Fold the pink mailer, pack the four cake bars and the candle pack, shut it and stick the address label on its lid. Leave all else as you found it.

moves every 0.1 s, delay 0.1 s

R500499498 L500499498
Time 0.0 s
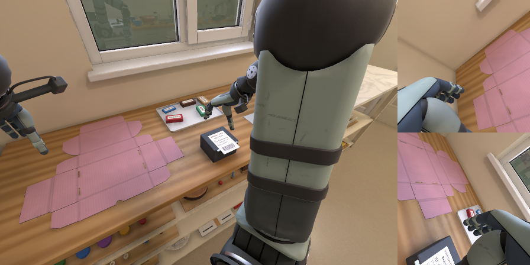C541 R520587362500600500421500561081t513490603i518589604m503589605r489590602e527509291 L417564315500600500579500438081t513510603i518411604m503411605r489410602e454522232 E448540

B500497500
B500488501
B500476502
B499465502
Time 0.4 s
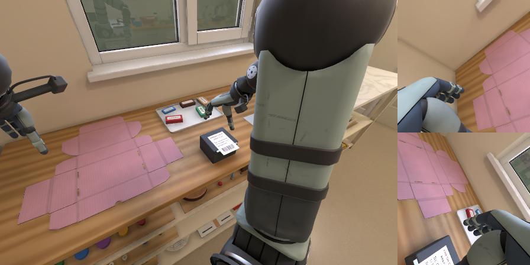C540 R521586362500600500421500561081t513490603i518589604m503589605r489590602e529510293 L418564316500600500579500438081t513510603i518411604m503411605r489410602e456522234 E448540

B499456503
L504500502 B499449503
B500445504
B500444504
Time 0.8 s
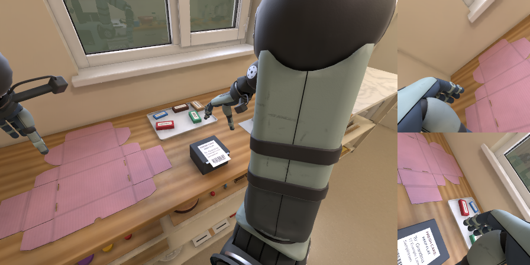C541 R520587362500600500421500561081t513490603i518589604m503589605r489590602e527509291 L418564315500600499579500438081t513510603i518411604m503411605r489410602e454522232 E448540

B500445504
B499449503
B499456503
R500498497 B500466503
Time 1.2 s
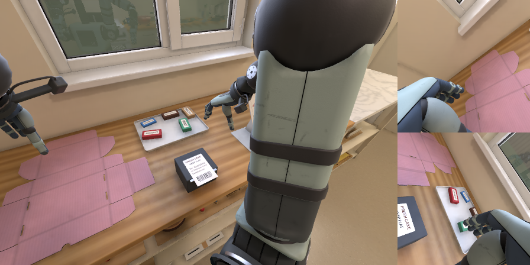C541 R520587361500600499421500561081t513490603i518589604m503589605r489590602e526509290 L417564315500600499579500438081t513510603i518411604m503411605r489410602e453522231 E448540

B500477502
B500488500
hold
hold
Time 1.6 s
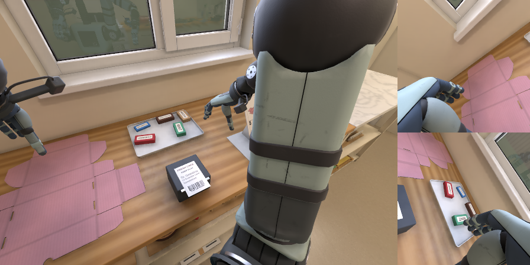C541 R520587361500600500421500561081t513490603i518589604m503589605r489590602e526509290 L417564315500600499579500439081t513510603i518411604m503411605r489410602e453522231 E448540

hold
hold
hold
hold
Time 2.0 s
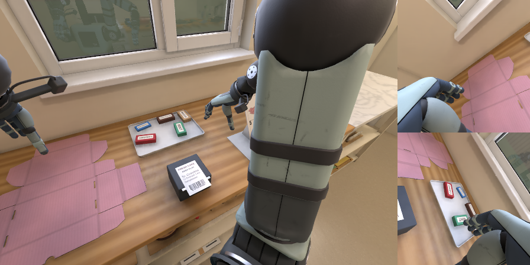C541 R520587362500600500421500561081t513490603i518589604m503589605r489590602e527509291 L417564315500600499579500438081t513510603i518411604m503411605r489410602e454522232 E448540

hold
hold
E504501
E523503
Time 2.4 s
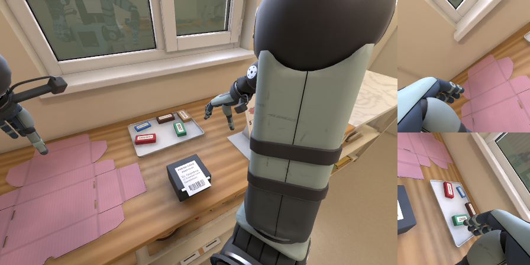C541 R521587362500600500421500562081t513490603i518589604m503589605r489590602e527509291 L418564315500600499579500438081t513510603i518411604m503411605r489410602e454522232 E448540

E555507
E589511
E615514
E625515
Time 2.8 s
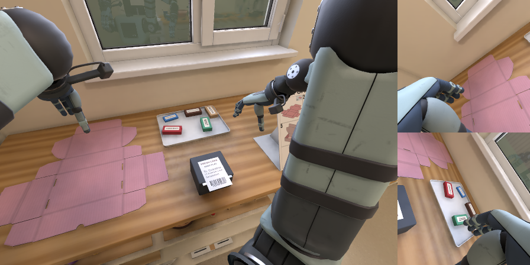C543 R559586351500600500443500582081t513490603i518589604m503589605r489590602e544509281 L447563337500600499557500418081t513510603i518411604m503411605r489410602e457521247 E465543

E616514
E589511
E553507
hold
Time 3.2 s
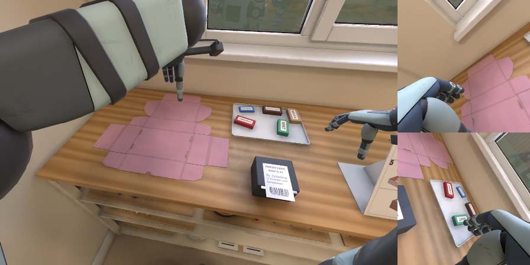C546 R604585318500600500482500598081t513490603i518589604m503589605r489590602e562508261 L496562352500600500518500402081t513510603i518411604m503411605r489410602e468520265 E490546

hold
hold
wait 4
Li499500500m500508500r500503501
Li497500500m500529494r500520500
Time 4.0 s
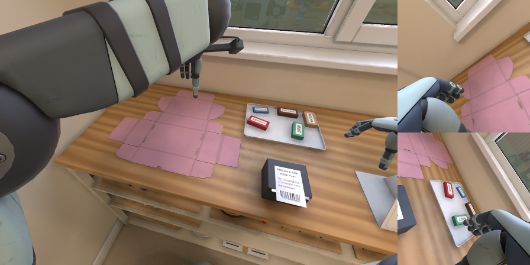C546 R606585315500600500485500599081t513490603i518589604m503589605r489590602e563508259 L500562352500600500515500401081t513510603i518411604m503411605r489410602e469520266 E491546

Li496500500m501546476r501549484
Li496500500m502542464r502551462
Lm503523468r502533458
Lr501510471
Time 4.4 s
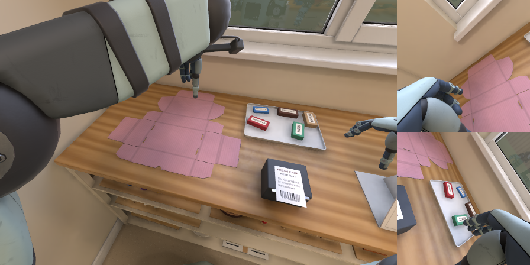C546 R606585315500600500485500599081t513490603i518589604m503589605r489590602e563508259 L500562352500600500515500401062t513510603i513412604m505460577r491463577e469520266 E491546

Lm500502493r501501490
Lm500501495r500500495
L496503498500501500500t500498500i500501500m500500496r500499496
L488515496502504500500t500496501i500504501
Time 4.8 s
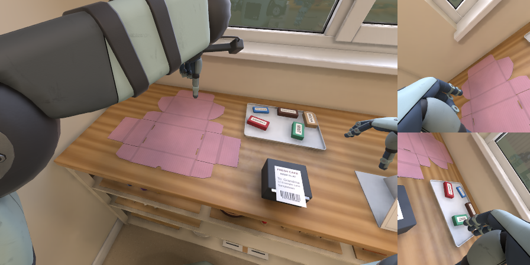C546 R606585315500600500485500599081t513490603i518589604m503589605r489590602e563508259 L499562352500600500515500401060t513510603i513413604m505464564r492467558e469520266 E491546

L479526495503507499500i500501500
L471534494504511499500t500495501i499500500
L468539493504513499500t500489502i500505501m500500499r500500499
L467545492505513499500t500497500i500498499m499500500r500501500
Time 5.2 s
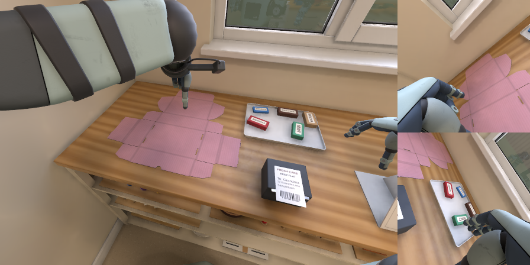C546 R606585315500600500485500599081t513490603i518589604m503589605r489590602e563508259 L490574351500600504503504400052t513505604i512418606m505463562r491466555e449517267 E491546

L467549491505513499500t500497497i500501498m500500501r500500501
L467550491505514499500t500498494i500500496m500500501r500500501
L466549492504514499500t500497494i500504495
L465549491504513499500t500496494i500504494
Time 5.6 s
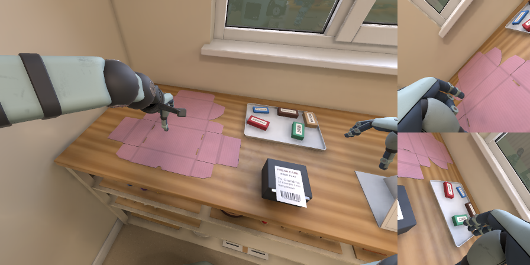C546 R606585315500600500485500599081t513490603i518589604m503589605r489590602e563508259 L477595348503599511483511402044t513499601i513421604m505463563r491466556e428523268 E491546

L468549490505513499500t500495493i500505492
L477551487505513499500t500495493i500504494e458534508
L490550483505512499500t500495494i500504494e468534510
L509543479503510499500t500497498i500503498
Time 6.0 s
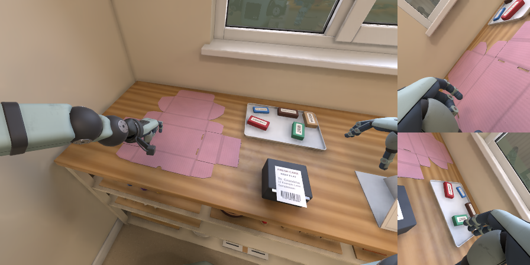C546 R607585315500600500485500599081t513490603i518589604m503589605r489590602e564508259 L466616344507598517465518408035t513493593i513428595m505463563r491466556e412535271 E491546

L523533477502507500500t500494500i501507499m500500498r500500499
L528525479501503500500t500499499i500501498m500500499
L524518484t500498499i500502499
L513509491t500493499i500506499m500500498r500500498
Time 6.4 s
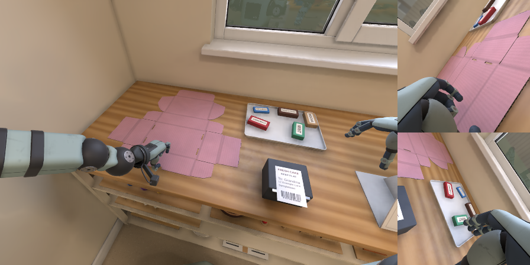C546 R607585315500600500485500599081t513490603i518589604m503589605r489590602e563508259 L475629335509598519458521412029t513489591i513432592m505463562r491466555e415540278 E491546

Lt500501499i500499499m500500501r500500501
L499499499t500503500r500500501
hold
hold
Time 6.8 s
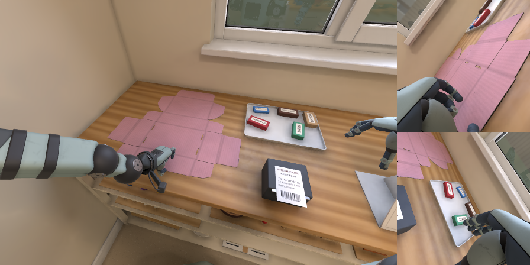C546 R607585315500600500485500599081t513490603i518589604m503589605r489590602e563508259 L477631334509598519458521412029t513489591i513432591m505463562r491466555e416540279 E491546

hold
hold
L499499499
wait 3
R500500499
R499501501499499499500
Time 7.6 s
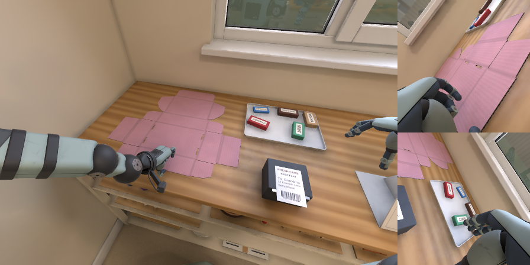C546 R607585315500600500485500599081t513490603i518589604m503589605r489590602e563508259 L477631334509598519458521411030t513490591i513431591m505463563r491466555e416540279 E491546

R498503505498497498500
R496505510497495497500e501501508
R494507513496493496500e501502509
R492509516495491494500e500503512
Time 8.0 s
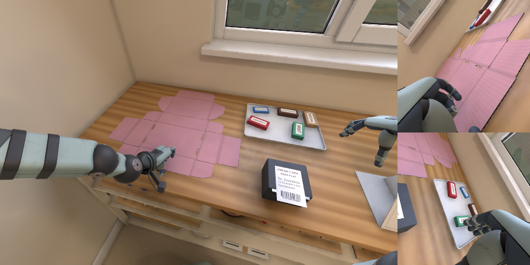C546 R605587319504600496478505597081t513490603i518589604m503589605r489590602e564508262 L477631334509598519458521411030t513490591i513431591m505463563r491466555e416540279 E491546

R490511520495490493500e499505515
R487512525495488493500e499506518
R483515528494486492500e499507520
R479517531494485492500e499508521 L500499499
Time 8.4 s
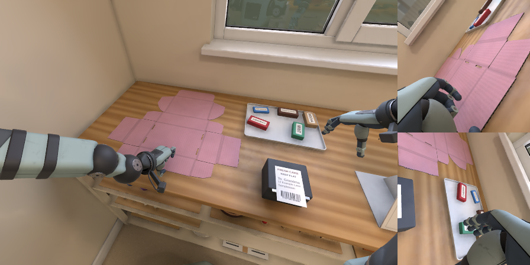C546 R601593330516598489463517591081t513490603i518589604m503589605r489590602e563511269 L477631334509598519458521411030t513490591i513431591m505463563r491466555e416540279 E491546

R474519534495484492500e498509523
R468520535496482492500e498511524
R463520536496482493500e497512524
R457521536497481494500e497514525
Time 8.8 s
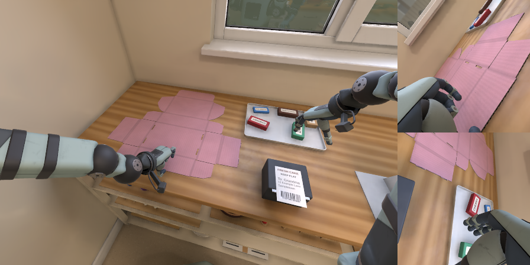C546 R588601345530595487444528578081t513490603i518589604m503589605r489590602e562515278 L477631334509598519458521411030t513490591i513431591m505463563r491466555e416540279 E491546

R451521535498481495500e497515525
R445521533499481497500e497516524
R441519530500482498500e497517523
R438516527501483500500e497518522
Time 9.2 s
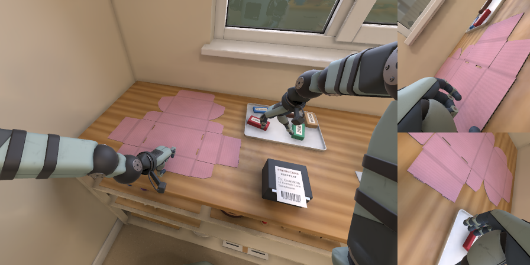C546 R566611359538592494427534559081t513490603i518589604m503589605r489590602e561521288 L477631334509598518458521411030t513490591i513431591m505463563r491466555e416540279 E491546

R434513523502484502500e497519522
R434510518502486504500e497519521
R434506514502487505500e497519520
R436502511502489506500e497520519
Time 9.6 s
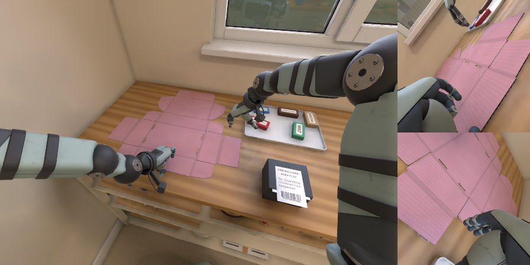C546 R538615368534594504414529542081t513490603i518589604m503589605r489590602e560529296 L477631333509598519458521411030t513490591i513431591m505463563r491466555e416540278 E491546

R441499507501491507500e498519517
R445495504501492508500e498519515
R450492502501493509500e498518514
R455490500500495509500e498517513
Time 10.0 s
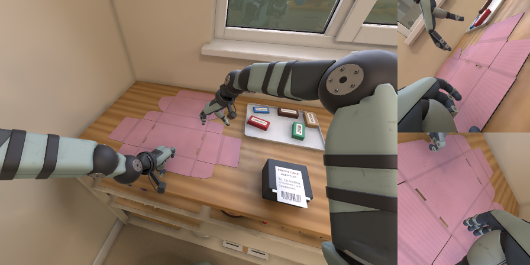C546 R514614371523597508407519532081t513490603i518589604m503589605r489590602e559536302 L477631333509598519458521411030t513490591i513431591m505463563r491466555e416540278 E491546

R461489499499496509500e499516511
R467488498499497508500e499515510
R473488498499498508500e499514508
R478489498499499507500e499512507
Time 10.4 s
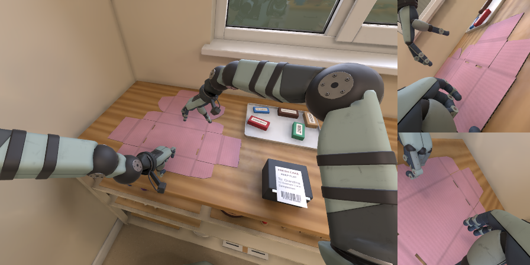C546 R499609371510599507404508527081t513490603i518589604m503589605r489590602e559541306 L477631333509598519458521411030t513490591i513431591m505463563r491466555e416540278 E491546

R483491498499499506500e499511506
R487491498499499505500e499509505
R491493498499500504500e499507504
R494494498499500503500e499505503
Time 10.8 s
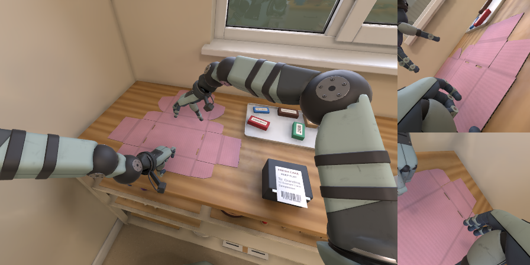C546 R493606370503600505404501526081t513490603i518589604m503589605r489590602e559544308 L477631333509598519458521411030t513490591i513431591m505463563r491466555e416540278 E491546

R497497498
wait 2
R500499499
hold
R501507498
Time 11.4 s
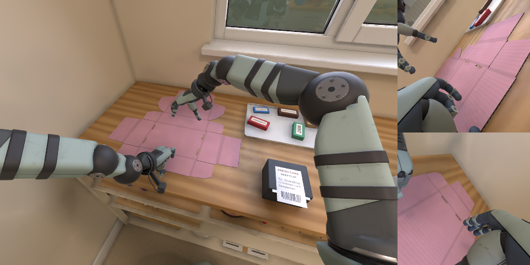C546 R492605370502600505404500526081t513490603i518589604m503589605r489590602e559545308 L477631333509598519458521411030t513490591i513431591m505463563r491466555e416540279 E491546

R502519498
R501533499
R498543499
R497546499
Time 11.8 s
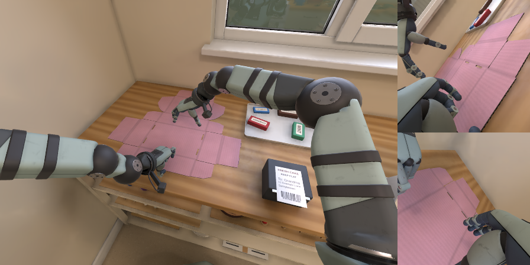C546 R492618370502600505404501526081t513490603i518589604m503589605r489590602e559550311 L477631333509598519458521411030t513490591i513431591m505463563r491466555e416540279 E491546

R498544498501500501500
R500540498
R502532498
R501520498
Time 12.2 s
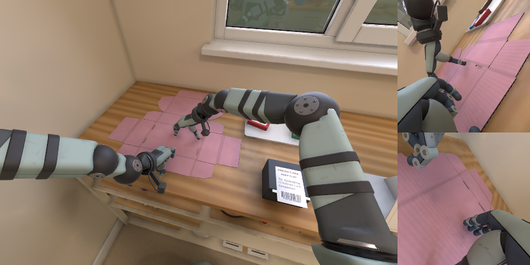C546 R491634370500600506404499526081t513490603i518589604m504590605r489590602e559559314 L477631333509598519458521411030t513490591i513431591m505463563r491466555e416540278 E491546

hold
hold
hold
L500501501
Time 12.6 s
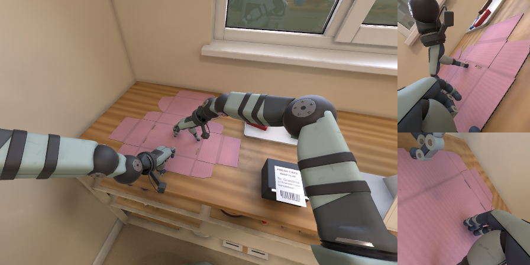C546 R491635371499600507404497526081t512489603i518589604m503590604r489590602e559560315 L477631334509598519458521412030t513490591i513431591m505463563r491466555e416540280 E491546

Rm501500502 L502506500
Rt502501501 L503512500
L503514501
L502512502
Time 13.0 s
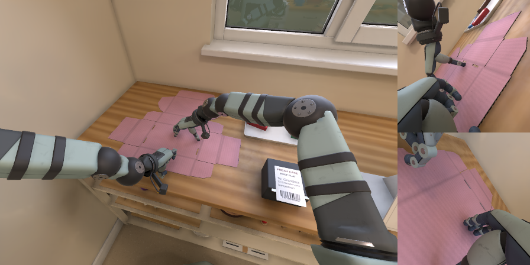C546 R491635371499600507404497526081t513489603i518589604m504589605r489590602e559560315 L478635334509598519458521412030t513490591i513431591m505463563r491466555e417543282 E491546

Rt501502501 L502507505501500501500
L503502509
L503500511500500500500
Rm500500501 L503500510
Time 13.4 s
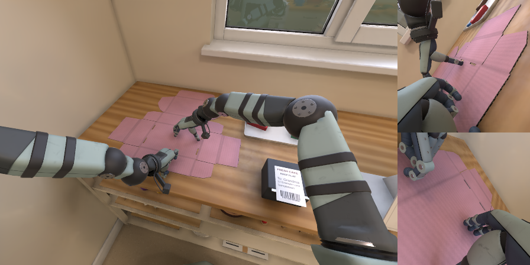C546 R491635371499600507404497526081t512489603i518589604m504590605r489590602e559560315 L479637337508598519458521412031t513491591i513431591m505463563r491466555e419544284 E491546

L502500508
Rt502502501 L502499506t499497499
L502495505
L502490504t498496499
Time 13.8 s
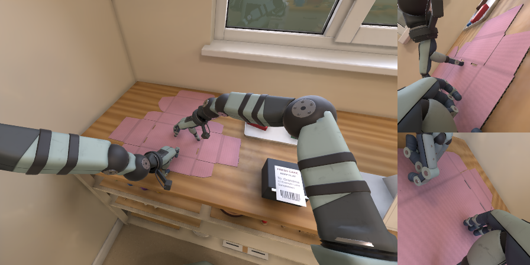C546 R491635372499600508404497526081t512489603i518589604m503591605r489590602e559560315 L479636339508598518458520411033t514493592i513431591m505463563r491466555e420544285 E491546

Rt503503501 L502485505t498495498
Rm501498502 L503483506t498495498
L503481510
Rt504503501m501497502 L503482510t500501500
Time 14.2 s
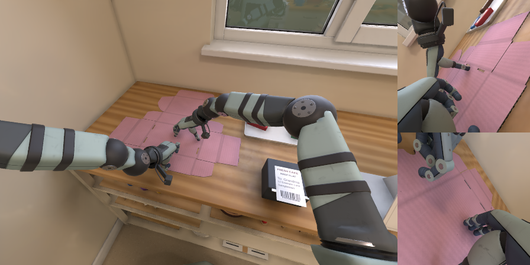C546 R491635371499600507404497526081t512489603i518589604m503592605r489590602e559560315 L480630341508598519458521412028t512488590i513431591m505463563r491466555e421540282 E491546

Rm501496502 L501481514e500495496
L499483513
Rt503504501m501495501 L497492496
L496502478
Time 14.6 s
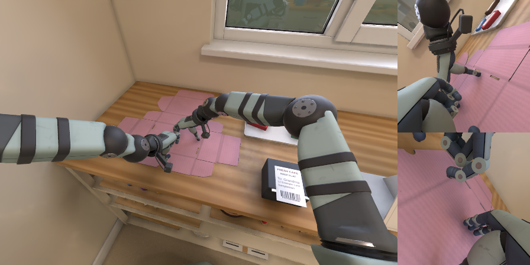C546 R491634371499600508404497526081t512488603i518589604m504592605r489590602e559559314 L480623343508598519458521412030t513489591i513431591m505463563r491466555e420538280 E491546

Rm501495501 L494518472
Rt503505502m501494502 L494531475
Rt504505502 L496531487
L500521500
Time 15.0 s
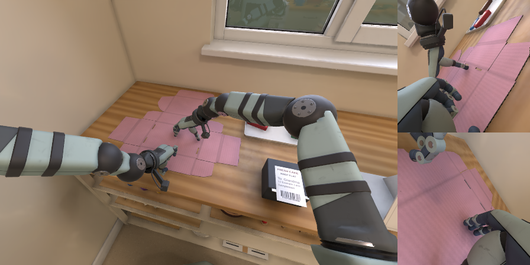C546 R491634371499600508404497526081t512489603i518589604m503592605r489590602e559559315 L478633334508598519458521412030t513489591i513431591m505463563r491466555e418542281 E491546

Rm501493502 L503508510
L505498515
R502511496t504506502 L505490515
Rm501492502 L503486512
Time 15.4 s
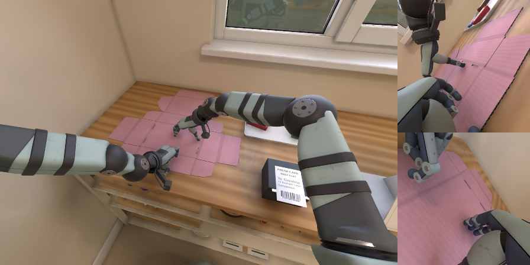C546 R491634371499600508404497526081t512489603i518589604m503591605r489590602e559559314 L480634339508598519458521412030t513489591i513431591m505463563r491466555e420543283 E491546

Rt504507502 L502483511
L502482512
Rt504507502m501491502 L497481519
L492480526
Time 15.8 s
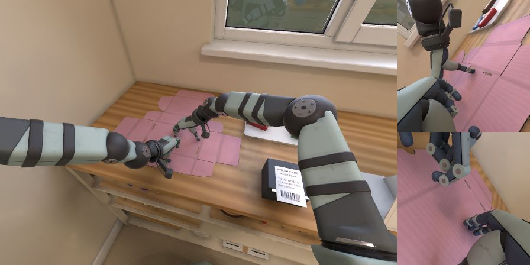C546 R491634371499600508404497526081t512489603i518589604m503592605r489590602e559559314 L480626345508598519458521412030t513489591i513431591m505463563r491466555e421539282 E491546

Rt504508502 L487484532502500499500
Rm501490502 L485489536504500498500e491512503
Rt504509502 L485496537505500497500e492518508
L486502536506500497500
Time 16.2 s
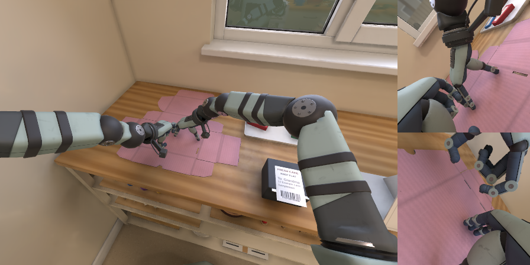C546 R491634371499600508404497526081t513489603i518589604m503591605r489590602e559559314 L475621360511597523459526413030t513489591i513431591m505463563r491466555e419543283 E491546

Rm501489502 L486509533506500498500
Rt504510503 L487513528505500498500
Rt504509502 L491513518504500498500
Rt504508502 L496511509
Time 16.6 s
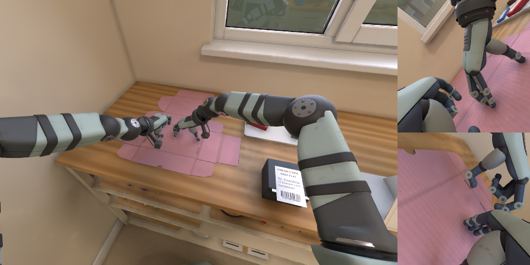C546 R491634371499600508403497526081t513489603i518589604m503591605r489590602e559559314 L470626371514594530459533415030t513489591i513431591m505463563r491466555e418551287 E491546

Rt504507501m501488501 L499506503
L500502501501500500500
Rt504506501 L500500500
Rt503504500m501488502
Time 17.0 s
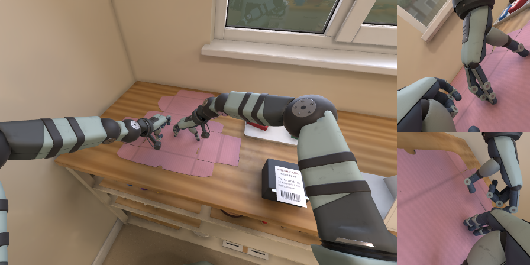C546 R491634371500600507403498526081t513490603i518589604m503590605r489590602e559559314 L469627372514594531459534415030t513489591i513431591m505463563r491466555e418552288 E491546

hold
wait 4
Rm501489503 L501500500
hold
hold
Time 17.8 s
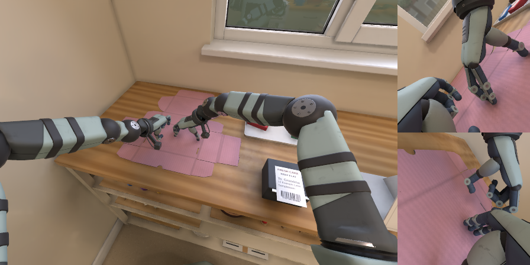C546 R491634371499600507404497526081t513490602i518589604m503589605r489590602e559559314 L469627372514594531459534415030t513489591i513431591m505463563r491466555e418552288 E491546

hold
hold
Rm502490502
hold
Rt502503501
hold
Rt501504501
hold
Rm501491502
Rm501491501
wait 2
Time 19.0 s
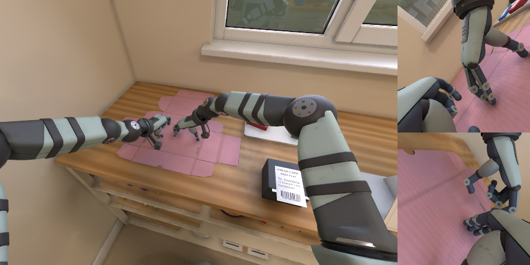C546 R491634371499600507404497526081t513490602i518589604m503589605r489590602e559559314 L470627372514594531459534415030t513489591i513431591m505463563r491466555e418552288 E491546

Rt501504500m501492501
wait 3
Rt501503501m502491502
hold
hold
Rt500504501
hold
hold
Rm502492503
hold
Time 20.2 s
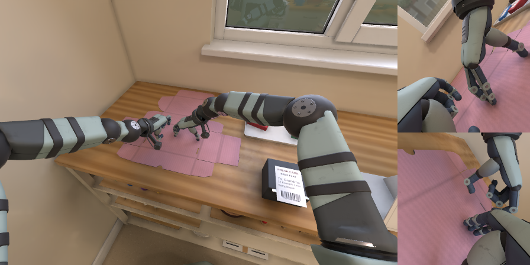C546 R491634371500600507404498527081t513490602i518589604m503589605r489590602e559559314 L470627372514594531459534415030t513489591i513431591m505463563r491466555e418552288 E491546

L501501497
L504501489499500500500
L507501478498500501500
Rm501492501 L510500468497500501500
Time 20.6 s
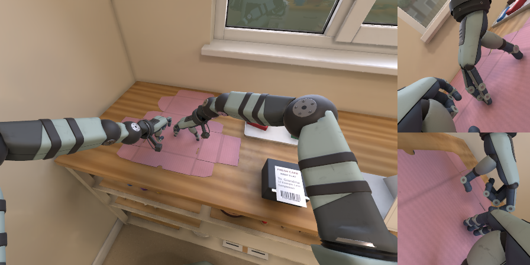C546 R491634371499600507404497527081t513491602i518589604m504589606r489590602e559559314 L471628368514594530459533415030t513489591i513431591m505463563r491466555e418551286 E491546

L511500463496500501500
L512501461496500502500
L513502461496500502500e501490494
L514503460496500502500e500491494
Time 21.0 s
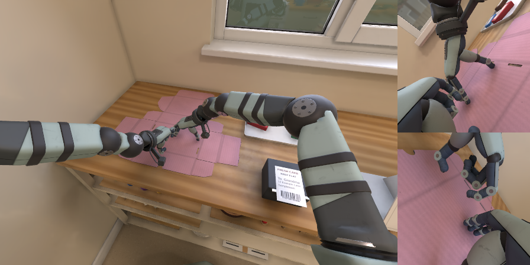C546 R491634371499600507404497527081t513490602i518589604m503589605r489590602e559559314 L476628352511596525459528413030t513489591i513431591m505463563r491466555e417544283 E491546

L511504460496500501500e501491495
L505507464497500501500e500493496
Rt500503500 L500513471497500501500e499500499
L498519483497500501500e500507504
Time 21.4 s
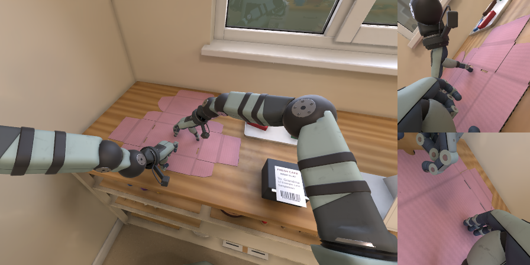C546 R491634371499600507404497527081t513490602i518589604m503589605r489590602e559559315 L479631336510597521458523412030t513489591i513431591m505463563r491466555e417542281 E491546

Rm502493502 L499520493497500501500e502511508
L500512498
hold
L500500500
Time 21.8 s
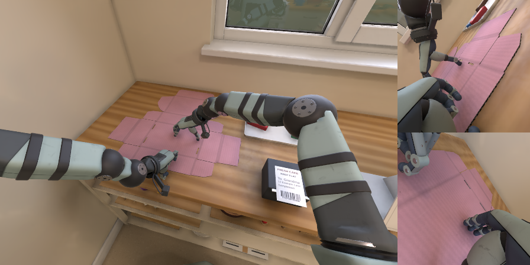C546 R491634371499600507404497527081t513490602i518589604m503590605r489590602e559559315 L479636334509598519458521412030t513489591i513431591m505463563r491466555e417545283 E491546

hold
hold
hold
hold
Rt499504501
hold
hold
Rm502493501
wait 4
Rt500503500
hold
hold
hold
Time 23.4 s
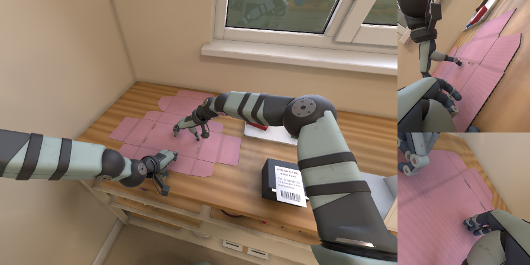C546 R491634371500600507404498527081t513490602i518589604m503590605r489590602e559559315 L479636334509598519458521412030t513489591i513431591m505463563r491466555e417545283 E491546

Rm502493502
hold
Rt499504501
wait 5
Rm501492503
hold
Rt499503500
hold
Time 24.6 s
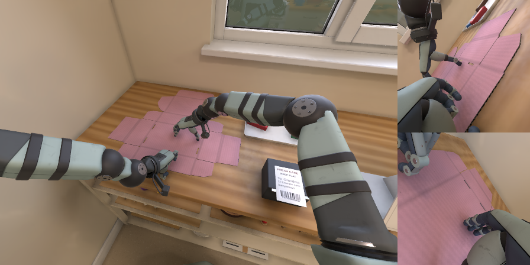C546 R491634371499600507404497527081t513491602i518589604m503590606r489590602e559559315 L478636334509598519458521412030t513489591i513431591m505463563r491466555e417545283 E491546

hold
Rm502492501
Rt500503501
hold
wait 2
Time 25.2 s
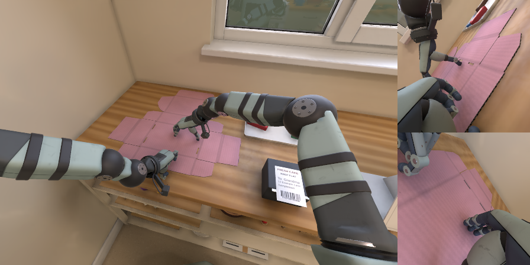C546 R491634371499600507404497527081t513490602i518589604m503589605r489590602e559559315 L479636334509598519458521412030t513489591i513431591m505463563r491466555e417545283 E491546

Rm502494502
hold
hold
hold
Rm502493501
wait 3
Rm502494502
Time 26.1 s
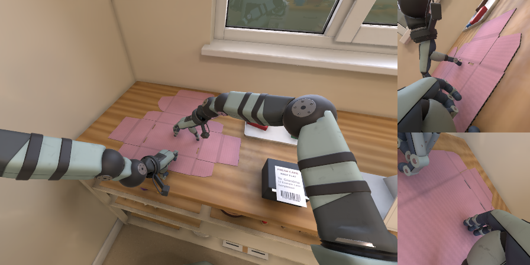C546 R491634371499600507404498527081t513491602i518589604m503590605r489590602e559559315 L479636334509598519458521412030t513489591i513431591m505463563r491466555e417545283 E491546

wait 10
Rm501494501
L501500502
Rt500503500 L502500507
L504500511
Rm502494502 L505500513
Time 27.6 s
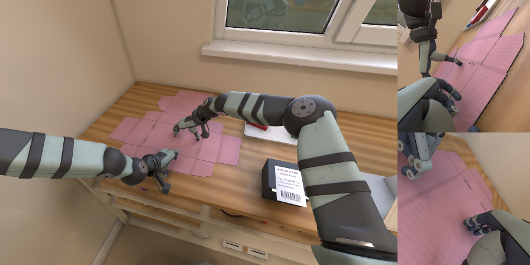C546 R491634371500600507404498527081t513491602i518589604m503590605r489590602e559559315 L479636337509598519458521412030t513489591i513431591m505463563r491466555e418545284 E491546

L504499511
L502498509
L502497507
L502493505t499496499
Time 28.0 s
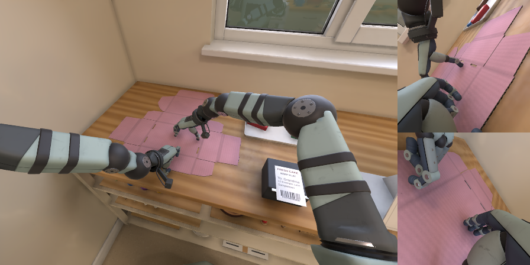C546 R491634372499600508404497527081t512491602i518589604m503589605r489590602e559560315 L480636339509598518458520411034t514493592i513431591m505463563r491466555e420545285 E491546

L502489505t498495498
Rt502502501 L502487505
L502488505t498494498
Rt503502501 Lt497494497
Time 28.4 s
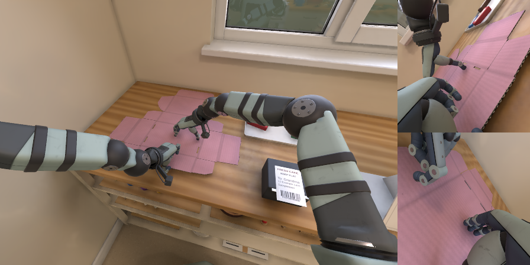C546 R491634372499600508404497527081t511491602i518589604m503589605r489590602e559559315 L481632340509598518458520411033t514493592i513431591m505463563r491466555e420542284 E491546

L501496505t497494497
Rt504502500 Lt499498499
Rm501496501 Lt501502501
Lt501503501
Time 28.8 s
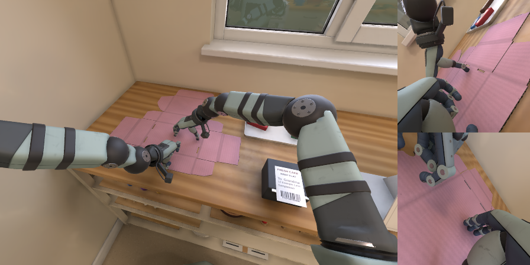C546 R491634371499600507404497526081t512492602i518589604m504589605r489590602e559559314 L481631341509598518458521412028t512487590i513431591m505463563r491466555e420542283 E491546

Rm501496502
Rt504502501
Rm501496502 L499500499t500501500
hold
hold
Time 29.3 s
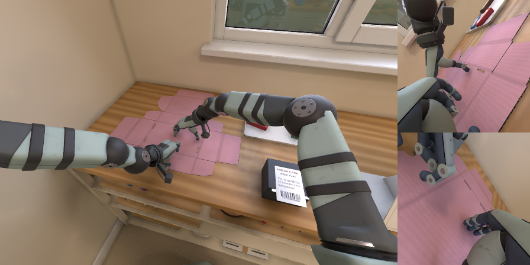C546 R491634371499600508404497526081t512492602i518589604m504589606r489590602e559559314 L480631340509598519458521412030t513490591i513431591m505463563r491466555e420542283 E491546

Rm500497501
Rt505502500
hold
Rt505501500m501497501
hold
Rm500497501
hold
Rm500498501
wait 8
Rm500499502
hold
hold
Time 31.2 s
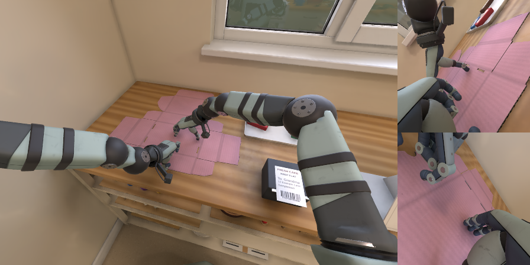C546 R491634371499600508403497526081t512492602i518589604m503589605r489590602e559559314 L480631340509598519458521412030t513490591i513431591m505463563r491466555e420542283 E491546

hold
Rm500499501
hold
hold
Rm500499500
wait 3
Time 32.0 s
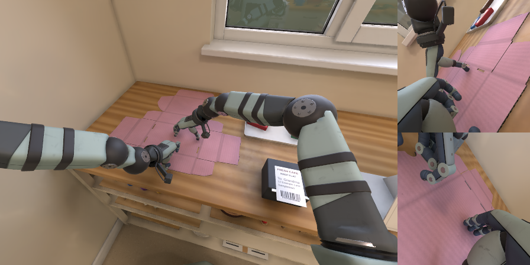C546 R491634371500600507403498526081t512492602i518589604m503589605r489590602e559559314 L480631340509598519458521412030t513490591i513431591m505463563r491466555e420542283 E491546

hold
hold
hold
hold
Rm501500501
hold
hold
hold
Rm500500501
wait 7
Rm500500502
hold
hold
Rm500500501
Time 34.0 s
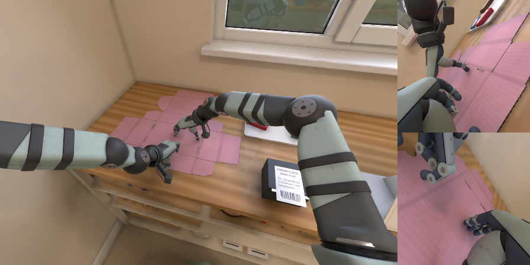C546 R491634371499600508403497526081t512492602i518589604m503590606r489590602e559559315 L480631340509598519458521412030t513490591i513431591m505463563r491466555e420542283 E491546

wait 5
Rm500501500
Rm500501500
Rm500501500
Rm501500500
Rm500500501
Rm500500501
hold
hold
hold
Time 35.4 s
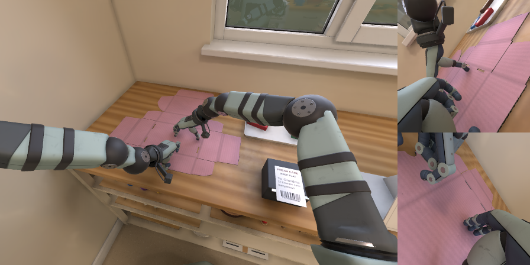C546 R491634371500600507403498526081t512492602i518589604m503590605r489590602e559559315 L480631340509598519458521412030t513490591i513431591m505463563r491466555e420542283 E491546

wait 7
L499503496
L497506492
L497509491
L498511493
L498513495500500501500
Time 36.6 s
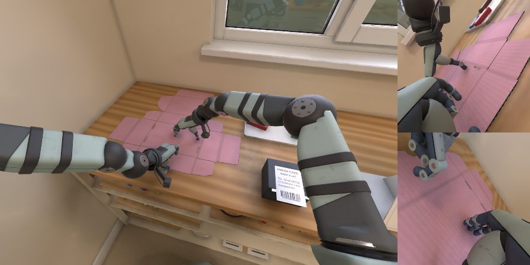C546 R491634371500600507403498526081t512492602i518589604m503590605r489590602e559559315 L480634338509598519458521412030t513490591i513431591m505463563r491466555e419544283 E491546

L498512498
L499508499
L499505500500500500500
hold
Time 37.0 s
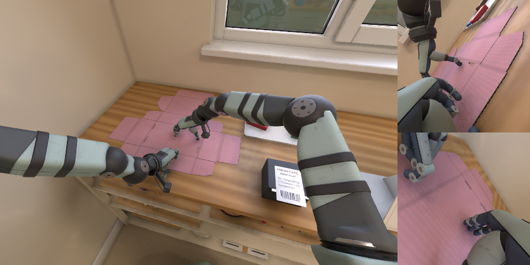C546 R491634372500600508403498526081t512492602i518589604m503590605r489590602e559559315 L479637337508598519458520412030t512489590i513431591m505463563r491466555e419545285 E491546

Rm501500500
hold
Lt501501500
Rm501500501
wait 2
L500505500
hold
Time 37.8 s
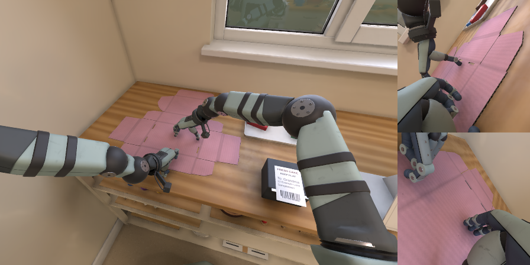C546 R491634372500600507404498526081t512492602i518589604m503590605r489590602e558559315 L479637337508598519458520412030t512490591i513431591m505463563r491466555e419545285 E491546

Lt501502500
Lt501502501
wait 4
Rm501499501
hold
hold
hold
Rm501499502 Lt501501500
hold
hold
Rm501499501
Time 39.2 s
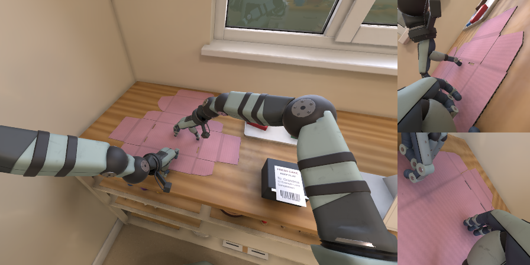C546 R491634372499600508404497526081t512492602i518589604m503590606r489590602e559559315 L479637337508598519458520412030t512490591i513431591m505463563r491466555e419545285 E491546

hold
L500505502
L501505506t502501500
L502505510
L502504512
L502503510
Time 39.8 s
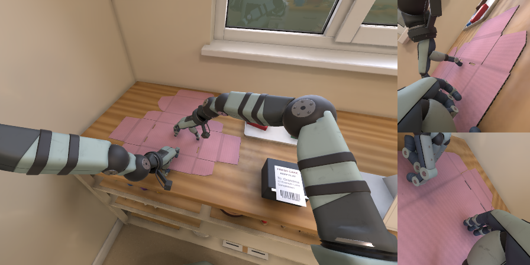C546 R491634372499600508404497526081t512492602i518589604m503590606r489590602e559560315 L480637339508598518458520411032t514491591i513431591m505463563r491466555e420545286 E491546

L501503508
L501501506t499497499
Rm502499500 L501497506t498496499
L501492506t497495499
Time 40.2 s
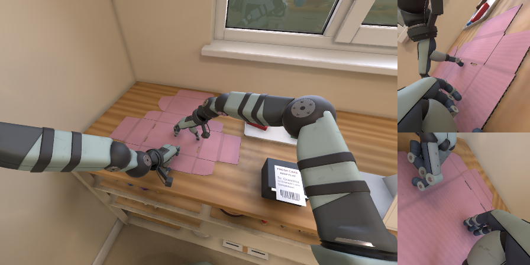C546 R491634372499600508404497526081t512492602i518589604m503590606r489590602e559560315 L480636341508598517458519411034t515494591i513431591m505463563r491466555e421545286 E491546

L501486507t497494499
L502486505t497493498e497496496
Lt496493497e497499498
Lt496493497
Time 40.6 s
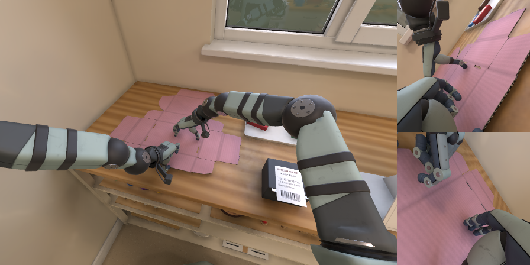C546 R491634372500600507404498526081t513492602i518589604m503591605r489590602e559559315 L480632341508598518458520411033t514493592i513431591m505463563r491466555e420543284 E491546

Lt496493497
Rm501497502 Lt499499499
Lt502503501
hold
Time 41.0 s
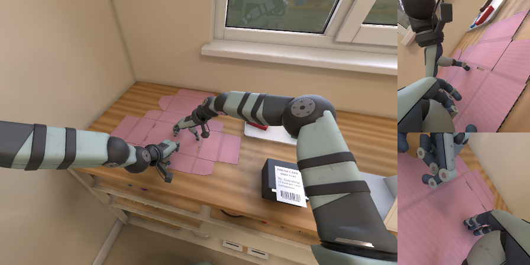C546 R491634371500600507404498526081t513492602i518589604m504591605r489590602e559559314 L480632341508598519458520412027t511487590i513431591m505463563r491466555e420543283 E491546

Rm500496502
Lt500501500
Rm500495501
hold
hold
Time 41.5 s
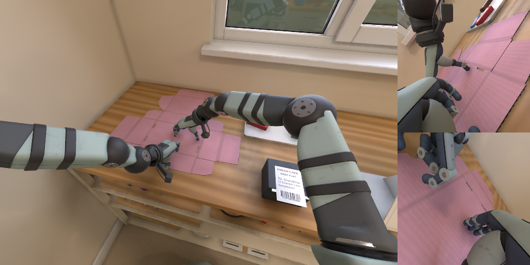C546 R491634371500600507403498526081t513491602i518589604m503591605r489590602e559559314 L480632341508598519458521412030t513490591i513431591m505463563r491466555e420543283 E491546

hold
hold
Rm501495502
hold
hold
Rm501494502
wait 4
Rm501493501
hold
hold
hold
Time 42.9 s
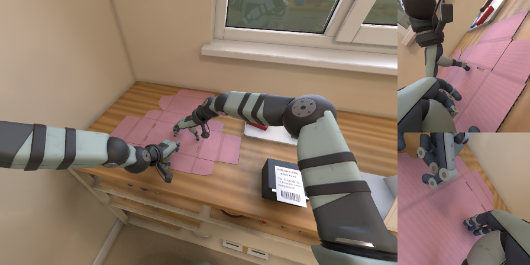C546 R491634371500600507403498526081t513491602i518589604m503590605r489590602e559559314 L480632341508598519458521412030t513490591i513431591m505463563r491466555e420543283 E491546

hold
hold
hold
Rm501493502
hold
hold
Rm501492502
hold
hold
hold
hold
hold
hold
hold
hold
Rm501491502
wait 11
Rm501490503
hold
hold
hold
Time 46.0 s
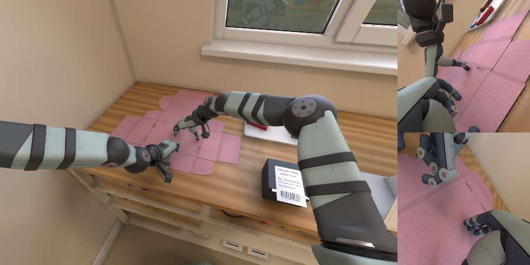C546 R491634371499600508403497526081t513491602i518589604m503590606r489590602e559559314 L480632341508598519458521412030t513490591i513431591m505463563r491466555e420543283 E491546

hold
hold
Rm501490501
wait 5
Rt503503501
hold
hold
Rm501491501
hold
hold
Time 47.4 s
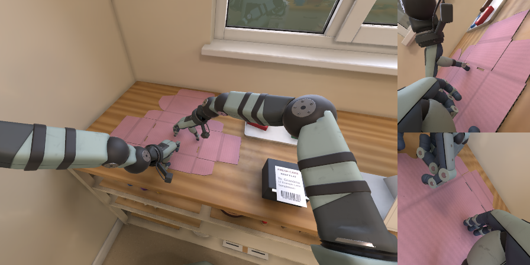C546 R491634371500600507403498526081t513491602i518589604m503590605r489590602e559559314 L480632341508598519458521412030t513490591i513431591m505463563r491466555e420543283 E491546

hold
Rm501491502
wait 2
L500501498499500500500
L499503494497500501500
L498506492495500502500
L499509492494500503500
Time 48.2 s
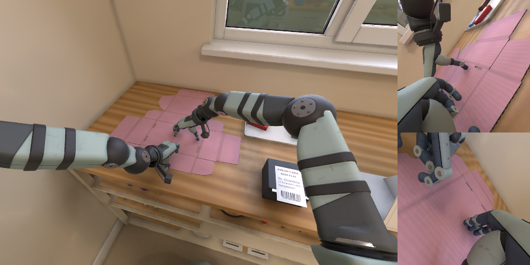C546 R491634371500600507403498526081t513491602i518589604m503590605r489590602e559559314 L480633339507599515458517411030t513490591i513431591m505463563r491466555e420542283 E491546

L499511494494500503500
L500512497495500502500
L501510503497500502500
L502504510
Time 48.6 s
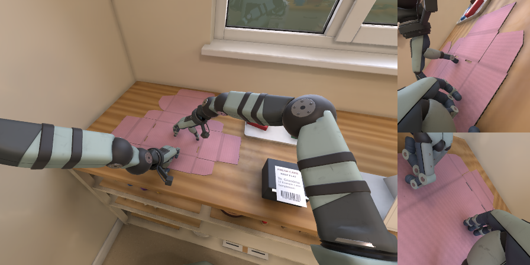C546 R491634371500600507403498526081t513491602i518589604m503590605r489590602e559559314 L479637338504600508457509410030t513490591i513431591m505463563r491466555e423543285 E491546

L502500510504500498500
Rm501490502 L502498506511500494500
Rt504502500 L501498504516500492500
L501498503518500491500
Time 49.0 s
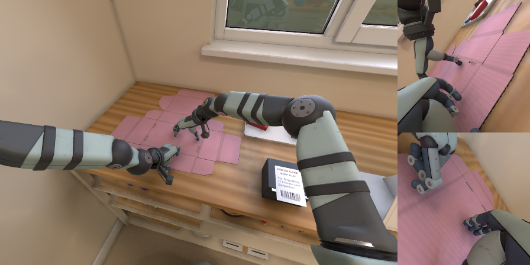C546 R491634372500600508404498526081t512491602i518589604m502590605r489590602e559560315 L480636341510597520458522412033t513493591i513431591m505463563r491466555e420546286 E491546

Rm502490502 L501498504518500492500t500496499
Rm503490502 L501499504517500492500
L500500505513499494500
Rt502503501m503494502 Lt499496499
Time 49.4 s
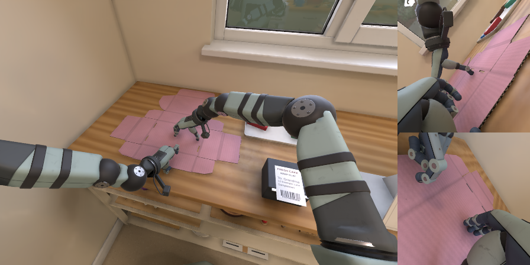C546 R491634372499600508404497526081t514492602i518589604m503587605r489590602e559560315 L480634341519590540461544419032t514491591i513431591m505463563r491466555e411554285 E491546

hold
Rm502495502
Rt502502501 Lt498496499
Rm502496501
Rt501501500
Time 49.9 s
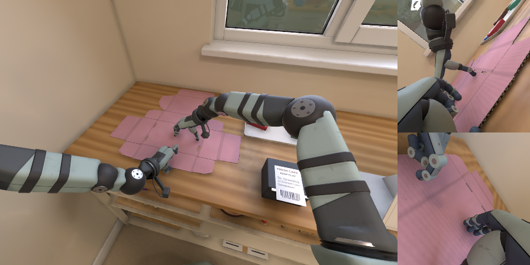C546 R491634372499600508404497527081t514492602i518589604m503587606r489590602e559560316 L480634341519589541462545419031t514491591i513431591m505463563r491466555e411555285 E491546

Rm502497501 Lt498496499
hold
Rm502498501
hold
Rm502498501
Rm502499501 Lt497496499
hold
Rm502500501 Lt497495499
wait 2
Rm503500501
Rm503501501
Rt501501500
Lt497495498
Rm502502500
hold
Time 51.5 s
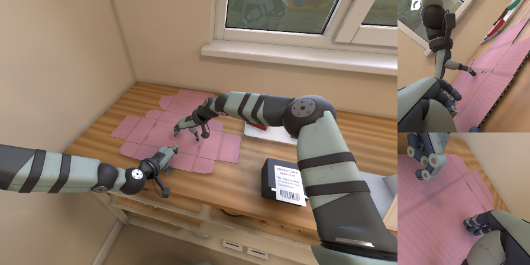C546 R491634372500600508404497527081t514493602i518589604m503589606r489590602e559560316 L480634341519589541462545419030t513490591i513431591m505463563r491466555e411555285 E491546

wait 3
Rm503502500
L501502506502500499500
Lt498497499
hold
Rm502502501 L501499507
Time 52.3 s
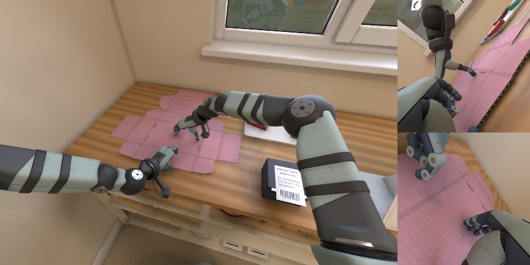C546 R491634372500600507404498527081t513493602i518589604m504589605r489590602e559560316 L480634341519589541462545419030t512489591i513431591m505463563r491466555e411555285 E491546

L502495508t499497499
L503490509501500500500
L503486507499500501500
Rm501497501 L504483509495500502500t499498499
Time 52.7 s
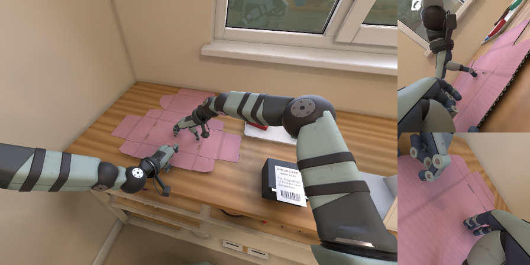C546 R491634372500600507404498527081t512492602i518589604m505593605r489590602e559559315 L481632342519590540462545419030t512489591i513431591m505463563r491466555e412552284 E491546

Rt504501501 L505481513491500504500
Rm501495501 L506479518488499506500
Rm501495501 L506480522486499507500
Rt505502500m501494501 L505485519490499505500t500497498
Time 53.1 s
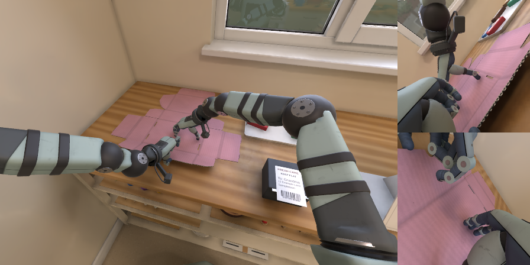C546 R491634372500600507404498526081t511492602i518589604m504593605r489590602e559559315 L482626346512596527459529414031t512490591i513431591m505463563r491466555e421541283 E491546

Rt506502500
Rm501493502 L502498504499500500500
hold
Rt506502501m501492502 Lt499498499
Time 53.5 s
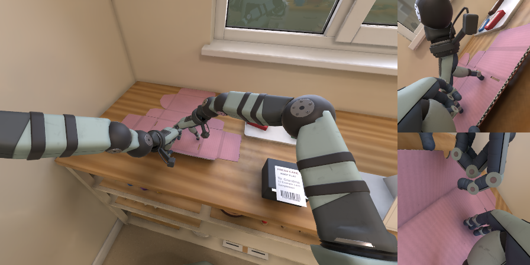C546 R491634372500600507404498526081t511491602i518589604m504593604r489590602e559559315 L482623349509598520459522412030t513489590i513431591m505463563r491466555e423539283 E491546

Rm501491502
hold
Rm500490502 Lt500499499
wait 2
Rm501489502
hold
Rm501488502
Lt500500499
Rm501487503
hold
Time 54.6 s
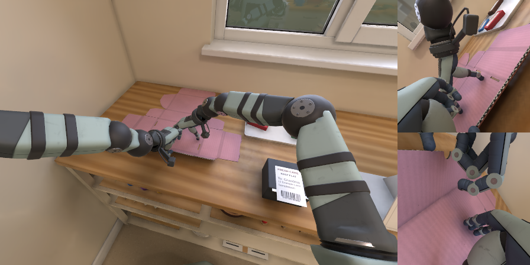C546 R491634371500600507403498526081t511491602i518589604m503592605r489590602e559559315 L482623349509598520459522412030t513490591i513431591m505463563r491466555e423539283 E491546

Rt507502501m501486503 L501500502
Lt500499499
Rm501486502
Rm501486502
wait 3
Rm501486501
Rm501485501
hold
hold
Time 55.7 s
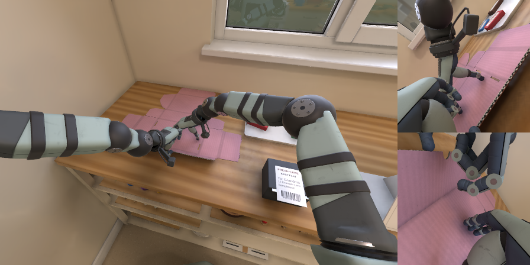C546 R491634371499600508403497526081t512491602i518589604m503588605r489590602e559559315 L482623349509598520459522412030t513490591i513431591m505463563r491466555e423539283 E491546

hold
Rm501488502
hold
Rm501489502
hold
Lt499499500
hold
Rm501489502
Rm501490502
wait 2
Lt499498499
hold
Rm500490502
Rm500491502 L500501497e496503500
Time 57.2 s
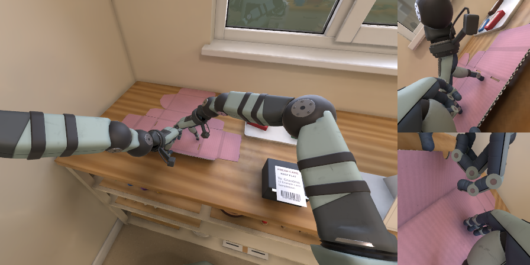C546 R491634371499600508403497526081t512491603i518589604m504589605r489590602e559559315 L482623349509598520459522412031t513491591i513431591m505463563r491466555e423539283 E491546

Rt506502500 L496503484e490501495
L493509474e487501494
Rt505502500 L493522473499500501500e490508500
Rm500491502 L495531480t501501500
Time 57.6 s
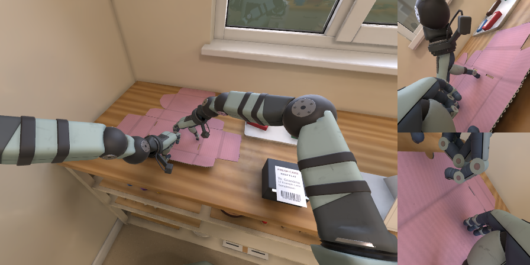C546 R491634371499600508403497526081t512491602i518589604m504589605r489590602e559559314 L480626341509597520459522412029t512489590i513431591m505463563r491466555e419540281 E491546

L499528492
L502517503
L505506511
Rt504502500m500492502 L505497515t500501500
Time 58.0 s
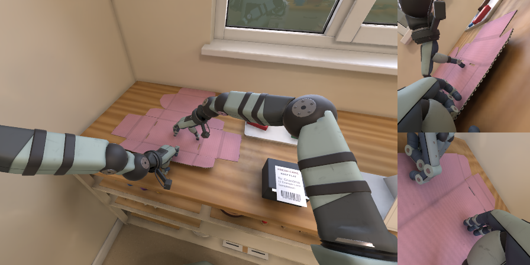C546 R491634371499600508403497526081t513491602i518589604m504589605r489590602e559559314 L480635339509598519459521411030t513489591i513431591m505463563r491466555e420545285 E491546

L504490515
L503486513
Rt504502501 L502483511
L500481514
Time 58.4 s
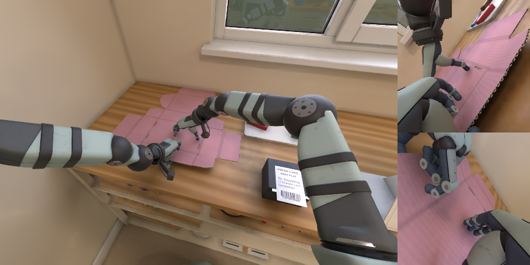C546 R491634371499600508403497526081t512491602i518589604m504589605r489590602e559559314 L481631345508598519458521411031t513490591i513431591m505463563r491466555e422543284 E491546

L494479521
L489480529
L487484535503500499500
Rm500492501 L487490538505500498500t498498499
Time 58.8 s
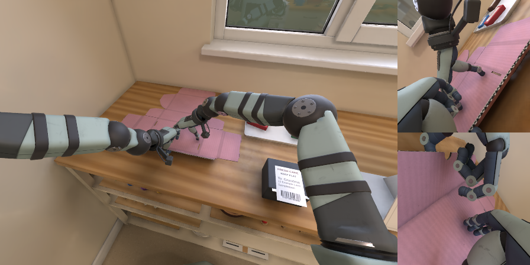C546 R491634371499600508403497526081t512492602i518589604m503589606r489590602e559559315 L479623354509598519459521411032t515492591i513431591m505463563r491466555e422542284 E491546

L485497539505500497500t497498499
L484504538505500497500t497497499
Rm501493501 L484511533506500498500
L487515527505500498500t497497499
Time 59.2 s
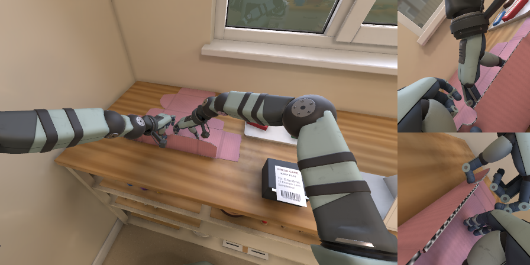C546 R491634371500600507403498526081t512491602i518589604m503589605r489590602e559559315 L473623370513596526459529413031t514491591i513431591m505463563r491466555e421549287 E491546

L492514517504500498500
L496511509
Lt497499500
L498508504
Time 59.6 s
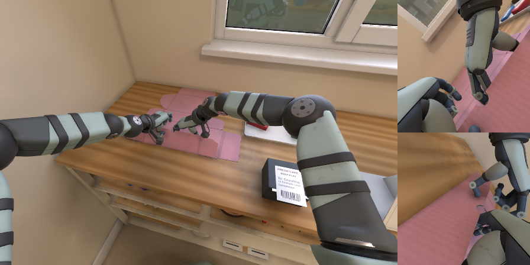C546 R491634372500600507404498526081t512492602i517589604m504590605r489590602e558560315 L471625376515594531460534415030t514489590i513431591m505463563r491466555e421553290 E491546

Rm500492502
Ri502500500 Lt495499500
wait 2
Ri502501500m499492502 Lt495499499
Lt494499499
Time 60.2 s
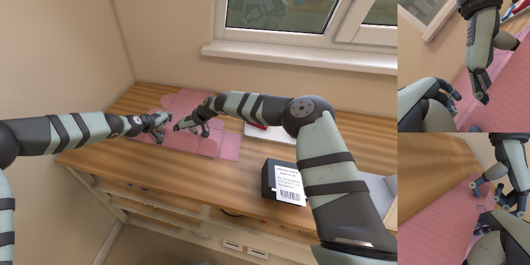C546 R491634372500600507404498527081t512492602i517589604m504590605r489590602e558560315 L471625376515594530460534415030t514490591i513431591m505463563r491466555e421553290 E491546

Ri502501500m499491502
hold
Ri503500500
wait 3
Lt495499500
hold
Rm498490502
hold
Lt494499499
hold
hold
Ri502501499
hold
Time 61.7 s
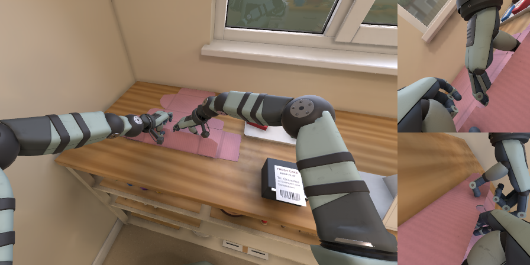C546 R491634372500600507404498526081t512492602i518589604m504590605r489590602e558560315 L471625376515594530460534415031t513490591i513431591m505463563r491466555e421553290 E491546

hold
Ri502500500m498489502
Ri502499501
Ri501497501
Ri501496501 Lt495498500
Ri501496501
Ri502495502
Ri502495502m499490501
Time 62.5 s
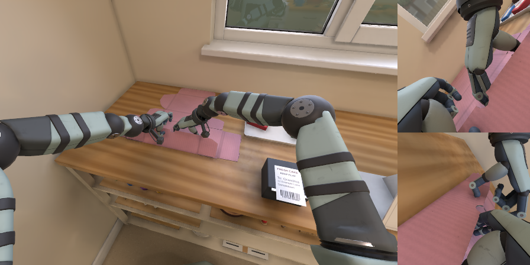C546 R491634372499600507404498526081t512492602i517584605m503590605r489590602e558560315 L471625376514594530460534415031t513490591i513431591m505463563r491466555e421553290 E491546

Ri502496501
Ri502498500
Ri502499500
hold
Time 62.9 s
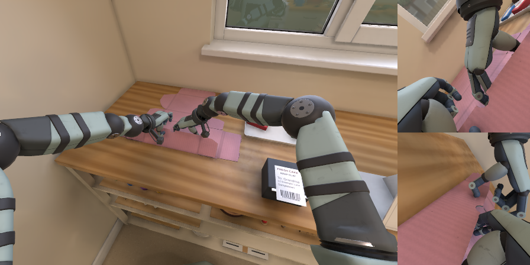C546 R491634372499600507404498527081t512492602i517583606m503588605r489590602e558560315 L471625376515594530460534415030t513490591i513431591m505463563r491466555e421553290 E491546

Rm499492501
Lt494498499
Ri502498500m499493501
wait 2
Ri502497501m500494502
hold
Ri502496501
Ri502496501m500494501
Rm500495501
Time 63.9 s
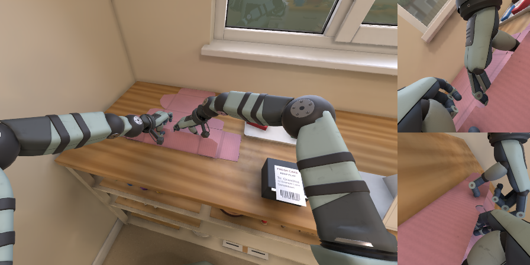C546 R491634372499600507404497527080t513492602i518582606m503588606r489590602e558560315 L471625376515594530460534415031t513490591i513431591m505463563r491466555e421553290 E491546

Ri501496501
hold
Rm500496501 Lt495499500
Ri501495501
hold
Rm501497501
hold
Rm501498501
hold
hold
hold
Rm501499501
hold
hold
Rm501500500 Lt495498499
hold
hold
hold
Rm501500500
Ri500495501m501501500
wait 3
Ri500494501
Lt495499500
Rm501501500
hold
hold
Ri501493501m500501500
hold
hold
Ri501492502
Rm499501500
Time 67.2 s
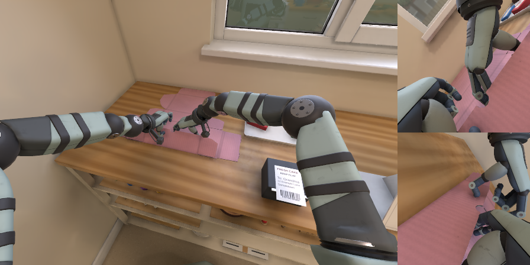C546 R491634372499600506404498527081t512493603i517582606m504590605r489590602e558560315 L471625376515594530460534415031t513490591i513431591m505463563r491466555e421553290 E491546

Ri501493501
Ri501495501
Rm500499500
hold
Ri501496501
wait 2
Ri502497500 Lt495498499
hold
Ri502498500
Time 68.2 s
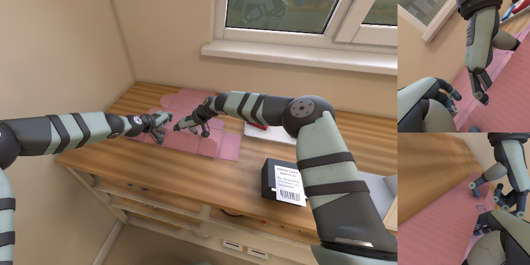C546 R491634372499600506404498527081t513493603i517582606m503590605r489590602e558560315 L471625376514594530460534415030t513490591i513431591m505463563r491466555e421553290 E491546

Ri501496501
Ri501495501
Ri501494502
hold
Ri501495501m500499500
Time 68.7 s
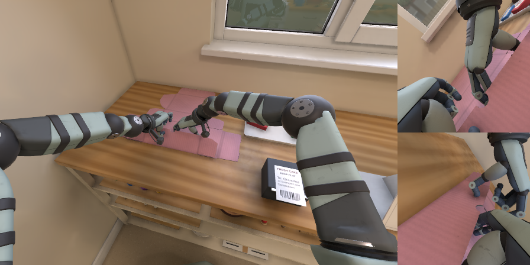C546 R491634372500600506404498527081t513493603i517582606m503590605r489590602e558560315 L471626376514594530460534415030t513490591i513431591m505463563r491466555e421553290 E491546

Ri502497500m500499500
Ri502498500
Lt496499500
hold
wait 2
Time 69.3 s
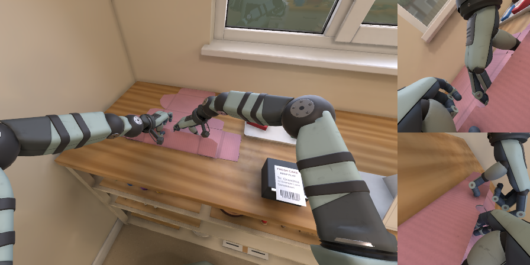C546 R491634372500600506404498527081t513493603i517582606m503590605r489590602e558560315 L471625376514594530460534415030t513490591i513431591m505463563r491466555e421553290 E491546

hold
hold
Ri501496501
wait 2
Ri501495501
Rm500500501
L496502497
L494492487e487492490
L492485476t497500499e481486483
Ri501495501 L492482468e479482478
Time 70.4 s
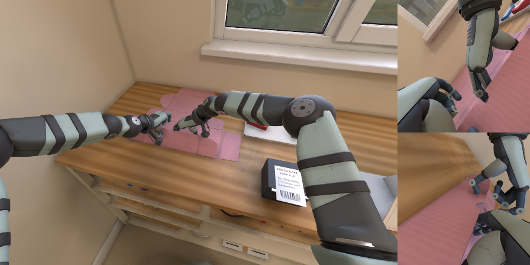C546 R491634371499600507404498526081t513492603i518582606m504589606r489590602e559559314 L469623372514594530460534415030t510489591i513431591m505463563r491466555e416549285 E491546

L493483469t501501499
L494482476500500500500t502501500
L489480485496501502500t503501500
Ri501496501 L480479493488504506500
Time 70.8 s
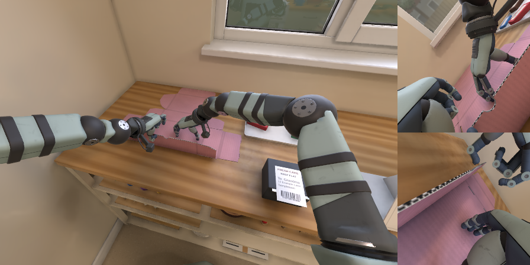C546 R491634371499600507404497526081t513492602i518581606m503589606r489590602e559559314 L466615360514594531460534415030t511489590i513431591m505463563r491466555e411542276 E491546

Rm499502500 L472483497484505508500
L470492497484504508500
Ri501497500 L476499497489503506500
Ri501498500m500502499 L488500498
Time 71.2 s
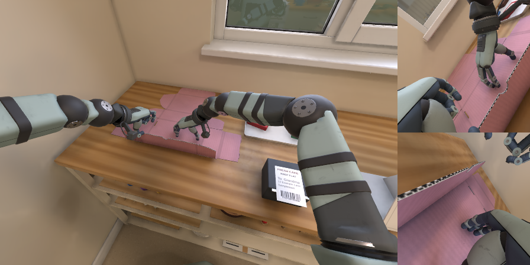C546 R491634371499600507404497526081t513492602i517581606m503589606r489590602e559559314 L455610358505599510453511413030t512490591i513431591m505463563r491466555e412537273 E491546

L496500500498500501500
hold
Ri501497501 L501501500500500500500
Rm500499500
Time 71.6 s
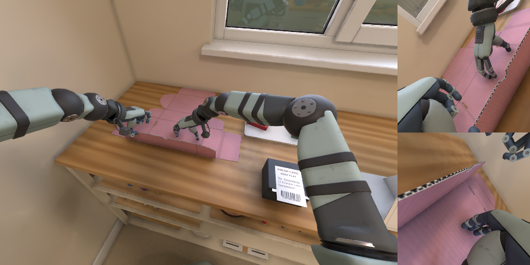C546 R491634371499600507404498526081t513492602i517582606m503591605r489590602e559559314 L453610358504600507452508413030t512490591i513431591m505463563r491466555e412536273 E491546

L500500500
Ri501496501
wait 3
Ri501497500
hold
Ri501497501
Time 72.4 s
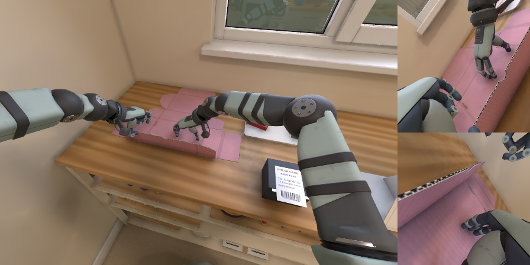C546 R491634371499600507404498526081t513492602i517582606m503590605r489590602e559559314 L453610358504600508452509413030t512490591i513431591m505463563r491466555e412536273 E491546

Ri501497501
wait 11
Ri501498500
hold
Ri502498500
hold
hold
Ri501497501
Ri501496501
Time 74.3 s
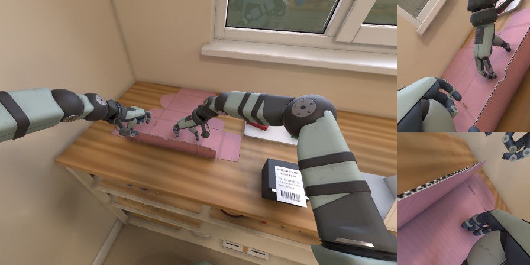C546 R491634371500600507404498526081t513492603i517582606m503590605r489590602e559559314 L453610358504600508452509413030t512490591i513431591m505463563r491466555e412536273 E491546

R502502496i501495501 L499505502
R502490497t503505502i501492502m500494500r500496500 L498510505501501499500
R502481497499505499500t501502501m500497500r500498500 L499509505
R502477496501511500500t498501502i500500501m500494501r500494500e509489496 L500503501
R503479492501518501500t497501501i499505499e512488495 L501499498501500500500
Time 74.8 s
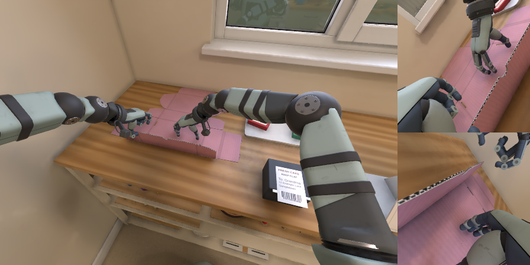C546 R492629369501600505405500531073t516495604i518575607m503586605r490587602e562555312 L453613359505600508451509413030t512490591i513431591m505463563r491466555e412538273 E491546

R504479491501523502500t497503500i499508498m500499500r500499500
R504477492501526503500t498505500i500503498m500497500r500499500
R505476493501528502500t499504500i500503498m500495500r500495500
R505476492502528502500t500504500i500499498r500491500
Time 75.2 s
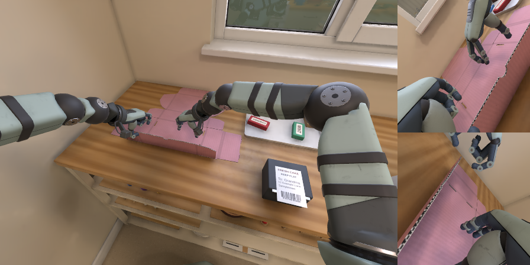C546 R493621367500600507421496561070t513498605i518579607m503582605r490584602e566547308 L453613359505599509451510413030t512490591i513431591m505463563r491466555e412539274 E491546

R504477490502527502500t500505500i500497498m500495500r500495500
R502480487501528502500t500507500m500493500r500495500
R500483483501528502500t500504500i500495499m500495500r500495500
R499489478501528502500t500506500i500493500m500493500r500492500
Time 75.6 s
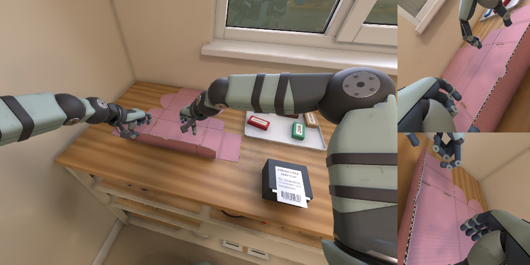C546 R495612363500600509452493587058t513505605i517575605m503575605r490576602e562539304 L453613359505599509451510413030t512490591i513431591m505463563r491466555e412539274 E491546

R499495476501528502500t500508500i500490500m500495500r500490500
R498499475501527503500t500509500i500495500m500495500r500495500e470494496
R498500476501525502500t500503500i500495500m500495500r500495500e469497496
R498500479501518501500t500503500i500497500m500495500
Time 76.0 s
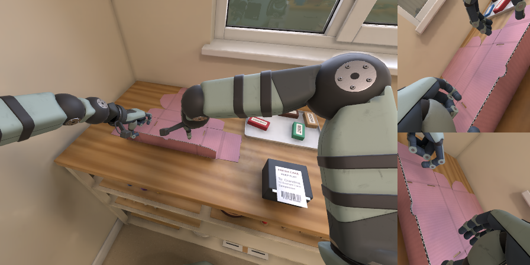C546 R494610353500599510489490599043t513513605i517567605m503569606r490567602e551535302 L453613359505599509451510413030t512490591i513431591m505463563r491466555e412539274 E491546

R498500482500509501500t500503500i500497500m500498500
R500511489t500499500i500499500m500499500e488497496 L501509500
R501525496500501500500t500502500i500499500m500498500r500499500 L503522501t501499500
R502530501t500505500i500496500m500494500r500496500 L502529503t501496500i500504500
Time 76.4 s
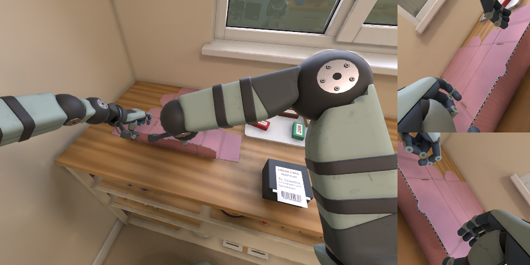C546 R493613348501599511502489599038t513514605i517564605m503565606r490564602e544534300 L453616359505599509451510413030t512490591i513431591m505463563r491466555e412541276 E491546

R502527503t500505500i500495500r500495500 L501526504t501495500i501507500
R502516502t500502500i500499500m500499500 L501516502t501495500i501507500
R502505500t501509498i500495499m500497499r500494500 L502506499
Rt500502500i500498500m500497500r500498500 Lt500498500i500505500
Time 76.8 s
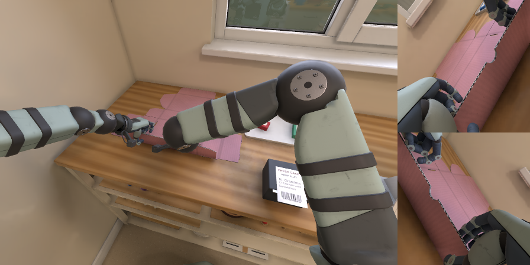C546 R494622348501599511502489599030t513518605i517560605m503561606r490559602e543538302 L453625360505600509451510413022t514485591i514438591m505463563r491466555e413545279 E491546

Rt500504500i500495500m500495500r500496500 Li500505500
Rt499502500m500495500r500495500 Lt500499500
Rt500504500i500495500m500495500r500495500 Lt500497500i500505501
Rt500504500i500495500m500495500r500494500 Lt501496500i501505501
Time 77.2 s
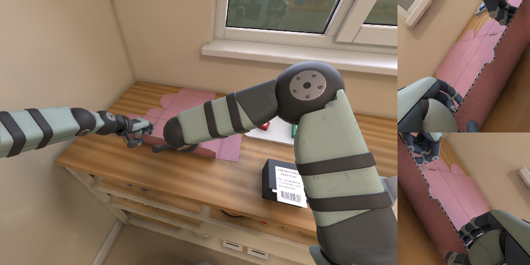C546 R494622348501599511502489599019t513523604i517555605m503555605r490554602e543538303 L453626361505599509451510413017t514483591i514443591m505463563r491466555e413545279 E491546

Ri500495500m500495500r500494500 Lt501495500i501505500
Rt500504500i500495500m500495500r500494500 Li501506500
Rt500504500i500495500m500495500r500494500 Lt500496500i500506500
Rt500504500i500495500m500495500r500494500 Lt500497500i500505500
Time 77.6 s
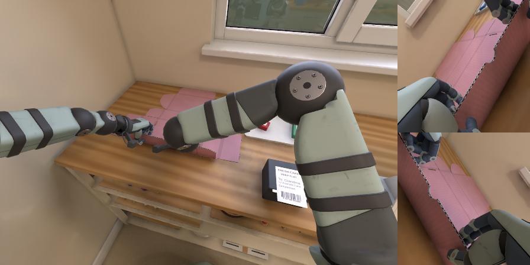C546 R494622348501599511502489599009t513528604i517549605m503549605r490547602e543538303 L453626361505599509451510413009t515478591i515449592m505463563r491466555e413545279 E491546

Rt500504500i500495500m500495500 Lt500497500i501506500
Rt500504500i500494500m500495500 Lt500496499i501506499
Ri500499500 Lt500496500
Rt500510496i500494497m500498498r500497500 Lt500496500
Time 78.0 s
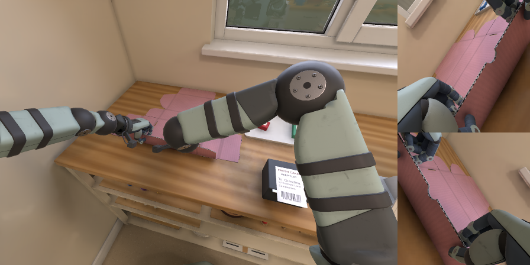C546 R494622348501599511502489599001t513531605i518545606m503543606r490542603e543538303 L453626361505599509451510413001t515473590i516456592m505463563r491466555e413545279 E491546

Rt502520491i499489494m500496496 Lt500496500
R501500499t503527486i499484492m501494496 Lt500497498i500503498
Rt503525487 Lt501492495i502509494m500500498r500500498
Rt502524488i500483492m501493497r501495497 Lt502487492i503514490m500500497
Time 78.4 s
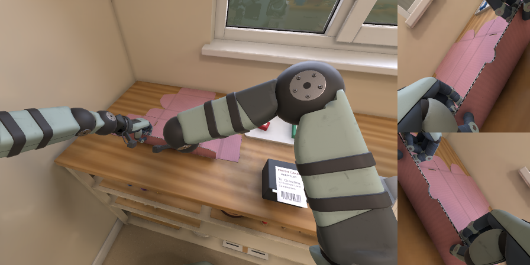C546 R494622348501599511502489599000t514534604i516545605m504543604r489540603e543538303 L453626361505599509451510413000t515471590i516457591m505463562r491466555e413545279 E491546

Ri500483492 Lt502486492i503514490r500500497
Lt502485492i504515489m500500497
Lr500500498
Lm500500497r500500498
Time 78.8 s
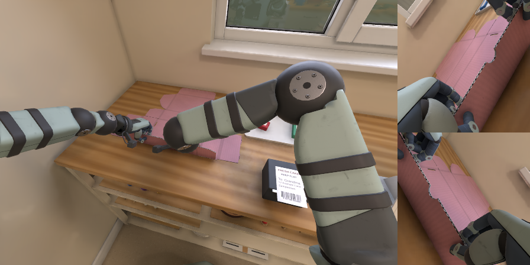C546 R494622348501599511502489599000t514533604i518544605m505542605r489538602e543538303 L453625361505599509451510413000t515471590i516458592m505463558r491466552e413545279 E491546

Lr500500498
R502499496500498500500 L502500495500499500500
R504499493500496500500 L504500489500497500500m500500497r500499498
R507499490500495500500 L506500482500495500500e495497494
R509500488500494501500 L508500478500494500500e495496493
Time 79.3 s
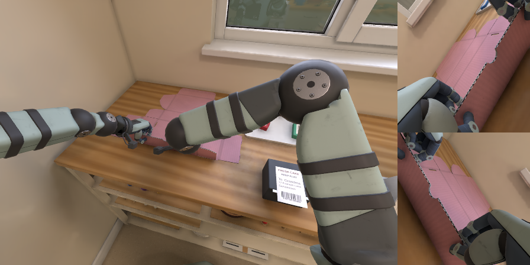C546 R495622347501599511499489599000t514533604i518544605m505542604r490538602e546537302 L454626358505599509454510412000t515471590i516458592m505463556r491466549e411543277 E491546

R509500487500493501500 L508499476500493500500m500500498r500499498
R510499488500492500500 L509499475500493500500
R510499487500492500500 L510499474500492500500
R511499486500491500500 L512500472500492500500
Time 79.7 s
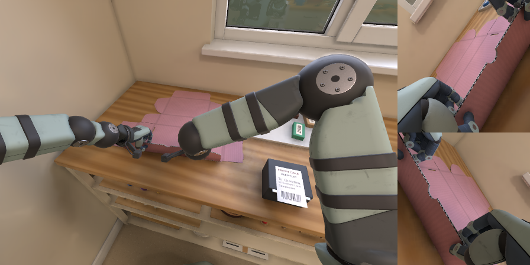C546 R498622342499599511488489599000t514533604i518544605m505542604r490538602e553535302 L457625348504599510464510407000t515471591i516458592m505462554r491464547e410540274 E491546

R512499485499491500500 L513501471500491501500
R512499486499491500500 L514500471500491501500
R511499487500491500500 L513501473500492500500
R510499488500491500500 L512501475500492500500
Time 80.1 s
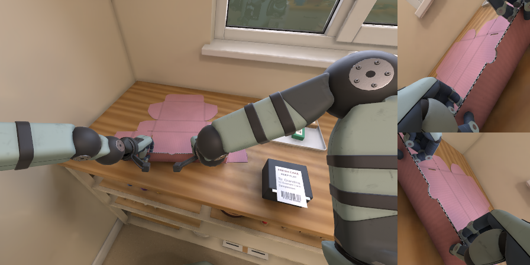C546 R503622336498599511476489596000t514533604i518544605m505542604r490538602e562534301 L461625337502599510477511403000t515471591i516458592m505462554r491464547e414535272 E491546

R509500488500492500500 L511501477500493500500
R509500489500493500500 L510501479500493500500
R508499491500494500500 L509501481499494500500
R506499492500494500500 L508501483499495500500
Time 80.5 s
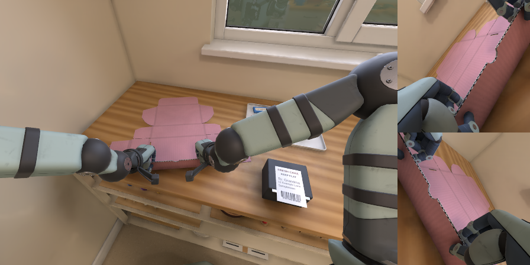C546 R507622332497599511465489593000t514533604i518544605m505542604r490538601e570535300 L465626328502599511487511401000t515471591i516458591m505462554r491464547e421530273 E491546

R503500495 L505501489500497500500e510498503
Rt500522489i498485493m500495497r501498499 Lt501486492i503513490m500500499e504501503
Rt500511496i499493497m500498499r500499500 Lt500493497i501506496
Rt501500500i500501500m499500500r499500500 L500501499499500500500t500501500i500501500m500500501
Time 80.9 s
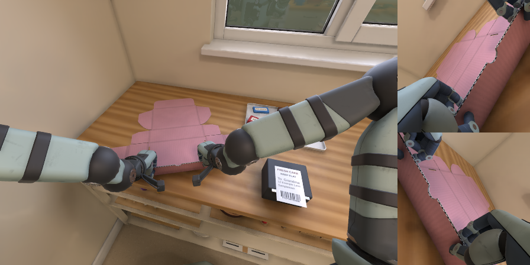C546 R508622330497599511461489591000t514533604i518544605m505541604r490538601e572535300 L466626325501599511491511401000t515471591i516458591m505462554r491464547e423529273 E491546

R500499499t501500500m500501500r500501500 Li500499500m500500501
Rt500500499i500501500m500501500
Rt500500499i500501500m500502500r500502500 Lt500501500i500499500
Rt500499500i500502500m500502500r500503500 L500500499t500502500i500498501
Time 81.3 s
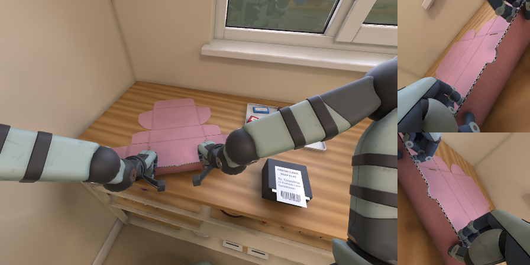C546 R508622330496599510461489591002t515530604i518546605m505543605r490539602e572535300 L466626325501599510491510401000t515472591i517457592m505462554r491464547e424529273 E491546

Rt499495500i500506500m501507500r500506500 Lt499506499i498493500m500501501r500500501
Rt498491500i500509500m500511501r500512500 Lt499509501i498488500m500501504r500501504
Rt498493500r500515501 Lt499506500m500500505
Rt499497500m499506500r500511501 Lt499502500m500500505r500501505
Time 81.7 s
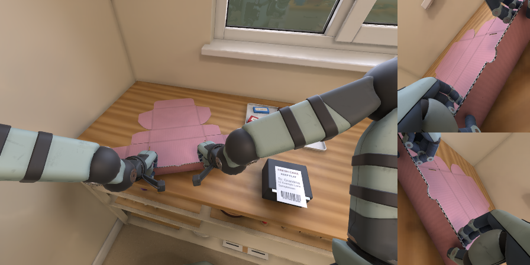C546 R508622330496599510461489591015t514524604i518553605m505551605r490548601e572535300 L466626325501599510491510401011t515479591i515448592m505463557r491465550e424529273 E491546

R500500499m499503500 Lt500499500m500500504r500501504
Lt500497500r500501504
Lm500500502
Rt500499500i499501500r500501500 Lt500499500i500498500
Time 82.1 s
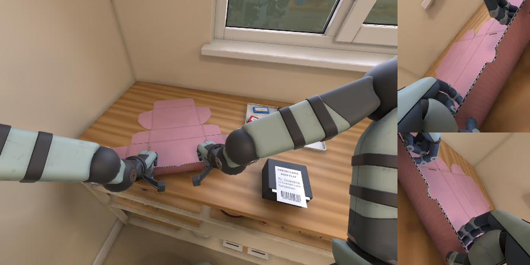C546 R508622330496599510461489591020t513523604i518555605m504556605r490556602e572535300 L467626325501599510491510401012t514478591i515445592m505463561r491466555e424529273 E491546

R500495498t500496500i499504500m500504500r500504500 L501495498t499504500i499495500
R500489497t500495500i500505500m500505500r500505500 L501489498t500502500i500499500
R500483496i500504500 L501482497t500503500i500497500
R501481496e509495492 L502478496t500500499i500500499
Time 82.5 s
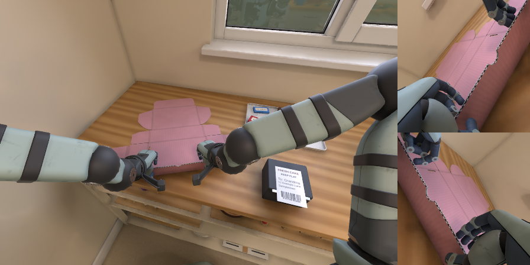C546 R508620330496599510461489591028t513519604i518559605m504559605r490560602e573532297 L467623324501599510491510401015t514480591i514442592m505463562r491467555e424526270 E491546

R500480497e509495492 L506474498502499500500t499504500i499496500
R499480499e507494492 L512472503504497500500i499498500
R497482503499495500500t500496500i500504500m500504500r500504500e510497494 L516479508506496500500i500496500
R494485507499489500500t500499500i500501500m500501500r500501500e516504498 L519490511507496500500t499505500i499494500
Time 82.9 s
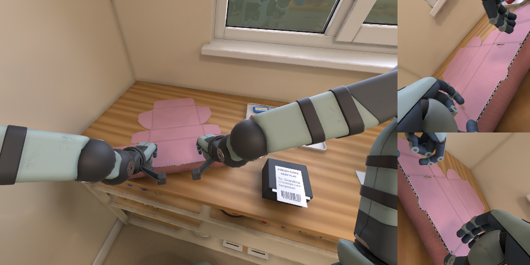C546 R508611330496599510460489591030t513518604i518561605m504561605r490561602e577530294 L470612325501599514494514401020t513483591i514439592m505463562r491467555e429520265 E491546

R493489511499484499500t500496500i500504500m500504500r500504500 L517497510505497500500t498506500i499493500
R492493514499481499500t500499500i500501500m500501500r500501500 L511498506503498500500
R491496515499479499500t500496500i500504500m500504500r500504500 L505498502t500503500
R490497515500479499500t500499500i500501500m500501500r500501500
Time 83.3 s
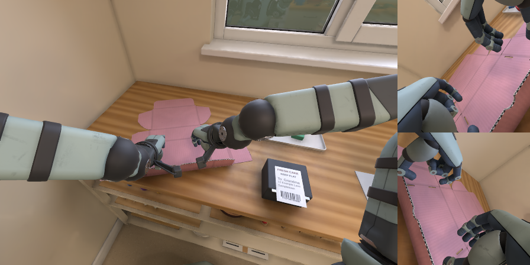C546 R505607335495600507440491579037t513515604i518564605m504564605r489564602e583535295 L475611329500598520498520402029t512489591i513432592m505463562r491467555e436520267 E491546

R491498515500479499500t500496500i500504500m500503500r500504500
R492498516499479499500t500499500i500501500m499500500r500500499
R493498516499479500500t500496500i500503500m500504500r500503500
R493499515499481500500t500499500i500499500m500501500r500500499
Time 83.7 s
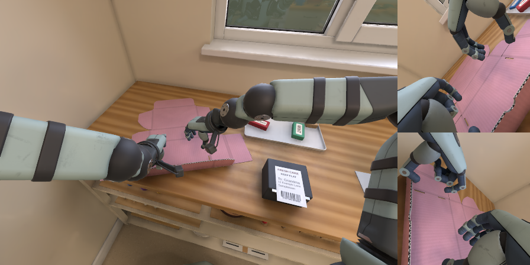C546 R501607342495600505418493557042t513512604i518567605m503566605r489567602e585540298 L476611329500598520498520402030t512490591i513432592m505463562r491467555e436520268 E491546

R493500513500483499500t500496500i500503500m500504500r500504500
R493499511500486499500t500494500i500506500m500506500r500506500
R495500507500491500500t500491500i500510500m500509500r500510500
Rt500489500i500511500m500510500r500511500
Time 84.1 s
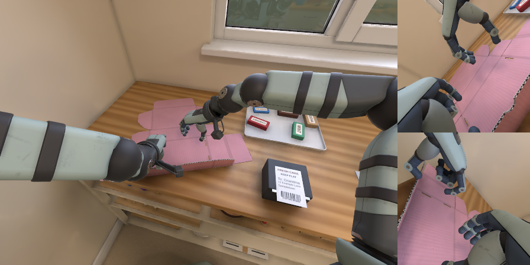C546 R498607347495600503407494537052t512507604i518571605m503572605r489572602e581542301 L476611329500598520498520402030t512490591i513432592m505463562r491467555e436520267 E491546

Rt500489500i500509500m500511500r500511500 L500499499501500500500
Rt500491500i500508500m500509500
Rm500505500r500505500
Rr500502500 L500500499
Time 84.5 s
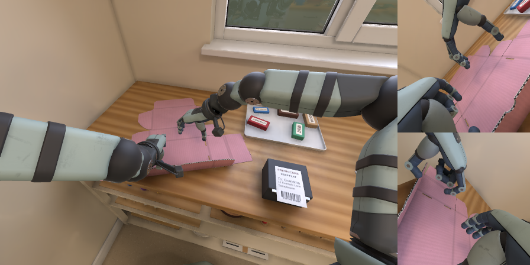C546 R498607348495600503407494535078t512494604i518584606m503584606r489584602e581542302 L476611329500598521498521402030t512490591i513432592m505463562r491467555e436520268 E491546

hold
hold
R500499498
hold
hold
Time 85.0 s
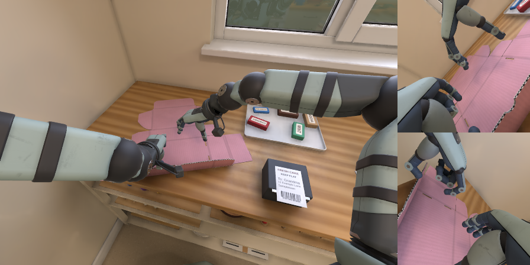C546 R498607347495600503407494536079t512493604i518585606m503585606r489585602e581542301 L476611329500598521498521402030t512490591i513432592m505463562r491467555e437520268 E491546

R499511502500492498500t500499500i500501500m500501500r500501500 L494500498499503500500
R499524506501483497500i500502500m500502500r500502500 L487501498498506500500t500502500i500498500
R498536511502476497500t500497499i500503499m500504500r500504500 L481501497497510501500t501505504i500495504
R498542514502473497500t500499500i500501500m500502500r500502500 L478500496496512501500t500503502i500499500
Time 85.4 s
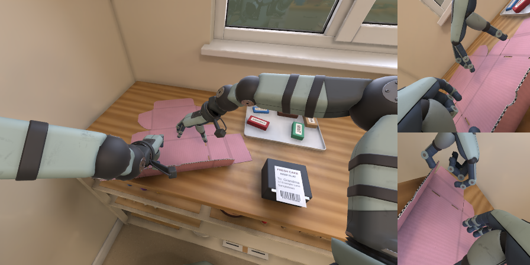C546 R498616350497600503401497515081t512492604i518586605m503587606r489588602e576546306 L471611329501598518490518402033t513492592i513429593m505463562r491467555e427522266 E491546

R499543513502474497500t500497499i500503499m500503500r500502500 L477498495495513501500t501504503i500497503
R500541510502478497500e475527517 L477498495496513501500t500501501i500499501e455518484
R501535505502488498500 L478499495496513501500t500504505i500496506
R501528501501496500500 L479500495496512501500i500498502
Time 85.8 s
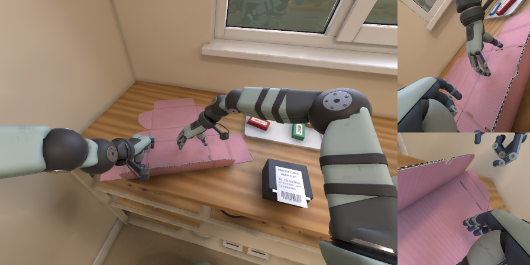C546 R498633355500600505401501485081t512489603i518589604m503590606r489590602e568556312 L462611327503599512471512405038t513495595i513426596m505463562r491467555e409528259 E491546

R501515499 L483499496497510501500t500504505i500496505
L486498498497508501500i500499501
Rt501500500m500499501 L489499501497507500500t500503504i500496505
L491499502498506500500t500505505i500495506
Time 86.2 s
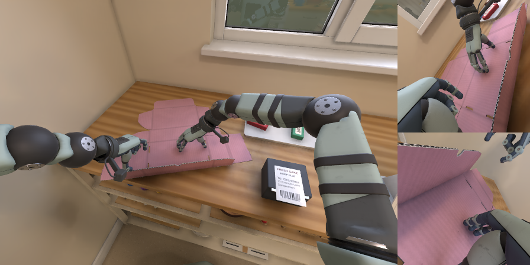C546 R498634356497600506401498484081t512489603i518589604m503590604r489590602e568558313 L456611326503600507459508409044t513500601i512422601m505463562r491467555e401532255 E491546

L495499501t501508504i500491504
Rm500499502 L498499500t501508501i501492500
Rt501502501 Lt500506499
Rt502502501
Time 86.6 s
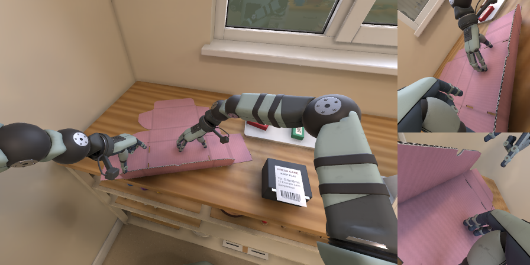C546 R498634356497600506401498484081t512489603i518589604m503590604r489590602e568558313 L454610326503600506456507410059t514509604i513412604m505463562r491467555e400533254 E491546

Rm500499502 Li500499500
hold
Rm500499502 L500500501
hold
L501500501
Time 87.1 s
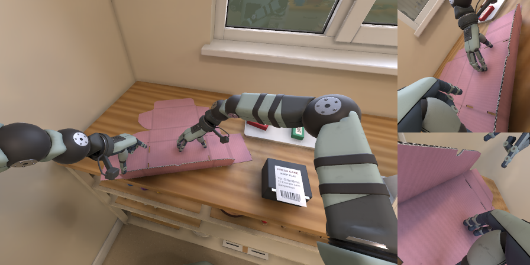C546 R498634356496600506401497484081t513489603i518589604m504590605r489590602e568558313 L454610327503600506457507410061t513510603i513411604m505463562r491467555e400533254 E491546

hold
Rt501502501m500498502
hold
L499512500
L498533500
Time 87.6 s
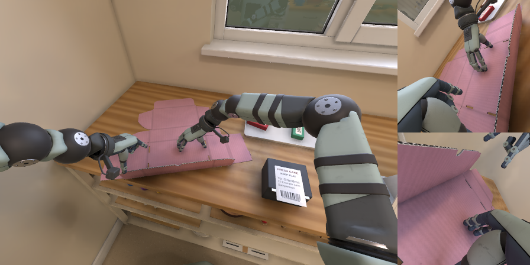C546 R498634356496600506401497484081t513489603i518589604m504590605r489590602e568558313 L454611327503600507456507410061t513510603i513411604m505463562r491467555e400534255 E491546

L496546502501503499500
Rm500498502 L493546507504506498500
L492530514509511495500
Rm499498502 L495509521515518490500
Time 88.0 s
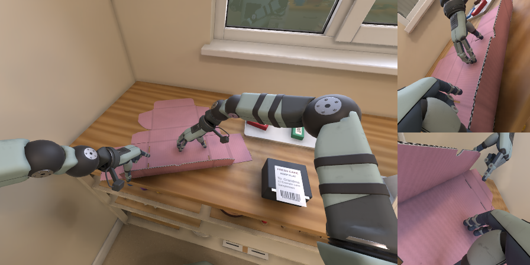C546 R498634356496600506401497484081t513489603i518589604m504590605r489590602e568558313 L453628329505599510451511413061t513511603i513411604m505463562r491467555e394546261 E491546

L501495523516524487500
L508493521514529488500t499500500
Rm499498502 L515493517511531489500
L519493513508532488500
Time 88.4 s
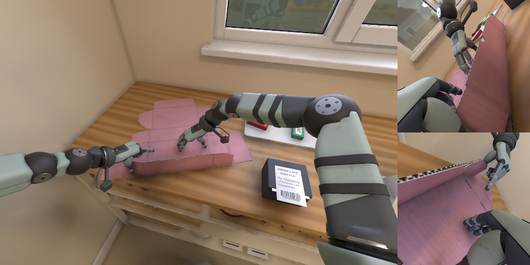C546 R498634356496600506401497484081t513489603i518589604m503590606r489590602e569558314 L455627338528593523428537441063t514512603i513411604m505463562r491467555e391557264 E491546

Rt502502501 L523495508505532488500t498498501
L526497505502530489500t498497501
Rm499498501 L530499501497526491500
L533500497492519494500t498497501
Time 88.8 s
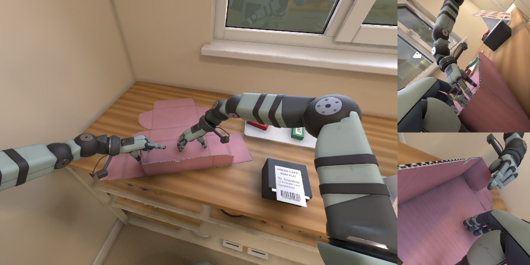C546 R498634356496600506401497484081t513489603i518589604m503590606r489590602e568558313 L465625341551586511417552478063t513512603i513411604m505463562r491467555e398566277 E491546

L531500494491513496500t499497501
R502511498m499498501 L524499491492509499500
L518500487493507500500t500497501
L516500484493506501500t501497501
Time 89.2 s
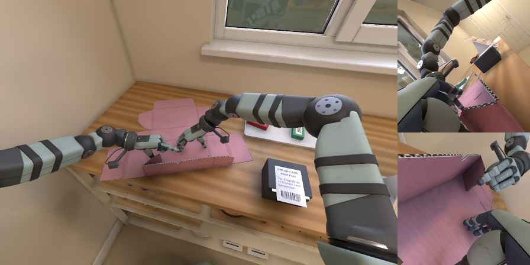C546 R498634356496600506401497484081t513489603i518589604m503590605r489590602e568558313 L477625337554583491416553488061t511511603i513411604m505463562r491467555e404568283 E491546

Rt501503501 L511501487495504502500
L505500493
L498500505502498502500t502499500
L491499520507493504500t502500500
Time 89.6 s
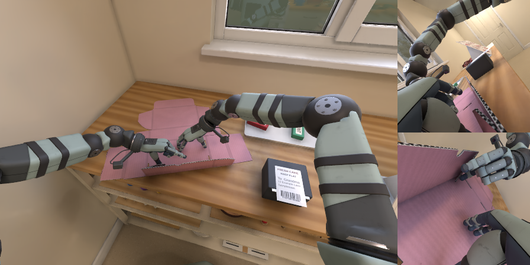C546 R498634356496600506401497484081t513489603i518589604m503590605r489590602e568558313 L481625333552584484415551489059t511509604i513411604m505463562r491467555e405566284 E491546

L483496529511492508500t502501500e501489498
L474490530512492512500e501481496
Rm499497502 L470487524510494512500t500499500i500502500e501479494
L470489514507496510500e499483494
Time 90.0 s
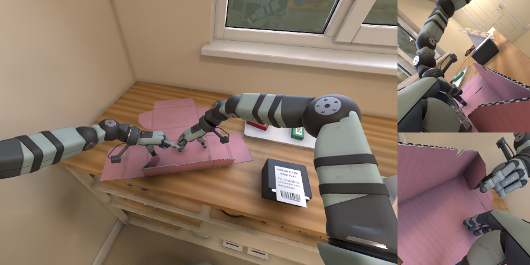C546 R498634356496600506401497484081t513489603i518589604m503590605r489590602e568558313 L472622344541591502410541486060t513510604i513411604m505463562r491467555e405560282 E491546

L469490507504498508500i499502501
L465488503503499507500t500497501i500504501
Rt501502501 L461488501503500506500t500489502i500513502m500500499r500500499
L458488501503500507500t500496501i500504501m500501500r500499500
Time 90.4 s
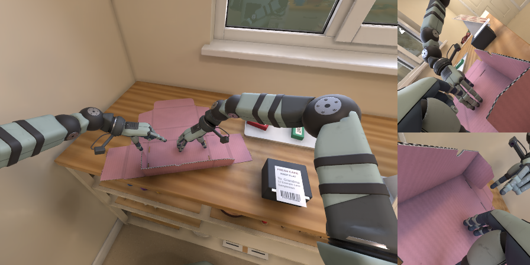C546 R498634356496600506401497484081t513489603i518589604m503590605r489590602e568558313 L458618347531595509406532486055t513507604i513416605m505463562r491467555e403553277 E491546

L458490508503499507500t500496498i500503497
L463493518502499507500t500499496i500502494m500500501r500500501
Rm500497502 L473501529502500507500t500495492i500506490
L485509537503500508500t500493489i500504493
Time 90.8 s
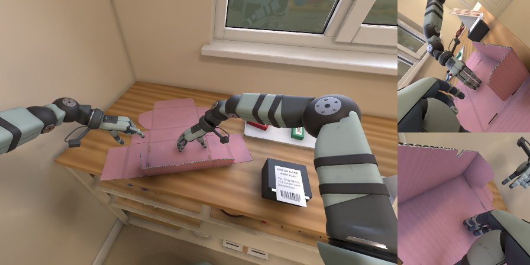C546 R498634356496600506401497484081t513489603i518589604m503590605r489590602e568558314 L441614353521597513404523486044t513500603i513424602m505464562r491466556e404553279 E491546

L494518536503499507500t500493491i500503494
L498526530503499507500t499496494i500504494
L499530522503500506500t500497499i500502500
Rt500503501 L499528515502500505500t500492499i501508499m500500498r500500498
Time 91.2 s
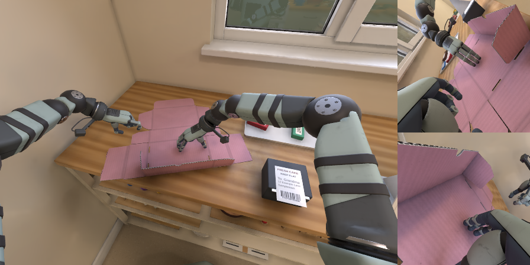C546 R498634356496600506401497484081t513489603i518589604m504590605r489590602e568558313 L438622366511598517402514487033t513492592i513430593m505463563r491466556e413564289 E491546

L499520508502499503500t500498499i500500499m500500499r500500499
L499509503t500495499i501506497m500500499r500500499
Lt500492499i501509497m500500497r500500498
Lt500502500i500499499m500500501r500500501
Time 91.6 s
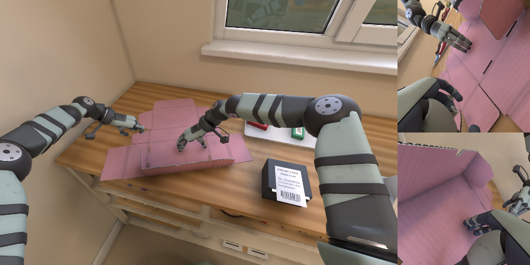C546 R498634356496600506401497484081t513490603i518589604m504590605r489590602e568558313 L437629370508598519401510487026t513487592i514435592m505463561r491466555e415567290 E491546

Rm499496503 Lt500505499i499495500
hold
Rm499496502
L500505500500500501500
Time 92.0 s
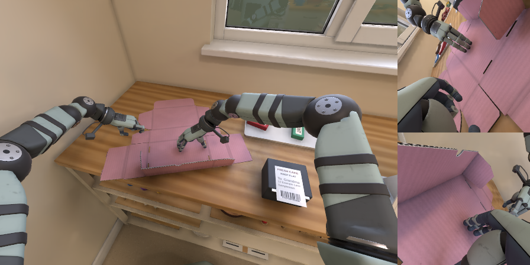C546 R498634356496600506401497484081t513490603i518589604m504590606r489590602e568558313 L437629370508598519401510487029t513490591i513432591m505463562r491466555e415567290 E491546

L500515501i500499500
Rt500502500 L501523501499500501500
L501523500499500501500
L503516500
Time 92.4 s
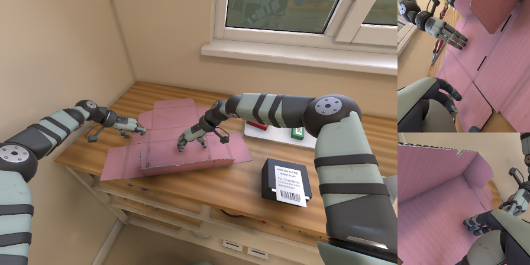C546 R498634356496600506401497484081t513489603i518589604m503590606r489590602e568558313 L437636370506598518401509487030t513490591i513431591m505463562r491466556e416572292 E491546

L508508500500500501500
L511505500500500498500
Rt501503501m499496501 L509503500500502492500
L505502499501503486500
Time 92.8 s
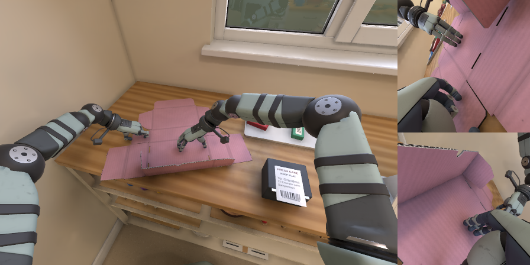C546 R498634356496600506401497484081t512490603i518589604m503590605r489590602e568558314 L439637371507598519401510486032t512492591i513431591m505463562r491466556e416573293 E491546

L504502498502503484500t500497500
Rt501505502 L505502498502503484500
Rm500498502 L506502499502504484500
Rt502506502 L506501499501503487500t501496499
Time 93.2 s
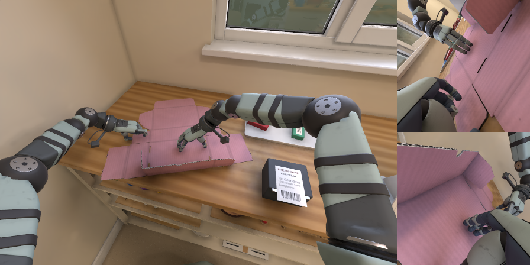C546 R498634356496600506401497484081t512489603i518589604m503588605r489590602e569558314 L440635370528594522405531491033t513492591i513431591m505463562r491466556e415584292 E491546

L508500499500502492500
Rm500499502 L510496499500501497500t500495499
L511490499500501501500t500495499
L512484500500500504500
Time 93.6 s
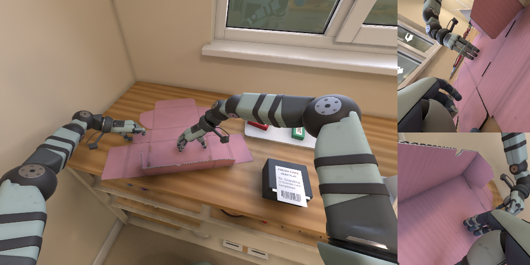C546 R498634356496600506401498484081t514490604i518589604m503589605r489590602e569558313 L441634370535591522408538492032t513492592i513431591m505463562r491466556e414584291 E491546

Rt499504501 L516482500499499508500t501494498
L520482501498499510500
L523484502497499511500t501494497
Rt499504501m500500502 L522490503498500509500t501494498
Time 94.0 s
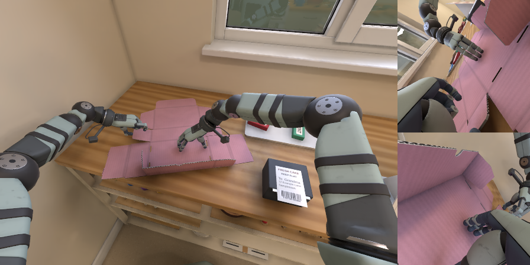C546 R498634356497600506401498484081t514490604i518589604m503589605r489590602e569558313 L444626371523595522404526489031t512491591i513431591m505463562r491466556e415570291 E491546

L516498501
L510505500t501497499
Rm501499501 L506509500498500499500
L506509500t502500500
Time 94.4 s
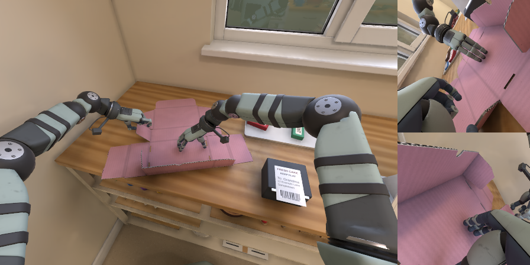C546 R498634357496600507401498484081t513491604i518589604m502589606r489590602e568558314 L446622372517596521402519489027t512487590i513431591m505463562r491466556e416567292 E491546

Rt499503500
Rm501500501 L505509499t502501500
L495510497t502501500
Rm502500501 L484514495t503501500
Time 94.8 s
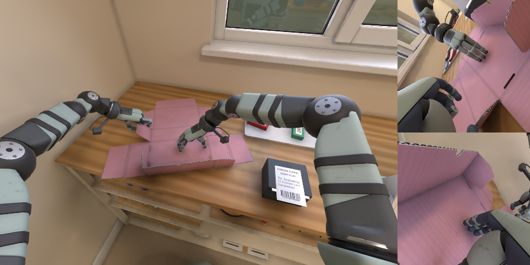C546 R498634357496600507401498484081t513491603i518589604m503589605r489590602e568558314 L446623372517596521403519489028t512488590i513431591m505463562r491466556e416568292 E491546

L479524495t503502500
L480531496
Rt498502500 L489529497t499502500
L500520499t498501500
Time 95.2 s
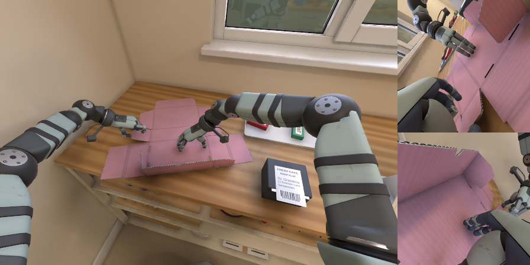C546 R498634356497600506401498484081t514492604i518589604m504591605r489590602e568558313 L438634369517597519403520489029t515489590i513431591m505463562r491466556e413576291 E491546

L510507502
Rt498502500m500498501 L515498503500500499500
L516491503500500498500
Rt498503500 L513487503501501498500
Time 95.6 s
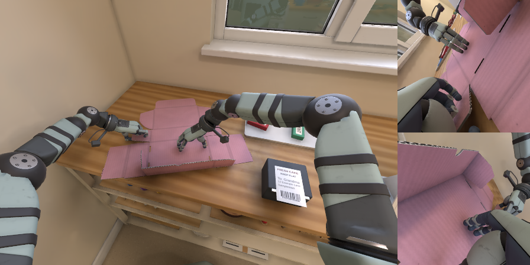C546 R498634356497600506401498484081t514492603i518589604m504590605r489590602e568558313 L442636370518596520403521489030t513490591i513431591m505463562r491466556e415576292 E491546

L511484502501501497500
L512483501501500497500
L515481502500499496500
Rm501497502 L520481503500498496500
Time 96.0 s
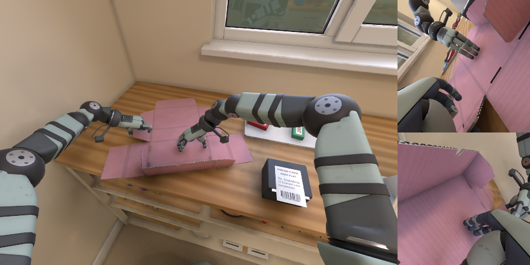C546 R498634356497600506401498484081t513491603i518589604m503590605r489590602e568558313 L447629371522595521404525490030t513490591i513431591m505463562r491466556e416572292 E491546

L525484504501495495500
Rt498504501 L527488505501492495500
L527495506501492494500
L528502506502492495500e500501500
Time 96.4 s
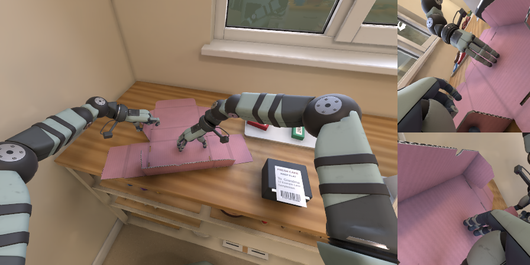C546 R498634356497600506401498484081t513491603i518589604m503590605r489590602e568558313 L458623373527593524407532482030t513490591i513431591m505463562r491466556e416568291 E491546

L526509505501492496500e501504501
Rt497504501 L522514504500492498500
L517518503500494499500
L513520502501496499500
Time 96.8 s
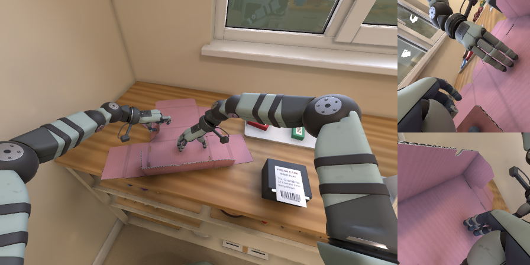C546 R498634356497600506401498484081t513491603i518589604m503590605r489590602e568558313 L468627376529592528411536472030t513490591i513431591m505463562r491466556e417570292 E491546

L508517501
L505513501500499500500
L502507500
L499500500
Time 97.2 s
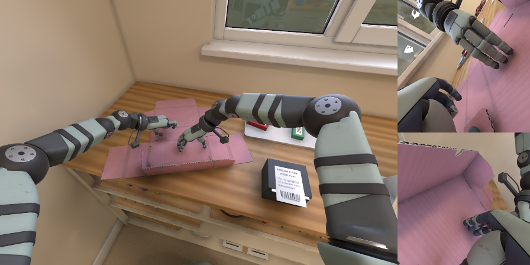C546 R498634356497600506401498484081t513491603i518589604m503590605r489590602e568558313 L471633376528591529412537470030t512490591i513431591m505463562r491466556e418572293 E491546

L493487500t501501500
Rm501497501 L487472499
L486465494499502501500
Rt497503500 L485468489497503502500
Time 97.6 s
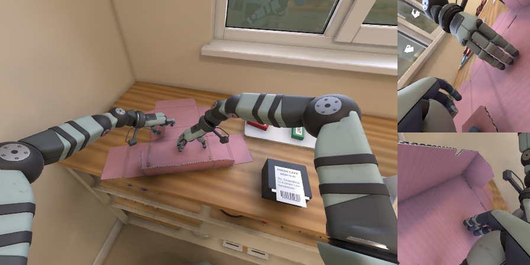C546 R498634356497600506401498485081t513491603i518589604m503590605r489590602e568558313 L468625376528591529412537470031t513490591i513431591m505463562r491466556e416566291 E491546

L476474482496504504500
Rm501497502 L466481475495504505500
Rt497504501 L458487472494505505500
L455493472494505505500
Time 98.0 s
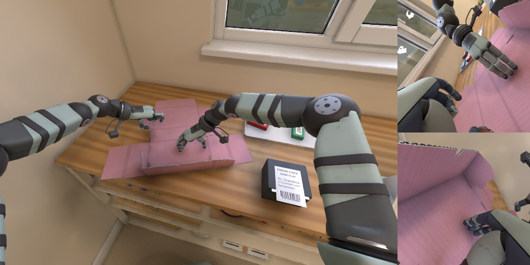C546 R498634356497600506401498485081t513491603i518589604m503590605r489590602e568558313 L456615367524594522408530473031t513490591i513431591m505463562r491466556e409556283 E491546

L454496472494505505500
L453499471494506505500
Rt498504500 L454508471494506506500
Rt498503500 L458518472494505506500
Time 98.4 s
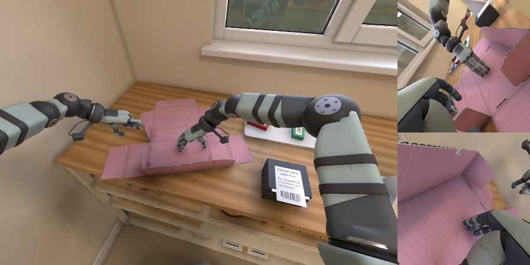C546 R498634356497600506401498485081t513491603i518589604m503590605r489590602e568558313 L437614354519597513405521478031t513490591i513431591m505463562r491466556e402552276 E491546

L468526473494505505500
Rt498504501 L476529474495504504500
L483528478496504504500
L487523483496503504500
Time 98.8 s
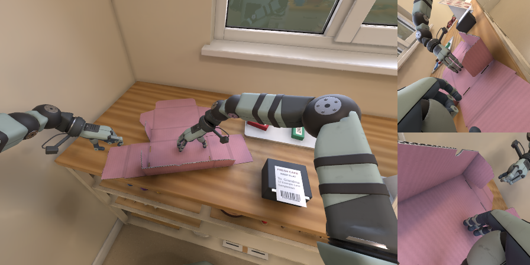C546 R498634356497600506401498484081t512491603i518589604m503590605r489590602e568558313 L423625343513599504402513483031t513490591i513431591m505463562r491466556e399553273 E491546

Rt499504501 L494514491
L499505497
L500501500
hold
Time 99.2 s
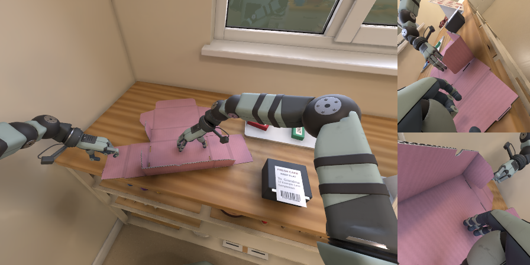C546 R498634356497600506401498484081t512491603i518589604m503589605r489590602e568558313 L421630339510599501402510485031t513490591i513431591m505463562r491466556e399553273 E491546

hold
hold
Rt499503500
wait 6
Rm501497502
hold
Rt500503500
hold
hold
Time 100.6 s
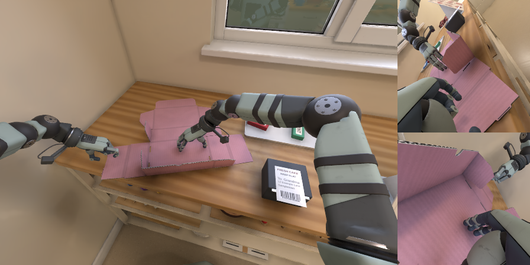C546 R498634356497600507401498484081t513492602i518589604m504590605r489590602e568558313 L421630339510600501402510485031t513490591i513431591m505463562r491466556e399553273 E491546

hold
Rm500497502 L501510503500501500500
L501519505500502501500
Rt500502501 L501521505
Rm500496502 L502517504
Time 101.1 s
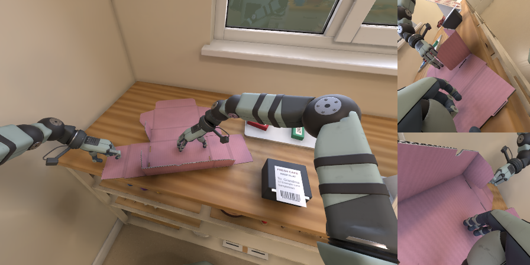C546 R498634356497600506401498484081t513492602i518589604m504590605r489590602e568558313 L421636341509600501401509487031t513490591i513431591m505463562r491466556e400557277 E491546

L506510502
L510504501
L509503501500501495500t499499500
L505502501501501489500
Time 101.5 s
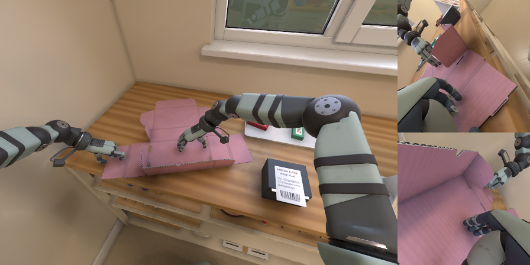C546 R498634357496600507401497484081t512491603i518589604m503589606r489590602e568558314 L423637342511599502401511487033t514492591i513431591m505463562r491466556e401559278 E491546

Rm501498501 L503502501502500486500
Rt501503500 L503502500502500485500
L504502500501501485500t498497499
L504502500501501486500t498496499
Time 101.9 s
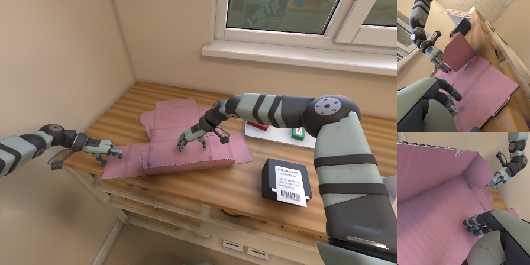C546 R498634357497600507401498484081t512492602i518589604m503589605r489590602e569558314 L424636343529596505405529487033t514492591i513431591m505463562r491466556e396568276 E491546

Rm501499501 L505500499t497496499
Rt502502501 L507496499t497495499
L509491500500501499500
Rm501500502 L511486500500501502500
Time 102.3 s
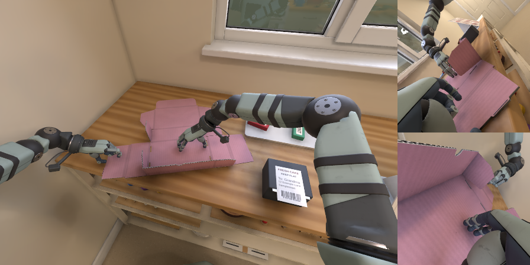C546 R498634356497600506401498484081t513491602i518589604m504588605r489590602e569558313 L424634342535594505407535487033t513492592i513431591m505463562r491466556e395570274 E491546

L516482501500501504500
Rm500501502 L520479502499501506500t498494498
Rt500502500m500501501 L516482502498500509500t500499499
L512486502499500510500t501502500e511476502
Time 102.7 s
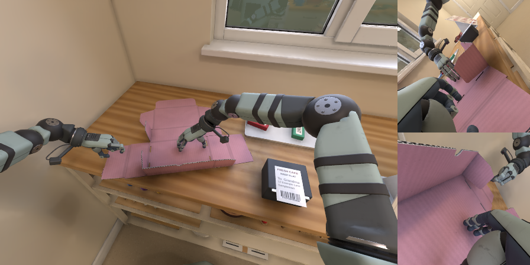C546 R497634356497600506401498484081t513493603i518589604m504590606r489590602e568558313 L429627342526596504404526487027t512487590i513431591m505463562r491466556e397559274 E491546

L507493501499500507500
hold
L500500500500500500500
Lt500501500
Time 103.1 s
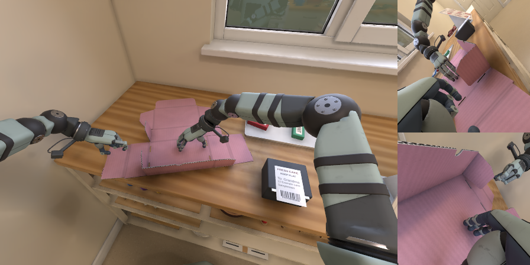C546 R498634356497600506401498484081t513493603i518589604m504590605r489590602e568558313 L431625342520598503403521487030t513489590i513431591m505463562r491466556e399555274 E491546

Rt501501501
hold
hold
Rt501501500
hold
hold
hold
Rm500500501
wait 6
Rm499500500
hold
hold
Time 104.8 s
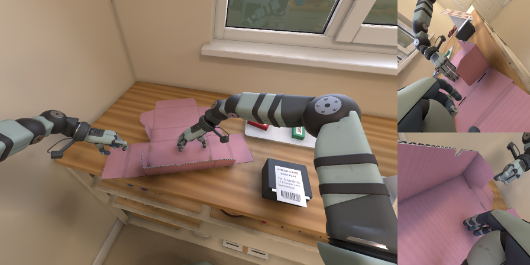C546 R498634356497600506401498484081t513492603i518589604m503590605r489590602e568558313 L431625342521598503403521487030t512490591i513431591m505463562r491466556e399556274 E491546

Rm500500501
hold
Rt502501501
Rm500500502
hold
Rt502501500
Rt502501500
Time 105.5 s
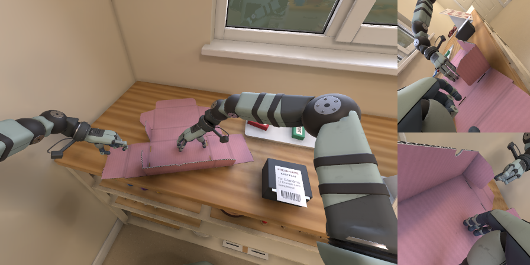C546 R498634356497600507401498484081t513493603i518589604m503589605r489590602e568558313 L431624342521598503403521487030t512490591i513431591m505463562r491466556e399556274 E491546

hold
Rm500501501
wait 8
L493506499500500502500
L485513498499500504500
L480519497499500506500
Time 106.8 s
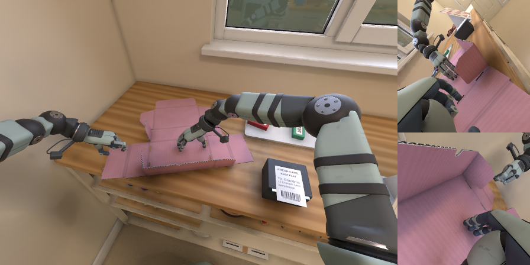C546 R498634356497600507401498484081t513493603i518589604m503590605r489590602e568558313 L427627342518598503403518487030t512490591i513431591m505463562r491466556e399556274 E491546

L480521497499499507500
L488522498499499506500
Rt502501500 L496522499499500505500
L500514500
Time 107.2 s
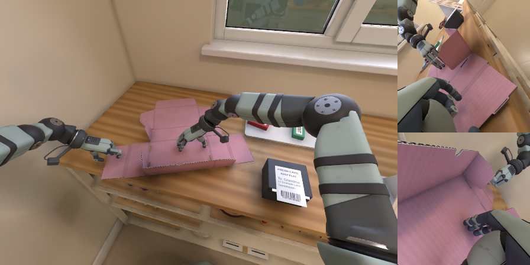C546 R498634356497600507401498484081t513492603i518589604m503590605r489590602e568558313 L422636341510600501401510486030t512490591i513431591m505463562r491466556e400558276 E491546

Rm500502501
hold
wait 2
Rm500501501 L505502501
L510503501500500499500
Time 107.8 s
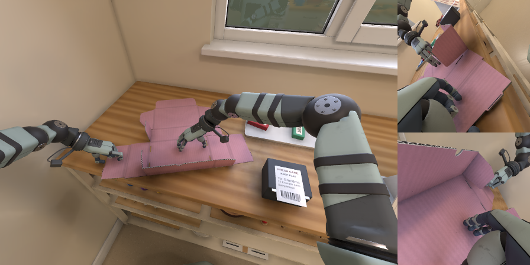C546 R498634356497600507401498484081t513493603i518589604m503590605r489590602e568558313 L422637341509600501401509486030t513490591i513431591m505463562r491466556e401558277 E491546

L509502501501500493500
L505501500501500487500
L503501500502500483500
L503501499502501482500
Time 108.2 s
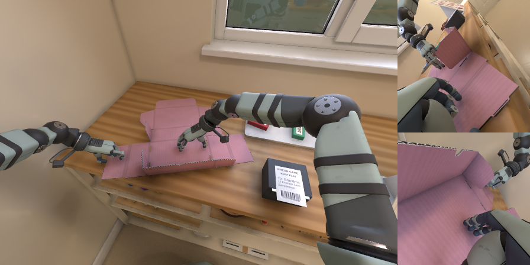C546 R498634357497600507401498484081t513492603i518589604m503590605r489590602e568558314 L424636342520598503403520486032t513492591i513431591m505463562r491466556e397564276 E491546

L504501499502501482500t500498500
L504501499502500483500t501497500
L505499500501500489500
Rt503501501 L506496500t500496499
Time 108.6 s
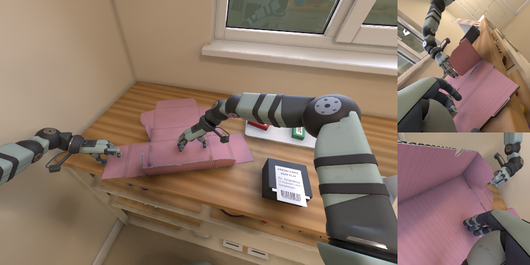C546 R498634357497600507401498484081t513492603i518589604m503589605r489590602e569558314 L424634342541591507410541487033t513492591i513431591m505463562r491466556e393574273 E491546

L509492500499501499500t500496499
L512486500500501502500t500495498
Rt502502500m499503501 L517482501499501508500t500494498
L521481502498502513500
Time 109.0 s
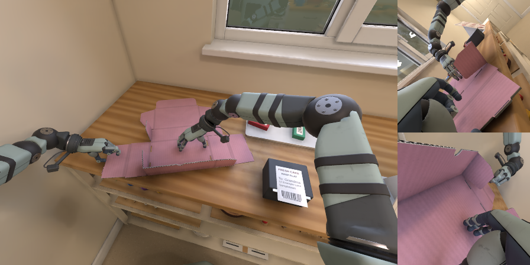C546 R498634356497600506401498484081t514491603i518589604m504588605r489590602e570558313 L425631342539592506409539486033t513493592i513431591m505463562r491466556e394568272 E491546

Rm499504501 L521484502498501514500t500494498
Rt501502501 L519489502498501512500
Rt501502500 L514496501498501507500t499494498
Rm500503500 Lt499495499
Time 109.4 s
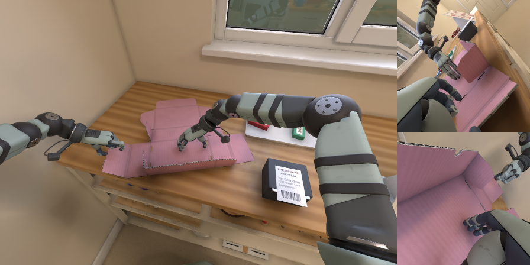C546 R498634357497600507401498484081t513492603i518589604m503589606r489590602e569558314 L429624343521598504403521486030t514490590i513431591m505463562r491466556e399555274 E491546

L506505500
Lt499497499
Lt499498499
hold
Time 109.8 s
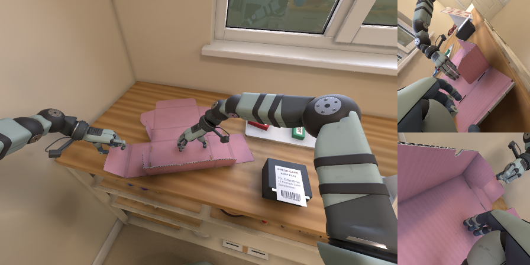C546 R498634357497600507401498484081t513492602i518589604m503590605r489590602e568558314 L430624343519598503403520486029t513488590i513431591m505463562r491466556e400554274 E491546

hold
Lt499499500
Lt498499500
Rm501502501 Lt498499500
Lt498499500
Rt501501501
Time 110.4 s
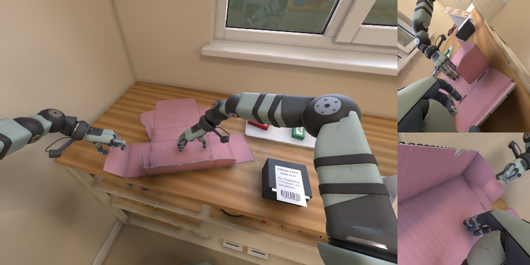C546 R498634357497600507401498484081t514492602i518589604m503590605r489590602e568558314 L430624343519598503403520486030t513490591i513431591m505463562r491466556e400555274 E491546

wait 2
Rt500502500
hold
Lt498497499
Rm500503501
hold
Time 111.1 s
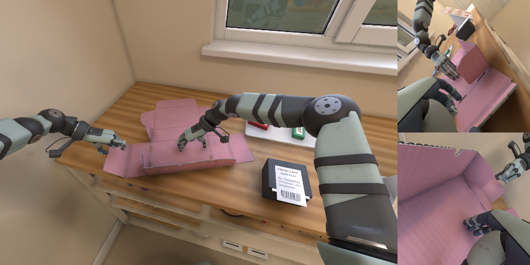C546 R498634357497600507401498484081t513492603i518589604m503590605r489590602e568558314 L430624343519598503403520486031t513490591i513431591m505463562r491466556e400555274 E491546

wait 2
Rt500501500
hold
Rm501503500
hold
Rt499502501
L506504501t498496499
hold
Rt499502500
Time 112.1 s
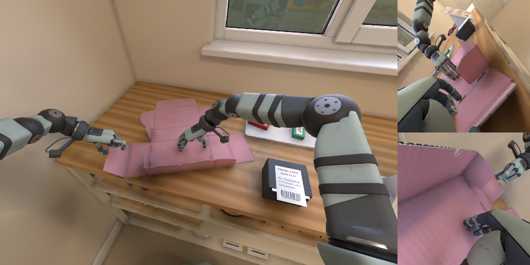C546 R498634357497600507401498484081t513492603i518589604m503589605r489590602e568558314 L430624343519598503403520486030t513490591i513431591m505463562r491466556e400554275 E491546

hold
hold
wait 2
L496504499t499498500
L486506497
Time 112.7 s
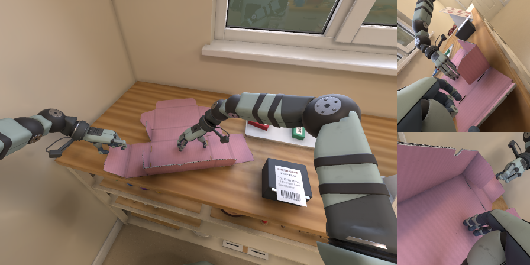C546 R498634357497600507401498485081t513492603i518589604m503590605r489590602e568558314 L430624343519598503403520486030t513489590i513431591m505463562r491466556e399555274 E491546

L478518496t499499500
Rm500502501 L478529496
Rm500501501 L488530497t500501500
L500521500t501502500
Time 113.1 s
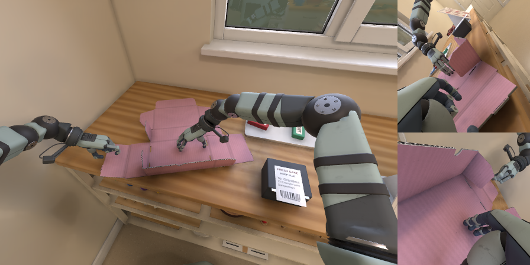C546 R498634356498600506401499484081t514493603i518589604m504591605r489590602e568558313 L421632340520598502403520486028t512488590i513431591m505463562r491466556e397562274 E491546

L510509502
Rm500501501 L516500502
L518497502
Rt498501500 L518497503
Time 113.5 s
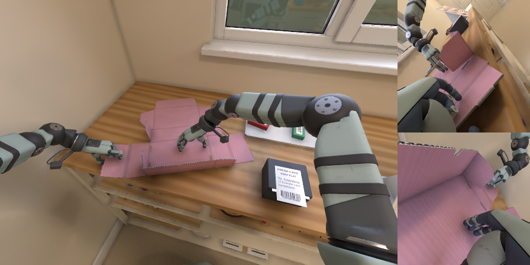C546 R498634356497600506401498484081t513493603i518589604m503591605r489590602e568558313 L425635341520598503403521487030t513490591i513431591m505463562r491466556e398561276 E491546

Rm500500501 L519490503
L521481503
L524472502501500499500
L526466503500501498500
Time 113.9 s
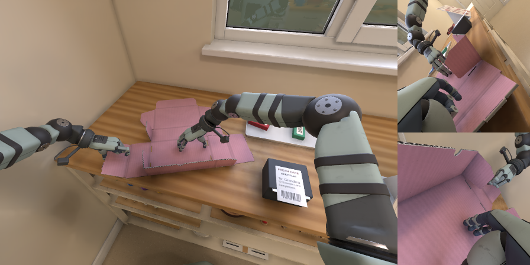C546 R498634356497600506401498484081t513492602i518589604m503589605r489590602e569558313 L433630342520598503403521486031t513491591i513431591m505463562r491466556e401556276 E491546

L529460505500500497500e502487496
Rm500502501 L535460506500500496500t500499500
L541466507501500495500
Rt500501500 L543477508501500495500
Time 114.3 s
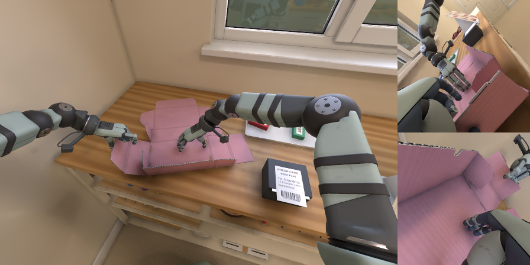C546 R498634356497600506401498484081t512493603i518589604m503590605r489590602e568558313 L446614344525597504404525486031t513490591i513431591m505463562r491466556e402551275 E491546

Rm501502501 L538487507500500496500t500499500
L531495505
L519494502499500501500t499497499
L507488501499500506500t498496499
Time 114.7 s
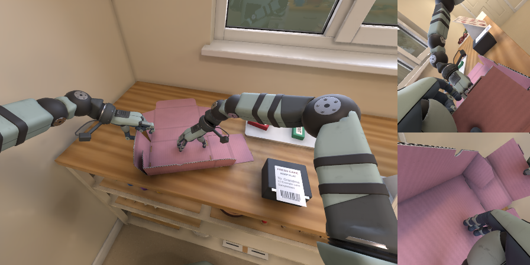C546 R498634357497600507401498484081t512494602i518589604m503590605r489590602e568558314 L460607347528596504405528487032t514492591i513431591m505463563r491465557e406548278 E491546

L501475500498500511500r500501499
L500466499498500515500
Rm500501501 L501476499499500511500
Rt500500501 L500491500
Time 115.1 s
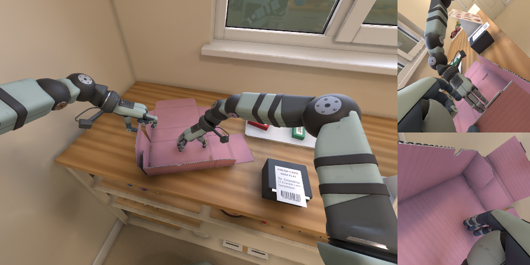C546 R498634356497600506401498484081t513494602i518589604m504590605r489590602e568558313 L460596346511599502402512486029t512488590i513431591m505463563r491466555e414537275 E491546

Lt501501500
Lt501502500
Rt501500500
Rm500501501
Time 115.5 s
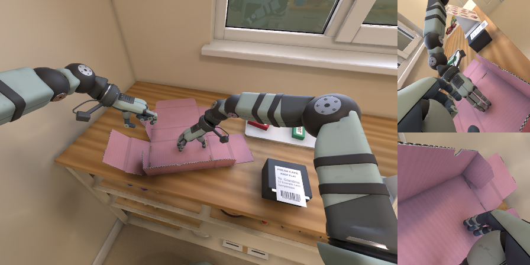C546 R498634356497600507401498484081t513494603i518589604m504590605r489590602e568558313 L460596346510599502401510486030t513490591i513431591m505463563r491466555e414537275 E491546

hold
L501501500
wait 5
Lt500501501i500499502
Lt501504507i500495508m499499510r500501504
Rt501500500m499501500 Lt502510511i502488512m498488529r500498522
Lt499516511i503484510m498469539r498476543
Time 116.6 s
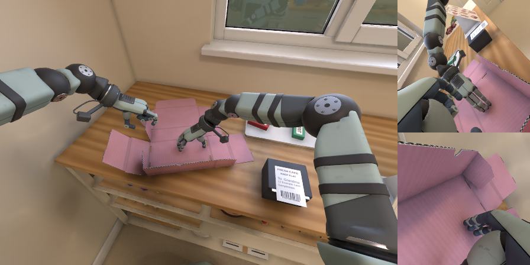C546 R498634356497600507401498484081t513494603i518589604m504590605r489590602e568558313 L460596346510599502401510486038t514494597i513424600m505462575r492468562e414537275 E491546

Lt499516506i504489505m499452531r497452541
Rm500501501 Lt499510502m500464514r497451524
Li502497500m500479502r500465504
Rt502500500 Lt500502500m500489500r501486498
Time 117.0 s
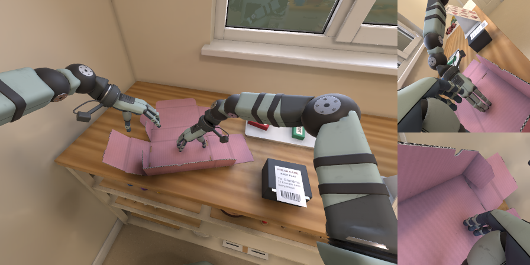C546 R498634356498600507401499484081t513493603i518589604m503590605r489590602e568558313 L460596346510599502401510486081t513510603i517412604m503418605r488418604e414537275 E491546

Lm500493500r501492499
hold
R502502498
R501488498 Lt500498501i500502501m500501500r500502500
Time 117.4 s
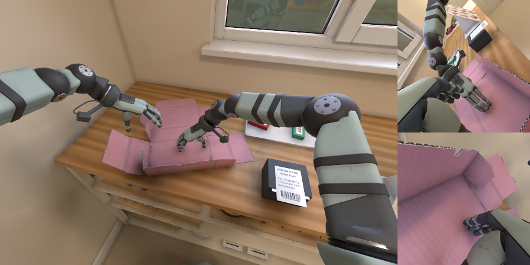C546 R498634356498600506401499484081t514493603i518589604m503591605r489590602e568557313 L460596346510599502401510486081t513511603i517411604m503411606r489410603e414537275 E491546

R502474500499505498500t500498501 L502502501t500499500i500501500m500500499r500501500
R505464504500512500500t499497501m500499500 L505505501500500501500t500497501
R510459507500520501500t498497500 L513515504501500502500i500502501r500501500
R514453510499526502500 L521528511501500504500t500499501m500501501r500500499
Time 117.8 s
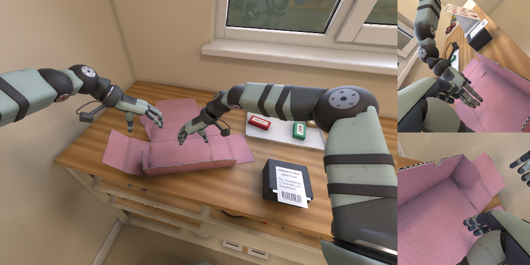C546 R500621357499600505400499500081t513490603i518589604m503590606r489590602e572550309 L463599347509600502401509486081t513508604i517412604m503411605r489411603e416538277 E491546

R520455503499529503500 L522542512502500505500t500497501i500504501m500505501r500503500
R526461490499530503500e538484477 L518553509502500505500t500496501i500505501m500503500r500505500
R530477471499530503500 L512556503502500505500t500488502i500508501m500504500
R530496456499529502500 L507556501502500504500t499499500i500501500m500501500r500502500
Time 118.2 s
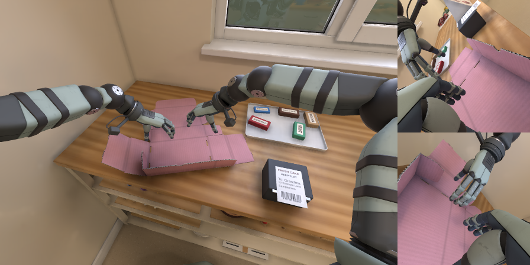C546 R510606353497600504410495542081t512490603i518589604m503590606r489590602e587543298 L469620351502600504401502487073t513503605i517419606m503415605r489416602e423544285 E491546

R527508454499527502500 L504550499502500503500t499498500i500501500m500502500
R523512461499523502500 L501540498t500491501i500505501m500504500
R516510473499516501500 L500523498t501500500i500499500m500501500
R509506483500510500500 L498513498t500505499i500497499
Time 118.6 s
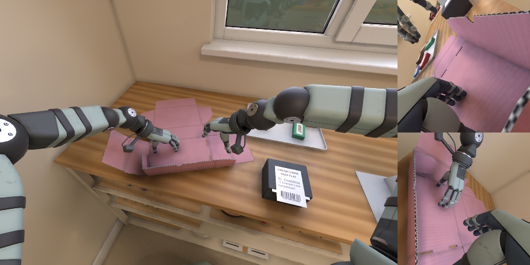C546 R520609338495600505429493570081t512490603i518589604m503590606r489590602e600543291 L471634353500600506401500487069t512500606i517420606m503418605r489416602e425551291 E491546

R504504493500505500500 Li500496499
Lt501506499i501495499
L497513499498499501500t501506498
Lt501505498i500494498
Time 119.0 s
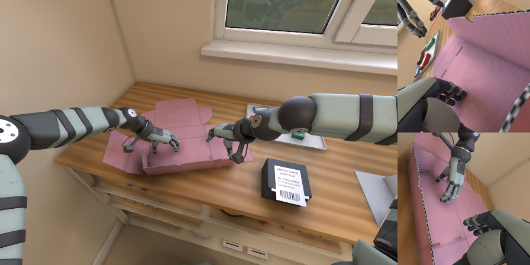C546 R521610337495600505432493573081t512490603i518589604m503590606r489590602e601543290 L471634353501600506401502487074t512504605i518419606m504416605r489416602e425552291 E491546

hold
Li500497499
hold
Lt501499501i500502501m499498502
R499500501 Lt501498501
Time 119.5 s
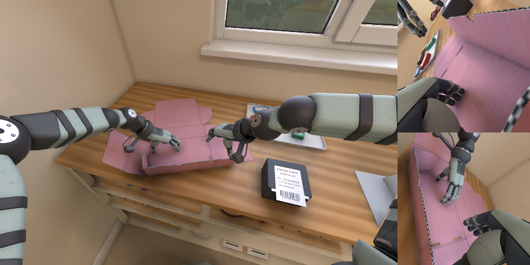C546 R521610337495600505432493573081t512490603i518589604m503590606r489590602e600543290 L471634353500600507401501487079t513507603i518414604m504418604r489416602e425552291 E491546

Li500503501m498498502
Lt501498500
Lt501497500
R499505500 Lt501497501i500502500m498497502
R498524501499500500500
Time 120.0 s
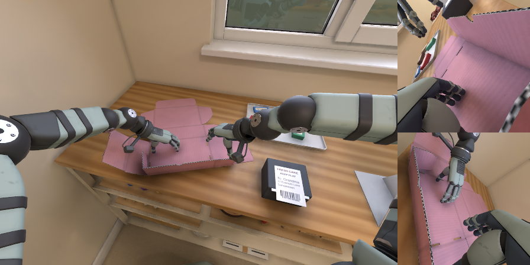C546 R521611337495600505432493573081t512490603i518589604m503590606r489590602e600543290 L471634353500600507401501487077t512506604i518416605m504417604r489416602e425552291 E491546

R499543503500499500500 Lt501496501i500502500m498498502
R502547508502496502500e506533515
R503538514505492506500e516538507 Lt502496501m498498502
R501517521509485512500 L498512498i500499500
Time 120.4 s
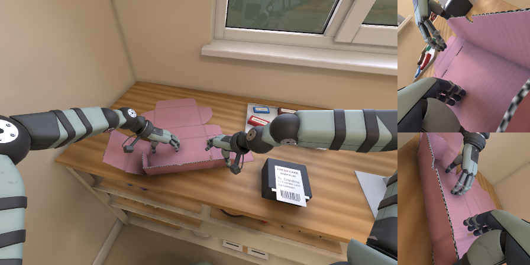C546 R521628340491599507428489568081t512489603i518589604m503590606r489590602e603555296 L471634353501600507401501487076t512506604i518418605m504417605r489416602e425552291 E491546

R496500525512479516500
R489494522511473516500
R483494515508469515500 Lt502496501
R480494508505468514500 Lt502495501
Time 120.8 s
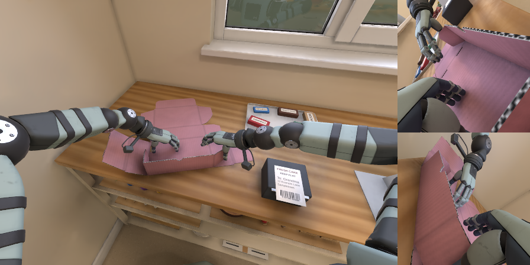C546 R516627349466593513414464535081t513489603i518589604m503590606r489590602e606565296 L471634353501600507401502487076t512506604i518417605m503417605r489416602e424552291 E491546

R478495503503468514500
R475496499500469512500 Lt503495501
R472498495497471510500
R469499489493478506500 Lt503494502
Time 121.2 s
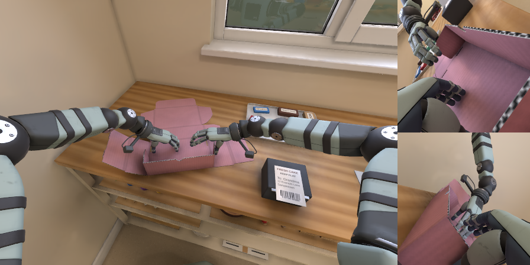C546 R506625348448585494415448496081t513488603i518589604m503590606r489590602e595570306 L471634353501600507401502487076t512506604i518417605m503417605r489416602e424552291 E491546

R469501484490484501500t500502500
R474500482490489499500t500502500
R481500482492493498500t500501500 Lm498497502
R488501480494495497500t500500499 Lt502494501
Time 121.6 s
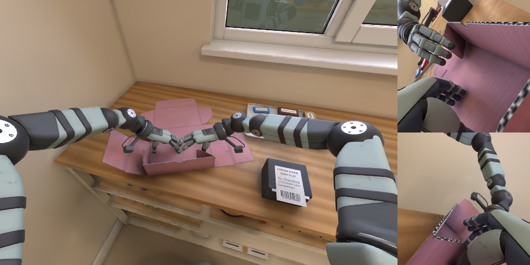C546 R495625340451583474416447488081t512488602i518589604m503590606r489590602e586572311 L471634353501600507401502487076t513505605i518417605m503417605r489416602e425552291 E491546

R492501481495495496500t500498499
R496500489t500497499 Lt501496501i500503501m499500500
R499500500500500499500t501499500 Lt501493501i500505501m500502500
R502499516506505498500 Lt500491502i500506501m500503500
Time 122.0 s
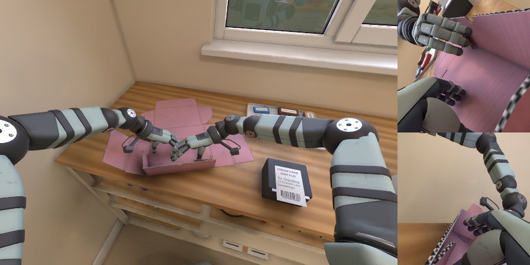C546 R493625335455584469415450486081t511486601i518589604m503590606r489590602e584571311 L471634353500600507401501487075t512505605i518418606m503417605r489416602e425552291 E491546

R505496529511508496500t502500500
R512489535514508493500e501484497 Lt500492502i500504501
R519483534514506491500t501502502e502477494 Li500503501
R525480525512504492500t500503503
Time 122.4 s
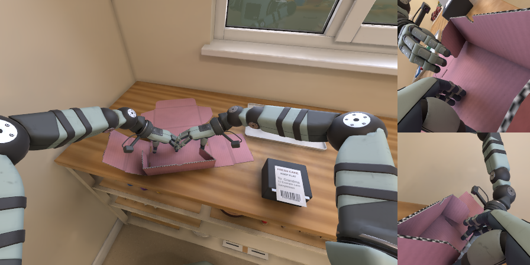C546 R498621348461591489409460487081t513486601i518589604m503590606r489590602e585564310 L471634353501600506401502487074t512504605i518418606m504417605r489416602e425552291 E491546

R528479515510503494500t500503502 Lt501492501i500504500
R535476509508502494500 Lt501490502i500505501m500504501
R540472510508501493500 Lt501488502i500506501
R538474518508500493500 Lt501489502
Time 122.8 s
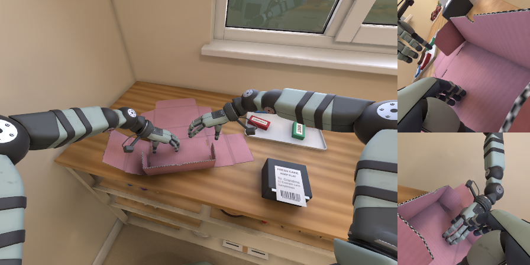C546 R513611354469595503406470485081t513489603i518589604m503590606r489590602e590553303 L471634353501600506401501486073t512503605i518419606m504417605r489416602e425552291 E491546

R532478527508500494500 Lt501491501i500505500m500503500
R521487531507500495500 Lt501490501
R510494529505500496500 Li500505501
R503499518503500497500 Lt501491501i500504501
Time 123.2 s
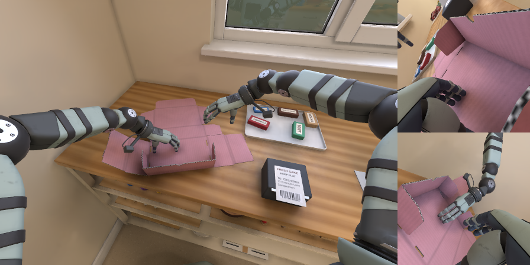C546 R523605366476596513404479482081t513489603i518589604m503590606r489590602e587549303 L471634353500600506401501486074t512504605i518419605m504418605r489416602e425552291 E491546

Lt501493501i500502501m500502501
Lt500495501m500501501
R499500500 Lt500497500i499501500
Lt500498500m500500501
Ri499500500m500492500r500498500
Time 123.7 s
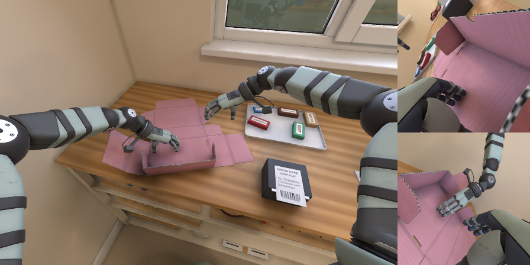C546 R523605368477596514404480482081t513489603i518589604m503590606r489590602e586549304 L471634353500600506401501486074t512504604i518419605m504418605r489416602e425552291 E491546

Ri498500500m500469494r500479500
Ri496500499m501452475r501454487 Lt501497501
Rm502458460r502450465
Ri497500499m501478464r502468455
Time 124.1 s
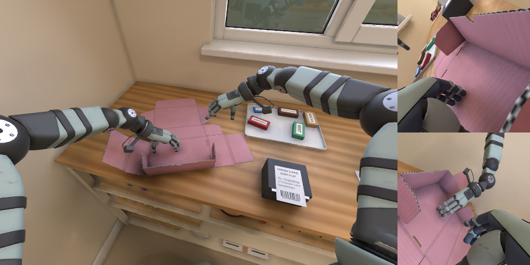C546 R523605368477596514404480482063t513489603i514587605m504542583r490545589e586549304 L471634353500600507401501486074t512504605i518419605m504418605r489416602e425551291 E491546

Rm500494481r501490469
Rm501499493r501499486
Rr500500495
R500501501t500502501i500501500
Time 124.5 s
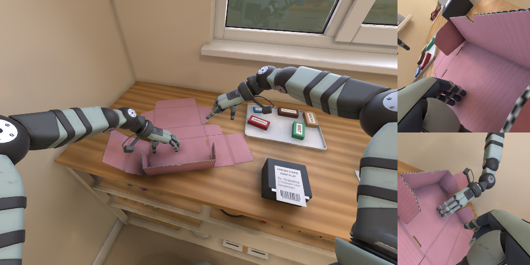C546 R523605368477596514404480482059t513489603i513585605m505537563r492534557e586549304 L471634353500600507401501486074t512504605i518419605m504418605r489416602e425551291 E491546

R500506505500501499500t500503501 Li500499500
R500511509t500502500i500498500 Lt500498500m500499500
R500514513500500498500t500504501
R501516516500500498500t500506500i500496499 Lt501499500
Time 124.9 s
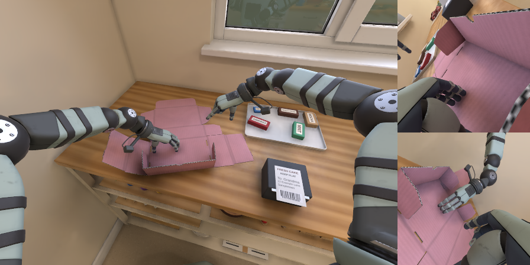C546 R523608371479597514403482483055t513492604i513583605m505536562r491534555e583551306 L471634353500600506401501486074t512504604i518418605m504418605r489416602e425551291 E491546

R501517516500501498500t500507498i500495497
R501518516500501498500t500506497i500494495
R501519514500500498500t500505494i500495494
R500520512501500498500t500505493i500496494
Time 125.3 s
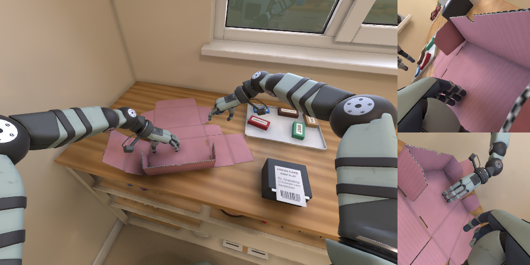C546 R524616378482597514403484483043t513501601i513576600m505536562r491534555e578557311 L471634353500600506401501486074t512504604i518418605m504418605r489416602e425551291 E491546

R499521509501501497500t500504494i500497494
R499521508t500505493i500496494
R500520507500501498500t500505494i500496495
R500519506500501498500t500503499i500499500
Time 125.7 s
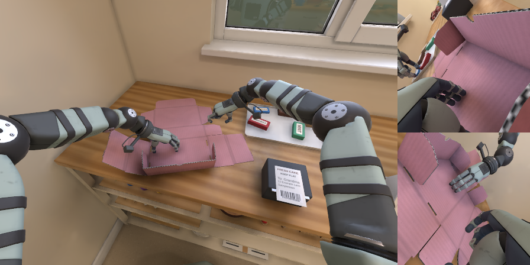C546 R524624381485598515402487484034t513507593i513570593m505536562r491534555e574563313 L471634353500600506401501486074t512504604i518418605m504418605r489416602e425551291 E491546

R500516505501500498500t499506499i500494498m500500499r500500499
R500514503t499502499i500499499m499500500r500499500
R500508501500500499500t500504499i500497499
Rt500499499i500502500m500500501
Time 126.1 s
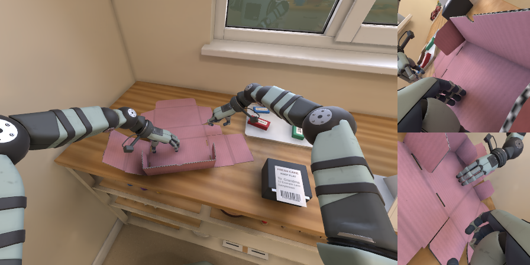C546 R524630382487598515402490484028t513511592i513567592m505536562r491534555e572566314 L471634353500600506401501486074t512504604i518418605m504418605r489416602e425551291 E491546

hold
Rt500498499
R500501500
R500507500
R500514500
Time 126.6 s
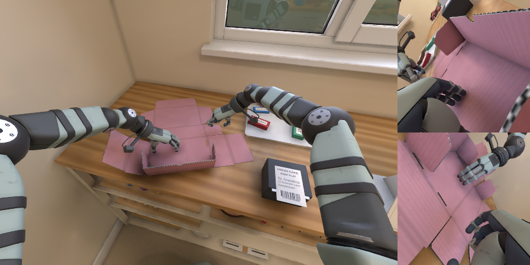C546 R524631382487598515402490484030t513510591i513569592m505536563r491533555e572567315 L471634353500600506401501486074t512504604i518418605m504418605r489416602e425551291 E491546

R500518500501500499500
R500517500
R500510500
R500504500
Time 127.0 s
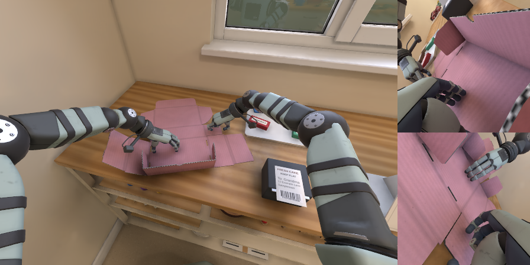C546 R525637382488598516402491484030t513510591i513569592m505536563r491533555e571570315 L471634353500600506401501486074t512504604i518418605m504418605r489416602e425551291 E491546

hold
hold
R494500499
R488498498
R489497498499499506500
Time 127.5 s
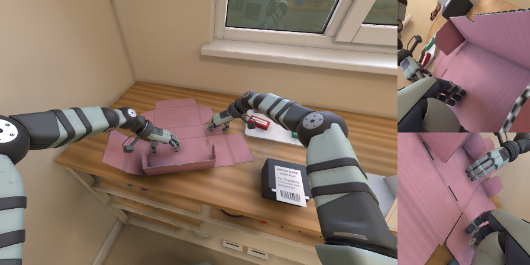C546 R522637382488598516402491484030t513510591i513569592m505536563r491533555e570570315 L471634353500600506401501486074t512504604i518418605m504418605r489416602e425551291 E491546

R495497499498498512500
R497497499498497515500
R497497499498497515500t500502499
R497498499498497515500t499503499
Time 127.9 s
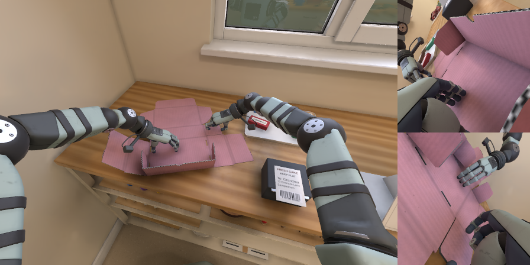C546 R521635382470595513406473482033t513507591i513569592m505536563r491533555e573577315 L470634353500600506401501486074t512505604i518419605m504418605r489416602e424552291 E491546

R497498498498497514500t499504499
R496497498498498509500
R494496498t499505499
R491491498500499500500
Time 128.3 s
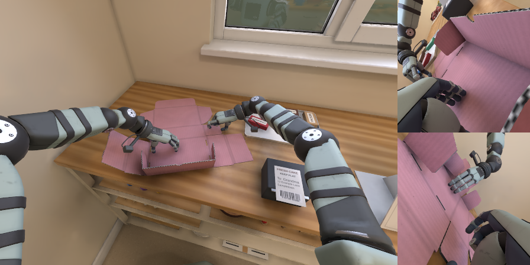C546 R521634382458590510410461481033t513508592i513569592m505536563r491533555e574583315 L470634353500600506401501486074t513505604i518419606m504418605r489416602e424552290 E491546

R489486497501499497500t500505498
R486483496501500493500t500506498
R482483495501501490500
R478485495501501489500t501506498
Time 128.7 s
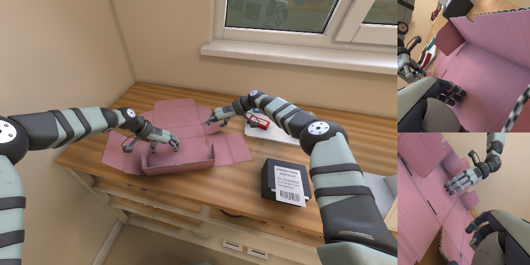C546 R519627382467593513407469482031t511509591i513569592m505536563r491533555e574573315 L470634353501600506401501486074t513505604i518419606m503418605r489416602e424552290 E491546

R477490495501501489500t502505498
R483497496500500493500
R489504496
R494508497t503501499
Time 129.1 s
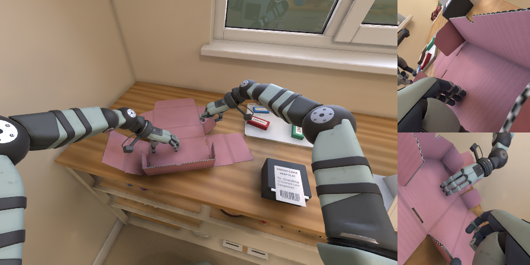C546 R515622381477596515404480483027t511513590i513569592m505536563r491533555e571565315 L471634353500600506401501486074t512505604i517419605m503418605r489416602e424552291 E491546

Rt504500500
R497509498t504499500
R506509499t505498500
R517511501t505498500
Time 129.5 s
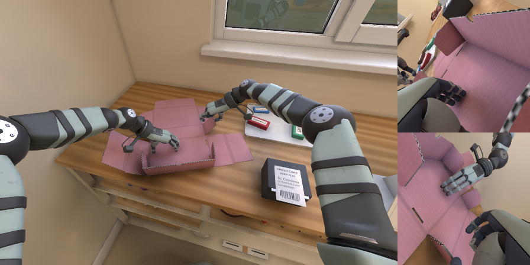C546 R516623381477596515404480482027t512513590i513569592m505536563r491533555e571566315 L471634353500600506401501486074t512505604i518419605m503418605r489416602e424552291 E491546

R524520503t504497500
R524528503t500497500
R513529501t498498500
R500521500
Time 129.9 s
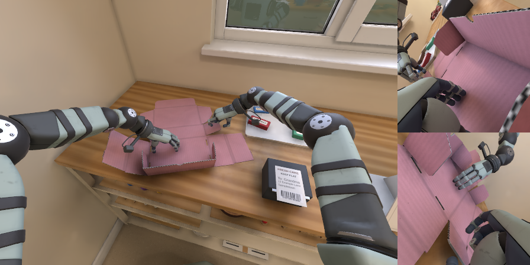C546 R525633382477596514404479482030t515511591i513569592m505536563r491533555e574572315 L471634353500600506401501486075t513505604i518418605m504417605r489416602e425551290 E491546

R489508499t498499500
R483498497500500501500
R484491498500500502500
R488487499500500502500
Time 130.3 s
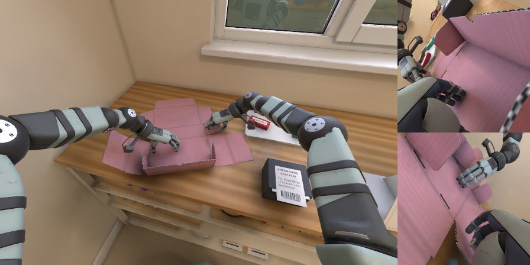C546 R519633381475596514404478482030t513510591i513569592m505536563r491533555e573573315 L471634353500600506401501486075t513505604i518418605m503417605r489416602e425551291 E491546

R490484499499500503500
R489481499499500503500
R485481498499501504500
R479482496500502504500
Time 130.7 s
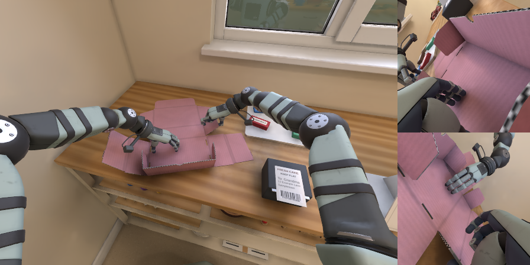C546 R514626381471595513405473483031t513510591i513569592m505536563r491533555e572570315 L471634353500600506401501486075t513505604i518418605m503418605r489416602e425551290 E491546

R474485497500505505500
R471490498499507505500t500501500e500500500
R470497498499508506500e500504500
R471503497500508505500e499506501
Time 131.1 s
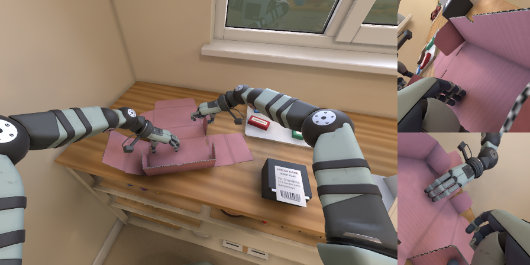C546 R503622380465592515406466492030t513510591i513569592m505536563r491533555e573569315 L471634353500600506401501486075t513505604i518418605m503418605r489416602e425552291 E491546

R474510498500508504500
R478514499500508502500
R482518499500506501500
R485519499500504501500
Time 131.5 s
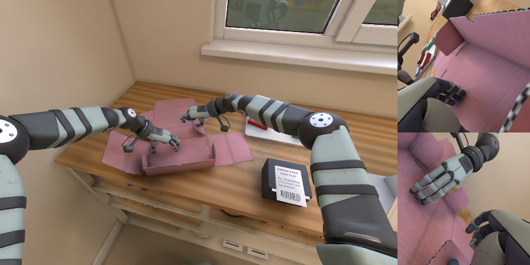C546 R493626379464591519407463502030t513510591i513569592m505536563r491533555e571571315 L471634353500600506401501486075t513505604i518418605m503418605r489416602e425551291 E491546

R490517499
R495513499
R498508500
R501501500
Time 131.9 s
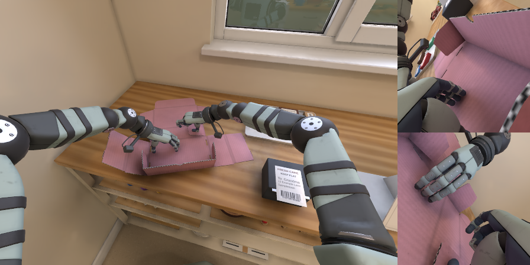C546 R490632379464591520407462503030t513510591i513569592m505536563r491533555e569575316 L471634353500600506401501486075t513505604i518418605m503418605r489416602e425551291 E491546

R506485501
R512470501t501499500
R514465498499499498500
R515468493498498497500t500499500
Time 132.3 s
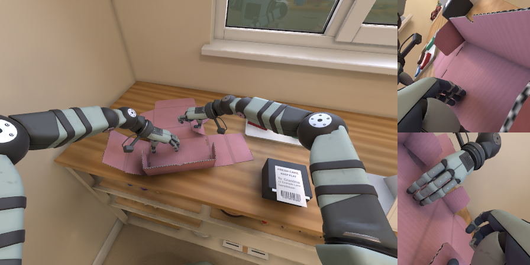C546 R494622379464591519407463503030t513510591i513569592m505536563r491533555e573568315 L471634353500600506401501486075t513505604i518418605m503418605r489416602e425551290 E491546

R525474490497496495500
R538480488496495494500
R547488489496495494500
R550495489496495494500
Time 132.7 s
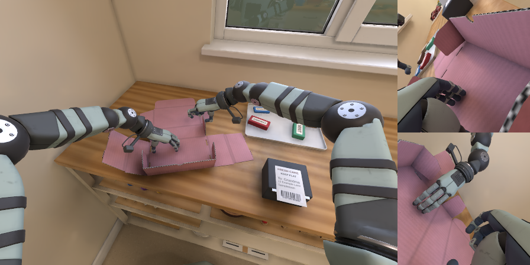C546 R509613374470595513405470499031t513509591i513569592m505536563r491533555e581559310 L471634353500600506401501486075t512505604i518418605m503417605r489416602e425551291 E491546

R552499488496495493500
R554502487496495493500
R553508485496495493500
R549516483496495493500
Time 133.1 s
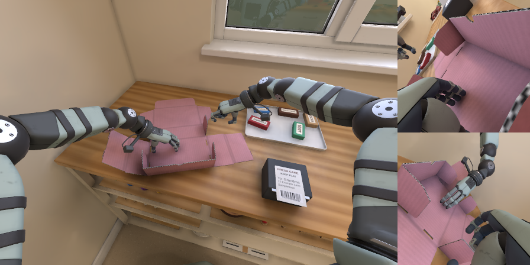C546 R531614368479598506402479493031t513509591i513569592m505536563r491533555e590554304 L471634353500600506401501486075t512505604i518418605m503418605r489416602e425552291 E491546

R540524483496495493500
R530529483496495494500
R524529486497496495500
R520525489497497496500
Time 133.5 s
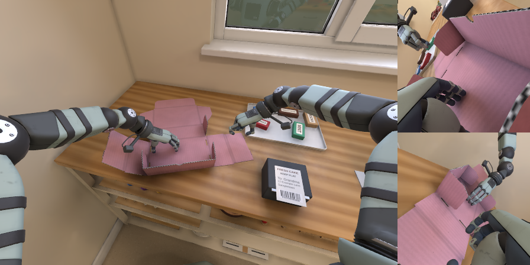C546 R546625361487599501402487487031t513509591i513569592m505536563r491533555e593554302 L471634353500600506401501486075t513505604i518418605m503418605r489416602e425552291 E491546

R511515494498498497500
hold
hold
R499500500
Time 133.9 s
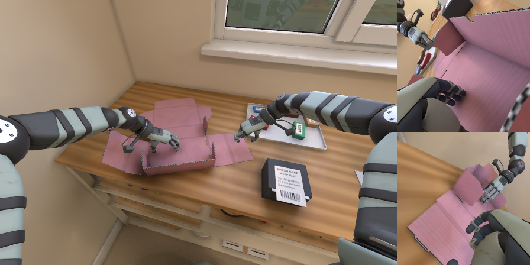C546 R549629359489599499402489486031t513509591i513569592m505536563r491533555e593555302 L471634353500600506401501486075t513505604i518418605m503418605r489416602e425552291 E491546

R500501500
R500508502500500499500
R501515503
R500520502500499499500e497513507
R500518501501499499500e498512506
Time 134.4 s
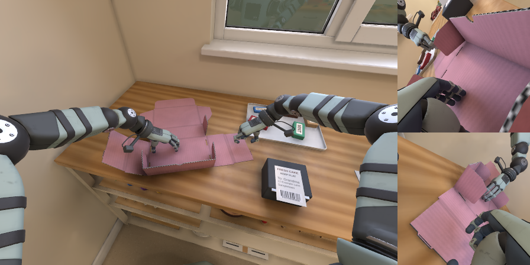C546 R549633360490600499402490486031t513509591i513569592m505536563r491533555e593558304 L471634353500600506401501486075t513505604i518418605m503418605r489416602e425551291 E491546

R499512500e499507503
R499504500500500499500e499504502
Rt500501500e499502501
hold
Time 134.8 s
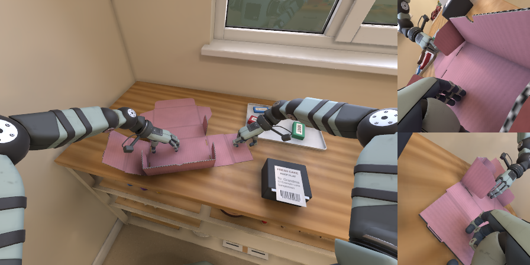C546 R549637360492600499402492485031t513509591i513569592m505536563r491533555e592560305 L471634353500600506401501486075t512505604i518418605m503418605r489416602e425552291 E491546

R500501500
R499501500
R493500499
R488500498500500501500
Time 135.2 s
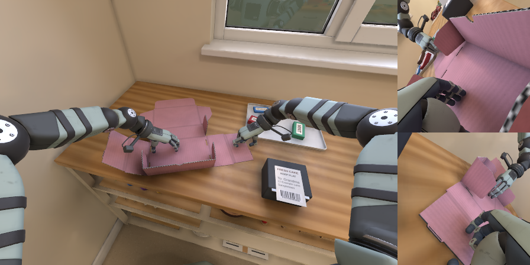C546 R548637360492600499402492485030t513510591i513569592m505536563r491533555e592560305 L471634353500600506401501486075t512505604i518418605m503418605r489416602e425552291 E491546

R490498498499500507500
R496496499498500513500
R498496499497500517500
R498496498497500517500
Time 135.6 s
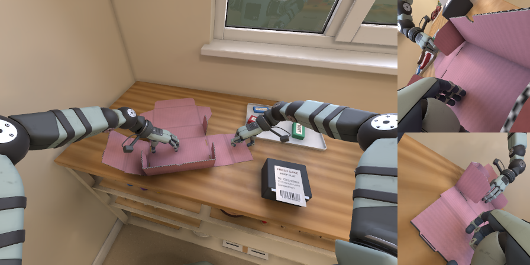C546 R546636359477597497404476485032t513508591i513569592m505536563r491533555e596565304 L470634353500600506401501486075t513506604i518419605m504418605r489416602e424552291 E491546

R498496498497500517500
R497496498498499516500t500503499
R496496498499499511500
R494494498t501505498
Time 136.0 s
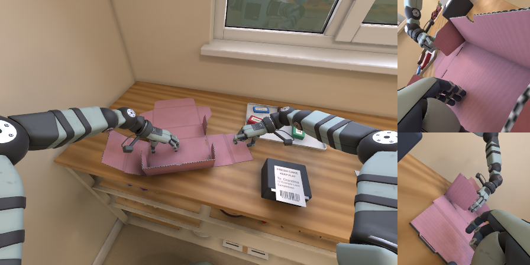C546 R546634359458590494411457486033t512507592i513569592m505536563r491533555e600573302 L470634353501600506401501486075t513506604i518419605m504418605r489416602e424552290 E491546

R493490498500500499500
R490486497500499496500t501506498
R485484497501499491500
R481483496502499487500t501506497
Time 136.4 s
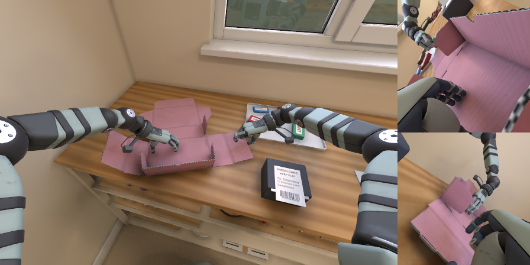C546 R545629359464593495408463486032t513508591i513569592m505536563r491533555e599567302 L470634353501600506401502486075t512506604i518419606m504418605r489416602e423552290 E491546

R479485496502499486500
R480490496501499488500t500507498
R485497496500499493500t500506498
hold
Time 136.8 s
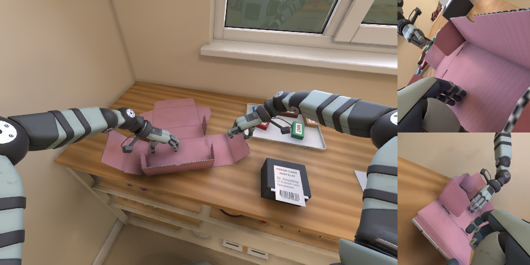C546 R541623359480598498403480486029t513511590i513569592m505536563r491533555e595556302 L470634353501600506401502486075t512506604i517419606m503418605r489416602e424552291 E491546

hold
Rt500502499
Rt500501499
R500506499t500500499
R511505501t500499500
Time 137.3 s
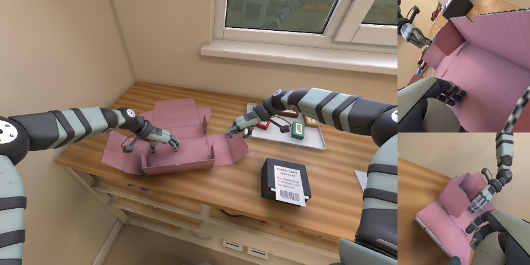C546 R540623359480598498403480485027t513513590i513569592m505536563r491533555e594556302 L470634353501600506401502486075t512506604i517419606m503418605r489416602e424552291 E491546

R519512502
R523523503t500497500
R516529502t500497501
R505526502
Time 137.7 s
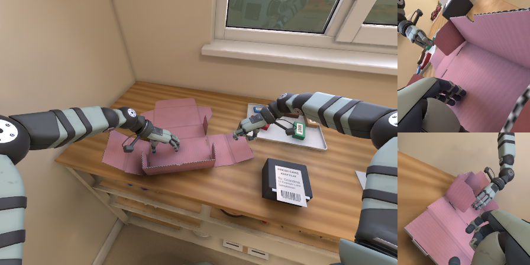C546 R549630359480598497403479485028t513512590i513569592m505536563r491533555e596561303 L471634353500600506401501486075t512505604i518418605m504417605r489416602e425552291 E491546

R493515501
R486503499
R483498498
R483498498
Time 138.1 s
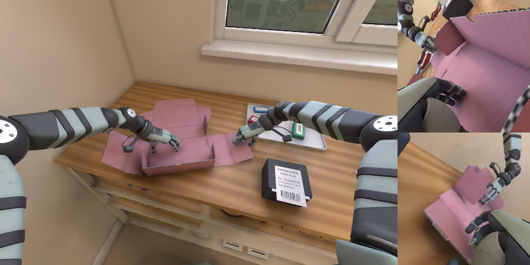C546 R546635359480598497403479485030t513510591i513569592m505536563r491533555e595562304 L471634353501600506401501486075t512506604i518419605m504417605r489416602e425552291 E491546

R482495498
R479486497
R479475496
R479467495500499502500
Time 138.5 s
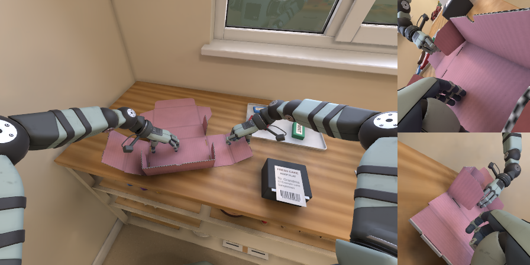C546 R538630358480598497403479485032t513508591i513569592m505536563r491533555e593559304 L470634353501600506401502486075t512506604i518419606m504418605r489416602e424552291 E491546

R477464496499500503500t500502499
R470463496499500504500
R461467494499500504500
R456474493499500505500e492499505
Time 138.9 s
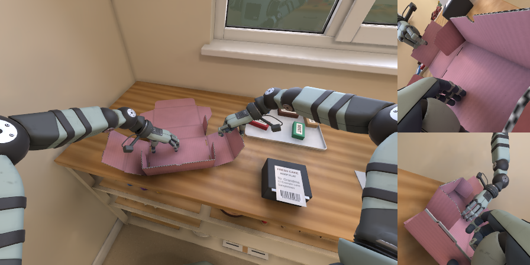C546 R527615356475597496404475485030t513510591i513569592m505536563r491533555e592553302 L470634353501600506401502486075t512506604i518419605m504418605r489416602e424552291 E491546

R458484493499500504500e491503507
R465493495499500503500
R476496497500500500500r501500499
R489490499500500496500t500504499
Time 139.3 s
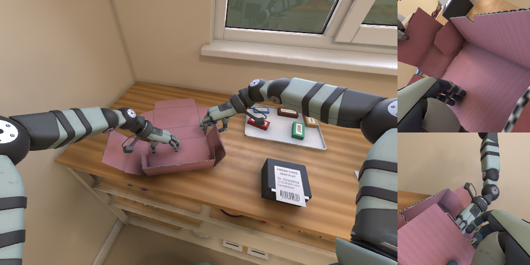C546 R512608354471596496405471485033t513508591i513569592m505537563r491535556e588553305 L470634353501600506401502486075t512506604i518419605m503418605r489416602e424552291 E491546

R497479501501500491500t499504499r501499499
R499467501502500486500
R499469500502501487500
R499483500501501493500
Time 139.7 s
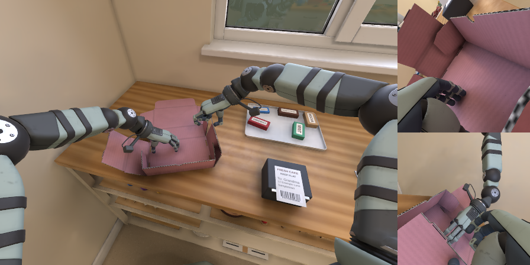C546 R510598353486599498402486484029t512512590i513569592m505537563r492534555e580542302 L471634353501600506401501486075t512506604i518419605m504417605r489416602e425552291 E491546

Rt500499500
Rr499500500
Rt501498500
hold
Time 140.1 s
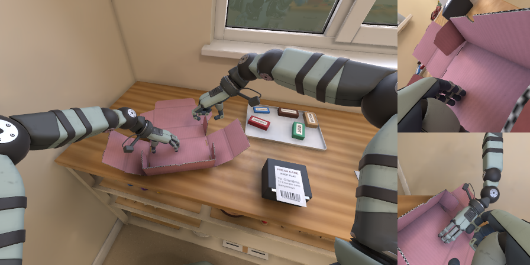C546 R511595353490599499402490485030t513511591i513569592m505537563r491534555e580541302 L471634353500600506401501486075t512505604i518418605m504417605r489416602e425552291 E491546

R500501501
R500502501
hold
hold
hold
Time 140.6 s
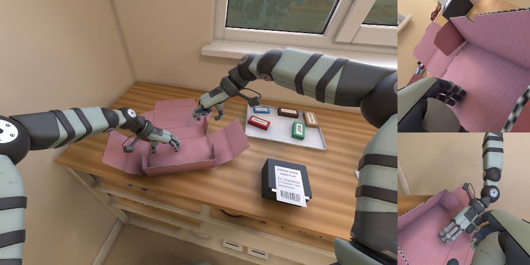C546 R511596354490599499402490485030t513510591i513569592m505537563r491534555e580541302 L471634353500600506401501486075t512505604i518418605m504417605r489416602e425552291 E491546

Rt500500501i500501501
Rt501497506i500505507m500501509r500499504
Rt502490511i502513512m499512529r500502522
Rt499484511i503517510m498531539r498524543
Rt499484506i504512505m499548531r498548542
Rt499490502i503504501m500536515r498548524
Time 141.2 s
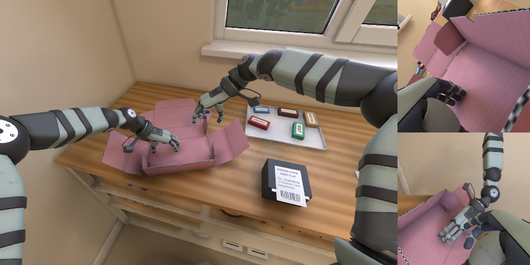C546 R511596354490599499402490485068t513495603i516587604m504564603r489553598e580541302 L471634353500600506401501486075t512505604i518418605m504417605r489416602e425552291 E491546

Ri502502500m500521502r500532505
Rm500511499r500515498
Rt499498500r500509498
hold
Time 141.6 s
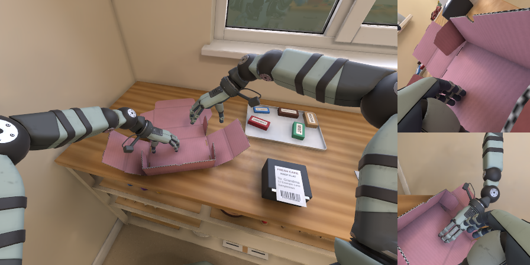C546 R511596354490599499402490485081t513490603i517589604m504588605r489587603e580541302 L471634353500600506401501486075t512505604i518418605m504417605r489416602e425552291 E491546

hold
hold
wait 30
R501501508501500499500t500503501i500497501m500497500r500497500 L499501497
R501502517502500499500t500506501i500496501m500498500 L502491497499500502500i500499500e500495497
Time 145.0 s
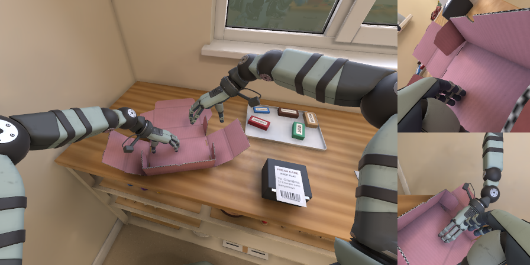C546 R511596355490600499402490485081t512490603i517589604m504589605r489589602e579541302 L470634353500600506401501486075t512505604i517418605m503417605r489416602e425551290 E491546

R501502523503500498500t500504501i500493501m500495500r500495500 L516490501503500503500t501500500i500499500
R502500524504500498500t500504500i500494500m500494500r500494500 L530492504508499503500t500501500i500499500m500499500
R503500527504500498500t500506500i500495500m500494500r500494500 L537497504509499504500t500505500i500496500m500496501r500496500
R503504529504500498500t500507500i500495500m500494500r500494500 L534500505509499504500m500496500
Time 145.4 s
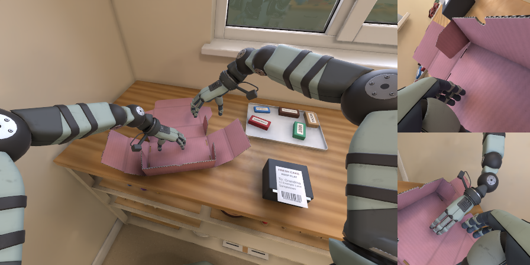C546 R512596365493600504401493485073t513496604i517580605m504582605r489582602e571543305 L481631354495599513401497485078t513506604i518415605m503416605r489415602e431548290 E491546

R501508530504500498500t500506500i500495500m500495500r500494500 L521512505m500497500
R500511527504500498500t500506500i500494500m500494500r500493500 L506522503i500499500
R499514522504500498500t500506500i500495500m500492500r500494500 L499518501
R498517517504500498500t500507500i500494500r500494500
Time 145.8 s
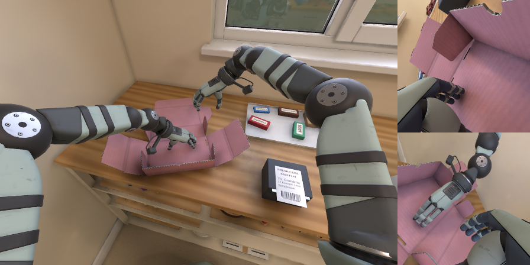C546 R512600378495599509401497484058t513504604i517574605m504575605r489574602e562550311 L487634357496598520401499485081t513509604i517412604m503412604r489412602e435550293 E491546

R500521514503500498500t500506500i500495500m500495500r500495500
R501520512503500499500t500505500i500495500m500495500r500495500 Li501502501
R501517509502501499500t500505500i500495500m500495500r500495500 L498514499498499504500m500501502
R500513506502501499500t500505500i500495500m500495500r500495500
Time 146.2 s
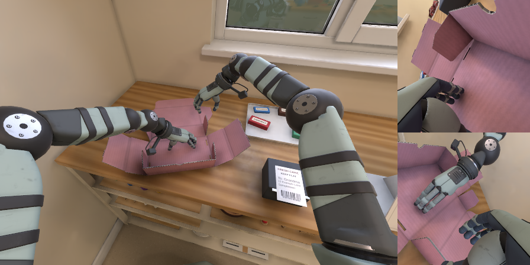C546 R512608383498599513401500484045t513511604i517568605m504568605r489568602e558556314 L487634357497598520401500485081t513509604i517412605m503412604r489412602e434550293 E491546

R500508503t500504500i500495500m500495500r500495500
Rt500501500i500499500m500499500 Lm500500502
R501501501t501507500i500496500m500498500 Li501502501
Rt500501500i500499500 Lt500499500
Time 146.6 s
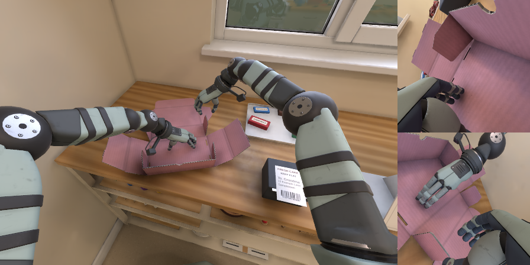C546 R512610384498599514401501485037t513515604i517564605m504564605r489563602e558557314 L487634357498598520401501485081t513509604i518412605m504413605r489412602e434550293 E491546

R501503501t500503500i500497500m500496500r500498500 Lm500500502
R501511502t500503500i500497500m500495500r500496500
R501519502t500506499i500496499m500499500r500495500
R500523502t499500500i500499500m499500500r500499500 Lt499498500
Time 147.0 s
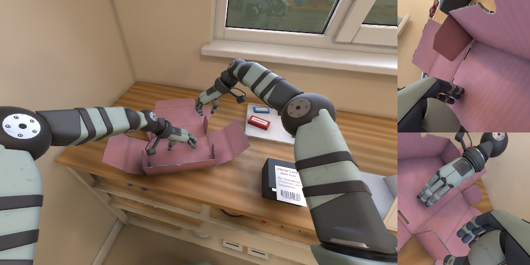C546 R512614384498599514401501485028t513519604i517559605m504560605r489560602e558559315 L487634357498598520401501485081t513509603i518412605m504413605r489412602e434550293 E491546

R500522501t500502500i500497500m500497500r500498500
R500520501t500503500i500497500m500495500r500495500 Lm499499502
R501516501t500504500i500496500r500495500 Lt500498500
R501509501t500504500i501496500m500495500r500495500 Lt500497500
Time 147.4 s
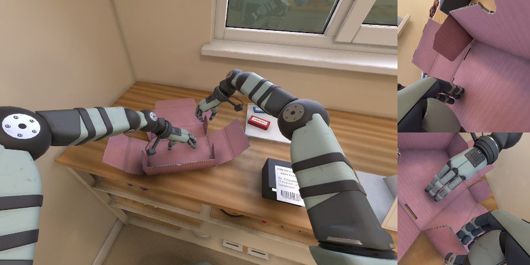C546 R512622384498599514401501485022t513522604i517556605m504557605r489555602e558563316 L487634357498598520401501485081t512508603i518412605m504413605r489412602e434550293 E491546

Rt500503500i501496500m500495500r500497500 Lt501496501i500502501
R500501501t500503500 Lt501495501m499499502
Rt500503500i500496500m500496500r500497500
Rt500503500i500496500m500495500r500495500
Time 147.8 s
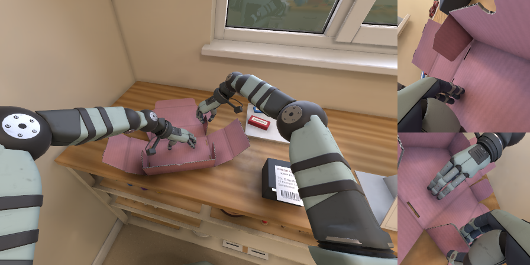C546 R512623384498599514401501485014t513526604i518552605m504551605r489552602e558564316 L487634357497598520401501485081t512507603i518413605m504413605r489412602e434550293 E491546

Rt500504500i500496500m500495500
Rt500504500i500496500m500495500r500495500
Rt500504500i500496500m500495500r500495500 Lt502497501
Rt500504500i500496500m500495500r500495500 Lm499498502
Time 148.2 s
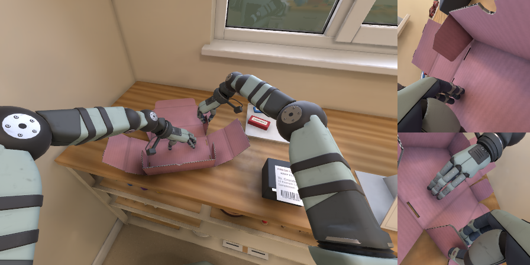C546 R512623384498599514401501485004t513530604i518547605m504545605r489546602e557564316 L487634357497598520401500485081t512507603i518413605m504413605r489412602e434550293 E491546

Rt500504500i500495500r500496500
Rt500504499i499497499m500499499r500496500 Li500501500
Rt501515494i499493496m500496497 L498515499
Rt503525488i499489494m500493496r501496498
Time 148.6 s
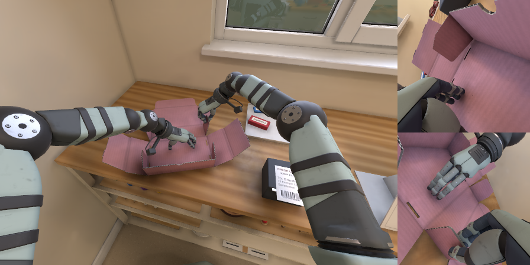C546 R512623384498599514401501485000t513531604i518544605m504544605r489542603e557564316 L487634357498598521401501485080t512506604i518414605m504413606r489412602e434550293 E491546

Rt503527485i499487493m500492495r501494497
Rt503527486i499487494m501491496 Li500499499
R501499499 Lt502498500m498497501
R502494491503500501500
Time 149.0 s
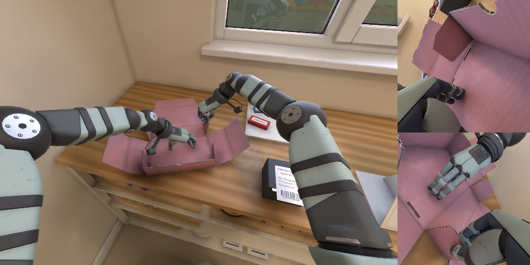C546 R512623384498599514401501484000t512533604i514543604m504543605r488542602e558563316 L487634357498598521401501485080t513506604i518415605m504414606r489412602e434550293 E491546

R504490482507500502500i502487494 Li500498499m498496501
R505491474509500502500e539467484
R506495471509500501500 Li500498498
R505501469508500501500i498489495m500493496r502495498 Li500497498
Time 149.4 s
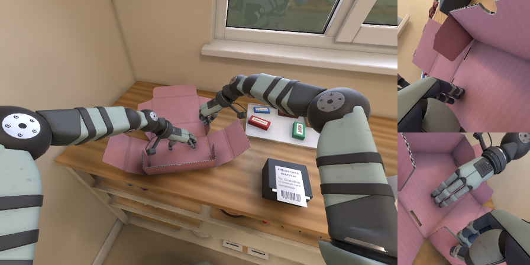C546 R513620376496596527401500484000t512532604i519542604m504542605r488541602e572551310 L487634357497598520401500486080t512505603i518414605m504412605r489412602e434550293 E491546

R505507469508500501500 Lt503499500i500497498
R504513469508500501500 Li500497498
R504519471508501501500t507528485 Li500497498
R505524474507501501500 Lt504500501i500496498m499500501
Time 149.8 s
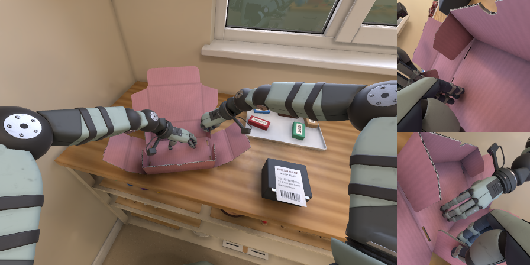C546 R514622365494591541401500484000t509532604i516542604m504542604r489542602e583546305 L487634357497598520401500486081t512505603i518412605m503410605r489412602e434550294 E491546

R506526479506500501500 Lt505500501i500496498m499501501
R505521488 Li500496498
R503515496t509527486i500488493 Li501496498m500502501
Lt506500500i501496497
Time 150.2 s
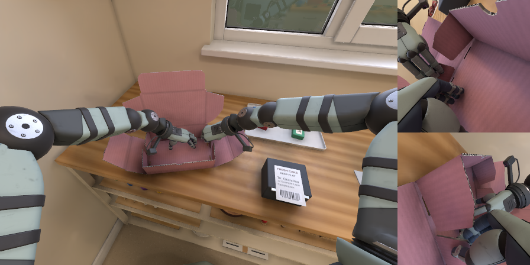C546 R514627360492588548401500484000t510533604i518543605m504543605r489543603e586547304 L487634357497598521401500486081t512505604i518412604m503410605r489412602e434551294 E491546

Lm500503502
Ri495490496 Lt506500500i500495498
Lt506500500i500495497m500504502
L497512499
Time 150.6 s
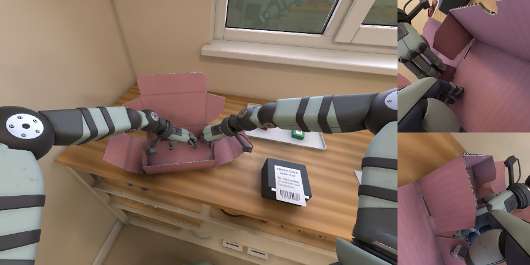C546 R514627360492588547401500484000t511533604i520543605m504543605r489543603e586548304 L487634358497598521401500486081t512505604i518410604m503410605r489412602e434551294 E491546

R503507501499501499500t508527486i497488494r501493497 L497500499t506500500i500497498m500505502
L498487499i500497498
L498481498t500502500i500498498m500507501
L498479495t496501501i500502500m500502499r500501500
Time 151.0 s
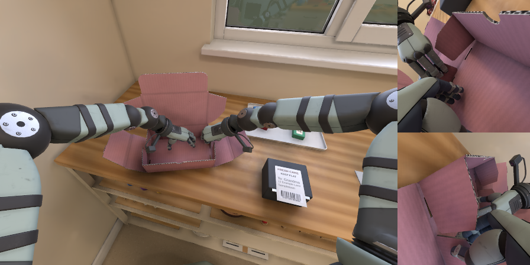C546 R514627359492588547401500484000t511533604i518543605m504543605r489542602e587547302 L486630356494598518401497485081t517506604i518410604m503415607r489412602e435547291 E491546

L495479494t496502501m500498499r500499500
L494477494500499500500t497501500i500502501m501498499r500501500
Rt509527486 L494477494500496499500t498502499i500498499m501497499r500499500
L495477494500490499500
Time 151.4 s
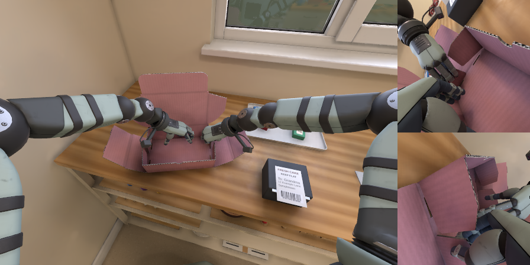C546 R515627359492588547401500484000t511533604i518543605m504543605r489542602e587547302 L484621354494598518402497482081t513508604i517415605m504413605r489413602e432540287 E491546

L495478494500479497500m500498500r500498500e488485485
L495480494501470495500t500501500e487484483
L493482493501465495500i500496499e490483482
L491483491500464495500m500499500
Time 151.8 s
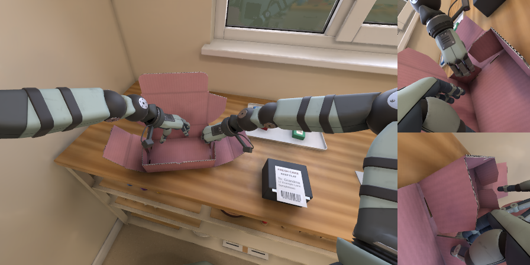C546 R515627359492588547401500484000t512533604i518543605m504543605r489542602e587547302 L481612351493598516416503446081t513509604i517415606m504411605r489411602e428533279 E491546

L489485488500464495500
Rt510527486m500493497r502493497 L487488487501464495500
L485492487501464495500
L483496487500464494500t500501500i500499500r500499500
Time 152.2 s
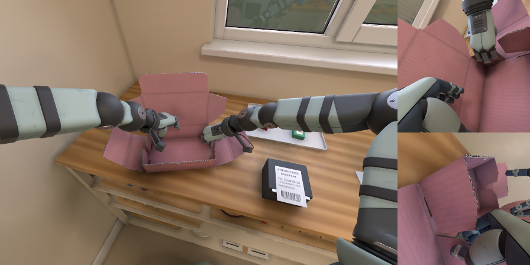C546 R515627359492588547401500484000t512533604i518543605m503543605r489542602e587547302 L476607346492599513455508411081t513510603i517412605m504411605r489411602e429525272 E491546

L482498486500463494500
L482499485501464495500
L483500486501465495500
L484501488500467495500
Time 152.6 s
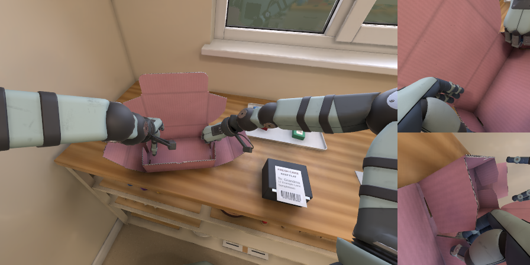C546 R515627359492588547401500484000t512533604i518543605m503542605r489542602e587547302 L468607340495599511506511401081t513511603i517411604m504411605r489410602e436520269 E491546

L486502490500472496500
L488502492500478497500
L493501495500487498500
L497500498
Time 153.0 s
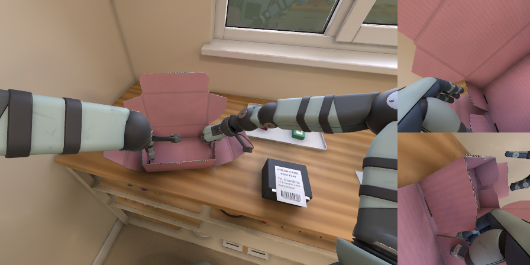C546 R514627359492588547401500484000t512533604i518543605m503542605r489542602e586547302 L463607337496599509538510408081t513511603i517411604m504411605r489410602e442519269 E491546

L499500499
Rt510528485m500494497r501493496
hold
Lt500502499i500496498m500498499
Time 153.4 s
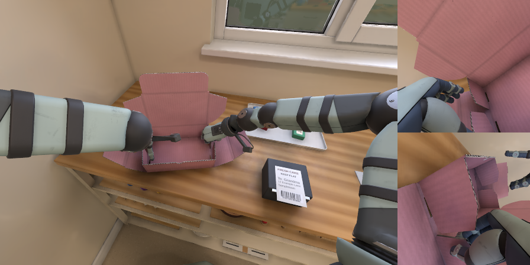C546 R515627359492588547401500484000t512533604i518543605m503542605r489541602e587547302 L463607337496599509539510408081t513511603i517411604m504411605r489410602e442519269 E491546

Lt500509495i500489494m500492496r500496498
Lt498515491i500483489m500485491r500490494
Lt500516489i500484489m500484490r500483489
Rm502495498 Lt500512490i500489491m500490492r500487490
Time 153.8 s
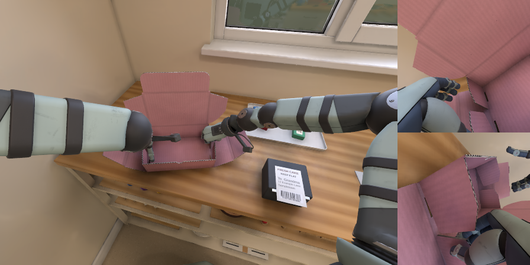C546 R515627359492588547401500484000t512533604i518543605m502542605r489541602e587547302 L463607337496599509538510408081t512524595i517396595m504397598r489400597e442519269 E491546

Lm500492493
Lr500494495
R502506499
L500501500
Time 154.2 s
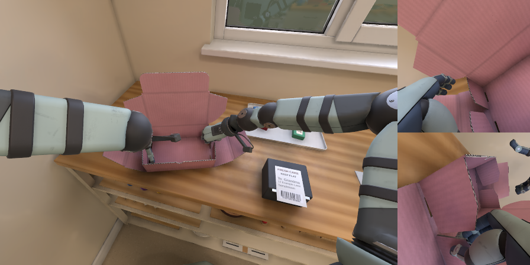C546 R515627359492588547401500484000t513533604i518543605m504543605r489541602e587547302 L463607337496599509538510408081t512531589i517390590m504390591r489390589e442519269 E491546

L501506500501500501500
Rt510528485m500494497 L501511500502500501500e503507510
L501517500503500501500
L500520502503501501500
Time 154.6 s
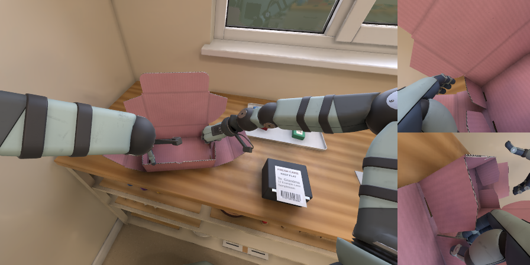C546 R514627359492588547401500484000t513533604i518543605m504542605r489541602e586547302 L464612337495599512538513409081t512531589i517390590m504389591r489389588e443521272 E491546

L499521503502501501500
L500519504502500501500
L500514509
L500508513
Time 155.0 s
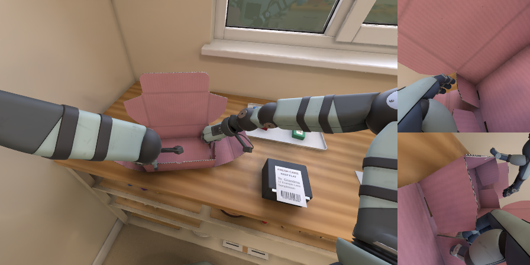C546 R515627359492588547401500484000t513533604i518543605m504542605r489542602e587547302 L463619340494599514538516409081t512531589i517390590m504389591r489389588e446526278 E491546

L499502515t501500500
L499501512
L499502507
L499502503
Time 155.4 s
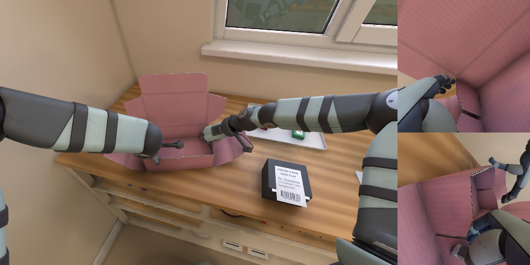C546 R515627359492588547401500484000t513533604i518543605m504542605r489542602e586547302 L463620345494599514538515409081t512531588i517390590m504389591r489389588e446528279 E491546

hold
Lt502500500
L500502500500500500500
L501502500498500499500t503500501
L503503500496500498500
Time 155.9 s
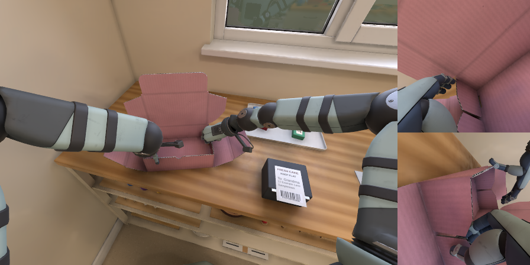C546 R515627359492588547401500484000t513533604i518543605m504542605r489541602e586547303 L463620345494599513537514408081t512531588i517390590m504389591r489389588e445528280 E491546

L502504499495500498500
L501505499496500498500
L501505500497500499500
L501504500497500499500
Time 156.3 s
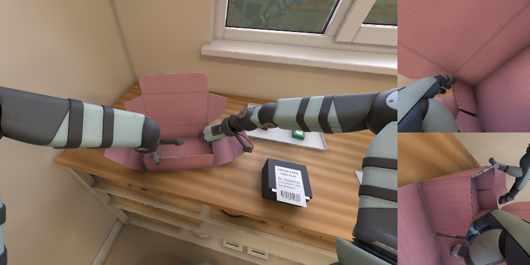C546 R515627359493588547401500484000t513533604i518543605m504542605r489541602e587547302 L464621344497600506537507408081t512531589i517390590m504389591r489389588e444528280 E491546

hold
L500503500t504501500
L500503499
L500503499500499500500
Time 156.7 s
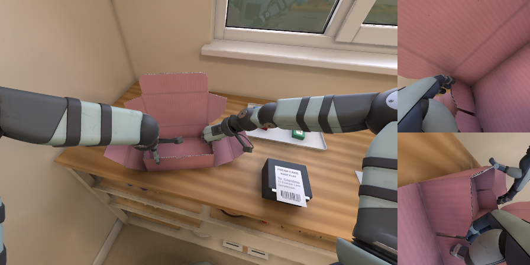C546 R515627359493588547401500484000t513533604i518543605m504542605r489541602e586547303 L464621345498600504537504407081t512531589i517390590m504389590r489389588e443529280 E491546

Lt503500499
Rr502492496 Lt505500499
Lt504500500
L502504500t502500500
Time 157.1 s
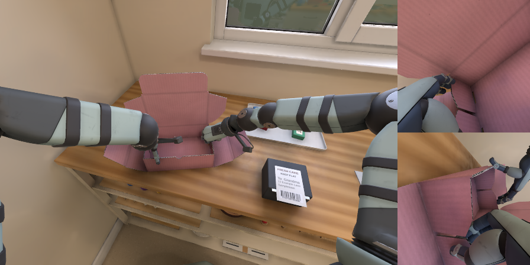C546 R515627359493588547401500484000t513533604i518543605m504542605r488541602e586547303 L464621344498600504538504407081t513532589i517390590m504389590r489389588e443529280 E491546

L503504500499500500500m499501501
L503504499
Lt503500500
hold
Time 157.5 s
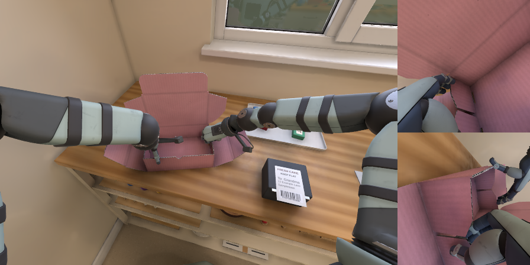C546 R515627360493588547401500484000t513533604i518543605m504542605r488541602e586547303 L464621345498600503538504407081t512531589i517390590m502388590r489389588e443529280 E491546

Lm501502502
Rt508521490i499491496m500496498r502494497
Rt503508498i499497499m500499500r501498499 Lt504500500
Rt500499500i500501500m500501500r500501500
Lm502503503
Ri500501500m500501500r500501500
Rt500500499i500501500m500501500r500501500
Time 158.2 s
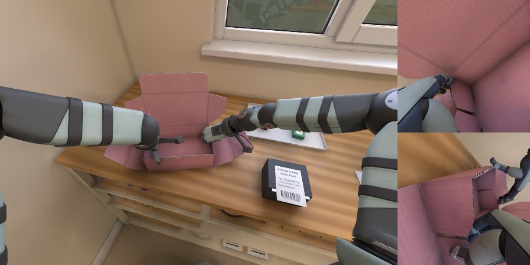C546 R515628359493588547401500484001t512530604i518544605m504544605r488543602e586548303 L464621345498600504538504407081t513531589i517390590m503388590r489389588e443529280 E491546

Rt501498500i500503500m500503500r500503500
Rt501494500i500507500m500508500r500508499 Lm501504503
Rt500490500i500511500m500511500r501511499 Lm501505503
Rt500489500i500513500m499511500r501513500 Lm501506503
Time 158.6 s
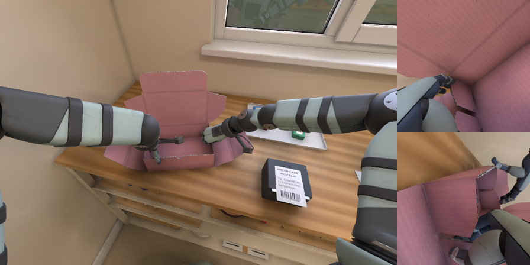C546 R515629359493588546401500485010t513527604i518549605m504549605r488548601e586548303 L464621344498600504537504407081t513531589i517390590m504387590r489389588e443528280 E491546

Rm499509500
Rt500497500r501507501 Lm500507503
Rm500503500
Lm499507504
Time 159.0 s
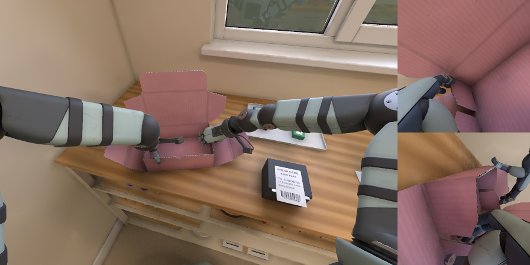C546 R515629359493588546401500485029t513518604i518560605m503560605r489560602e586548303 L464621344498600504537504407081t513531589i517390590m504387590r489389588e443528280 E491546

R500497500e502502500 Lm499507504
R500485500e504496496 Lm499508504
R501470499 Lt502500500
R503455496498500501500
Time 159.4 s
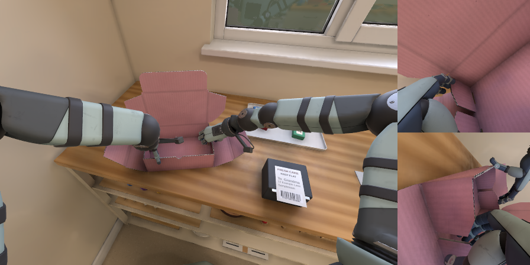C546 R515625359493588546401500485030t513518604i518560605m504560605r489561602e588545300 L464621344498600504537504407081t513531589i517390590m504388590r489389588e443528280 E491546

R507449493495500503500t500499500i500501500m500501500 Lm500508505
R519450490491499506500
R533457489487499508500r500501500 Lm500508505
R546471495485499509500 Lt502499501
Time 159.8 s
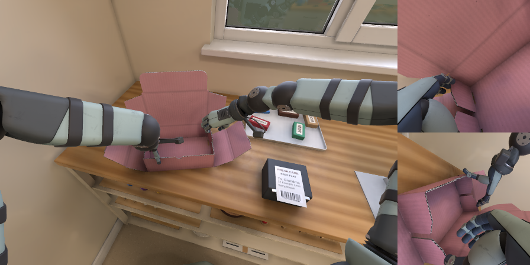C546 R521605356487591538402493484031t513518604i518561605m504561605r489561602e596540291 L464621345498600504537505407081t513531588i517390590m504389590r489389588e444529280 E491546

R555485503484500509500i499501500 Lm500509505
R559496508484499509500
R559502508484499509500t500499500m500501500
R554514506484499509500
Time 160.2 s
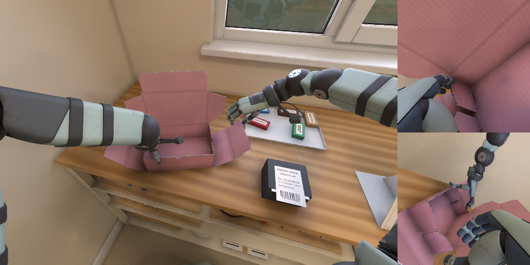C546 R543599356474595517404476486032t513518604i517562605m504561605r489562602e605547288 L464621345498600504537505407081t513531589i517390590m503389591r489389588e443529280 E491546

R546527503485499508500
R525541499489499506500
R506547496493500504500
R497532496
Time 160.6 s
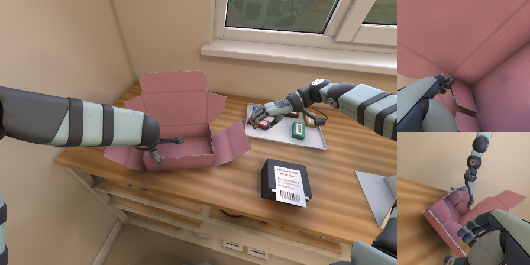C546 R558612356464593498407464491033t513517604i517562605m504562605r489562602e607560293 L464621345498600504537505407081t513531589i517390590m503389591r489389588e443529280 E491546

Lm499508504
R498500499500500500500 L500505498
hold
hold
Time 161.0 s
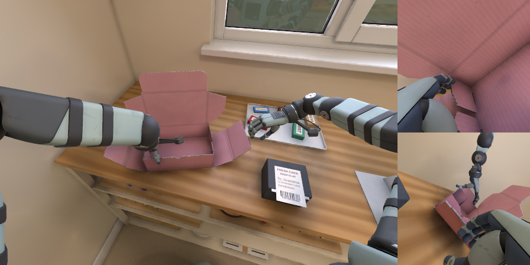C546 R558618356463593497408462492033t513517604i517562605m504562605r489562602e607561293 L464621345498600505537505407081t513531589i517390590m503389591r489389588e443529280 E491546

hold
hold
R498498499 Lm500508504
hold
Lm501508504
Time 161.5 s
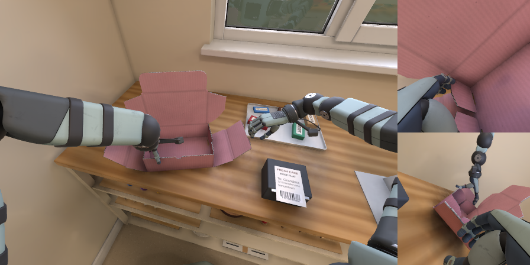C546 R558617356463593497408462492033t513517604i517562605m504562605r489562602e607561293 L464621345498600504537505407081t513531589i517390590m503389591r489389588e443529280 E491546

R499499499
hold
hold
R493509500500500504500t500499500i500501500m500501500r500501500
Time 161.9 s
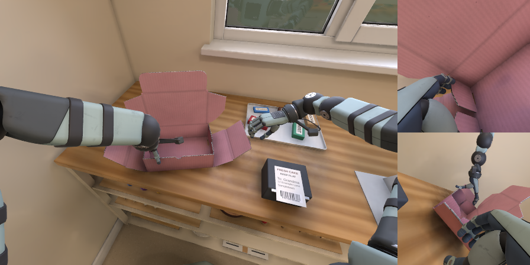C546 R558617356463593497408462492033t513517604i517562605m504562605r489562602e607561293 L464621345498600504537505407081t513531589i517390590m504389591r489389588e443529280 E491546

R487518501499500507500t500498500i500502500r500502500
R485523501499500509500m500501500
R484520501500500509500t500498500i500502500m500503500r500502500 Lt502500501
R482509499500500508500
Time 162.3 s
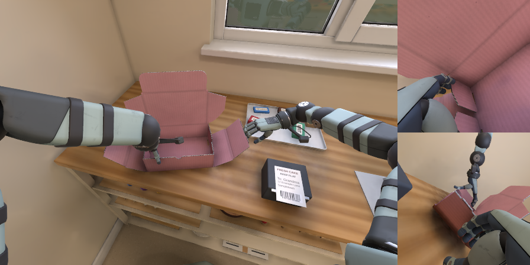C546 R552625356452588496413452492036t512515604i517564605m504563605r489564602e607570295 L464621345498600504537505407081t513531589i517390590m504390591r489389588e443529280 E491546

R479497498500500506500t500498500i500502500r500502500
R477491498500500505500m500501500
R477490498499500505500t500498500i500502500m500502500r500502500 Lm500507504
R477491498499500505500
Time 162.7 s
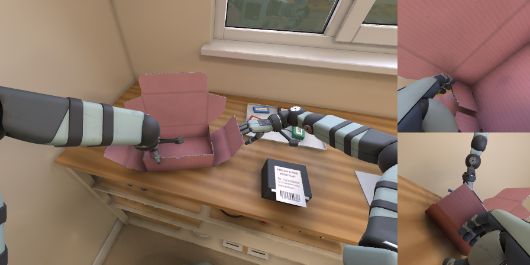C546 R543623356445583495417445493040t512513604i517566605m504565605r489566602e607573296 L464621345498600504537505407081t513531589i517390590m504391591r489389588e443529280 E491546

R476489498500500505500t500498500i500502500m500503500r500502500 Lm500505503
R474485497500500509500t500496500i500503500m500505500r500504500
R473481496499500513500t500498500i500501500m500504500r500502500e501519500 Lm500504503
R473483497498501514500t500496500i500504500m500507500r500504500 Lt502500500
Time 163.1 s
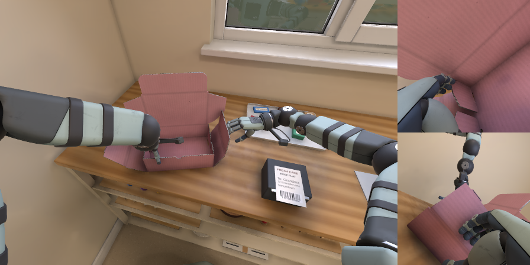C546 R532616355435576494425434493046t512510604i517568605m503569605r489569602e606577297 L464621345498600504537505407081t513531589i517390590m503391591r489389588e443529280 E491546

R473488497499501513500t500499501i500501501m500504501r500501500
R473496498499500512500t501496500i500505500m500507500r500504500 Lm500504503
R475503499499500510500t501499500i500502500m500503500r500501500 Lm500503503
R477510499500500506500t500496500i500505500m499506500r500504500 Lt502500499
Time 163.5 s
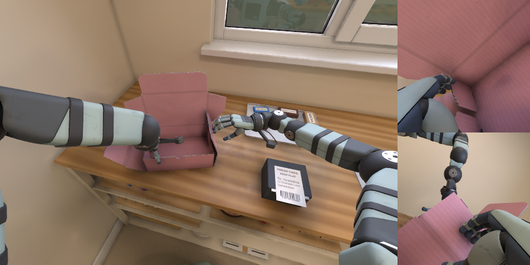C546 R521614354423563493437422495053t513507604i517572605m504574605r489572602e604585299 L464621345498600504538505407081t513531589i517390590m503390591r489389588e443529280 E491546

R479514498500500501500t500498500i500501500m499503500r500501500 Lm500503502
R482518498500500496500t500495500i500504500m499506500r500505500
R485521498501500491500t500498500i500502500m500503500r500502500 Lm501504502
R488521499501500485500t500497500i500504500r500503500
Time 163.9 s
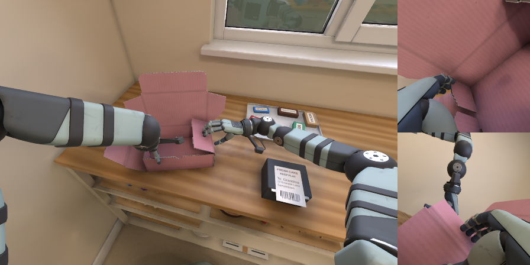C546 R514620353425566494435425494062t513504604i517576605m503579605r489576602e600586302 L464621345498600505538505407081t513531588i517390590m503390591r489389588e443529280 E491546

R492520499501500479500t500502500i500499500m501498500r500498500 Lt502500500
R495515500502500478500i500499500m500495500r501500500
R498511500502500480500t500505500i500496500m500498500
R499508500501500482500t500507500i500495500r500499500
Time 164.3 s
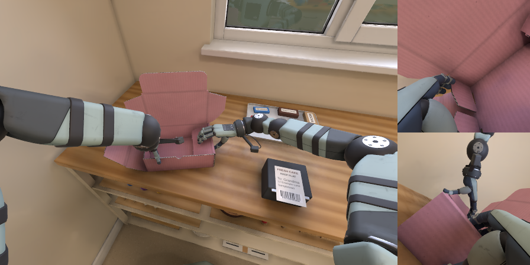C546 R513627354446584496416446493059t513506604i517577605m503577605r490577602e597575305 L464621345498600504538505407081t513531588i517390590m504389591r489389588e444529280 E491546

R500506500501500483500t500508500i500494500m500497500r500499500 Lt502500501
R500504500502500483500t500508500i500493501m500496501 Lm500504503
R499503499502500483500t500508499i500492500m500495500r500499500
R499502500501500483500t500508499i500491500m500495500r500499500
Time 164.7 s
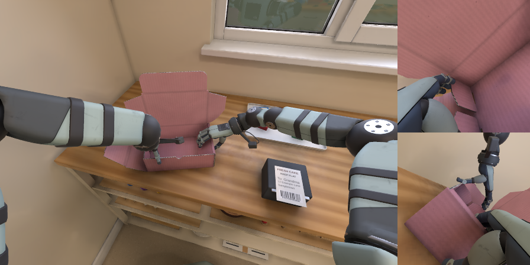C546 R513630354468595498406468492046t513515604i517573605m503574605r490576602e591565307 L464621345498600504537505407081t513531589i517390590m503389591r489389588e444529280 E491546

R499502500501500483500t501508499i500491500m500494500r500498500 Lt501499500
R500502500501500486500t501509499i500491500m500494500e484486504
R501501500501500490500t501509498i500490499m500494499r500498500
R502501500501500492500t500509498i500490499m500494499r500498500
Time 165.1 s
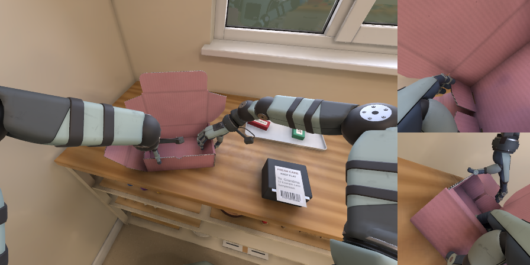C546 R514630354487599499401487492029t514524603i517564605m503567605r490574602e586558308 L465621345498600504538505407081t513531588i517390590m503389591r489389588e444529280 E491546

R501501502501500494500t500509498i500491499m500494499r500498500
R501501508503500500500t500509498i500492499m500495500r500498500 Lt502499501
R502501514505500506500t501509498i500492499m500495500r500497500
R502501511504500506500t501511497i500492499m500495500
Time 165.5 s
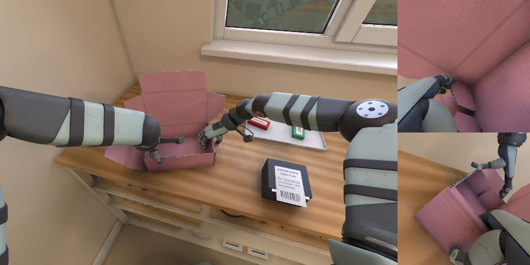C546 R515631357488599503401488491015t514531602i518557604m503560604r490571602e585558308 L465621345498600504538505408081t515531588i517390590m503389591r489389588e444529280 E491546

R500501504t500510497i500491498m500495499r500497500 Lm501505503
R498503500t500509497i499491498m500495499r500497500
R497506499t500510496i499491497m500496499r500497500 Lt499499501m501506503
R497509500t501512495m500496499r500497500
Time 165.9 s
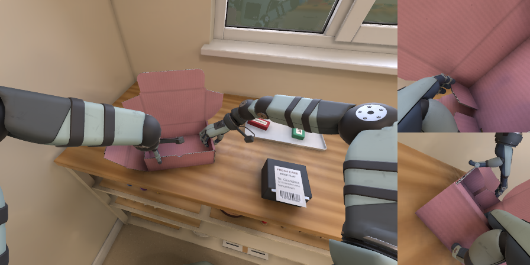C546 R515632358486599505401486491006t514535601i517552604m503554603r490568602e585560308 L464621345498600504538505408081t515531588i517390590m504389591r489389588e443529280 E491546

R497512500t501513495i500491498r500496499
Rt501513494i500491497r500496499 Lt498499501
R497509499t501515493i500490496m500497499r500496500
Rt502516492i500489496r500497500
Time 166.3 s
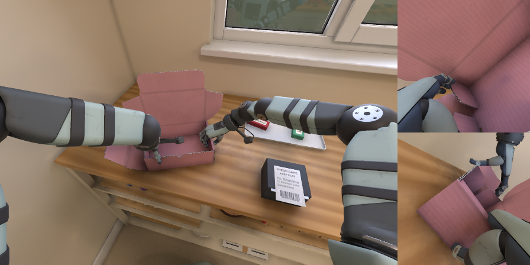C546 R515633359485599505401486491005t514535601i518551604m503553603r490563602e584561309 L464621345498600504538505408081t514531589i517390590m504389591r489389588e443529281 E491546

Rt502517492m501496499r500497500
Rr500497500 L498503499m500505503
Ri499489496r500497500 L498495497
Rr500497500 L501484496500501499500
R498509498t501518492i499488496m500495499r500497500 L512471495505508499500
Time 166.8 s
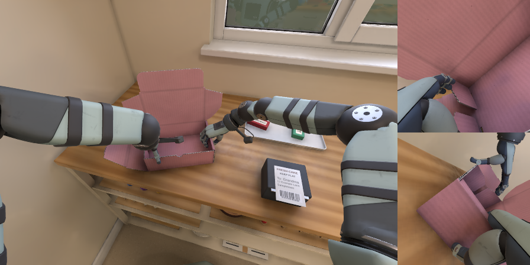C546 R515633359485599505401485491004t514536601i518551604m504553603r490559602e584561309 L465618344498600504537504407081t513531589i517390590m504393593r489389588e443527278 E491546

L524463494511515500500t500501500m500499500
Rr500497500 L528465494513517500500m500496498
L524472497511514499500
L513485499506508499500m500497498
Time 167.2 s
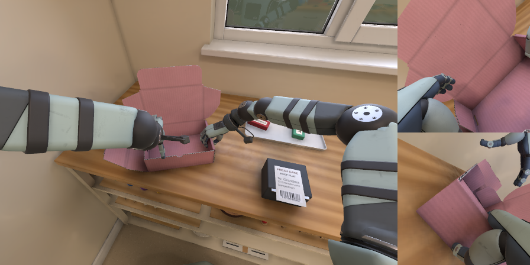C546 R515633359485599505401485491004t514536601i518552604m504554604r490556602e584561309 L475605343501598520517520403081t513531589i517390590m504391592r489389588e442520270 E491546

Ri499487495r500497499
L499500500t499500499
hold
Lt500500499
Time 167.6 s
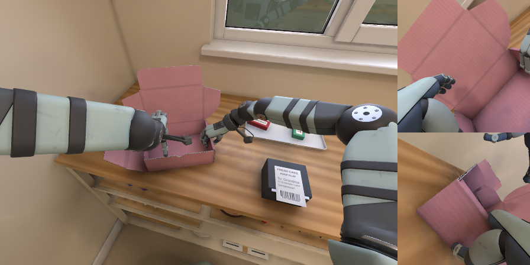C546 R515633359485599505401485491004t514536601i518551604m504553604r490555601e584561309 L477603343502598522515521403081t512531589i517390590m504389591r489389588e442519269 E491546

Lt501500500
L498500500
L497500500
hold
hold
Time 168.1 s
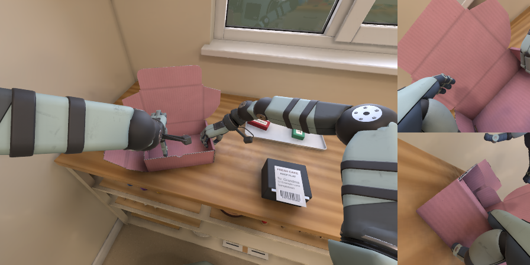C546 R515633359485599505402485491004t514536601i518551604m504553604r490555601e584561309 L476603343502598522515521403081t513531589i517390590m504389591r489389588e441519269 E491546

hold
Li500500501
Lt500496504i500505505m500503502r500501501
Lt500489510i500512510m500508507r500506505
Lt501484512i500520513m500516512r500514510
Lt501484510i500513508m500517511r500516511
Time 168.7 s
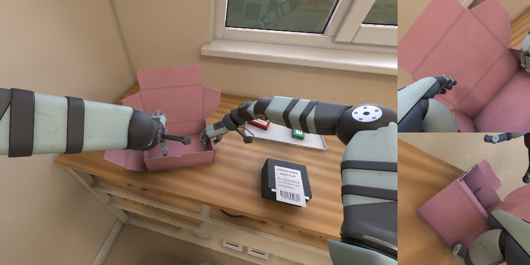C546 R515633359485599505402485491004t514536601i518551604m504553604r490555601e584561309 L476603343502598522515521403081t513525596i517397597m504394595r489392591e441519269 E491546

Lt501489506i500510505r500511507
Lt499494503m500507504r500507504
Lm500503502r500505503
Rt503518491r500498500 Lr500504502
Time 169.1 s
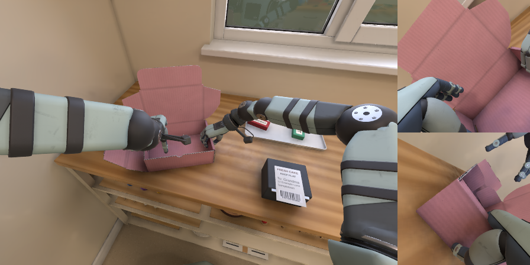C546 R515633359485599505402485491004t514536601i518551604m504553604r490555601e584561309 L476603343502598522515521403081t513511603i517410604m504409605r489407600e441519269 E491546

L503501499500501500500t499499500r500505501
L510502498501504499500t500491503i500506502m500505500
L517502497503506498500t500494501i500501500m500501499r500501500e501504505
L522503497504508498500t500495501i500504501m500504500r500503500
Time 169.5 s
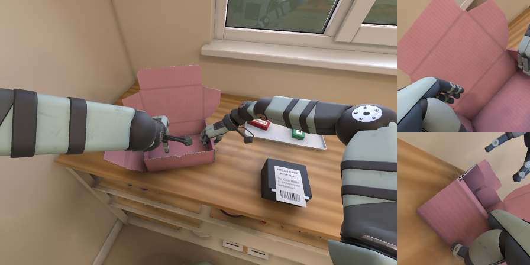C546 R515633359485599505402485491004t514536601i518551604m504553604r490555602e584561309 L479604342504597523512522403081t513507604i517413605m504413606r489412602e442520270 E491546

L526503497504509498500t500496500i500503500m500505500r500505500
L527502496504509497500t500496500i500502500r500505500
L526502495504509497500t500496500i501503499m500507500r500506500
L525503496504509497500t500496500i501504499r500505500
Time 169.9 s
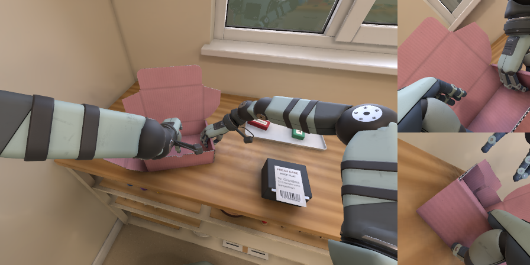C546 R515633359485599505402485491004t514536601i518551604m504553604r490555602e584561309 L490604341510596528500528404069t513501605i517420607m504418605r489417602e445521272 E491546

L525503497504509497500t500494500m499507500r500507500
L525503497504509497500t500496500i500505499m499508500r500509500
L526505496504510497500t500494500i500508499m500510500r500511500
L526505496504510497500t500492500i500509500m500510500r500507500
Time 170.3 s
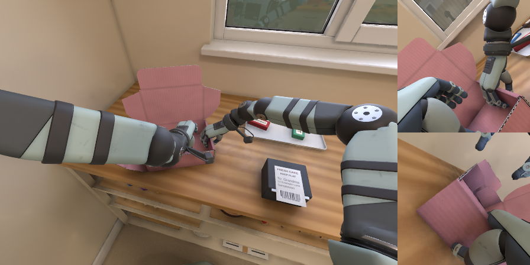C546 R515633359485599505402485491004t514536601i518551604m504553604r490555602e584561309 L502606340517593531489533406057t513496605i518426606m503427605r490426602e448523275 E491546

L524506496504509498500t500491500i500504500m500505500r500505500
L523508496504508498500t500497500i500504500m500504500r500504500
L519510496504507497500t500497500
L513513497503507498500t500496499i500505499m500503499
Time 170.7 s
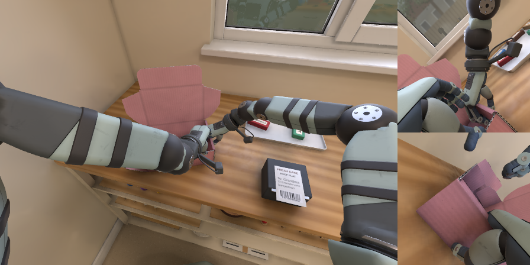C546 R515633359485599505402485491004t514536601i518551604m504553604r490555602e584561309 L512609338524591534478539411042t513488605i518434605m503434605r490434602e451527279 E491546

L506512498502505499500t499500500i500501500m500501500
L502506500t500498500i500501500
Rt502518491r500496499 Lt500501500i500499500m500499500
hold
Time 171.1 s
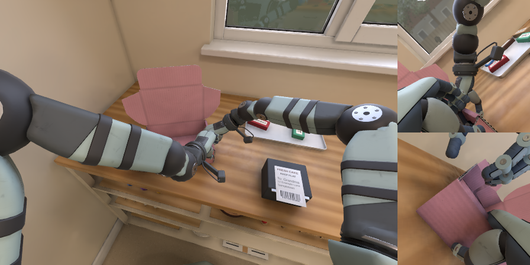C546 R515633359485599505402485491004t514536601i518551604m504553604r490555602e584561309 L516612338528590535474542413038t513486605i518436605m503436605r490435602e451529281 E491546

hold
L498508501500499499500
L497516502500498499500
L498518502
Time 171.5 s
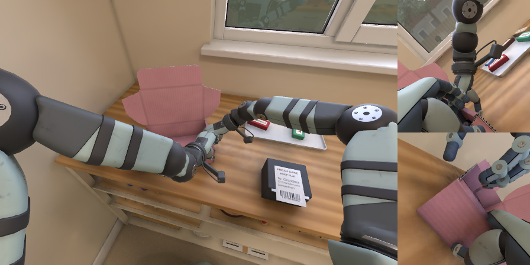C546 R515633359485599505402485491004t514536601i518551604m504553604r489555602e584561309 L515616338528589535475542413039t513487604i518435605m503435605r490435602e452531283 E491546

L499515501
L498514500
L498517500m500500502
L498518500
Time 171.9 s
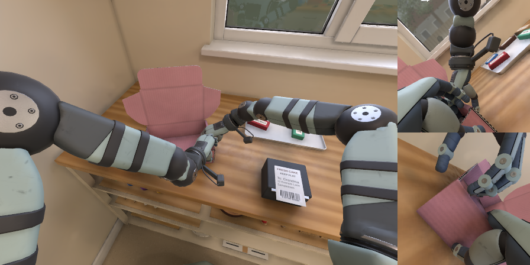C546 R515633360485599505401486491004t514536601i518551604m504554604r489555602e584561310 L515618339529588538476545414039t513487604i518435605m504434602r490435602e454534286 E491546

L498519499m499502503
Lm499503504
L498518500m498505504
Lm498506505
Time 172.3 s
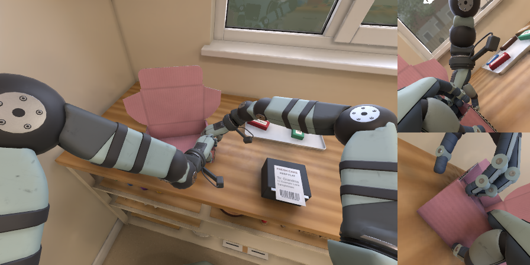C546 R515633360485599505401486491004t514536601i518551604m504554604r489555602e584561310 L515619340529587540476547415040t513487604i518435605m505432602r490435602e454534287 E491546

hold
Lm498506505
Lm498506506
R498508498t502510496i499493498m500497499r500498499
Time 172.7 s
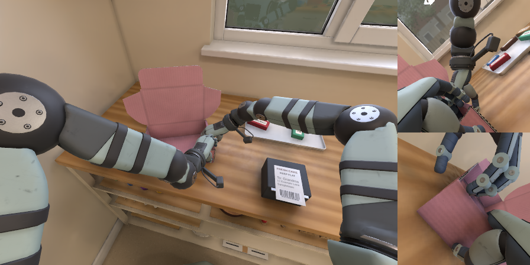C546 R515633360485599505401486491004t513536601i518552604m504554604r489555602e584561311 L515618340529587540476547415040t513486604i518435605m504433604r490435602e454534287 E491546

R497508498t500501500i500499500m500499500r500499500
R496508498t500499500i500501500m500501500r500501500
Lm498506504
Rt501501499i500502500m500502500r500502500 L499513501
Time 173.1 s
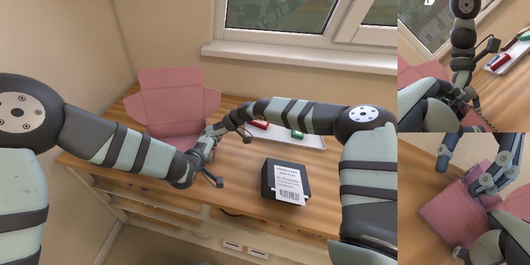C546 R515633360485599505401486491008t512532602i518552604m504554604r489556602e584561311 L515618340529587541477548415039t513486604i518435605m503434605r490435602e454534287 E491546

Rt501501499m500502500r500502500 L500500501
Rt501498499i500505500m500505500r500505500 L493484502e484488490
Rt500488502i500509501m500509501r500508500 L477467503m499502501
Rt500482502i500509501 L460457504m500497499
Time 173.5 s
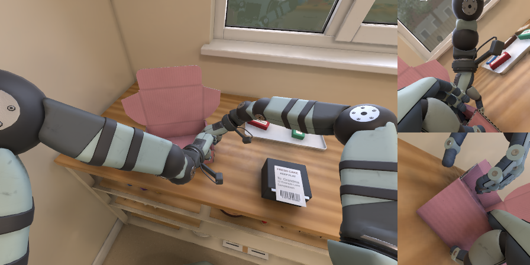C546 R514633358485599505402485490017t513529602i518557605m504559605r489561602e583561309 L511611339528589536476543413037t513486604i518435605m502439609r490435602e446528280 E491546

R499506497t500485502r500503500 L448464504m501495497
Rt500493501m500501500 L448477505
Ri499501500 L456486505m501499497
L470492503m501500499
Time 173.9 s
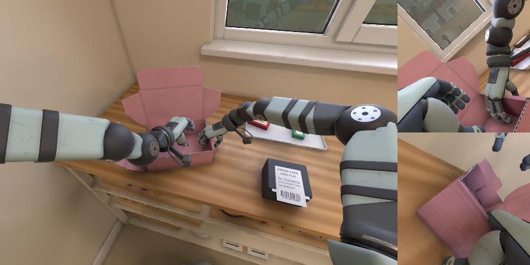C546 R514633358485599505402485491036t513515604i518563605m504564605r489564602e585561309 L491600341528589535475542413039t513487604i518435605m503435606r490435602e426525270 E491546

L486497501
Rt499500500
L500500500
hold
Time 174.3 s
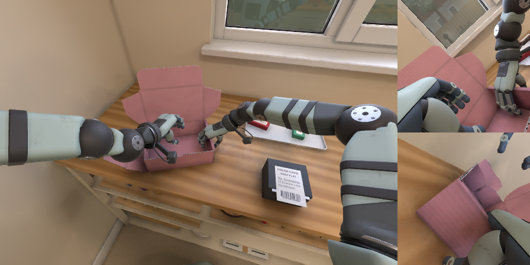C546 R514633358485599505402485491036t513515604i517563605m504564605r489564602e584561309 L487599341528589535475542413039t513487604i518435605m504435605r490435602e422525268 E491546

hold
L483499495
Rt499499501 L466497490
L450495486500503501500t500499500m500501500e448515469
L443494485499509503500t500498500i500501500m500502500r500502500
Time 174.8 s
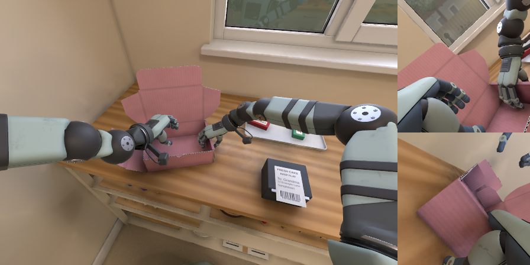C546 R514633358485599505402485491036t513516605i517563605m504564605r489564602e584561309 L478598339528589535475542413039t513487604i518435605m504435605r490435602e409528260 E491546

L439495489498518505500t500497500m500501500
L439495496498527508500t500491499i500505500m500503499r500503500
Rt499499500 L438497508498531509500t500498500i500502500m500502500
L437500517498532510500t500496500i500502500m500502500r500503500
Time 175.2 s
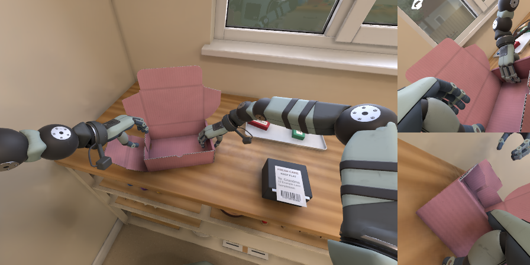C546 R514633359485599505401486491036t513515605i517563605m504564605r489564602e585561309 L453596335529592525447537424031t513481604i518438605m504438605r490437602e392539247 E491546

L436502520498532510500t501489498i500506499m500505499
L438504517498532510500t500499500i500502500m500502500r500502500
Rt499499499 L442513508498532510500t500499500r500502500
L450525499498530510500t500496499i500503500m500502500r500502500
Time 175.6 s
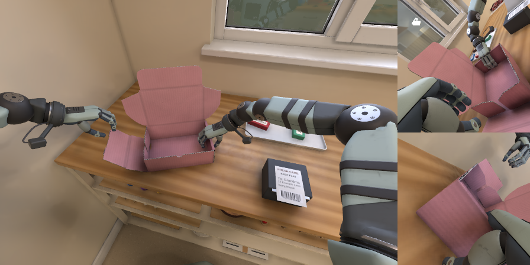C546 R514633358485599505401486491036t513515605i517563605m504564605r489564602e584561309 L426597342523597511414526456022t513476604i518442605m504441605r490440602e395544260 E491546

L472541495498523508500t500503500i500499500m500499500
L495549495499514505500t500497500i500502500m500502500
L505535496499507502500t499504501i500499500m500501500
L504513498500502501500
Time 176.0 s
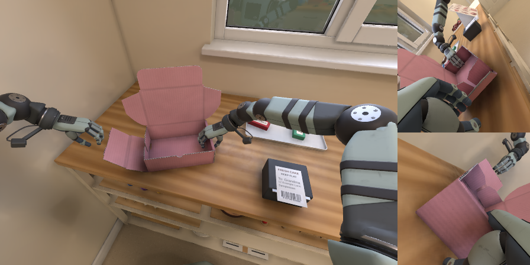C546 R514633358485599505401486491037t512514604i517563605m504564605r489564602e585561309 L416615340516599503403516482021t513476604i518443605m504442605r490442602e397551269 E491546

hold
Rt500501501
hold
hold
L501500500
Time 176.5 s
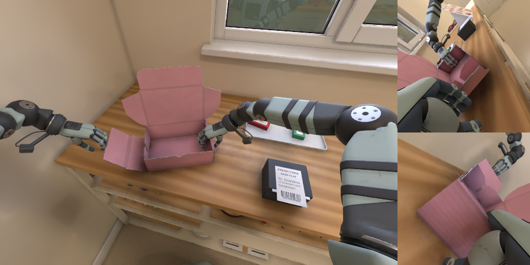C546 R514633358485599505401486491036t512515605i517563605m504564605r489564602e585561309 L417616340516599503403516483024t512479604i518442605m504443605r490442602e397551269 E491546

L502500500
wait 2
Lm500498501
Rt501500500
L504505500500500497500t500502501i500498501m499496501r500498500
L508514502501501491500t500502500m499496500
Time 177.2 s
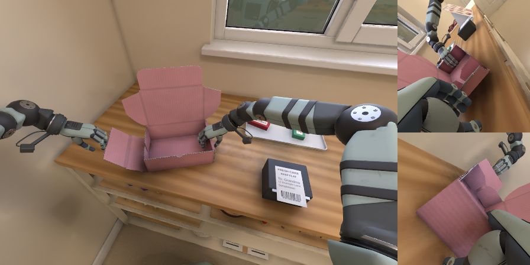C546 R514633358485599505401486491036t512515605i517563605m504564605r489564602e585561309 L417616340516599503403516483024t512479604i518442605m504443605r490442602e397552269 E491546

L510520503502501487500t500504500i500497500m500494500r500497500
L511521504503501485500m500495500
L515513505503500485500m500499500
L521500505503500484500t500503500i500497500m500498500r500497500
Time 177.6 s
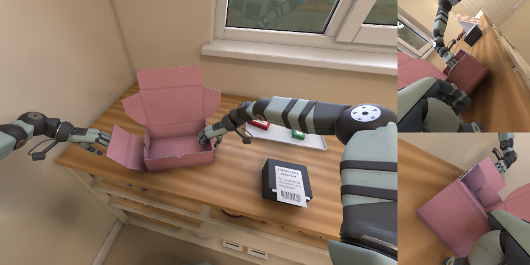C546 R514633358485599505401486491037t512515605i517563605m504564605r489564602e585561309 L422623342535594505408535485032t512482604i518439605m503437605r490439602e393566271 E491546

L526490505503500484500t500503500i500497500r500497500
Rt501501499 L529487503503500483500t500505500i500495500m500496500r500495500
L529485502503499483500t500503500i500498500m500498500r500498500
L529480502503500483500t500505500i500495500m500495500r500495500
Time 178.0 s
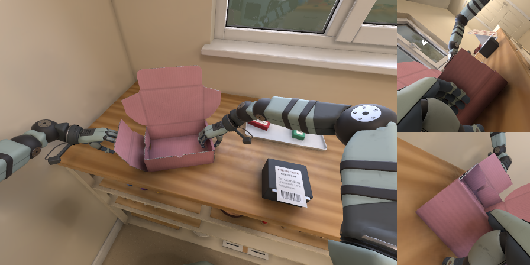C546 R514633358485599505401486491036t513515604i517563605m504564605r489564602e585561309 L434619344556583509419556487039t512486604i518435605m503435605r490434602e391575270 E491546

L528479503503500485500t500502500i500498500m501496500r500498500
Rt500499501 L528486504502500487500t500505500i500495500m501493499r500495500
Rt499499501 L527494504502500488500t501502500i500498500m501496499r500498500
L525501503502500489500t501505500i500495500m500494500r500496500
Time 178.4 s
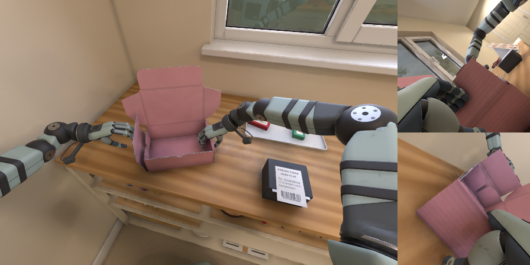C546 R514633358485599505401485491036t513515604i517563605m504564605r489564602e585561309 L446612346572569512432573489047t512490604i518432605m504430605r489430602e392582271 E491546

L523507502501500492500t500502500i500496500m499499500r500498500
L522513502t500505500i499493500m499497501r500495500
L520517502500500501500t500502500i499496500m500499500r500498500
L516520502499500506500t500505500i500495500m500495501r500495500
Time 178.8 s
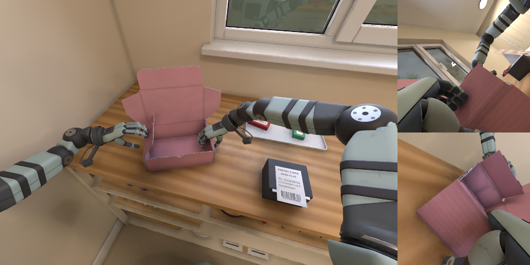C546 R514633358485599505401486491036t513516605i517563605m504564605r489564602e585561309 L455615347578562513439579490056t513494605i517426605m503427605r489426602e394587274 E491546

L513521502498500512500t500503500i500499500m500497501r500498500
Rt499499500 L509521502497500519500i500499500m500497501r500498500
L505517501497500521500t500497500i500502500m500501500r500504500
L502511500497500520500t500491500i500505501m500503500r500505500e507470506
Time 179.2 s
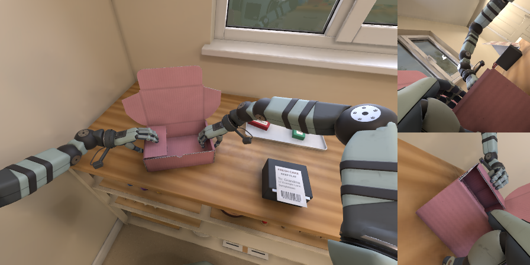C546 R514633358485599505401486491036t513516605i517563605m504564605r489564602e585561309 L459624348564576511425565488063t513498605i517423605m503422606r489424602e397578278 E491546

Rt499498500 L500508499497500518500r500502500
L500507499497500517500t500493500i500505500m500503500r500501500
L500506500497500517500t500495500i500505500m500503500r500501500
L501504500497500517500t500496500i500506500m500504500
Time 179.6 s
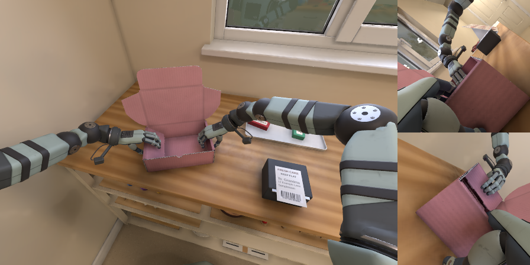C546 R514633358485599505401486491036t513515604i517563605m504564605r489564602e585561309 L458628348543590507411544486050t513489605i517427605m503425605r489427602e401567280 E491546

Rt498498500 L501502500497500517500t500496500i500506500m500504500
L501502500497500517500t500496500i500506500m500504500r500501500
L500502499498500515500t500496499i500506499m500504499
L499502499499500511500t500496499i500506499m500504499r500501500
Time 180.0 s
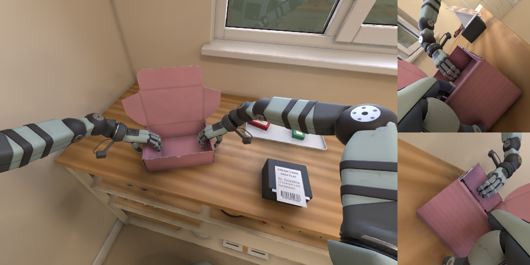C546 R514633358485599505401486491036t512515604i517563605m504564605r489564602e584561309 L458629348520598503403520484041t513484605i517431605m503430605r489428602e408556282 E491546

L498501499499500509500t500496499i500506499m500504499r500501500
L498500499499500508500i500505500m500504500
L497502503501500504500t500497500i500505500r500501500
L494503511505500497500t500496500i500506500m500503500r500501500
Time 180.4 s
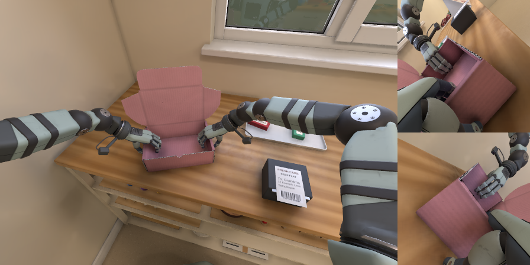C546 R514633358485599505401486491036t512515604i517563605m504564605r489564602e584561309 L457630348508600502402508484033t513480604i517435605m503434605r489429602e411553283 E491546

Rt500498500 L493504513505500495500t500495499i500507500m500504500r500501500
L495502508503500497500t500494499i500507500m500504500r500502500
Lt501493499i500508499m500504500
Rt500499501 Lt501493498i500508498m500505499r500502500
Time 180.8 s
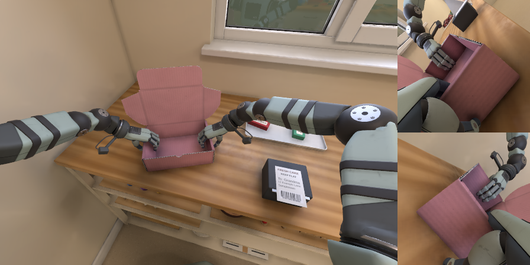C546 R514633358485599505401486491037t512514604i517563605m504564605r489564602e585561309 L455631352512599507402513485024t513474603i518439605m503438605r490430602e410556284 E491546

Lt501492498i500509498m500505499r500502500
Rt500499501 Lt501491497i499510498m500505499r500502500
L500502499t501490497r500502500
Rt501499500 L500506499t501488497i499511498m500505499r500503500
L500510499t501487496
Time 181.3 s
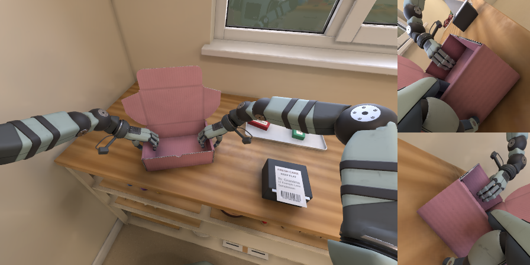C546 R514633358486599505401486491037t512515605i517563605m504564605r489564602e584561309 L455631352512599507402514485021t513473603i517440605m503440605r490433602e410556284 E491546

Rt501499500 L500513499t501486496i500512498m500506499r500503500
L500514499t502485495i500513497r500503500
Lt502484495r500503500
Rt502500500 Lt502483494i499514496m500507498r500503499
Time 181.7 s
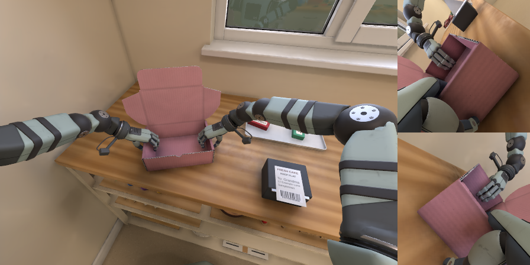C546 R514634359486599505401486491037t512515605i517563605m504564605r489564602e584561310 L455632353513599509402514485021t513473603i518440605m503440605r490436602e410557285 E491546

Lt502482493r500504499
hold
L500510499t502480492i500515496m501508498
L499507499
Rt503500499 L499503499t503478491i500517495r500503500
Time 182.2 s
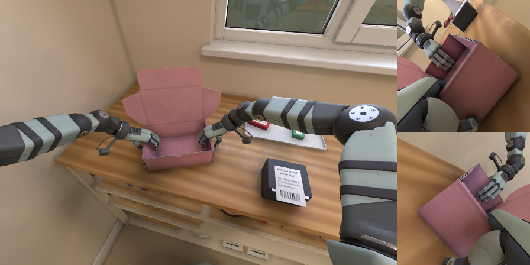C546 R514633359486599505401486491037t512515605i517563605m504564605r489564602e584561310 L455632352513599508402514485020t513473603i518441605m504440604r490440601e410557285 E491546

L499501499
L500500499
Rt501500500 Li499515496r500503500
Rt499500501 L501500499500500500500t502478491i499516496m500508498
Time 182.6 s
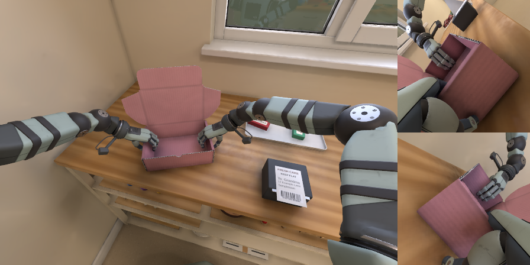C546 R514633358485599505401486491037t514515604i517563605m504564605r489564602e584561309 L455632352513599507402514485016t513472602i518443604m504442604r490442602e410556284 E491546

Rt498500501
Lt503477490r500503499
hold
Rt498500500
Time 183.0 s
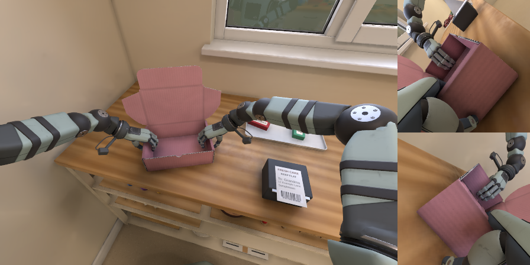C546 R514633358485599505401486491036t514515605i517563605m504564605r489564602e585561309 L455632352513599507402514485013t513471603i517446605m504445604r489444601e410556284 E491546

hold
Rt497500500
hold
hold
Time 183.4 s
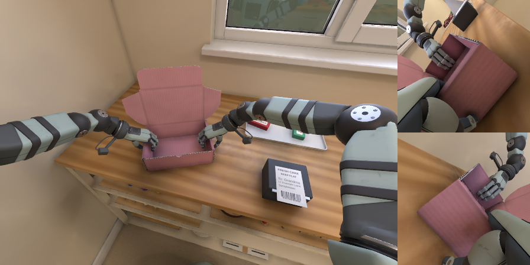C546 R514633358485599505401486491036t513515605i517563605m504564605r489564602e585561309 L455632352513599507402514485012t513470603i517446605m504445604r489444601e410556284 E491546

hold
L503497500t501488496i500506498m500502499
L503495500t500501500i500500501m500499500r500499500
L503495500i500499500
Li500499500m500499500
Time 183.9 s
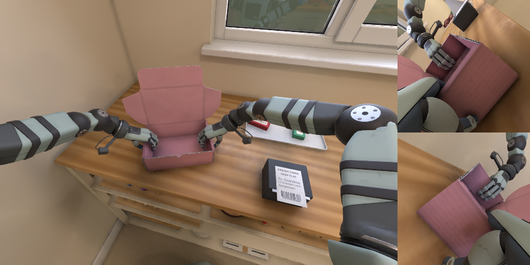C546 R514633358485599505401486491036t513515605i517563605m504564605r489564602e585561309 L455631352513599507402514485015t513472603i517445605m504445604r489444601e410556284 E491546

Lt500499499i500499499m500499500r500498500
Lt500503501i500499500m500499501r500500501
Lt500498500i500502500m500499501r500504501
Lt502486496i500508498m500503499r500505501
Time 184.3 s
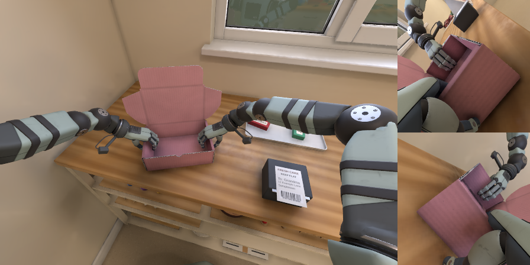C546 R514633358485599505401486491036t513516605i517563605m504564605r489564602e585561309 L456630352513599507402514485021t512476604i518443605m504443605r489443602e410556284 E491546

Lt503474490i500514496m500507498
Lt503473488i499514495r500505499
Rt498499499 Lr501506498
Lt503475489i499514495m500505498r501506498
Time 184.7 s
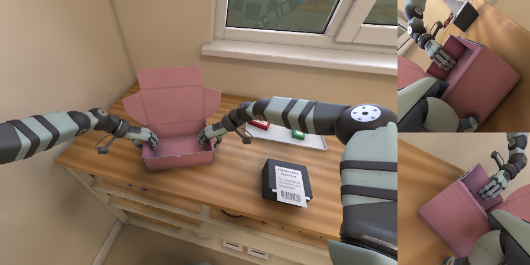C546 R514633358485599505401486491036t513515605i517563605m504564605r489564602e585561309 L455630352513599507402514485013t513472603i517447604m503446604r489446602e410556284 E491546

Li500513496
Rt500499500 Li500512496
Rt501500501 Lm500503499
Rt502500501
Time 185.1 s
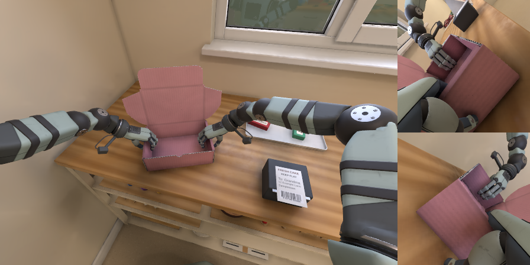C546 R514633358485599505401486491037t511514604i517563605m504564605r489564602e585561309 L455630352512599507402513485008t513470603i517450604m503448603r490449602e410555284 E491546

hold
Rt502501500 Lt503475489i500512496m500504500
Lt503476489
Rt502500500 L503501499m500504499r500504499
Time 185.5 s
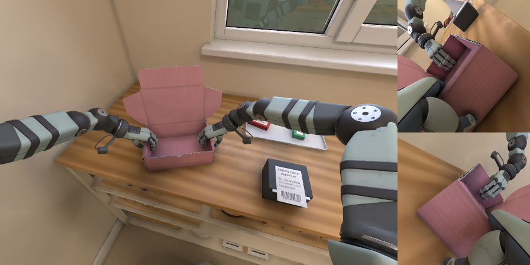C546 R514633358485599505401486491036t512515604i517563605m504564605r489564602e585561309 L455630352512599507402513485005t513467603i517451604m503450603r490449601e410555284 E491546

L502504499i499514495m501506498
L499507500r500505498
L498509500
Rt503498501 L498510500
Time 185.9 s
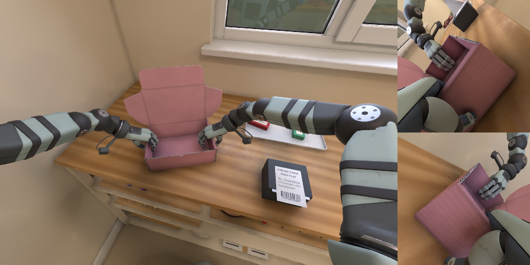C546 R514634358486599505401486491035t511516604i517563605m504564605r489564602e584561309 L456631352513599508402514485004t513466602i517450605m504449604r490449602e410556284 E491546

hold
Rt504498501
Rt505497501
hold
R500497499
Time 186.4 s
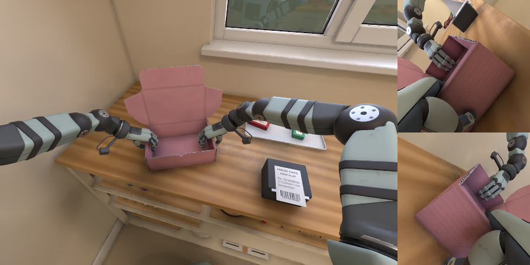C546 R514634359486599505401486491035t511516604i517563605m504564605r489564602e584561310 L456631352513599508402514486004t513466602i517450605m504449604r490449601e410557285 E491546

R500484499t505497501
R499465498t502499500 Lt503478489r500502499
R498450495t498501499
R492445491500503501500
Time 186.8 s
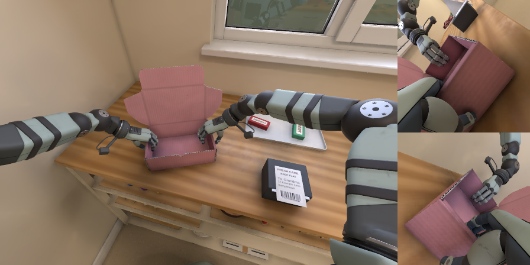C546 R514621358486599505401486491037t515514605i517563605m504564605r489564602e585554306 L456631352513599508402514486004t513466602i517450605m504449604r489449601e410557284 E491546

R483448486499506502500e508481487
R471460483498514505500t499500500e509490490
R458475481498523509500r500501500
R448486479498529511500
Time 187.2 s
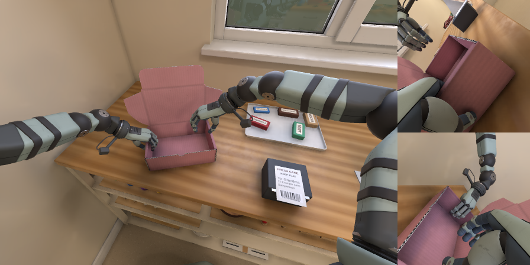C546 R502604351480598506403479511037t513515604i517563605m504564605r489564602e588548302 L456631352513599508402514486004t513466602i517450605m504449604r489449601e410557285 E491546

R444492478498530512500i500501500m500501500
R444499477498530512500
R446508475497530512500e464497514
R451514475497529511500e451497515
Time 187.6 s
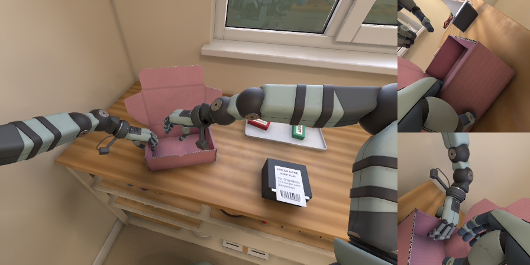C546 R479603341468594514422465552038t513515604i517564605m504565605r489565602e579546305 L456631352513599508402514486004t513466602i517450605m504449604r489449601e410557285 E491546

R454517474498528510500e436494513
R461519476500522509500
R472522482500515507500
R486519490500508504500
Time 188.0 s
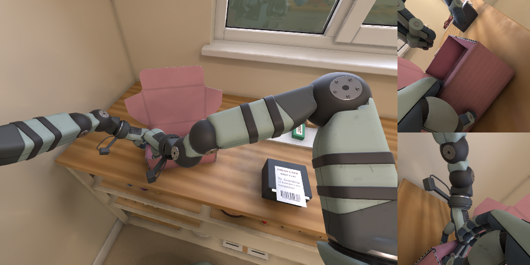C546 R463611332463590524446458574038t513515604i517564605m504565605r489565602e555546309 L456632352513599508402515486004t513465602i517450605m504449604r489448601e411557285 E491546

R495509496
hold
hold
hold
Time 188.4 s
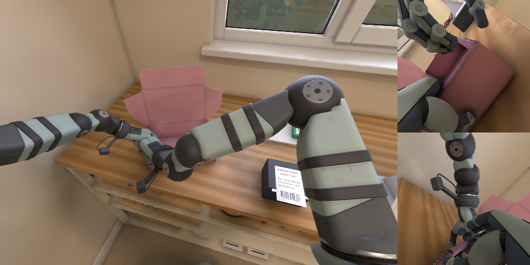C546 R461614330462589525449458575038t513515604i517564605m504565605r489565602e551547310 L456632352513599508402514486004t513465602i517450605m504449604r489448601e410557285 E491546

hold
R501500501
R502501502
hold
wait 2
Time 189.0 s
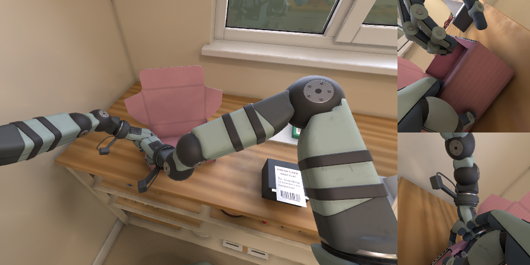C546 R462614331462589525449458575038t513515604i517564605m504565605r489565602e552547310 L456632352513599508402514486004t513465602i517450605m504449604r489448601e410557285 E491546

R505506499
R508512497499499500500
R506514497
R502513498 Lt502481491i500514494
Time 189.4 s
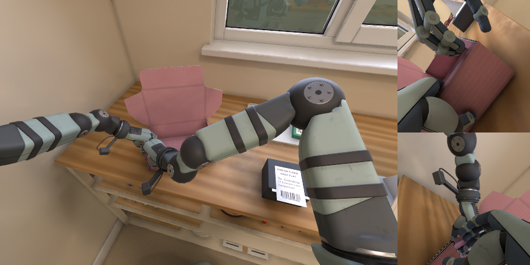C546 R464618330462589524448458575038t513515604i517564605m504565605r489565602e553549311 L456632352513599508402514486004t513465602i517450605m504449604r489448601e410557285 E491546

R500512499 Lt501485494i500512495m500505498r500502500
R501513499 Lt501487495i500510496m499504498
R501514500m499499501 Lt501489496i499509497m499503499
R501514501m499497502 Lt501489496
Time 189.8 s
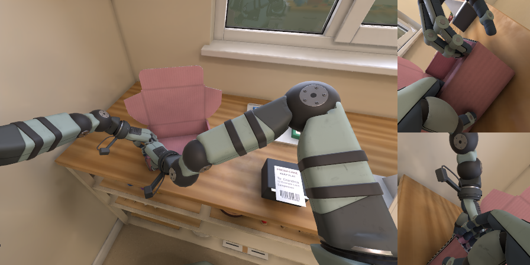C546 R463619330460588526449456574040t513515604i518566605m504567604r489565602e553551312 L455632353513599508402514485004t513466602i517449605m503449604r489448602e410557286 E491546

R501514501
Ri500498500m499496503 Lt502488496m501504499
Lt502487495i500510496r501503499
Ri500497500m499495503
Lt501490497i500508498m500503499r500502499
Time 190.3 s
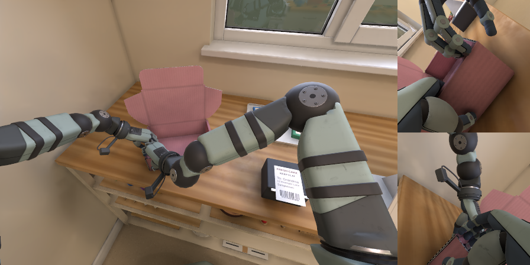C546 R463619331460588526450455574040t513514604i518566605m504567604r489565602e553551312 L455632353513599508402514485004t513466602i517449605m504449605r490448602e410557286 E491546

Rm499495503 L500507500t500497499i500503500m500501500r500501500
Rm498494503 L502507501t500501500i499500500m499500500r499500500
Li500499500m500499500r500499500
R501512501 Lr500498500
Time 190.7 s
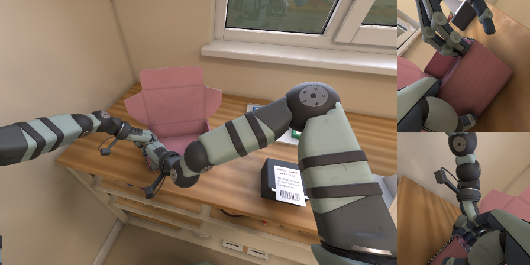C546 R463619330460588526450455574038t513514604i518564605m503565605r489565602e553551312 L456633353513599507402514485008t512469603i516449605m503448605r489448602e411558286 E491546

R500501501 Lt500500499i500498500m500498500
R502487501m499495502 Lt500502500i500496500m500496500r500496500
R516469507i500501500e524483491 Lt500509500i500493500m500493500r500493500
R532456512m501501499 Lt500516501i500490500m500490500r500491500
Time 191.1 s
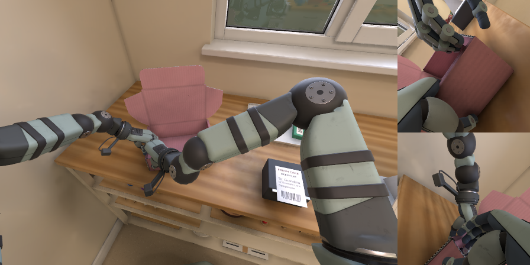C546 R467613331462589524448458575035t513514604i518563605m502561607r489565602e558546308 L457633352513599507402514485015t513471603i517445605m504444605r489444602e412557284 E491546

R544462517m501503498 Lt500514501i501492500r500492500
R547475521m501504498 Lt500508501
R542484521 Lr500498500
R533488517
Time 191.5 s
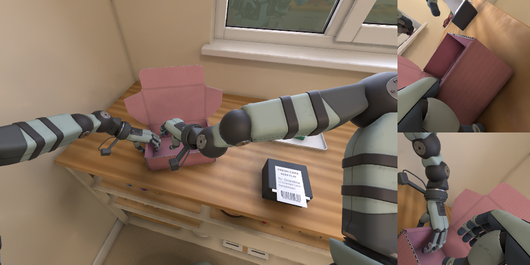C546 R484600339462589524448458575038t513514604i518564605m503564605r489565602e581543302 L456633352513599507402514485036t512484604i518437605m503436605r489436602e411557284 E491546

R519492509
hold
hold
hold
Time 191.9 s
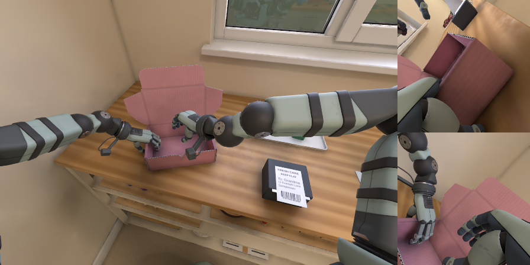C546 R489599342462590524448458575038t513514604i518564605m503565605r489565602e586544300 L456633352513599507402514485036t512485604i518437605m503436605r489436602e411557284 E491546

hold
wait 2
R500499498
hold
hold
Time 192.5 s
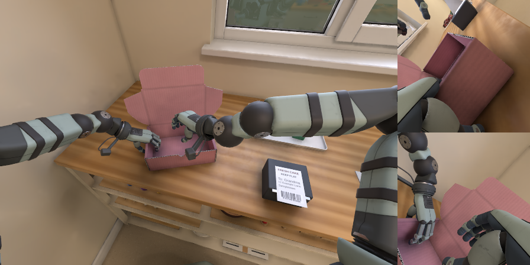C546 R489598341462590524448458575038t513514604i518564605m503565605r489565602e586544300 L456633352513599507402514485036t512485604i518437605m503436605r489436602e411557284 E491546

hold
R505500501500496498500i500499500m500499500r500499500 L503483498499500504500
R510501504500491496500t500502500i500498500r500498500e515512499 L505468498497500507500
R515503506500487494500t500503500 L505467499498500506500
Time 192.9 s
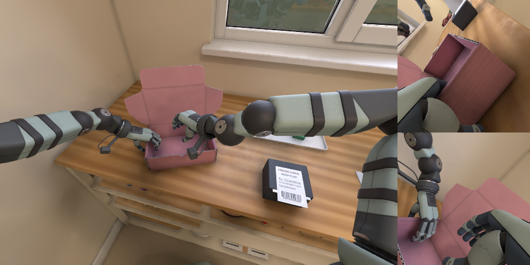C546 R491599342464591521442460571037t513515604i518564605m503564605r489564602e590546300 L457627351508600505402509485036t512485604i518437605m503436605r489436602e414552283 E491546

R518504507500485494500t500510498i500495499m500498499r500496500 L502480498498499503500
R519504508500483493500t499502500i500497500m500497500r500497500 L499486498
R520505509500481492500t500503500m500499500r500496500 L498488498499500501500
R521505509500481491500t501509498i500494499m500497500 L499487498
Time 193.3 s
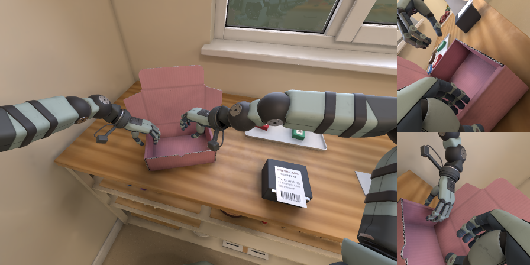C546 R499601346469594513423467555029t513520604i518560605m503562605r489560602e596550298 L457620351505600503401505484036t512485604i518437605m503436605r489436602e414547282 E491546

R521504509500481491500t500501500i500498500m500498500r500497500 L500487498499500502500
R521503509500481491500t500500501i500498500m500496500 L501488497
R520503509500481491500t499499502i500498501m500496501r500497500 L501489497
R520504509500481491500m500496500r500497500 L500489498499500501500
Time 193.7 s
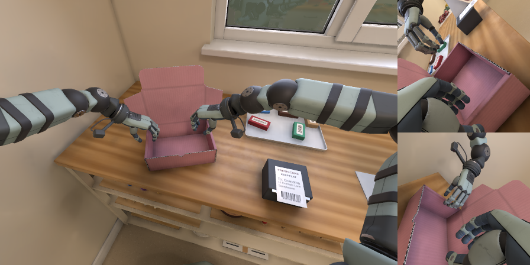C546 R508603350479598506407478531023t513522605i518557605m503558605r489557602e595549298 L457615350503600502401503484036t512485604i518437605m503436605r489436602e415544281 E491546

R519505509500481491500t500503499i500498500m500499500r500497500 L499488498t500498500i500501500m500501500r500502500
R519507510500481491500t501513496i500492498m500496499 L499490496499500501500t500499500r500504500
R517508510499482492500t500502500i500498500m500497500 L499492494499500501500t501493499i500503500r500505500
R512510508499484493500t500504499i500497499m500499499 L498495492t500499500i500501500r500501500
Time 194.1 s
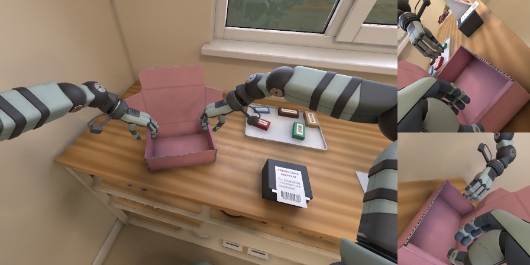C546 R516606354490599501401490504010t513530603i518551605m504554605r489554602e589547300 L457611349501600501401502484033t513482604i518438605m503437605r489439602e416542280 E491546

R507513505500486493500t501509497i499494498m500497499 L497499491500500501500t500497500i500504500m500504500r500502500e496500497
R503513502500488494500t500497501i500502501m500499501 L497502491499500501500t500498500i500504500m500507500r500505500
R502511500500490495500t499494502i500504501 L497502492t500497500i500504500r500505500
R501507500500494497500 L499502495500500501500t500497500i500504500r500505500
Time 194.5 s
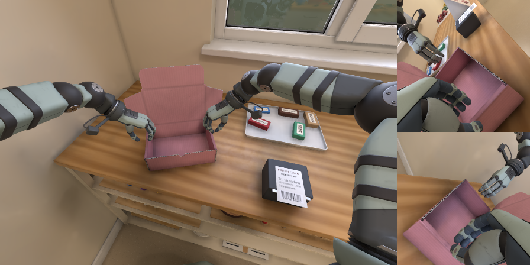C546 R519611356499600500401499486010t513529604i517551605m503553605r489554602e581546304 L456611346500600500401500484024t513479604i518442605m503443605r489444602e414541277 E491546

Lt500497500i500504500m500504500
Lt500497500i500504500
L500499499t500498500i500501500m500500501
Lt500493499i500504499m500501500
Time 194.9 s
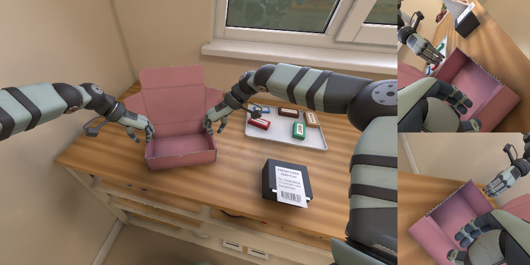C546 R519612356499600500401499484015t512526605i518553605m503553606r489554602e579546304 L456611346500600500401500484017t513476604i518446605m503446605r489446602e414540277 E491546

Lt499500500i500501500
L499499498t500499500m500501500
Lt501492498i500504499m500503499
Lt500501500i500499500m500500501
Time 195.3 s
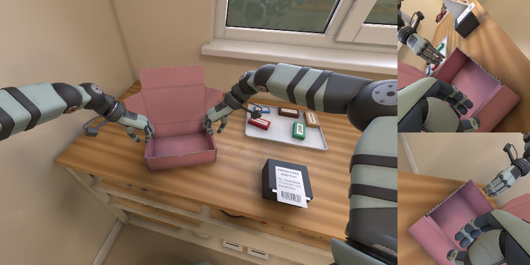C546 R519612356499600500401499484015t512526605i518553605m503553606r489554602e580546304 L455611346500600500401500484012t513473604i518448605m503447605r489446602e414540277 E491546

Lt500502501
Lm500499501
hold
R501502498501499500500 L500503498
R502506498 L500509497
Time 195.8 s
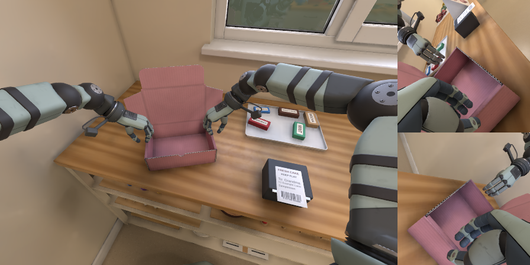C546 R519612356499600500401499484015t512526605i518553605m503553606r489554602e580546304 L455611346500600500401500484015t513474605i518447605m503447606r489446602e414540277 E491546

R502510498 L500513497
R502512498 L500514498
R501511498 L501512498
R501513498500500499500m500501500 L500514498
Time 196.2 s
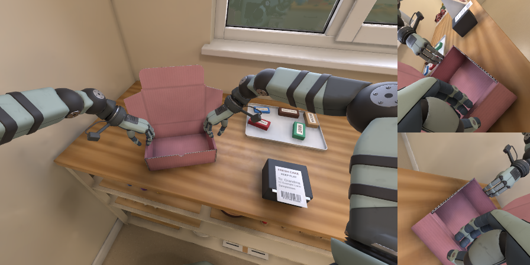C546 R519615356499600501401499483015t512526605i517553605m503552605r489554602e580548305 L456615346500600501401500484014t513475605i518447605m504449604r489446602e413542279 E491546

R501515498 L499515498m500497502
R501515498
Ri501502502m500503501 L497514498
hold
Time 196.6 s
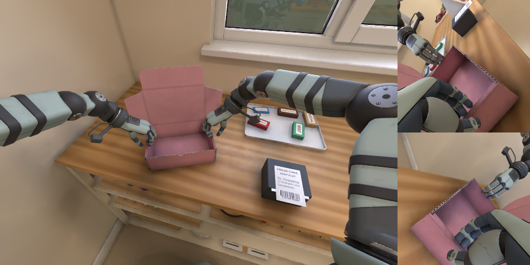C546 R518616357498600502402498483013t512526605i517551604m504551604r489554602e580548306 L456617347501600502401501484013t513475605i518447605m504451601r489446602e413543280 E491546

Ri501504503m500504502 Lm500494506
Lm500493507
Ri501506503 Lm500492507
R503509498m499503501 L496507497m500491508
R503500498i501507502 L496498497m499490508
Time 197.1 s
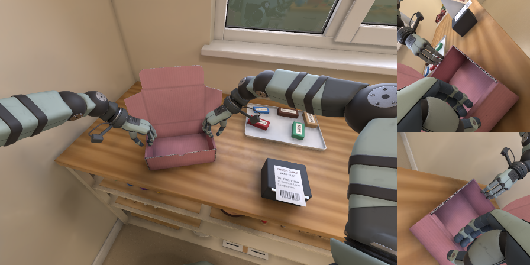C546 R518615357498600502402498483014t512526605i517550605m504554605r489554602e580548307 L456616347501600503401501484013t513475605i518447605m504451601r489446602e413543280 E491546

R503487498m499500500 L496485497m499489508
R503470498i501506501m500498500 L497470497m499489507
R502466497i500500499 L498466497m500497501
R501480496i500497499 L499479496m500505497
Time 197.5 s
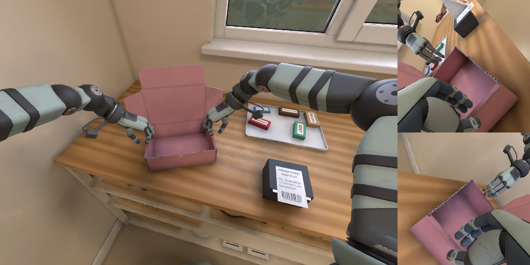C546 R520607355500600501401500483018t512526605i518557607m503554606r489554602e580542301 L455608345500600500401500484019t513475605i518447605m503439610r489446602e414538274 E491546

hold
Lm500505497
hold
hold
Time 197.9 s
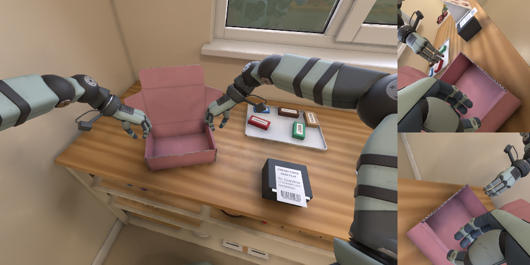C546 R520605356500600501401500483016t512526605i518554606m503553606r489554602e580542302 L455605345500600500401500484016t513475605i518447605m503446606r489446602e414537275 E491546

hold
R501499497 L501499497
hold
hold
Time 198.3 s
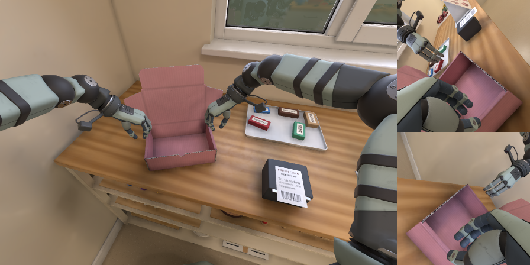C546 R520605355500600501401500483016t512526605i518554606m503553606r489554602e580542302 L455605345500600500401500484015t513475605i518447605m503447606r489446602e414537275 E491546

hold
R510498499 L499498493500498498500t500503500i500497501m500497500r500497500
R520496500500501500500t500499500m500501500e509502498 L498496487501496497500t500502500i500498501m500498500r500498500
R529495500500507500500i499501500r500501500e519503493 L496494482502494496500t500505500i500495500m500495500r500495500
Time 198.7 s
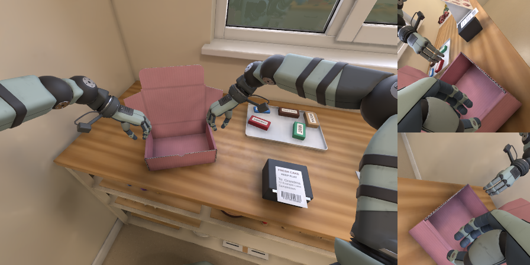C546 R524604355500600501401500483016t512525605i518554606m503553606r489554602e582542300 L455605342502600500402502481019t513476605i518445606m503445606r489444602e412537272 E491546

R534496500501515500500i499500500 L495493479502492495500t500501500i500500499m500499500r500499500
R537495501501524501500t500496500i500503500m501503500r500504500 L495493478502491494500t500503500i500497500m500497500r500497500e475503476
R537494502501530501500t500499500i500500499m501500500r501500500 L496493478502492494500t500501500i500499500m500499500r500499500e476505476
R536496503502533501500t500497500i500503500m500503500r500503500 L496494478502492494500t500504500i500496500m500496500r500496500
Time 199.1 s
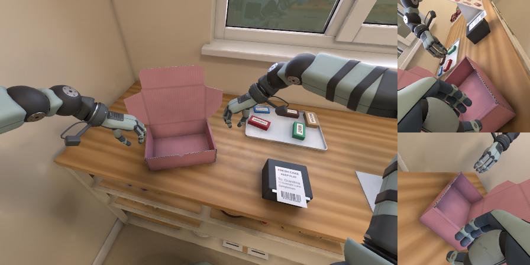C546 R539602357499600502401499515020t512523605i518555606m504556606r489557602e596543293 L453602334510599504405511470024t513479605i518442605m503442606r489441602e401537261 E491546

R536499503502534500500t501500500i500501500m500500499r500499500 L495495477502492495500t500501500i500499500m500499500r500499500
R536500504502534501500t500496500i500504500m500504499r500504500 L495495479501492495500t500504500i500496500m500497500r500497500
R537500506502534501500t500499500i500501500m500501500r500501500 L496495482501493495500t500506500i500494500m501494500r500494500
R537501507502534501500t500496500i500504500m500504500r500504500 L497496487501495496500t500509500i500491500m501491500r500491500
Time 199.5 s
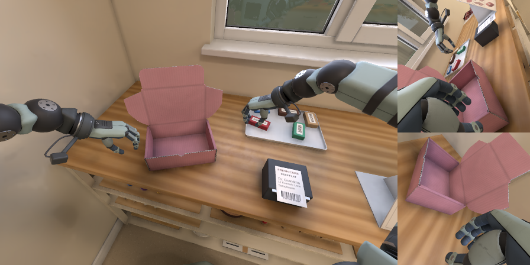C546 R554602359499600505421496561025t512521605i518558605m504558605r490559602e609547284 L451600326517598508411518459032t512483605i518438605m503438606r489438602e393539250 E491546

R537503507501534500500t500499500i500501500m500501500r500501500 L498497490501497498500t500511500i500490500m500490500r500490500
R537505506501534500500t500496500i500504500m500504500r500504500 L499498495500498499500t500508500
R537505506502534501500t500499500i500501500m500501500r500501500
R536504507502534501500t500496500i500504500m500504500r500503500e505506497
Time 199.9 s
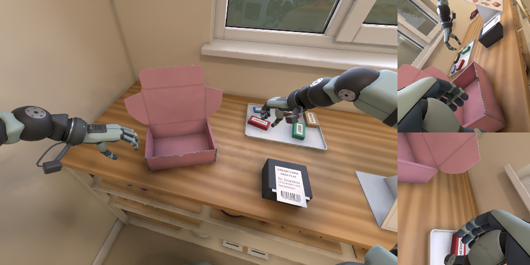C546 R570604362501600507460494591031t512518605i518561605m503561605r489562602e614550278 L451599324518598509412521456052t512493605i518428605m503429606r489428602e391540247 E491546

R535502508502533501500t500499500i500501500m500501500r500501500
R535502508502534500500t500496500i500504500m500504500r500504500
R535503507501534500500t500499500i500501500m500501500r500501500
R535504506501534500500t500496500i500503500m500504500r500504500 L500500498
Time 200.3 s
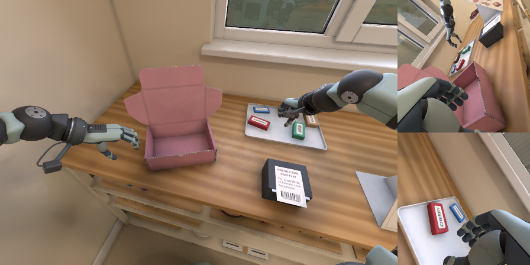C546 R585606366503600508508492599036t512515605i518564605m503564605r489564602e613549279 L451599324518598509412520456053t512493605i518428605m503428606r489428602e391540247 E491546

R534507507502534501500t500499500i500501500m500501500r500501500
R531511507502532501500t501496500i500504500m500503500r500504500
R527514507502530500500t501494500i500506500m500506500r500506500
R520517506501527500500t500490500i500509500m500509500r500509500
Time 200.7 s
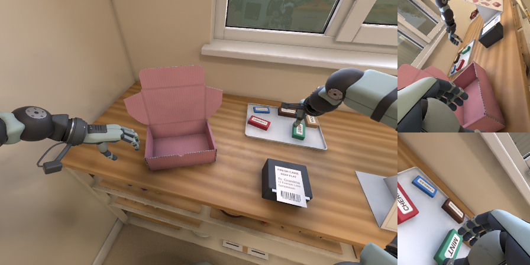C546 R599610370506600508553490584044t513512605i518568606m503567605r489568602e607547285 L451599324518598509412520456053t512493605i518428605m503428606r489428602e391540247 E491546

R512518504501521500500t500489500i500510500m500510500r500510500
R505512501501512500500
hold
hold
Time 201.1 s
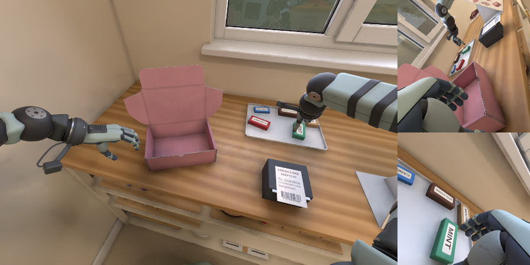C546 R602616371507599507569490572063t513501605i518577606m503577605r489578602e602548291 L451599323518598509412520456053t512493605i518428605m503428606r489428602e392540247 E491546

hold
R500499499500500500500
hold
L499500500
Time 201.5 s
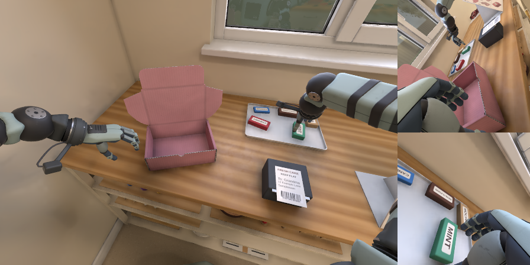C546 R602615371507599507569490572064t513501605i518577606m503577605r489578602e602548291 L451599323518598509412520456053t512493605i518428605m503428606r489428602e391540247 E491546

L499500500
hold
L499499499
hold
hold
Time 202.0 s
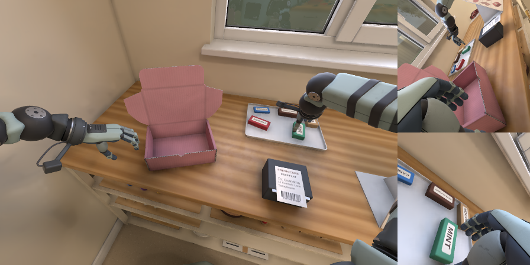C546 R602615371507599507569490572064t513501605i518577606m503577605r489578602e602548291 L451599324518598509412520456053t512493605i518428605m503428606r489428602e391540247 E491546

B501500505
B505499519
B510499537
B514499550
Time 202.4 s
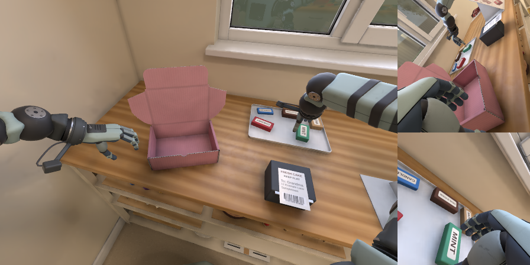C546 R602615371507599508569490572064t513501605i518577606m503577605r489578602e602548292 L450599324518598509412520456053t512493605i518428605m503428606r489428602e391540248 E491546

B514499553
B512499545
B507499529
R501498496 L501498496501500500500
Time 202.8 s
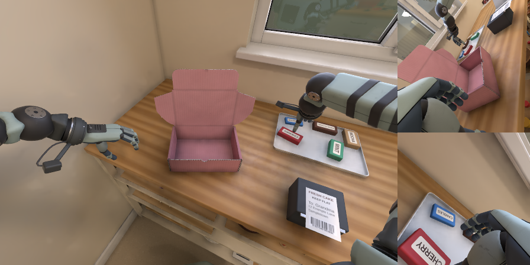C546 R602615370507599507569490572064t513501605i518577606m503577605r489578602e603547290 L451599323519598509412521456053t512493605i518428605m503428606r489428602e392540246 E491546

hold
hold
hold
hold
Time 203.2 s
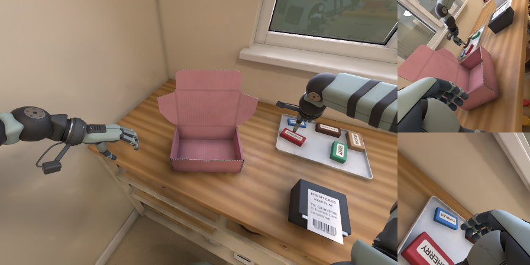C546 R602615371507599507569490572064t513501605i518577606m503577605r489578602e602548291 L450599324518598510412521456053t512493605i518428605m503428606r489428602e391540247 E491546

hold
hold
hold
R500512498500499500500
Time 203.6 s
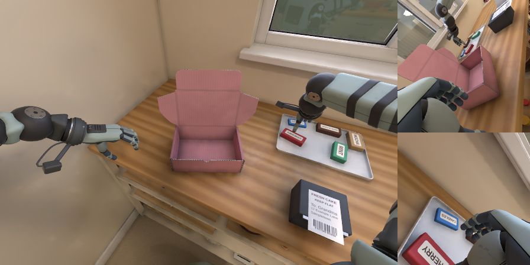C546 R602615371507599507569490572064t513501605i518577606m503577605r489578602e602548291 L451599324518598510412521456053t512493605i518428605m503428606r489428602e391540247 E491546

R499526497
R500530497500499500500
R501527498
R501522499
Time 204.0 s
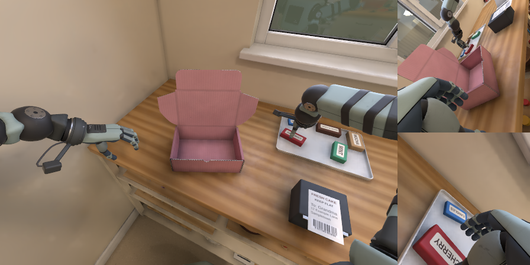C546 R602627370507599507568490573064t513501605i518577606m503577605r489578602e603552293 L451599324518598510412521456053t512493605i518428605m503428606r489428602e391540247 E491546

R499517499
R499509499
hold
hold
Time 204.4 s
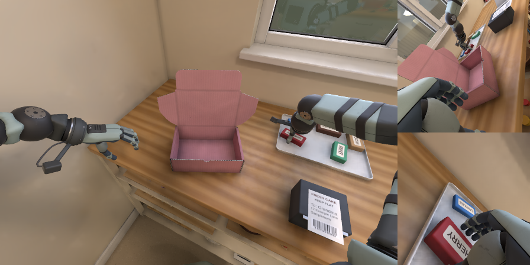C546 R602632370507599507568490573064t513501605i518577606m503577605r489578602e603554294 L451599324518598510412521456053t512493605i518428605m503428606r489428602e391540247 E491546

Ri500499500m500498500r500499500
Rt500504500i500496500m500495500r500495500
hold
Ri500496500m500495500r500495500
Rt500504500i500496500m500495500r500495500
Ri500496500m500495500r500495500
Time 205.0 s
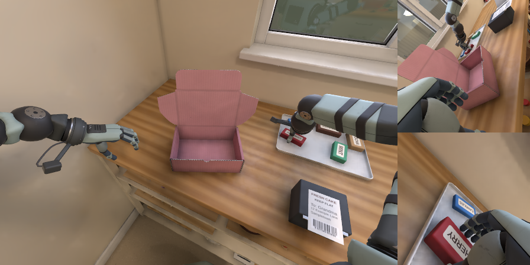C546 R602632370507599507568490573056t513504605i518573606m503572605r489573602e603554294 L451599324518598510412521456053t512493605i518428605m503428606r489428602e391540247 E491546

Rt500504500i500496500m500495500r500495500
Rt500503500i500496500m500495500r500495500
Rt500504500i500495500m500495500r500495500
Rt500504500i500495500m500495500r500495500
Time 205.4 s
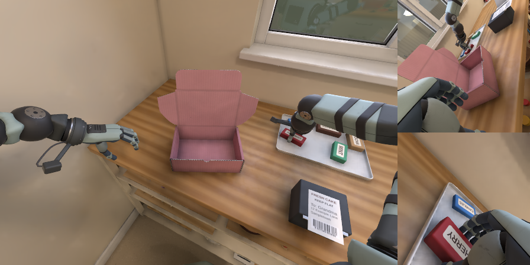C546 R602632370507599507568490573046t513508605i518568606m503565605r489566602e603554294 L451599324518598510412521456053t512493605i518428605m503428606r489428602e391540247 E491546

Rt500499500i500495500m500499500r500495500
Ri500494500r500497500
Ri500499500m500499500r500499500
Rt500509499i500498499m500497499r500499500
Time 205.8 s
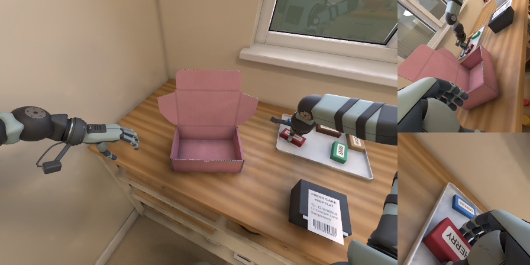C546 R602632370507599507568490573044t513507605i518562606m503564606r489562602e603554294 L451599324518598510412521456053t512493605i518428605m503428606r489428602e391540247 E491546

Rt501516499i500495499m500495499r500498499
Rt501520497i500492498m500495498
Ri500491499r500497499
Rt500519497i500489498m500493498r500498500
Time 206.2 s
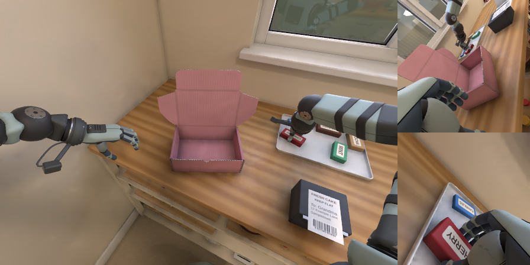C546 R602632370507599507568490573041t514510605i518563605m503563605r489562602e603554294 L451599324518598510412521456053t512493605i518428605m503428606r489428602e391540247 E491546

Rm500493499
hold
R500499500r501497499
hold
hold
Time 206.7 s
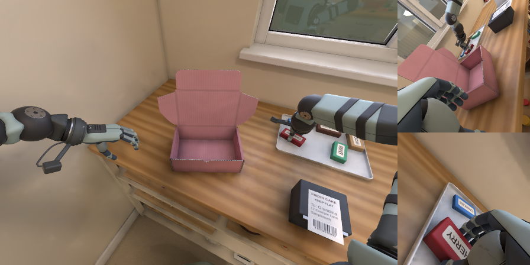C546 R602632370507599507568490573040t514510605i518563605m503562605r489562602e603554294 L451599324518598510412521456053t512493605i518428605m503428606r489428602e391540247 E491546

R499499499
hold
R499497499
R500494498
R500484499
R500471499
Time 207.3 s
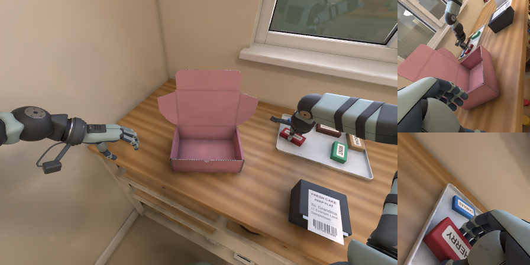C546 R602630370507599507568490573040t514510605i518563605m503562605r490562602e603553293 L451599324518598510412521456053t512493605i518428605m503428606r489428602e391540247 E491546

R499457499501499500500
R497446497500497500500
R485448493500494500500
R465459487500491500500
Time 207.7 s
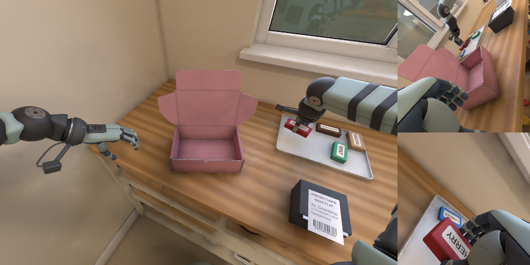C546 R601611370507599508565490575040t514510605i518563605m503562605r490562602e603544288 L451599324518598510412521456053t512493605i518428605m503428606r489428602e391540247 E491546

R449475481500489500500e486477494
R440485478500489499500e479473496
R437493476500489500500t499518497r500498500e475475500
R436497478499489500500e474481504
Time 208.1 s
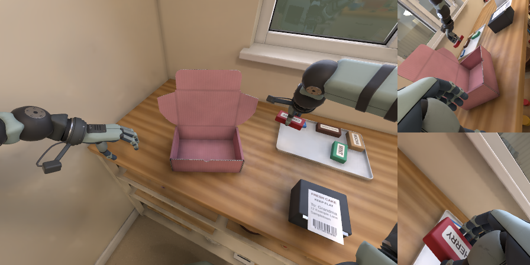C546 R579602362506599509553489584040t514510605i518563605m503562605r490562602e596534286 L451599324518598510412521456053t512493605i518428605m503428606r489428602e391540247 E491546

R437499479499488500500
R438502478500488500500
R437501481500488501500
R435500487500488501500
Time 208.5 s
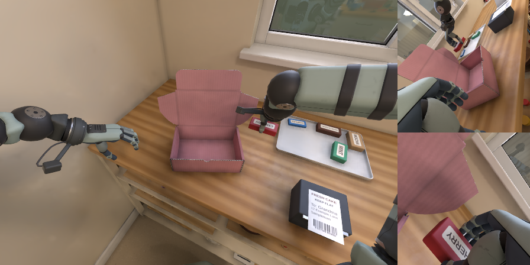C546 R552602353505599510538489592040t513510604i518562605m503562605r490562602e583528288 L451599324518598510412521456053t512493605i518428605m503428606r489428602e391540247 E491546

R434500493500489501500
R435501498500489500500e456499514
R436501500499488500500e457502513
R436500501500488500500e457503511
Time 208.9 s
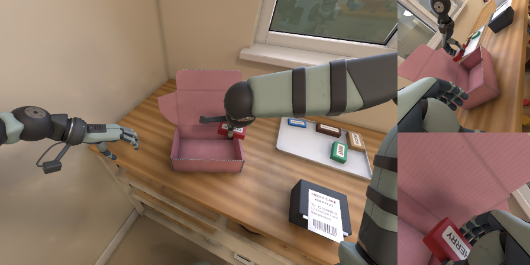C546 R524602351503599510522489597040t513510604i518562605m503562605r490562602e564526293 L451599324519598510412521456053t512493605i518428605m503428606r489428602e392540247 E491546

R441506500500488501500
R448518498500488501500
R463532499500491500500
R482545500501495500500
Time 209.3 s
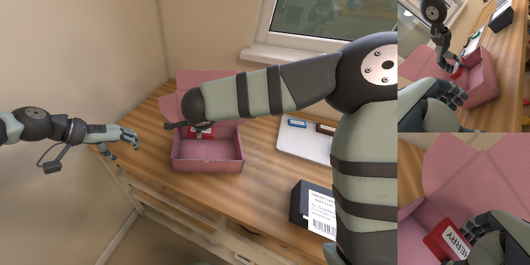C546 R500608351501599510505490599040t513510604i518562605m503562605r490562602e549530298 L451600324519598510412521456053t512493605i518428605m503428606r489428602e392540247 E491546

R497549500
R502545498
R502533497500500501500
R502520498
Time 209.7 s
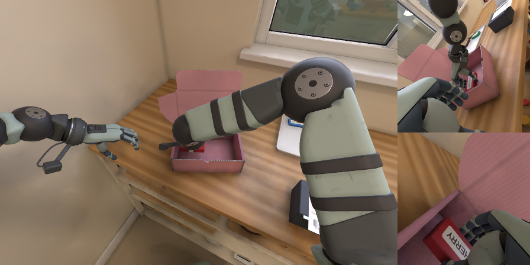C546 R498627351501599510502489599040t513510604i518562605m503562605r490562602e543540304 L451600324519598510412521456053t512493605i518428605m503428606r489428602e392540247 E491546

R501509499
hold
hold
R502499499
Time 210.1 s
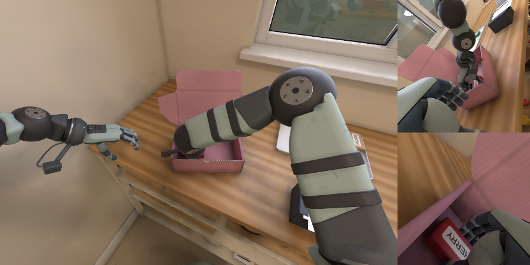C546 R498631351500599510502490599040t513510604i518562605m503562605r490562602e543541305 L451600324519598510412521456053t512493605i518428605m503428606r489428602e392540247 E491546

hold
Rt500510499i500495499m500497499r500499500
Rt501500500i500499500m500499500r500499500
Rt500499500i500501500m500501500r500501500
Ri500501500
Rt499500500i500501500m500502500r500502500
Ri500501500r500502500
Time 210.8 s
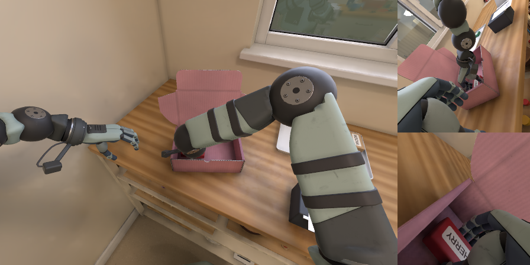C546 R498631351500599510502490599044t513507604i518564605m503564606r490563602e543541305 L451600324519598510412521456053t512493605i518428605m503428606r489428602e392540247 E491546

Rt500496500i500505500m500505500r500506500
Rt500495500i500508500m500508500r500509500
Rt500497500r500507500
Rt500501500
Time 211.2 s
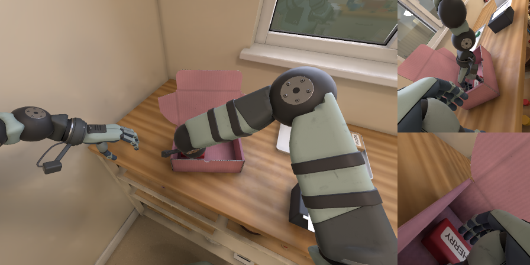C546 R498631351500599510502490599055t513503604i518571605m503571606r490571602e543541305 L451600324519598510412521456053t512493605i518428605m503428606r489428602e392540247 E491546

Rt500503500
hold
R501490500
R502474500e509489494
R503456499500502500500e512480488
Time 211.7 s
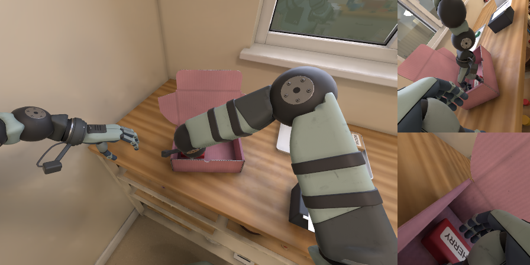C546 R498628351500599510502489599054t513506604i518572605m503572606r490572602e545539303 L451600324519598510412521456053t512493605i518428605m503428606r489428602e392540247 E491546

R504443497500505500500
R514443497500512500500i500501500m500501500r500501500
R531458497500520500500e506477480
R549476499500526500500t500499500m500501500r500501500e503478478
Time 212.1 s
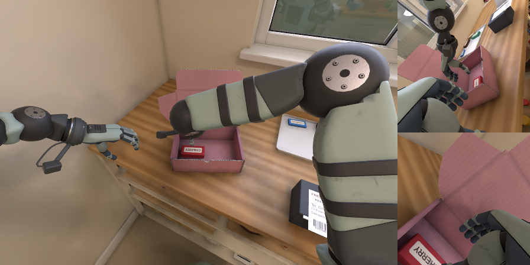C546 R502607351502599510515489598054t513506604i518572605m503572606r490573602e549527295 L451599324519598510412521456053t512493605i518428605m503428606r489428602e392540247 E491546

R561490501500528500500r500501500e505483482
R566496501500529500500i500501500m500501500r500501500e510490489
R569498500500529500500r500501500e510492491
R569499500500528500500t500499500i500502500m500502500r500501500e511495495
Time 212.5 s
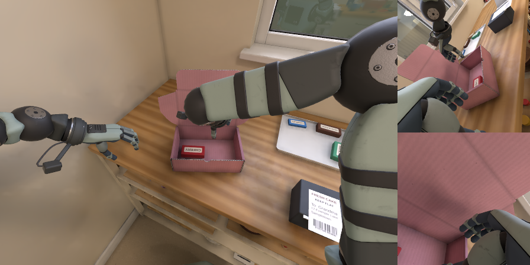C546 R527602351505599509553490584056t513505605i518573605m503573605r490574602e553521289 L451599324519598510412521456053t512493605i518428605m503428606r489428602e392540247 E491546

R567501500500528500500r500501500e508498498
R567503501500529499500t500498500r500502500e508502502
R567503500500528499500r500501500e508503504
R568504498500528500500i500501500m500501500r500501500e509505506
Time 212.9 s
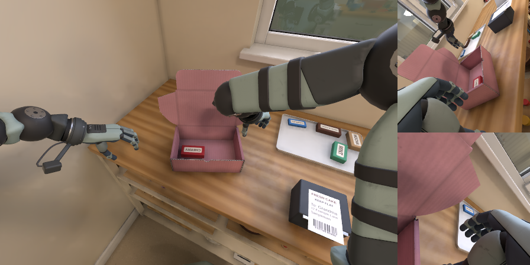C546 R556603352509599506582489556058t513504605i518575605m503575605r489575602e557521288 L451599324519598510412521456053t512493605i518428605m503428606r489428602e392540247 E491546

R567503499500528500500r500501500
R568504499500528500500t500499500i500501500m500501500e509512513
R568505498500528499500r500501500e509514516
R569505498500528499500t500498500i500501500m500501500r500501500e512519520
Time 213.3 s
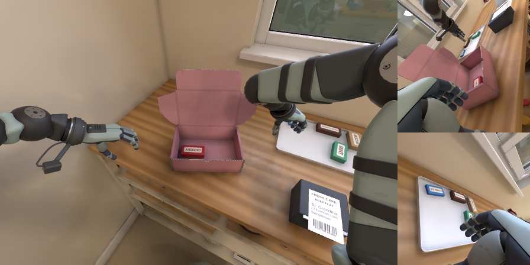C546 R584605351510600502598490518060t513503605i518576605m503576605r489576602e562525292 L451599324519598510412521456053t512493605i518428605m503428606r489428602e392540247 E491546

R569505500500529500500t500499500r500501500e511525523
R569507500500529500500t500499500i499502500m500502500r500501500e507532526
R566509500500528499500t500499500r500501500
R563509499500527499500i500501500
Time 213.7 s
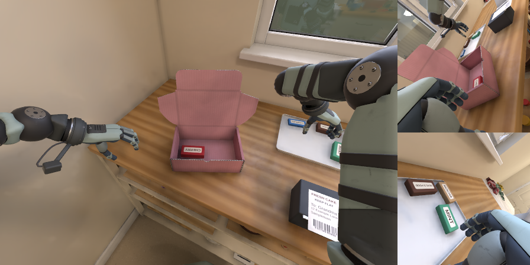C546 R613608351510599497597490476063t513502605i518577605m503577605r489577602e567538303 L451599324519598510412521456053t512493605i518428605m503428606r489428602e391540247 E491546

R560508498501526500500e510560531
R552510499501520500500e511558523
R537516500500512499500e513549514
R523517498500507499500
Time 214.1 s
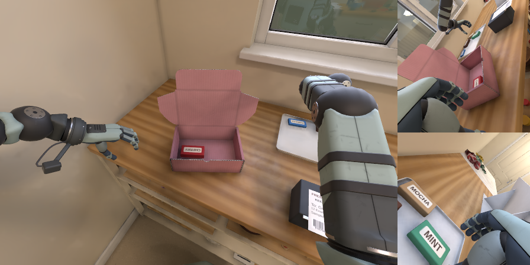C546 R636612351508599494583490446064t513501605i518578606m503578605r489578602e572560312 L451599324518598510412521456053t512493605i518428605m503428606r489428602e391540246 E491546

R510510498
hold
R499499499
hold
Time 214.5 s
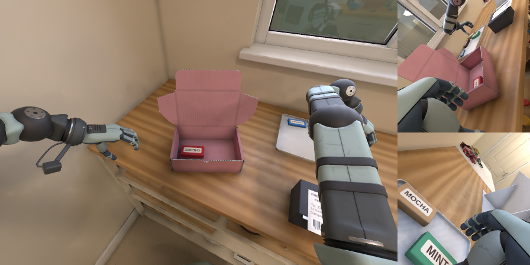C546 R640617351508599493581489442064t513501605i518578606m503578605r489578602e574564313 L451599324518598510412521456053t512493605i518428605m503428606r489428602e391540247 E491546

hold
R500511497500499500500
R500522496501497500500
R499526496
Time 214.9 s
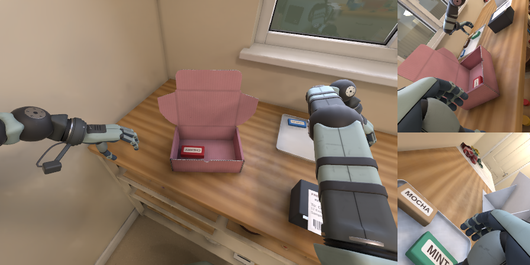C546 R640620351509599493582489443064t513501605i518578606m503578605r489578602e575564313 L451599324518598510412521456053t512493605i518428605m503428606r489428602e391540247 E491546

R499522497500499500500
R499519498
R500516498
R500509498
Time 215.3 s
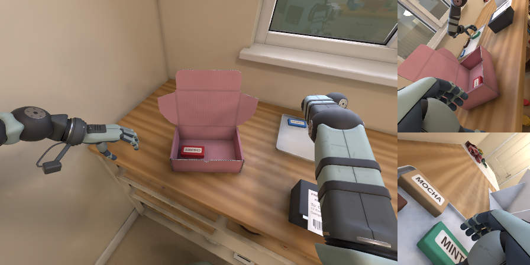C546 R640629351509599494583489445064t513501605i518578606m503578605r489578602e576567313 L451599324518598510412521456053t512493605i518428605m503428606r489428602e391540247 E491546

R500503498
hold
Rt500501500i500499500m500499500r500499500
Rt500505500i500496500m500495500r500496500
Ri500496500r500495500
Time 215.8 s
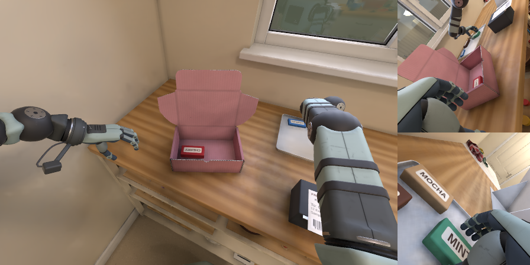C546 R640631351509599494583489445063t513502605i518577605m503577605r489577602e576568313 L451599324518598510412521456053t512493605i518428605m503428606r489428602e391540247 E491546

Rt500505500i500496500m500495500r500495500
Rt500504500i500496500m500495500r500495500
Rt500504500i500496500m500495500r500495500
Rt500504500i500496500m500495500r500495500
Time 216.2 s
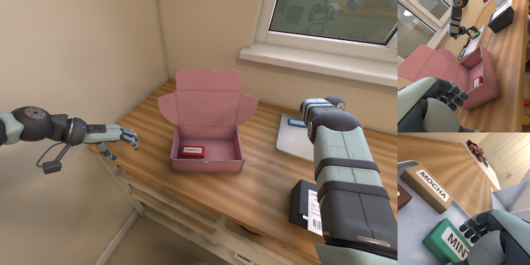C546 R640631351509599494583489445051t513507605i518572605m503570606r489571602e576568313 L451599324518598510412521456053t512493605i518428605m503428606r489428602e391540247 E491546

Rt500504500i500495500m500495500r500495500
Rt500504500i500495500m500495500r500495500
Rt500504500i500495500m500494500r500495500
Rt500499500i500495500m501500500r500499500
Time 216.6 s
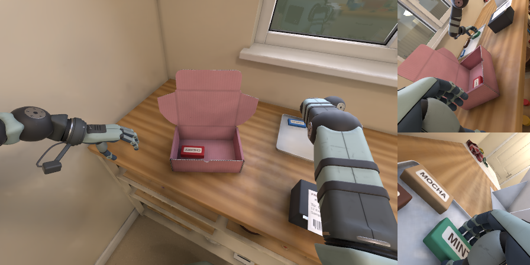C546 R640631351509599494583489445043t513510605i518566606m503565606r489565602e576568313 L451599324518598510412521456053t512493605i518428605m503428606r489428602e391540247 E491546

Rt500501500i500499500m500499500
Rt500509499i500497499m500498499r500499500
Rt500517498i500494499m500495499r500498499
Rt501519497i500491498m500494498r500497499
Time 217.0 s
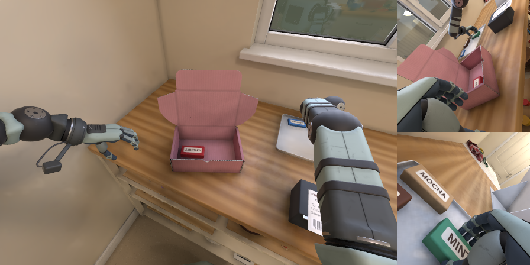C546 R640631351509599494583489445041t513511605i518565605m503564606r489564602e576568313 L451599324518598510412521456053t512493605i518428605m503428606r489428602e391540247 E491546

R500499498
R500495498t500518497i499490498m500493498
R500490498
R499479498t500519497
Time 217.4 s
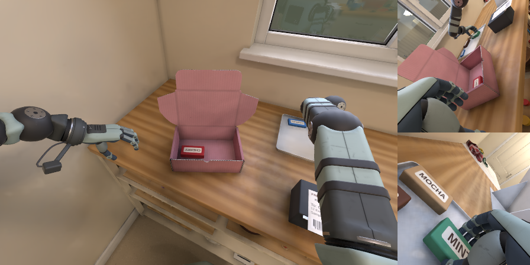C546 R640629350509599494583490445040t513511605i517564605m503564605r489564602e576567313 L451599324518598510412521456053t512493605i518428605m503428606r489428602e391540247 E491546

R498467498500499500500i500490499m501494499
R497451497500495500500
R493443496500490500500
R476449496500482500500
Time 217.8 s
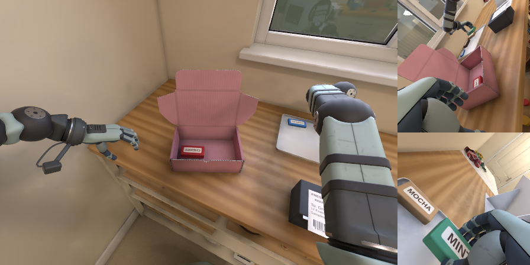C546 R639611350509599495587490451040t513511605i518564605m503564605r489564602e573553309 L451599324518598510412521456053t512493605i518428605m503428606r489428602e391540246 E491546

R457464498500474500500
R443480500500470500500
R437493501500469500500
R434501501500469500500
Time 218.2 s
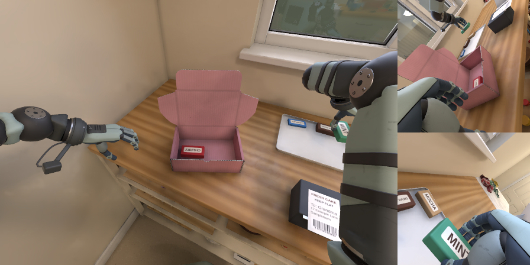C546 R618601351511599499599489490040t513511605i518564605m503564605r489564602e567528295 L451599324519598510412521456053t512493605i518428605m503428606r489428602e392540247 E491546

R434502500500469501500
R435500498500469501500
R435499497500469501500
R436499496500469500500
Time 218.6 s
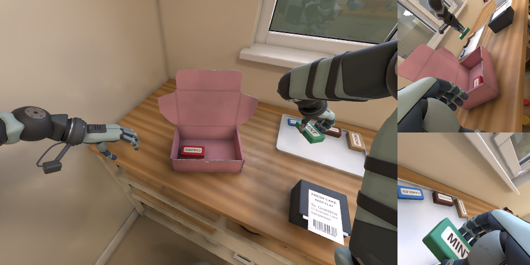C546 R590602350510599504593489534040t513511605i518564605m504564605r489564602e561518284 L451599324518598510412521456053t512493605i518428605m503428606r489428602e392540247 E491546

R437499498500469500500
R438499500499470501500
R438500501499469501500
R437500501500469501500
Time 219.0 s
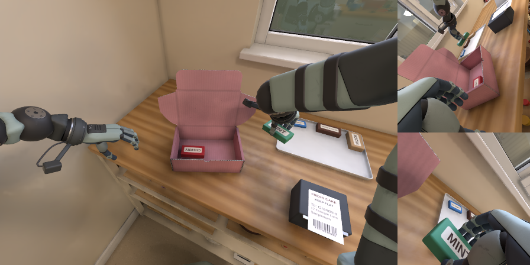C546 R563602351508599507568490572040t513511605i518564605m504564605r489564602e555513276 L451599324519598510412521456053t512493605i518428605m503428606r489428602e392540247 E491546

R437501500500469501500
R437500500500469501500
R440503500500470500500
R445515499500470500500
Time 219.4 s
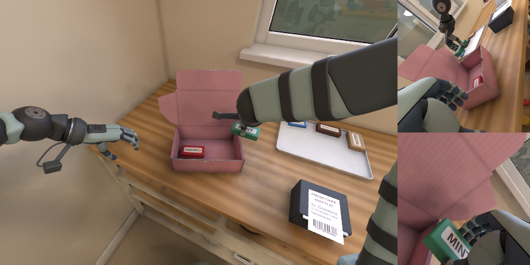C546 R536602351504599510530490595040t513511605i518564605m504564605r489564602e551513274 L451599324519598510412521456053t512493605i518428605m503428606r489428602e392540247 E491546

R454531498500472501500
R472544498500481501500
R488550498
R498545499500498501500t499519496
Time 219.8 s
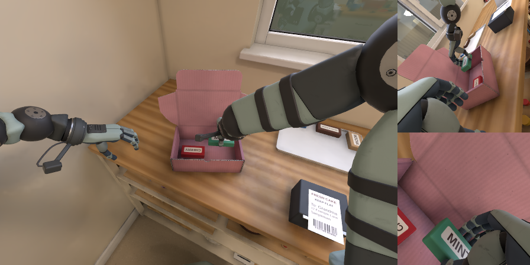C546 R522619350501600510503490599040t513511605i518564605m504564605r489564602e547519285 L451599324519598510412521456053t512493605i518428605m503428606r489428602e392540247 E491546

R500535499
R501522498
R502513498
hold
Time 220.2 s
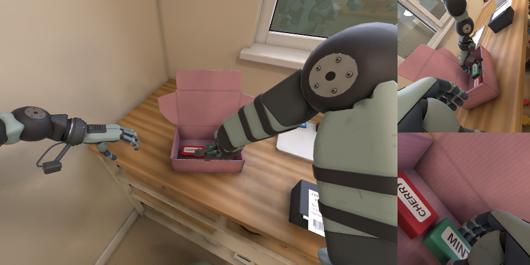C546 R522630350500600510502490599040t513511604i518564605m504564605r489564602e544525292 L451599324519598510412521456053t512493605i518428605m503428606r489428602e392540247 E491546

hold
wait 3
R502500499
hold
hold
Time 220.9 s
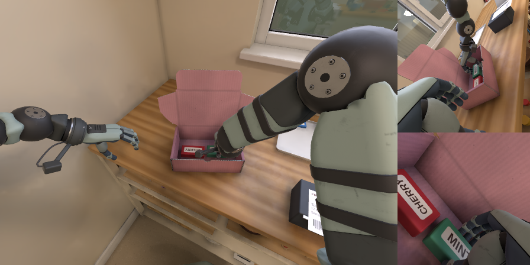C546 R522631350500599510502490599040t513511604i518564605m504564605r489564602e544526292 L451599324519598510412521456053t512493605i518428605m503428606r489428602e392540247 E491546

hold
Rt500509499i500495499m500497499r500499500
Rt500501500i500499500m500499500r500499500
Rt500499500i500501500m500501500r500501500
Ri500501500
Rt500500499i500501500m500502500r500502500
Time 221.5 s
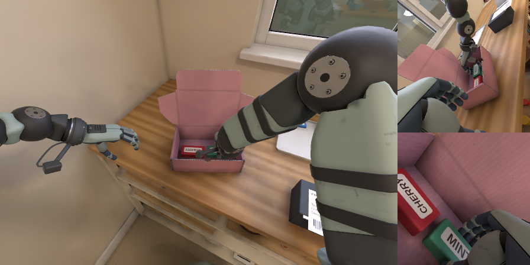C546 R522631350500600510502490599044t513509604i518565605m503565606r489565602e544526292 L451599324519598510412521456053t512493605i518428605m503428606r489428602e392540247 E491546

Rt500499500i500502500r500502500
Rt500496500i500505500m500505500r500505500
Rt500495501i500507500m500506500r500507500
Rt500498500i500505500
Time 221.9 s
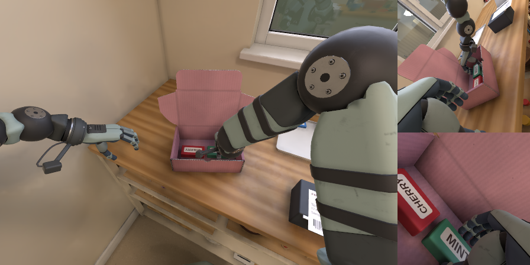C546 R522631350500600510502490599052t513506604i518570606m503569606r489570602e544526292 L451599324519598510412521456053t512493605i518428605m503428606r489428602e392540247 E491546

Rt500501500
hold
hold
R502490500
R502474500
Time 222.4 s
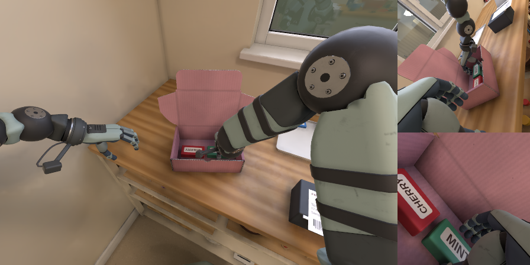C546 R523629350500599510502490599053t513506604i518572606m503572606r489573602e545525291 L451600324519598510412521456053t512493605i518428605m503428606r489428602e392540247 E491546

R502458499
R503445498500501500500
R514445498500503500500t500499500i500501500m500501500r500501500
R533456500500505500500
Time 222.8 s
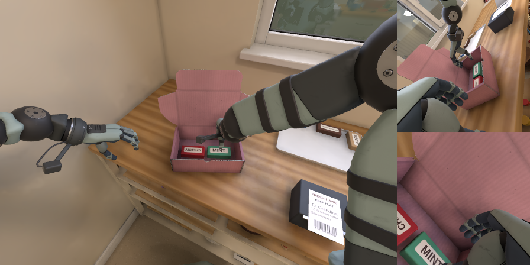C546 R525609350500599510504490599054t513506604i518572606m503572606r489573602e552515278 L451599324519598510412521456053t512493605i518428605m503428606r489428602e392540247 E491546

R551472500500506500500i500501500m500502500
R561487499500506500500t500499500
R565497499500506500500t500499500i500501500r500501500
R566500503500506500500
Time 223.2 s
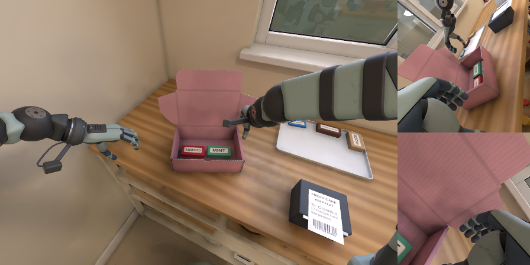C546 R548602350501599510513490599056t513505604i518573606m503574606r489574602e568512271 L451599324519598510412521456053t512493605i518428605m503428606r489428602e392540247 E491546

R565501508500507500500t500498500i500502500m500501500r500502500
R563501512500507500500t500499500i500501500e536512501
R563502515500506499500t500498500i500501500m500502500
R565504518500506499500t500499500i500501500
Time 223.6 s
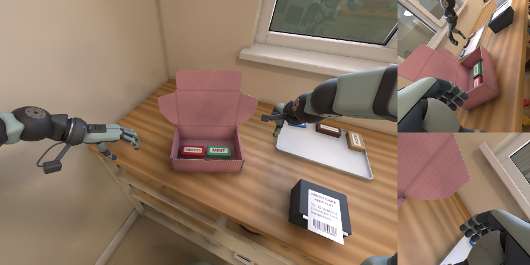C546 R575602355502600510522490597058t513504604i518575606m503575606r489575602e583516270 L451599324519598510412521456053t512493605i518428605m503428606r489428602e391540247 E491546

R565506520500507500500t500499500r500501500
R565506522500507500500t500499500i500501500
R564506522501506499500t500498500i500502500m500501500r501502500
R563507522501506499500i500501500
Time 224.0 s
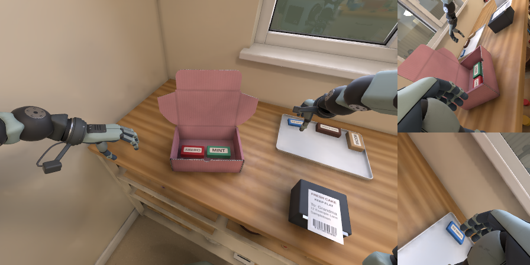C546 R602605365503600509531490595061t513503604i518576606m503576606r489576602e593524275 L451599324518598510412521456053t512493605i518428605m503428606r489428602e391540247 E491546

R562507521501507500500i500501500m500502500
R562505520500507500500r500501500
R561505519500506500500t500499500i500501500
R558507519501506500500
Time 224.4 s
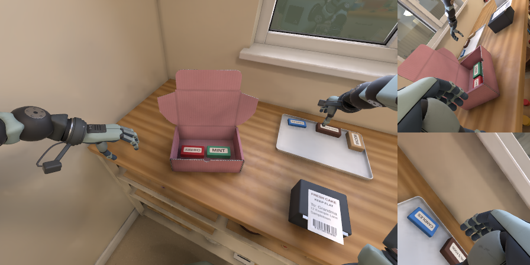C546 R628608374504600509539491592063t513502604i518577606m503578606r490578602e599535284 L451599324518598510412521456053t512493605i518428605m503428606r489428602e391540247 E491546

R550512516501505499500
R537518511501503499500
R523516506501502499500
R509507501
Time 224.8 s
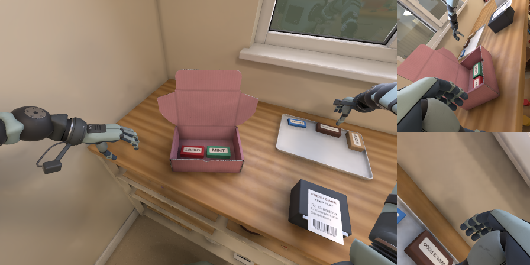C546 R645615379504600509544490589064t513501604i518577606m503578606r490578602e602548291 L450599324518598510412521456053t512493605i518428605m503428606r489428602e391540247 E491546

hold
R498498498
hold
hold
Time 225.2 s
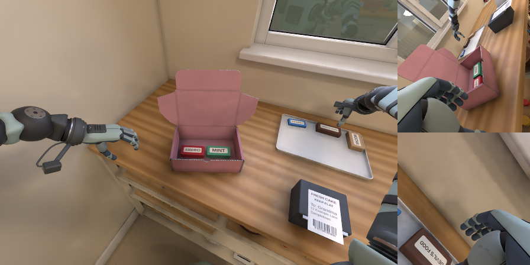C546 R646615380505599509544490589064t513501604i518577606m503578606r490578602e602548291 L451599324518598510412521456053t512493605i518428605m503428606r489428602e391540247 E491546

hold
R498499499
R497499499
hold
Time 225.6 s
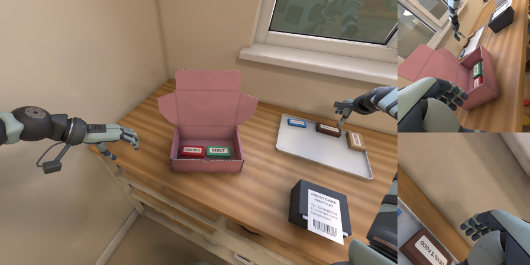C546 R645616380505599509544490589064t513501604i518577606m503578606r490578602e602548291 L451599324518598510412521456053t512493605i518428605m503428606r489428602e391540247 E491546

hold
hold
R497511501
R494523502500499501500
R495528502
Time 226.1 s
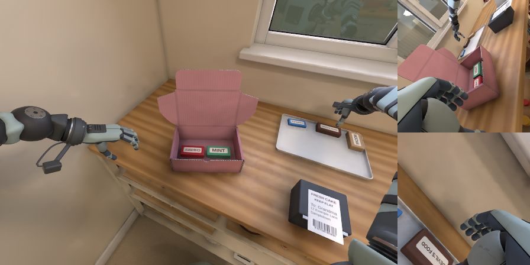C546 R644619380505599509544490589064t513501604i518577606m503578606r490578602e602551293 L451599324518598510412521456053t512493605i518428605m503428606r489428602e391540247 E491546

R496526501
R497522499
R498517497
R499509498
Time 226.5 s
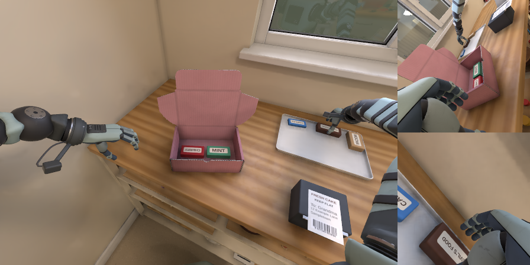C546 R643630381504600509544490589064t513501604i518577606m503578606r490578602e603555295 L451599324518598510412521456053t512493605i518428605m503428606r489428602e391540247 E491546

R499502499
hold
R499499498t500502500m500499500r500498500
Rt500505500i500496500m500495500r500495500
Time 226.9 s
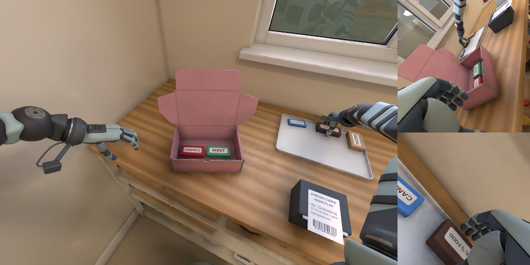C546 R643631381504600509544490589064t513501604i518577606m503578606r490578602e603556295 L451599324518598510412521456053t512493605i518428605m503428606r489428602e391540247 E491546

Rt500505500r500495500
Rt500505500m500495500r500495500
Rt500505500i500496500m500500499r500495500
Rt500505500i500496500r500495500
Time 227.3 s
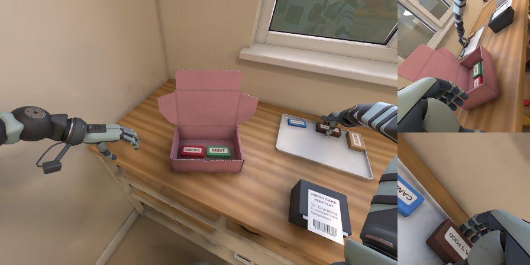C546 R643631381504599509544490589054t513507604i518573606m503574605r490571602e603556295 L451599324518598510412521456053t512493605i518428605m503428606r489428602e391540247 E491546

Rt500505500i500496500r500495500
Rt500504500i500501500r500495500
Rt500504500m500500501r500495500
Rt500499500r500501500
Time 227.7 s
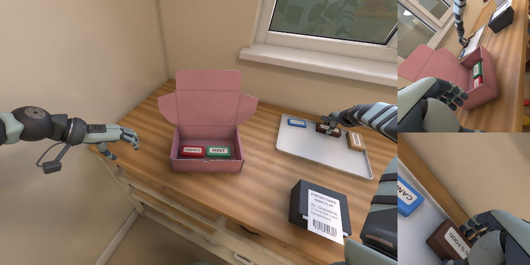C546 R643631381504600509544490589050t513511605i518572606m503575605r490566602e603556295 L451599324518598510412521456053t512493605i518428605m503428606r489428602e391540247 E491546

Rt500506499i500496499m500497500
Rt500513498i500492499m500495499
Rt501517497i499490499m500494499r500499500
Rt501513498r500497500
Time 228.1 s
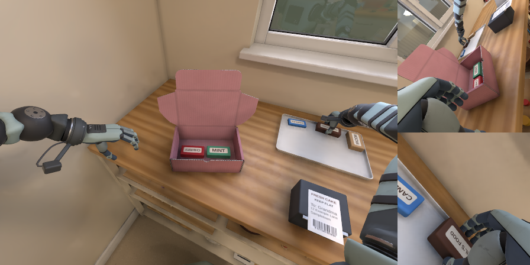C546 R643631381504599509544490589043t513516604i518570605m503572605r490569602e603556295 L451599324518598510412521456053t512493605i518428605m503428606r489428602e391540247 E491546

Rt501515497i500489499m500495500r500496500
Ri500488499m500495500
Rt500515497
Rt500516497r500496499
hold
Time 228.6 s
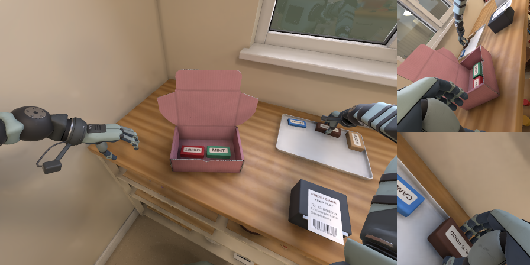C546 R643631381504600509544490589041t513516604i518569605m503569605r489568602e603556295 L451599324518598510412521456053t512493605i518428605m503428606r489428602e391540247 E491546

hold
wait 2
R499494499
R499488499
R498475499
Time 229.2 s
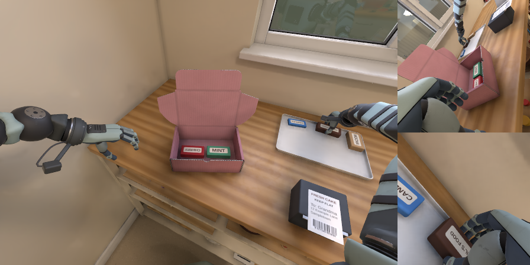C546 R643630381504600509544490589041t513515604i518568605m503568605r489567602e603555294 L451599324518598510412521456053t512493605i518428605m503428606r489428602e391540247 E491546

R497461499
R494446497500499499500
R488439494500498499500
R470450489500496500500
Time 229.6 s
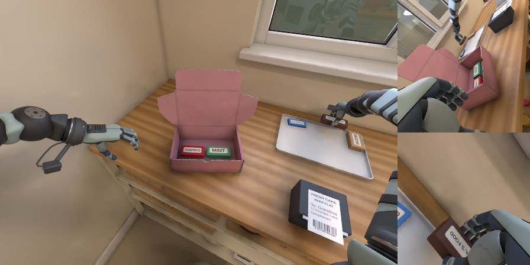C546 R641613380505599509543490590041t513515604i518568605m503568605r489567602e600543290 L450599324518598510412521456053t512493605i518428605m503428606r489428602e391540247 E491546

R451470484500495500500e490464477
R439487482500495500500
R435495481500495500500
R434499479499495500500
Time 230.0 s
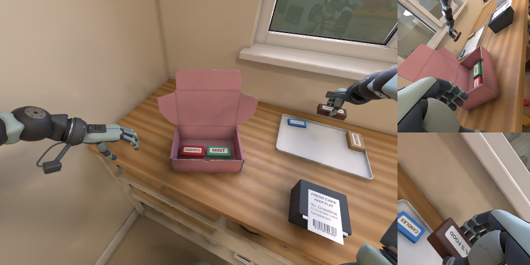C546 R621602374504599510536489593041t513515604i518568605m503568605r489567602e595529280 L451599324518598510412521456053t512493605i518428605m503428606r489428602e391540247 E491546

R435499477499494500500
R436498479500494500500
R437497482500495501500
R436498484500495501500
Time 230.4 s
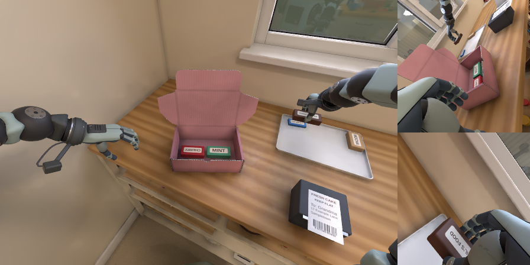C546 R594602366503599510529489595041t513515604i518568605m503568605r489567602e587520275 L451599324518598510412521456053t512493605i518428605m503428606r489428602e391540247 E491546

R434500483499494500500
R431499480499494500500
R431497478500495500500
R431497479500495500500e466491499
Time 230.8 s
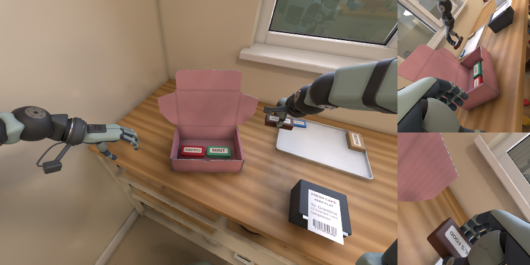C546 R565601358502599510521490597041t513515604i518568605m503568605r489567602e573514273 L451599324518598509412521456053t512493605i518428605m503428606r489428602e391540247 E491546

R434499482500495501500e465494501
R434498489500494501500e460496504
R432497494500494500500e456499505
R431498499500495500500
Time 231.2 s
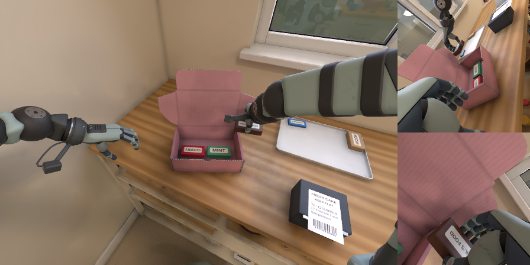C546 R536600352502599511514489599041t513515604i518568605m503568605r489567602e557512274 L451599324518598510412521456053t512493605i518428605m503428606r489428602e391540247 E491546

R432500500500495501500
R434504500500494501500
R439510499500494500500
R455527499500495500500
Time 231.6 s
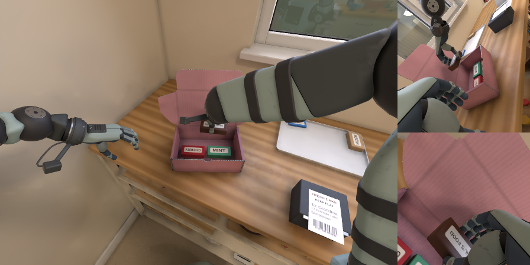C546 R508601352501599510506490599041t513515604i518568605m503568605r489567602e539516277 L451599324519598510412521456053t512493605i518428605m503428606r489428602e392540247 E491546

R473544499500497501500
R489549500500498501500e482525527
R498542500e493524528
R502527499e499517521
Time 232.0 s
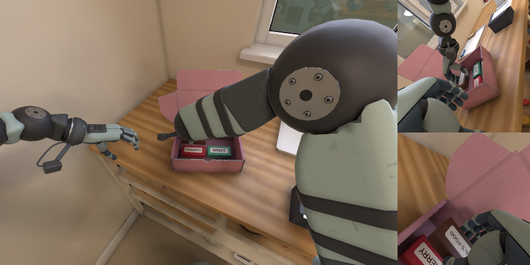C546 R497619352500600510502490600041t513515604i518568605m503568605r489567602e531526287 L451599324519598510412521456053t512493605i518428605m503428606r489428602e392540247 E491546

R502514498e499510511
R501505497
hold
R501499499
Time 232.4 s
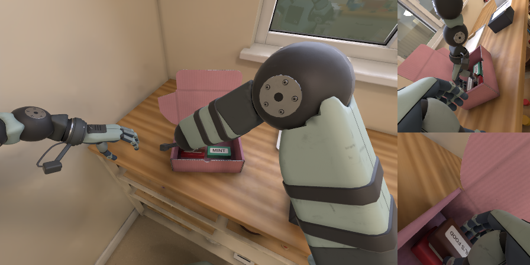C546 R497625352500599510502490599041t513515604i518568605m503568605r489567602e531528289 L451599324519598510412521456053t512493605i518428605m503428606r489428602e392540247 E491546

hold
Rt499517496i500490499r501497500
hold
R502499499
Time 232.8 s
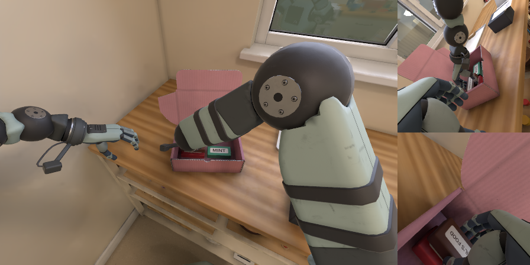C546 R497625352500599510502490599041t513515604i518568605m503568605r490567602e531528289 L451599324519598510412521456053t512493605i518428605m503428606r489428602e392540247 E491546

R503499500
hold
hold
hold
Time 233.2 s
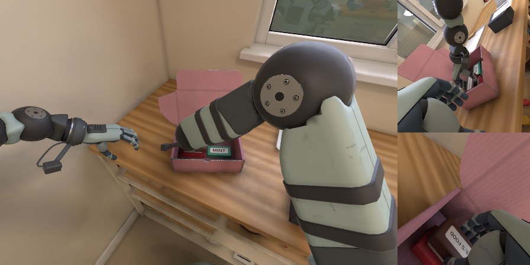C546 R498625352500599510502490599041t512515604i518569605m503569605r490568602e531528290 L451599324519598510412521456053t512493605i518428605m503428606r489428602e392540247 E491546

R501500499t500508499i500495500m500498500r500498500
Rt500499500i500499500m500499500r500499500
Ri500501500m500501500r500501500
R501499499
Rt500501500i500501500m500502500r500502500
Rt500499500i500502500m500502500r500502500
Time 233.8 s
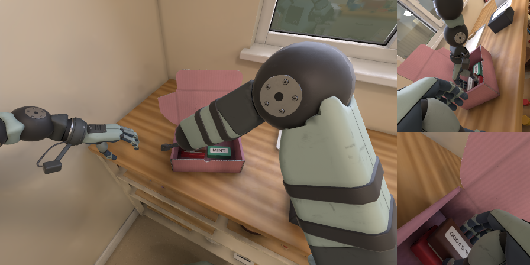C546 R498625352500599510502490599044t512513604i518570605m503570605r490569602e531528290 L451599324519598510412521456053t512493605i518428605m503428606r489428602e392540247 E491546

Rt500495500i500505500m500505500r500505500
Rt500493500m500504500r500504500
Ri500502500m500502500r500502500
Ri500499500m500499500
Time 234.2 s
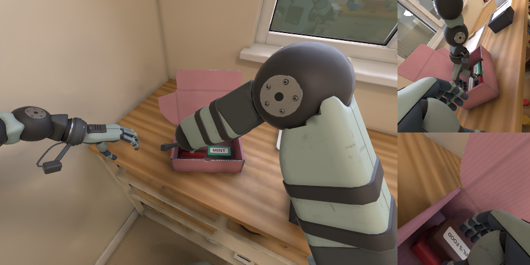C546 R498625352500599510502490599054t512507604i518574605m503574605r490573602e531528290 L451599324519598510412521456053t512493605i518428605m503428606r489428602e392540247 E491546

Ri500498500
hold
R501490499m500499500
R500473499
R504457498501504500500
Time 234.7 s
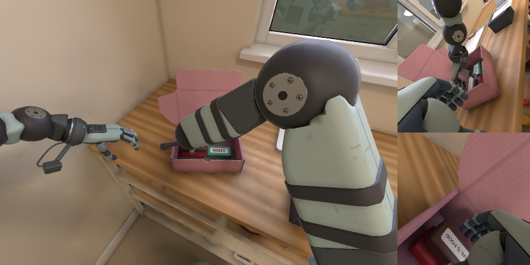C546 R498620352500599510502490599054t512506604i518572605m503572605r490573602e532526287 L451600324519598510412521456053t512493605i518428605m503428606r489428602e392540247 E491546

R512448498501510501500
R529455499501516501500i500501500m500501500
R548472500502520501500
R561488500502522501500t501499500r500501500
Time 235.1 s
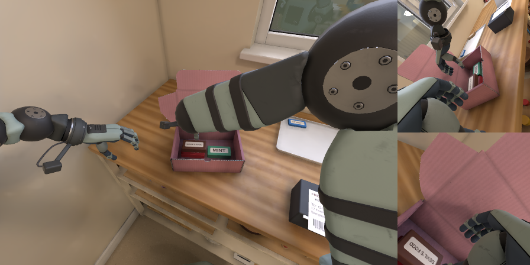C546 R509603352501599512522488597054t512506604i518573605m503573605r490573602e539517279 L451599324519598510412521456053t512493605i518428605m503428606r489428602e392540247 E491546

R567495499502522502500
R569497498503522502500t500498500i500501500m500501500
R568498498503522501500t500499500
R568499500502523501500t500499500m500501500r500501500
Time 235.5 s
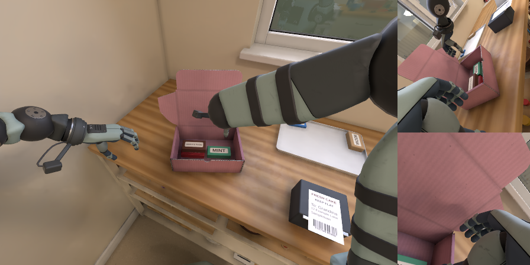C546 R537601352503599515552485584056t513505604i518574605m503574605r490574602e549514277 L451599324519598510412521456053t512493605i518428605m503428606r489428602e392540247 E491546

R568500501502523501500t500499500m500501500
R569501504502522501500i500501500m500501500r500501500
R570503507502522501500t500499500
R569504509503522501500t500499500i500501500m500501500r500501500
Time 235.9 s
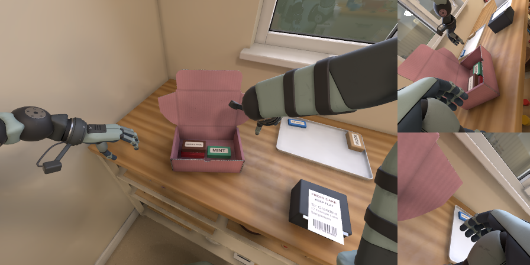C546 R566602354506598516577485562058t513504604i518575605m503574605r490575602e559516280 L451599324519598510412521456053t512493605i518428605m503428606r489428602e392540247 E491546

R568504508503522501500t500499500
R567504507503522501500t500499500i500501500m500501500r500501500e524515517
R568506507503523501500t500499500m500501500r500501500
R567506506502522501500t500498500i500501500m500501500r500501500
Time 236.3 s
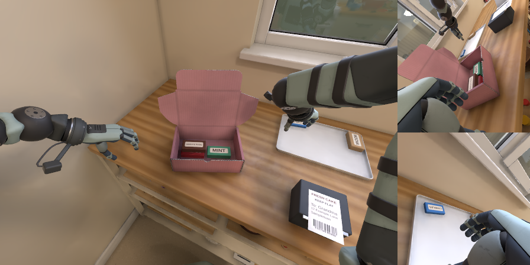C546 R595604358510598518593485533060t512503604i518575605m503575605r490576602e569521287 L451599324519598510412521456053t512493605i518428605m503428606r489428602e392540247 E491546

R566505505502522501500t500499500m500501500r500501500
R567504504503522501500t500499500i500501500m500501500r500501500
R569504504503522501500t500499500m500501500r500501500
R570505504503522501500i500502500m500501500r500501500
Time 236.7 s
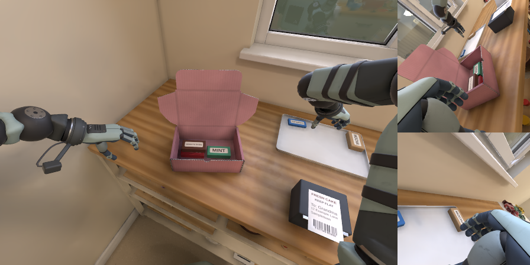C546 R623607360513598517599486501062t512502604i518576605m503576605r490577602e577531295 L451599324519598510412521456053t512493605i518428605m503428606r489428602e391540247 E491546

R567505503503522501500t500499500m500501500r500501500
R561505503503521501500
R553504505502518501500e504554529
R547504506502516500500e503561526
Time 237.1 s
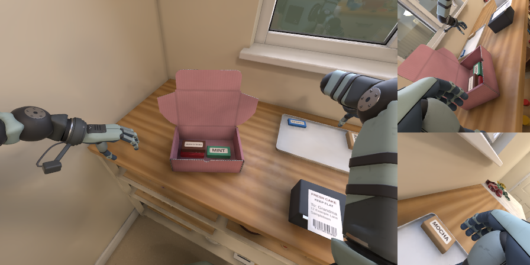C546 R649609362516598515595489470064t512501604i518578605m503577605r490578602e582550305 L451599324518598510412521456053t512493605i518428605m503428606r489428602e391540247 E491546

R538507507502511500500e510560517
R530514505502506500500
R518512501501503500500
R507505499
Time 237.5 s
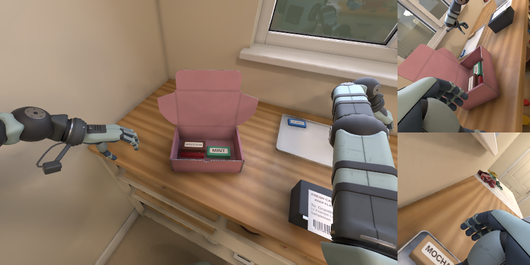C546 R663615364517597514591490459064t512501604i518578605m503577605r490578602e587571309 L450599324518598510412521456053t512493605i518428605m503428606r489428602e391540246 E491546

hold
hold
hold
hold
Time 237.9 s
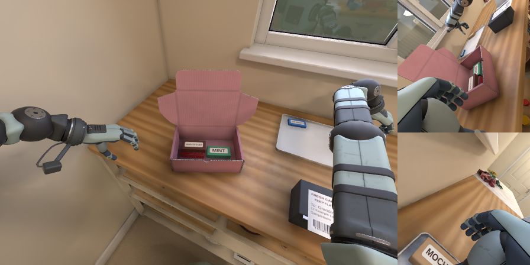C546 R663615365517597515591490459064t512501604i518578605m503577605r490578602e588572309 L451599324518598510412521456053t512493605i518428605m503428606r489428602e391540247 E491546

hold
R498499497
hold
hold
hold
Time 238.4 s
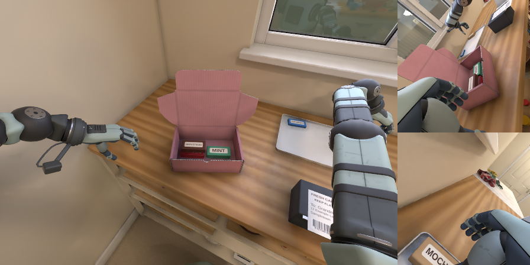C546 R663615364517597515591490459064t512501604i518578605m503577605r490578602e587571309 L451599324518598510412521456053t512493605i518428605m503428606r489428602e391540247 E491546

R501512500499500502500t500501500i499499500m500499500r500499500
R503524502499500503500m501500500r500496500
R503530500499500503500t500506500i500497500m500498500
R501528499t500501500i500498500r500499500
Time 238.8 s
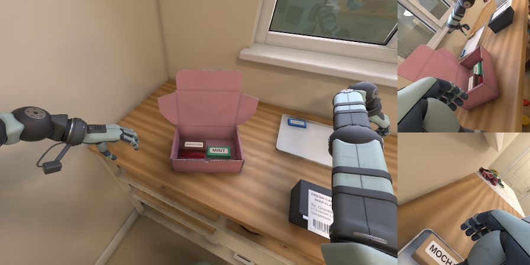C546 R663621365515598513591492459063t512502604i517577605m504577605r490575602e591579308 L451599324518598510412521456053t512493605i518428605m503428606r489428602e391540247 E491546

R499523499t500502500m500499500r500499500
R498518499500500500500t500508500i500495500m500497500e501510499
R499510498t500501500i500498500m500499500e500503500
Rt500499500m500498500
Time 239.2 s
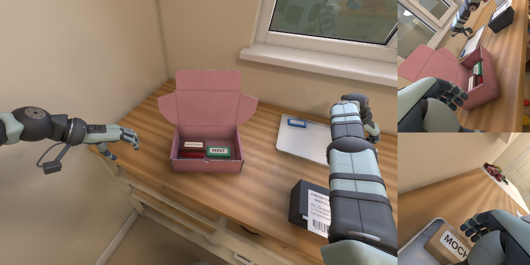C546 R664631365514598513591493459054t513508605i518573605m503574605r490574602e591583308 L451599324518598510412521456053t512493605i518428605m503428606r489428602e391540247 E491546

hold
hold
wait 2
R498499498
hold
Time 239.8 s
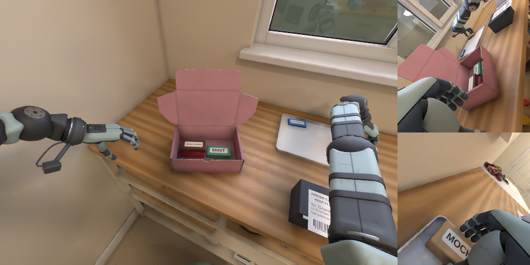C546 R664631366514598513591493459056t512505605i518573605m503574605r490574602e591582308 L451599324518598510412521456053t512493605i518428605m503428606r489428602e391540247 E491546

hold
R498499498
hold
hold
Rt500503500i500496500m500496500r500497500
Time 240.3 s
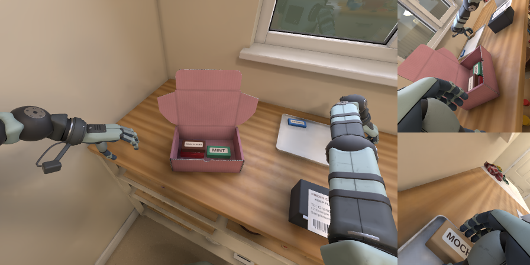C546 R663631366514598513591493459056t512505605i518573605m503574605r490574602e591582308 L451599324518598510412521456053t512493605i518428605m503428606r489428602e391540247 E491546

Rt500505500i500495500m500495500r500495500
Ri500495500m500499500r500495500
Rt500504500i500495500r500501500
Rt500504500i500495500m500501500r500501500
Rt500504500i500495500
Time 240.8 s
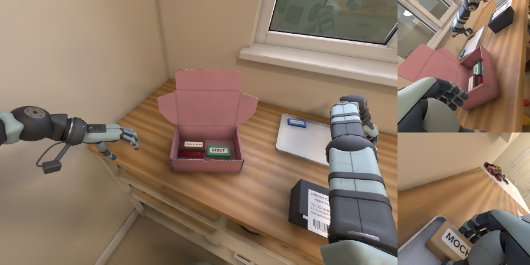C546 R663631366514598513591493459047t513510605i518567605m503573605r490572602e591582308 L451599324518598510412521456053t512493605i518428605m503428606r489428602e391540247 E491546

R499499498t500501500i500499500m500499500
Rt501507500i500497500m500497500r500499500
Rt501513498i500493499m500495500r500498500
Rt501517497i500490498m500494499
Rr500498500
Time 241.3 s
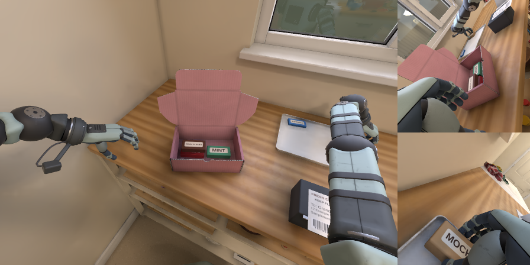C546 R663631366514598513591493459044t513513605i518567605m503573605r490571602e591582308 L451599324518598510412521456053t512493605i518428605m503428606r489428602e391540247 E491546

Rt501515497i499486498m500493499r500498500
Rr500498500
Rt502514498m500495500r500498500
Rm500496500r500498500
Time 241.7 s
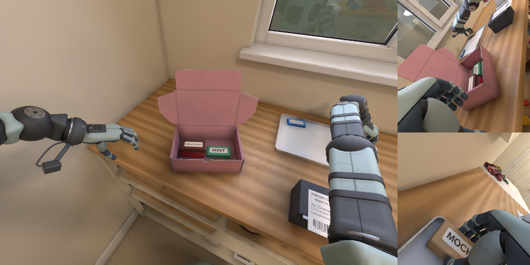C546 R663631366514598513591493459041t512514604i517567605m503569605r490569602e591582308 L451599324518598510412521456053t512493605i518428605m503428606r489428602e391540247 E491546

hold
hold
R499493499
R499488499t502516497r500498500
R500484498
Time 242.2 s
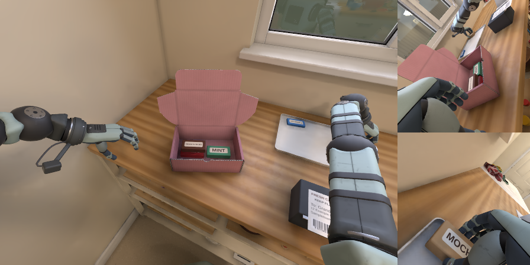C546 R663629366514598513591493459041t512514605i517566605m503568605r490569602e591581308 L451599324518598510412521456053t512493605i518428605m503428606r489428602e391540246 E491546

R499485497
R499489497
hold
hold
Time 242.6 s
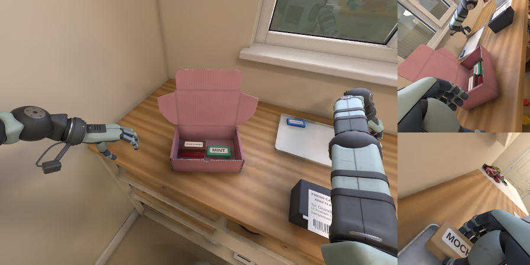C546 R664625366514598513591493459041t512514605i517566605m503568605r490568602e591579308 L451599324518598510412521456053t512493605i518428605m503428606r489428602e391540247 E491546

hold
R499495498
R499488497
R499474498
R497463499500498500500
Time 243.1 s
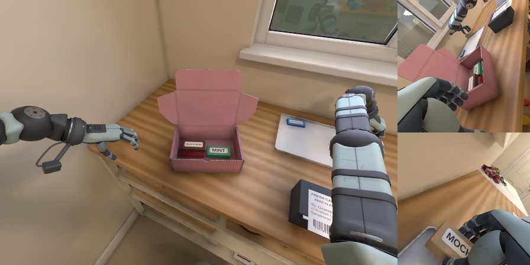C546 R664620366513598513591493459041t512514605i517566605m503568605r490568602e591576308 L451599324518598510412521456053t512493605i518428605m503428606r489428602e391540246 E491546

R491459498501494500500e488468503
R482461496501489500500e480453502
R476464495500486500500
R468476493499484500500
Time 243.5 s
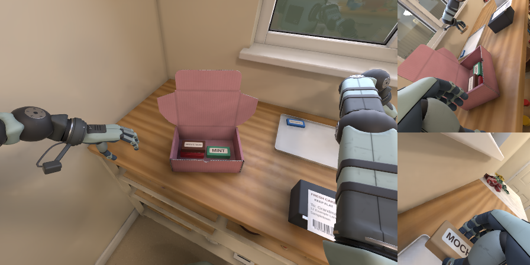C546 R658604365511598516596494473041t513514605i517566605m503568605r490568602e585557307 L451599324518598509412521456053t512493605i518428605m503428606r489428602e391540246 E491546

R458488491499482500500e496441473
R449495491499479499500e504448466
R442498491499477499500e505456464
R436500491500476500500e500462465
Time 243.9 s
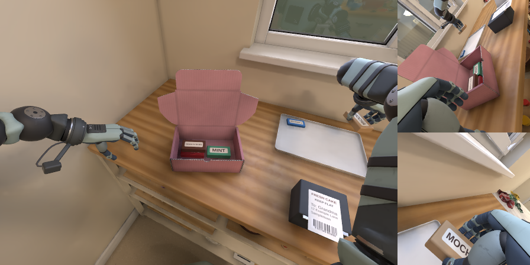C546 R638601362507598517600492502041t513514605i517566605m503568605r490568602e585534293 L451599324518598510412521456053t512493605i518428605m503428606r489428602e391540247 E491546

R433501490500476501500e497469469
R431501489500475501500e495475473
R431501488500475501500e494480476
R430501487499474500500e493484480
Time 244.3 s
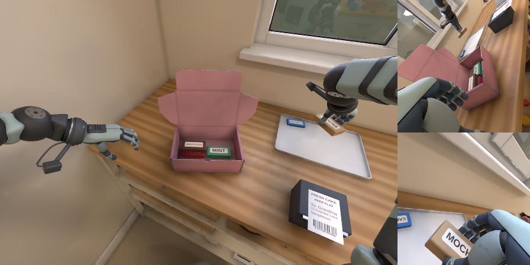C546 R609602358500598519592492537041t513514605i517566605m503568605r490568602e584522281 L451599324518598509412521456053t512493605i518428605m503428606r489428602e391540247 E491546

R429502486499475500500
R428502485500475501500e495490487
R431501487500475501500e496493490
R433499490500474501500
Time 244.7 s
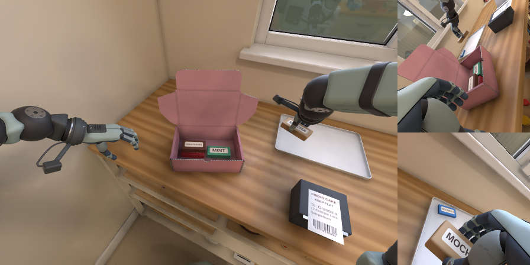C546 R579602353494598518573492568041t513514605i517566605m503568605r490568602e581517274 L451599324519598510412521456053t512493605i518428605m503428606r489428602e392540247 E491546

R434498494499474500500
R433498496499474500500
R433499497500475501500
R433500499500475501500
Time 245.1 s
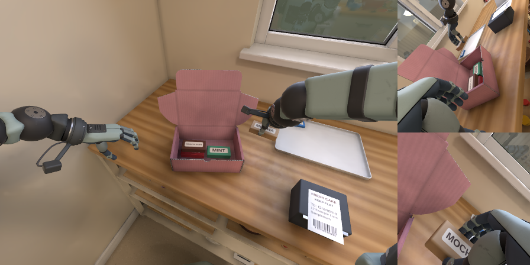C546 R550602351488598514542492590041t513514605i517566605m503568605r490568602e575515274 L451599324518598510412521456053t512493605i518428605m503428606r489428602e392540247 E491546

R433501499500475501500m500499500r500498500
R438508499500476501500
R454526500500479500500
R473542501500484500500
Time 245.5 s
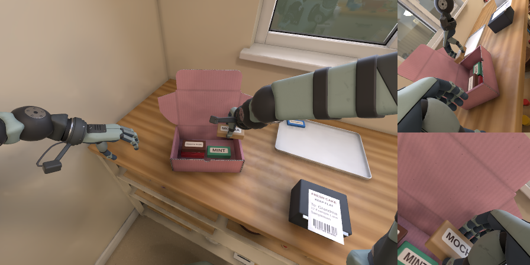C546 R525607351484598509509493599041t513514605i517566605m503568605r490568602e567517282 L451599324519598510412521456053t512493605i518428605m503428606r489428602e392540247 E491546

R490545500500492501500
R500538498e499521526
R503525497e500515518
R503512498
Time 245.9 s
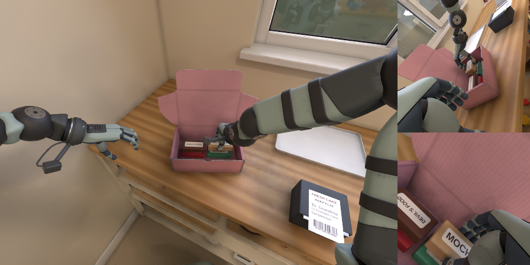C546 R522623350483598507502493600041t513514605i517566605m503568605r490568602e565525292 L451599324519598510412521456053t512493605i518428605m503428606r489428602e392540247 E491546

R502504499
R501501499
hold
hold
hold
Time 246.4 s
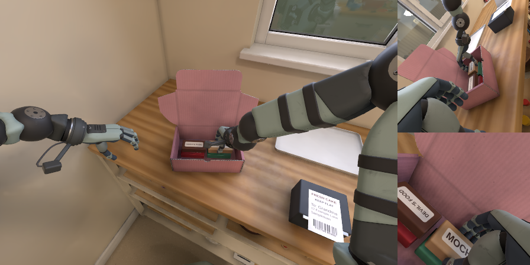C546 R522624351483598507502493600041t513514605i517566605m503568605r490568602e565526293 L451599324519598510412521456053t512493605i518428605m503428606r489428602e392540247 E491546

hold
R502499500
R503499500
hold
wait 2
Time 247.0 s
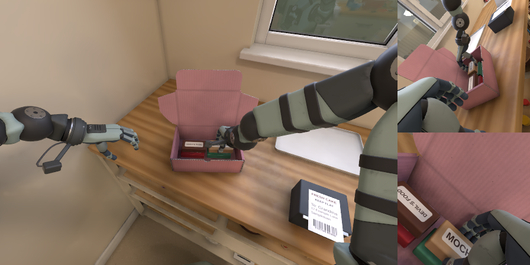C546 R523624351483598507502493600042t513513605i517566605m503568605r490568603e566526293 L451599324519598510412521456053t512493605i518428605m503428606r489428602e392540247 E491546

Rt500508499i500493499m500499500r500499500
Rt499500500i500499500m500499500r500499500
Rt500499500i500501500m500501500r500501500
hold
Rt501500500i500501500m500502500r500502500
Rt500499500i500501500m500502500r500502500
Rt500495500i500505500m500505500r500505500
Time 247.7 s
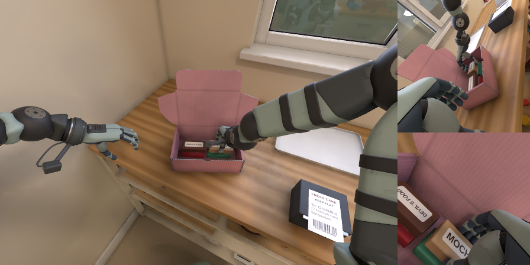C546 R523624351483598507502493600045t513512605i517568605m503569605r489569603e566526293 L451599324519598510412521456053t512493605i518428605m503428606r489428602e392540247 E491546

Rt500494500m500504500r500504500
Rt500496500i500503500m500502500r500502500
Rm500499500
Rm500499500
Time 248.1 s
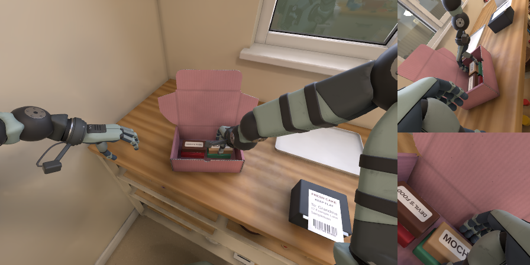C546 R523624351483598507502493600053t512507605i517572605m503572605r489573603e566526293 L451599324519598510412521456053t512493605i518428605m503428606r489428602e392540247 E491546

hold
R500491499
R499475499
R503459499500500499500
R510448499499501497500
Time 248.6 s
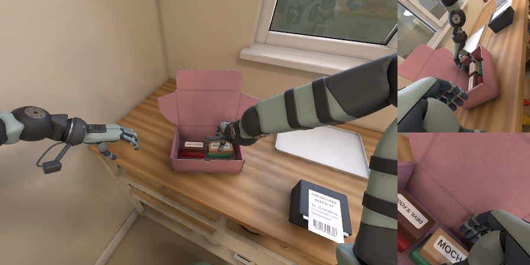C546 R523615351483598507502493600054t512506605i517572605m503572605r489573603e567521287 L451599324519598510412521456053t512493605i518428605m503428606r489428602e392540247 E491546

R526453499498503496500
R545473499498505495500
R560491500498505494500t500502500i500499500r500499500
R566499500498505494500t500506500i500497500m500498500
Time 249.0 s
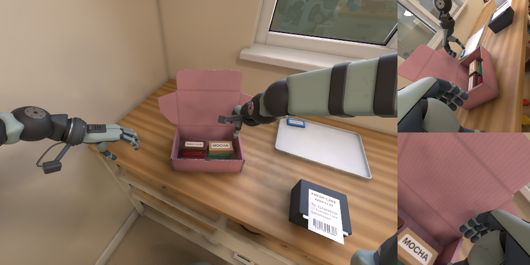C546 R540602351491599506508495600053t512507605i517572605m503572605r489573603e577516276 L451599324519598510412521456053t512493605i518428605m503428606r489428602e392540247 E491546

R566502503498505493500t500501500i500499500m500499500
R563503507497505493500t500499500
R557504519497505493500
R553505534498505493500
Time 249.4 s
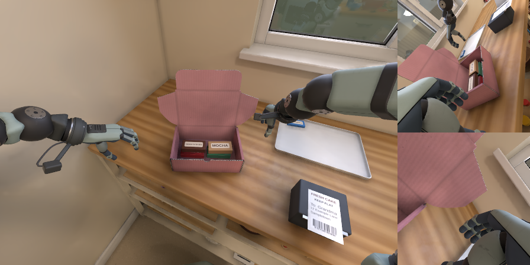C546 R566603355500600502514498599051t512508605i517571605m503571605r489572603e585519274 L451599324518598510412521456053t512493605i518428605m503428606r489428602e391540247 E491546

R550507543498505493500
R548508545498505494500
R547508543498505494500
R547509542499505493500
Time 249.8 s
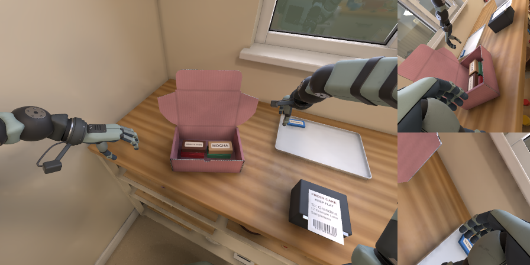C546 R587607374509600498521500598051t512508605i517571605m503571605r489572603e584527287 L451599324518598510412521456053t512493605i518428605m503428606r489428602e391540247 E491546

R544509541499505493500t500501500i500499500m500499500r500499500
R542509540499505494500t500506500i500497500m500498500
R535512535499504495500t500501500i500499500m500499500
R526517525500502496500t500499500i500501500
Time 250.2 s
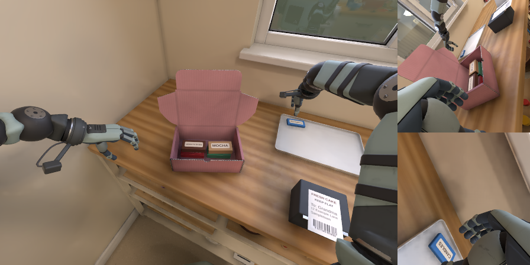C546 R605611390518598494528501596047t512511605i517569605m503570605r490571603e580541302 L451599324518598510412521456053t512493605i518428605m503428606r489428602e391540247 E491546

R517516514m500501500
R507508504501501499500i500501500
hold
R499498498
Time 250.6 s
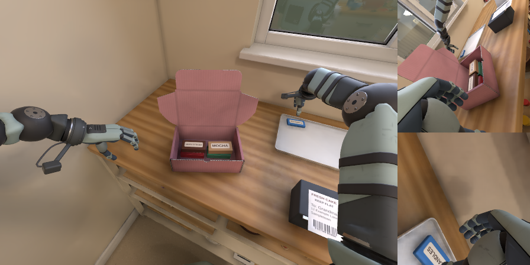C546 R609616394520598494529500596050t512508605i517571605m503571605r490571603e579548306 L451599324518598510412521456053t512493605i518428605m503428606r489428602e391540246 E491546

hold
hold
R505514498502498509500
R509528496505496517500
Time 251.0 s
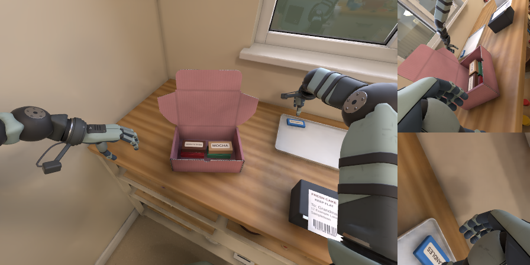C546 R610618394516599495528500596050t512508605i517571605m503571605r490571603e582549305 L451599324519598510412521456053t512493605i518428605m503428606r489428602e392540247 E491546

R510533494505496515500
R506528495503498509500
R502523496501499504500
R500518498
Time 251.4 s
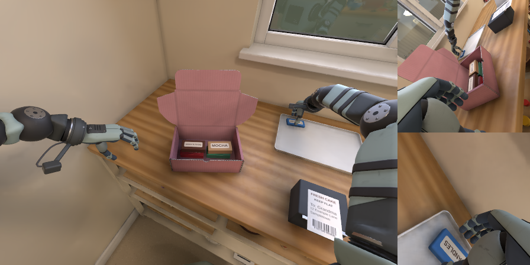C546 R612630393500600500525500597050t512508605i517571605m503571605r490571603e591556303 L450599324518598510412521456053t512493605i518428605m503428606r489428602e391540247 E491546

R499511498
hold
hold
hold
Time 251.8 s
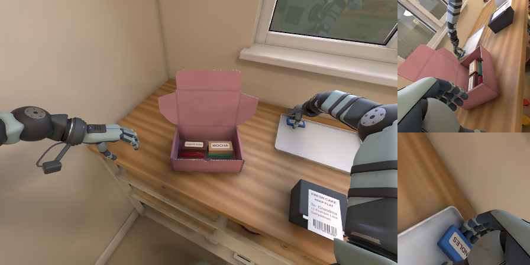C546 R612633393500600501524499597049t512508605i517571605m503569605r490571603e591557304 L451599324518598510412521456053t512493605i518428605m503428606r489428602e391540247 E491546

Rt500501500i500499500m500499501r500498500
Rt500504500i500495500m500495501r500495500
R501501498m500495500
Rt500504500i500495500m500495500r500495500
Rt500504500i500495500m500494500r500495500
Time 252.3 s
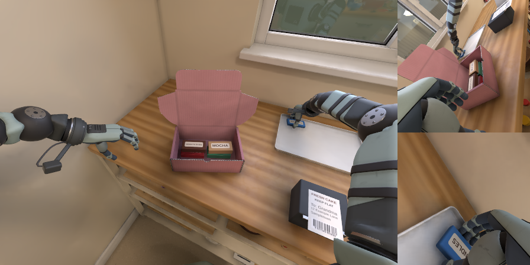C546 R612633393500600500524500597041t512512605i517566605m504564605r490566603e592557304 L451599324518598510412521456053t512493605i518428605m503428606r489428602e391540247 E491546

Rt500504500i500495500m500495500r500494500
Rt500499500i500495500m500499500r500494500
Rt500501500i500499500m500499500r500494500
Rt500510498i500496499m500497499r500498499
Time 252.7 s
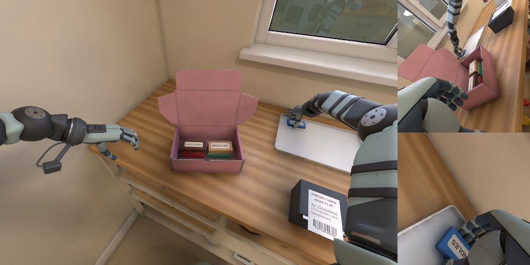C546 R612633393500600500524500597039t513511605i517562606m504562606r489560603e591557304 L451599324518598510412521456053t512493605i518428605m503428606r489428602e391540247 E491546

Rt501520496i500491498m500495498r500496499
Rt501525494i500487497m500493498r500495498
Rt501523495
Rt501523495i500486497m500492498
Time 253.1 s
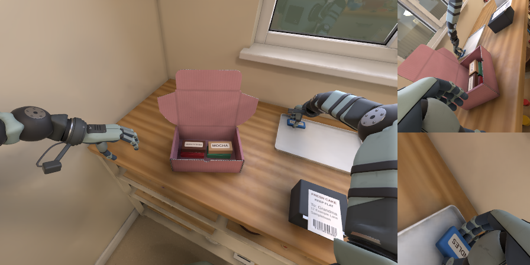C546 R612633393500600500524500597035t514514604i517561605m503561605r489559602e591557304 L451599324518598510412521456053t512493605i518428605m503428606r489428602e391540247 E491546

Rr501496499
Rt500524494
R499500499
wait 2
R499496499
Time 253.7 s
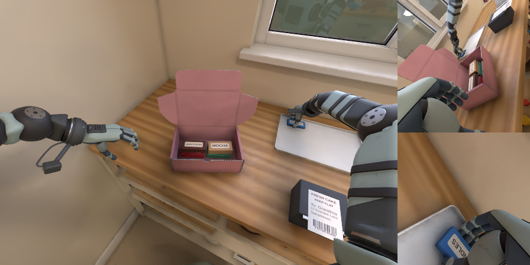C546 R612633393500600500525500597034t514514605i518561605m503560605r490559602e591557304 L451599324518598510412521456053t512493605i518428605m503428606r489428602e391540247 E491546

R499490498
R500476497
R500461496
R498446495
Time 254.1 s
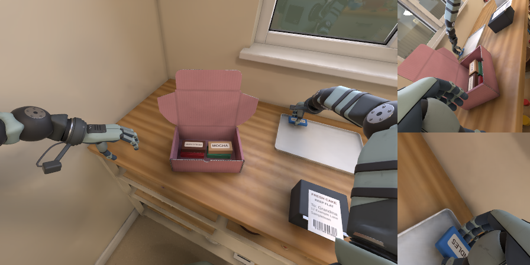C546 R612624392500600500524500597034t514514605i518561605m503560605r490559602e591552301 L451599324518598509412521456053t512493605i518428605m503428606r489428602e391540246 E491546

R495440493500499500500
R481449481500498500500e499465478
R465467468500497500500
R454481459500496500500
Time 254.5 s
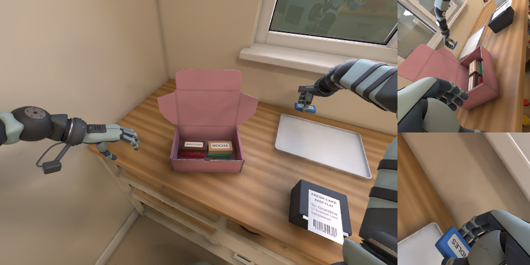C546 R604605385500600500522500598034t514514604i518561605m503560605r490559602e591536291 L451599324518598509412521456053t512493605i518428605m503428606r489428602e391540246 E491546

R449488457500496500500
R447494456499496500500
R448498456499496500500t499524494
R448501455499496500500
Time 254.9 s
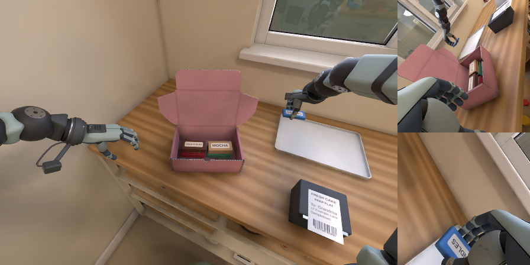C546 R583602367500600501516499599034t514514604i518561605m503560605r490559602e590524278 L451599324518598510412521456053t512493605i518428605m503428606r489428602e391540247 E491546

R448502455499496500500
R445501462500496500500
R441500472500496500500
R437500484499496500500
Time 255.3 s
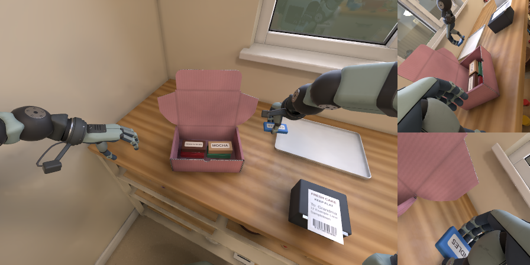C546 R559602351501600501511499599034t513514604i518561605m503560605r490559602e583517272 L451599324518598510412521456053t512493605i518428605m503428606r489428602e391540247 E491546

R433502494499496501500
R432503499499496501500e457498519
R436505500500496501500e458502519
R449519500500496500500e462508523
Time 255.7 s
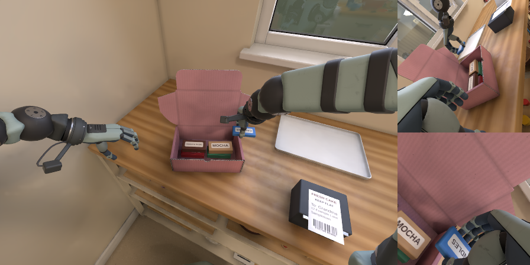C546 R532604350500600500505500600034t513514604i518561605m503560605r490559602e565515278 L451599324519598510412521456053t512493605i518428605m503428606r489428602e392540247 E491546

R465535501500497500500
R482542502
R494539501
R501528500
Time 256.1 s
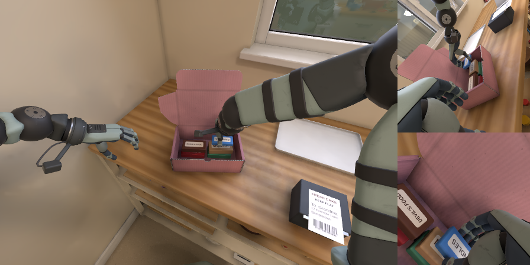C546 R522619351501600499502501600034t513514604i518561605m503560605r490559602e555522289 L451599324519598510412521456053t512493605i518428605m503428606r489428602e392540247 E491546

R503515499
R502505500
R502503499
hold
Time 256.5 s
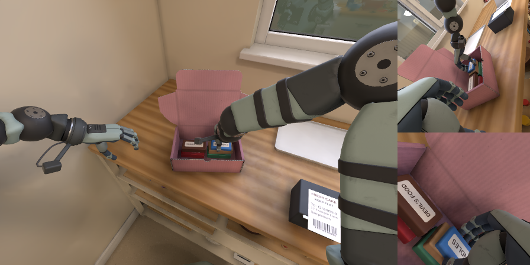C546 R522623351500600501502499600034t513514604i518560605m503560605r490559602e554524292 L451599324519598510412521456053t512493605i518428605m503428606r489428602e392540247 E491546

hold
Rt499518497i499490498m501495499r500498500
Rt500506499i500497499m500498499r500499500
Rt501500500i500501500m500501500r500501500
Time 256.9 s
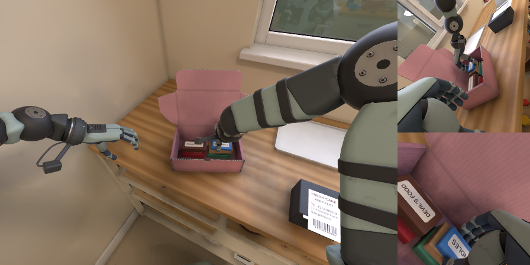C546 R522623351500600501502499600035t513513605i517560605m504560605r490560602e554524292 L451599324519598510412521456053t512493605i518428605m503428606r489428602e392540247 E491546

Rt501500500
Rt500501500i500502500m500502500r500501500
Rt500501500r500502500
Rt500498500i500504501m500504501r500503500
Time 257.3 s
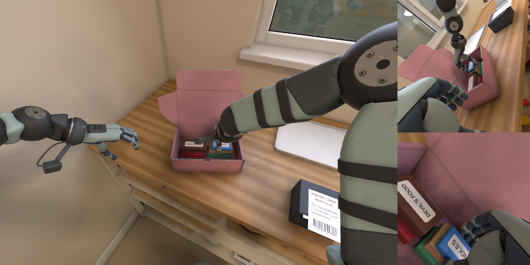C546 R522623351500600501502499600039t513511605i518561605m503561605r490561602e554524292 L451599324519598510412521456053t512493605i518428605m503428606r489428602e392540247 E491546

Rt500495500i500509501m500509501r500509500
Ri500510501m500510501
Rt500499500i500507500m500509500
Rt500502500i500501500m500506500
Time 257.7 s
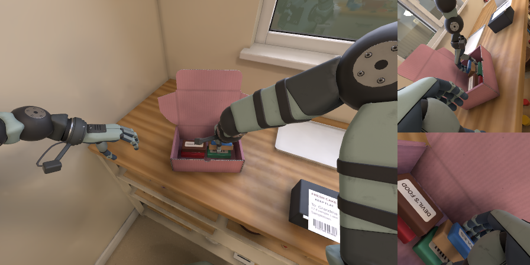C546 R522623351500600500502500600052t513507605i518571606m503571605r490569602e554524292 L451599324519598510412521456053t512493605i518428605m503428606r489428602e392540247 E491546

Rr500501500
R501496499m500499500
R501482499i500498500m500496500
R501466500
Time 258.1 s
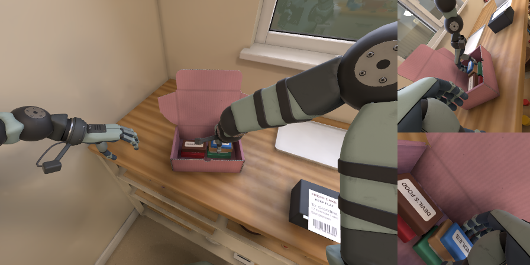C546 R522621351501600500502500600050t513509605i518570606m503573605r490570602e555522290 L451599324519598510412521456053t512493605i518428605m503428606r489428602e392540247 E491546

R501458499m500497500
R501460498
R501475499
hold
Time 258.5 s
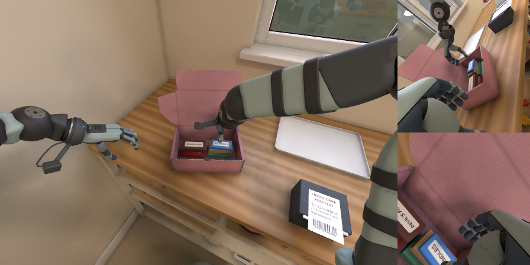C546 R522606351500600500502500600048t513509605i518569606m503570605r490570602e558517282 L451599324519598510412521456053t512493605i518428605m503428606r489428602e392540247 E491546

hold
hold
hold
hold
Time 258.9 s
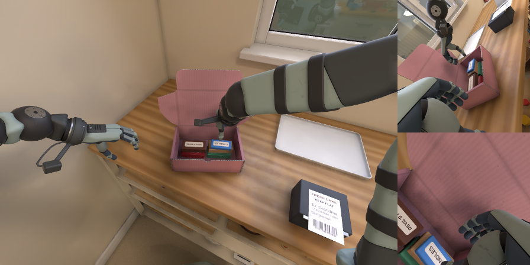C546 R522606351500600500502500600048t513509605i518569606m503570605r490570602e558517282 L451599324519598510412521456053t512493605i518428605m503428606r489428602e392540247 E491546

R502499498
hold
hold
hold
R515499496501499500500t500498500i500502500m500502500r500502500
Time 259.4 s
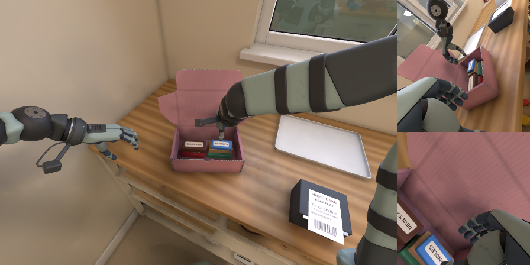C546 R522606351500600500502500600048t513509605i518569606m503570605r490570602e558516282 L451599324519598510412521456053t512493605i518428605m503428606r489428602e392540247 E491546

R530498493502499500500
R544499491503500501500t500495500i500505500m500505500r500505500
R552503490t500498500i500502500m500502500r500502500
R548516491502500500500t500496500i500504500m500504500r500504500
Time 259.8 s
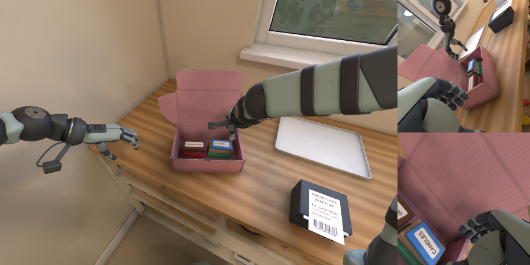C546 R536606348500600503502497600055t513506605i518573606m503573605r489573602e572516277 L451599324519598510412521456053t512493605i518428605m503428606r489428602e392540247 E491546

R538532493503500500500t500498500m500502500r500502500
R520546498503500500500t500495500i500505500m500505500r500505500e514521527
R503550502503500500500e499525537
R491535501e488518531
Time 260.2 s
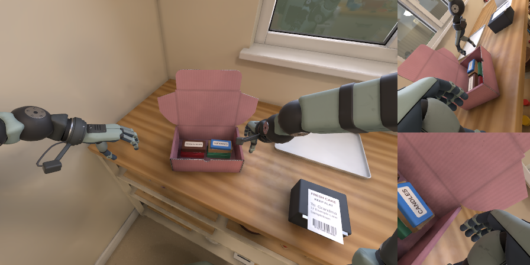C546 R548620347500600506502494600062t513502605i518577606m503577605r489577602e578523286 L451599324518598510412521456053t512493605i518428605m503428606r489428602e391540247 E491546

R485515499e483507517
R482502500e481502509
R482499503
R482498506
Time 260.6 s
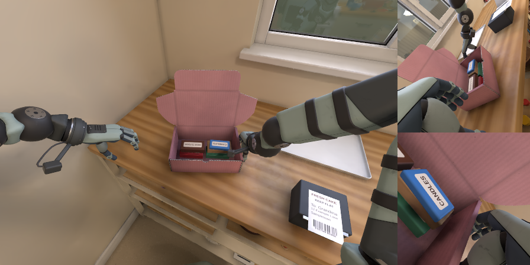C546 R542627348500600508502492600066t513500605i517578606m503579605r489579602e571525291 L451599324518598510412521456053t512493605i518428605m503428606r489428602e391540247 E491546

R484499507i500501499
R484499507
R484499506
R490499503
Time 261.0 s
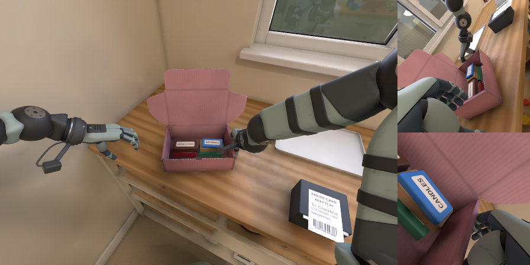C546 R535627351500600507502493600066t513500605i517579605m503579605r489579602e564526293 L451599324518598510412521456053t512493605i518428605m503428606r489428602e392540247 E491546

R499498500
R511494495
R521487490
R522473486501495500500
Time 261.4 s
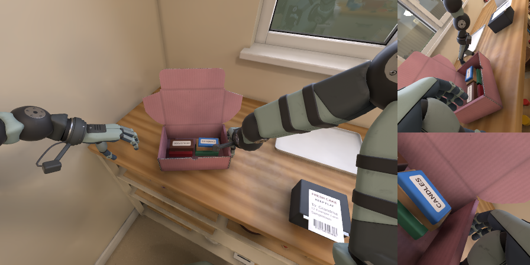C546 R536625350500600507502493600066t513500605i517579605m503579605r489579602e568524290 L451599324519598510412521456053t512493605i518428605m503428606r489428602e392540247 E491546

R517461484501489500500
R511455483503482501500
R506456484504476501500
R504462487504476501500
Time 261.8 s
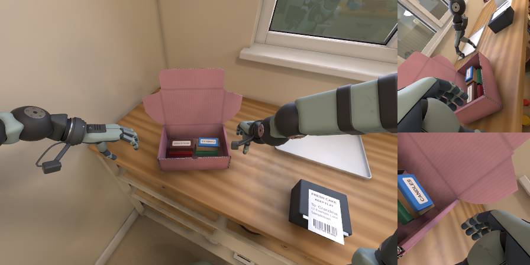C546 R542609344497599511482489598066t513500605i517579605m503579605r489579602e587519272 L451599324519598510412521456053t512493605i518428605m503428606r489428602e392540247 E491546

R503470491503480500500e546519480
R501482495501488500500e536522494
hold
hold
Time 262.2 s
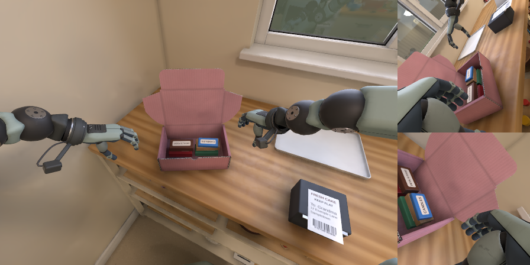C546 R542599341494599513460486590066t513500605i517579605m503579605r489579602e600525267 L450599324518598510412521456053t512493605i518428605m503428606r489428602e391540247 E491546

hold
hold
hold
B500500496
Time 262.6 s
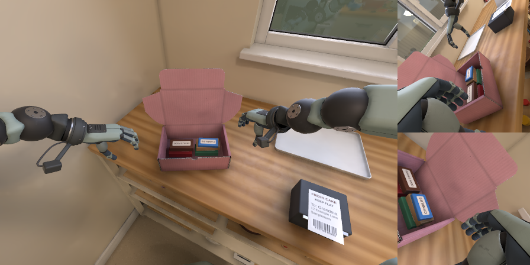C546 R543599341494599513460486590066t513500605i517579605m503579605r489579602e601525267 L451599324519598510412521456053t512493605i518428605m503428606r489428602e392540247 E491546

B502501483
B505503467
B506504458
B506503461
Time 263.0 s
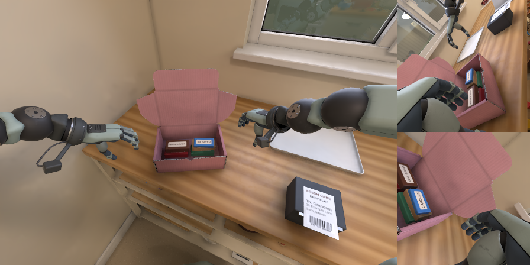C546 R543599342494599513460486590066t513500605i517579605m503579605r489579602e601525266 L451599324518598510412521456053t512493605i518428605m503428606r489428602e392540250 E491546

B504502476
hold
hold
hold
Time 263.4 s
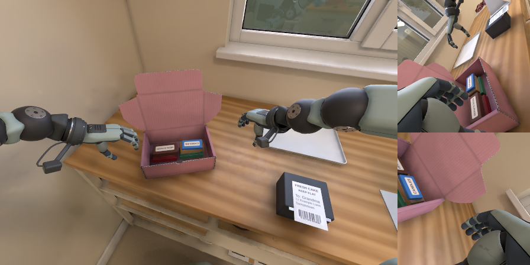C546 R543599341494599513460486590066t513500605i517579605m503579605r489579602e600525266 L451599324518598509412521456053t512493605i518428605m503428606r489428602e391540246 E491546

hold
hold
R499488509496503506500t500501500i500498501m500499500r500499500 L492494503496493496500
R496476519492506513500t500505500i500495501r500495500 L482487506492485493500t500498500i500502500m500501500r500501500
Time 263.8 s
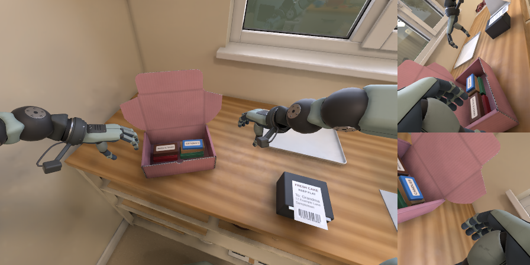C546 R542599342493599512460486591066t513500605i517579605m503579605r489579602e600525267 L450599324519598509413521456053t512493605i518428605m503428606r489428602e391541246 E491546

R491470531489508519500t500501500i500497500r500499500 L473481510489479490500t500496500
R487470539487509523500t500503500i500495500m500496500r500497500 L469479514487475487500t500499500i500501500m500502500
R484476545486510524500t500504500i500496500m500492500r500495500 L471480520486474486500t500499500i500501500r500503500
R483483546486510524500t500506500i500494500m500494500r500494500 L476482524486474487500t500492499i500505499m500503499r500504500
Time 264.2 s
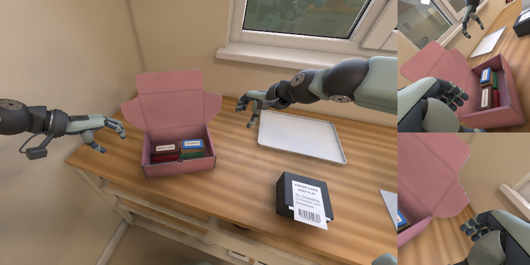C546 R537586356466594498475493597059t513503605i517574605m503576605r489576602e598528277 L439591329534594501436524427049t513491605i518430605m503430606r489429602e388544244 E491546

R483488546486510523500t500508500m500493500r500492500 L484484529486473487500t500499500i500501500m500502500r500501500
R484491543488509521500t500509500i500496500m500495500r500495500 L492485532486473487500t500497500i500503500m500504500r500503500
R486494533491507517500t500503500i500495500m500495500r500495500 L498488536486473486500t500496500i500503500m500502500r500503500
R491496522494506512500t500503500i500495500m500495500r500496500 L501491538486473486500t501489498i500507499m500503499r500504500
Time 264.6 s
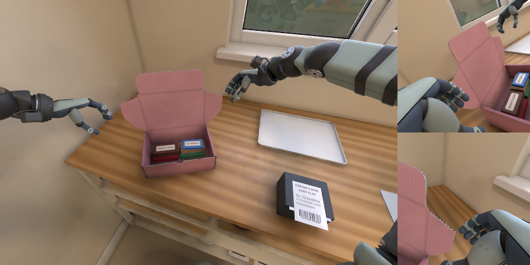C546 R529581374438577487488507599043t513512605i517568605m503568605r490568602e592536291 L434585342551586499473515405042t512488605i518433605m503433605r489432602e391543249 E491546

R496497510497503507500t500504500m500498500 L503492537486474487500t500499500i500502500m500502500r500502500
Rt500515497i500493499m500496499 L504491534487475488500t500496500i500503500m500502500r500502500
Rt499501500i500499500m500499500 L503492528489479489500t500504501i500499501
L502494522492483492500
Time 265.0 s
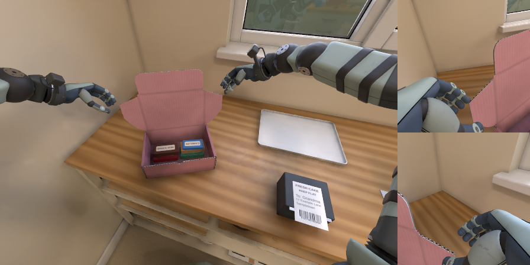C546 R527580378431571486491511599030t513521604i517561605m503563605r490564602e591538293 L435581358566575504511496401033t513482604i518437605m503436605r489435602e397541260 E491546

Rt500494501 L501496512496490495500t500503500
L501498504
L500499499500499500500
hold
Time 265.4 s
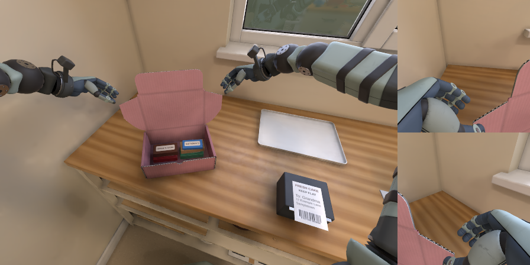C546 R527580378431571486491511599036t513515605i517563605m503564605r490564602e591538293 L436580363570571508522489403036t513485604i518436606m503436605r489436602e399541262 E491546

hold
hold
hold
R499500499
R499499499 L501499498
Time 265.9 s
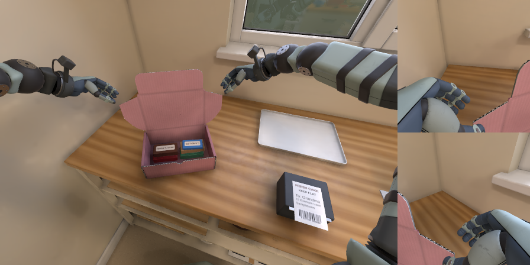C546 R527580378431571486491511599036t513515605i517563605m503564605r490564602e591538293 L436580363570571508523489403037t513485604i518436606m503436605r489436602e399541262 E491546

hold
R500499499
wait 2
R486514495t500504500i500496500m500496500r500496500 L514514501t500497500i500504500m500503500r500504500
R473527492501501500500i500498500m500499500r500494500 L526527503501500500500t500495500i500506500m500506500r500505500
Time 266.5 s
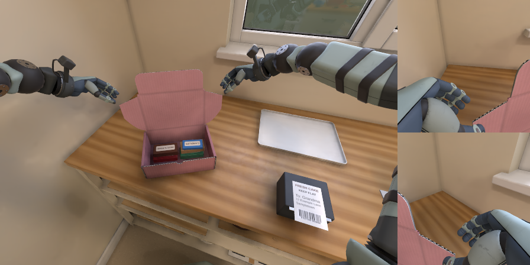C546 R526581378431571486491510599036t513515605i517563605m503563605r490564602e590538294 L436580363570571509523490403036t513485604i518436606m503436605r489436602e399541263 E491546

R474527492t501513498i500493499m500496499r500494500 L526528504i500506500m500506500r500505500
R482517494t500502500i500498500m500498500r500498500 L518519503t500496500i500506500m500505500r500505500
R491507496500500500500t500503500i500495500m500495500r500497500 L511510501t500496500i500506500m500505500r500505500
R498502497t499501501r500495500 L506503499i500506500m500505500r500505500
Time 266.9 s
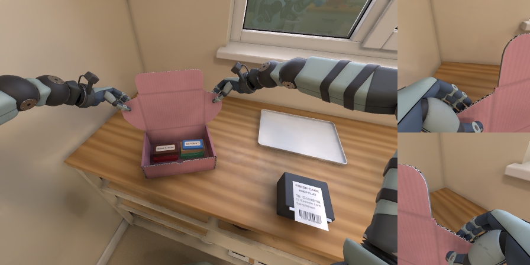C546 R516591375431571487491510599023t513523604i517558605m503560605r490558602e588539296 L446591364570571509523490403024t513480604i518444606m503443605r489443602e400544266 E491546

Rt499503500i500495500m500495500r500495500 Lt500496500i500506500m500505500r500505500
Rt500504500i500495500m500495500r500494500 Lt500496500i500506500m500505500r500505500
Rt500504500i500495500m500495500r500494500 Lt500496500i500506500m500505500r500505500
Rt500504500i500495500m500495500r500494500 Lt500496500i500507499m500505500r500505500
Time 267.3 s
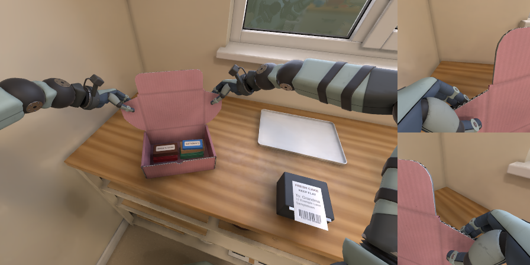C546 R516591375431571487491510599015t513526604i517552605m504554605r490552602e588540296 L447591365570571509523490403013t513475604i518451606m503449605r489449602e400544267 E491546

R500499499t500504500i500495500m500495500r500494500 Lt499496500i500507499m500505500r500505500
Rt500504500i500495500m500495500r500494500 Lt499495500m500505500r500505500
Rt500504500i500495500m500495500r500494499 Lt500495500i500502500m500505500r500505500
Rt500505500i500495500m500495500r500499499 Lt500498500m500502500r500504500
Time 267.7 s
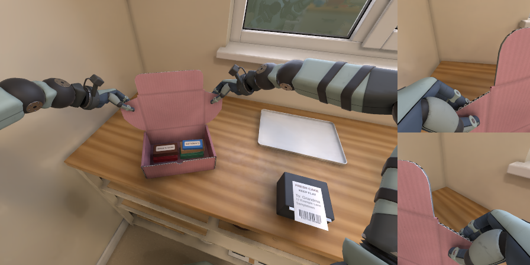C546 R516591375431571487491510599004t513530605i517547606m504548605r489545603e588540296 L447591365570571509523490403002t512471605i518458605m503455605r489455602e400544267 E491546

Rt499500500i500496500m500495500 Lt501490496i499506497m500502498r500506500
Rt501511496i500494497m500498498r501497499 Lt502479491i499512494m501504497r501504498
Rt503521490i499489494m500496496r501496499 Lt504472486i498516492m501506496r501506497
Rt504529485i499485492m500494496r501496498 Li497514493r502506497
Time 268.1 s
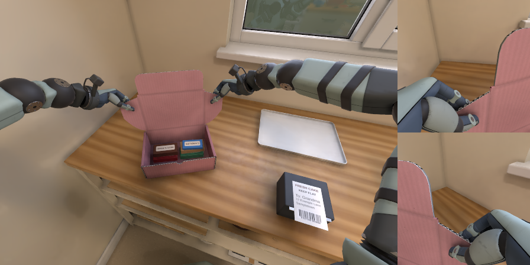C546 R516591375431571487491510599000t513532605i517543605m503544605r490545602e588540296 L446591365570571509523490403000t513469604i520460604m504457604r489458603e400544267 E491546

Rt504527486r500496498 Lt503473486i495514493m500506497r501505498
R501499498500502500500i500484492m501493496 Li497516492
R500498494500513499500 L500499497500495501500
R499498489500525497500m501493496 L501499495500489501500t503474487r501505497e499498497
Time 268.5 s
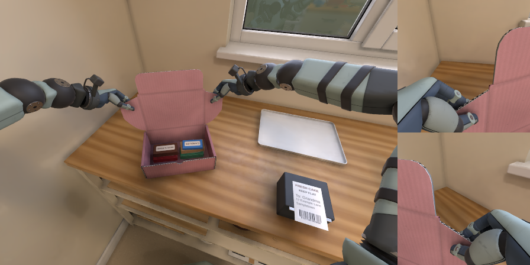C546 R516591375431571489494510599000t513534604i517544605m503544604r489544602e588538295 L447591365570571509523490403000t513468604i518459605m504458604r489458603e400543266 E491546

R498498486500532497500t503526487 L502499492500485501500
R497498487501533497500 L502499492500485501500
R496498488501533496500r502494497e465479497 L503500493500485502500
R495498489501532497500e454480500 L504500494499485502500
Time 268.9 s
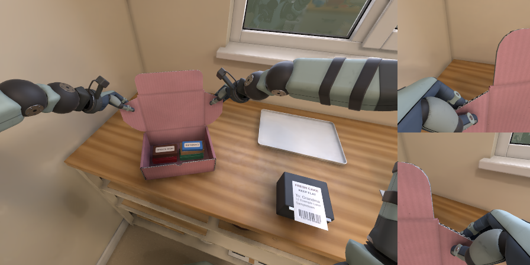C546 R516591372436574520538508592000t512534604i516543605m503545604r489546603e580529291 L447591363565572524543491410000t512468604i517459605m503458604r489457603e400541264 E491546

R493498489500533497500e443482501 L505499494499485502500
R491498489500533497500 L505499495499485501500
R489498490501534497500 L505499495500485501500
R489499493501533497500 L506499495500485501500
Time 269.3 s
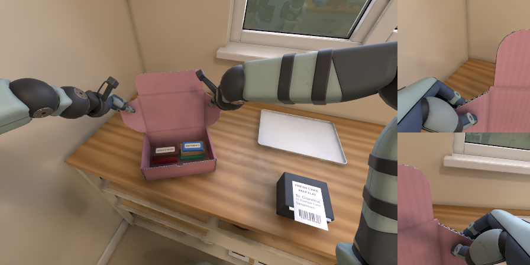C546 R514590368456577546576505565000t512534604i516543605m503545605r490546602e556523290 L448591361557574536561491422000t511468604i517459605m503457604r489456603e405536265 E491546

R488500494500533497500e423510495 L507499495500484502500
R489499495500529498500e428512488 L508499495499484502500
R496499497500509500500e470502490 L510499494499481502500
R504499501500488502500t505525487m501493497r500495497e518490496 L511499495499477502500
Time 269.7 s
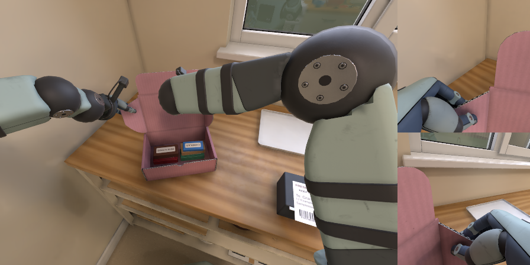C546 R511590367482578560596500528000t512534604i516544605m503545604r490545602e533525287 L449591360545575548578493438000t511468604i517459605m503457604r489456603e415530268 E491546

R512499502499477504500 L514499495499474503500
R511500502499474504500 L515500496499473502500
R507499503500474503500r500497499e553497505 L513501497499473502500e560496518
R504499504500474503500 L510501497499473502500t506474487m500506497e566498514
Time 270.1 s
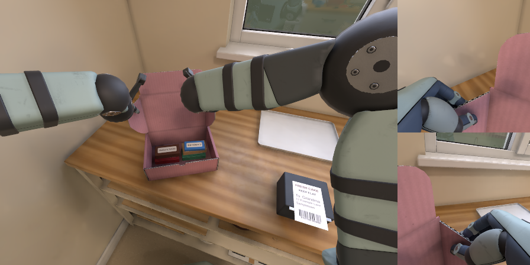C546 R513590368460577550582505557000t513534604i516544605m504544604r490544601e552520287 L452590359522577560595496470000t511468604i517459605m503457604r489456603e436526276 E491546

R504500506500474503500 L510501498500473503500e569503511
R505499505500475503500 L510501499500476502500t504480492i500512494m501504498r501505497e564507508
R503499503500484502500 L505501500500492500500t501493498i500504499m501501500r500502499e533499497
L498501501500510498500t499500500i501500500m501500500r500499500e495490489
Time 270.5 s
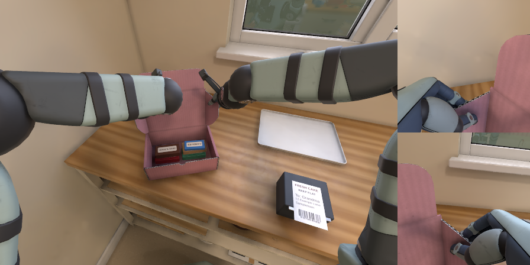C546 R515590370442575533557507582000t513534604i516544605m504544604r490543601e570523288 L454590358498577564600499503000t512468604i515459605m503457604r489457602e457526277 E491546

L490502500500519497500t500501500i501500500m500499500
L489502500500522497500t500499500m500500499
L492502500500523498500t500499500
Rt503525487i500482491 L494500500500522498500t500500499i500498500m500499500r500499500
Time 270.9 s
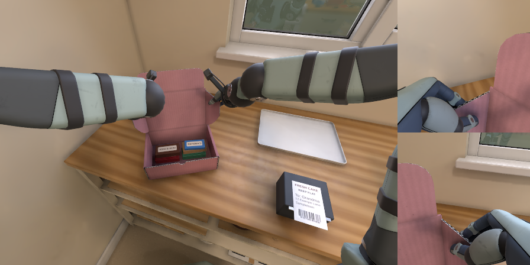C546 R515590370442575532555507583000t513534604i516545605m504544604r490542601e572523288 L452591359518577561597496476001t511471604i516458605m504456604r489456602e444521271 E491546

L493497498500516498500t500503499i500497498m500495500r500495500
L492492495501510499500t500500499i501494499m500498500r500497500
L493490494501507499500t500503500i501490499m500495501r500495500
L493488493500507499500i501489499r500496500
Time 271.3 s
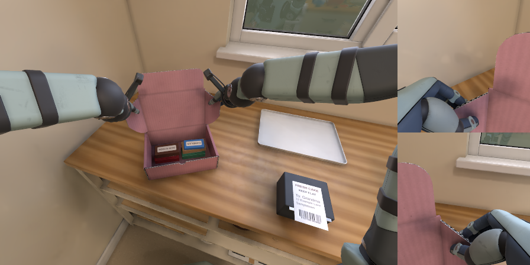C546 R515590370442575532555507583000t513534604i517544605m504544605r489543601e572523288 L450589358532576556590495456006t511472604i517455604m504453604r489452602e432519265 E491546

L489479488500508499500t501506501i500492501m500493501r500493500
L485470484500510500500t501504500i500497501m500495500r500496500
L488466487501513501500t501506500i500496501m500493500r500494500
L494465495502517502500t500503500i500499500m500497500r500497500
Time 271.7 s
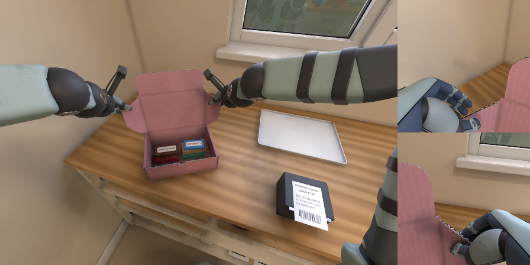C546 R515590370442575532555507583000t513534604i517544605m504544605r489543601e571523288 L445579353540576552583494445018t512477604i517445605m504447605r489446602e421517254 E491546

L500461501503523504500t500505500i500495500m500495500r500495500
L505457505503527505500i500498500m500497500r500498500
L515458510504530506500t500506500i500495500m500494500r501495500
L525465515504530506500t500503500i500498500m500497500r501498500
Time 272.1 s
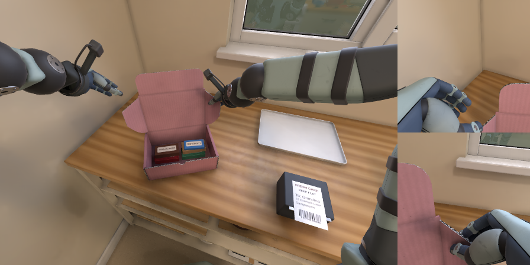C546 R515590370442575532555507583000t513534604i517544605m504544605r489543601e572523288 L447563354551577539560501420028t512482604i517442605m504441605r489441602e415519249 E491546

L534479521504530506500i500497500m500497500r500497500
L540491526504530505500t501499500m500499500
L541498528504529505500
L537501526504525504500
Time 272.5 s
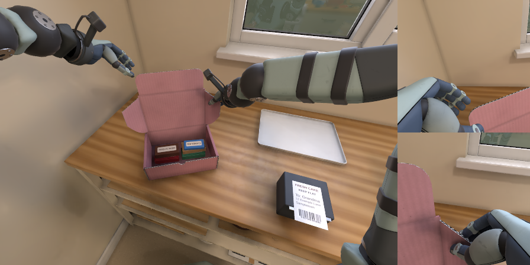C546 R515590370442575532555507583000t513534604i517544605m504544605r489543601e571523288 L461555363557580519519509402033t512484604i517438605m504438605r489438602e420522262 E491546

L532502520503517503500
L526502515
L516500507501502500500
hold
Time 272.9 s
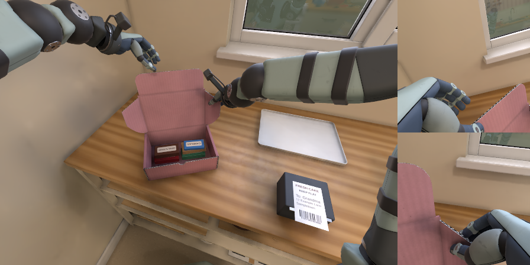C546 R515590370442575532555507583000t513534604i517544605m504544605r489543601e571523288 L474556371557582509498513401033t513483604i517438605m504438605r489438602e427526271 E491546

hold
hold
hold
L500500499
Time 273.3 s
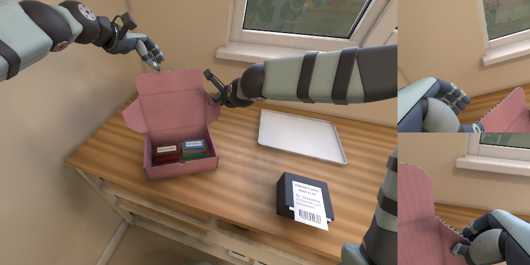C546 R515590370442575532555507583000t513534604i517544605m504544605r489544601e572523288 L474556372557582509498513401033t513483604i517438605m504438605r489438602e427526272 E491546

R500500498
Rt502525487
hold
hold
L509512498499498500500t500497500i500503500m500503500r500504500
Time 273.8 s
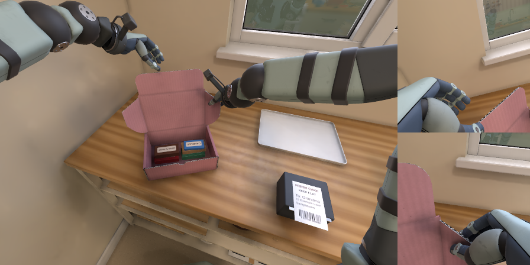C546 R515590370442575532555507583000t513534604i517544605m504544605r489544601e571523288 L474557372557582509498513401033t513483604i517438605m504438605r489438602e427526272 E491546

L517525498499496499500t500494500i500506500m500505500r500506500
L518526499t500496500i500504500
L512517500500499500500t500497500i500504500m500505500r500506500
R500499499 L506508499t500497500i500504500m500505500r500506500
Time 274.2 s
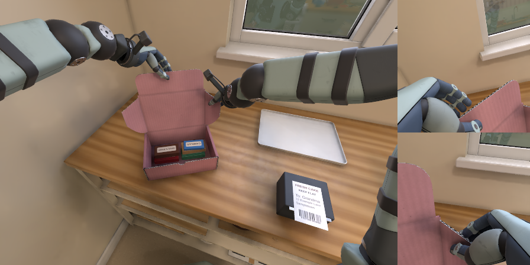C546 R515590370442575532555507583000t513534604i517544605m504544605r489544601e571523288 L480566372557581511502512401023t513478604i517443605m504443605r489444602e428527273 E491546

Lm500505500r500506500
Lt500497500i500504500m500505500r500506500
Lt499497500i500504500m500505500r500506500
Lt499497500i500504500m500505500r500506500
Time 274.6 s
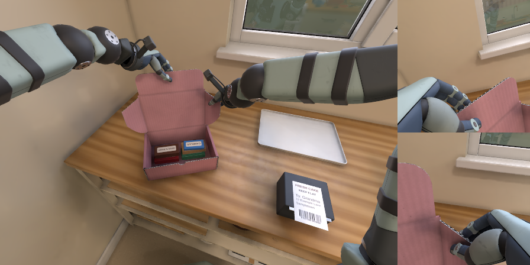C546 R515590370442575532555507583000t513534604i517544605m504544605r489544601e571523288 L481567372557581511502512401014t513475604i517448605m504449605r489451603e428527274 E491546

Lt500497500i500504500m500505500r500506499
Lt500497500i500504500m500505500
Lt500496500i500505500m500505500
Li500505500m500504500
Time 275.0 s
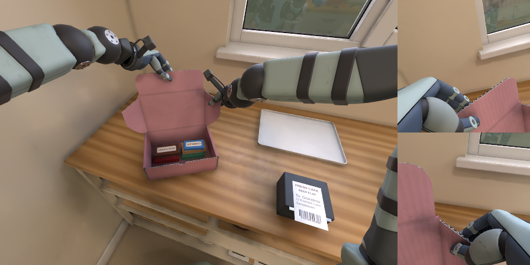C546 R515590370442575532555507583000t513534604i517544605m504544605r489544601e571523288 L481567372557581511502512401005t513472604i517453605m504456605r489457602e428527274 E491546

Lt500496500i500505500
Lt500496500i500501500
Lt500496499i500504498m500501499r500502500
Lt501486495i499510496m500504498r500505500
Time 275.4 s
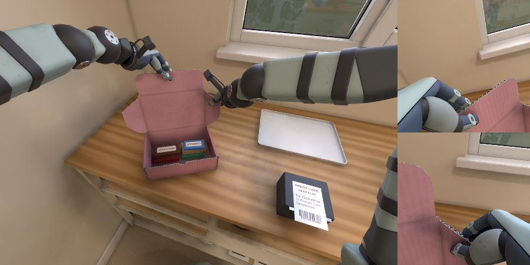C546 R515590370442575532555507583000t513534604i517544605m504544605r489544601e571523288 L481566372557581511502512401000t513469605i517455606m504458605r489458602e428527274 E491546

L500500498502500500500t503476489i499516493m500507496
L500500495514500500500t503474487i499517492m501508496
L500501491526500499500t503474487i499518492m501508496
L501502487532501498500i499519491m501508496
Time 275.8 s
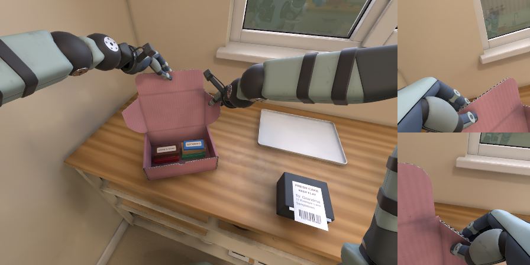C546 R515590370442575532555507583000t513534604i517544605m504544605r489544601e571523288 L481567371557578526502530405000t514466603i517455606m505459605r489462602e423527270 E491546

L502503485533502498500
L503505484533503497500i498521490e472522503
L504507482533504497500e474531512
L504512481533504497500
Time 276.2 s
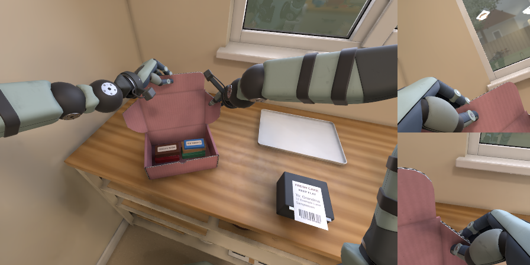C546 R515591370442575532555507583000t513534604i517544605m504544605r489545602e571523288 L482567366561556556500571429000t516466603i517454606m506460604r489462602e412534270 E491546

L504517481532505496500t499476488i499522489
L503523482530506496500
L502526484526506497500t498483492i499517493m498506497
L501524488516504499500t499495498i500506498m499503499
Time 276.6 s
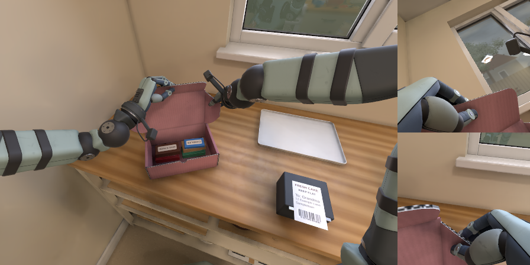C546 R515591370442575532555507583000t512534604i517544605m504545605r489545602e571523289 L483572359568525569501594465000t516464603i518454606m505457606r489461602e409553281 E491546

L500519491505502500500t500501500i499500500m500502499
L500517492496500500500t500501500i498499500r501502499
L500519493491497501500t500499500i499500500r501504498
L500522495489495503500t500498499m500504498r502505497
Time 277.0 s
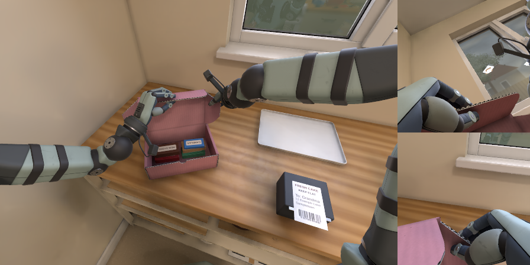C546 R515590370442575532555507583000t512534604i517544605m504545605r489545602e571523288 L483578356567525569501593465003t515469604i518453606m506455607r487454605e408557283 E491546

L500523497488494503500t501498499i499498500m500503498r502506497
L499525499486494503500t502500498i500492500m501499498r503507496
L499526501485494504500t502496498i500497499m499501497r503513494
L499526503484495504500t503498498i500495499m499499497r502517492
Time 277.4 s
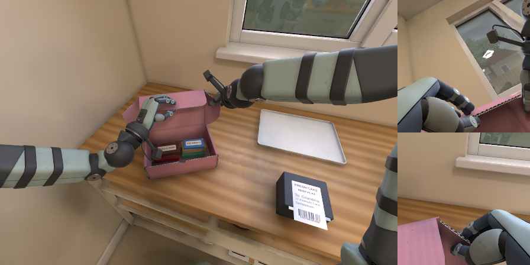C546 R515591371442575532555507583000t513534604i517544605m504545605r489544601e571523289 L483584355560538570501587452013t513475604i517450606m508449607r489436607e408554282 E491546

L499522504484496503500t502501499i500494500m498497497r501516491
L500505498488497501500t500508500i500491500m498493499r501503494
Rt502519492i499486494m500495497 L502486489492499501500t498513501i500490500m499491500r501490498
R501499497t500507498i500495498m500498499r500499500 L504473486493500501500t498513501i500490500m498488501r500485500
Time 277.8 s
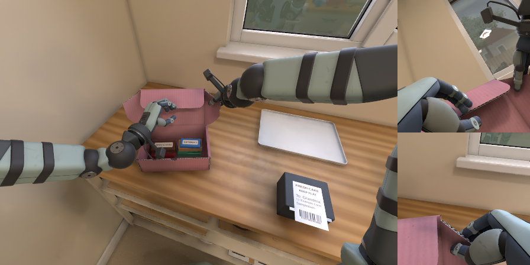C546 R515590370442575532555507583000t513534604i517544605m504544605r489543601e572523288 L483588353556551565501578438024t514479604i517442606m505444604r490449598e409545276 E491546

R500499497500499500500t500499500i500500499m500501500r500501500 L501466487491499500500t498503501i500499500m499497501r500492501
Ri500501500 L483464483489495492500t499502501i500499500m499497501r500492502
R501499499t500501499i500499500 L464466477489492483500t500501500m499498500r500495503e472486450
R503496497500501499500i500499500 L457479478490492482500t500506500i500495500m499494500r500494502e467502456
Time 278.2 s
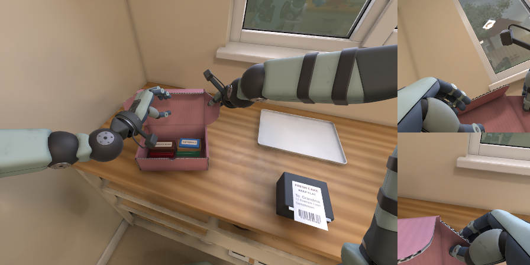C546 R515590370441575531554508584002t513532604i518546606m504545605r489544601e571523288 L476574347558553561514568428034t513485605i517438606m504438605r490438600e403533259 E491546

R506492495499503499500t500500499i500501500m500502500r500502500 L460491483492493484500t500501500i500499500m500499500r500500502
R508491495499503499500t500495500i500506499m500505500r500506500 L463497487493494486500t500503500i500497500m500498500r500498501
R510490495t500498500i500504499m500502500r500503500 L461498488493494486500m500499500
R517483492500499500500t500496500i500505500m500504500r500505501 L452500486492492483500t500505500i500495500m500495500r500494500e470530460
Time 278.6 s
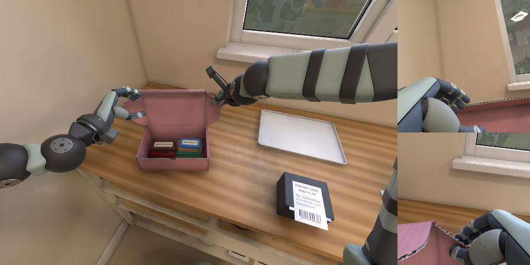C546 R518587369443576532557508582008t513529604i518549605m504549605r489549601e573521285 L460571341564546562535554423041t513488605i517435606m503435605r490435602e392539244 E491546

R523476490501497502500m499503500 L444503485490491480500t500501500i500499500m500499500r500498500e464552456
R526486500508494509500t500494500i500505500m499506500r500507501 L448510497489491479500t500504500i500496500m500496500r500496500e472554473
R525503515514492517500t500497500i500502500m499503500r500503500 L456518514490491480500t500502500i500498500m500498500r500498500e487533495
R524517525517491522500t500495500i500505500m500505500r500505500 L469526533490491481500t500506500i500495500m500495500r500495500e500504517
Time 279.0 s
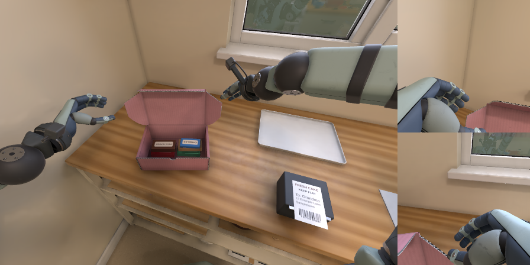C546 R528581370432565535549505587017t513525604i518554605m503554605r489554602e592527283 L438575341568535564558529424048t513492605i517431606m503431605r490431602e381558234 E491546

R521520526518491522500t500498500i500502500m500503500 L479528542490492482500t500506500i500495500m500494500r500494500e508490532
R512520521517492520500t500495500i500505500m500506500r500506500 L487528542493494485500t500504500
R502519515515494518500t500492500i500507500m500507500r500507500 L492526537496495490500t500501500
R495517510510496512500t500490500i500510500m500510500r500510500 L499524529i500499500
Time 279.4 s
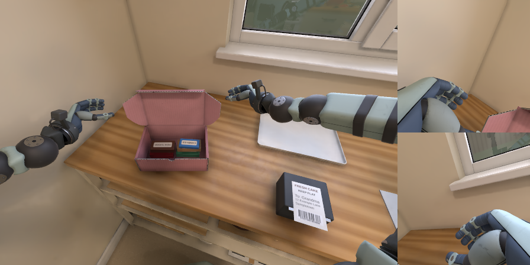C546 R531589379413534537539497592027t513520604i518559605m503560605r489560602e605548288 L431587357569528567568507427058t513497605i517426606m503425605r490425602e384554247 E491546

R493515506505498505500t500488500i500511500m500511500r500511500 L505519521
R495508503t500488500i500511500m500511500r500511500 L505511511500500500500
R498502500501500501500i500509500m500508500r500508500
Rr500505500
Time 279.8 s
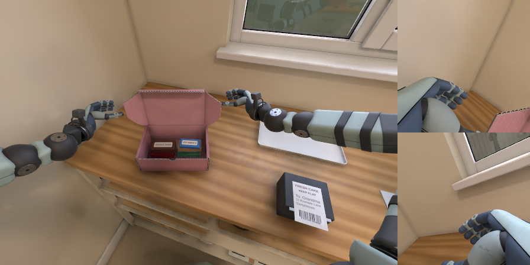C546 R530593381411528537537495593054t513506604i518572605m503572605r489573602e604553292 L433592363569528567569505428058t512496605i518426606m503425605r490425602e387554255 E491546

L500499498
hold
hold
hold
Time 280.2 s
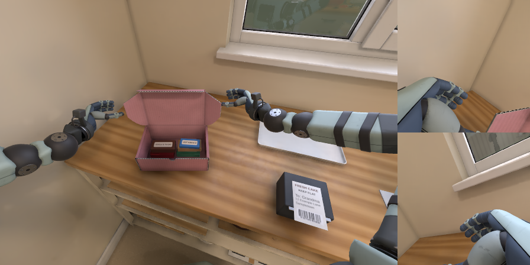C546 R529593381411527537537495593057t513505604i518574605m503574605r489575602e604553292 L433592364569527567569505428058t512496605i518426606m503425605r490425602e387555255 E491546

R500499499 L500499500
hold
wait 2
R500498498500503500500 L492500505500503500500
R500497496501506500500 L486501513501506500500
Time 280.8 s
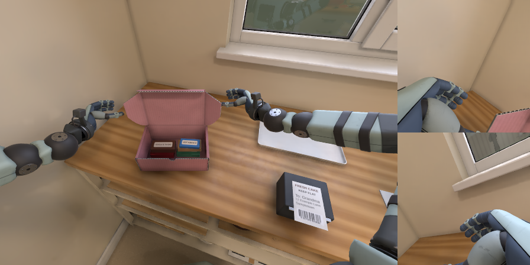C546 R529593381412527538538495592058t513504604i518575605m503574605r489575602e604553292 L432592364569528567568505427058t512496605i518426606m503425605r490425602e388555256 E491546

R500497495501508500500 L490500522501509500500
R500498494501508500500 L500499528501510500500
R500497495501508500500 L510499526501509500500
R501497495500508500500 L515500518500507500500
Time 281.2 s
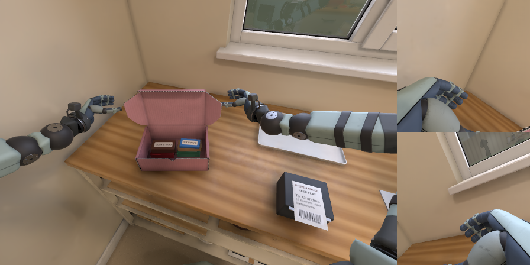C546 R530592380416527548548494588058t513504604i518575605m503574605r489575602e604551292 L430593374577527558559506419058t512496605i518426606m503425605r490425602e392557264 E491546

R500497496500505500500 L511499508
R500498497
hold
hold
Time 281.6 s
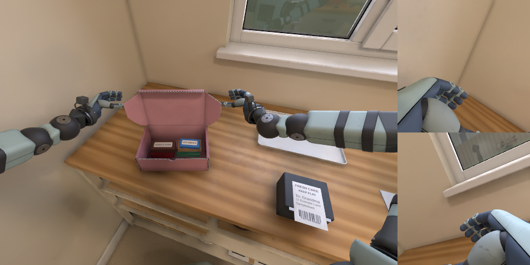C546 R530592379419527553553494585058t513504604i518575605m503574605r489575602e603550292 L434593377580527554555506417058t512496605i518426606m503425605r490425602e393557267 E491546

L500500499
hold
R500499498
hold
hold
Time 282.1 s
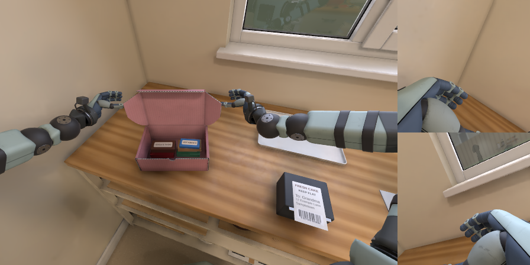C546 R530592379419527552553494585058t513504604i518575605m503574605r489575602e603550292 L433593377579527554555506417058t512496605i518426606m503425605r490425602e393557267 E491546

hold
R492500490500499500500 L508500489501502500500
R483501482500497501500 L518500480500505500500
R476500480499491501500 L524499480498511500500
R474501484497486501500 L528498485496517499500
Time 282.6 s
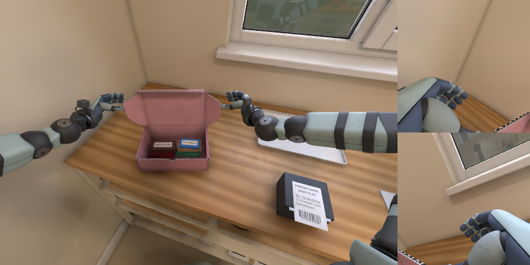C546 R525592374417527550550494586058t513505604i518575605m503574605r489575602e602550292 L438593372582527550551506414058t512496605i518426606m503425605r490425602e392556265 E491546

R471501490495482502500 L530500493495520498500
R469501495494480502500t500500501i500498500m500499500r500498500 L531501499495521498500t501501500m500502500r500501500
R470501499495480502500 L531501503495519498500t501499500m500501500r500502500
R473502501496482502500t501502500i500498500m500498500 L529502504496517498500t502492500i500504500m500503500r500505500
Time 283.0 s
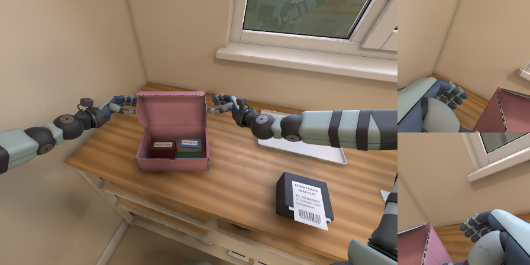C546 R512593370407527524526502597054t512507604i518574605m503574605r489574602e599550295 L451594370593527523524499403056t511495605i518426606m503426605r490425602e396557271 E491546

R478501501496486501500t501503500i500495500m500495500r500496500 L524501502497513499500t502482498i500510499m500505499r500505500
R483500501497490501500t501504500i500494500r500495500 L518501501497510499500t502480497i500512499m500507499r500505500
R486499501498492501500t500505500i500494500m500495500r500495500 L514500501498507500500t502478495i500513498m500509499r500506500
R488501503499494500500t501500500i500494500m500494500r500494500 L512499502499506500500t501493499i500505500m500505500
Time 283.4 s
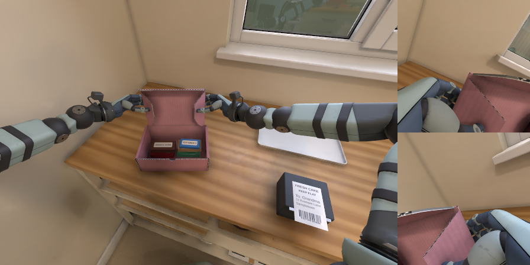C546 R504593370404526504506507600047t512510604i518568605m503569605r489570602e594551300 L460594370596526504506493400031t513478603i517436605m503432604r490431602e401559278 E491546

R490501504499496500500t500499500i500495500m500492500r500495500 L511499504499504499500t500496500i500506500m500507500r500505500
R491500504499497500500i500494500m500495500r500494500 L510499504499503499500t500497500i500508499m500507500r500507500
R492499504i500493500m500494500r500493500 L508500503t501494499i500509498m500507499r500509500
R494499504i500496500 L506500503t501492498i500509498m500506499r500508500
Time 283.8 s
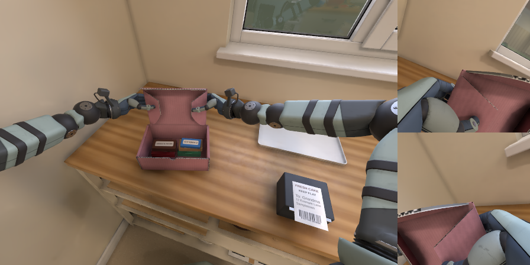C546 R499594372403526498500509600041t512509604i518561605m503562605r489563602e590551302 L464594372597526498500492400019t513473603i518441605m503441604r490439602e405561281 E491546

Ri500496500m500495500r500495500 L504499501t501490497i500508499m500505499r500506500
Ri500496500m500495500r500495500 Lt501490497i500507499m500504500r500504500
Rt501501500i500496500m500496500 Lt501490497i500507499m500504500r500503500
Rt501509500i500498500m500500499r500496500 Lt501490497i500508498m500505499r500503500
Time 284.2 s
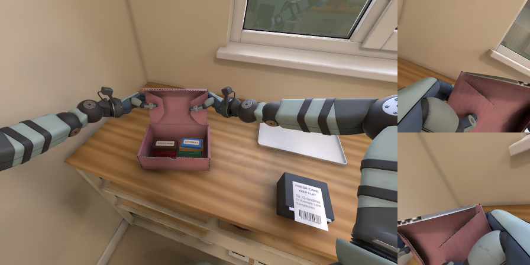C546 R498594373403526498500509600036t512508604i518556605m503556605r489556602e589551302 L465594373597526498500492400008t513467601i518447604m503446604r490446602e405561281 E491546

Rt502520498i500494498m500499499 Lt501490497i499509498m500506499r500504500
Rt503530494i499489496m500496498 Lt501489496i499510497m500506499
Rt503527492i499488495m500495498 Lt501491497i499508498r500504500
R500499499t502521493i499483494m500490498r500499500 Lt501494498i500505499m500503499r500503499
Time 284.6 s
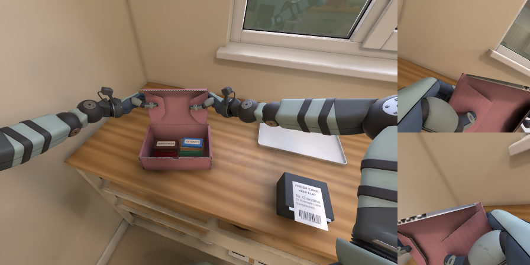C546 R498594373403526498500509600012t514527602i517550604m503553603r489553602e589551302 L465594373597526498500492400004t513466602i517450604m503449604r490449603e405561281 E491546

Rt500510497r500496500 Lt501497499i500502499m500502499
R506499490506501500500t500504499i500493498m500498500r500499500 L501500490506499500500t500498500i500501500m500501500r500501499
R513500476514502500500t501502500i501499500m500501500r500499500 L503500479514499500500t500499500m500501500r500499500
R515501471517502500500i501500499r500501500 L502501473517499500500t500499499i500499500m500499500
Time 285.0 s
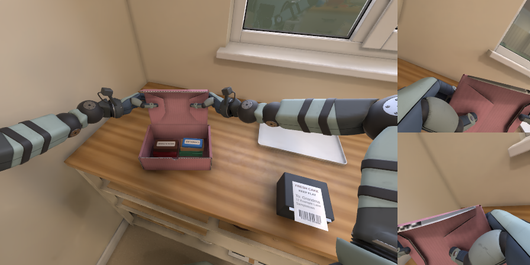C546 R499594370403526500501503600008t514529602i516548604m503549604r489551602e593552300 L466594370597526500501498400006t513467603i517449604m503449605r490449603e403561278 E491546

R512503473516501500500t500504499i500498499m500500499r500499500 L498503474515500500500t500498499i500501500m500501500r500501500
R508507477514500500500t500503499i500498499r500499500 L494507476514500500500m500501499r500500501
R507511479513500500500r500501500 L491511477513500500500t500498499i500502499m500500499r500499500
R507514479512499500500t499498499i500501499m500504500r500504500e509525501 L491513478512500500500t499502499i500499498m500497499r500496500
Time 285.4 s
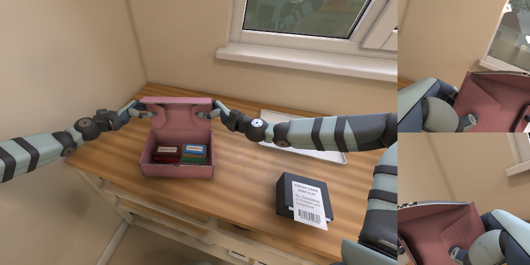C546 R504596361404525507502480598008t515530602i517550604m503550603r489551602e599557299 L464596361597525507502520402009t514468603i517447605m503448605r490449603e396563274 E491546

R508516480512499500500t499501499i500499499m500502500r500502500 L492515480512500500500t499503500i500499499r500497499
R507516482513500500500t499498499i500500499m500504500r500503500 L494516483512501500500t499505500i500498499m500496500r500496500
R505517484513500500500t499500499i500497499m500501500r500501500 L496517485512501500500t499505501i500499500r500496500
R502517486512500500500t499497500i500499499m500504500r500504500 L498517488513501500500t499510501i500495500m501494500r500493500
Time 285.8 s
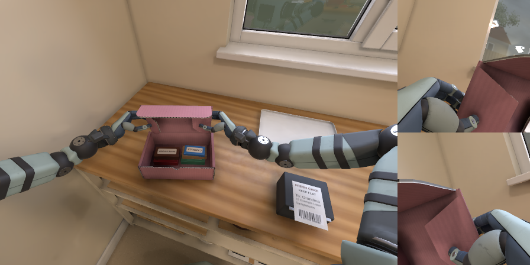C546 R507602353404524512502463593014t514528602i517555604m503555603r489554602e602567300 L461602354597524511501538407017t513473603i517443604m503443604r489444603e393570272 E491546

R501517488512500500500r500502500 L499517489513500500500t499515501i500491500m501490500r500492499
R501510489509494497500t499494501i499501499m501505500r500505500 L493512493509500500500t499519500i500486500m501486500r500491499
R507506489504487492500t499494502i500501500m500502501 L484504497t500519499i500485499m500490500r500491500
R509492489503482490500t499489501i500504500m500504501r500507500 L477498498t500507500i500494500m500497500r500494500
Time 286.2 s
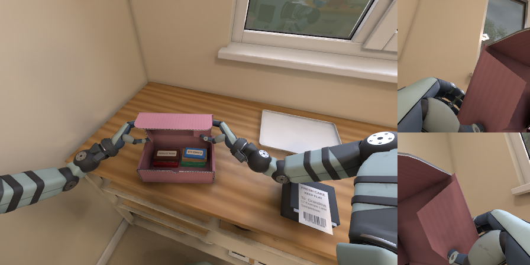C546 R508607348404525510496450586024t513523602i517559604m504559603r489558602e603570299 L459608350597522515502551414046t512490604i517431605m504431605r489435602e394576271 E491546

R507489490501481489500t499491501m500502501r500503500 L468499497m500499501r500495500
R503492495501482487500t499489501i500507501m500505501r500505500 L471485494499500501500t500500501i500500501m500497501r500494500
R504497501502482485500m500503501r500502500 L482462490498499504500t501500501i500500501m500497501r500496500e485472473
R505500502503484486500t500491500i501508500m500505500r500505500 L494449487497496510500t501504501i500497501m500495500r500495500e484458462
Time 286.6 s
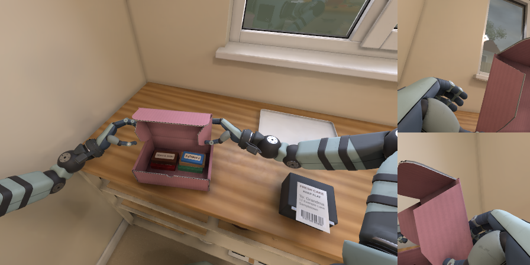C546 R510604346410541486465451580041t512510604i517565605m503563605r489564602e603560297 L447604349596523515501550414056t512495604i517426605m504428606r489427602e388572264 E491546

R506500503503486488500t500490499i501506500m500507500r500507500 L499450486495494517500t500505500i500495500m500494499r500494500e486457454
R505500503503488490500t501494500i500507500m500510500r500510500 L503453486494493521500t500501500i500499500m500498500r500498500e492461456
R503500502502492493500t501495500i500508500m500511500r500511500 L518457487493492525500t500503500i500497500m500497500r500497500e503456468
Rt500495501i500510500m500512500r500511500 L534465488491490529500t500502500e519443483
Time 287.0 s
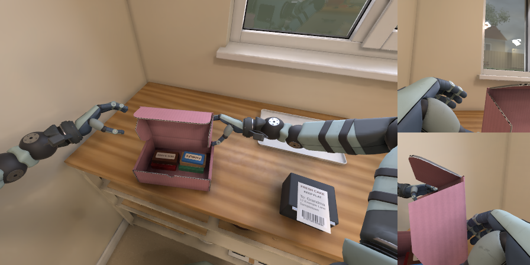C546 R512605347423556471442456569060t512501604i518573605m503572605r489573603e599555299 L446584344586547520497544410063t513498605i517423605m504423605r489422602e384554247 E491546

L549478490490489532500t500506500i500494500m500495500r500494500e538431500
L556492493491488532500t500502500i500498500m500498500r500498500
L557502496491489531500t500504500i500496500m500495500r500496500
L553508497492490528500t500506499i500495499m500493500r500494500
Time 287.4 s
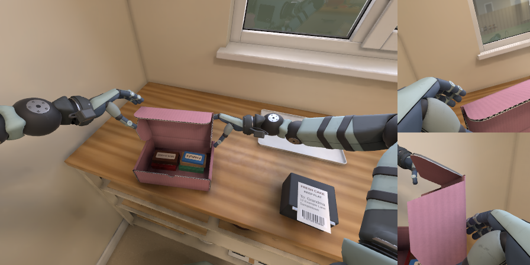C546 R512606347424557471441456568073t512496605i518582605m503582605r489582603e598555299 L466578341553582522496529404072t513503605i517418605m504419605r489418602e406525249 E491546

L545509498494492522500t500507499i500493499m500492500
L537509498496495514500r500494500
L522506498498498507500
hold
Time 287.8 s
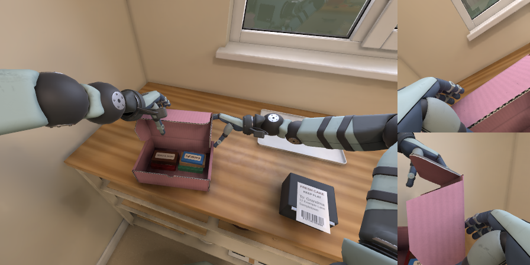C546 R512606347423557471441456568073t512496605i518582605m503582605r489582603e598555298 L482582340527595519499520402081t512510604i518411604m504411606r489411602e430514255 E491546

Lt500501500
hold
hold
hold
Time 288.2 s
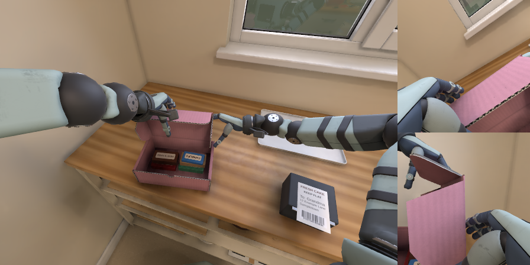C546 R512605347424557471441456568073t512496605i518582605m503582605r489582603e598555298 L483583340526595519499520402081t512511603i518411604m504411606r489410602e431514255 E491546

hold
L500499498
hold
hold
hold
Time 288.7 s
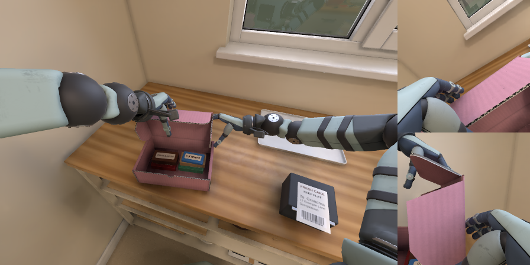C546 R512606347423557471441456568073t512496605i518582605m503582605r489582603e598555298 L484582340526595519498520402081t512511603i518411604m504411606r489410602e431514255 E491546

R504499498 L497491499
R509499498 L495482499
R514499498 L489475497e490499490
R517500498 L483474495e478505492
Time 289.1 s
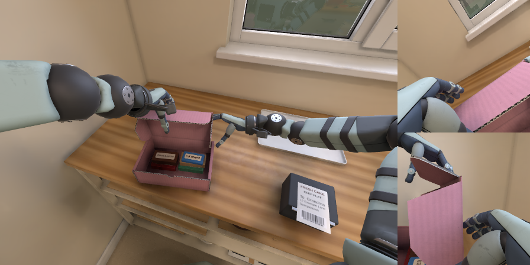C546 R515605347423557471441456568073t512496605i518582605m503582605r489582603e600555297 L481576340526595519498520402081t512511603i518411604m504411605r489410602e429513252 E491546

R518500497 L475478495502506500500e460515495
R519499497 L469485496503513499500e452521495
R518500496501499499500 L464493496504518499500e452525492
R518501493503498498500t500501500 L464498496506522499500t500497501i500503501m500501500r500502500
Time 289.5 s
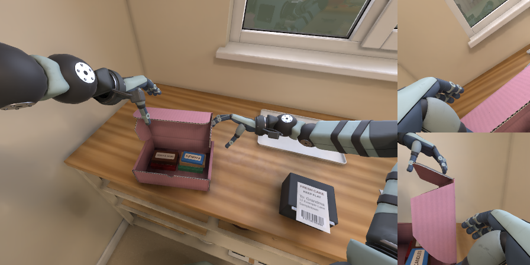C546 R524606346424558471441456568073t512496605i518582605m503582605r489582603e605556293 L470570338529594518483524404081t512511603i517411604m504411605r489410602e411521248 E491546

R517500490506497497500 L467504496507523499500t500496501i500504501r500503500
R515500487509496496500i500498500m500498500 L467509497506524499500t500491502i500506502m500502500r500507500
R512501484510496495500t500504500i500496500m500496500r500496500 L469514497506524500500t500498501i500503501m500502500r500501500
R509503482511496494500t500505501i500496501m500498500r500494500 L470518497506524500500t500497500i500505500m500505500r500503500
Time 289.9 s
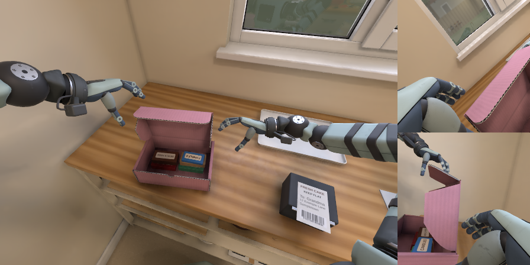C546 R530607341428565474435452559070t512498605i518580605m503580605r489581603e608553288 L456573337536592515452532418077t513504605i517416606m504413605r489415603e396534246 E491546

R507503480511496494500t501500500i500499500m500499500r500501500 L472520497506524499500t500497500i500504500m500508500r500504500
R505503479510495494500t500501500i500496500m500496500r500500499 L474522497506524499500t500495500i500506499m500510500r500505500
R503504480510495495500t500504499i500494499m500495500r500497499 L476523498506523499500t500493500i500503498m500511500r500507500
R502504481510495495500t500509499i500495500m500494500r500492500 L478524499506523499500t500491500m500505500r500508500
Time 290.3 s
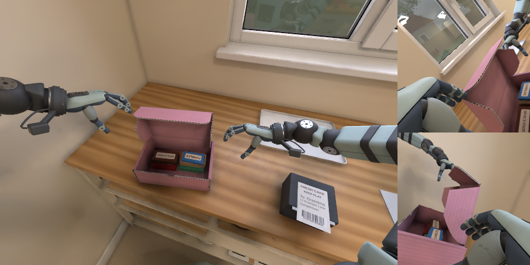C546 R533609334435574481428449547062t513501605i518575605m503576605r489578602e609547284 L446582337542590510428539442063t513499605i517424606m504423605r489420603e390543249 E491546

R502505480510496494500t500510499i500495500m500493500r500490500 L480527499506524499500t500490500i500504499m500505500r500510500
R501505480511496494500t500510500i500493500m500494500r500489500 L483530498506524500500t500490500i500507500m500506500r500511500
R499507481511496495500t500510500i500491500m500493500r500489500 L488532498506524500500t500491500i500510500m500509500r500511500
R496509483510495495500t500505500i500494500m500491500r500495500 L493533498506523499500t500492500i500511500m500511500r500504500
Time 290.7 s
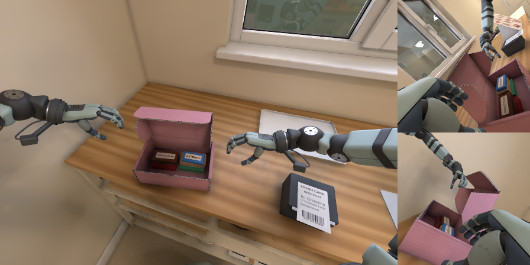C546 R534611326442581490422449535042t513513604i518567605m504569605r489565602e608542280 L438595336544590503414544474044t513488605i517431605m504431606r489433603e391551259 E491546

R492512486510495494500t500506500i500494500m500490500r500495500 L500533499506523499500t500491500i500511500m500511500r500504500
R489513489510496494500i500494500m500489500r500495500 L505533499505523499500t500496499i500503500m500502500r500505500
R487513492510496495500t500506500i500492500m500495500 L508532498504519500500t500501500i500501500m500501500r500502500
R487513495511496495500t500508500i500495500m500495500r500495500 L510532497503514500500t500499500i500502500m500503500r500504499
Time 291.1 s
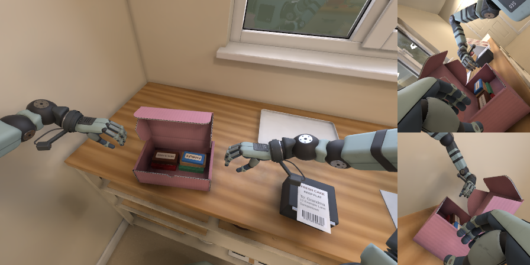C546 R530617322450586498416451522026t513519604i518559605m504557605r489559602e604539282 L439609335545589495411545506030t513481605i517439605m504438606r489438603e395561271 E491546

R487513498510496495500t500504500i500495500m500496500r500495500 L511529497502507500500t500496500i500505500m500506500r500506499
R488512499508497496500t500504500i500495500m500496500r500495500 L511528498t500495500i500505500m500506500
R489510500505498498500i500498500m500499500 L510524499t500495500i500506500m500506500r500505500
R490507500t501510497i500495498m500497499 L508520499500500500500t500495500r500504500
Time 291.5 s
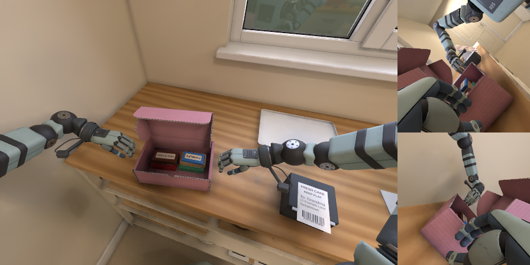C546 R524622322454589507412454513016t513524604i518553605m504553605r489554602e599539288 L444621335545589493412545513020t513478605i517445606m504445606r489444602e398566276 E491546

R494504500t500501500i500499500m500499500 L505511499t500495499i500503499m500502499r500503500
Rt500502500i500499500m500499500 Lt501487496i500508498m500504498r500502500
Rt500507498i500496499m500498499 L500499498t500499500i500501500m500501500
Rt500499500i500501500m500501500 Lt500495499i500503500m500502500
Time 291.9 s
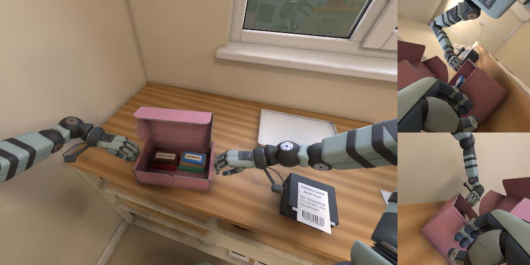C546 R523624322454589507412454513009t513529604i518551605m504551605r489553602e598540289 L445624335545589493412545513006t513468603i517451604m504449604r489447602e398567277 E491546

Rt499497501 Lt499505502i500497501m500499501
Ri500503501m500501501
R498501501t500497501 L504502497
R495505503 L512505494
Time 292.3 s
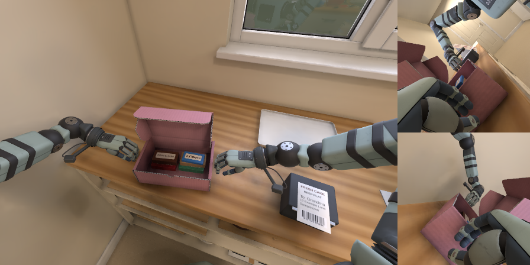C546 R523624322454589507412454513013t512527604i518553605m504552605r489553602e598540290 L445624335545589493412545513012t512473605i517448605m504448605r489447602e398567277 E491546

R493506504 L515506494m500499500
R493504503 L511503496
R495501503m500503501 L509502497500500500500
R498501506500499499500m499507502 L508503499500500500500m499493502
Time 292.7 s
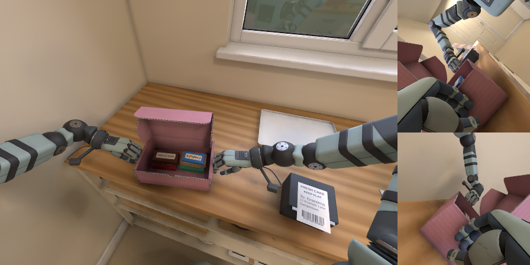C546 R521625324454588507413453513010t513526604i518553605m504546604r489552602e597542292 L449625334546589494412546512009t512473605i517448605m504455603r490449601e398566277 E491546

R500502511500497499500m499509502 L508503501500499501500m499490503
R501502516499495499500m499511502 L509503503499497502500m499489503r500498501
R502502520499494498500m499512503 L510503505499496502500m499487503
R503502524500494498500m499513503r501501501 L512503507500495501500m499486504r500497501
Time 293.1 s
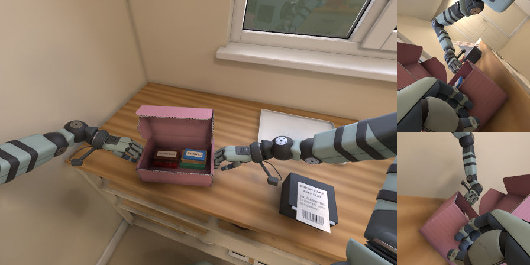C546 R523626330453588504412453508011t513526604i518553605m504546603r489552602e596544295 L450626336546589497412546507010t512473605i517448605m504454603r490448602e398567277 E491546

R503502527500493498500m499514504 L513503508500494501500m499485504
R503501528499492498500m499515504 L513502508499494502500m499485504
R502500526499493498500m499516504r500500499 L513502508499495502500m500485503
R501499522500494499500 L514501507500496502500m500485503
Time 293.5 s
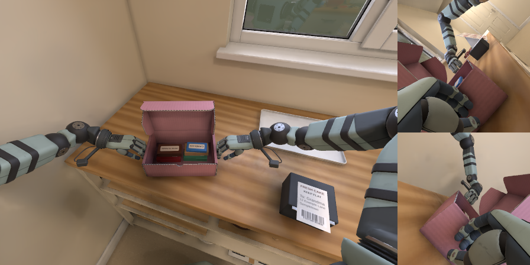C546 R526626341453588500412453500012t513526604i518553605m503549604r490553603e594550299 L452626340547588501412547498011t512473605i517448605m503451605r490447602e398566277 E491546

R499499516500494499500m499516503 L513501505500497502500m500485502
R497498510500495498500m499516503 L511501502500498502500m499485502r500501500
R495498505m499517503 L509501500m499484502
L508500499
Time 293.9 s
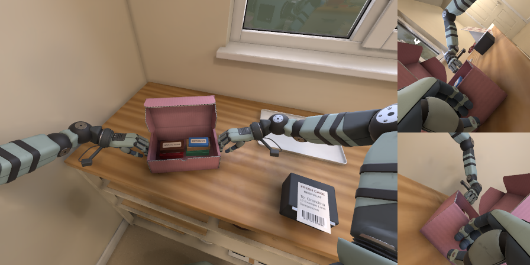C546 R528626347453588497412453496012t513526604i518553605m503549604r490553602e593555302 L454626341547588504412547494012t512473605i517448605m504450604r490447602e398566277 E491546

Rm499518503 Lm499484503
L508500499
Rm500519503 L508500499500501502500m499484503
Rm500519503 Lm499484503
Rm500520503
R498498498501498499500 L503499498m499483503
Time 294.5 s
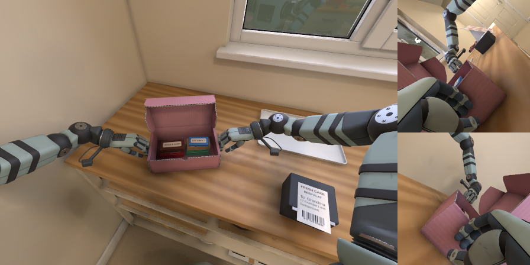C546 R528626347453588497412453497013t513526604i518553605m503550605r490553602e593555302 L454626341547588504412547493012t512473605i517448605m503449605r490447602e398566276 E491546

R508497499m500520503 L493498497
R512495500 L488491498
R509490501 L490478499m500491501
R505487502500499499500t500496500i500504500m500507499r500504500 L493469501m500498500
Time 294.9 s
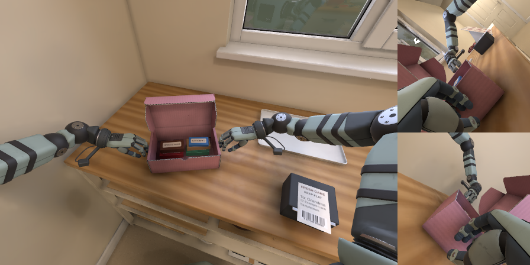C546 R531625347454589497412453495021t513526604i518553605m503567608r490553602e595554300 L450624341546589503411546494020t512473605i517448605m502434608r490447602e397564275 E491546

R503486503m500494498 L494468501m501511498
R502487504500499500500t500494500i500505500m500490498r500505500 L495468502498497501500m501513498
R501488505t500493500i500506500m500492499r500506500 L498468502496491501500m501512498
R500489506500499500500i500505500 L500467501495485502500m500506499e494480482
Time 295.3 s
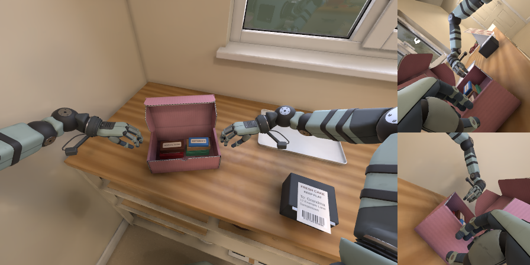C546 R532619349454589497411454494026t513521604i518557605m503563606r490558602e595553300 L448610342545589503411545491015t512474605i517448605m503444606r490447602e396557271 E491546

R498491507500499500500t500493500i500507500m500503500r500507500 L501467500494482503500
R496493508t500498500i500502500m500501500r500502500 L503466499494481503500t500503500i500497500m500498500r500497500
R495495509500499500500t500496500i500504500m500504500r500504500 L503467500494481502500
R494496508t500498500i500502500m500502499r500502500 L504466501494481502500
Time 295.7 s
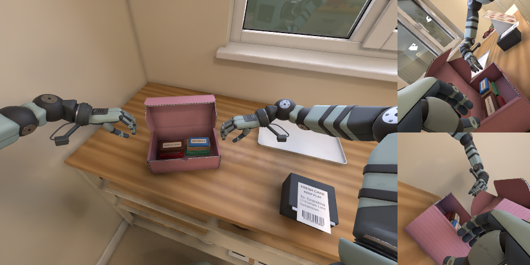C546 R531616353454589496412454493036t513515604i518563605m503563606r490564602e594555302 L449597343540591506416540464016t512475605i517447605m503446605r490446602e395547262 E491546

R495497506t500495500i500505500m500505499r500505500 L504467502494481503500t500505500i500495500m500496500r500496500
R497498503t500492500i500507500m500507500r500507500 L506468502494481503500t500502500i500498500m500498500r500498500
L507469502494481502500t500505500i500495500m500495500r500495500
L508470503494481502500t501501500i500499500m500499500r500499500
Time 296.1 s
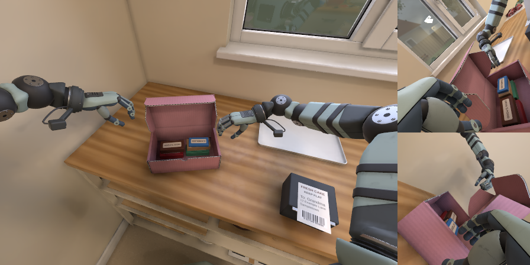C546 R530615356454589496412454492048t512509605i518570605m503570605r490570602e593556303 L451583344535593509428533439023t512479605i517443605m503443606r490442602e397538256 E491546

L509471504494481503500t501504500i500496500m500496500r500496500
L514473505493481503500t500501500i500499500m500499500r500499500
R500499499 L520476505493481503500t500505500i500496500m500496500r500496500
L524480506494481503500t500502500i500499500m500499500r500499500
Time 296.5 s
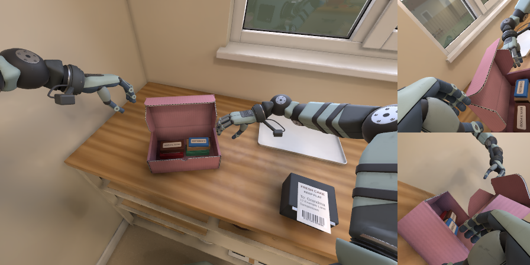C546 R529615356454589496412454492053t512506604i518572605m503572605r490572602e593557303 L455572346529595508447523418029t513481605i517440605m503440606r489439602e406528255 E491546

L527484507494481503500t500505500i500496500m500496500r500496500
L529489508494481502500t500501500i500499500m500499500r500499500
L531494509494481502500t500504500i500496500m500496500r500496500e537486515
L531498508494481503500t500501500i500499500m500498500r500499500e540489516
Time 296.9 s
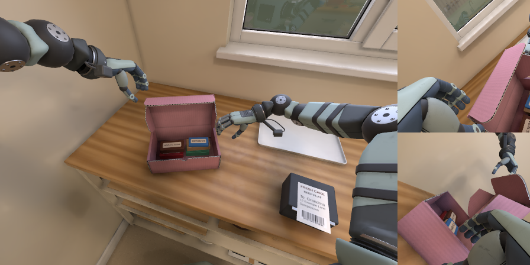C546 R529615356454589496412454493053t512506604i518572605m503572605r490572602e592556303 L466566350524597506472513405036t512485605i517437605m503437606r489436602e420520258 E491546

L530500506494481503500t500504500i500495500m500495500r500496500
L530504506494481503500t500501500i500498500m500499500r500499500
L529510507494482502500t500505500i500495500m500496500r500495500
L527516506495486502500t500507500i500494500m500494500r500493500
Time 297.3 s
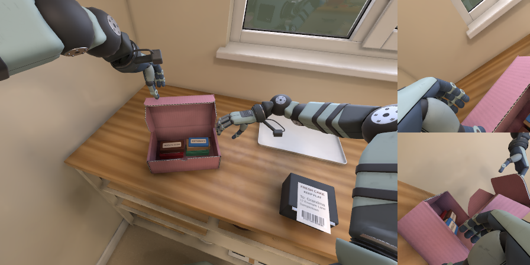C546 R529615356454589496412454493053t512506604i518572605m503572605r490572602e592556303 L479567353518598503499503400043t512488605i517433605m503433606r489433602e439517265 E491546

L523519505498492501500t500510500i500491500m500490500r500490500
L517520502t500511500i500490500m500489500r500489500
L511519500t500512500i500489500m500489500r500489500
L506513499500500500500t500511499i500491500m500489499r500491499
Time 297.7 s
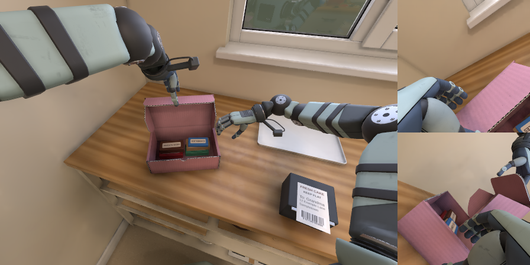C546 R529615356454589496412454493053t512506604i518572605m503572605r490572602e592556303 L488575355517599502509500400065t512499605i517422606m503422606r489421603e446519269 E491546

L503506499t501509498i500491498m500490499r500492499
L500501499r500494500
Lm500497500r500496500
hold
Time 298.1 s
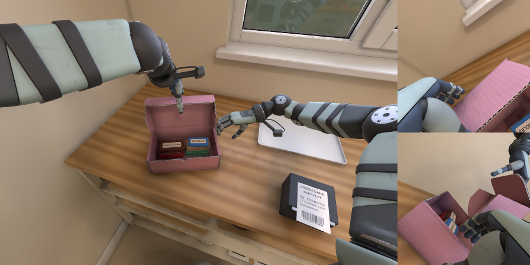C546 R529615356454589496412454493053t512506604i518572605m503572605r490572602e592556303 L490578356517599501509500400081t513509603i517414605m503411605r489411602e447520270 E491546

Lt500501500
hold
R498499498 L498499498
hold
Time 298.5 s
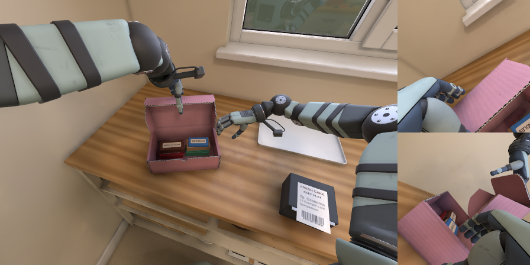C546 R529615356454589496412454493053t512506604i518572605m503572605r490572602e592556303 L489578355517599501509500400081t513511603i517414605m503410605r489410602e446520270 E491546

hold
hold
R497504498501499501500
R495508497 L499500499
R496510497 L499503500
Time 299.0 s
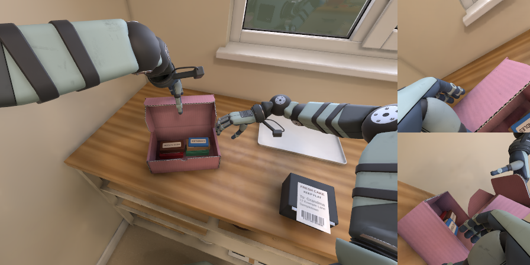C546 R528616355453588496412453492053t512506604i518572605m503572605r490572602e592557303 L489578355517599502509500400081t513511603i517414605m503410605r489410602e446520270 E491546

R498509498 L499505500
R499508498 L499507499500501499500
R500506498 L499507498
R500506498 L499506493
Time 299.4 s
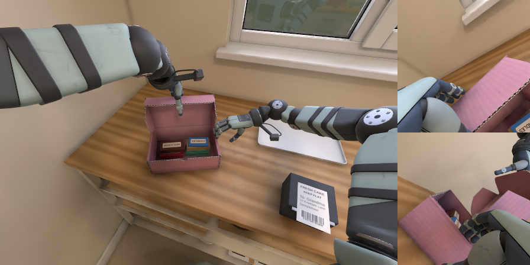C546 R528619355453588496412453491054t512506604i518572605m503574605r490572602e591559304 L489580356517598501508500400081t513511603i517414605m503410605r489410602e445521271 E491546

L500505488
Rm500497500 L500503484499500500500i500496499
Rm500496500 L500503483i500496498
Rm501495501 L500503485498500500500i501496499
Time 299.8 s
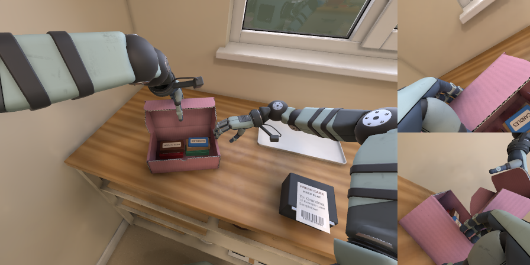C546 R528620355452588497413452491055t512506604i518573605m503575605r490572602e591560305 L490582351517598501508499400081t513511603i517411604m503410605r489410602e443519269 E491546

L500503487
Rm501494501 Li500500501
Ri500498501 L499501496
Rm500493501
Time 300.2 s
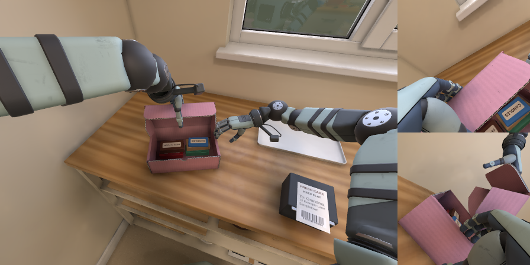C546 R528620356452588497413452491055t512506604i518573605m503575605r490572602e592560305 L490583347517598500508498400081t513511603i518409604m503409605r489409602e442518268 E491546

Li500501500m500502500
Ri500498500m500493500 L499500498
Rm500493500 L499502495m500502501
Rm500492500 L500504491499500500500m500501501
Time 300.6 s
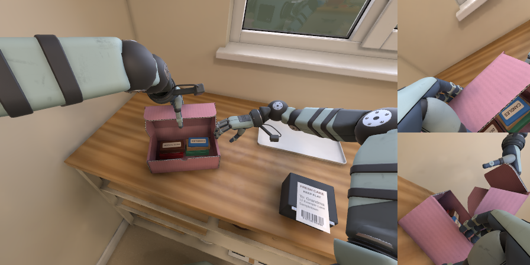C546 R528620356452587497413452491054t512506604i518572606m503574605r490572602e592560305 L490584347517598499508498400081t513511603i518412605m503410605r489410602e442518267 E491546

Ri500499499 L501505488m500500501
L501506487m500500499
Rm501492500 L500507486
L500507486i500498499
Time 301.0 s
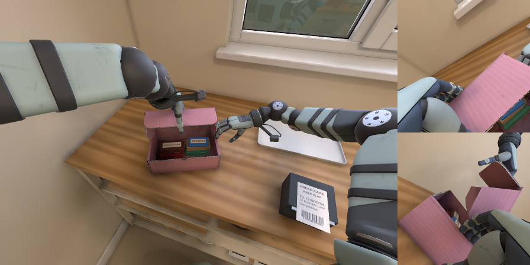C546 R528619356452587497413452491054t512506604i518571605m503573605r490572602e592560305 L490586342517598499508497400081t513511603i518412605m503410605r489410602e441517266 E491546

L500504490i500497499
Ri500501500 L500502495500500500500m500501501
Rm500491499 L499500498i499498499
hold
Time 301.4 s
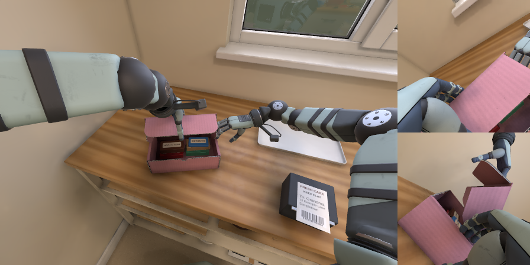C546 R528619356452587497413452491054t512506604i518571605m503573605r490572602e592560305 L491587339517599499508498400081t513511603i518410604m503409605r489409602e440517265 E491546

L499501499t500499501i500502501
R500506499499500501500m501491500 L500506497501500500500t500495502i500502501m500503501r500502501
R501507499499500503500i500501501m501491500 L500511494t500492502i500504501m500504500
R502507499498500504500 L501514493501501500500m500503500
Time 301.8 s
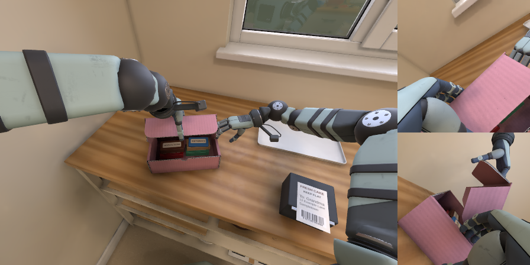C546 R528620356449586497414449491054t512506604i518572605m503573605r490572602e593562305 L491589338517599500508499400081t513508604i518412605m503410605r489410602e440517265 E491546

R501507498498500503500 L500514495501500500500t500493501i500505501m500505500
R500506498499500502500m500490500 L499516502503500500500t500495501i500505501m500505500
L498518508504500500500t500496501
Rm500489499 L498518508506500500500t500497501i500504501m500504501
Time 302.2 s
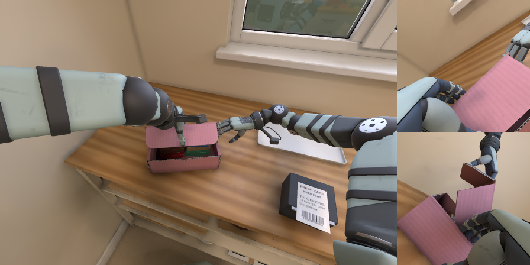C546 R528620356444583496418444491055t512506604i518573606m503573606r490572602e594566305 L491595338517599504508502400072t513501606i517417606m503415605r489411603e440519268 E491546

Ri500499500 L499516505508500501500
L499514503509500501500m500502500
Ri500499499m501489499 L499511503510500500500t499496500
L499508503510500500500e503505507
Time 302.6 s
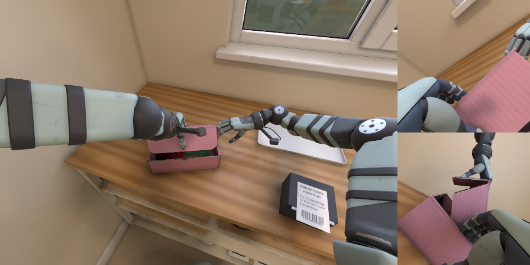C546 R528620356444583496418444491054t512506604i518572606m503573605r490572602e594566305 L491601341516598515508514401070t513501606i518419606m503417605r489411603e442520270 E491546

L500507502509500501500e505505507
L500506501508500501500t500497500
L500505500508500501500i500502500m500501500
Ri500500501 L499503500
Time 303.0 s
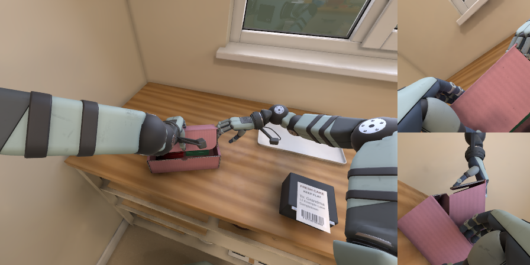C546 R528620356444583496418444491054t512506604i518572605m503573605r490572602e594566305 L491603342515595527507526404067t513499606i518420606m503418605r489411603e444521272 E491546

Rm501489499 Lt500497500m500501500
Lm500501500
Rm500488498 Li500502500
Lm500502500
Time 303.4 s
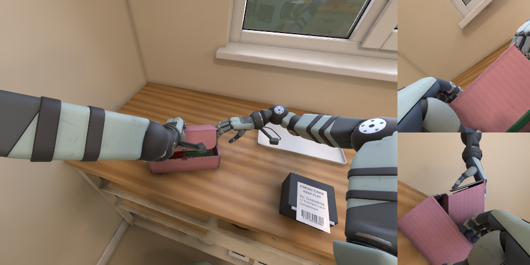C546 R528620356444583496418444491054t512506604i518572606m503573605r490572602e594566305 L491604342515594530507529405066t513498605i518421606m504419605r489411603e445521272 E491546

Ri500500499 L499501500t499497500
L499504499501500500500t499496500i500502500
R501505499 L499506499502500500500
Ri500501500 L499508499i500503500m500502500
L499510499502500500500
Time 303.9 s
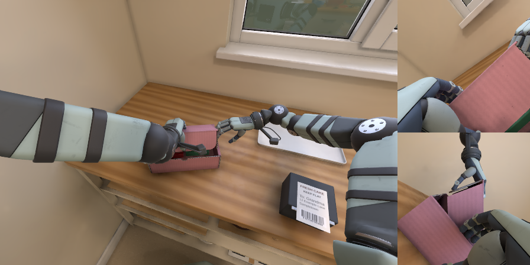C546 R528620356444583496418444491054t512506604i518572605m503573605r490572602e594566305 L491605342515594532507531405064t513498605i518421606m504420605r489411603e446522273 E491546

L500511498503500500500t500495500
L500512497504500500500
Rm501488498 L500511496504500501500
L500509497503500501500
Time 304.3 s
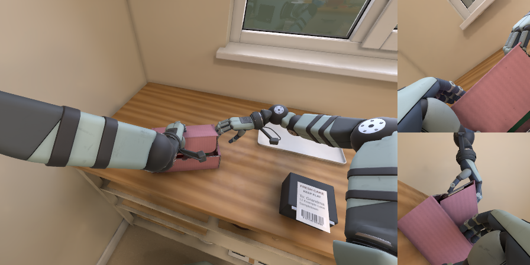C546 R528620356444583496418444491054t512506604i518572605m503572605r490572602e594566305 L491609341515592537507536407064t513497605i518422606m504421605r489411603e449523275 E491546

Rm501488499
hold
L499502500500500500500
hold
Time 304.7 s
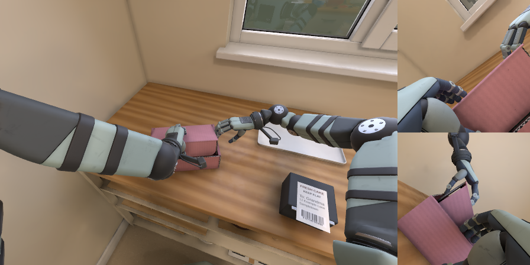C546 R528620356444583496418444491054t512506604i518572605m503573605r490572602e594566305 L491610341514591539507538408063t513497605i518422606m504421605r489411603e451524276 E491546

hold
L500502500496500500500
Rm501487498 L500504500493500499500
L500504499491500499500
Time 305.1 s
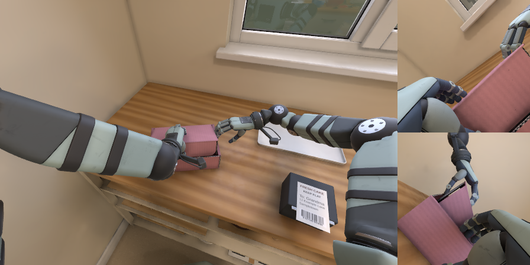C546 R528620356444583496418444491054t512506604i518572605m503573605r490572602e594566305 L491610341514592537507536407063t513497605i518422606m504421605r489411603e449524276 E491546

L500505497491500499500
L500503496492500500500
L500501495493500500500
L500499495493500500500t500497500m500504500
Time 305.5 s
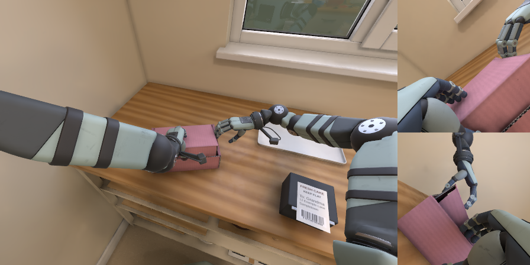C546 R528620356444583496418444491054t512506604i518572605m504572605r490572602e594566305 L491612339515595527507526404063t513496605i518422606m504419605r489411603e447523275 E491546

L500500493493500501500t500499500i500501500m500504500
L501501487491499502500t500501500m500501500
Rm500487499 L502502481489499503500t500502500i500499500m500499500
L502503481490500504500t500503500m500499500
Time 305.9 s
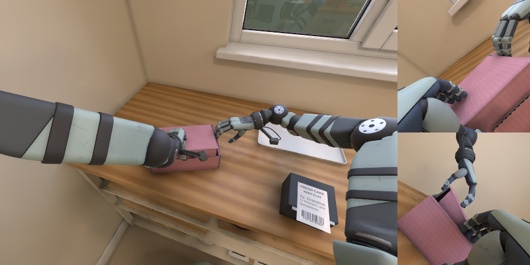C546 R528620356444583496418444491054t512506604i518572605m504572605r490572602e594566305 L491612335513598516508515401062t513494605i518423606m504418605r489411603e447522273 E491546

L501505484491500504500t500503500i500498500m500499500
L500507490493499503500m500501500
L500507494494500502500
L500507497495500502500r500501500
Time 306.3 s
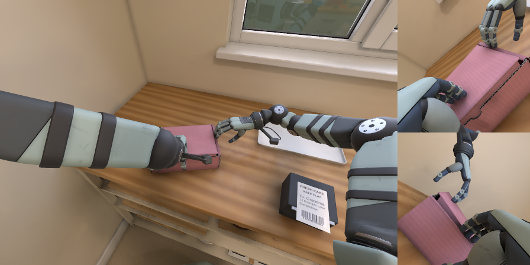C546 R528620356444583496418444491054t512506604i518572605m503572605r490572602e594566305 L492614329508600504508504400067t513497605i518421606m504415604r489411603e449521273 E491546

Rm501486498 L500507499497500502500m500503501r500502500
Lr500503500
Li500501500m500504501
Rm500486498 L500501499499500500500r500502500
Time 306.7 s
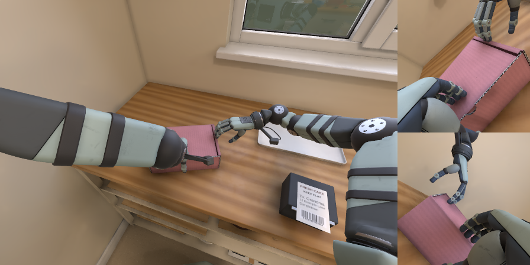C546 R528620356444583496418444491054t512506604i518572605m504572605r490572602e594566305 L492616329505600501507501400067t513498605i518421606m504415604r489414603e450522273 E491546

Lr500502500
Lm499504501r500503500
L500500499r500503500
L499496500r500503500
R501504499 L499488500m500504501r500503500
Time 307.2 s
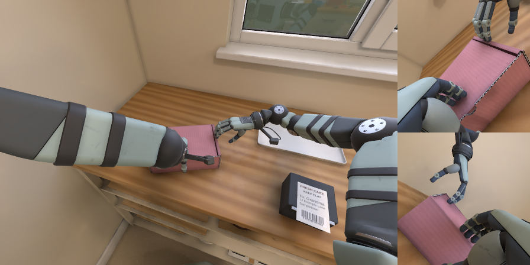C546 R528620356444583496418444491054t512506604i518572605m503572605r490572602e594566305 L492615329505600500507500400066t513498605i518422606m503418605r489418603e450522273 E491546

R502500499 L500473501t500502500i500499500m500501500r500502500
R504494499 L500462500t500503500r500500499
R507485499 L499467498t500503500i500498500
R508476499m500504500 L499478497t500503500r500499500
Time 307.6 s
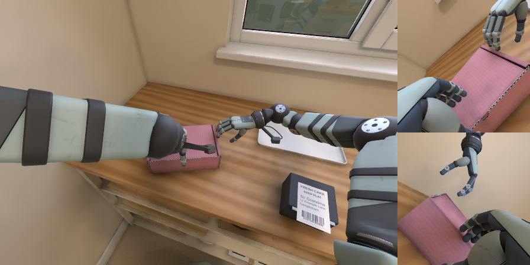C546 R529617355445583495417445492048t512506604i518572605m504560604r490572602e595564303 L492603328505600500507500400068t513500605i518420606m503419605r489419602e447517266 E491546

R508475499m500511501 L499489498
R506479500m500511501
R504487500m500507501
hold
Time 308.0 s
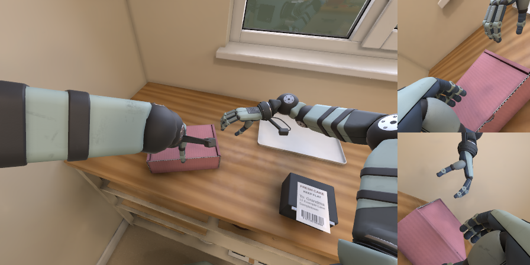C546 R532609356445584495417445491053t512506604i518572605m504571605r490572602e597560301 L492600328505600500507500400071t513502605i518419606m503419605r489419602e446516264 E491546

Lt500500499
hold
R499499497500501500500t500502500i500498500m500499500r500499500 L496500498
R501495492500503501500t500505500i500497500 L484499497
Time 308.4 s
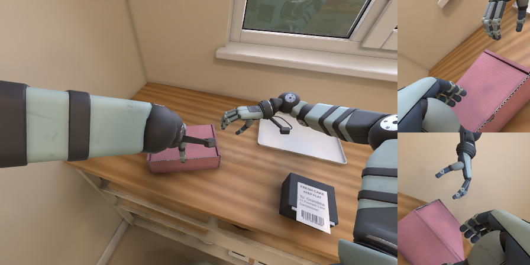C546 R532609356445584496417445492053t512506604i518572605m504572605r490572602e597560301 L491601328505600500507500400071t513502604i518419606m503419605r489419602e446516264 E491546

R503490485501506503500t500502500i500498500 L469497495t500498500m500502500r500501500
R499485478503514508500r500497500e522478472 L453493494i500501500m500501500r500503500e458500488
R493483475504522512500t500507500i500495500m500497500r500495500e528479464 L442490493t500492501i500503500m500502500r500505500e449503482
R484486476504527515500t500501500i500498500m500499500r500499500 L438490492t500498500i500500499r500500499e447506477
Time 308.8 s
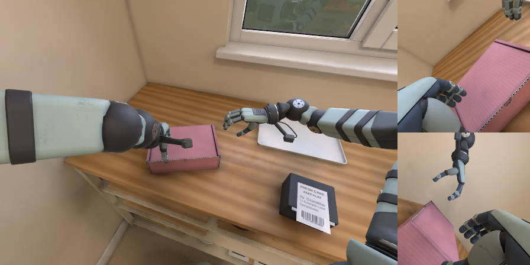C546 R532604349437577510423436506048t513510605i518569605m504570605r490569602e605551290 L474598326505600500508500400067t513499604i518421606m503420605r490422602e430516258 E491546

R476489480504527515500t500504500i500495500m500496500r500497500 L439491492t500496500i500502500m500505500r500502500
R473492484504526515500t500503500i500496500m500495500r500496500 L440492493t500496500i500504500m500505500r500505500
R473494487505525514500t500503500 L442492494i500507500m500506500r500507500e449523476
R476496489504522512500t500505500i500497500m500499500 L445492493t500496500i500509500m500505500e446534481
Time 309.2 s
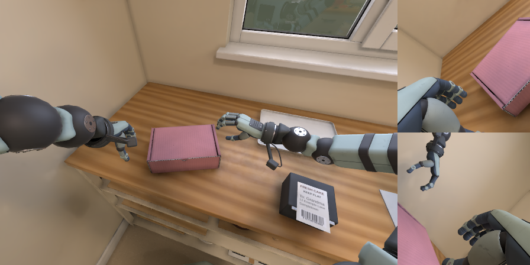C546 R521599343431561540445421527038t513514605i518564605m504565605r490565602e611553284 L449594324505600500507500400057t513494605i518425606m503426605r490426602e409522247 E491546

R481497491503518509500t501513498i500493499m500497499 L448493492t500496500i500510500m500505500r500505500e451538484
R489498494501511506500t500502500i500499500m500499500 L456494492i500505500m500505500r500505500e463534487
R496499496t500496500i500502500 L467496494t500496500i500504500m500505500r500505500e476526490
R500499498501501501500i500504501 L483497496t500496500i500502500m500505500r500504500
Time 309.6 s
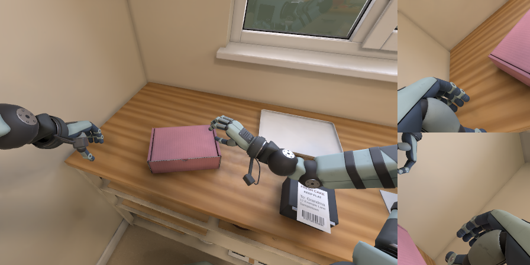C546 R517599341434554553458416534031t513519604i518561605m504564605r490564602e611558289 L431592321506600500507500400045t513490605i518433605m503432605r490432602e393536241 E491546

Rt500496500 Lt500496500
Lt500496500i500503500m500501500
Lt500489498i500507499m500503499
Lt499500500i500501500m500501500
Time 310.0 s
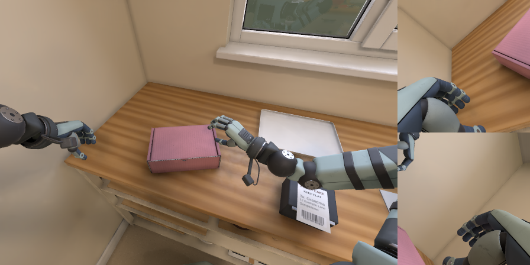C546 R516598341434553553459415533036t513515604i518564606m504564605r490564602e610558289 L429592321505600500507500400036t513484604i518438605m503435605r490435602e391537240 E491546

Lt500502500i500498500
L501500499
hold
hold
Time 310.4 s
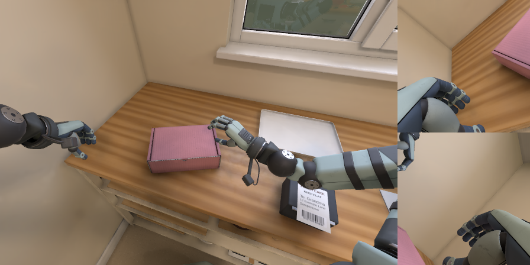C546 R516598341434553553459415533036t513515604i518564606m504564605r490564602e610558289 L429592321505600500508500400038t513486604i518436605m503436605r490435602e392537240 E491546

hold
B500501498
B498503491
B496506480
L500499499 B494509470
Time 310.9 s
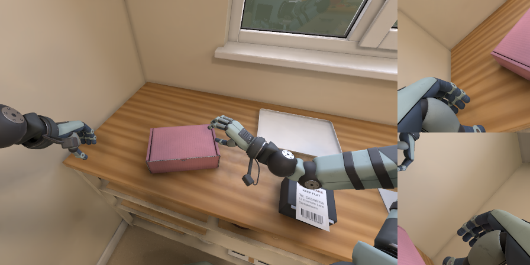C546 R516599341434553553458415533036t513515604i518564606m504564605r490564602e610558288 L429592321505600500507499400038t513486604i518436605m503436605r490435602e392537240 E491546

B492513461
B491516452
B489518442
B488520435
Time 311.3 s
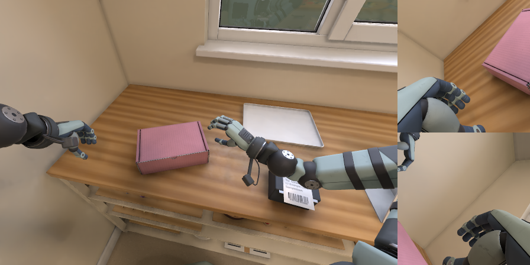C546 R516598341434553553459415533036t513515604i518564606m504564605r490564602e610558289 L429592321505600500507500400038t513486604i518436605m503436605r490435602e392537240 E491546

B487523429
B487525424
B486526421
B485526418
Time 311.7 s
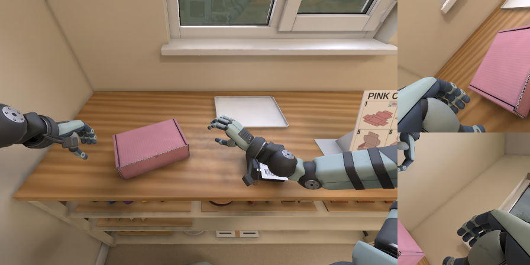C546 R516598341434553553459415533037t513515604i518564606m504564605r490564602e610558289 L429592321505600500508500400038t513486604i518436605m503436605r490435602e392537240 E491546

B485527417
B485527418
B486526419
B486525422
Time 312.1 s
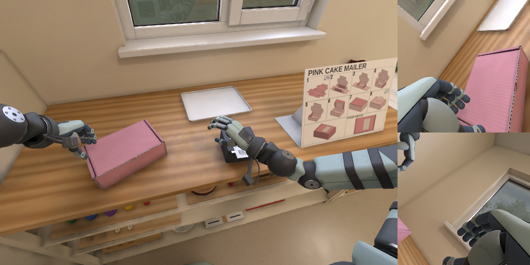C546 R516598341434553553459415533037t513515604i518564606m504564605r490564602e610558289 L429592321505600500507500400038t513486604i518436605m503436605r490435602e392537241 E491546

B487524427
B488522432
B489519440
B490516447
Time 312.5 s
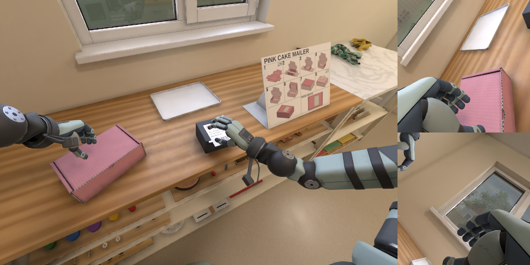C546 R516598341434553553458415533037t513515604i518564606m504564605r490564602e610558289 L429592321505600500507500400038t513486604i518436605m503436605r490435602e392537241 E491546

B491514455
B493511465
B495508475
B498504486
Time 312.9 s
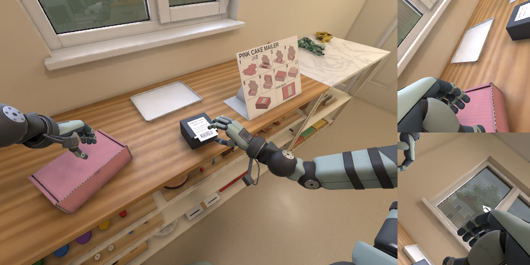C546 R516598341434553553458415533037t513515604i518564606m504564605r490564602e610558289 L429592321505600500507500400038t513486604i518436605m503436605r490435602e392537241 E491546

hold
hold
hold
hold
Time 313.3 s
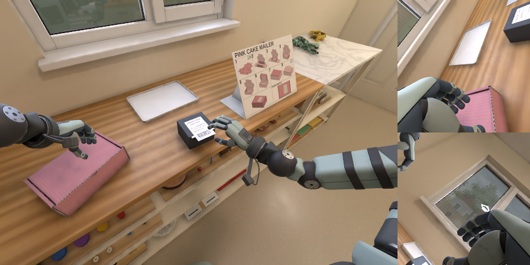C546 R516599341434553553458415533037t513515604i518564606m504564605r490564602e610558289 L429592321505600500507499400038t513486604i518436605m503436605r490435602e392537240 E491546

hold
hold
hold
R500512504t500501500i500499500m500499500
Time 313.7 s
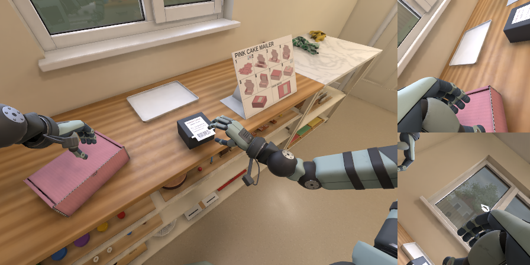C546 R516598341434553553459415533037t513515604i518564606m504564605r490564602e610558289 L429592321505600500507500400038t513486604i518436605m503436605r490435602e392537240 E491546

R499525510t500503500i500497500r500498500
R498535515t500508499i500495499m500498499
R497537519t500502500i500498500m500497500r500498500
R492532525500501500500t500502500i500498500m500498500r500498500
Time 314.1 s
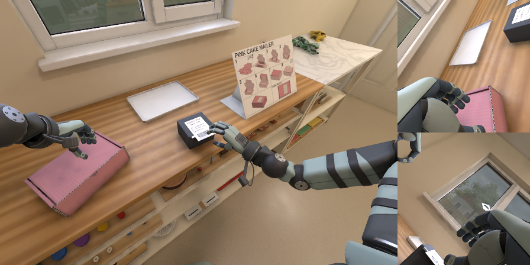C546 R516612347434553553458415533029t513520604i518560605m504562605r490562602e605567297 L429592321505600500508500400038t513486604i518436605m503436605r490435602e392537240 E491546

R487523530t500498500m500500501r500499500
R487512525t500502500i500496500m500497500r500496500
R490504515t500503500i500496500m500495500r500496500
R495499505m500495500r500496500
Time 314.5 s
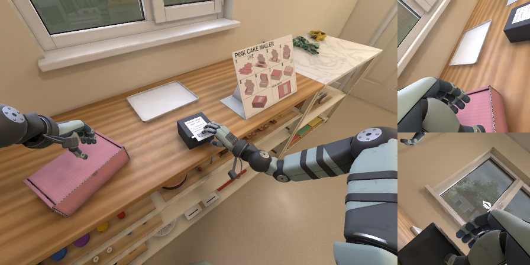C546 R511618357434553554459415534025t513521604i518557605m504559605r490559602e596571304 L429592321505600500508500400038t513486604i518436605m503436605r490435602e392537240 E491546

Rt500501500m500499500
Rt500505499i500496499m500499499
Rt500501500i500498500m500497500r500498500
Rt500503500i500496500m500495500r500496500
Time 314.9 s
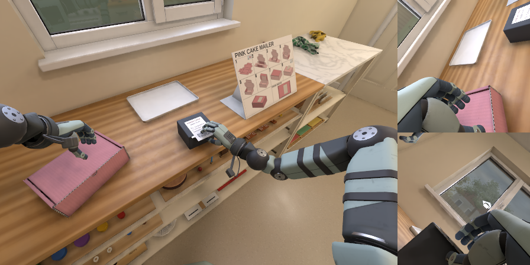C546 R510618358435553554459415534018t513524604i518553605m504556605r490556602e596571305 L429592321505600500508500400038t513486604i518436605m503436605r490435602e392537240 E491546

Rt500502501i500497501
Ri500495500m500495500r500496500
Rt500503500i500495500m500495500r500496500
Rt500504500i500494500m500495500r500496500
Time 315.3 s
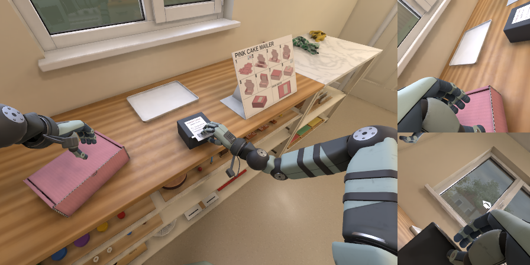C546 R510618358435553554459415534011t513526604i518549605m504550605r490551602e596571305 L429592321505600500507500400038t513486604i518436605m503436605r490435602e392537240 E491546

Rt500505500i500495500m500495500r500496500
Ri500494500m500495500r500496500
Rt500504500i500499499m500495500r500496500
Rt500501500i500497499m500499500r500495500
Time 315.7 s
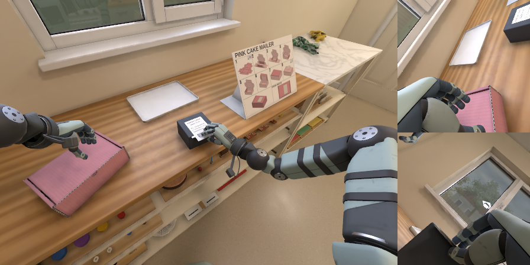C546 R510618358435553554459415534004t513530605i518545606m504546606r490547602e596571305 L429592321505600500507500400038t513486604i518436605m503436605r490435602e392537240 E491546

Rt500506498i500495498m500499498r500493500
R500501500t501510497i499492498m500497498
R500500500t501511496i499492497m500496498r500499499
R501495499i499492497r500497499
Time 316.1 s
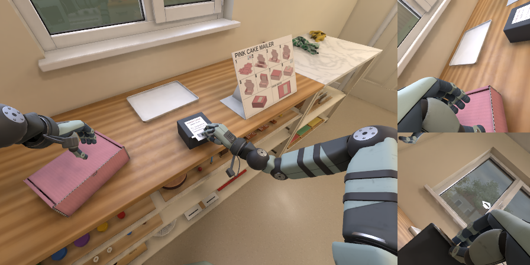C546 R510617358435553554459415533000t513533604i518544606m504545605r490542603e596571305 L429592321505600500507500400038t513486604i518436605m503436605r490435602e392537241 E491546

R501488498i499491497
R501480496m500497499r500498499
R501476495r500499499
R501483496
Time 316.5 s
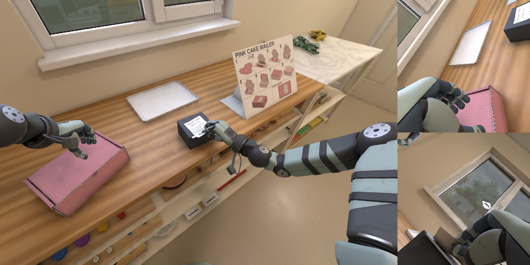C546 R510611357435553554459415534000t513534603i517542605m503543605r490540601e598566302 L429592321505600500507500400038t513486604i518436605m503436605r490435602e392537240 E491546

hold
hold
hold
hold
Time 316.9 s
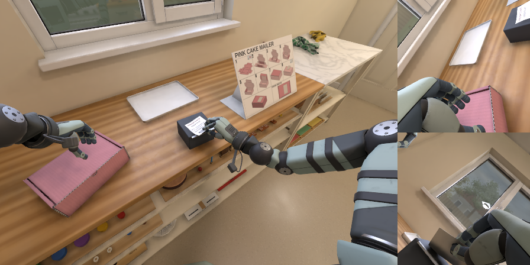C546 R510609357435554554459416534000t513534603i517542605m503543605r489540601e598565302 L429592321505600500507500400038t513486604i518436605m503436605r490435602e392537240 E491546

hold
hold
R501499499
hold
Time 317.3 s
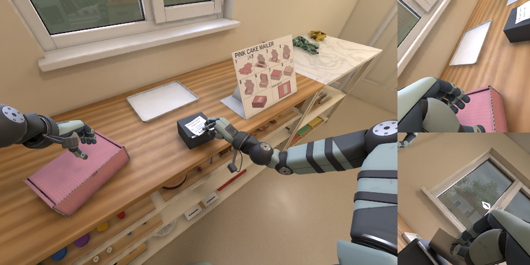C546 R510609357435553554459415534000t513534603i517542605m503543605r489540601e598565302 L429592321505600500507500400038t513486604i518436605m503436605r490435602e392537240 E491546

hold
hold
R502489498
R504478496
R504469495
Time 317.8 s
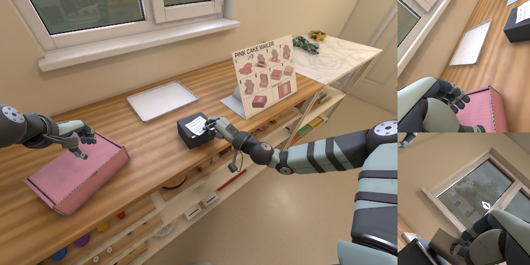C546 R511606356435553554459415534000t513534603i517542605m503543605r489540601e600561300 L429592321505600500507500400038t513486604i518436605m503436605r490435602e392537240 E491546

R503465495
R502463495
R502465495
R503470495
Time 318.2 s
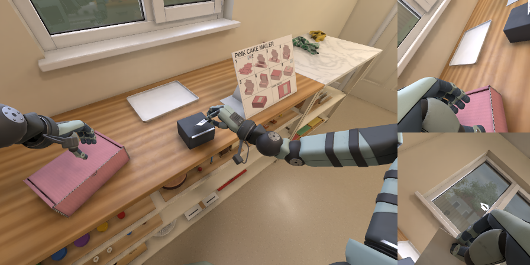C546 R512592355435553554459415534000t513534603i517542605m503543605r489540601e604552292 L429592321505600500507500400038t513486604i518436605m503436605r490435602e392537240 E491546

R503477496
R502487497
R501495499
hold
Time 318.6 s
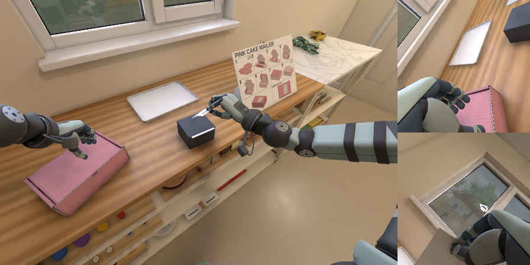C546 R513584354435553554459415534000t513534603i517542605m503543605r489540601e605548289 L429592321505600500507500400038t513486604i518436605m503436605r490435602e392537240 E491546

hold
R500499499
hold
R492499497500499501500t500508497i500493497 L493500499501502503500e497505501
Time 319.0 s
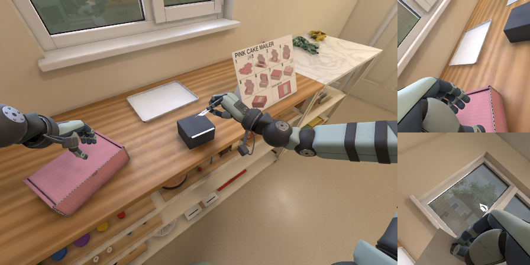C546 R513584354435553554459415534000t513534603i517542605m503543605r489540601e605548289 L429592321505600500507500400038t513486604i518436605m503436605r490435602e392537240 E491546

R478501494499497501500 L479502501502505509500e492512501
R462501491498496502500 L463504503503508514500e490515497
R450499490497495502500 L451505505504510518500e489516492
R443500487497494503500 L445506506504511521500e488518490
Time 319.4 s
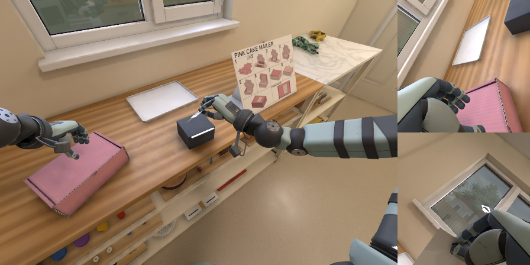C546 R502584351431553550459415534000t513534603i517542605m503544605r489540601e595547296 L418593322491600503499503400038t513486604i518436605m503436605r490435602e387543238 E491546

R442503484497493503500 L445507506504511521500e486524491
R443505484497493503500 L451507505504510519500e486527492
R443504486497493503500 L460506504503508516500e489523493
R443504487497494503500 L474503502502506512500
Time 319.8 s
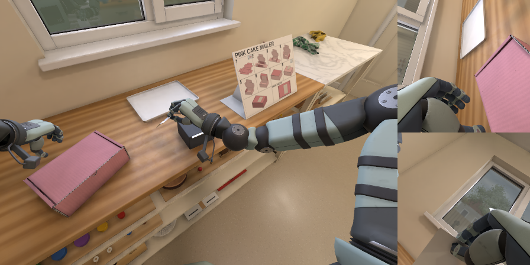C546 R477586345425552540459415534000t512534603i517542605m503544605r489540601e577547306 L395596325465593512483506402038t513486604i518436605m503436605r490435602e382553234 E491546

R444503487497494503500 L490501500
R444503485497493503500 L499499499501501502500
R444503484497493503500t501507498m500497498e454514510
R443503484497494503500e455516507 L502499499
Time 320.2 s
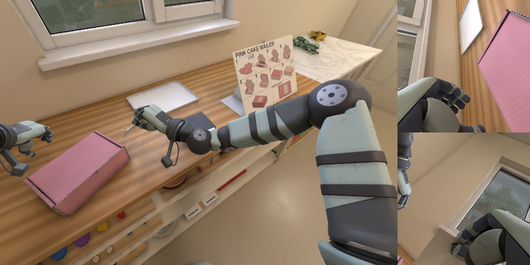C546 R453588339419551530459415534000t512534603i517542605m503544605r489540601e557551311 L390597326458590515478506403038t513486604i518436605m503436605r490435602e382554233 E491546

R442502485496494503500
R443501486496494503500
R447500487497494503500
R453500488498494503500
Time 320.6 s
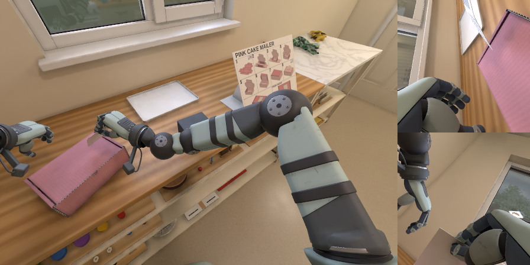C546 R428589333415549520459416535000t512534604i517542605m503543605r489540601e538557311 L391597326458590515478506403038t513486604i518436605m503436605r490435602e382554233 E491546

R462501490498495502500
R475501493
R490500497500499501500
R499499499500500501500
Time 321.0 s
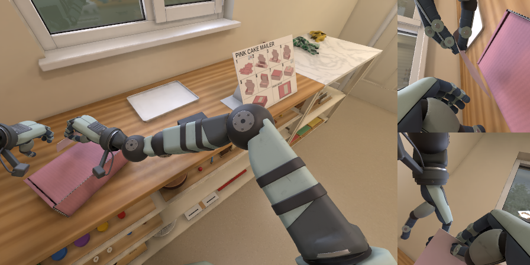C546 R413589330413548513459416535000t512534604i517542605m503543605r489540601e528562309 L391597326458590515478506403038t513486604i518436605m503436605r490435602e382554233 E491546

hold
hold
hold
hold
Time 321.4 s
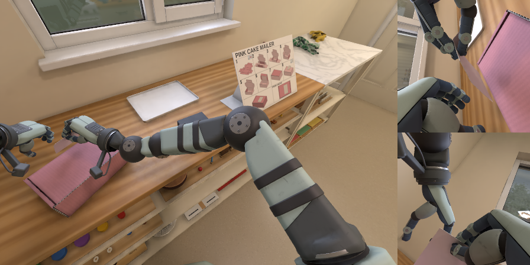C546 R413589330413547513460415535000t512534604i517542605m503543605r489540601e528562309 L391597326458590515478506403038t513486604i518436605m503436605r490435602e382554233 E491546

R502499499
hold
hold
R502499499
hold
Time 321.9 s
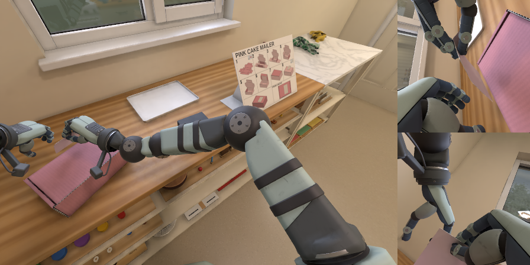C546 R413589330413547513460415535000t512534604i517542605m503543605r489540601e528562309 L391597326458590515478506403038t513486604i518436605m503436605r490435602e382554233 E491546

R501501500
R500512501 L505501503
R499522501 L508504507
R500523501 L510508511
R502517500 L512511513
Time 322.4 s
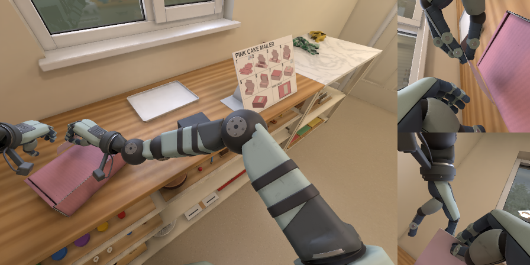C546 R413596331413547513460415535000t512534604i517542605m503543605r489540601e526567309 L393598328458590515478506403038t513486604i518436605m503436605r490435602e383552236 E491546

R507514497502500502500e501516503 L514513513
R512515494503500505500 L516515512
R512517494504500507500 L515516510
R509517494504500507500 L514516507
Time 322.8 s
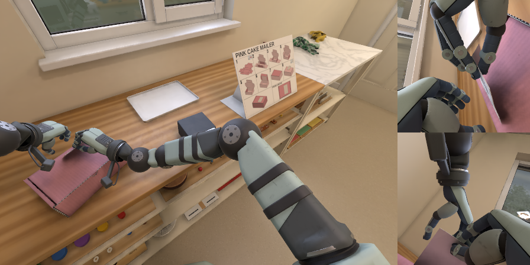C546 R415603329411543515463413532000t512534604i517542605m503543604r489540601e527575310 L398604334458590515478506403038t513486604i518436605m503436605r490435602e386550243 E491546

R507518495504500507500 L511515504
R507517496504500507500t501506498i500495498m500498499 L510515502
R505511497t500502500i500498500m500499500 L507516501
R503504498501500502500t500499500i500501500m500501500 L504517500
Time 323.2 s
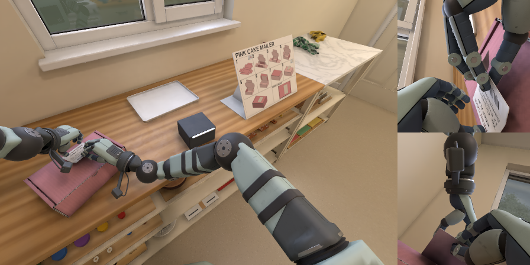C546 R418610328407533517472408527000t512534604i518542605m503543605r489540601e525585309 L402611336458590515478506403038t513486604i518436605m503436605r490435602e387550247 E491546

Rr500501500 L502511499
Rt500499500i500501500m500501500r500502500
Rt500499500i500502500m500502500r500502500
Rt500497500i500503500m500504500r500504500
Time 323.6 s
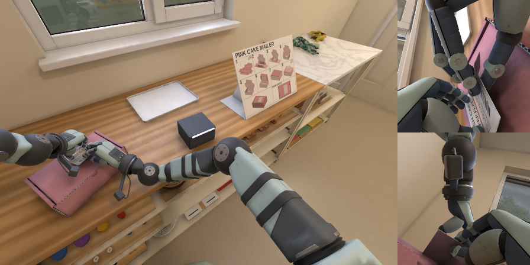C546 R418610328407532517473408527000t512532604i518543605m503545605r489541601e524585309 L403615336458589515478506403038t511486604i518435605m503436605r490435602e386551248 E491546

Rt500494500i500507500m500506500r500507500
Rt501493500i500507500r500508501 Lt502500501
Rt501493500r500507501
Rt501495500i500503500m500502500r500505501 Lt503500501
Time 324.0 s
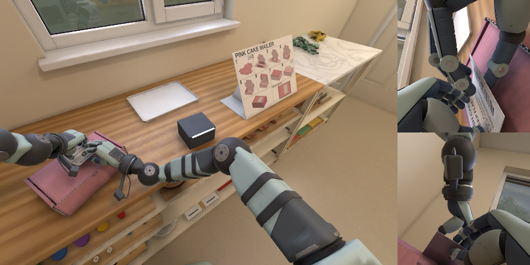C546 R418610328407532517473408527012t512526604i518550605m503550605r489549602e524585309 L403615336458590515478506403038t511486604i518435605m503436605r490435602e386551248 E491546

Rt501492500i500505500m500505500r500506500 Lt503500500
Rt501493500r500505500 Lt504500500
hold
Rt502497500
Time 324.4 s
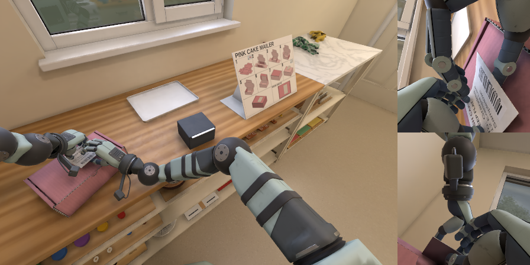C546 R418610328407532517473408527024t512518604i518555605m503555605r489555602e524585309 L403615336458589515478506403038t511486605i518436605m503436605r490435602e386551248 E491546

R505499496t502499500 Lt504500500
R511499493t502501500
R520497489t501503500 Lt504500500
R526495486t500505500
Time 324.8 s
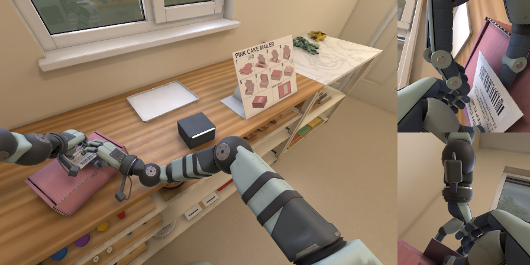C546 R421610326407532517473408527026t513517604i518555605m503555605r489556602e527583311 L403615336458590515478506403038t512486604i518435605m503436605r490435602e386551248 E491546

R527493489t499505500
R528491494 Lt505500500
R533489498
R540488500e534489509 L501501498
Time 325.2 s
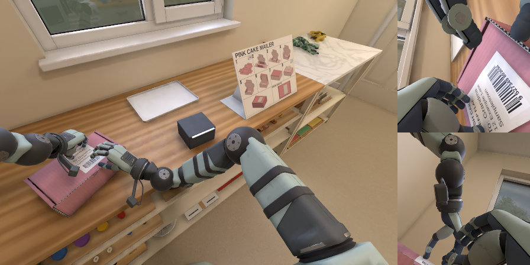C546 R432607323407533517473408527021t513522604i518555605m503555605r489556602e535577314 L403615336458589515478506403038t512486604i518436605m503436605r490435602e386551248 E491546

R550487503e553495511 L502496497
R559487505e564498508 L506491495t505501501
R564488507e567497502 L517491490
R565491509e564492496 L525497485t498500500
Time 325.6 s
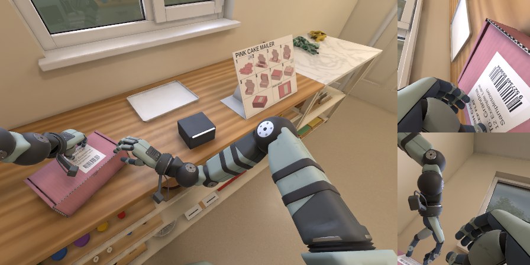C546 R454602324407533517473408527021t513522604i518555605m503555605r489556602e560574316 L404613335458590515478506403038t517486605i518435605m503436605r490435602e387550247 E491546

R564493510 L519506488t496500500
R562493509 L508509494
R561495509e558493480 L503501496
R561497509e558497475 L506492495
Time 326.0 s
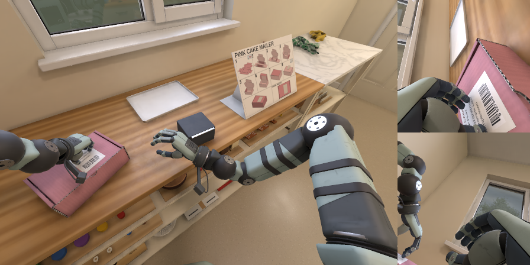C546 R480599329407532517473408527021t513522604i518555605m503555605r489556602e584569311 L410615331458590515478506403038t513486605i518435605m503436605r490435602e387549248 E491546

R562497509e553496471 L516493490
R562496509 L525499485
R561495509 L519506488
R562495509 L508510494
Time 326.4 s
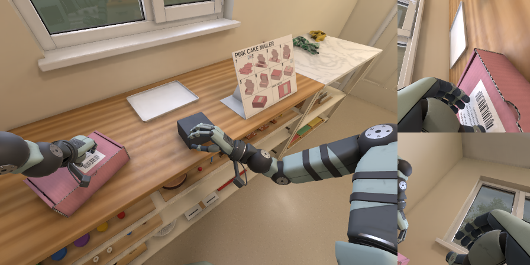C546 R506597333407532517473408527021t513522604i518555605m503555605r489556602e604567298 L417613327458590515478506403038t513486605i518435605m503436605r490435602e390545250 E491546

R561495510 L501508498
R560494511
R558493513 L498497500
R555492513 L498490500
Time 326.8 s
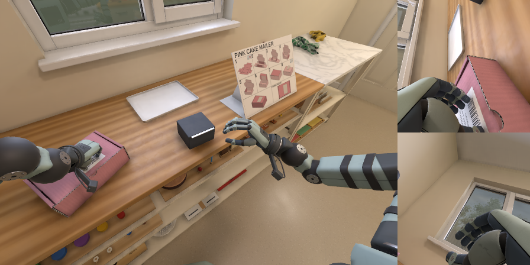C546 R532595338407532517473408527021t513522604i518555605m503555605r489556602e617568283 L418615327458590515478506403038t511486605i518435605m503436605r490435602e390545251 E491546

R545493510 L498479501
R535494505 L498469501e501492492
R520495501 L495461505
R508496499 L491458510
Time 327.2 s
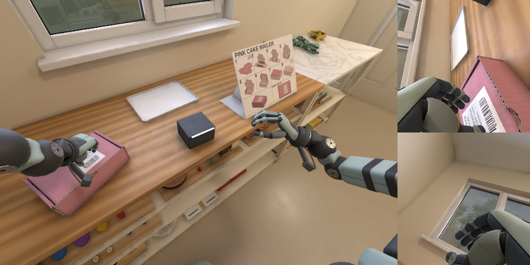C546 R550593342407532517473408527021t513522604i518555605m503555605r489556602e621571277 L417605327458590515478506403038t513486605i518435605m503436605r490435602e390542248 E491546

L489464516
L490473518
L494485512
hold
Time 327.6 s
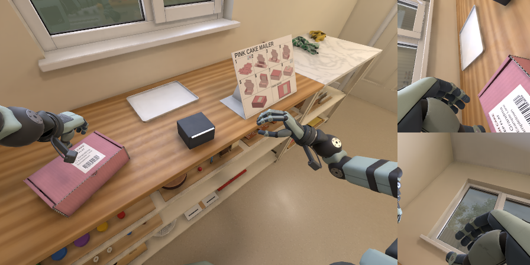C546 R551592342407532517473408527021t513522604i518555605m503555605r489556602e621571277 L413592334458590515478506403038t513486605i518435605m503436605r490435602e393538248 E491546

hold
hold
hold
L499500499
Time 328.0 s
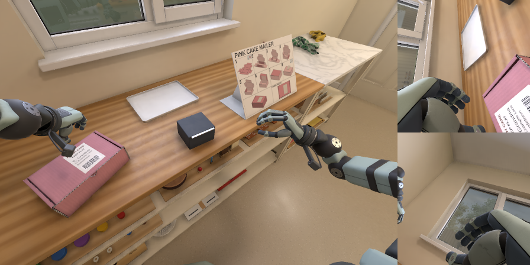C546 R551592342407532517473408527021t513522604i518555605m503555605r489556602e621571277 L413592334458590515478506403038t513486605i518435605m503436605r490435602e393538247 E491546

R499499499
R498499498
hold
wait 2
L493508501
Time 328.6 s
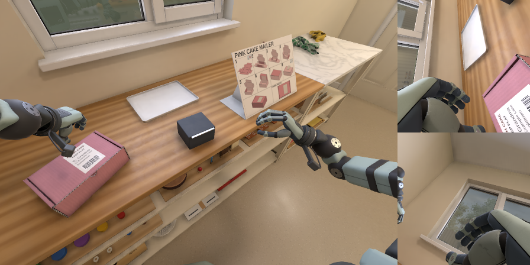C546 R551592342407532517473408527021t513522604i518555605m503555605r489556602e621571277 L413592334458590515478506403038t513486605i518435605m503436605r490435602e393538247 E491546

L486518503
L479526503
L476530503
L478536503
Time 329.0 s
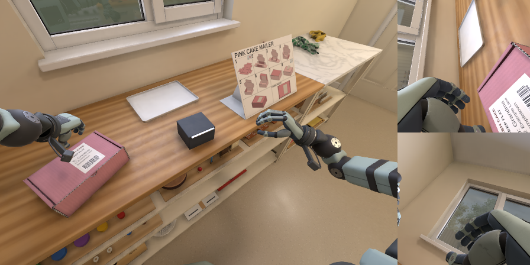C546 R551592342407532517473408527021t513522604i518555605m503555605r489556602e621571277 L406602336458590515478506403038t513486605i518435605m503436605r490435602e389544247 E491546

L483538502e489524503
L490533500
L496524499
L500512499
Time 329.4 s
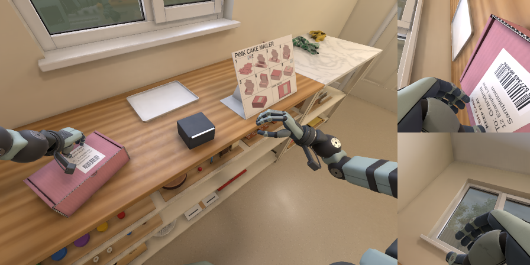C546 R551592342407532517473408527021t513522604i518555605m503555605r489556602e621571277 L401615337458590515478506403039t511487605i518436605m503436605r490435602e385552248 E491546

hold
L499506498t503499500
Lt504499500
L499504498t505499500
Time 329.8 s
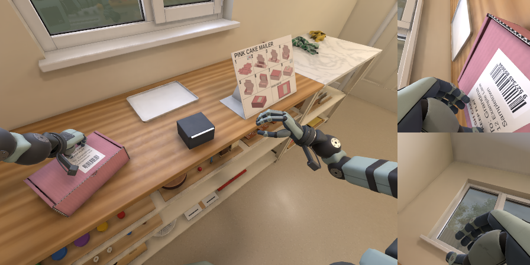C546 R550592342407532517473408527021t513522604i518555605m503555605r489556602e621571277 L401615338458589516478507403039t510487604i517435605m503436605r490435602e385552248 E491546

L500497497
L504490496t506499500
L515490490
L524496484t499500500
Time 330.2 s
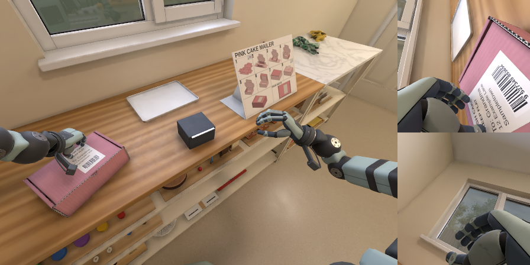C546 R551592342407532517473408527021t513522604i518555605m503555605r489556602e621571277 L404613335458590515478506403038t515486604i518435605m503436605r490435602e386550247 E491546

R501499498 L519506486
L508512493
L501510498
L499503499
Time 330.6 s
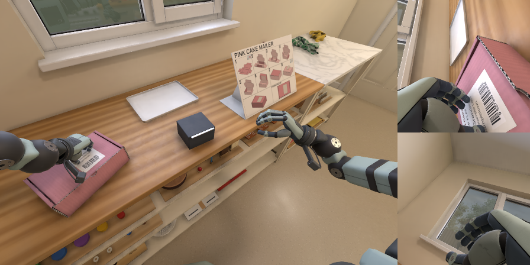C546 R551592342407532517473408527021t513522604i518555605m503555605r489556602e621571277 L409615332458589515478506403038t511486604i518435605m503436605r490435602e386550249 E491546

L499496498
L503489496
L514490490
L523498484
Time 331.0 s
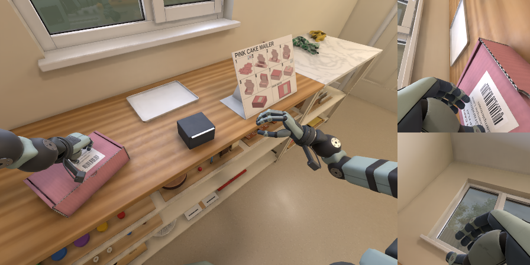C546 R551592342407532517473408527021t513522604i518555605m503555605r489556602e621571277 L412612330458590515478506403038t513486604i518435605m503436605r490435602e388547248 E491546

L519507488
L509513495
L502511499
hold
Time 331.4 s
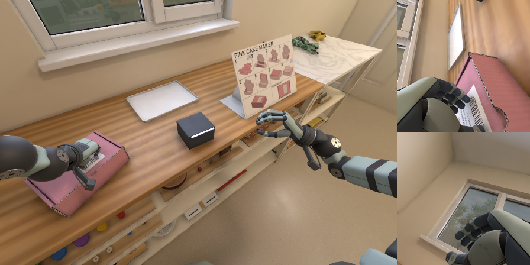C546 R551592342407532517473408527021t513522604i518555605m503555605r489556602e621571277 L417615328458589515478506403038t511486604i517436605m503436605r490435602e389546251 E491546

hold
hold
Rt500497500i500503500m500503500r500503500 L499496499t503500500e499502499
L499487499
Rt500494500i500506500m500506500r500506500 L499476500
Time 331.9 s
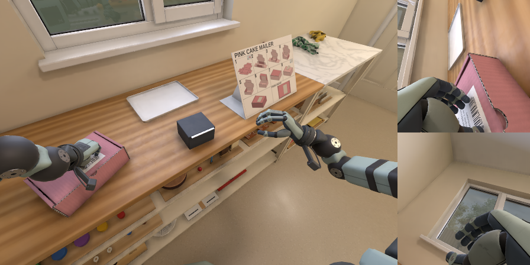C546 R551592342407532517473408527023t512521604i518557605m503557605r489558602e621571277 L417614328458590515478506403038t513486604i518435605m503436605r490435602e389545250 E491546

Rt500498500i500503500m500502500r500502500 L499469499501500499500t500502500i500498500m500498500r500498500
Rt500496500i500505500m500505500r500504500 L499467497502502494500t499504500i500496500m500495500r500496500
Rt500498500i500502500m500502500r500502500 L498467496503503489500t499502500i500498500m500498500r500499500
Rt500495500i500505500m500505500r500505500 L496466495505504485500t499504500i500496500m500496500r500497500
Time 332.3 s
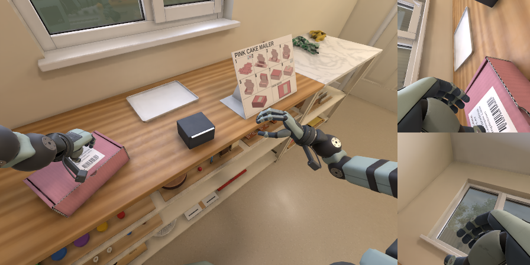C546 R550592342407532517473408527032t512517604i518562605m503562605r489562602e621571277 L416602327464592517477509403043t513488604i518433605m503433605r490432602e387545242 E491546

Rt500498500i500501500m500502500r500502500 L496465494505505484500t500501500i500499500m500499500r500499500
Rt500495500i500504500m500504500r500504500 L497466493505505484500t500504500i500496500m500496500r500495500e485526479
Rt500498500i500501500m500501500r500502500 L498467492505505485500t500501500i500499500m500499500r500499500e487527484
Rt500495500i500505500m500504500r500505500 L496471491505505486500t500504500i500496500m500496500r500496500e490525486
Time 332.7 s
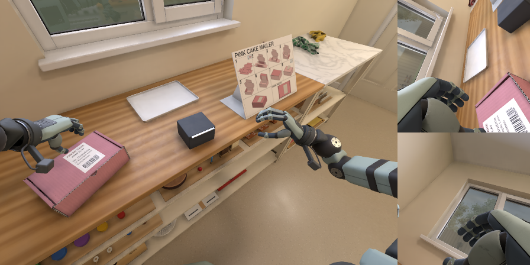C546 R551592342407532517473408527040t512513604i518565605m503566605r489566602e621571277 L416588326487596526474522406049t513491604i518430605m503430605r490429602e381555233 E491546

Rt500499500i500502500m500502500r500502500 L496472492505504486500t500501500i500499500m500499500r500499500e493519487
Rt500496500i500505500m500505500r500504500 L496475493504503488500t500504500i500496500m500496500r500496500e496513492
Rt500493500i500506500m501507500r500506500 L497479495503503490500t500507500i500494500m500494500r500494500
Rt501490500i500509500m501509500r500509500 L498488497t500510500i500490500m500490500r500491500
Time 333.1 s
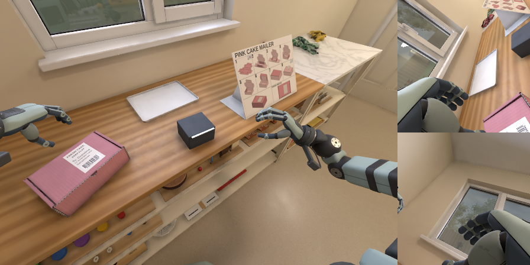C546 R551592342407532517473408527048t512510604i518570605m503570605r489570602e621571277 L415577323506594532474533409055t512494604i518427605m503427605r489426602e379562228 E491546

Rt501489500i500511500m500510500r500511500 Lt500511500i500489500m500489500r500491500
Rt500489500i500511500m500511500r500511500 L500499499500500500500r500492500
Rt500492500r500508500
L500500499
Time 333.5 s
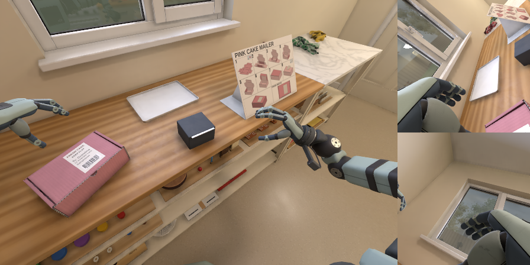C546 R551592342407532517473408527074t513496604i518583605m503582605r489583602e621571277 L415575323509594533473534410079t512506604i518414605m503415605r489415602e379562228 E491546

Ri500501500
hold
hold
hold
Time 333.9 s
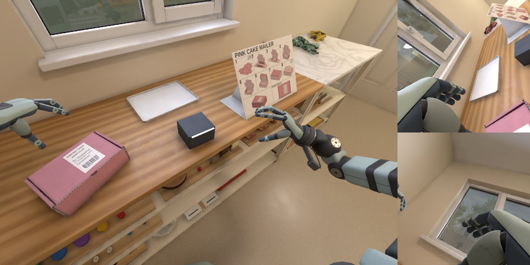C546 R551592342407532517473408527079t513494604i518585605m503585605r489586602e621571277 L415575323509594533474534410079t512506604i518414605m503415605r489414602e379562228 E491546

hold
hold
hold
hold
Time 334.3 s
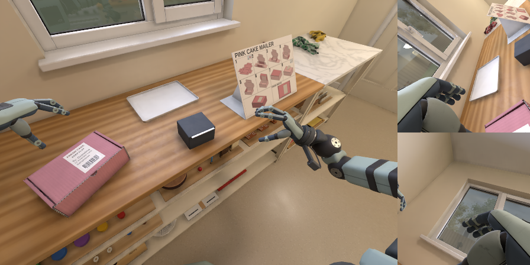C546 R551592342407532517473408527079t513494604i518585605m503585605r489586602e621571277 L415575323509594533474534410079t512506604i518414605m503415605r489414602e379562228 E491546

done
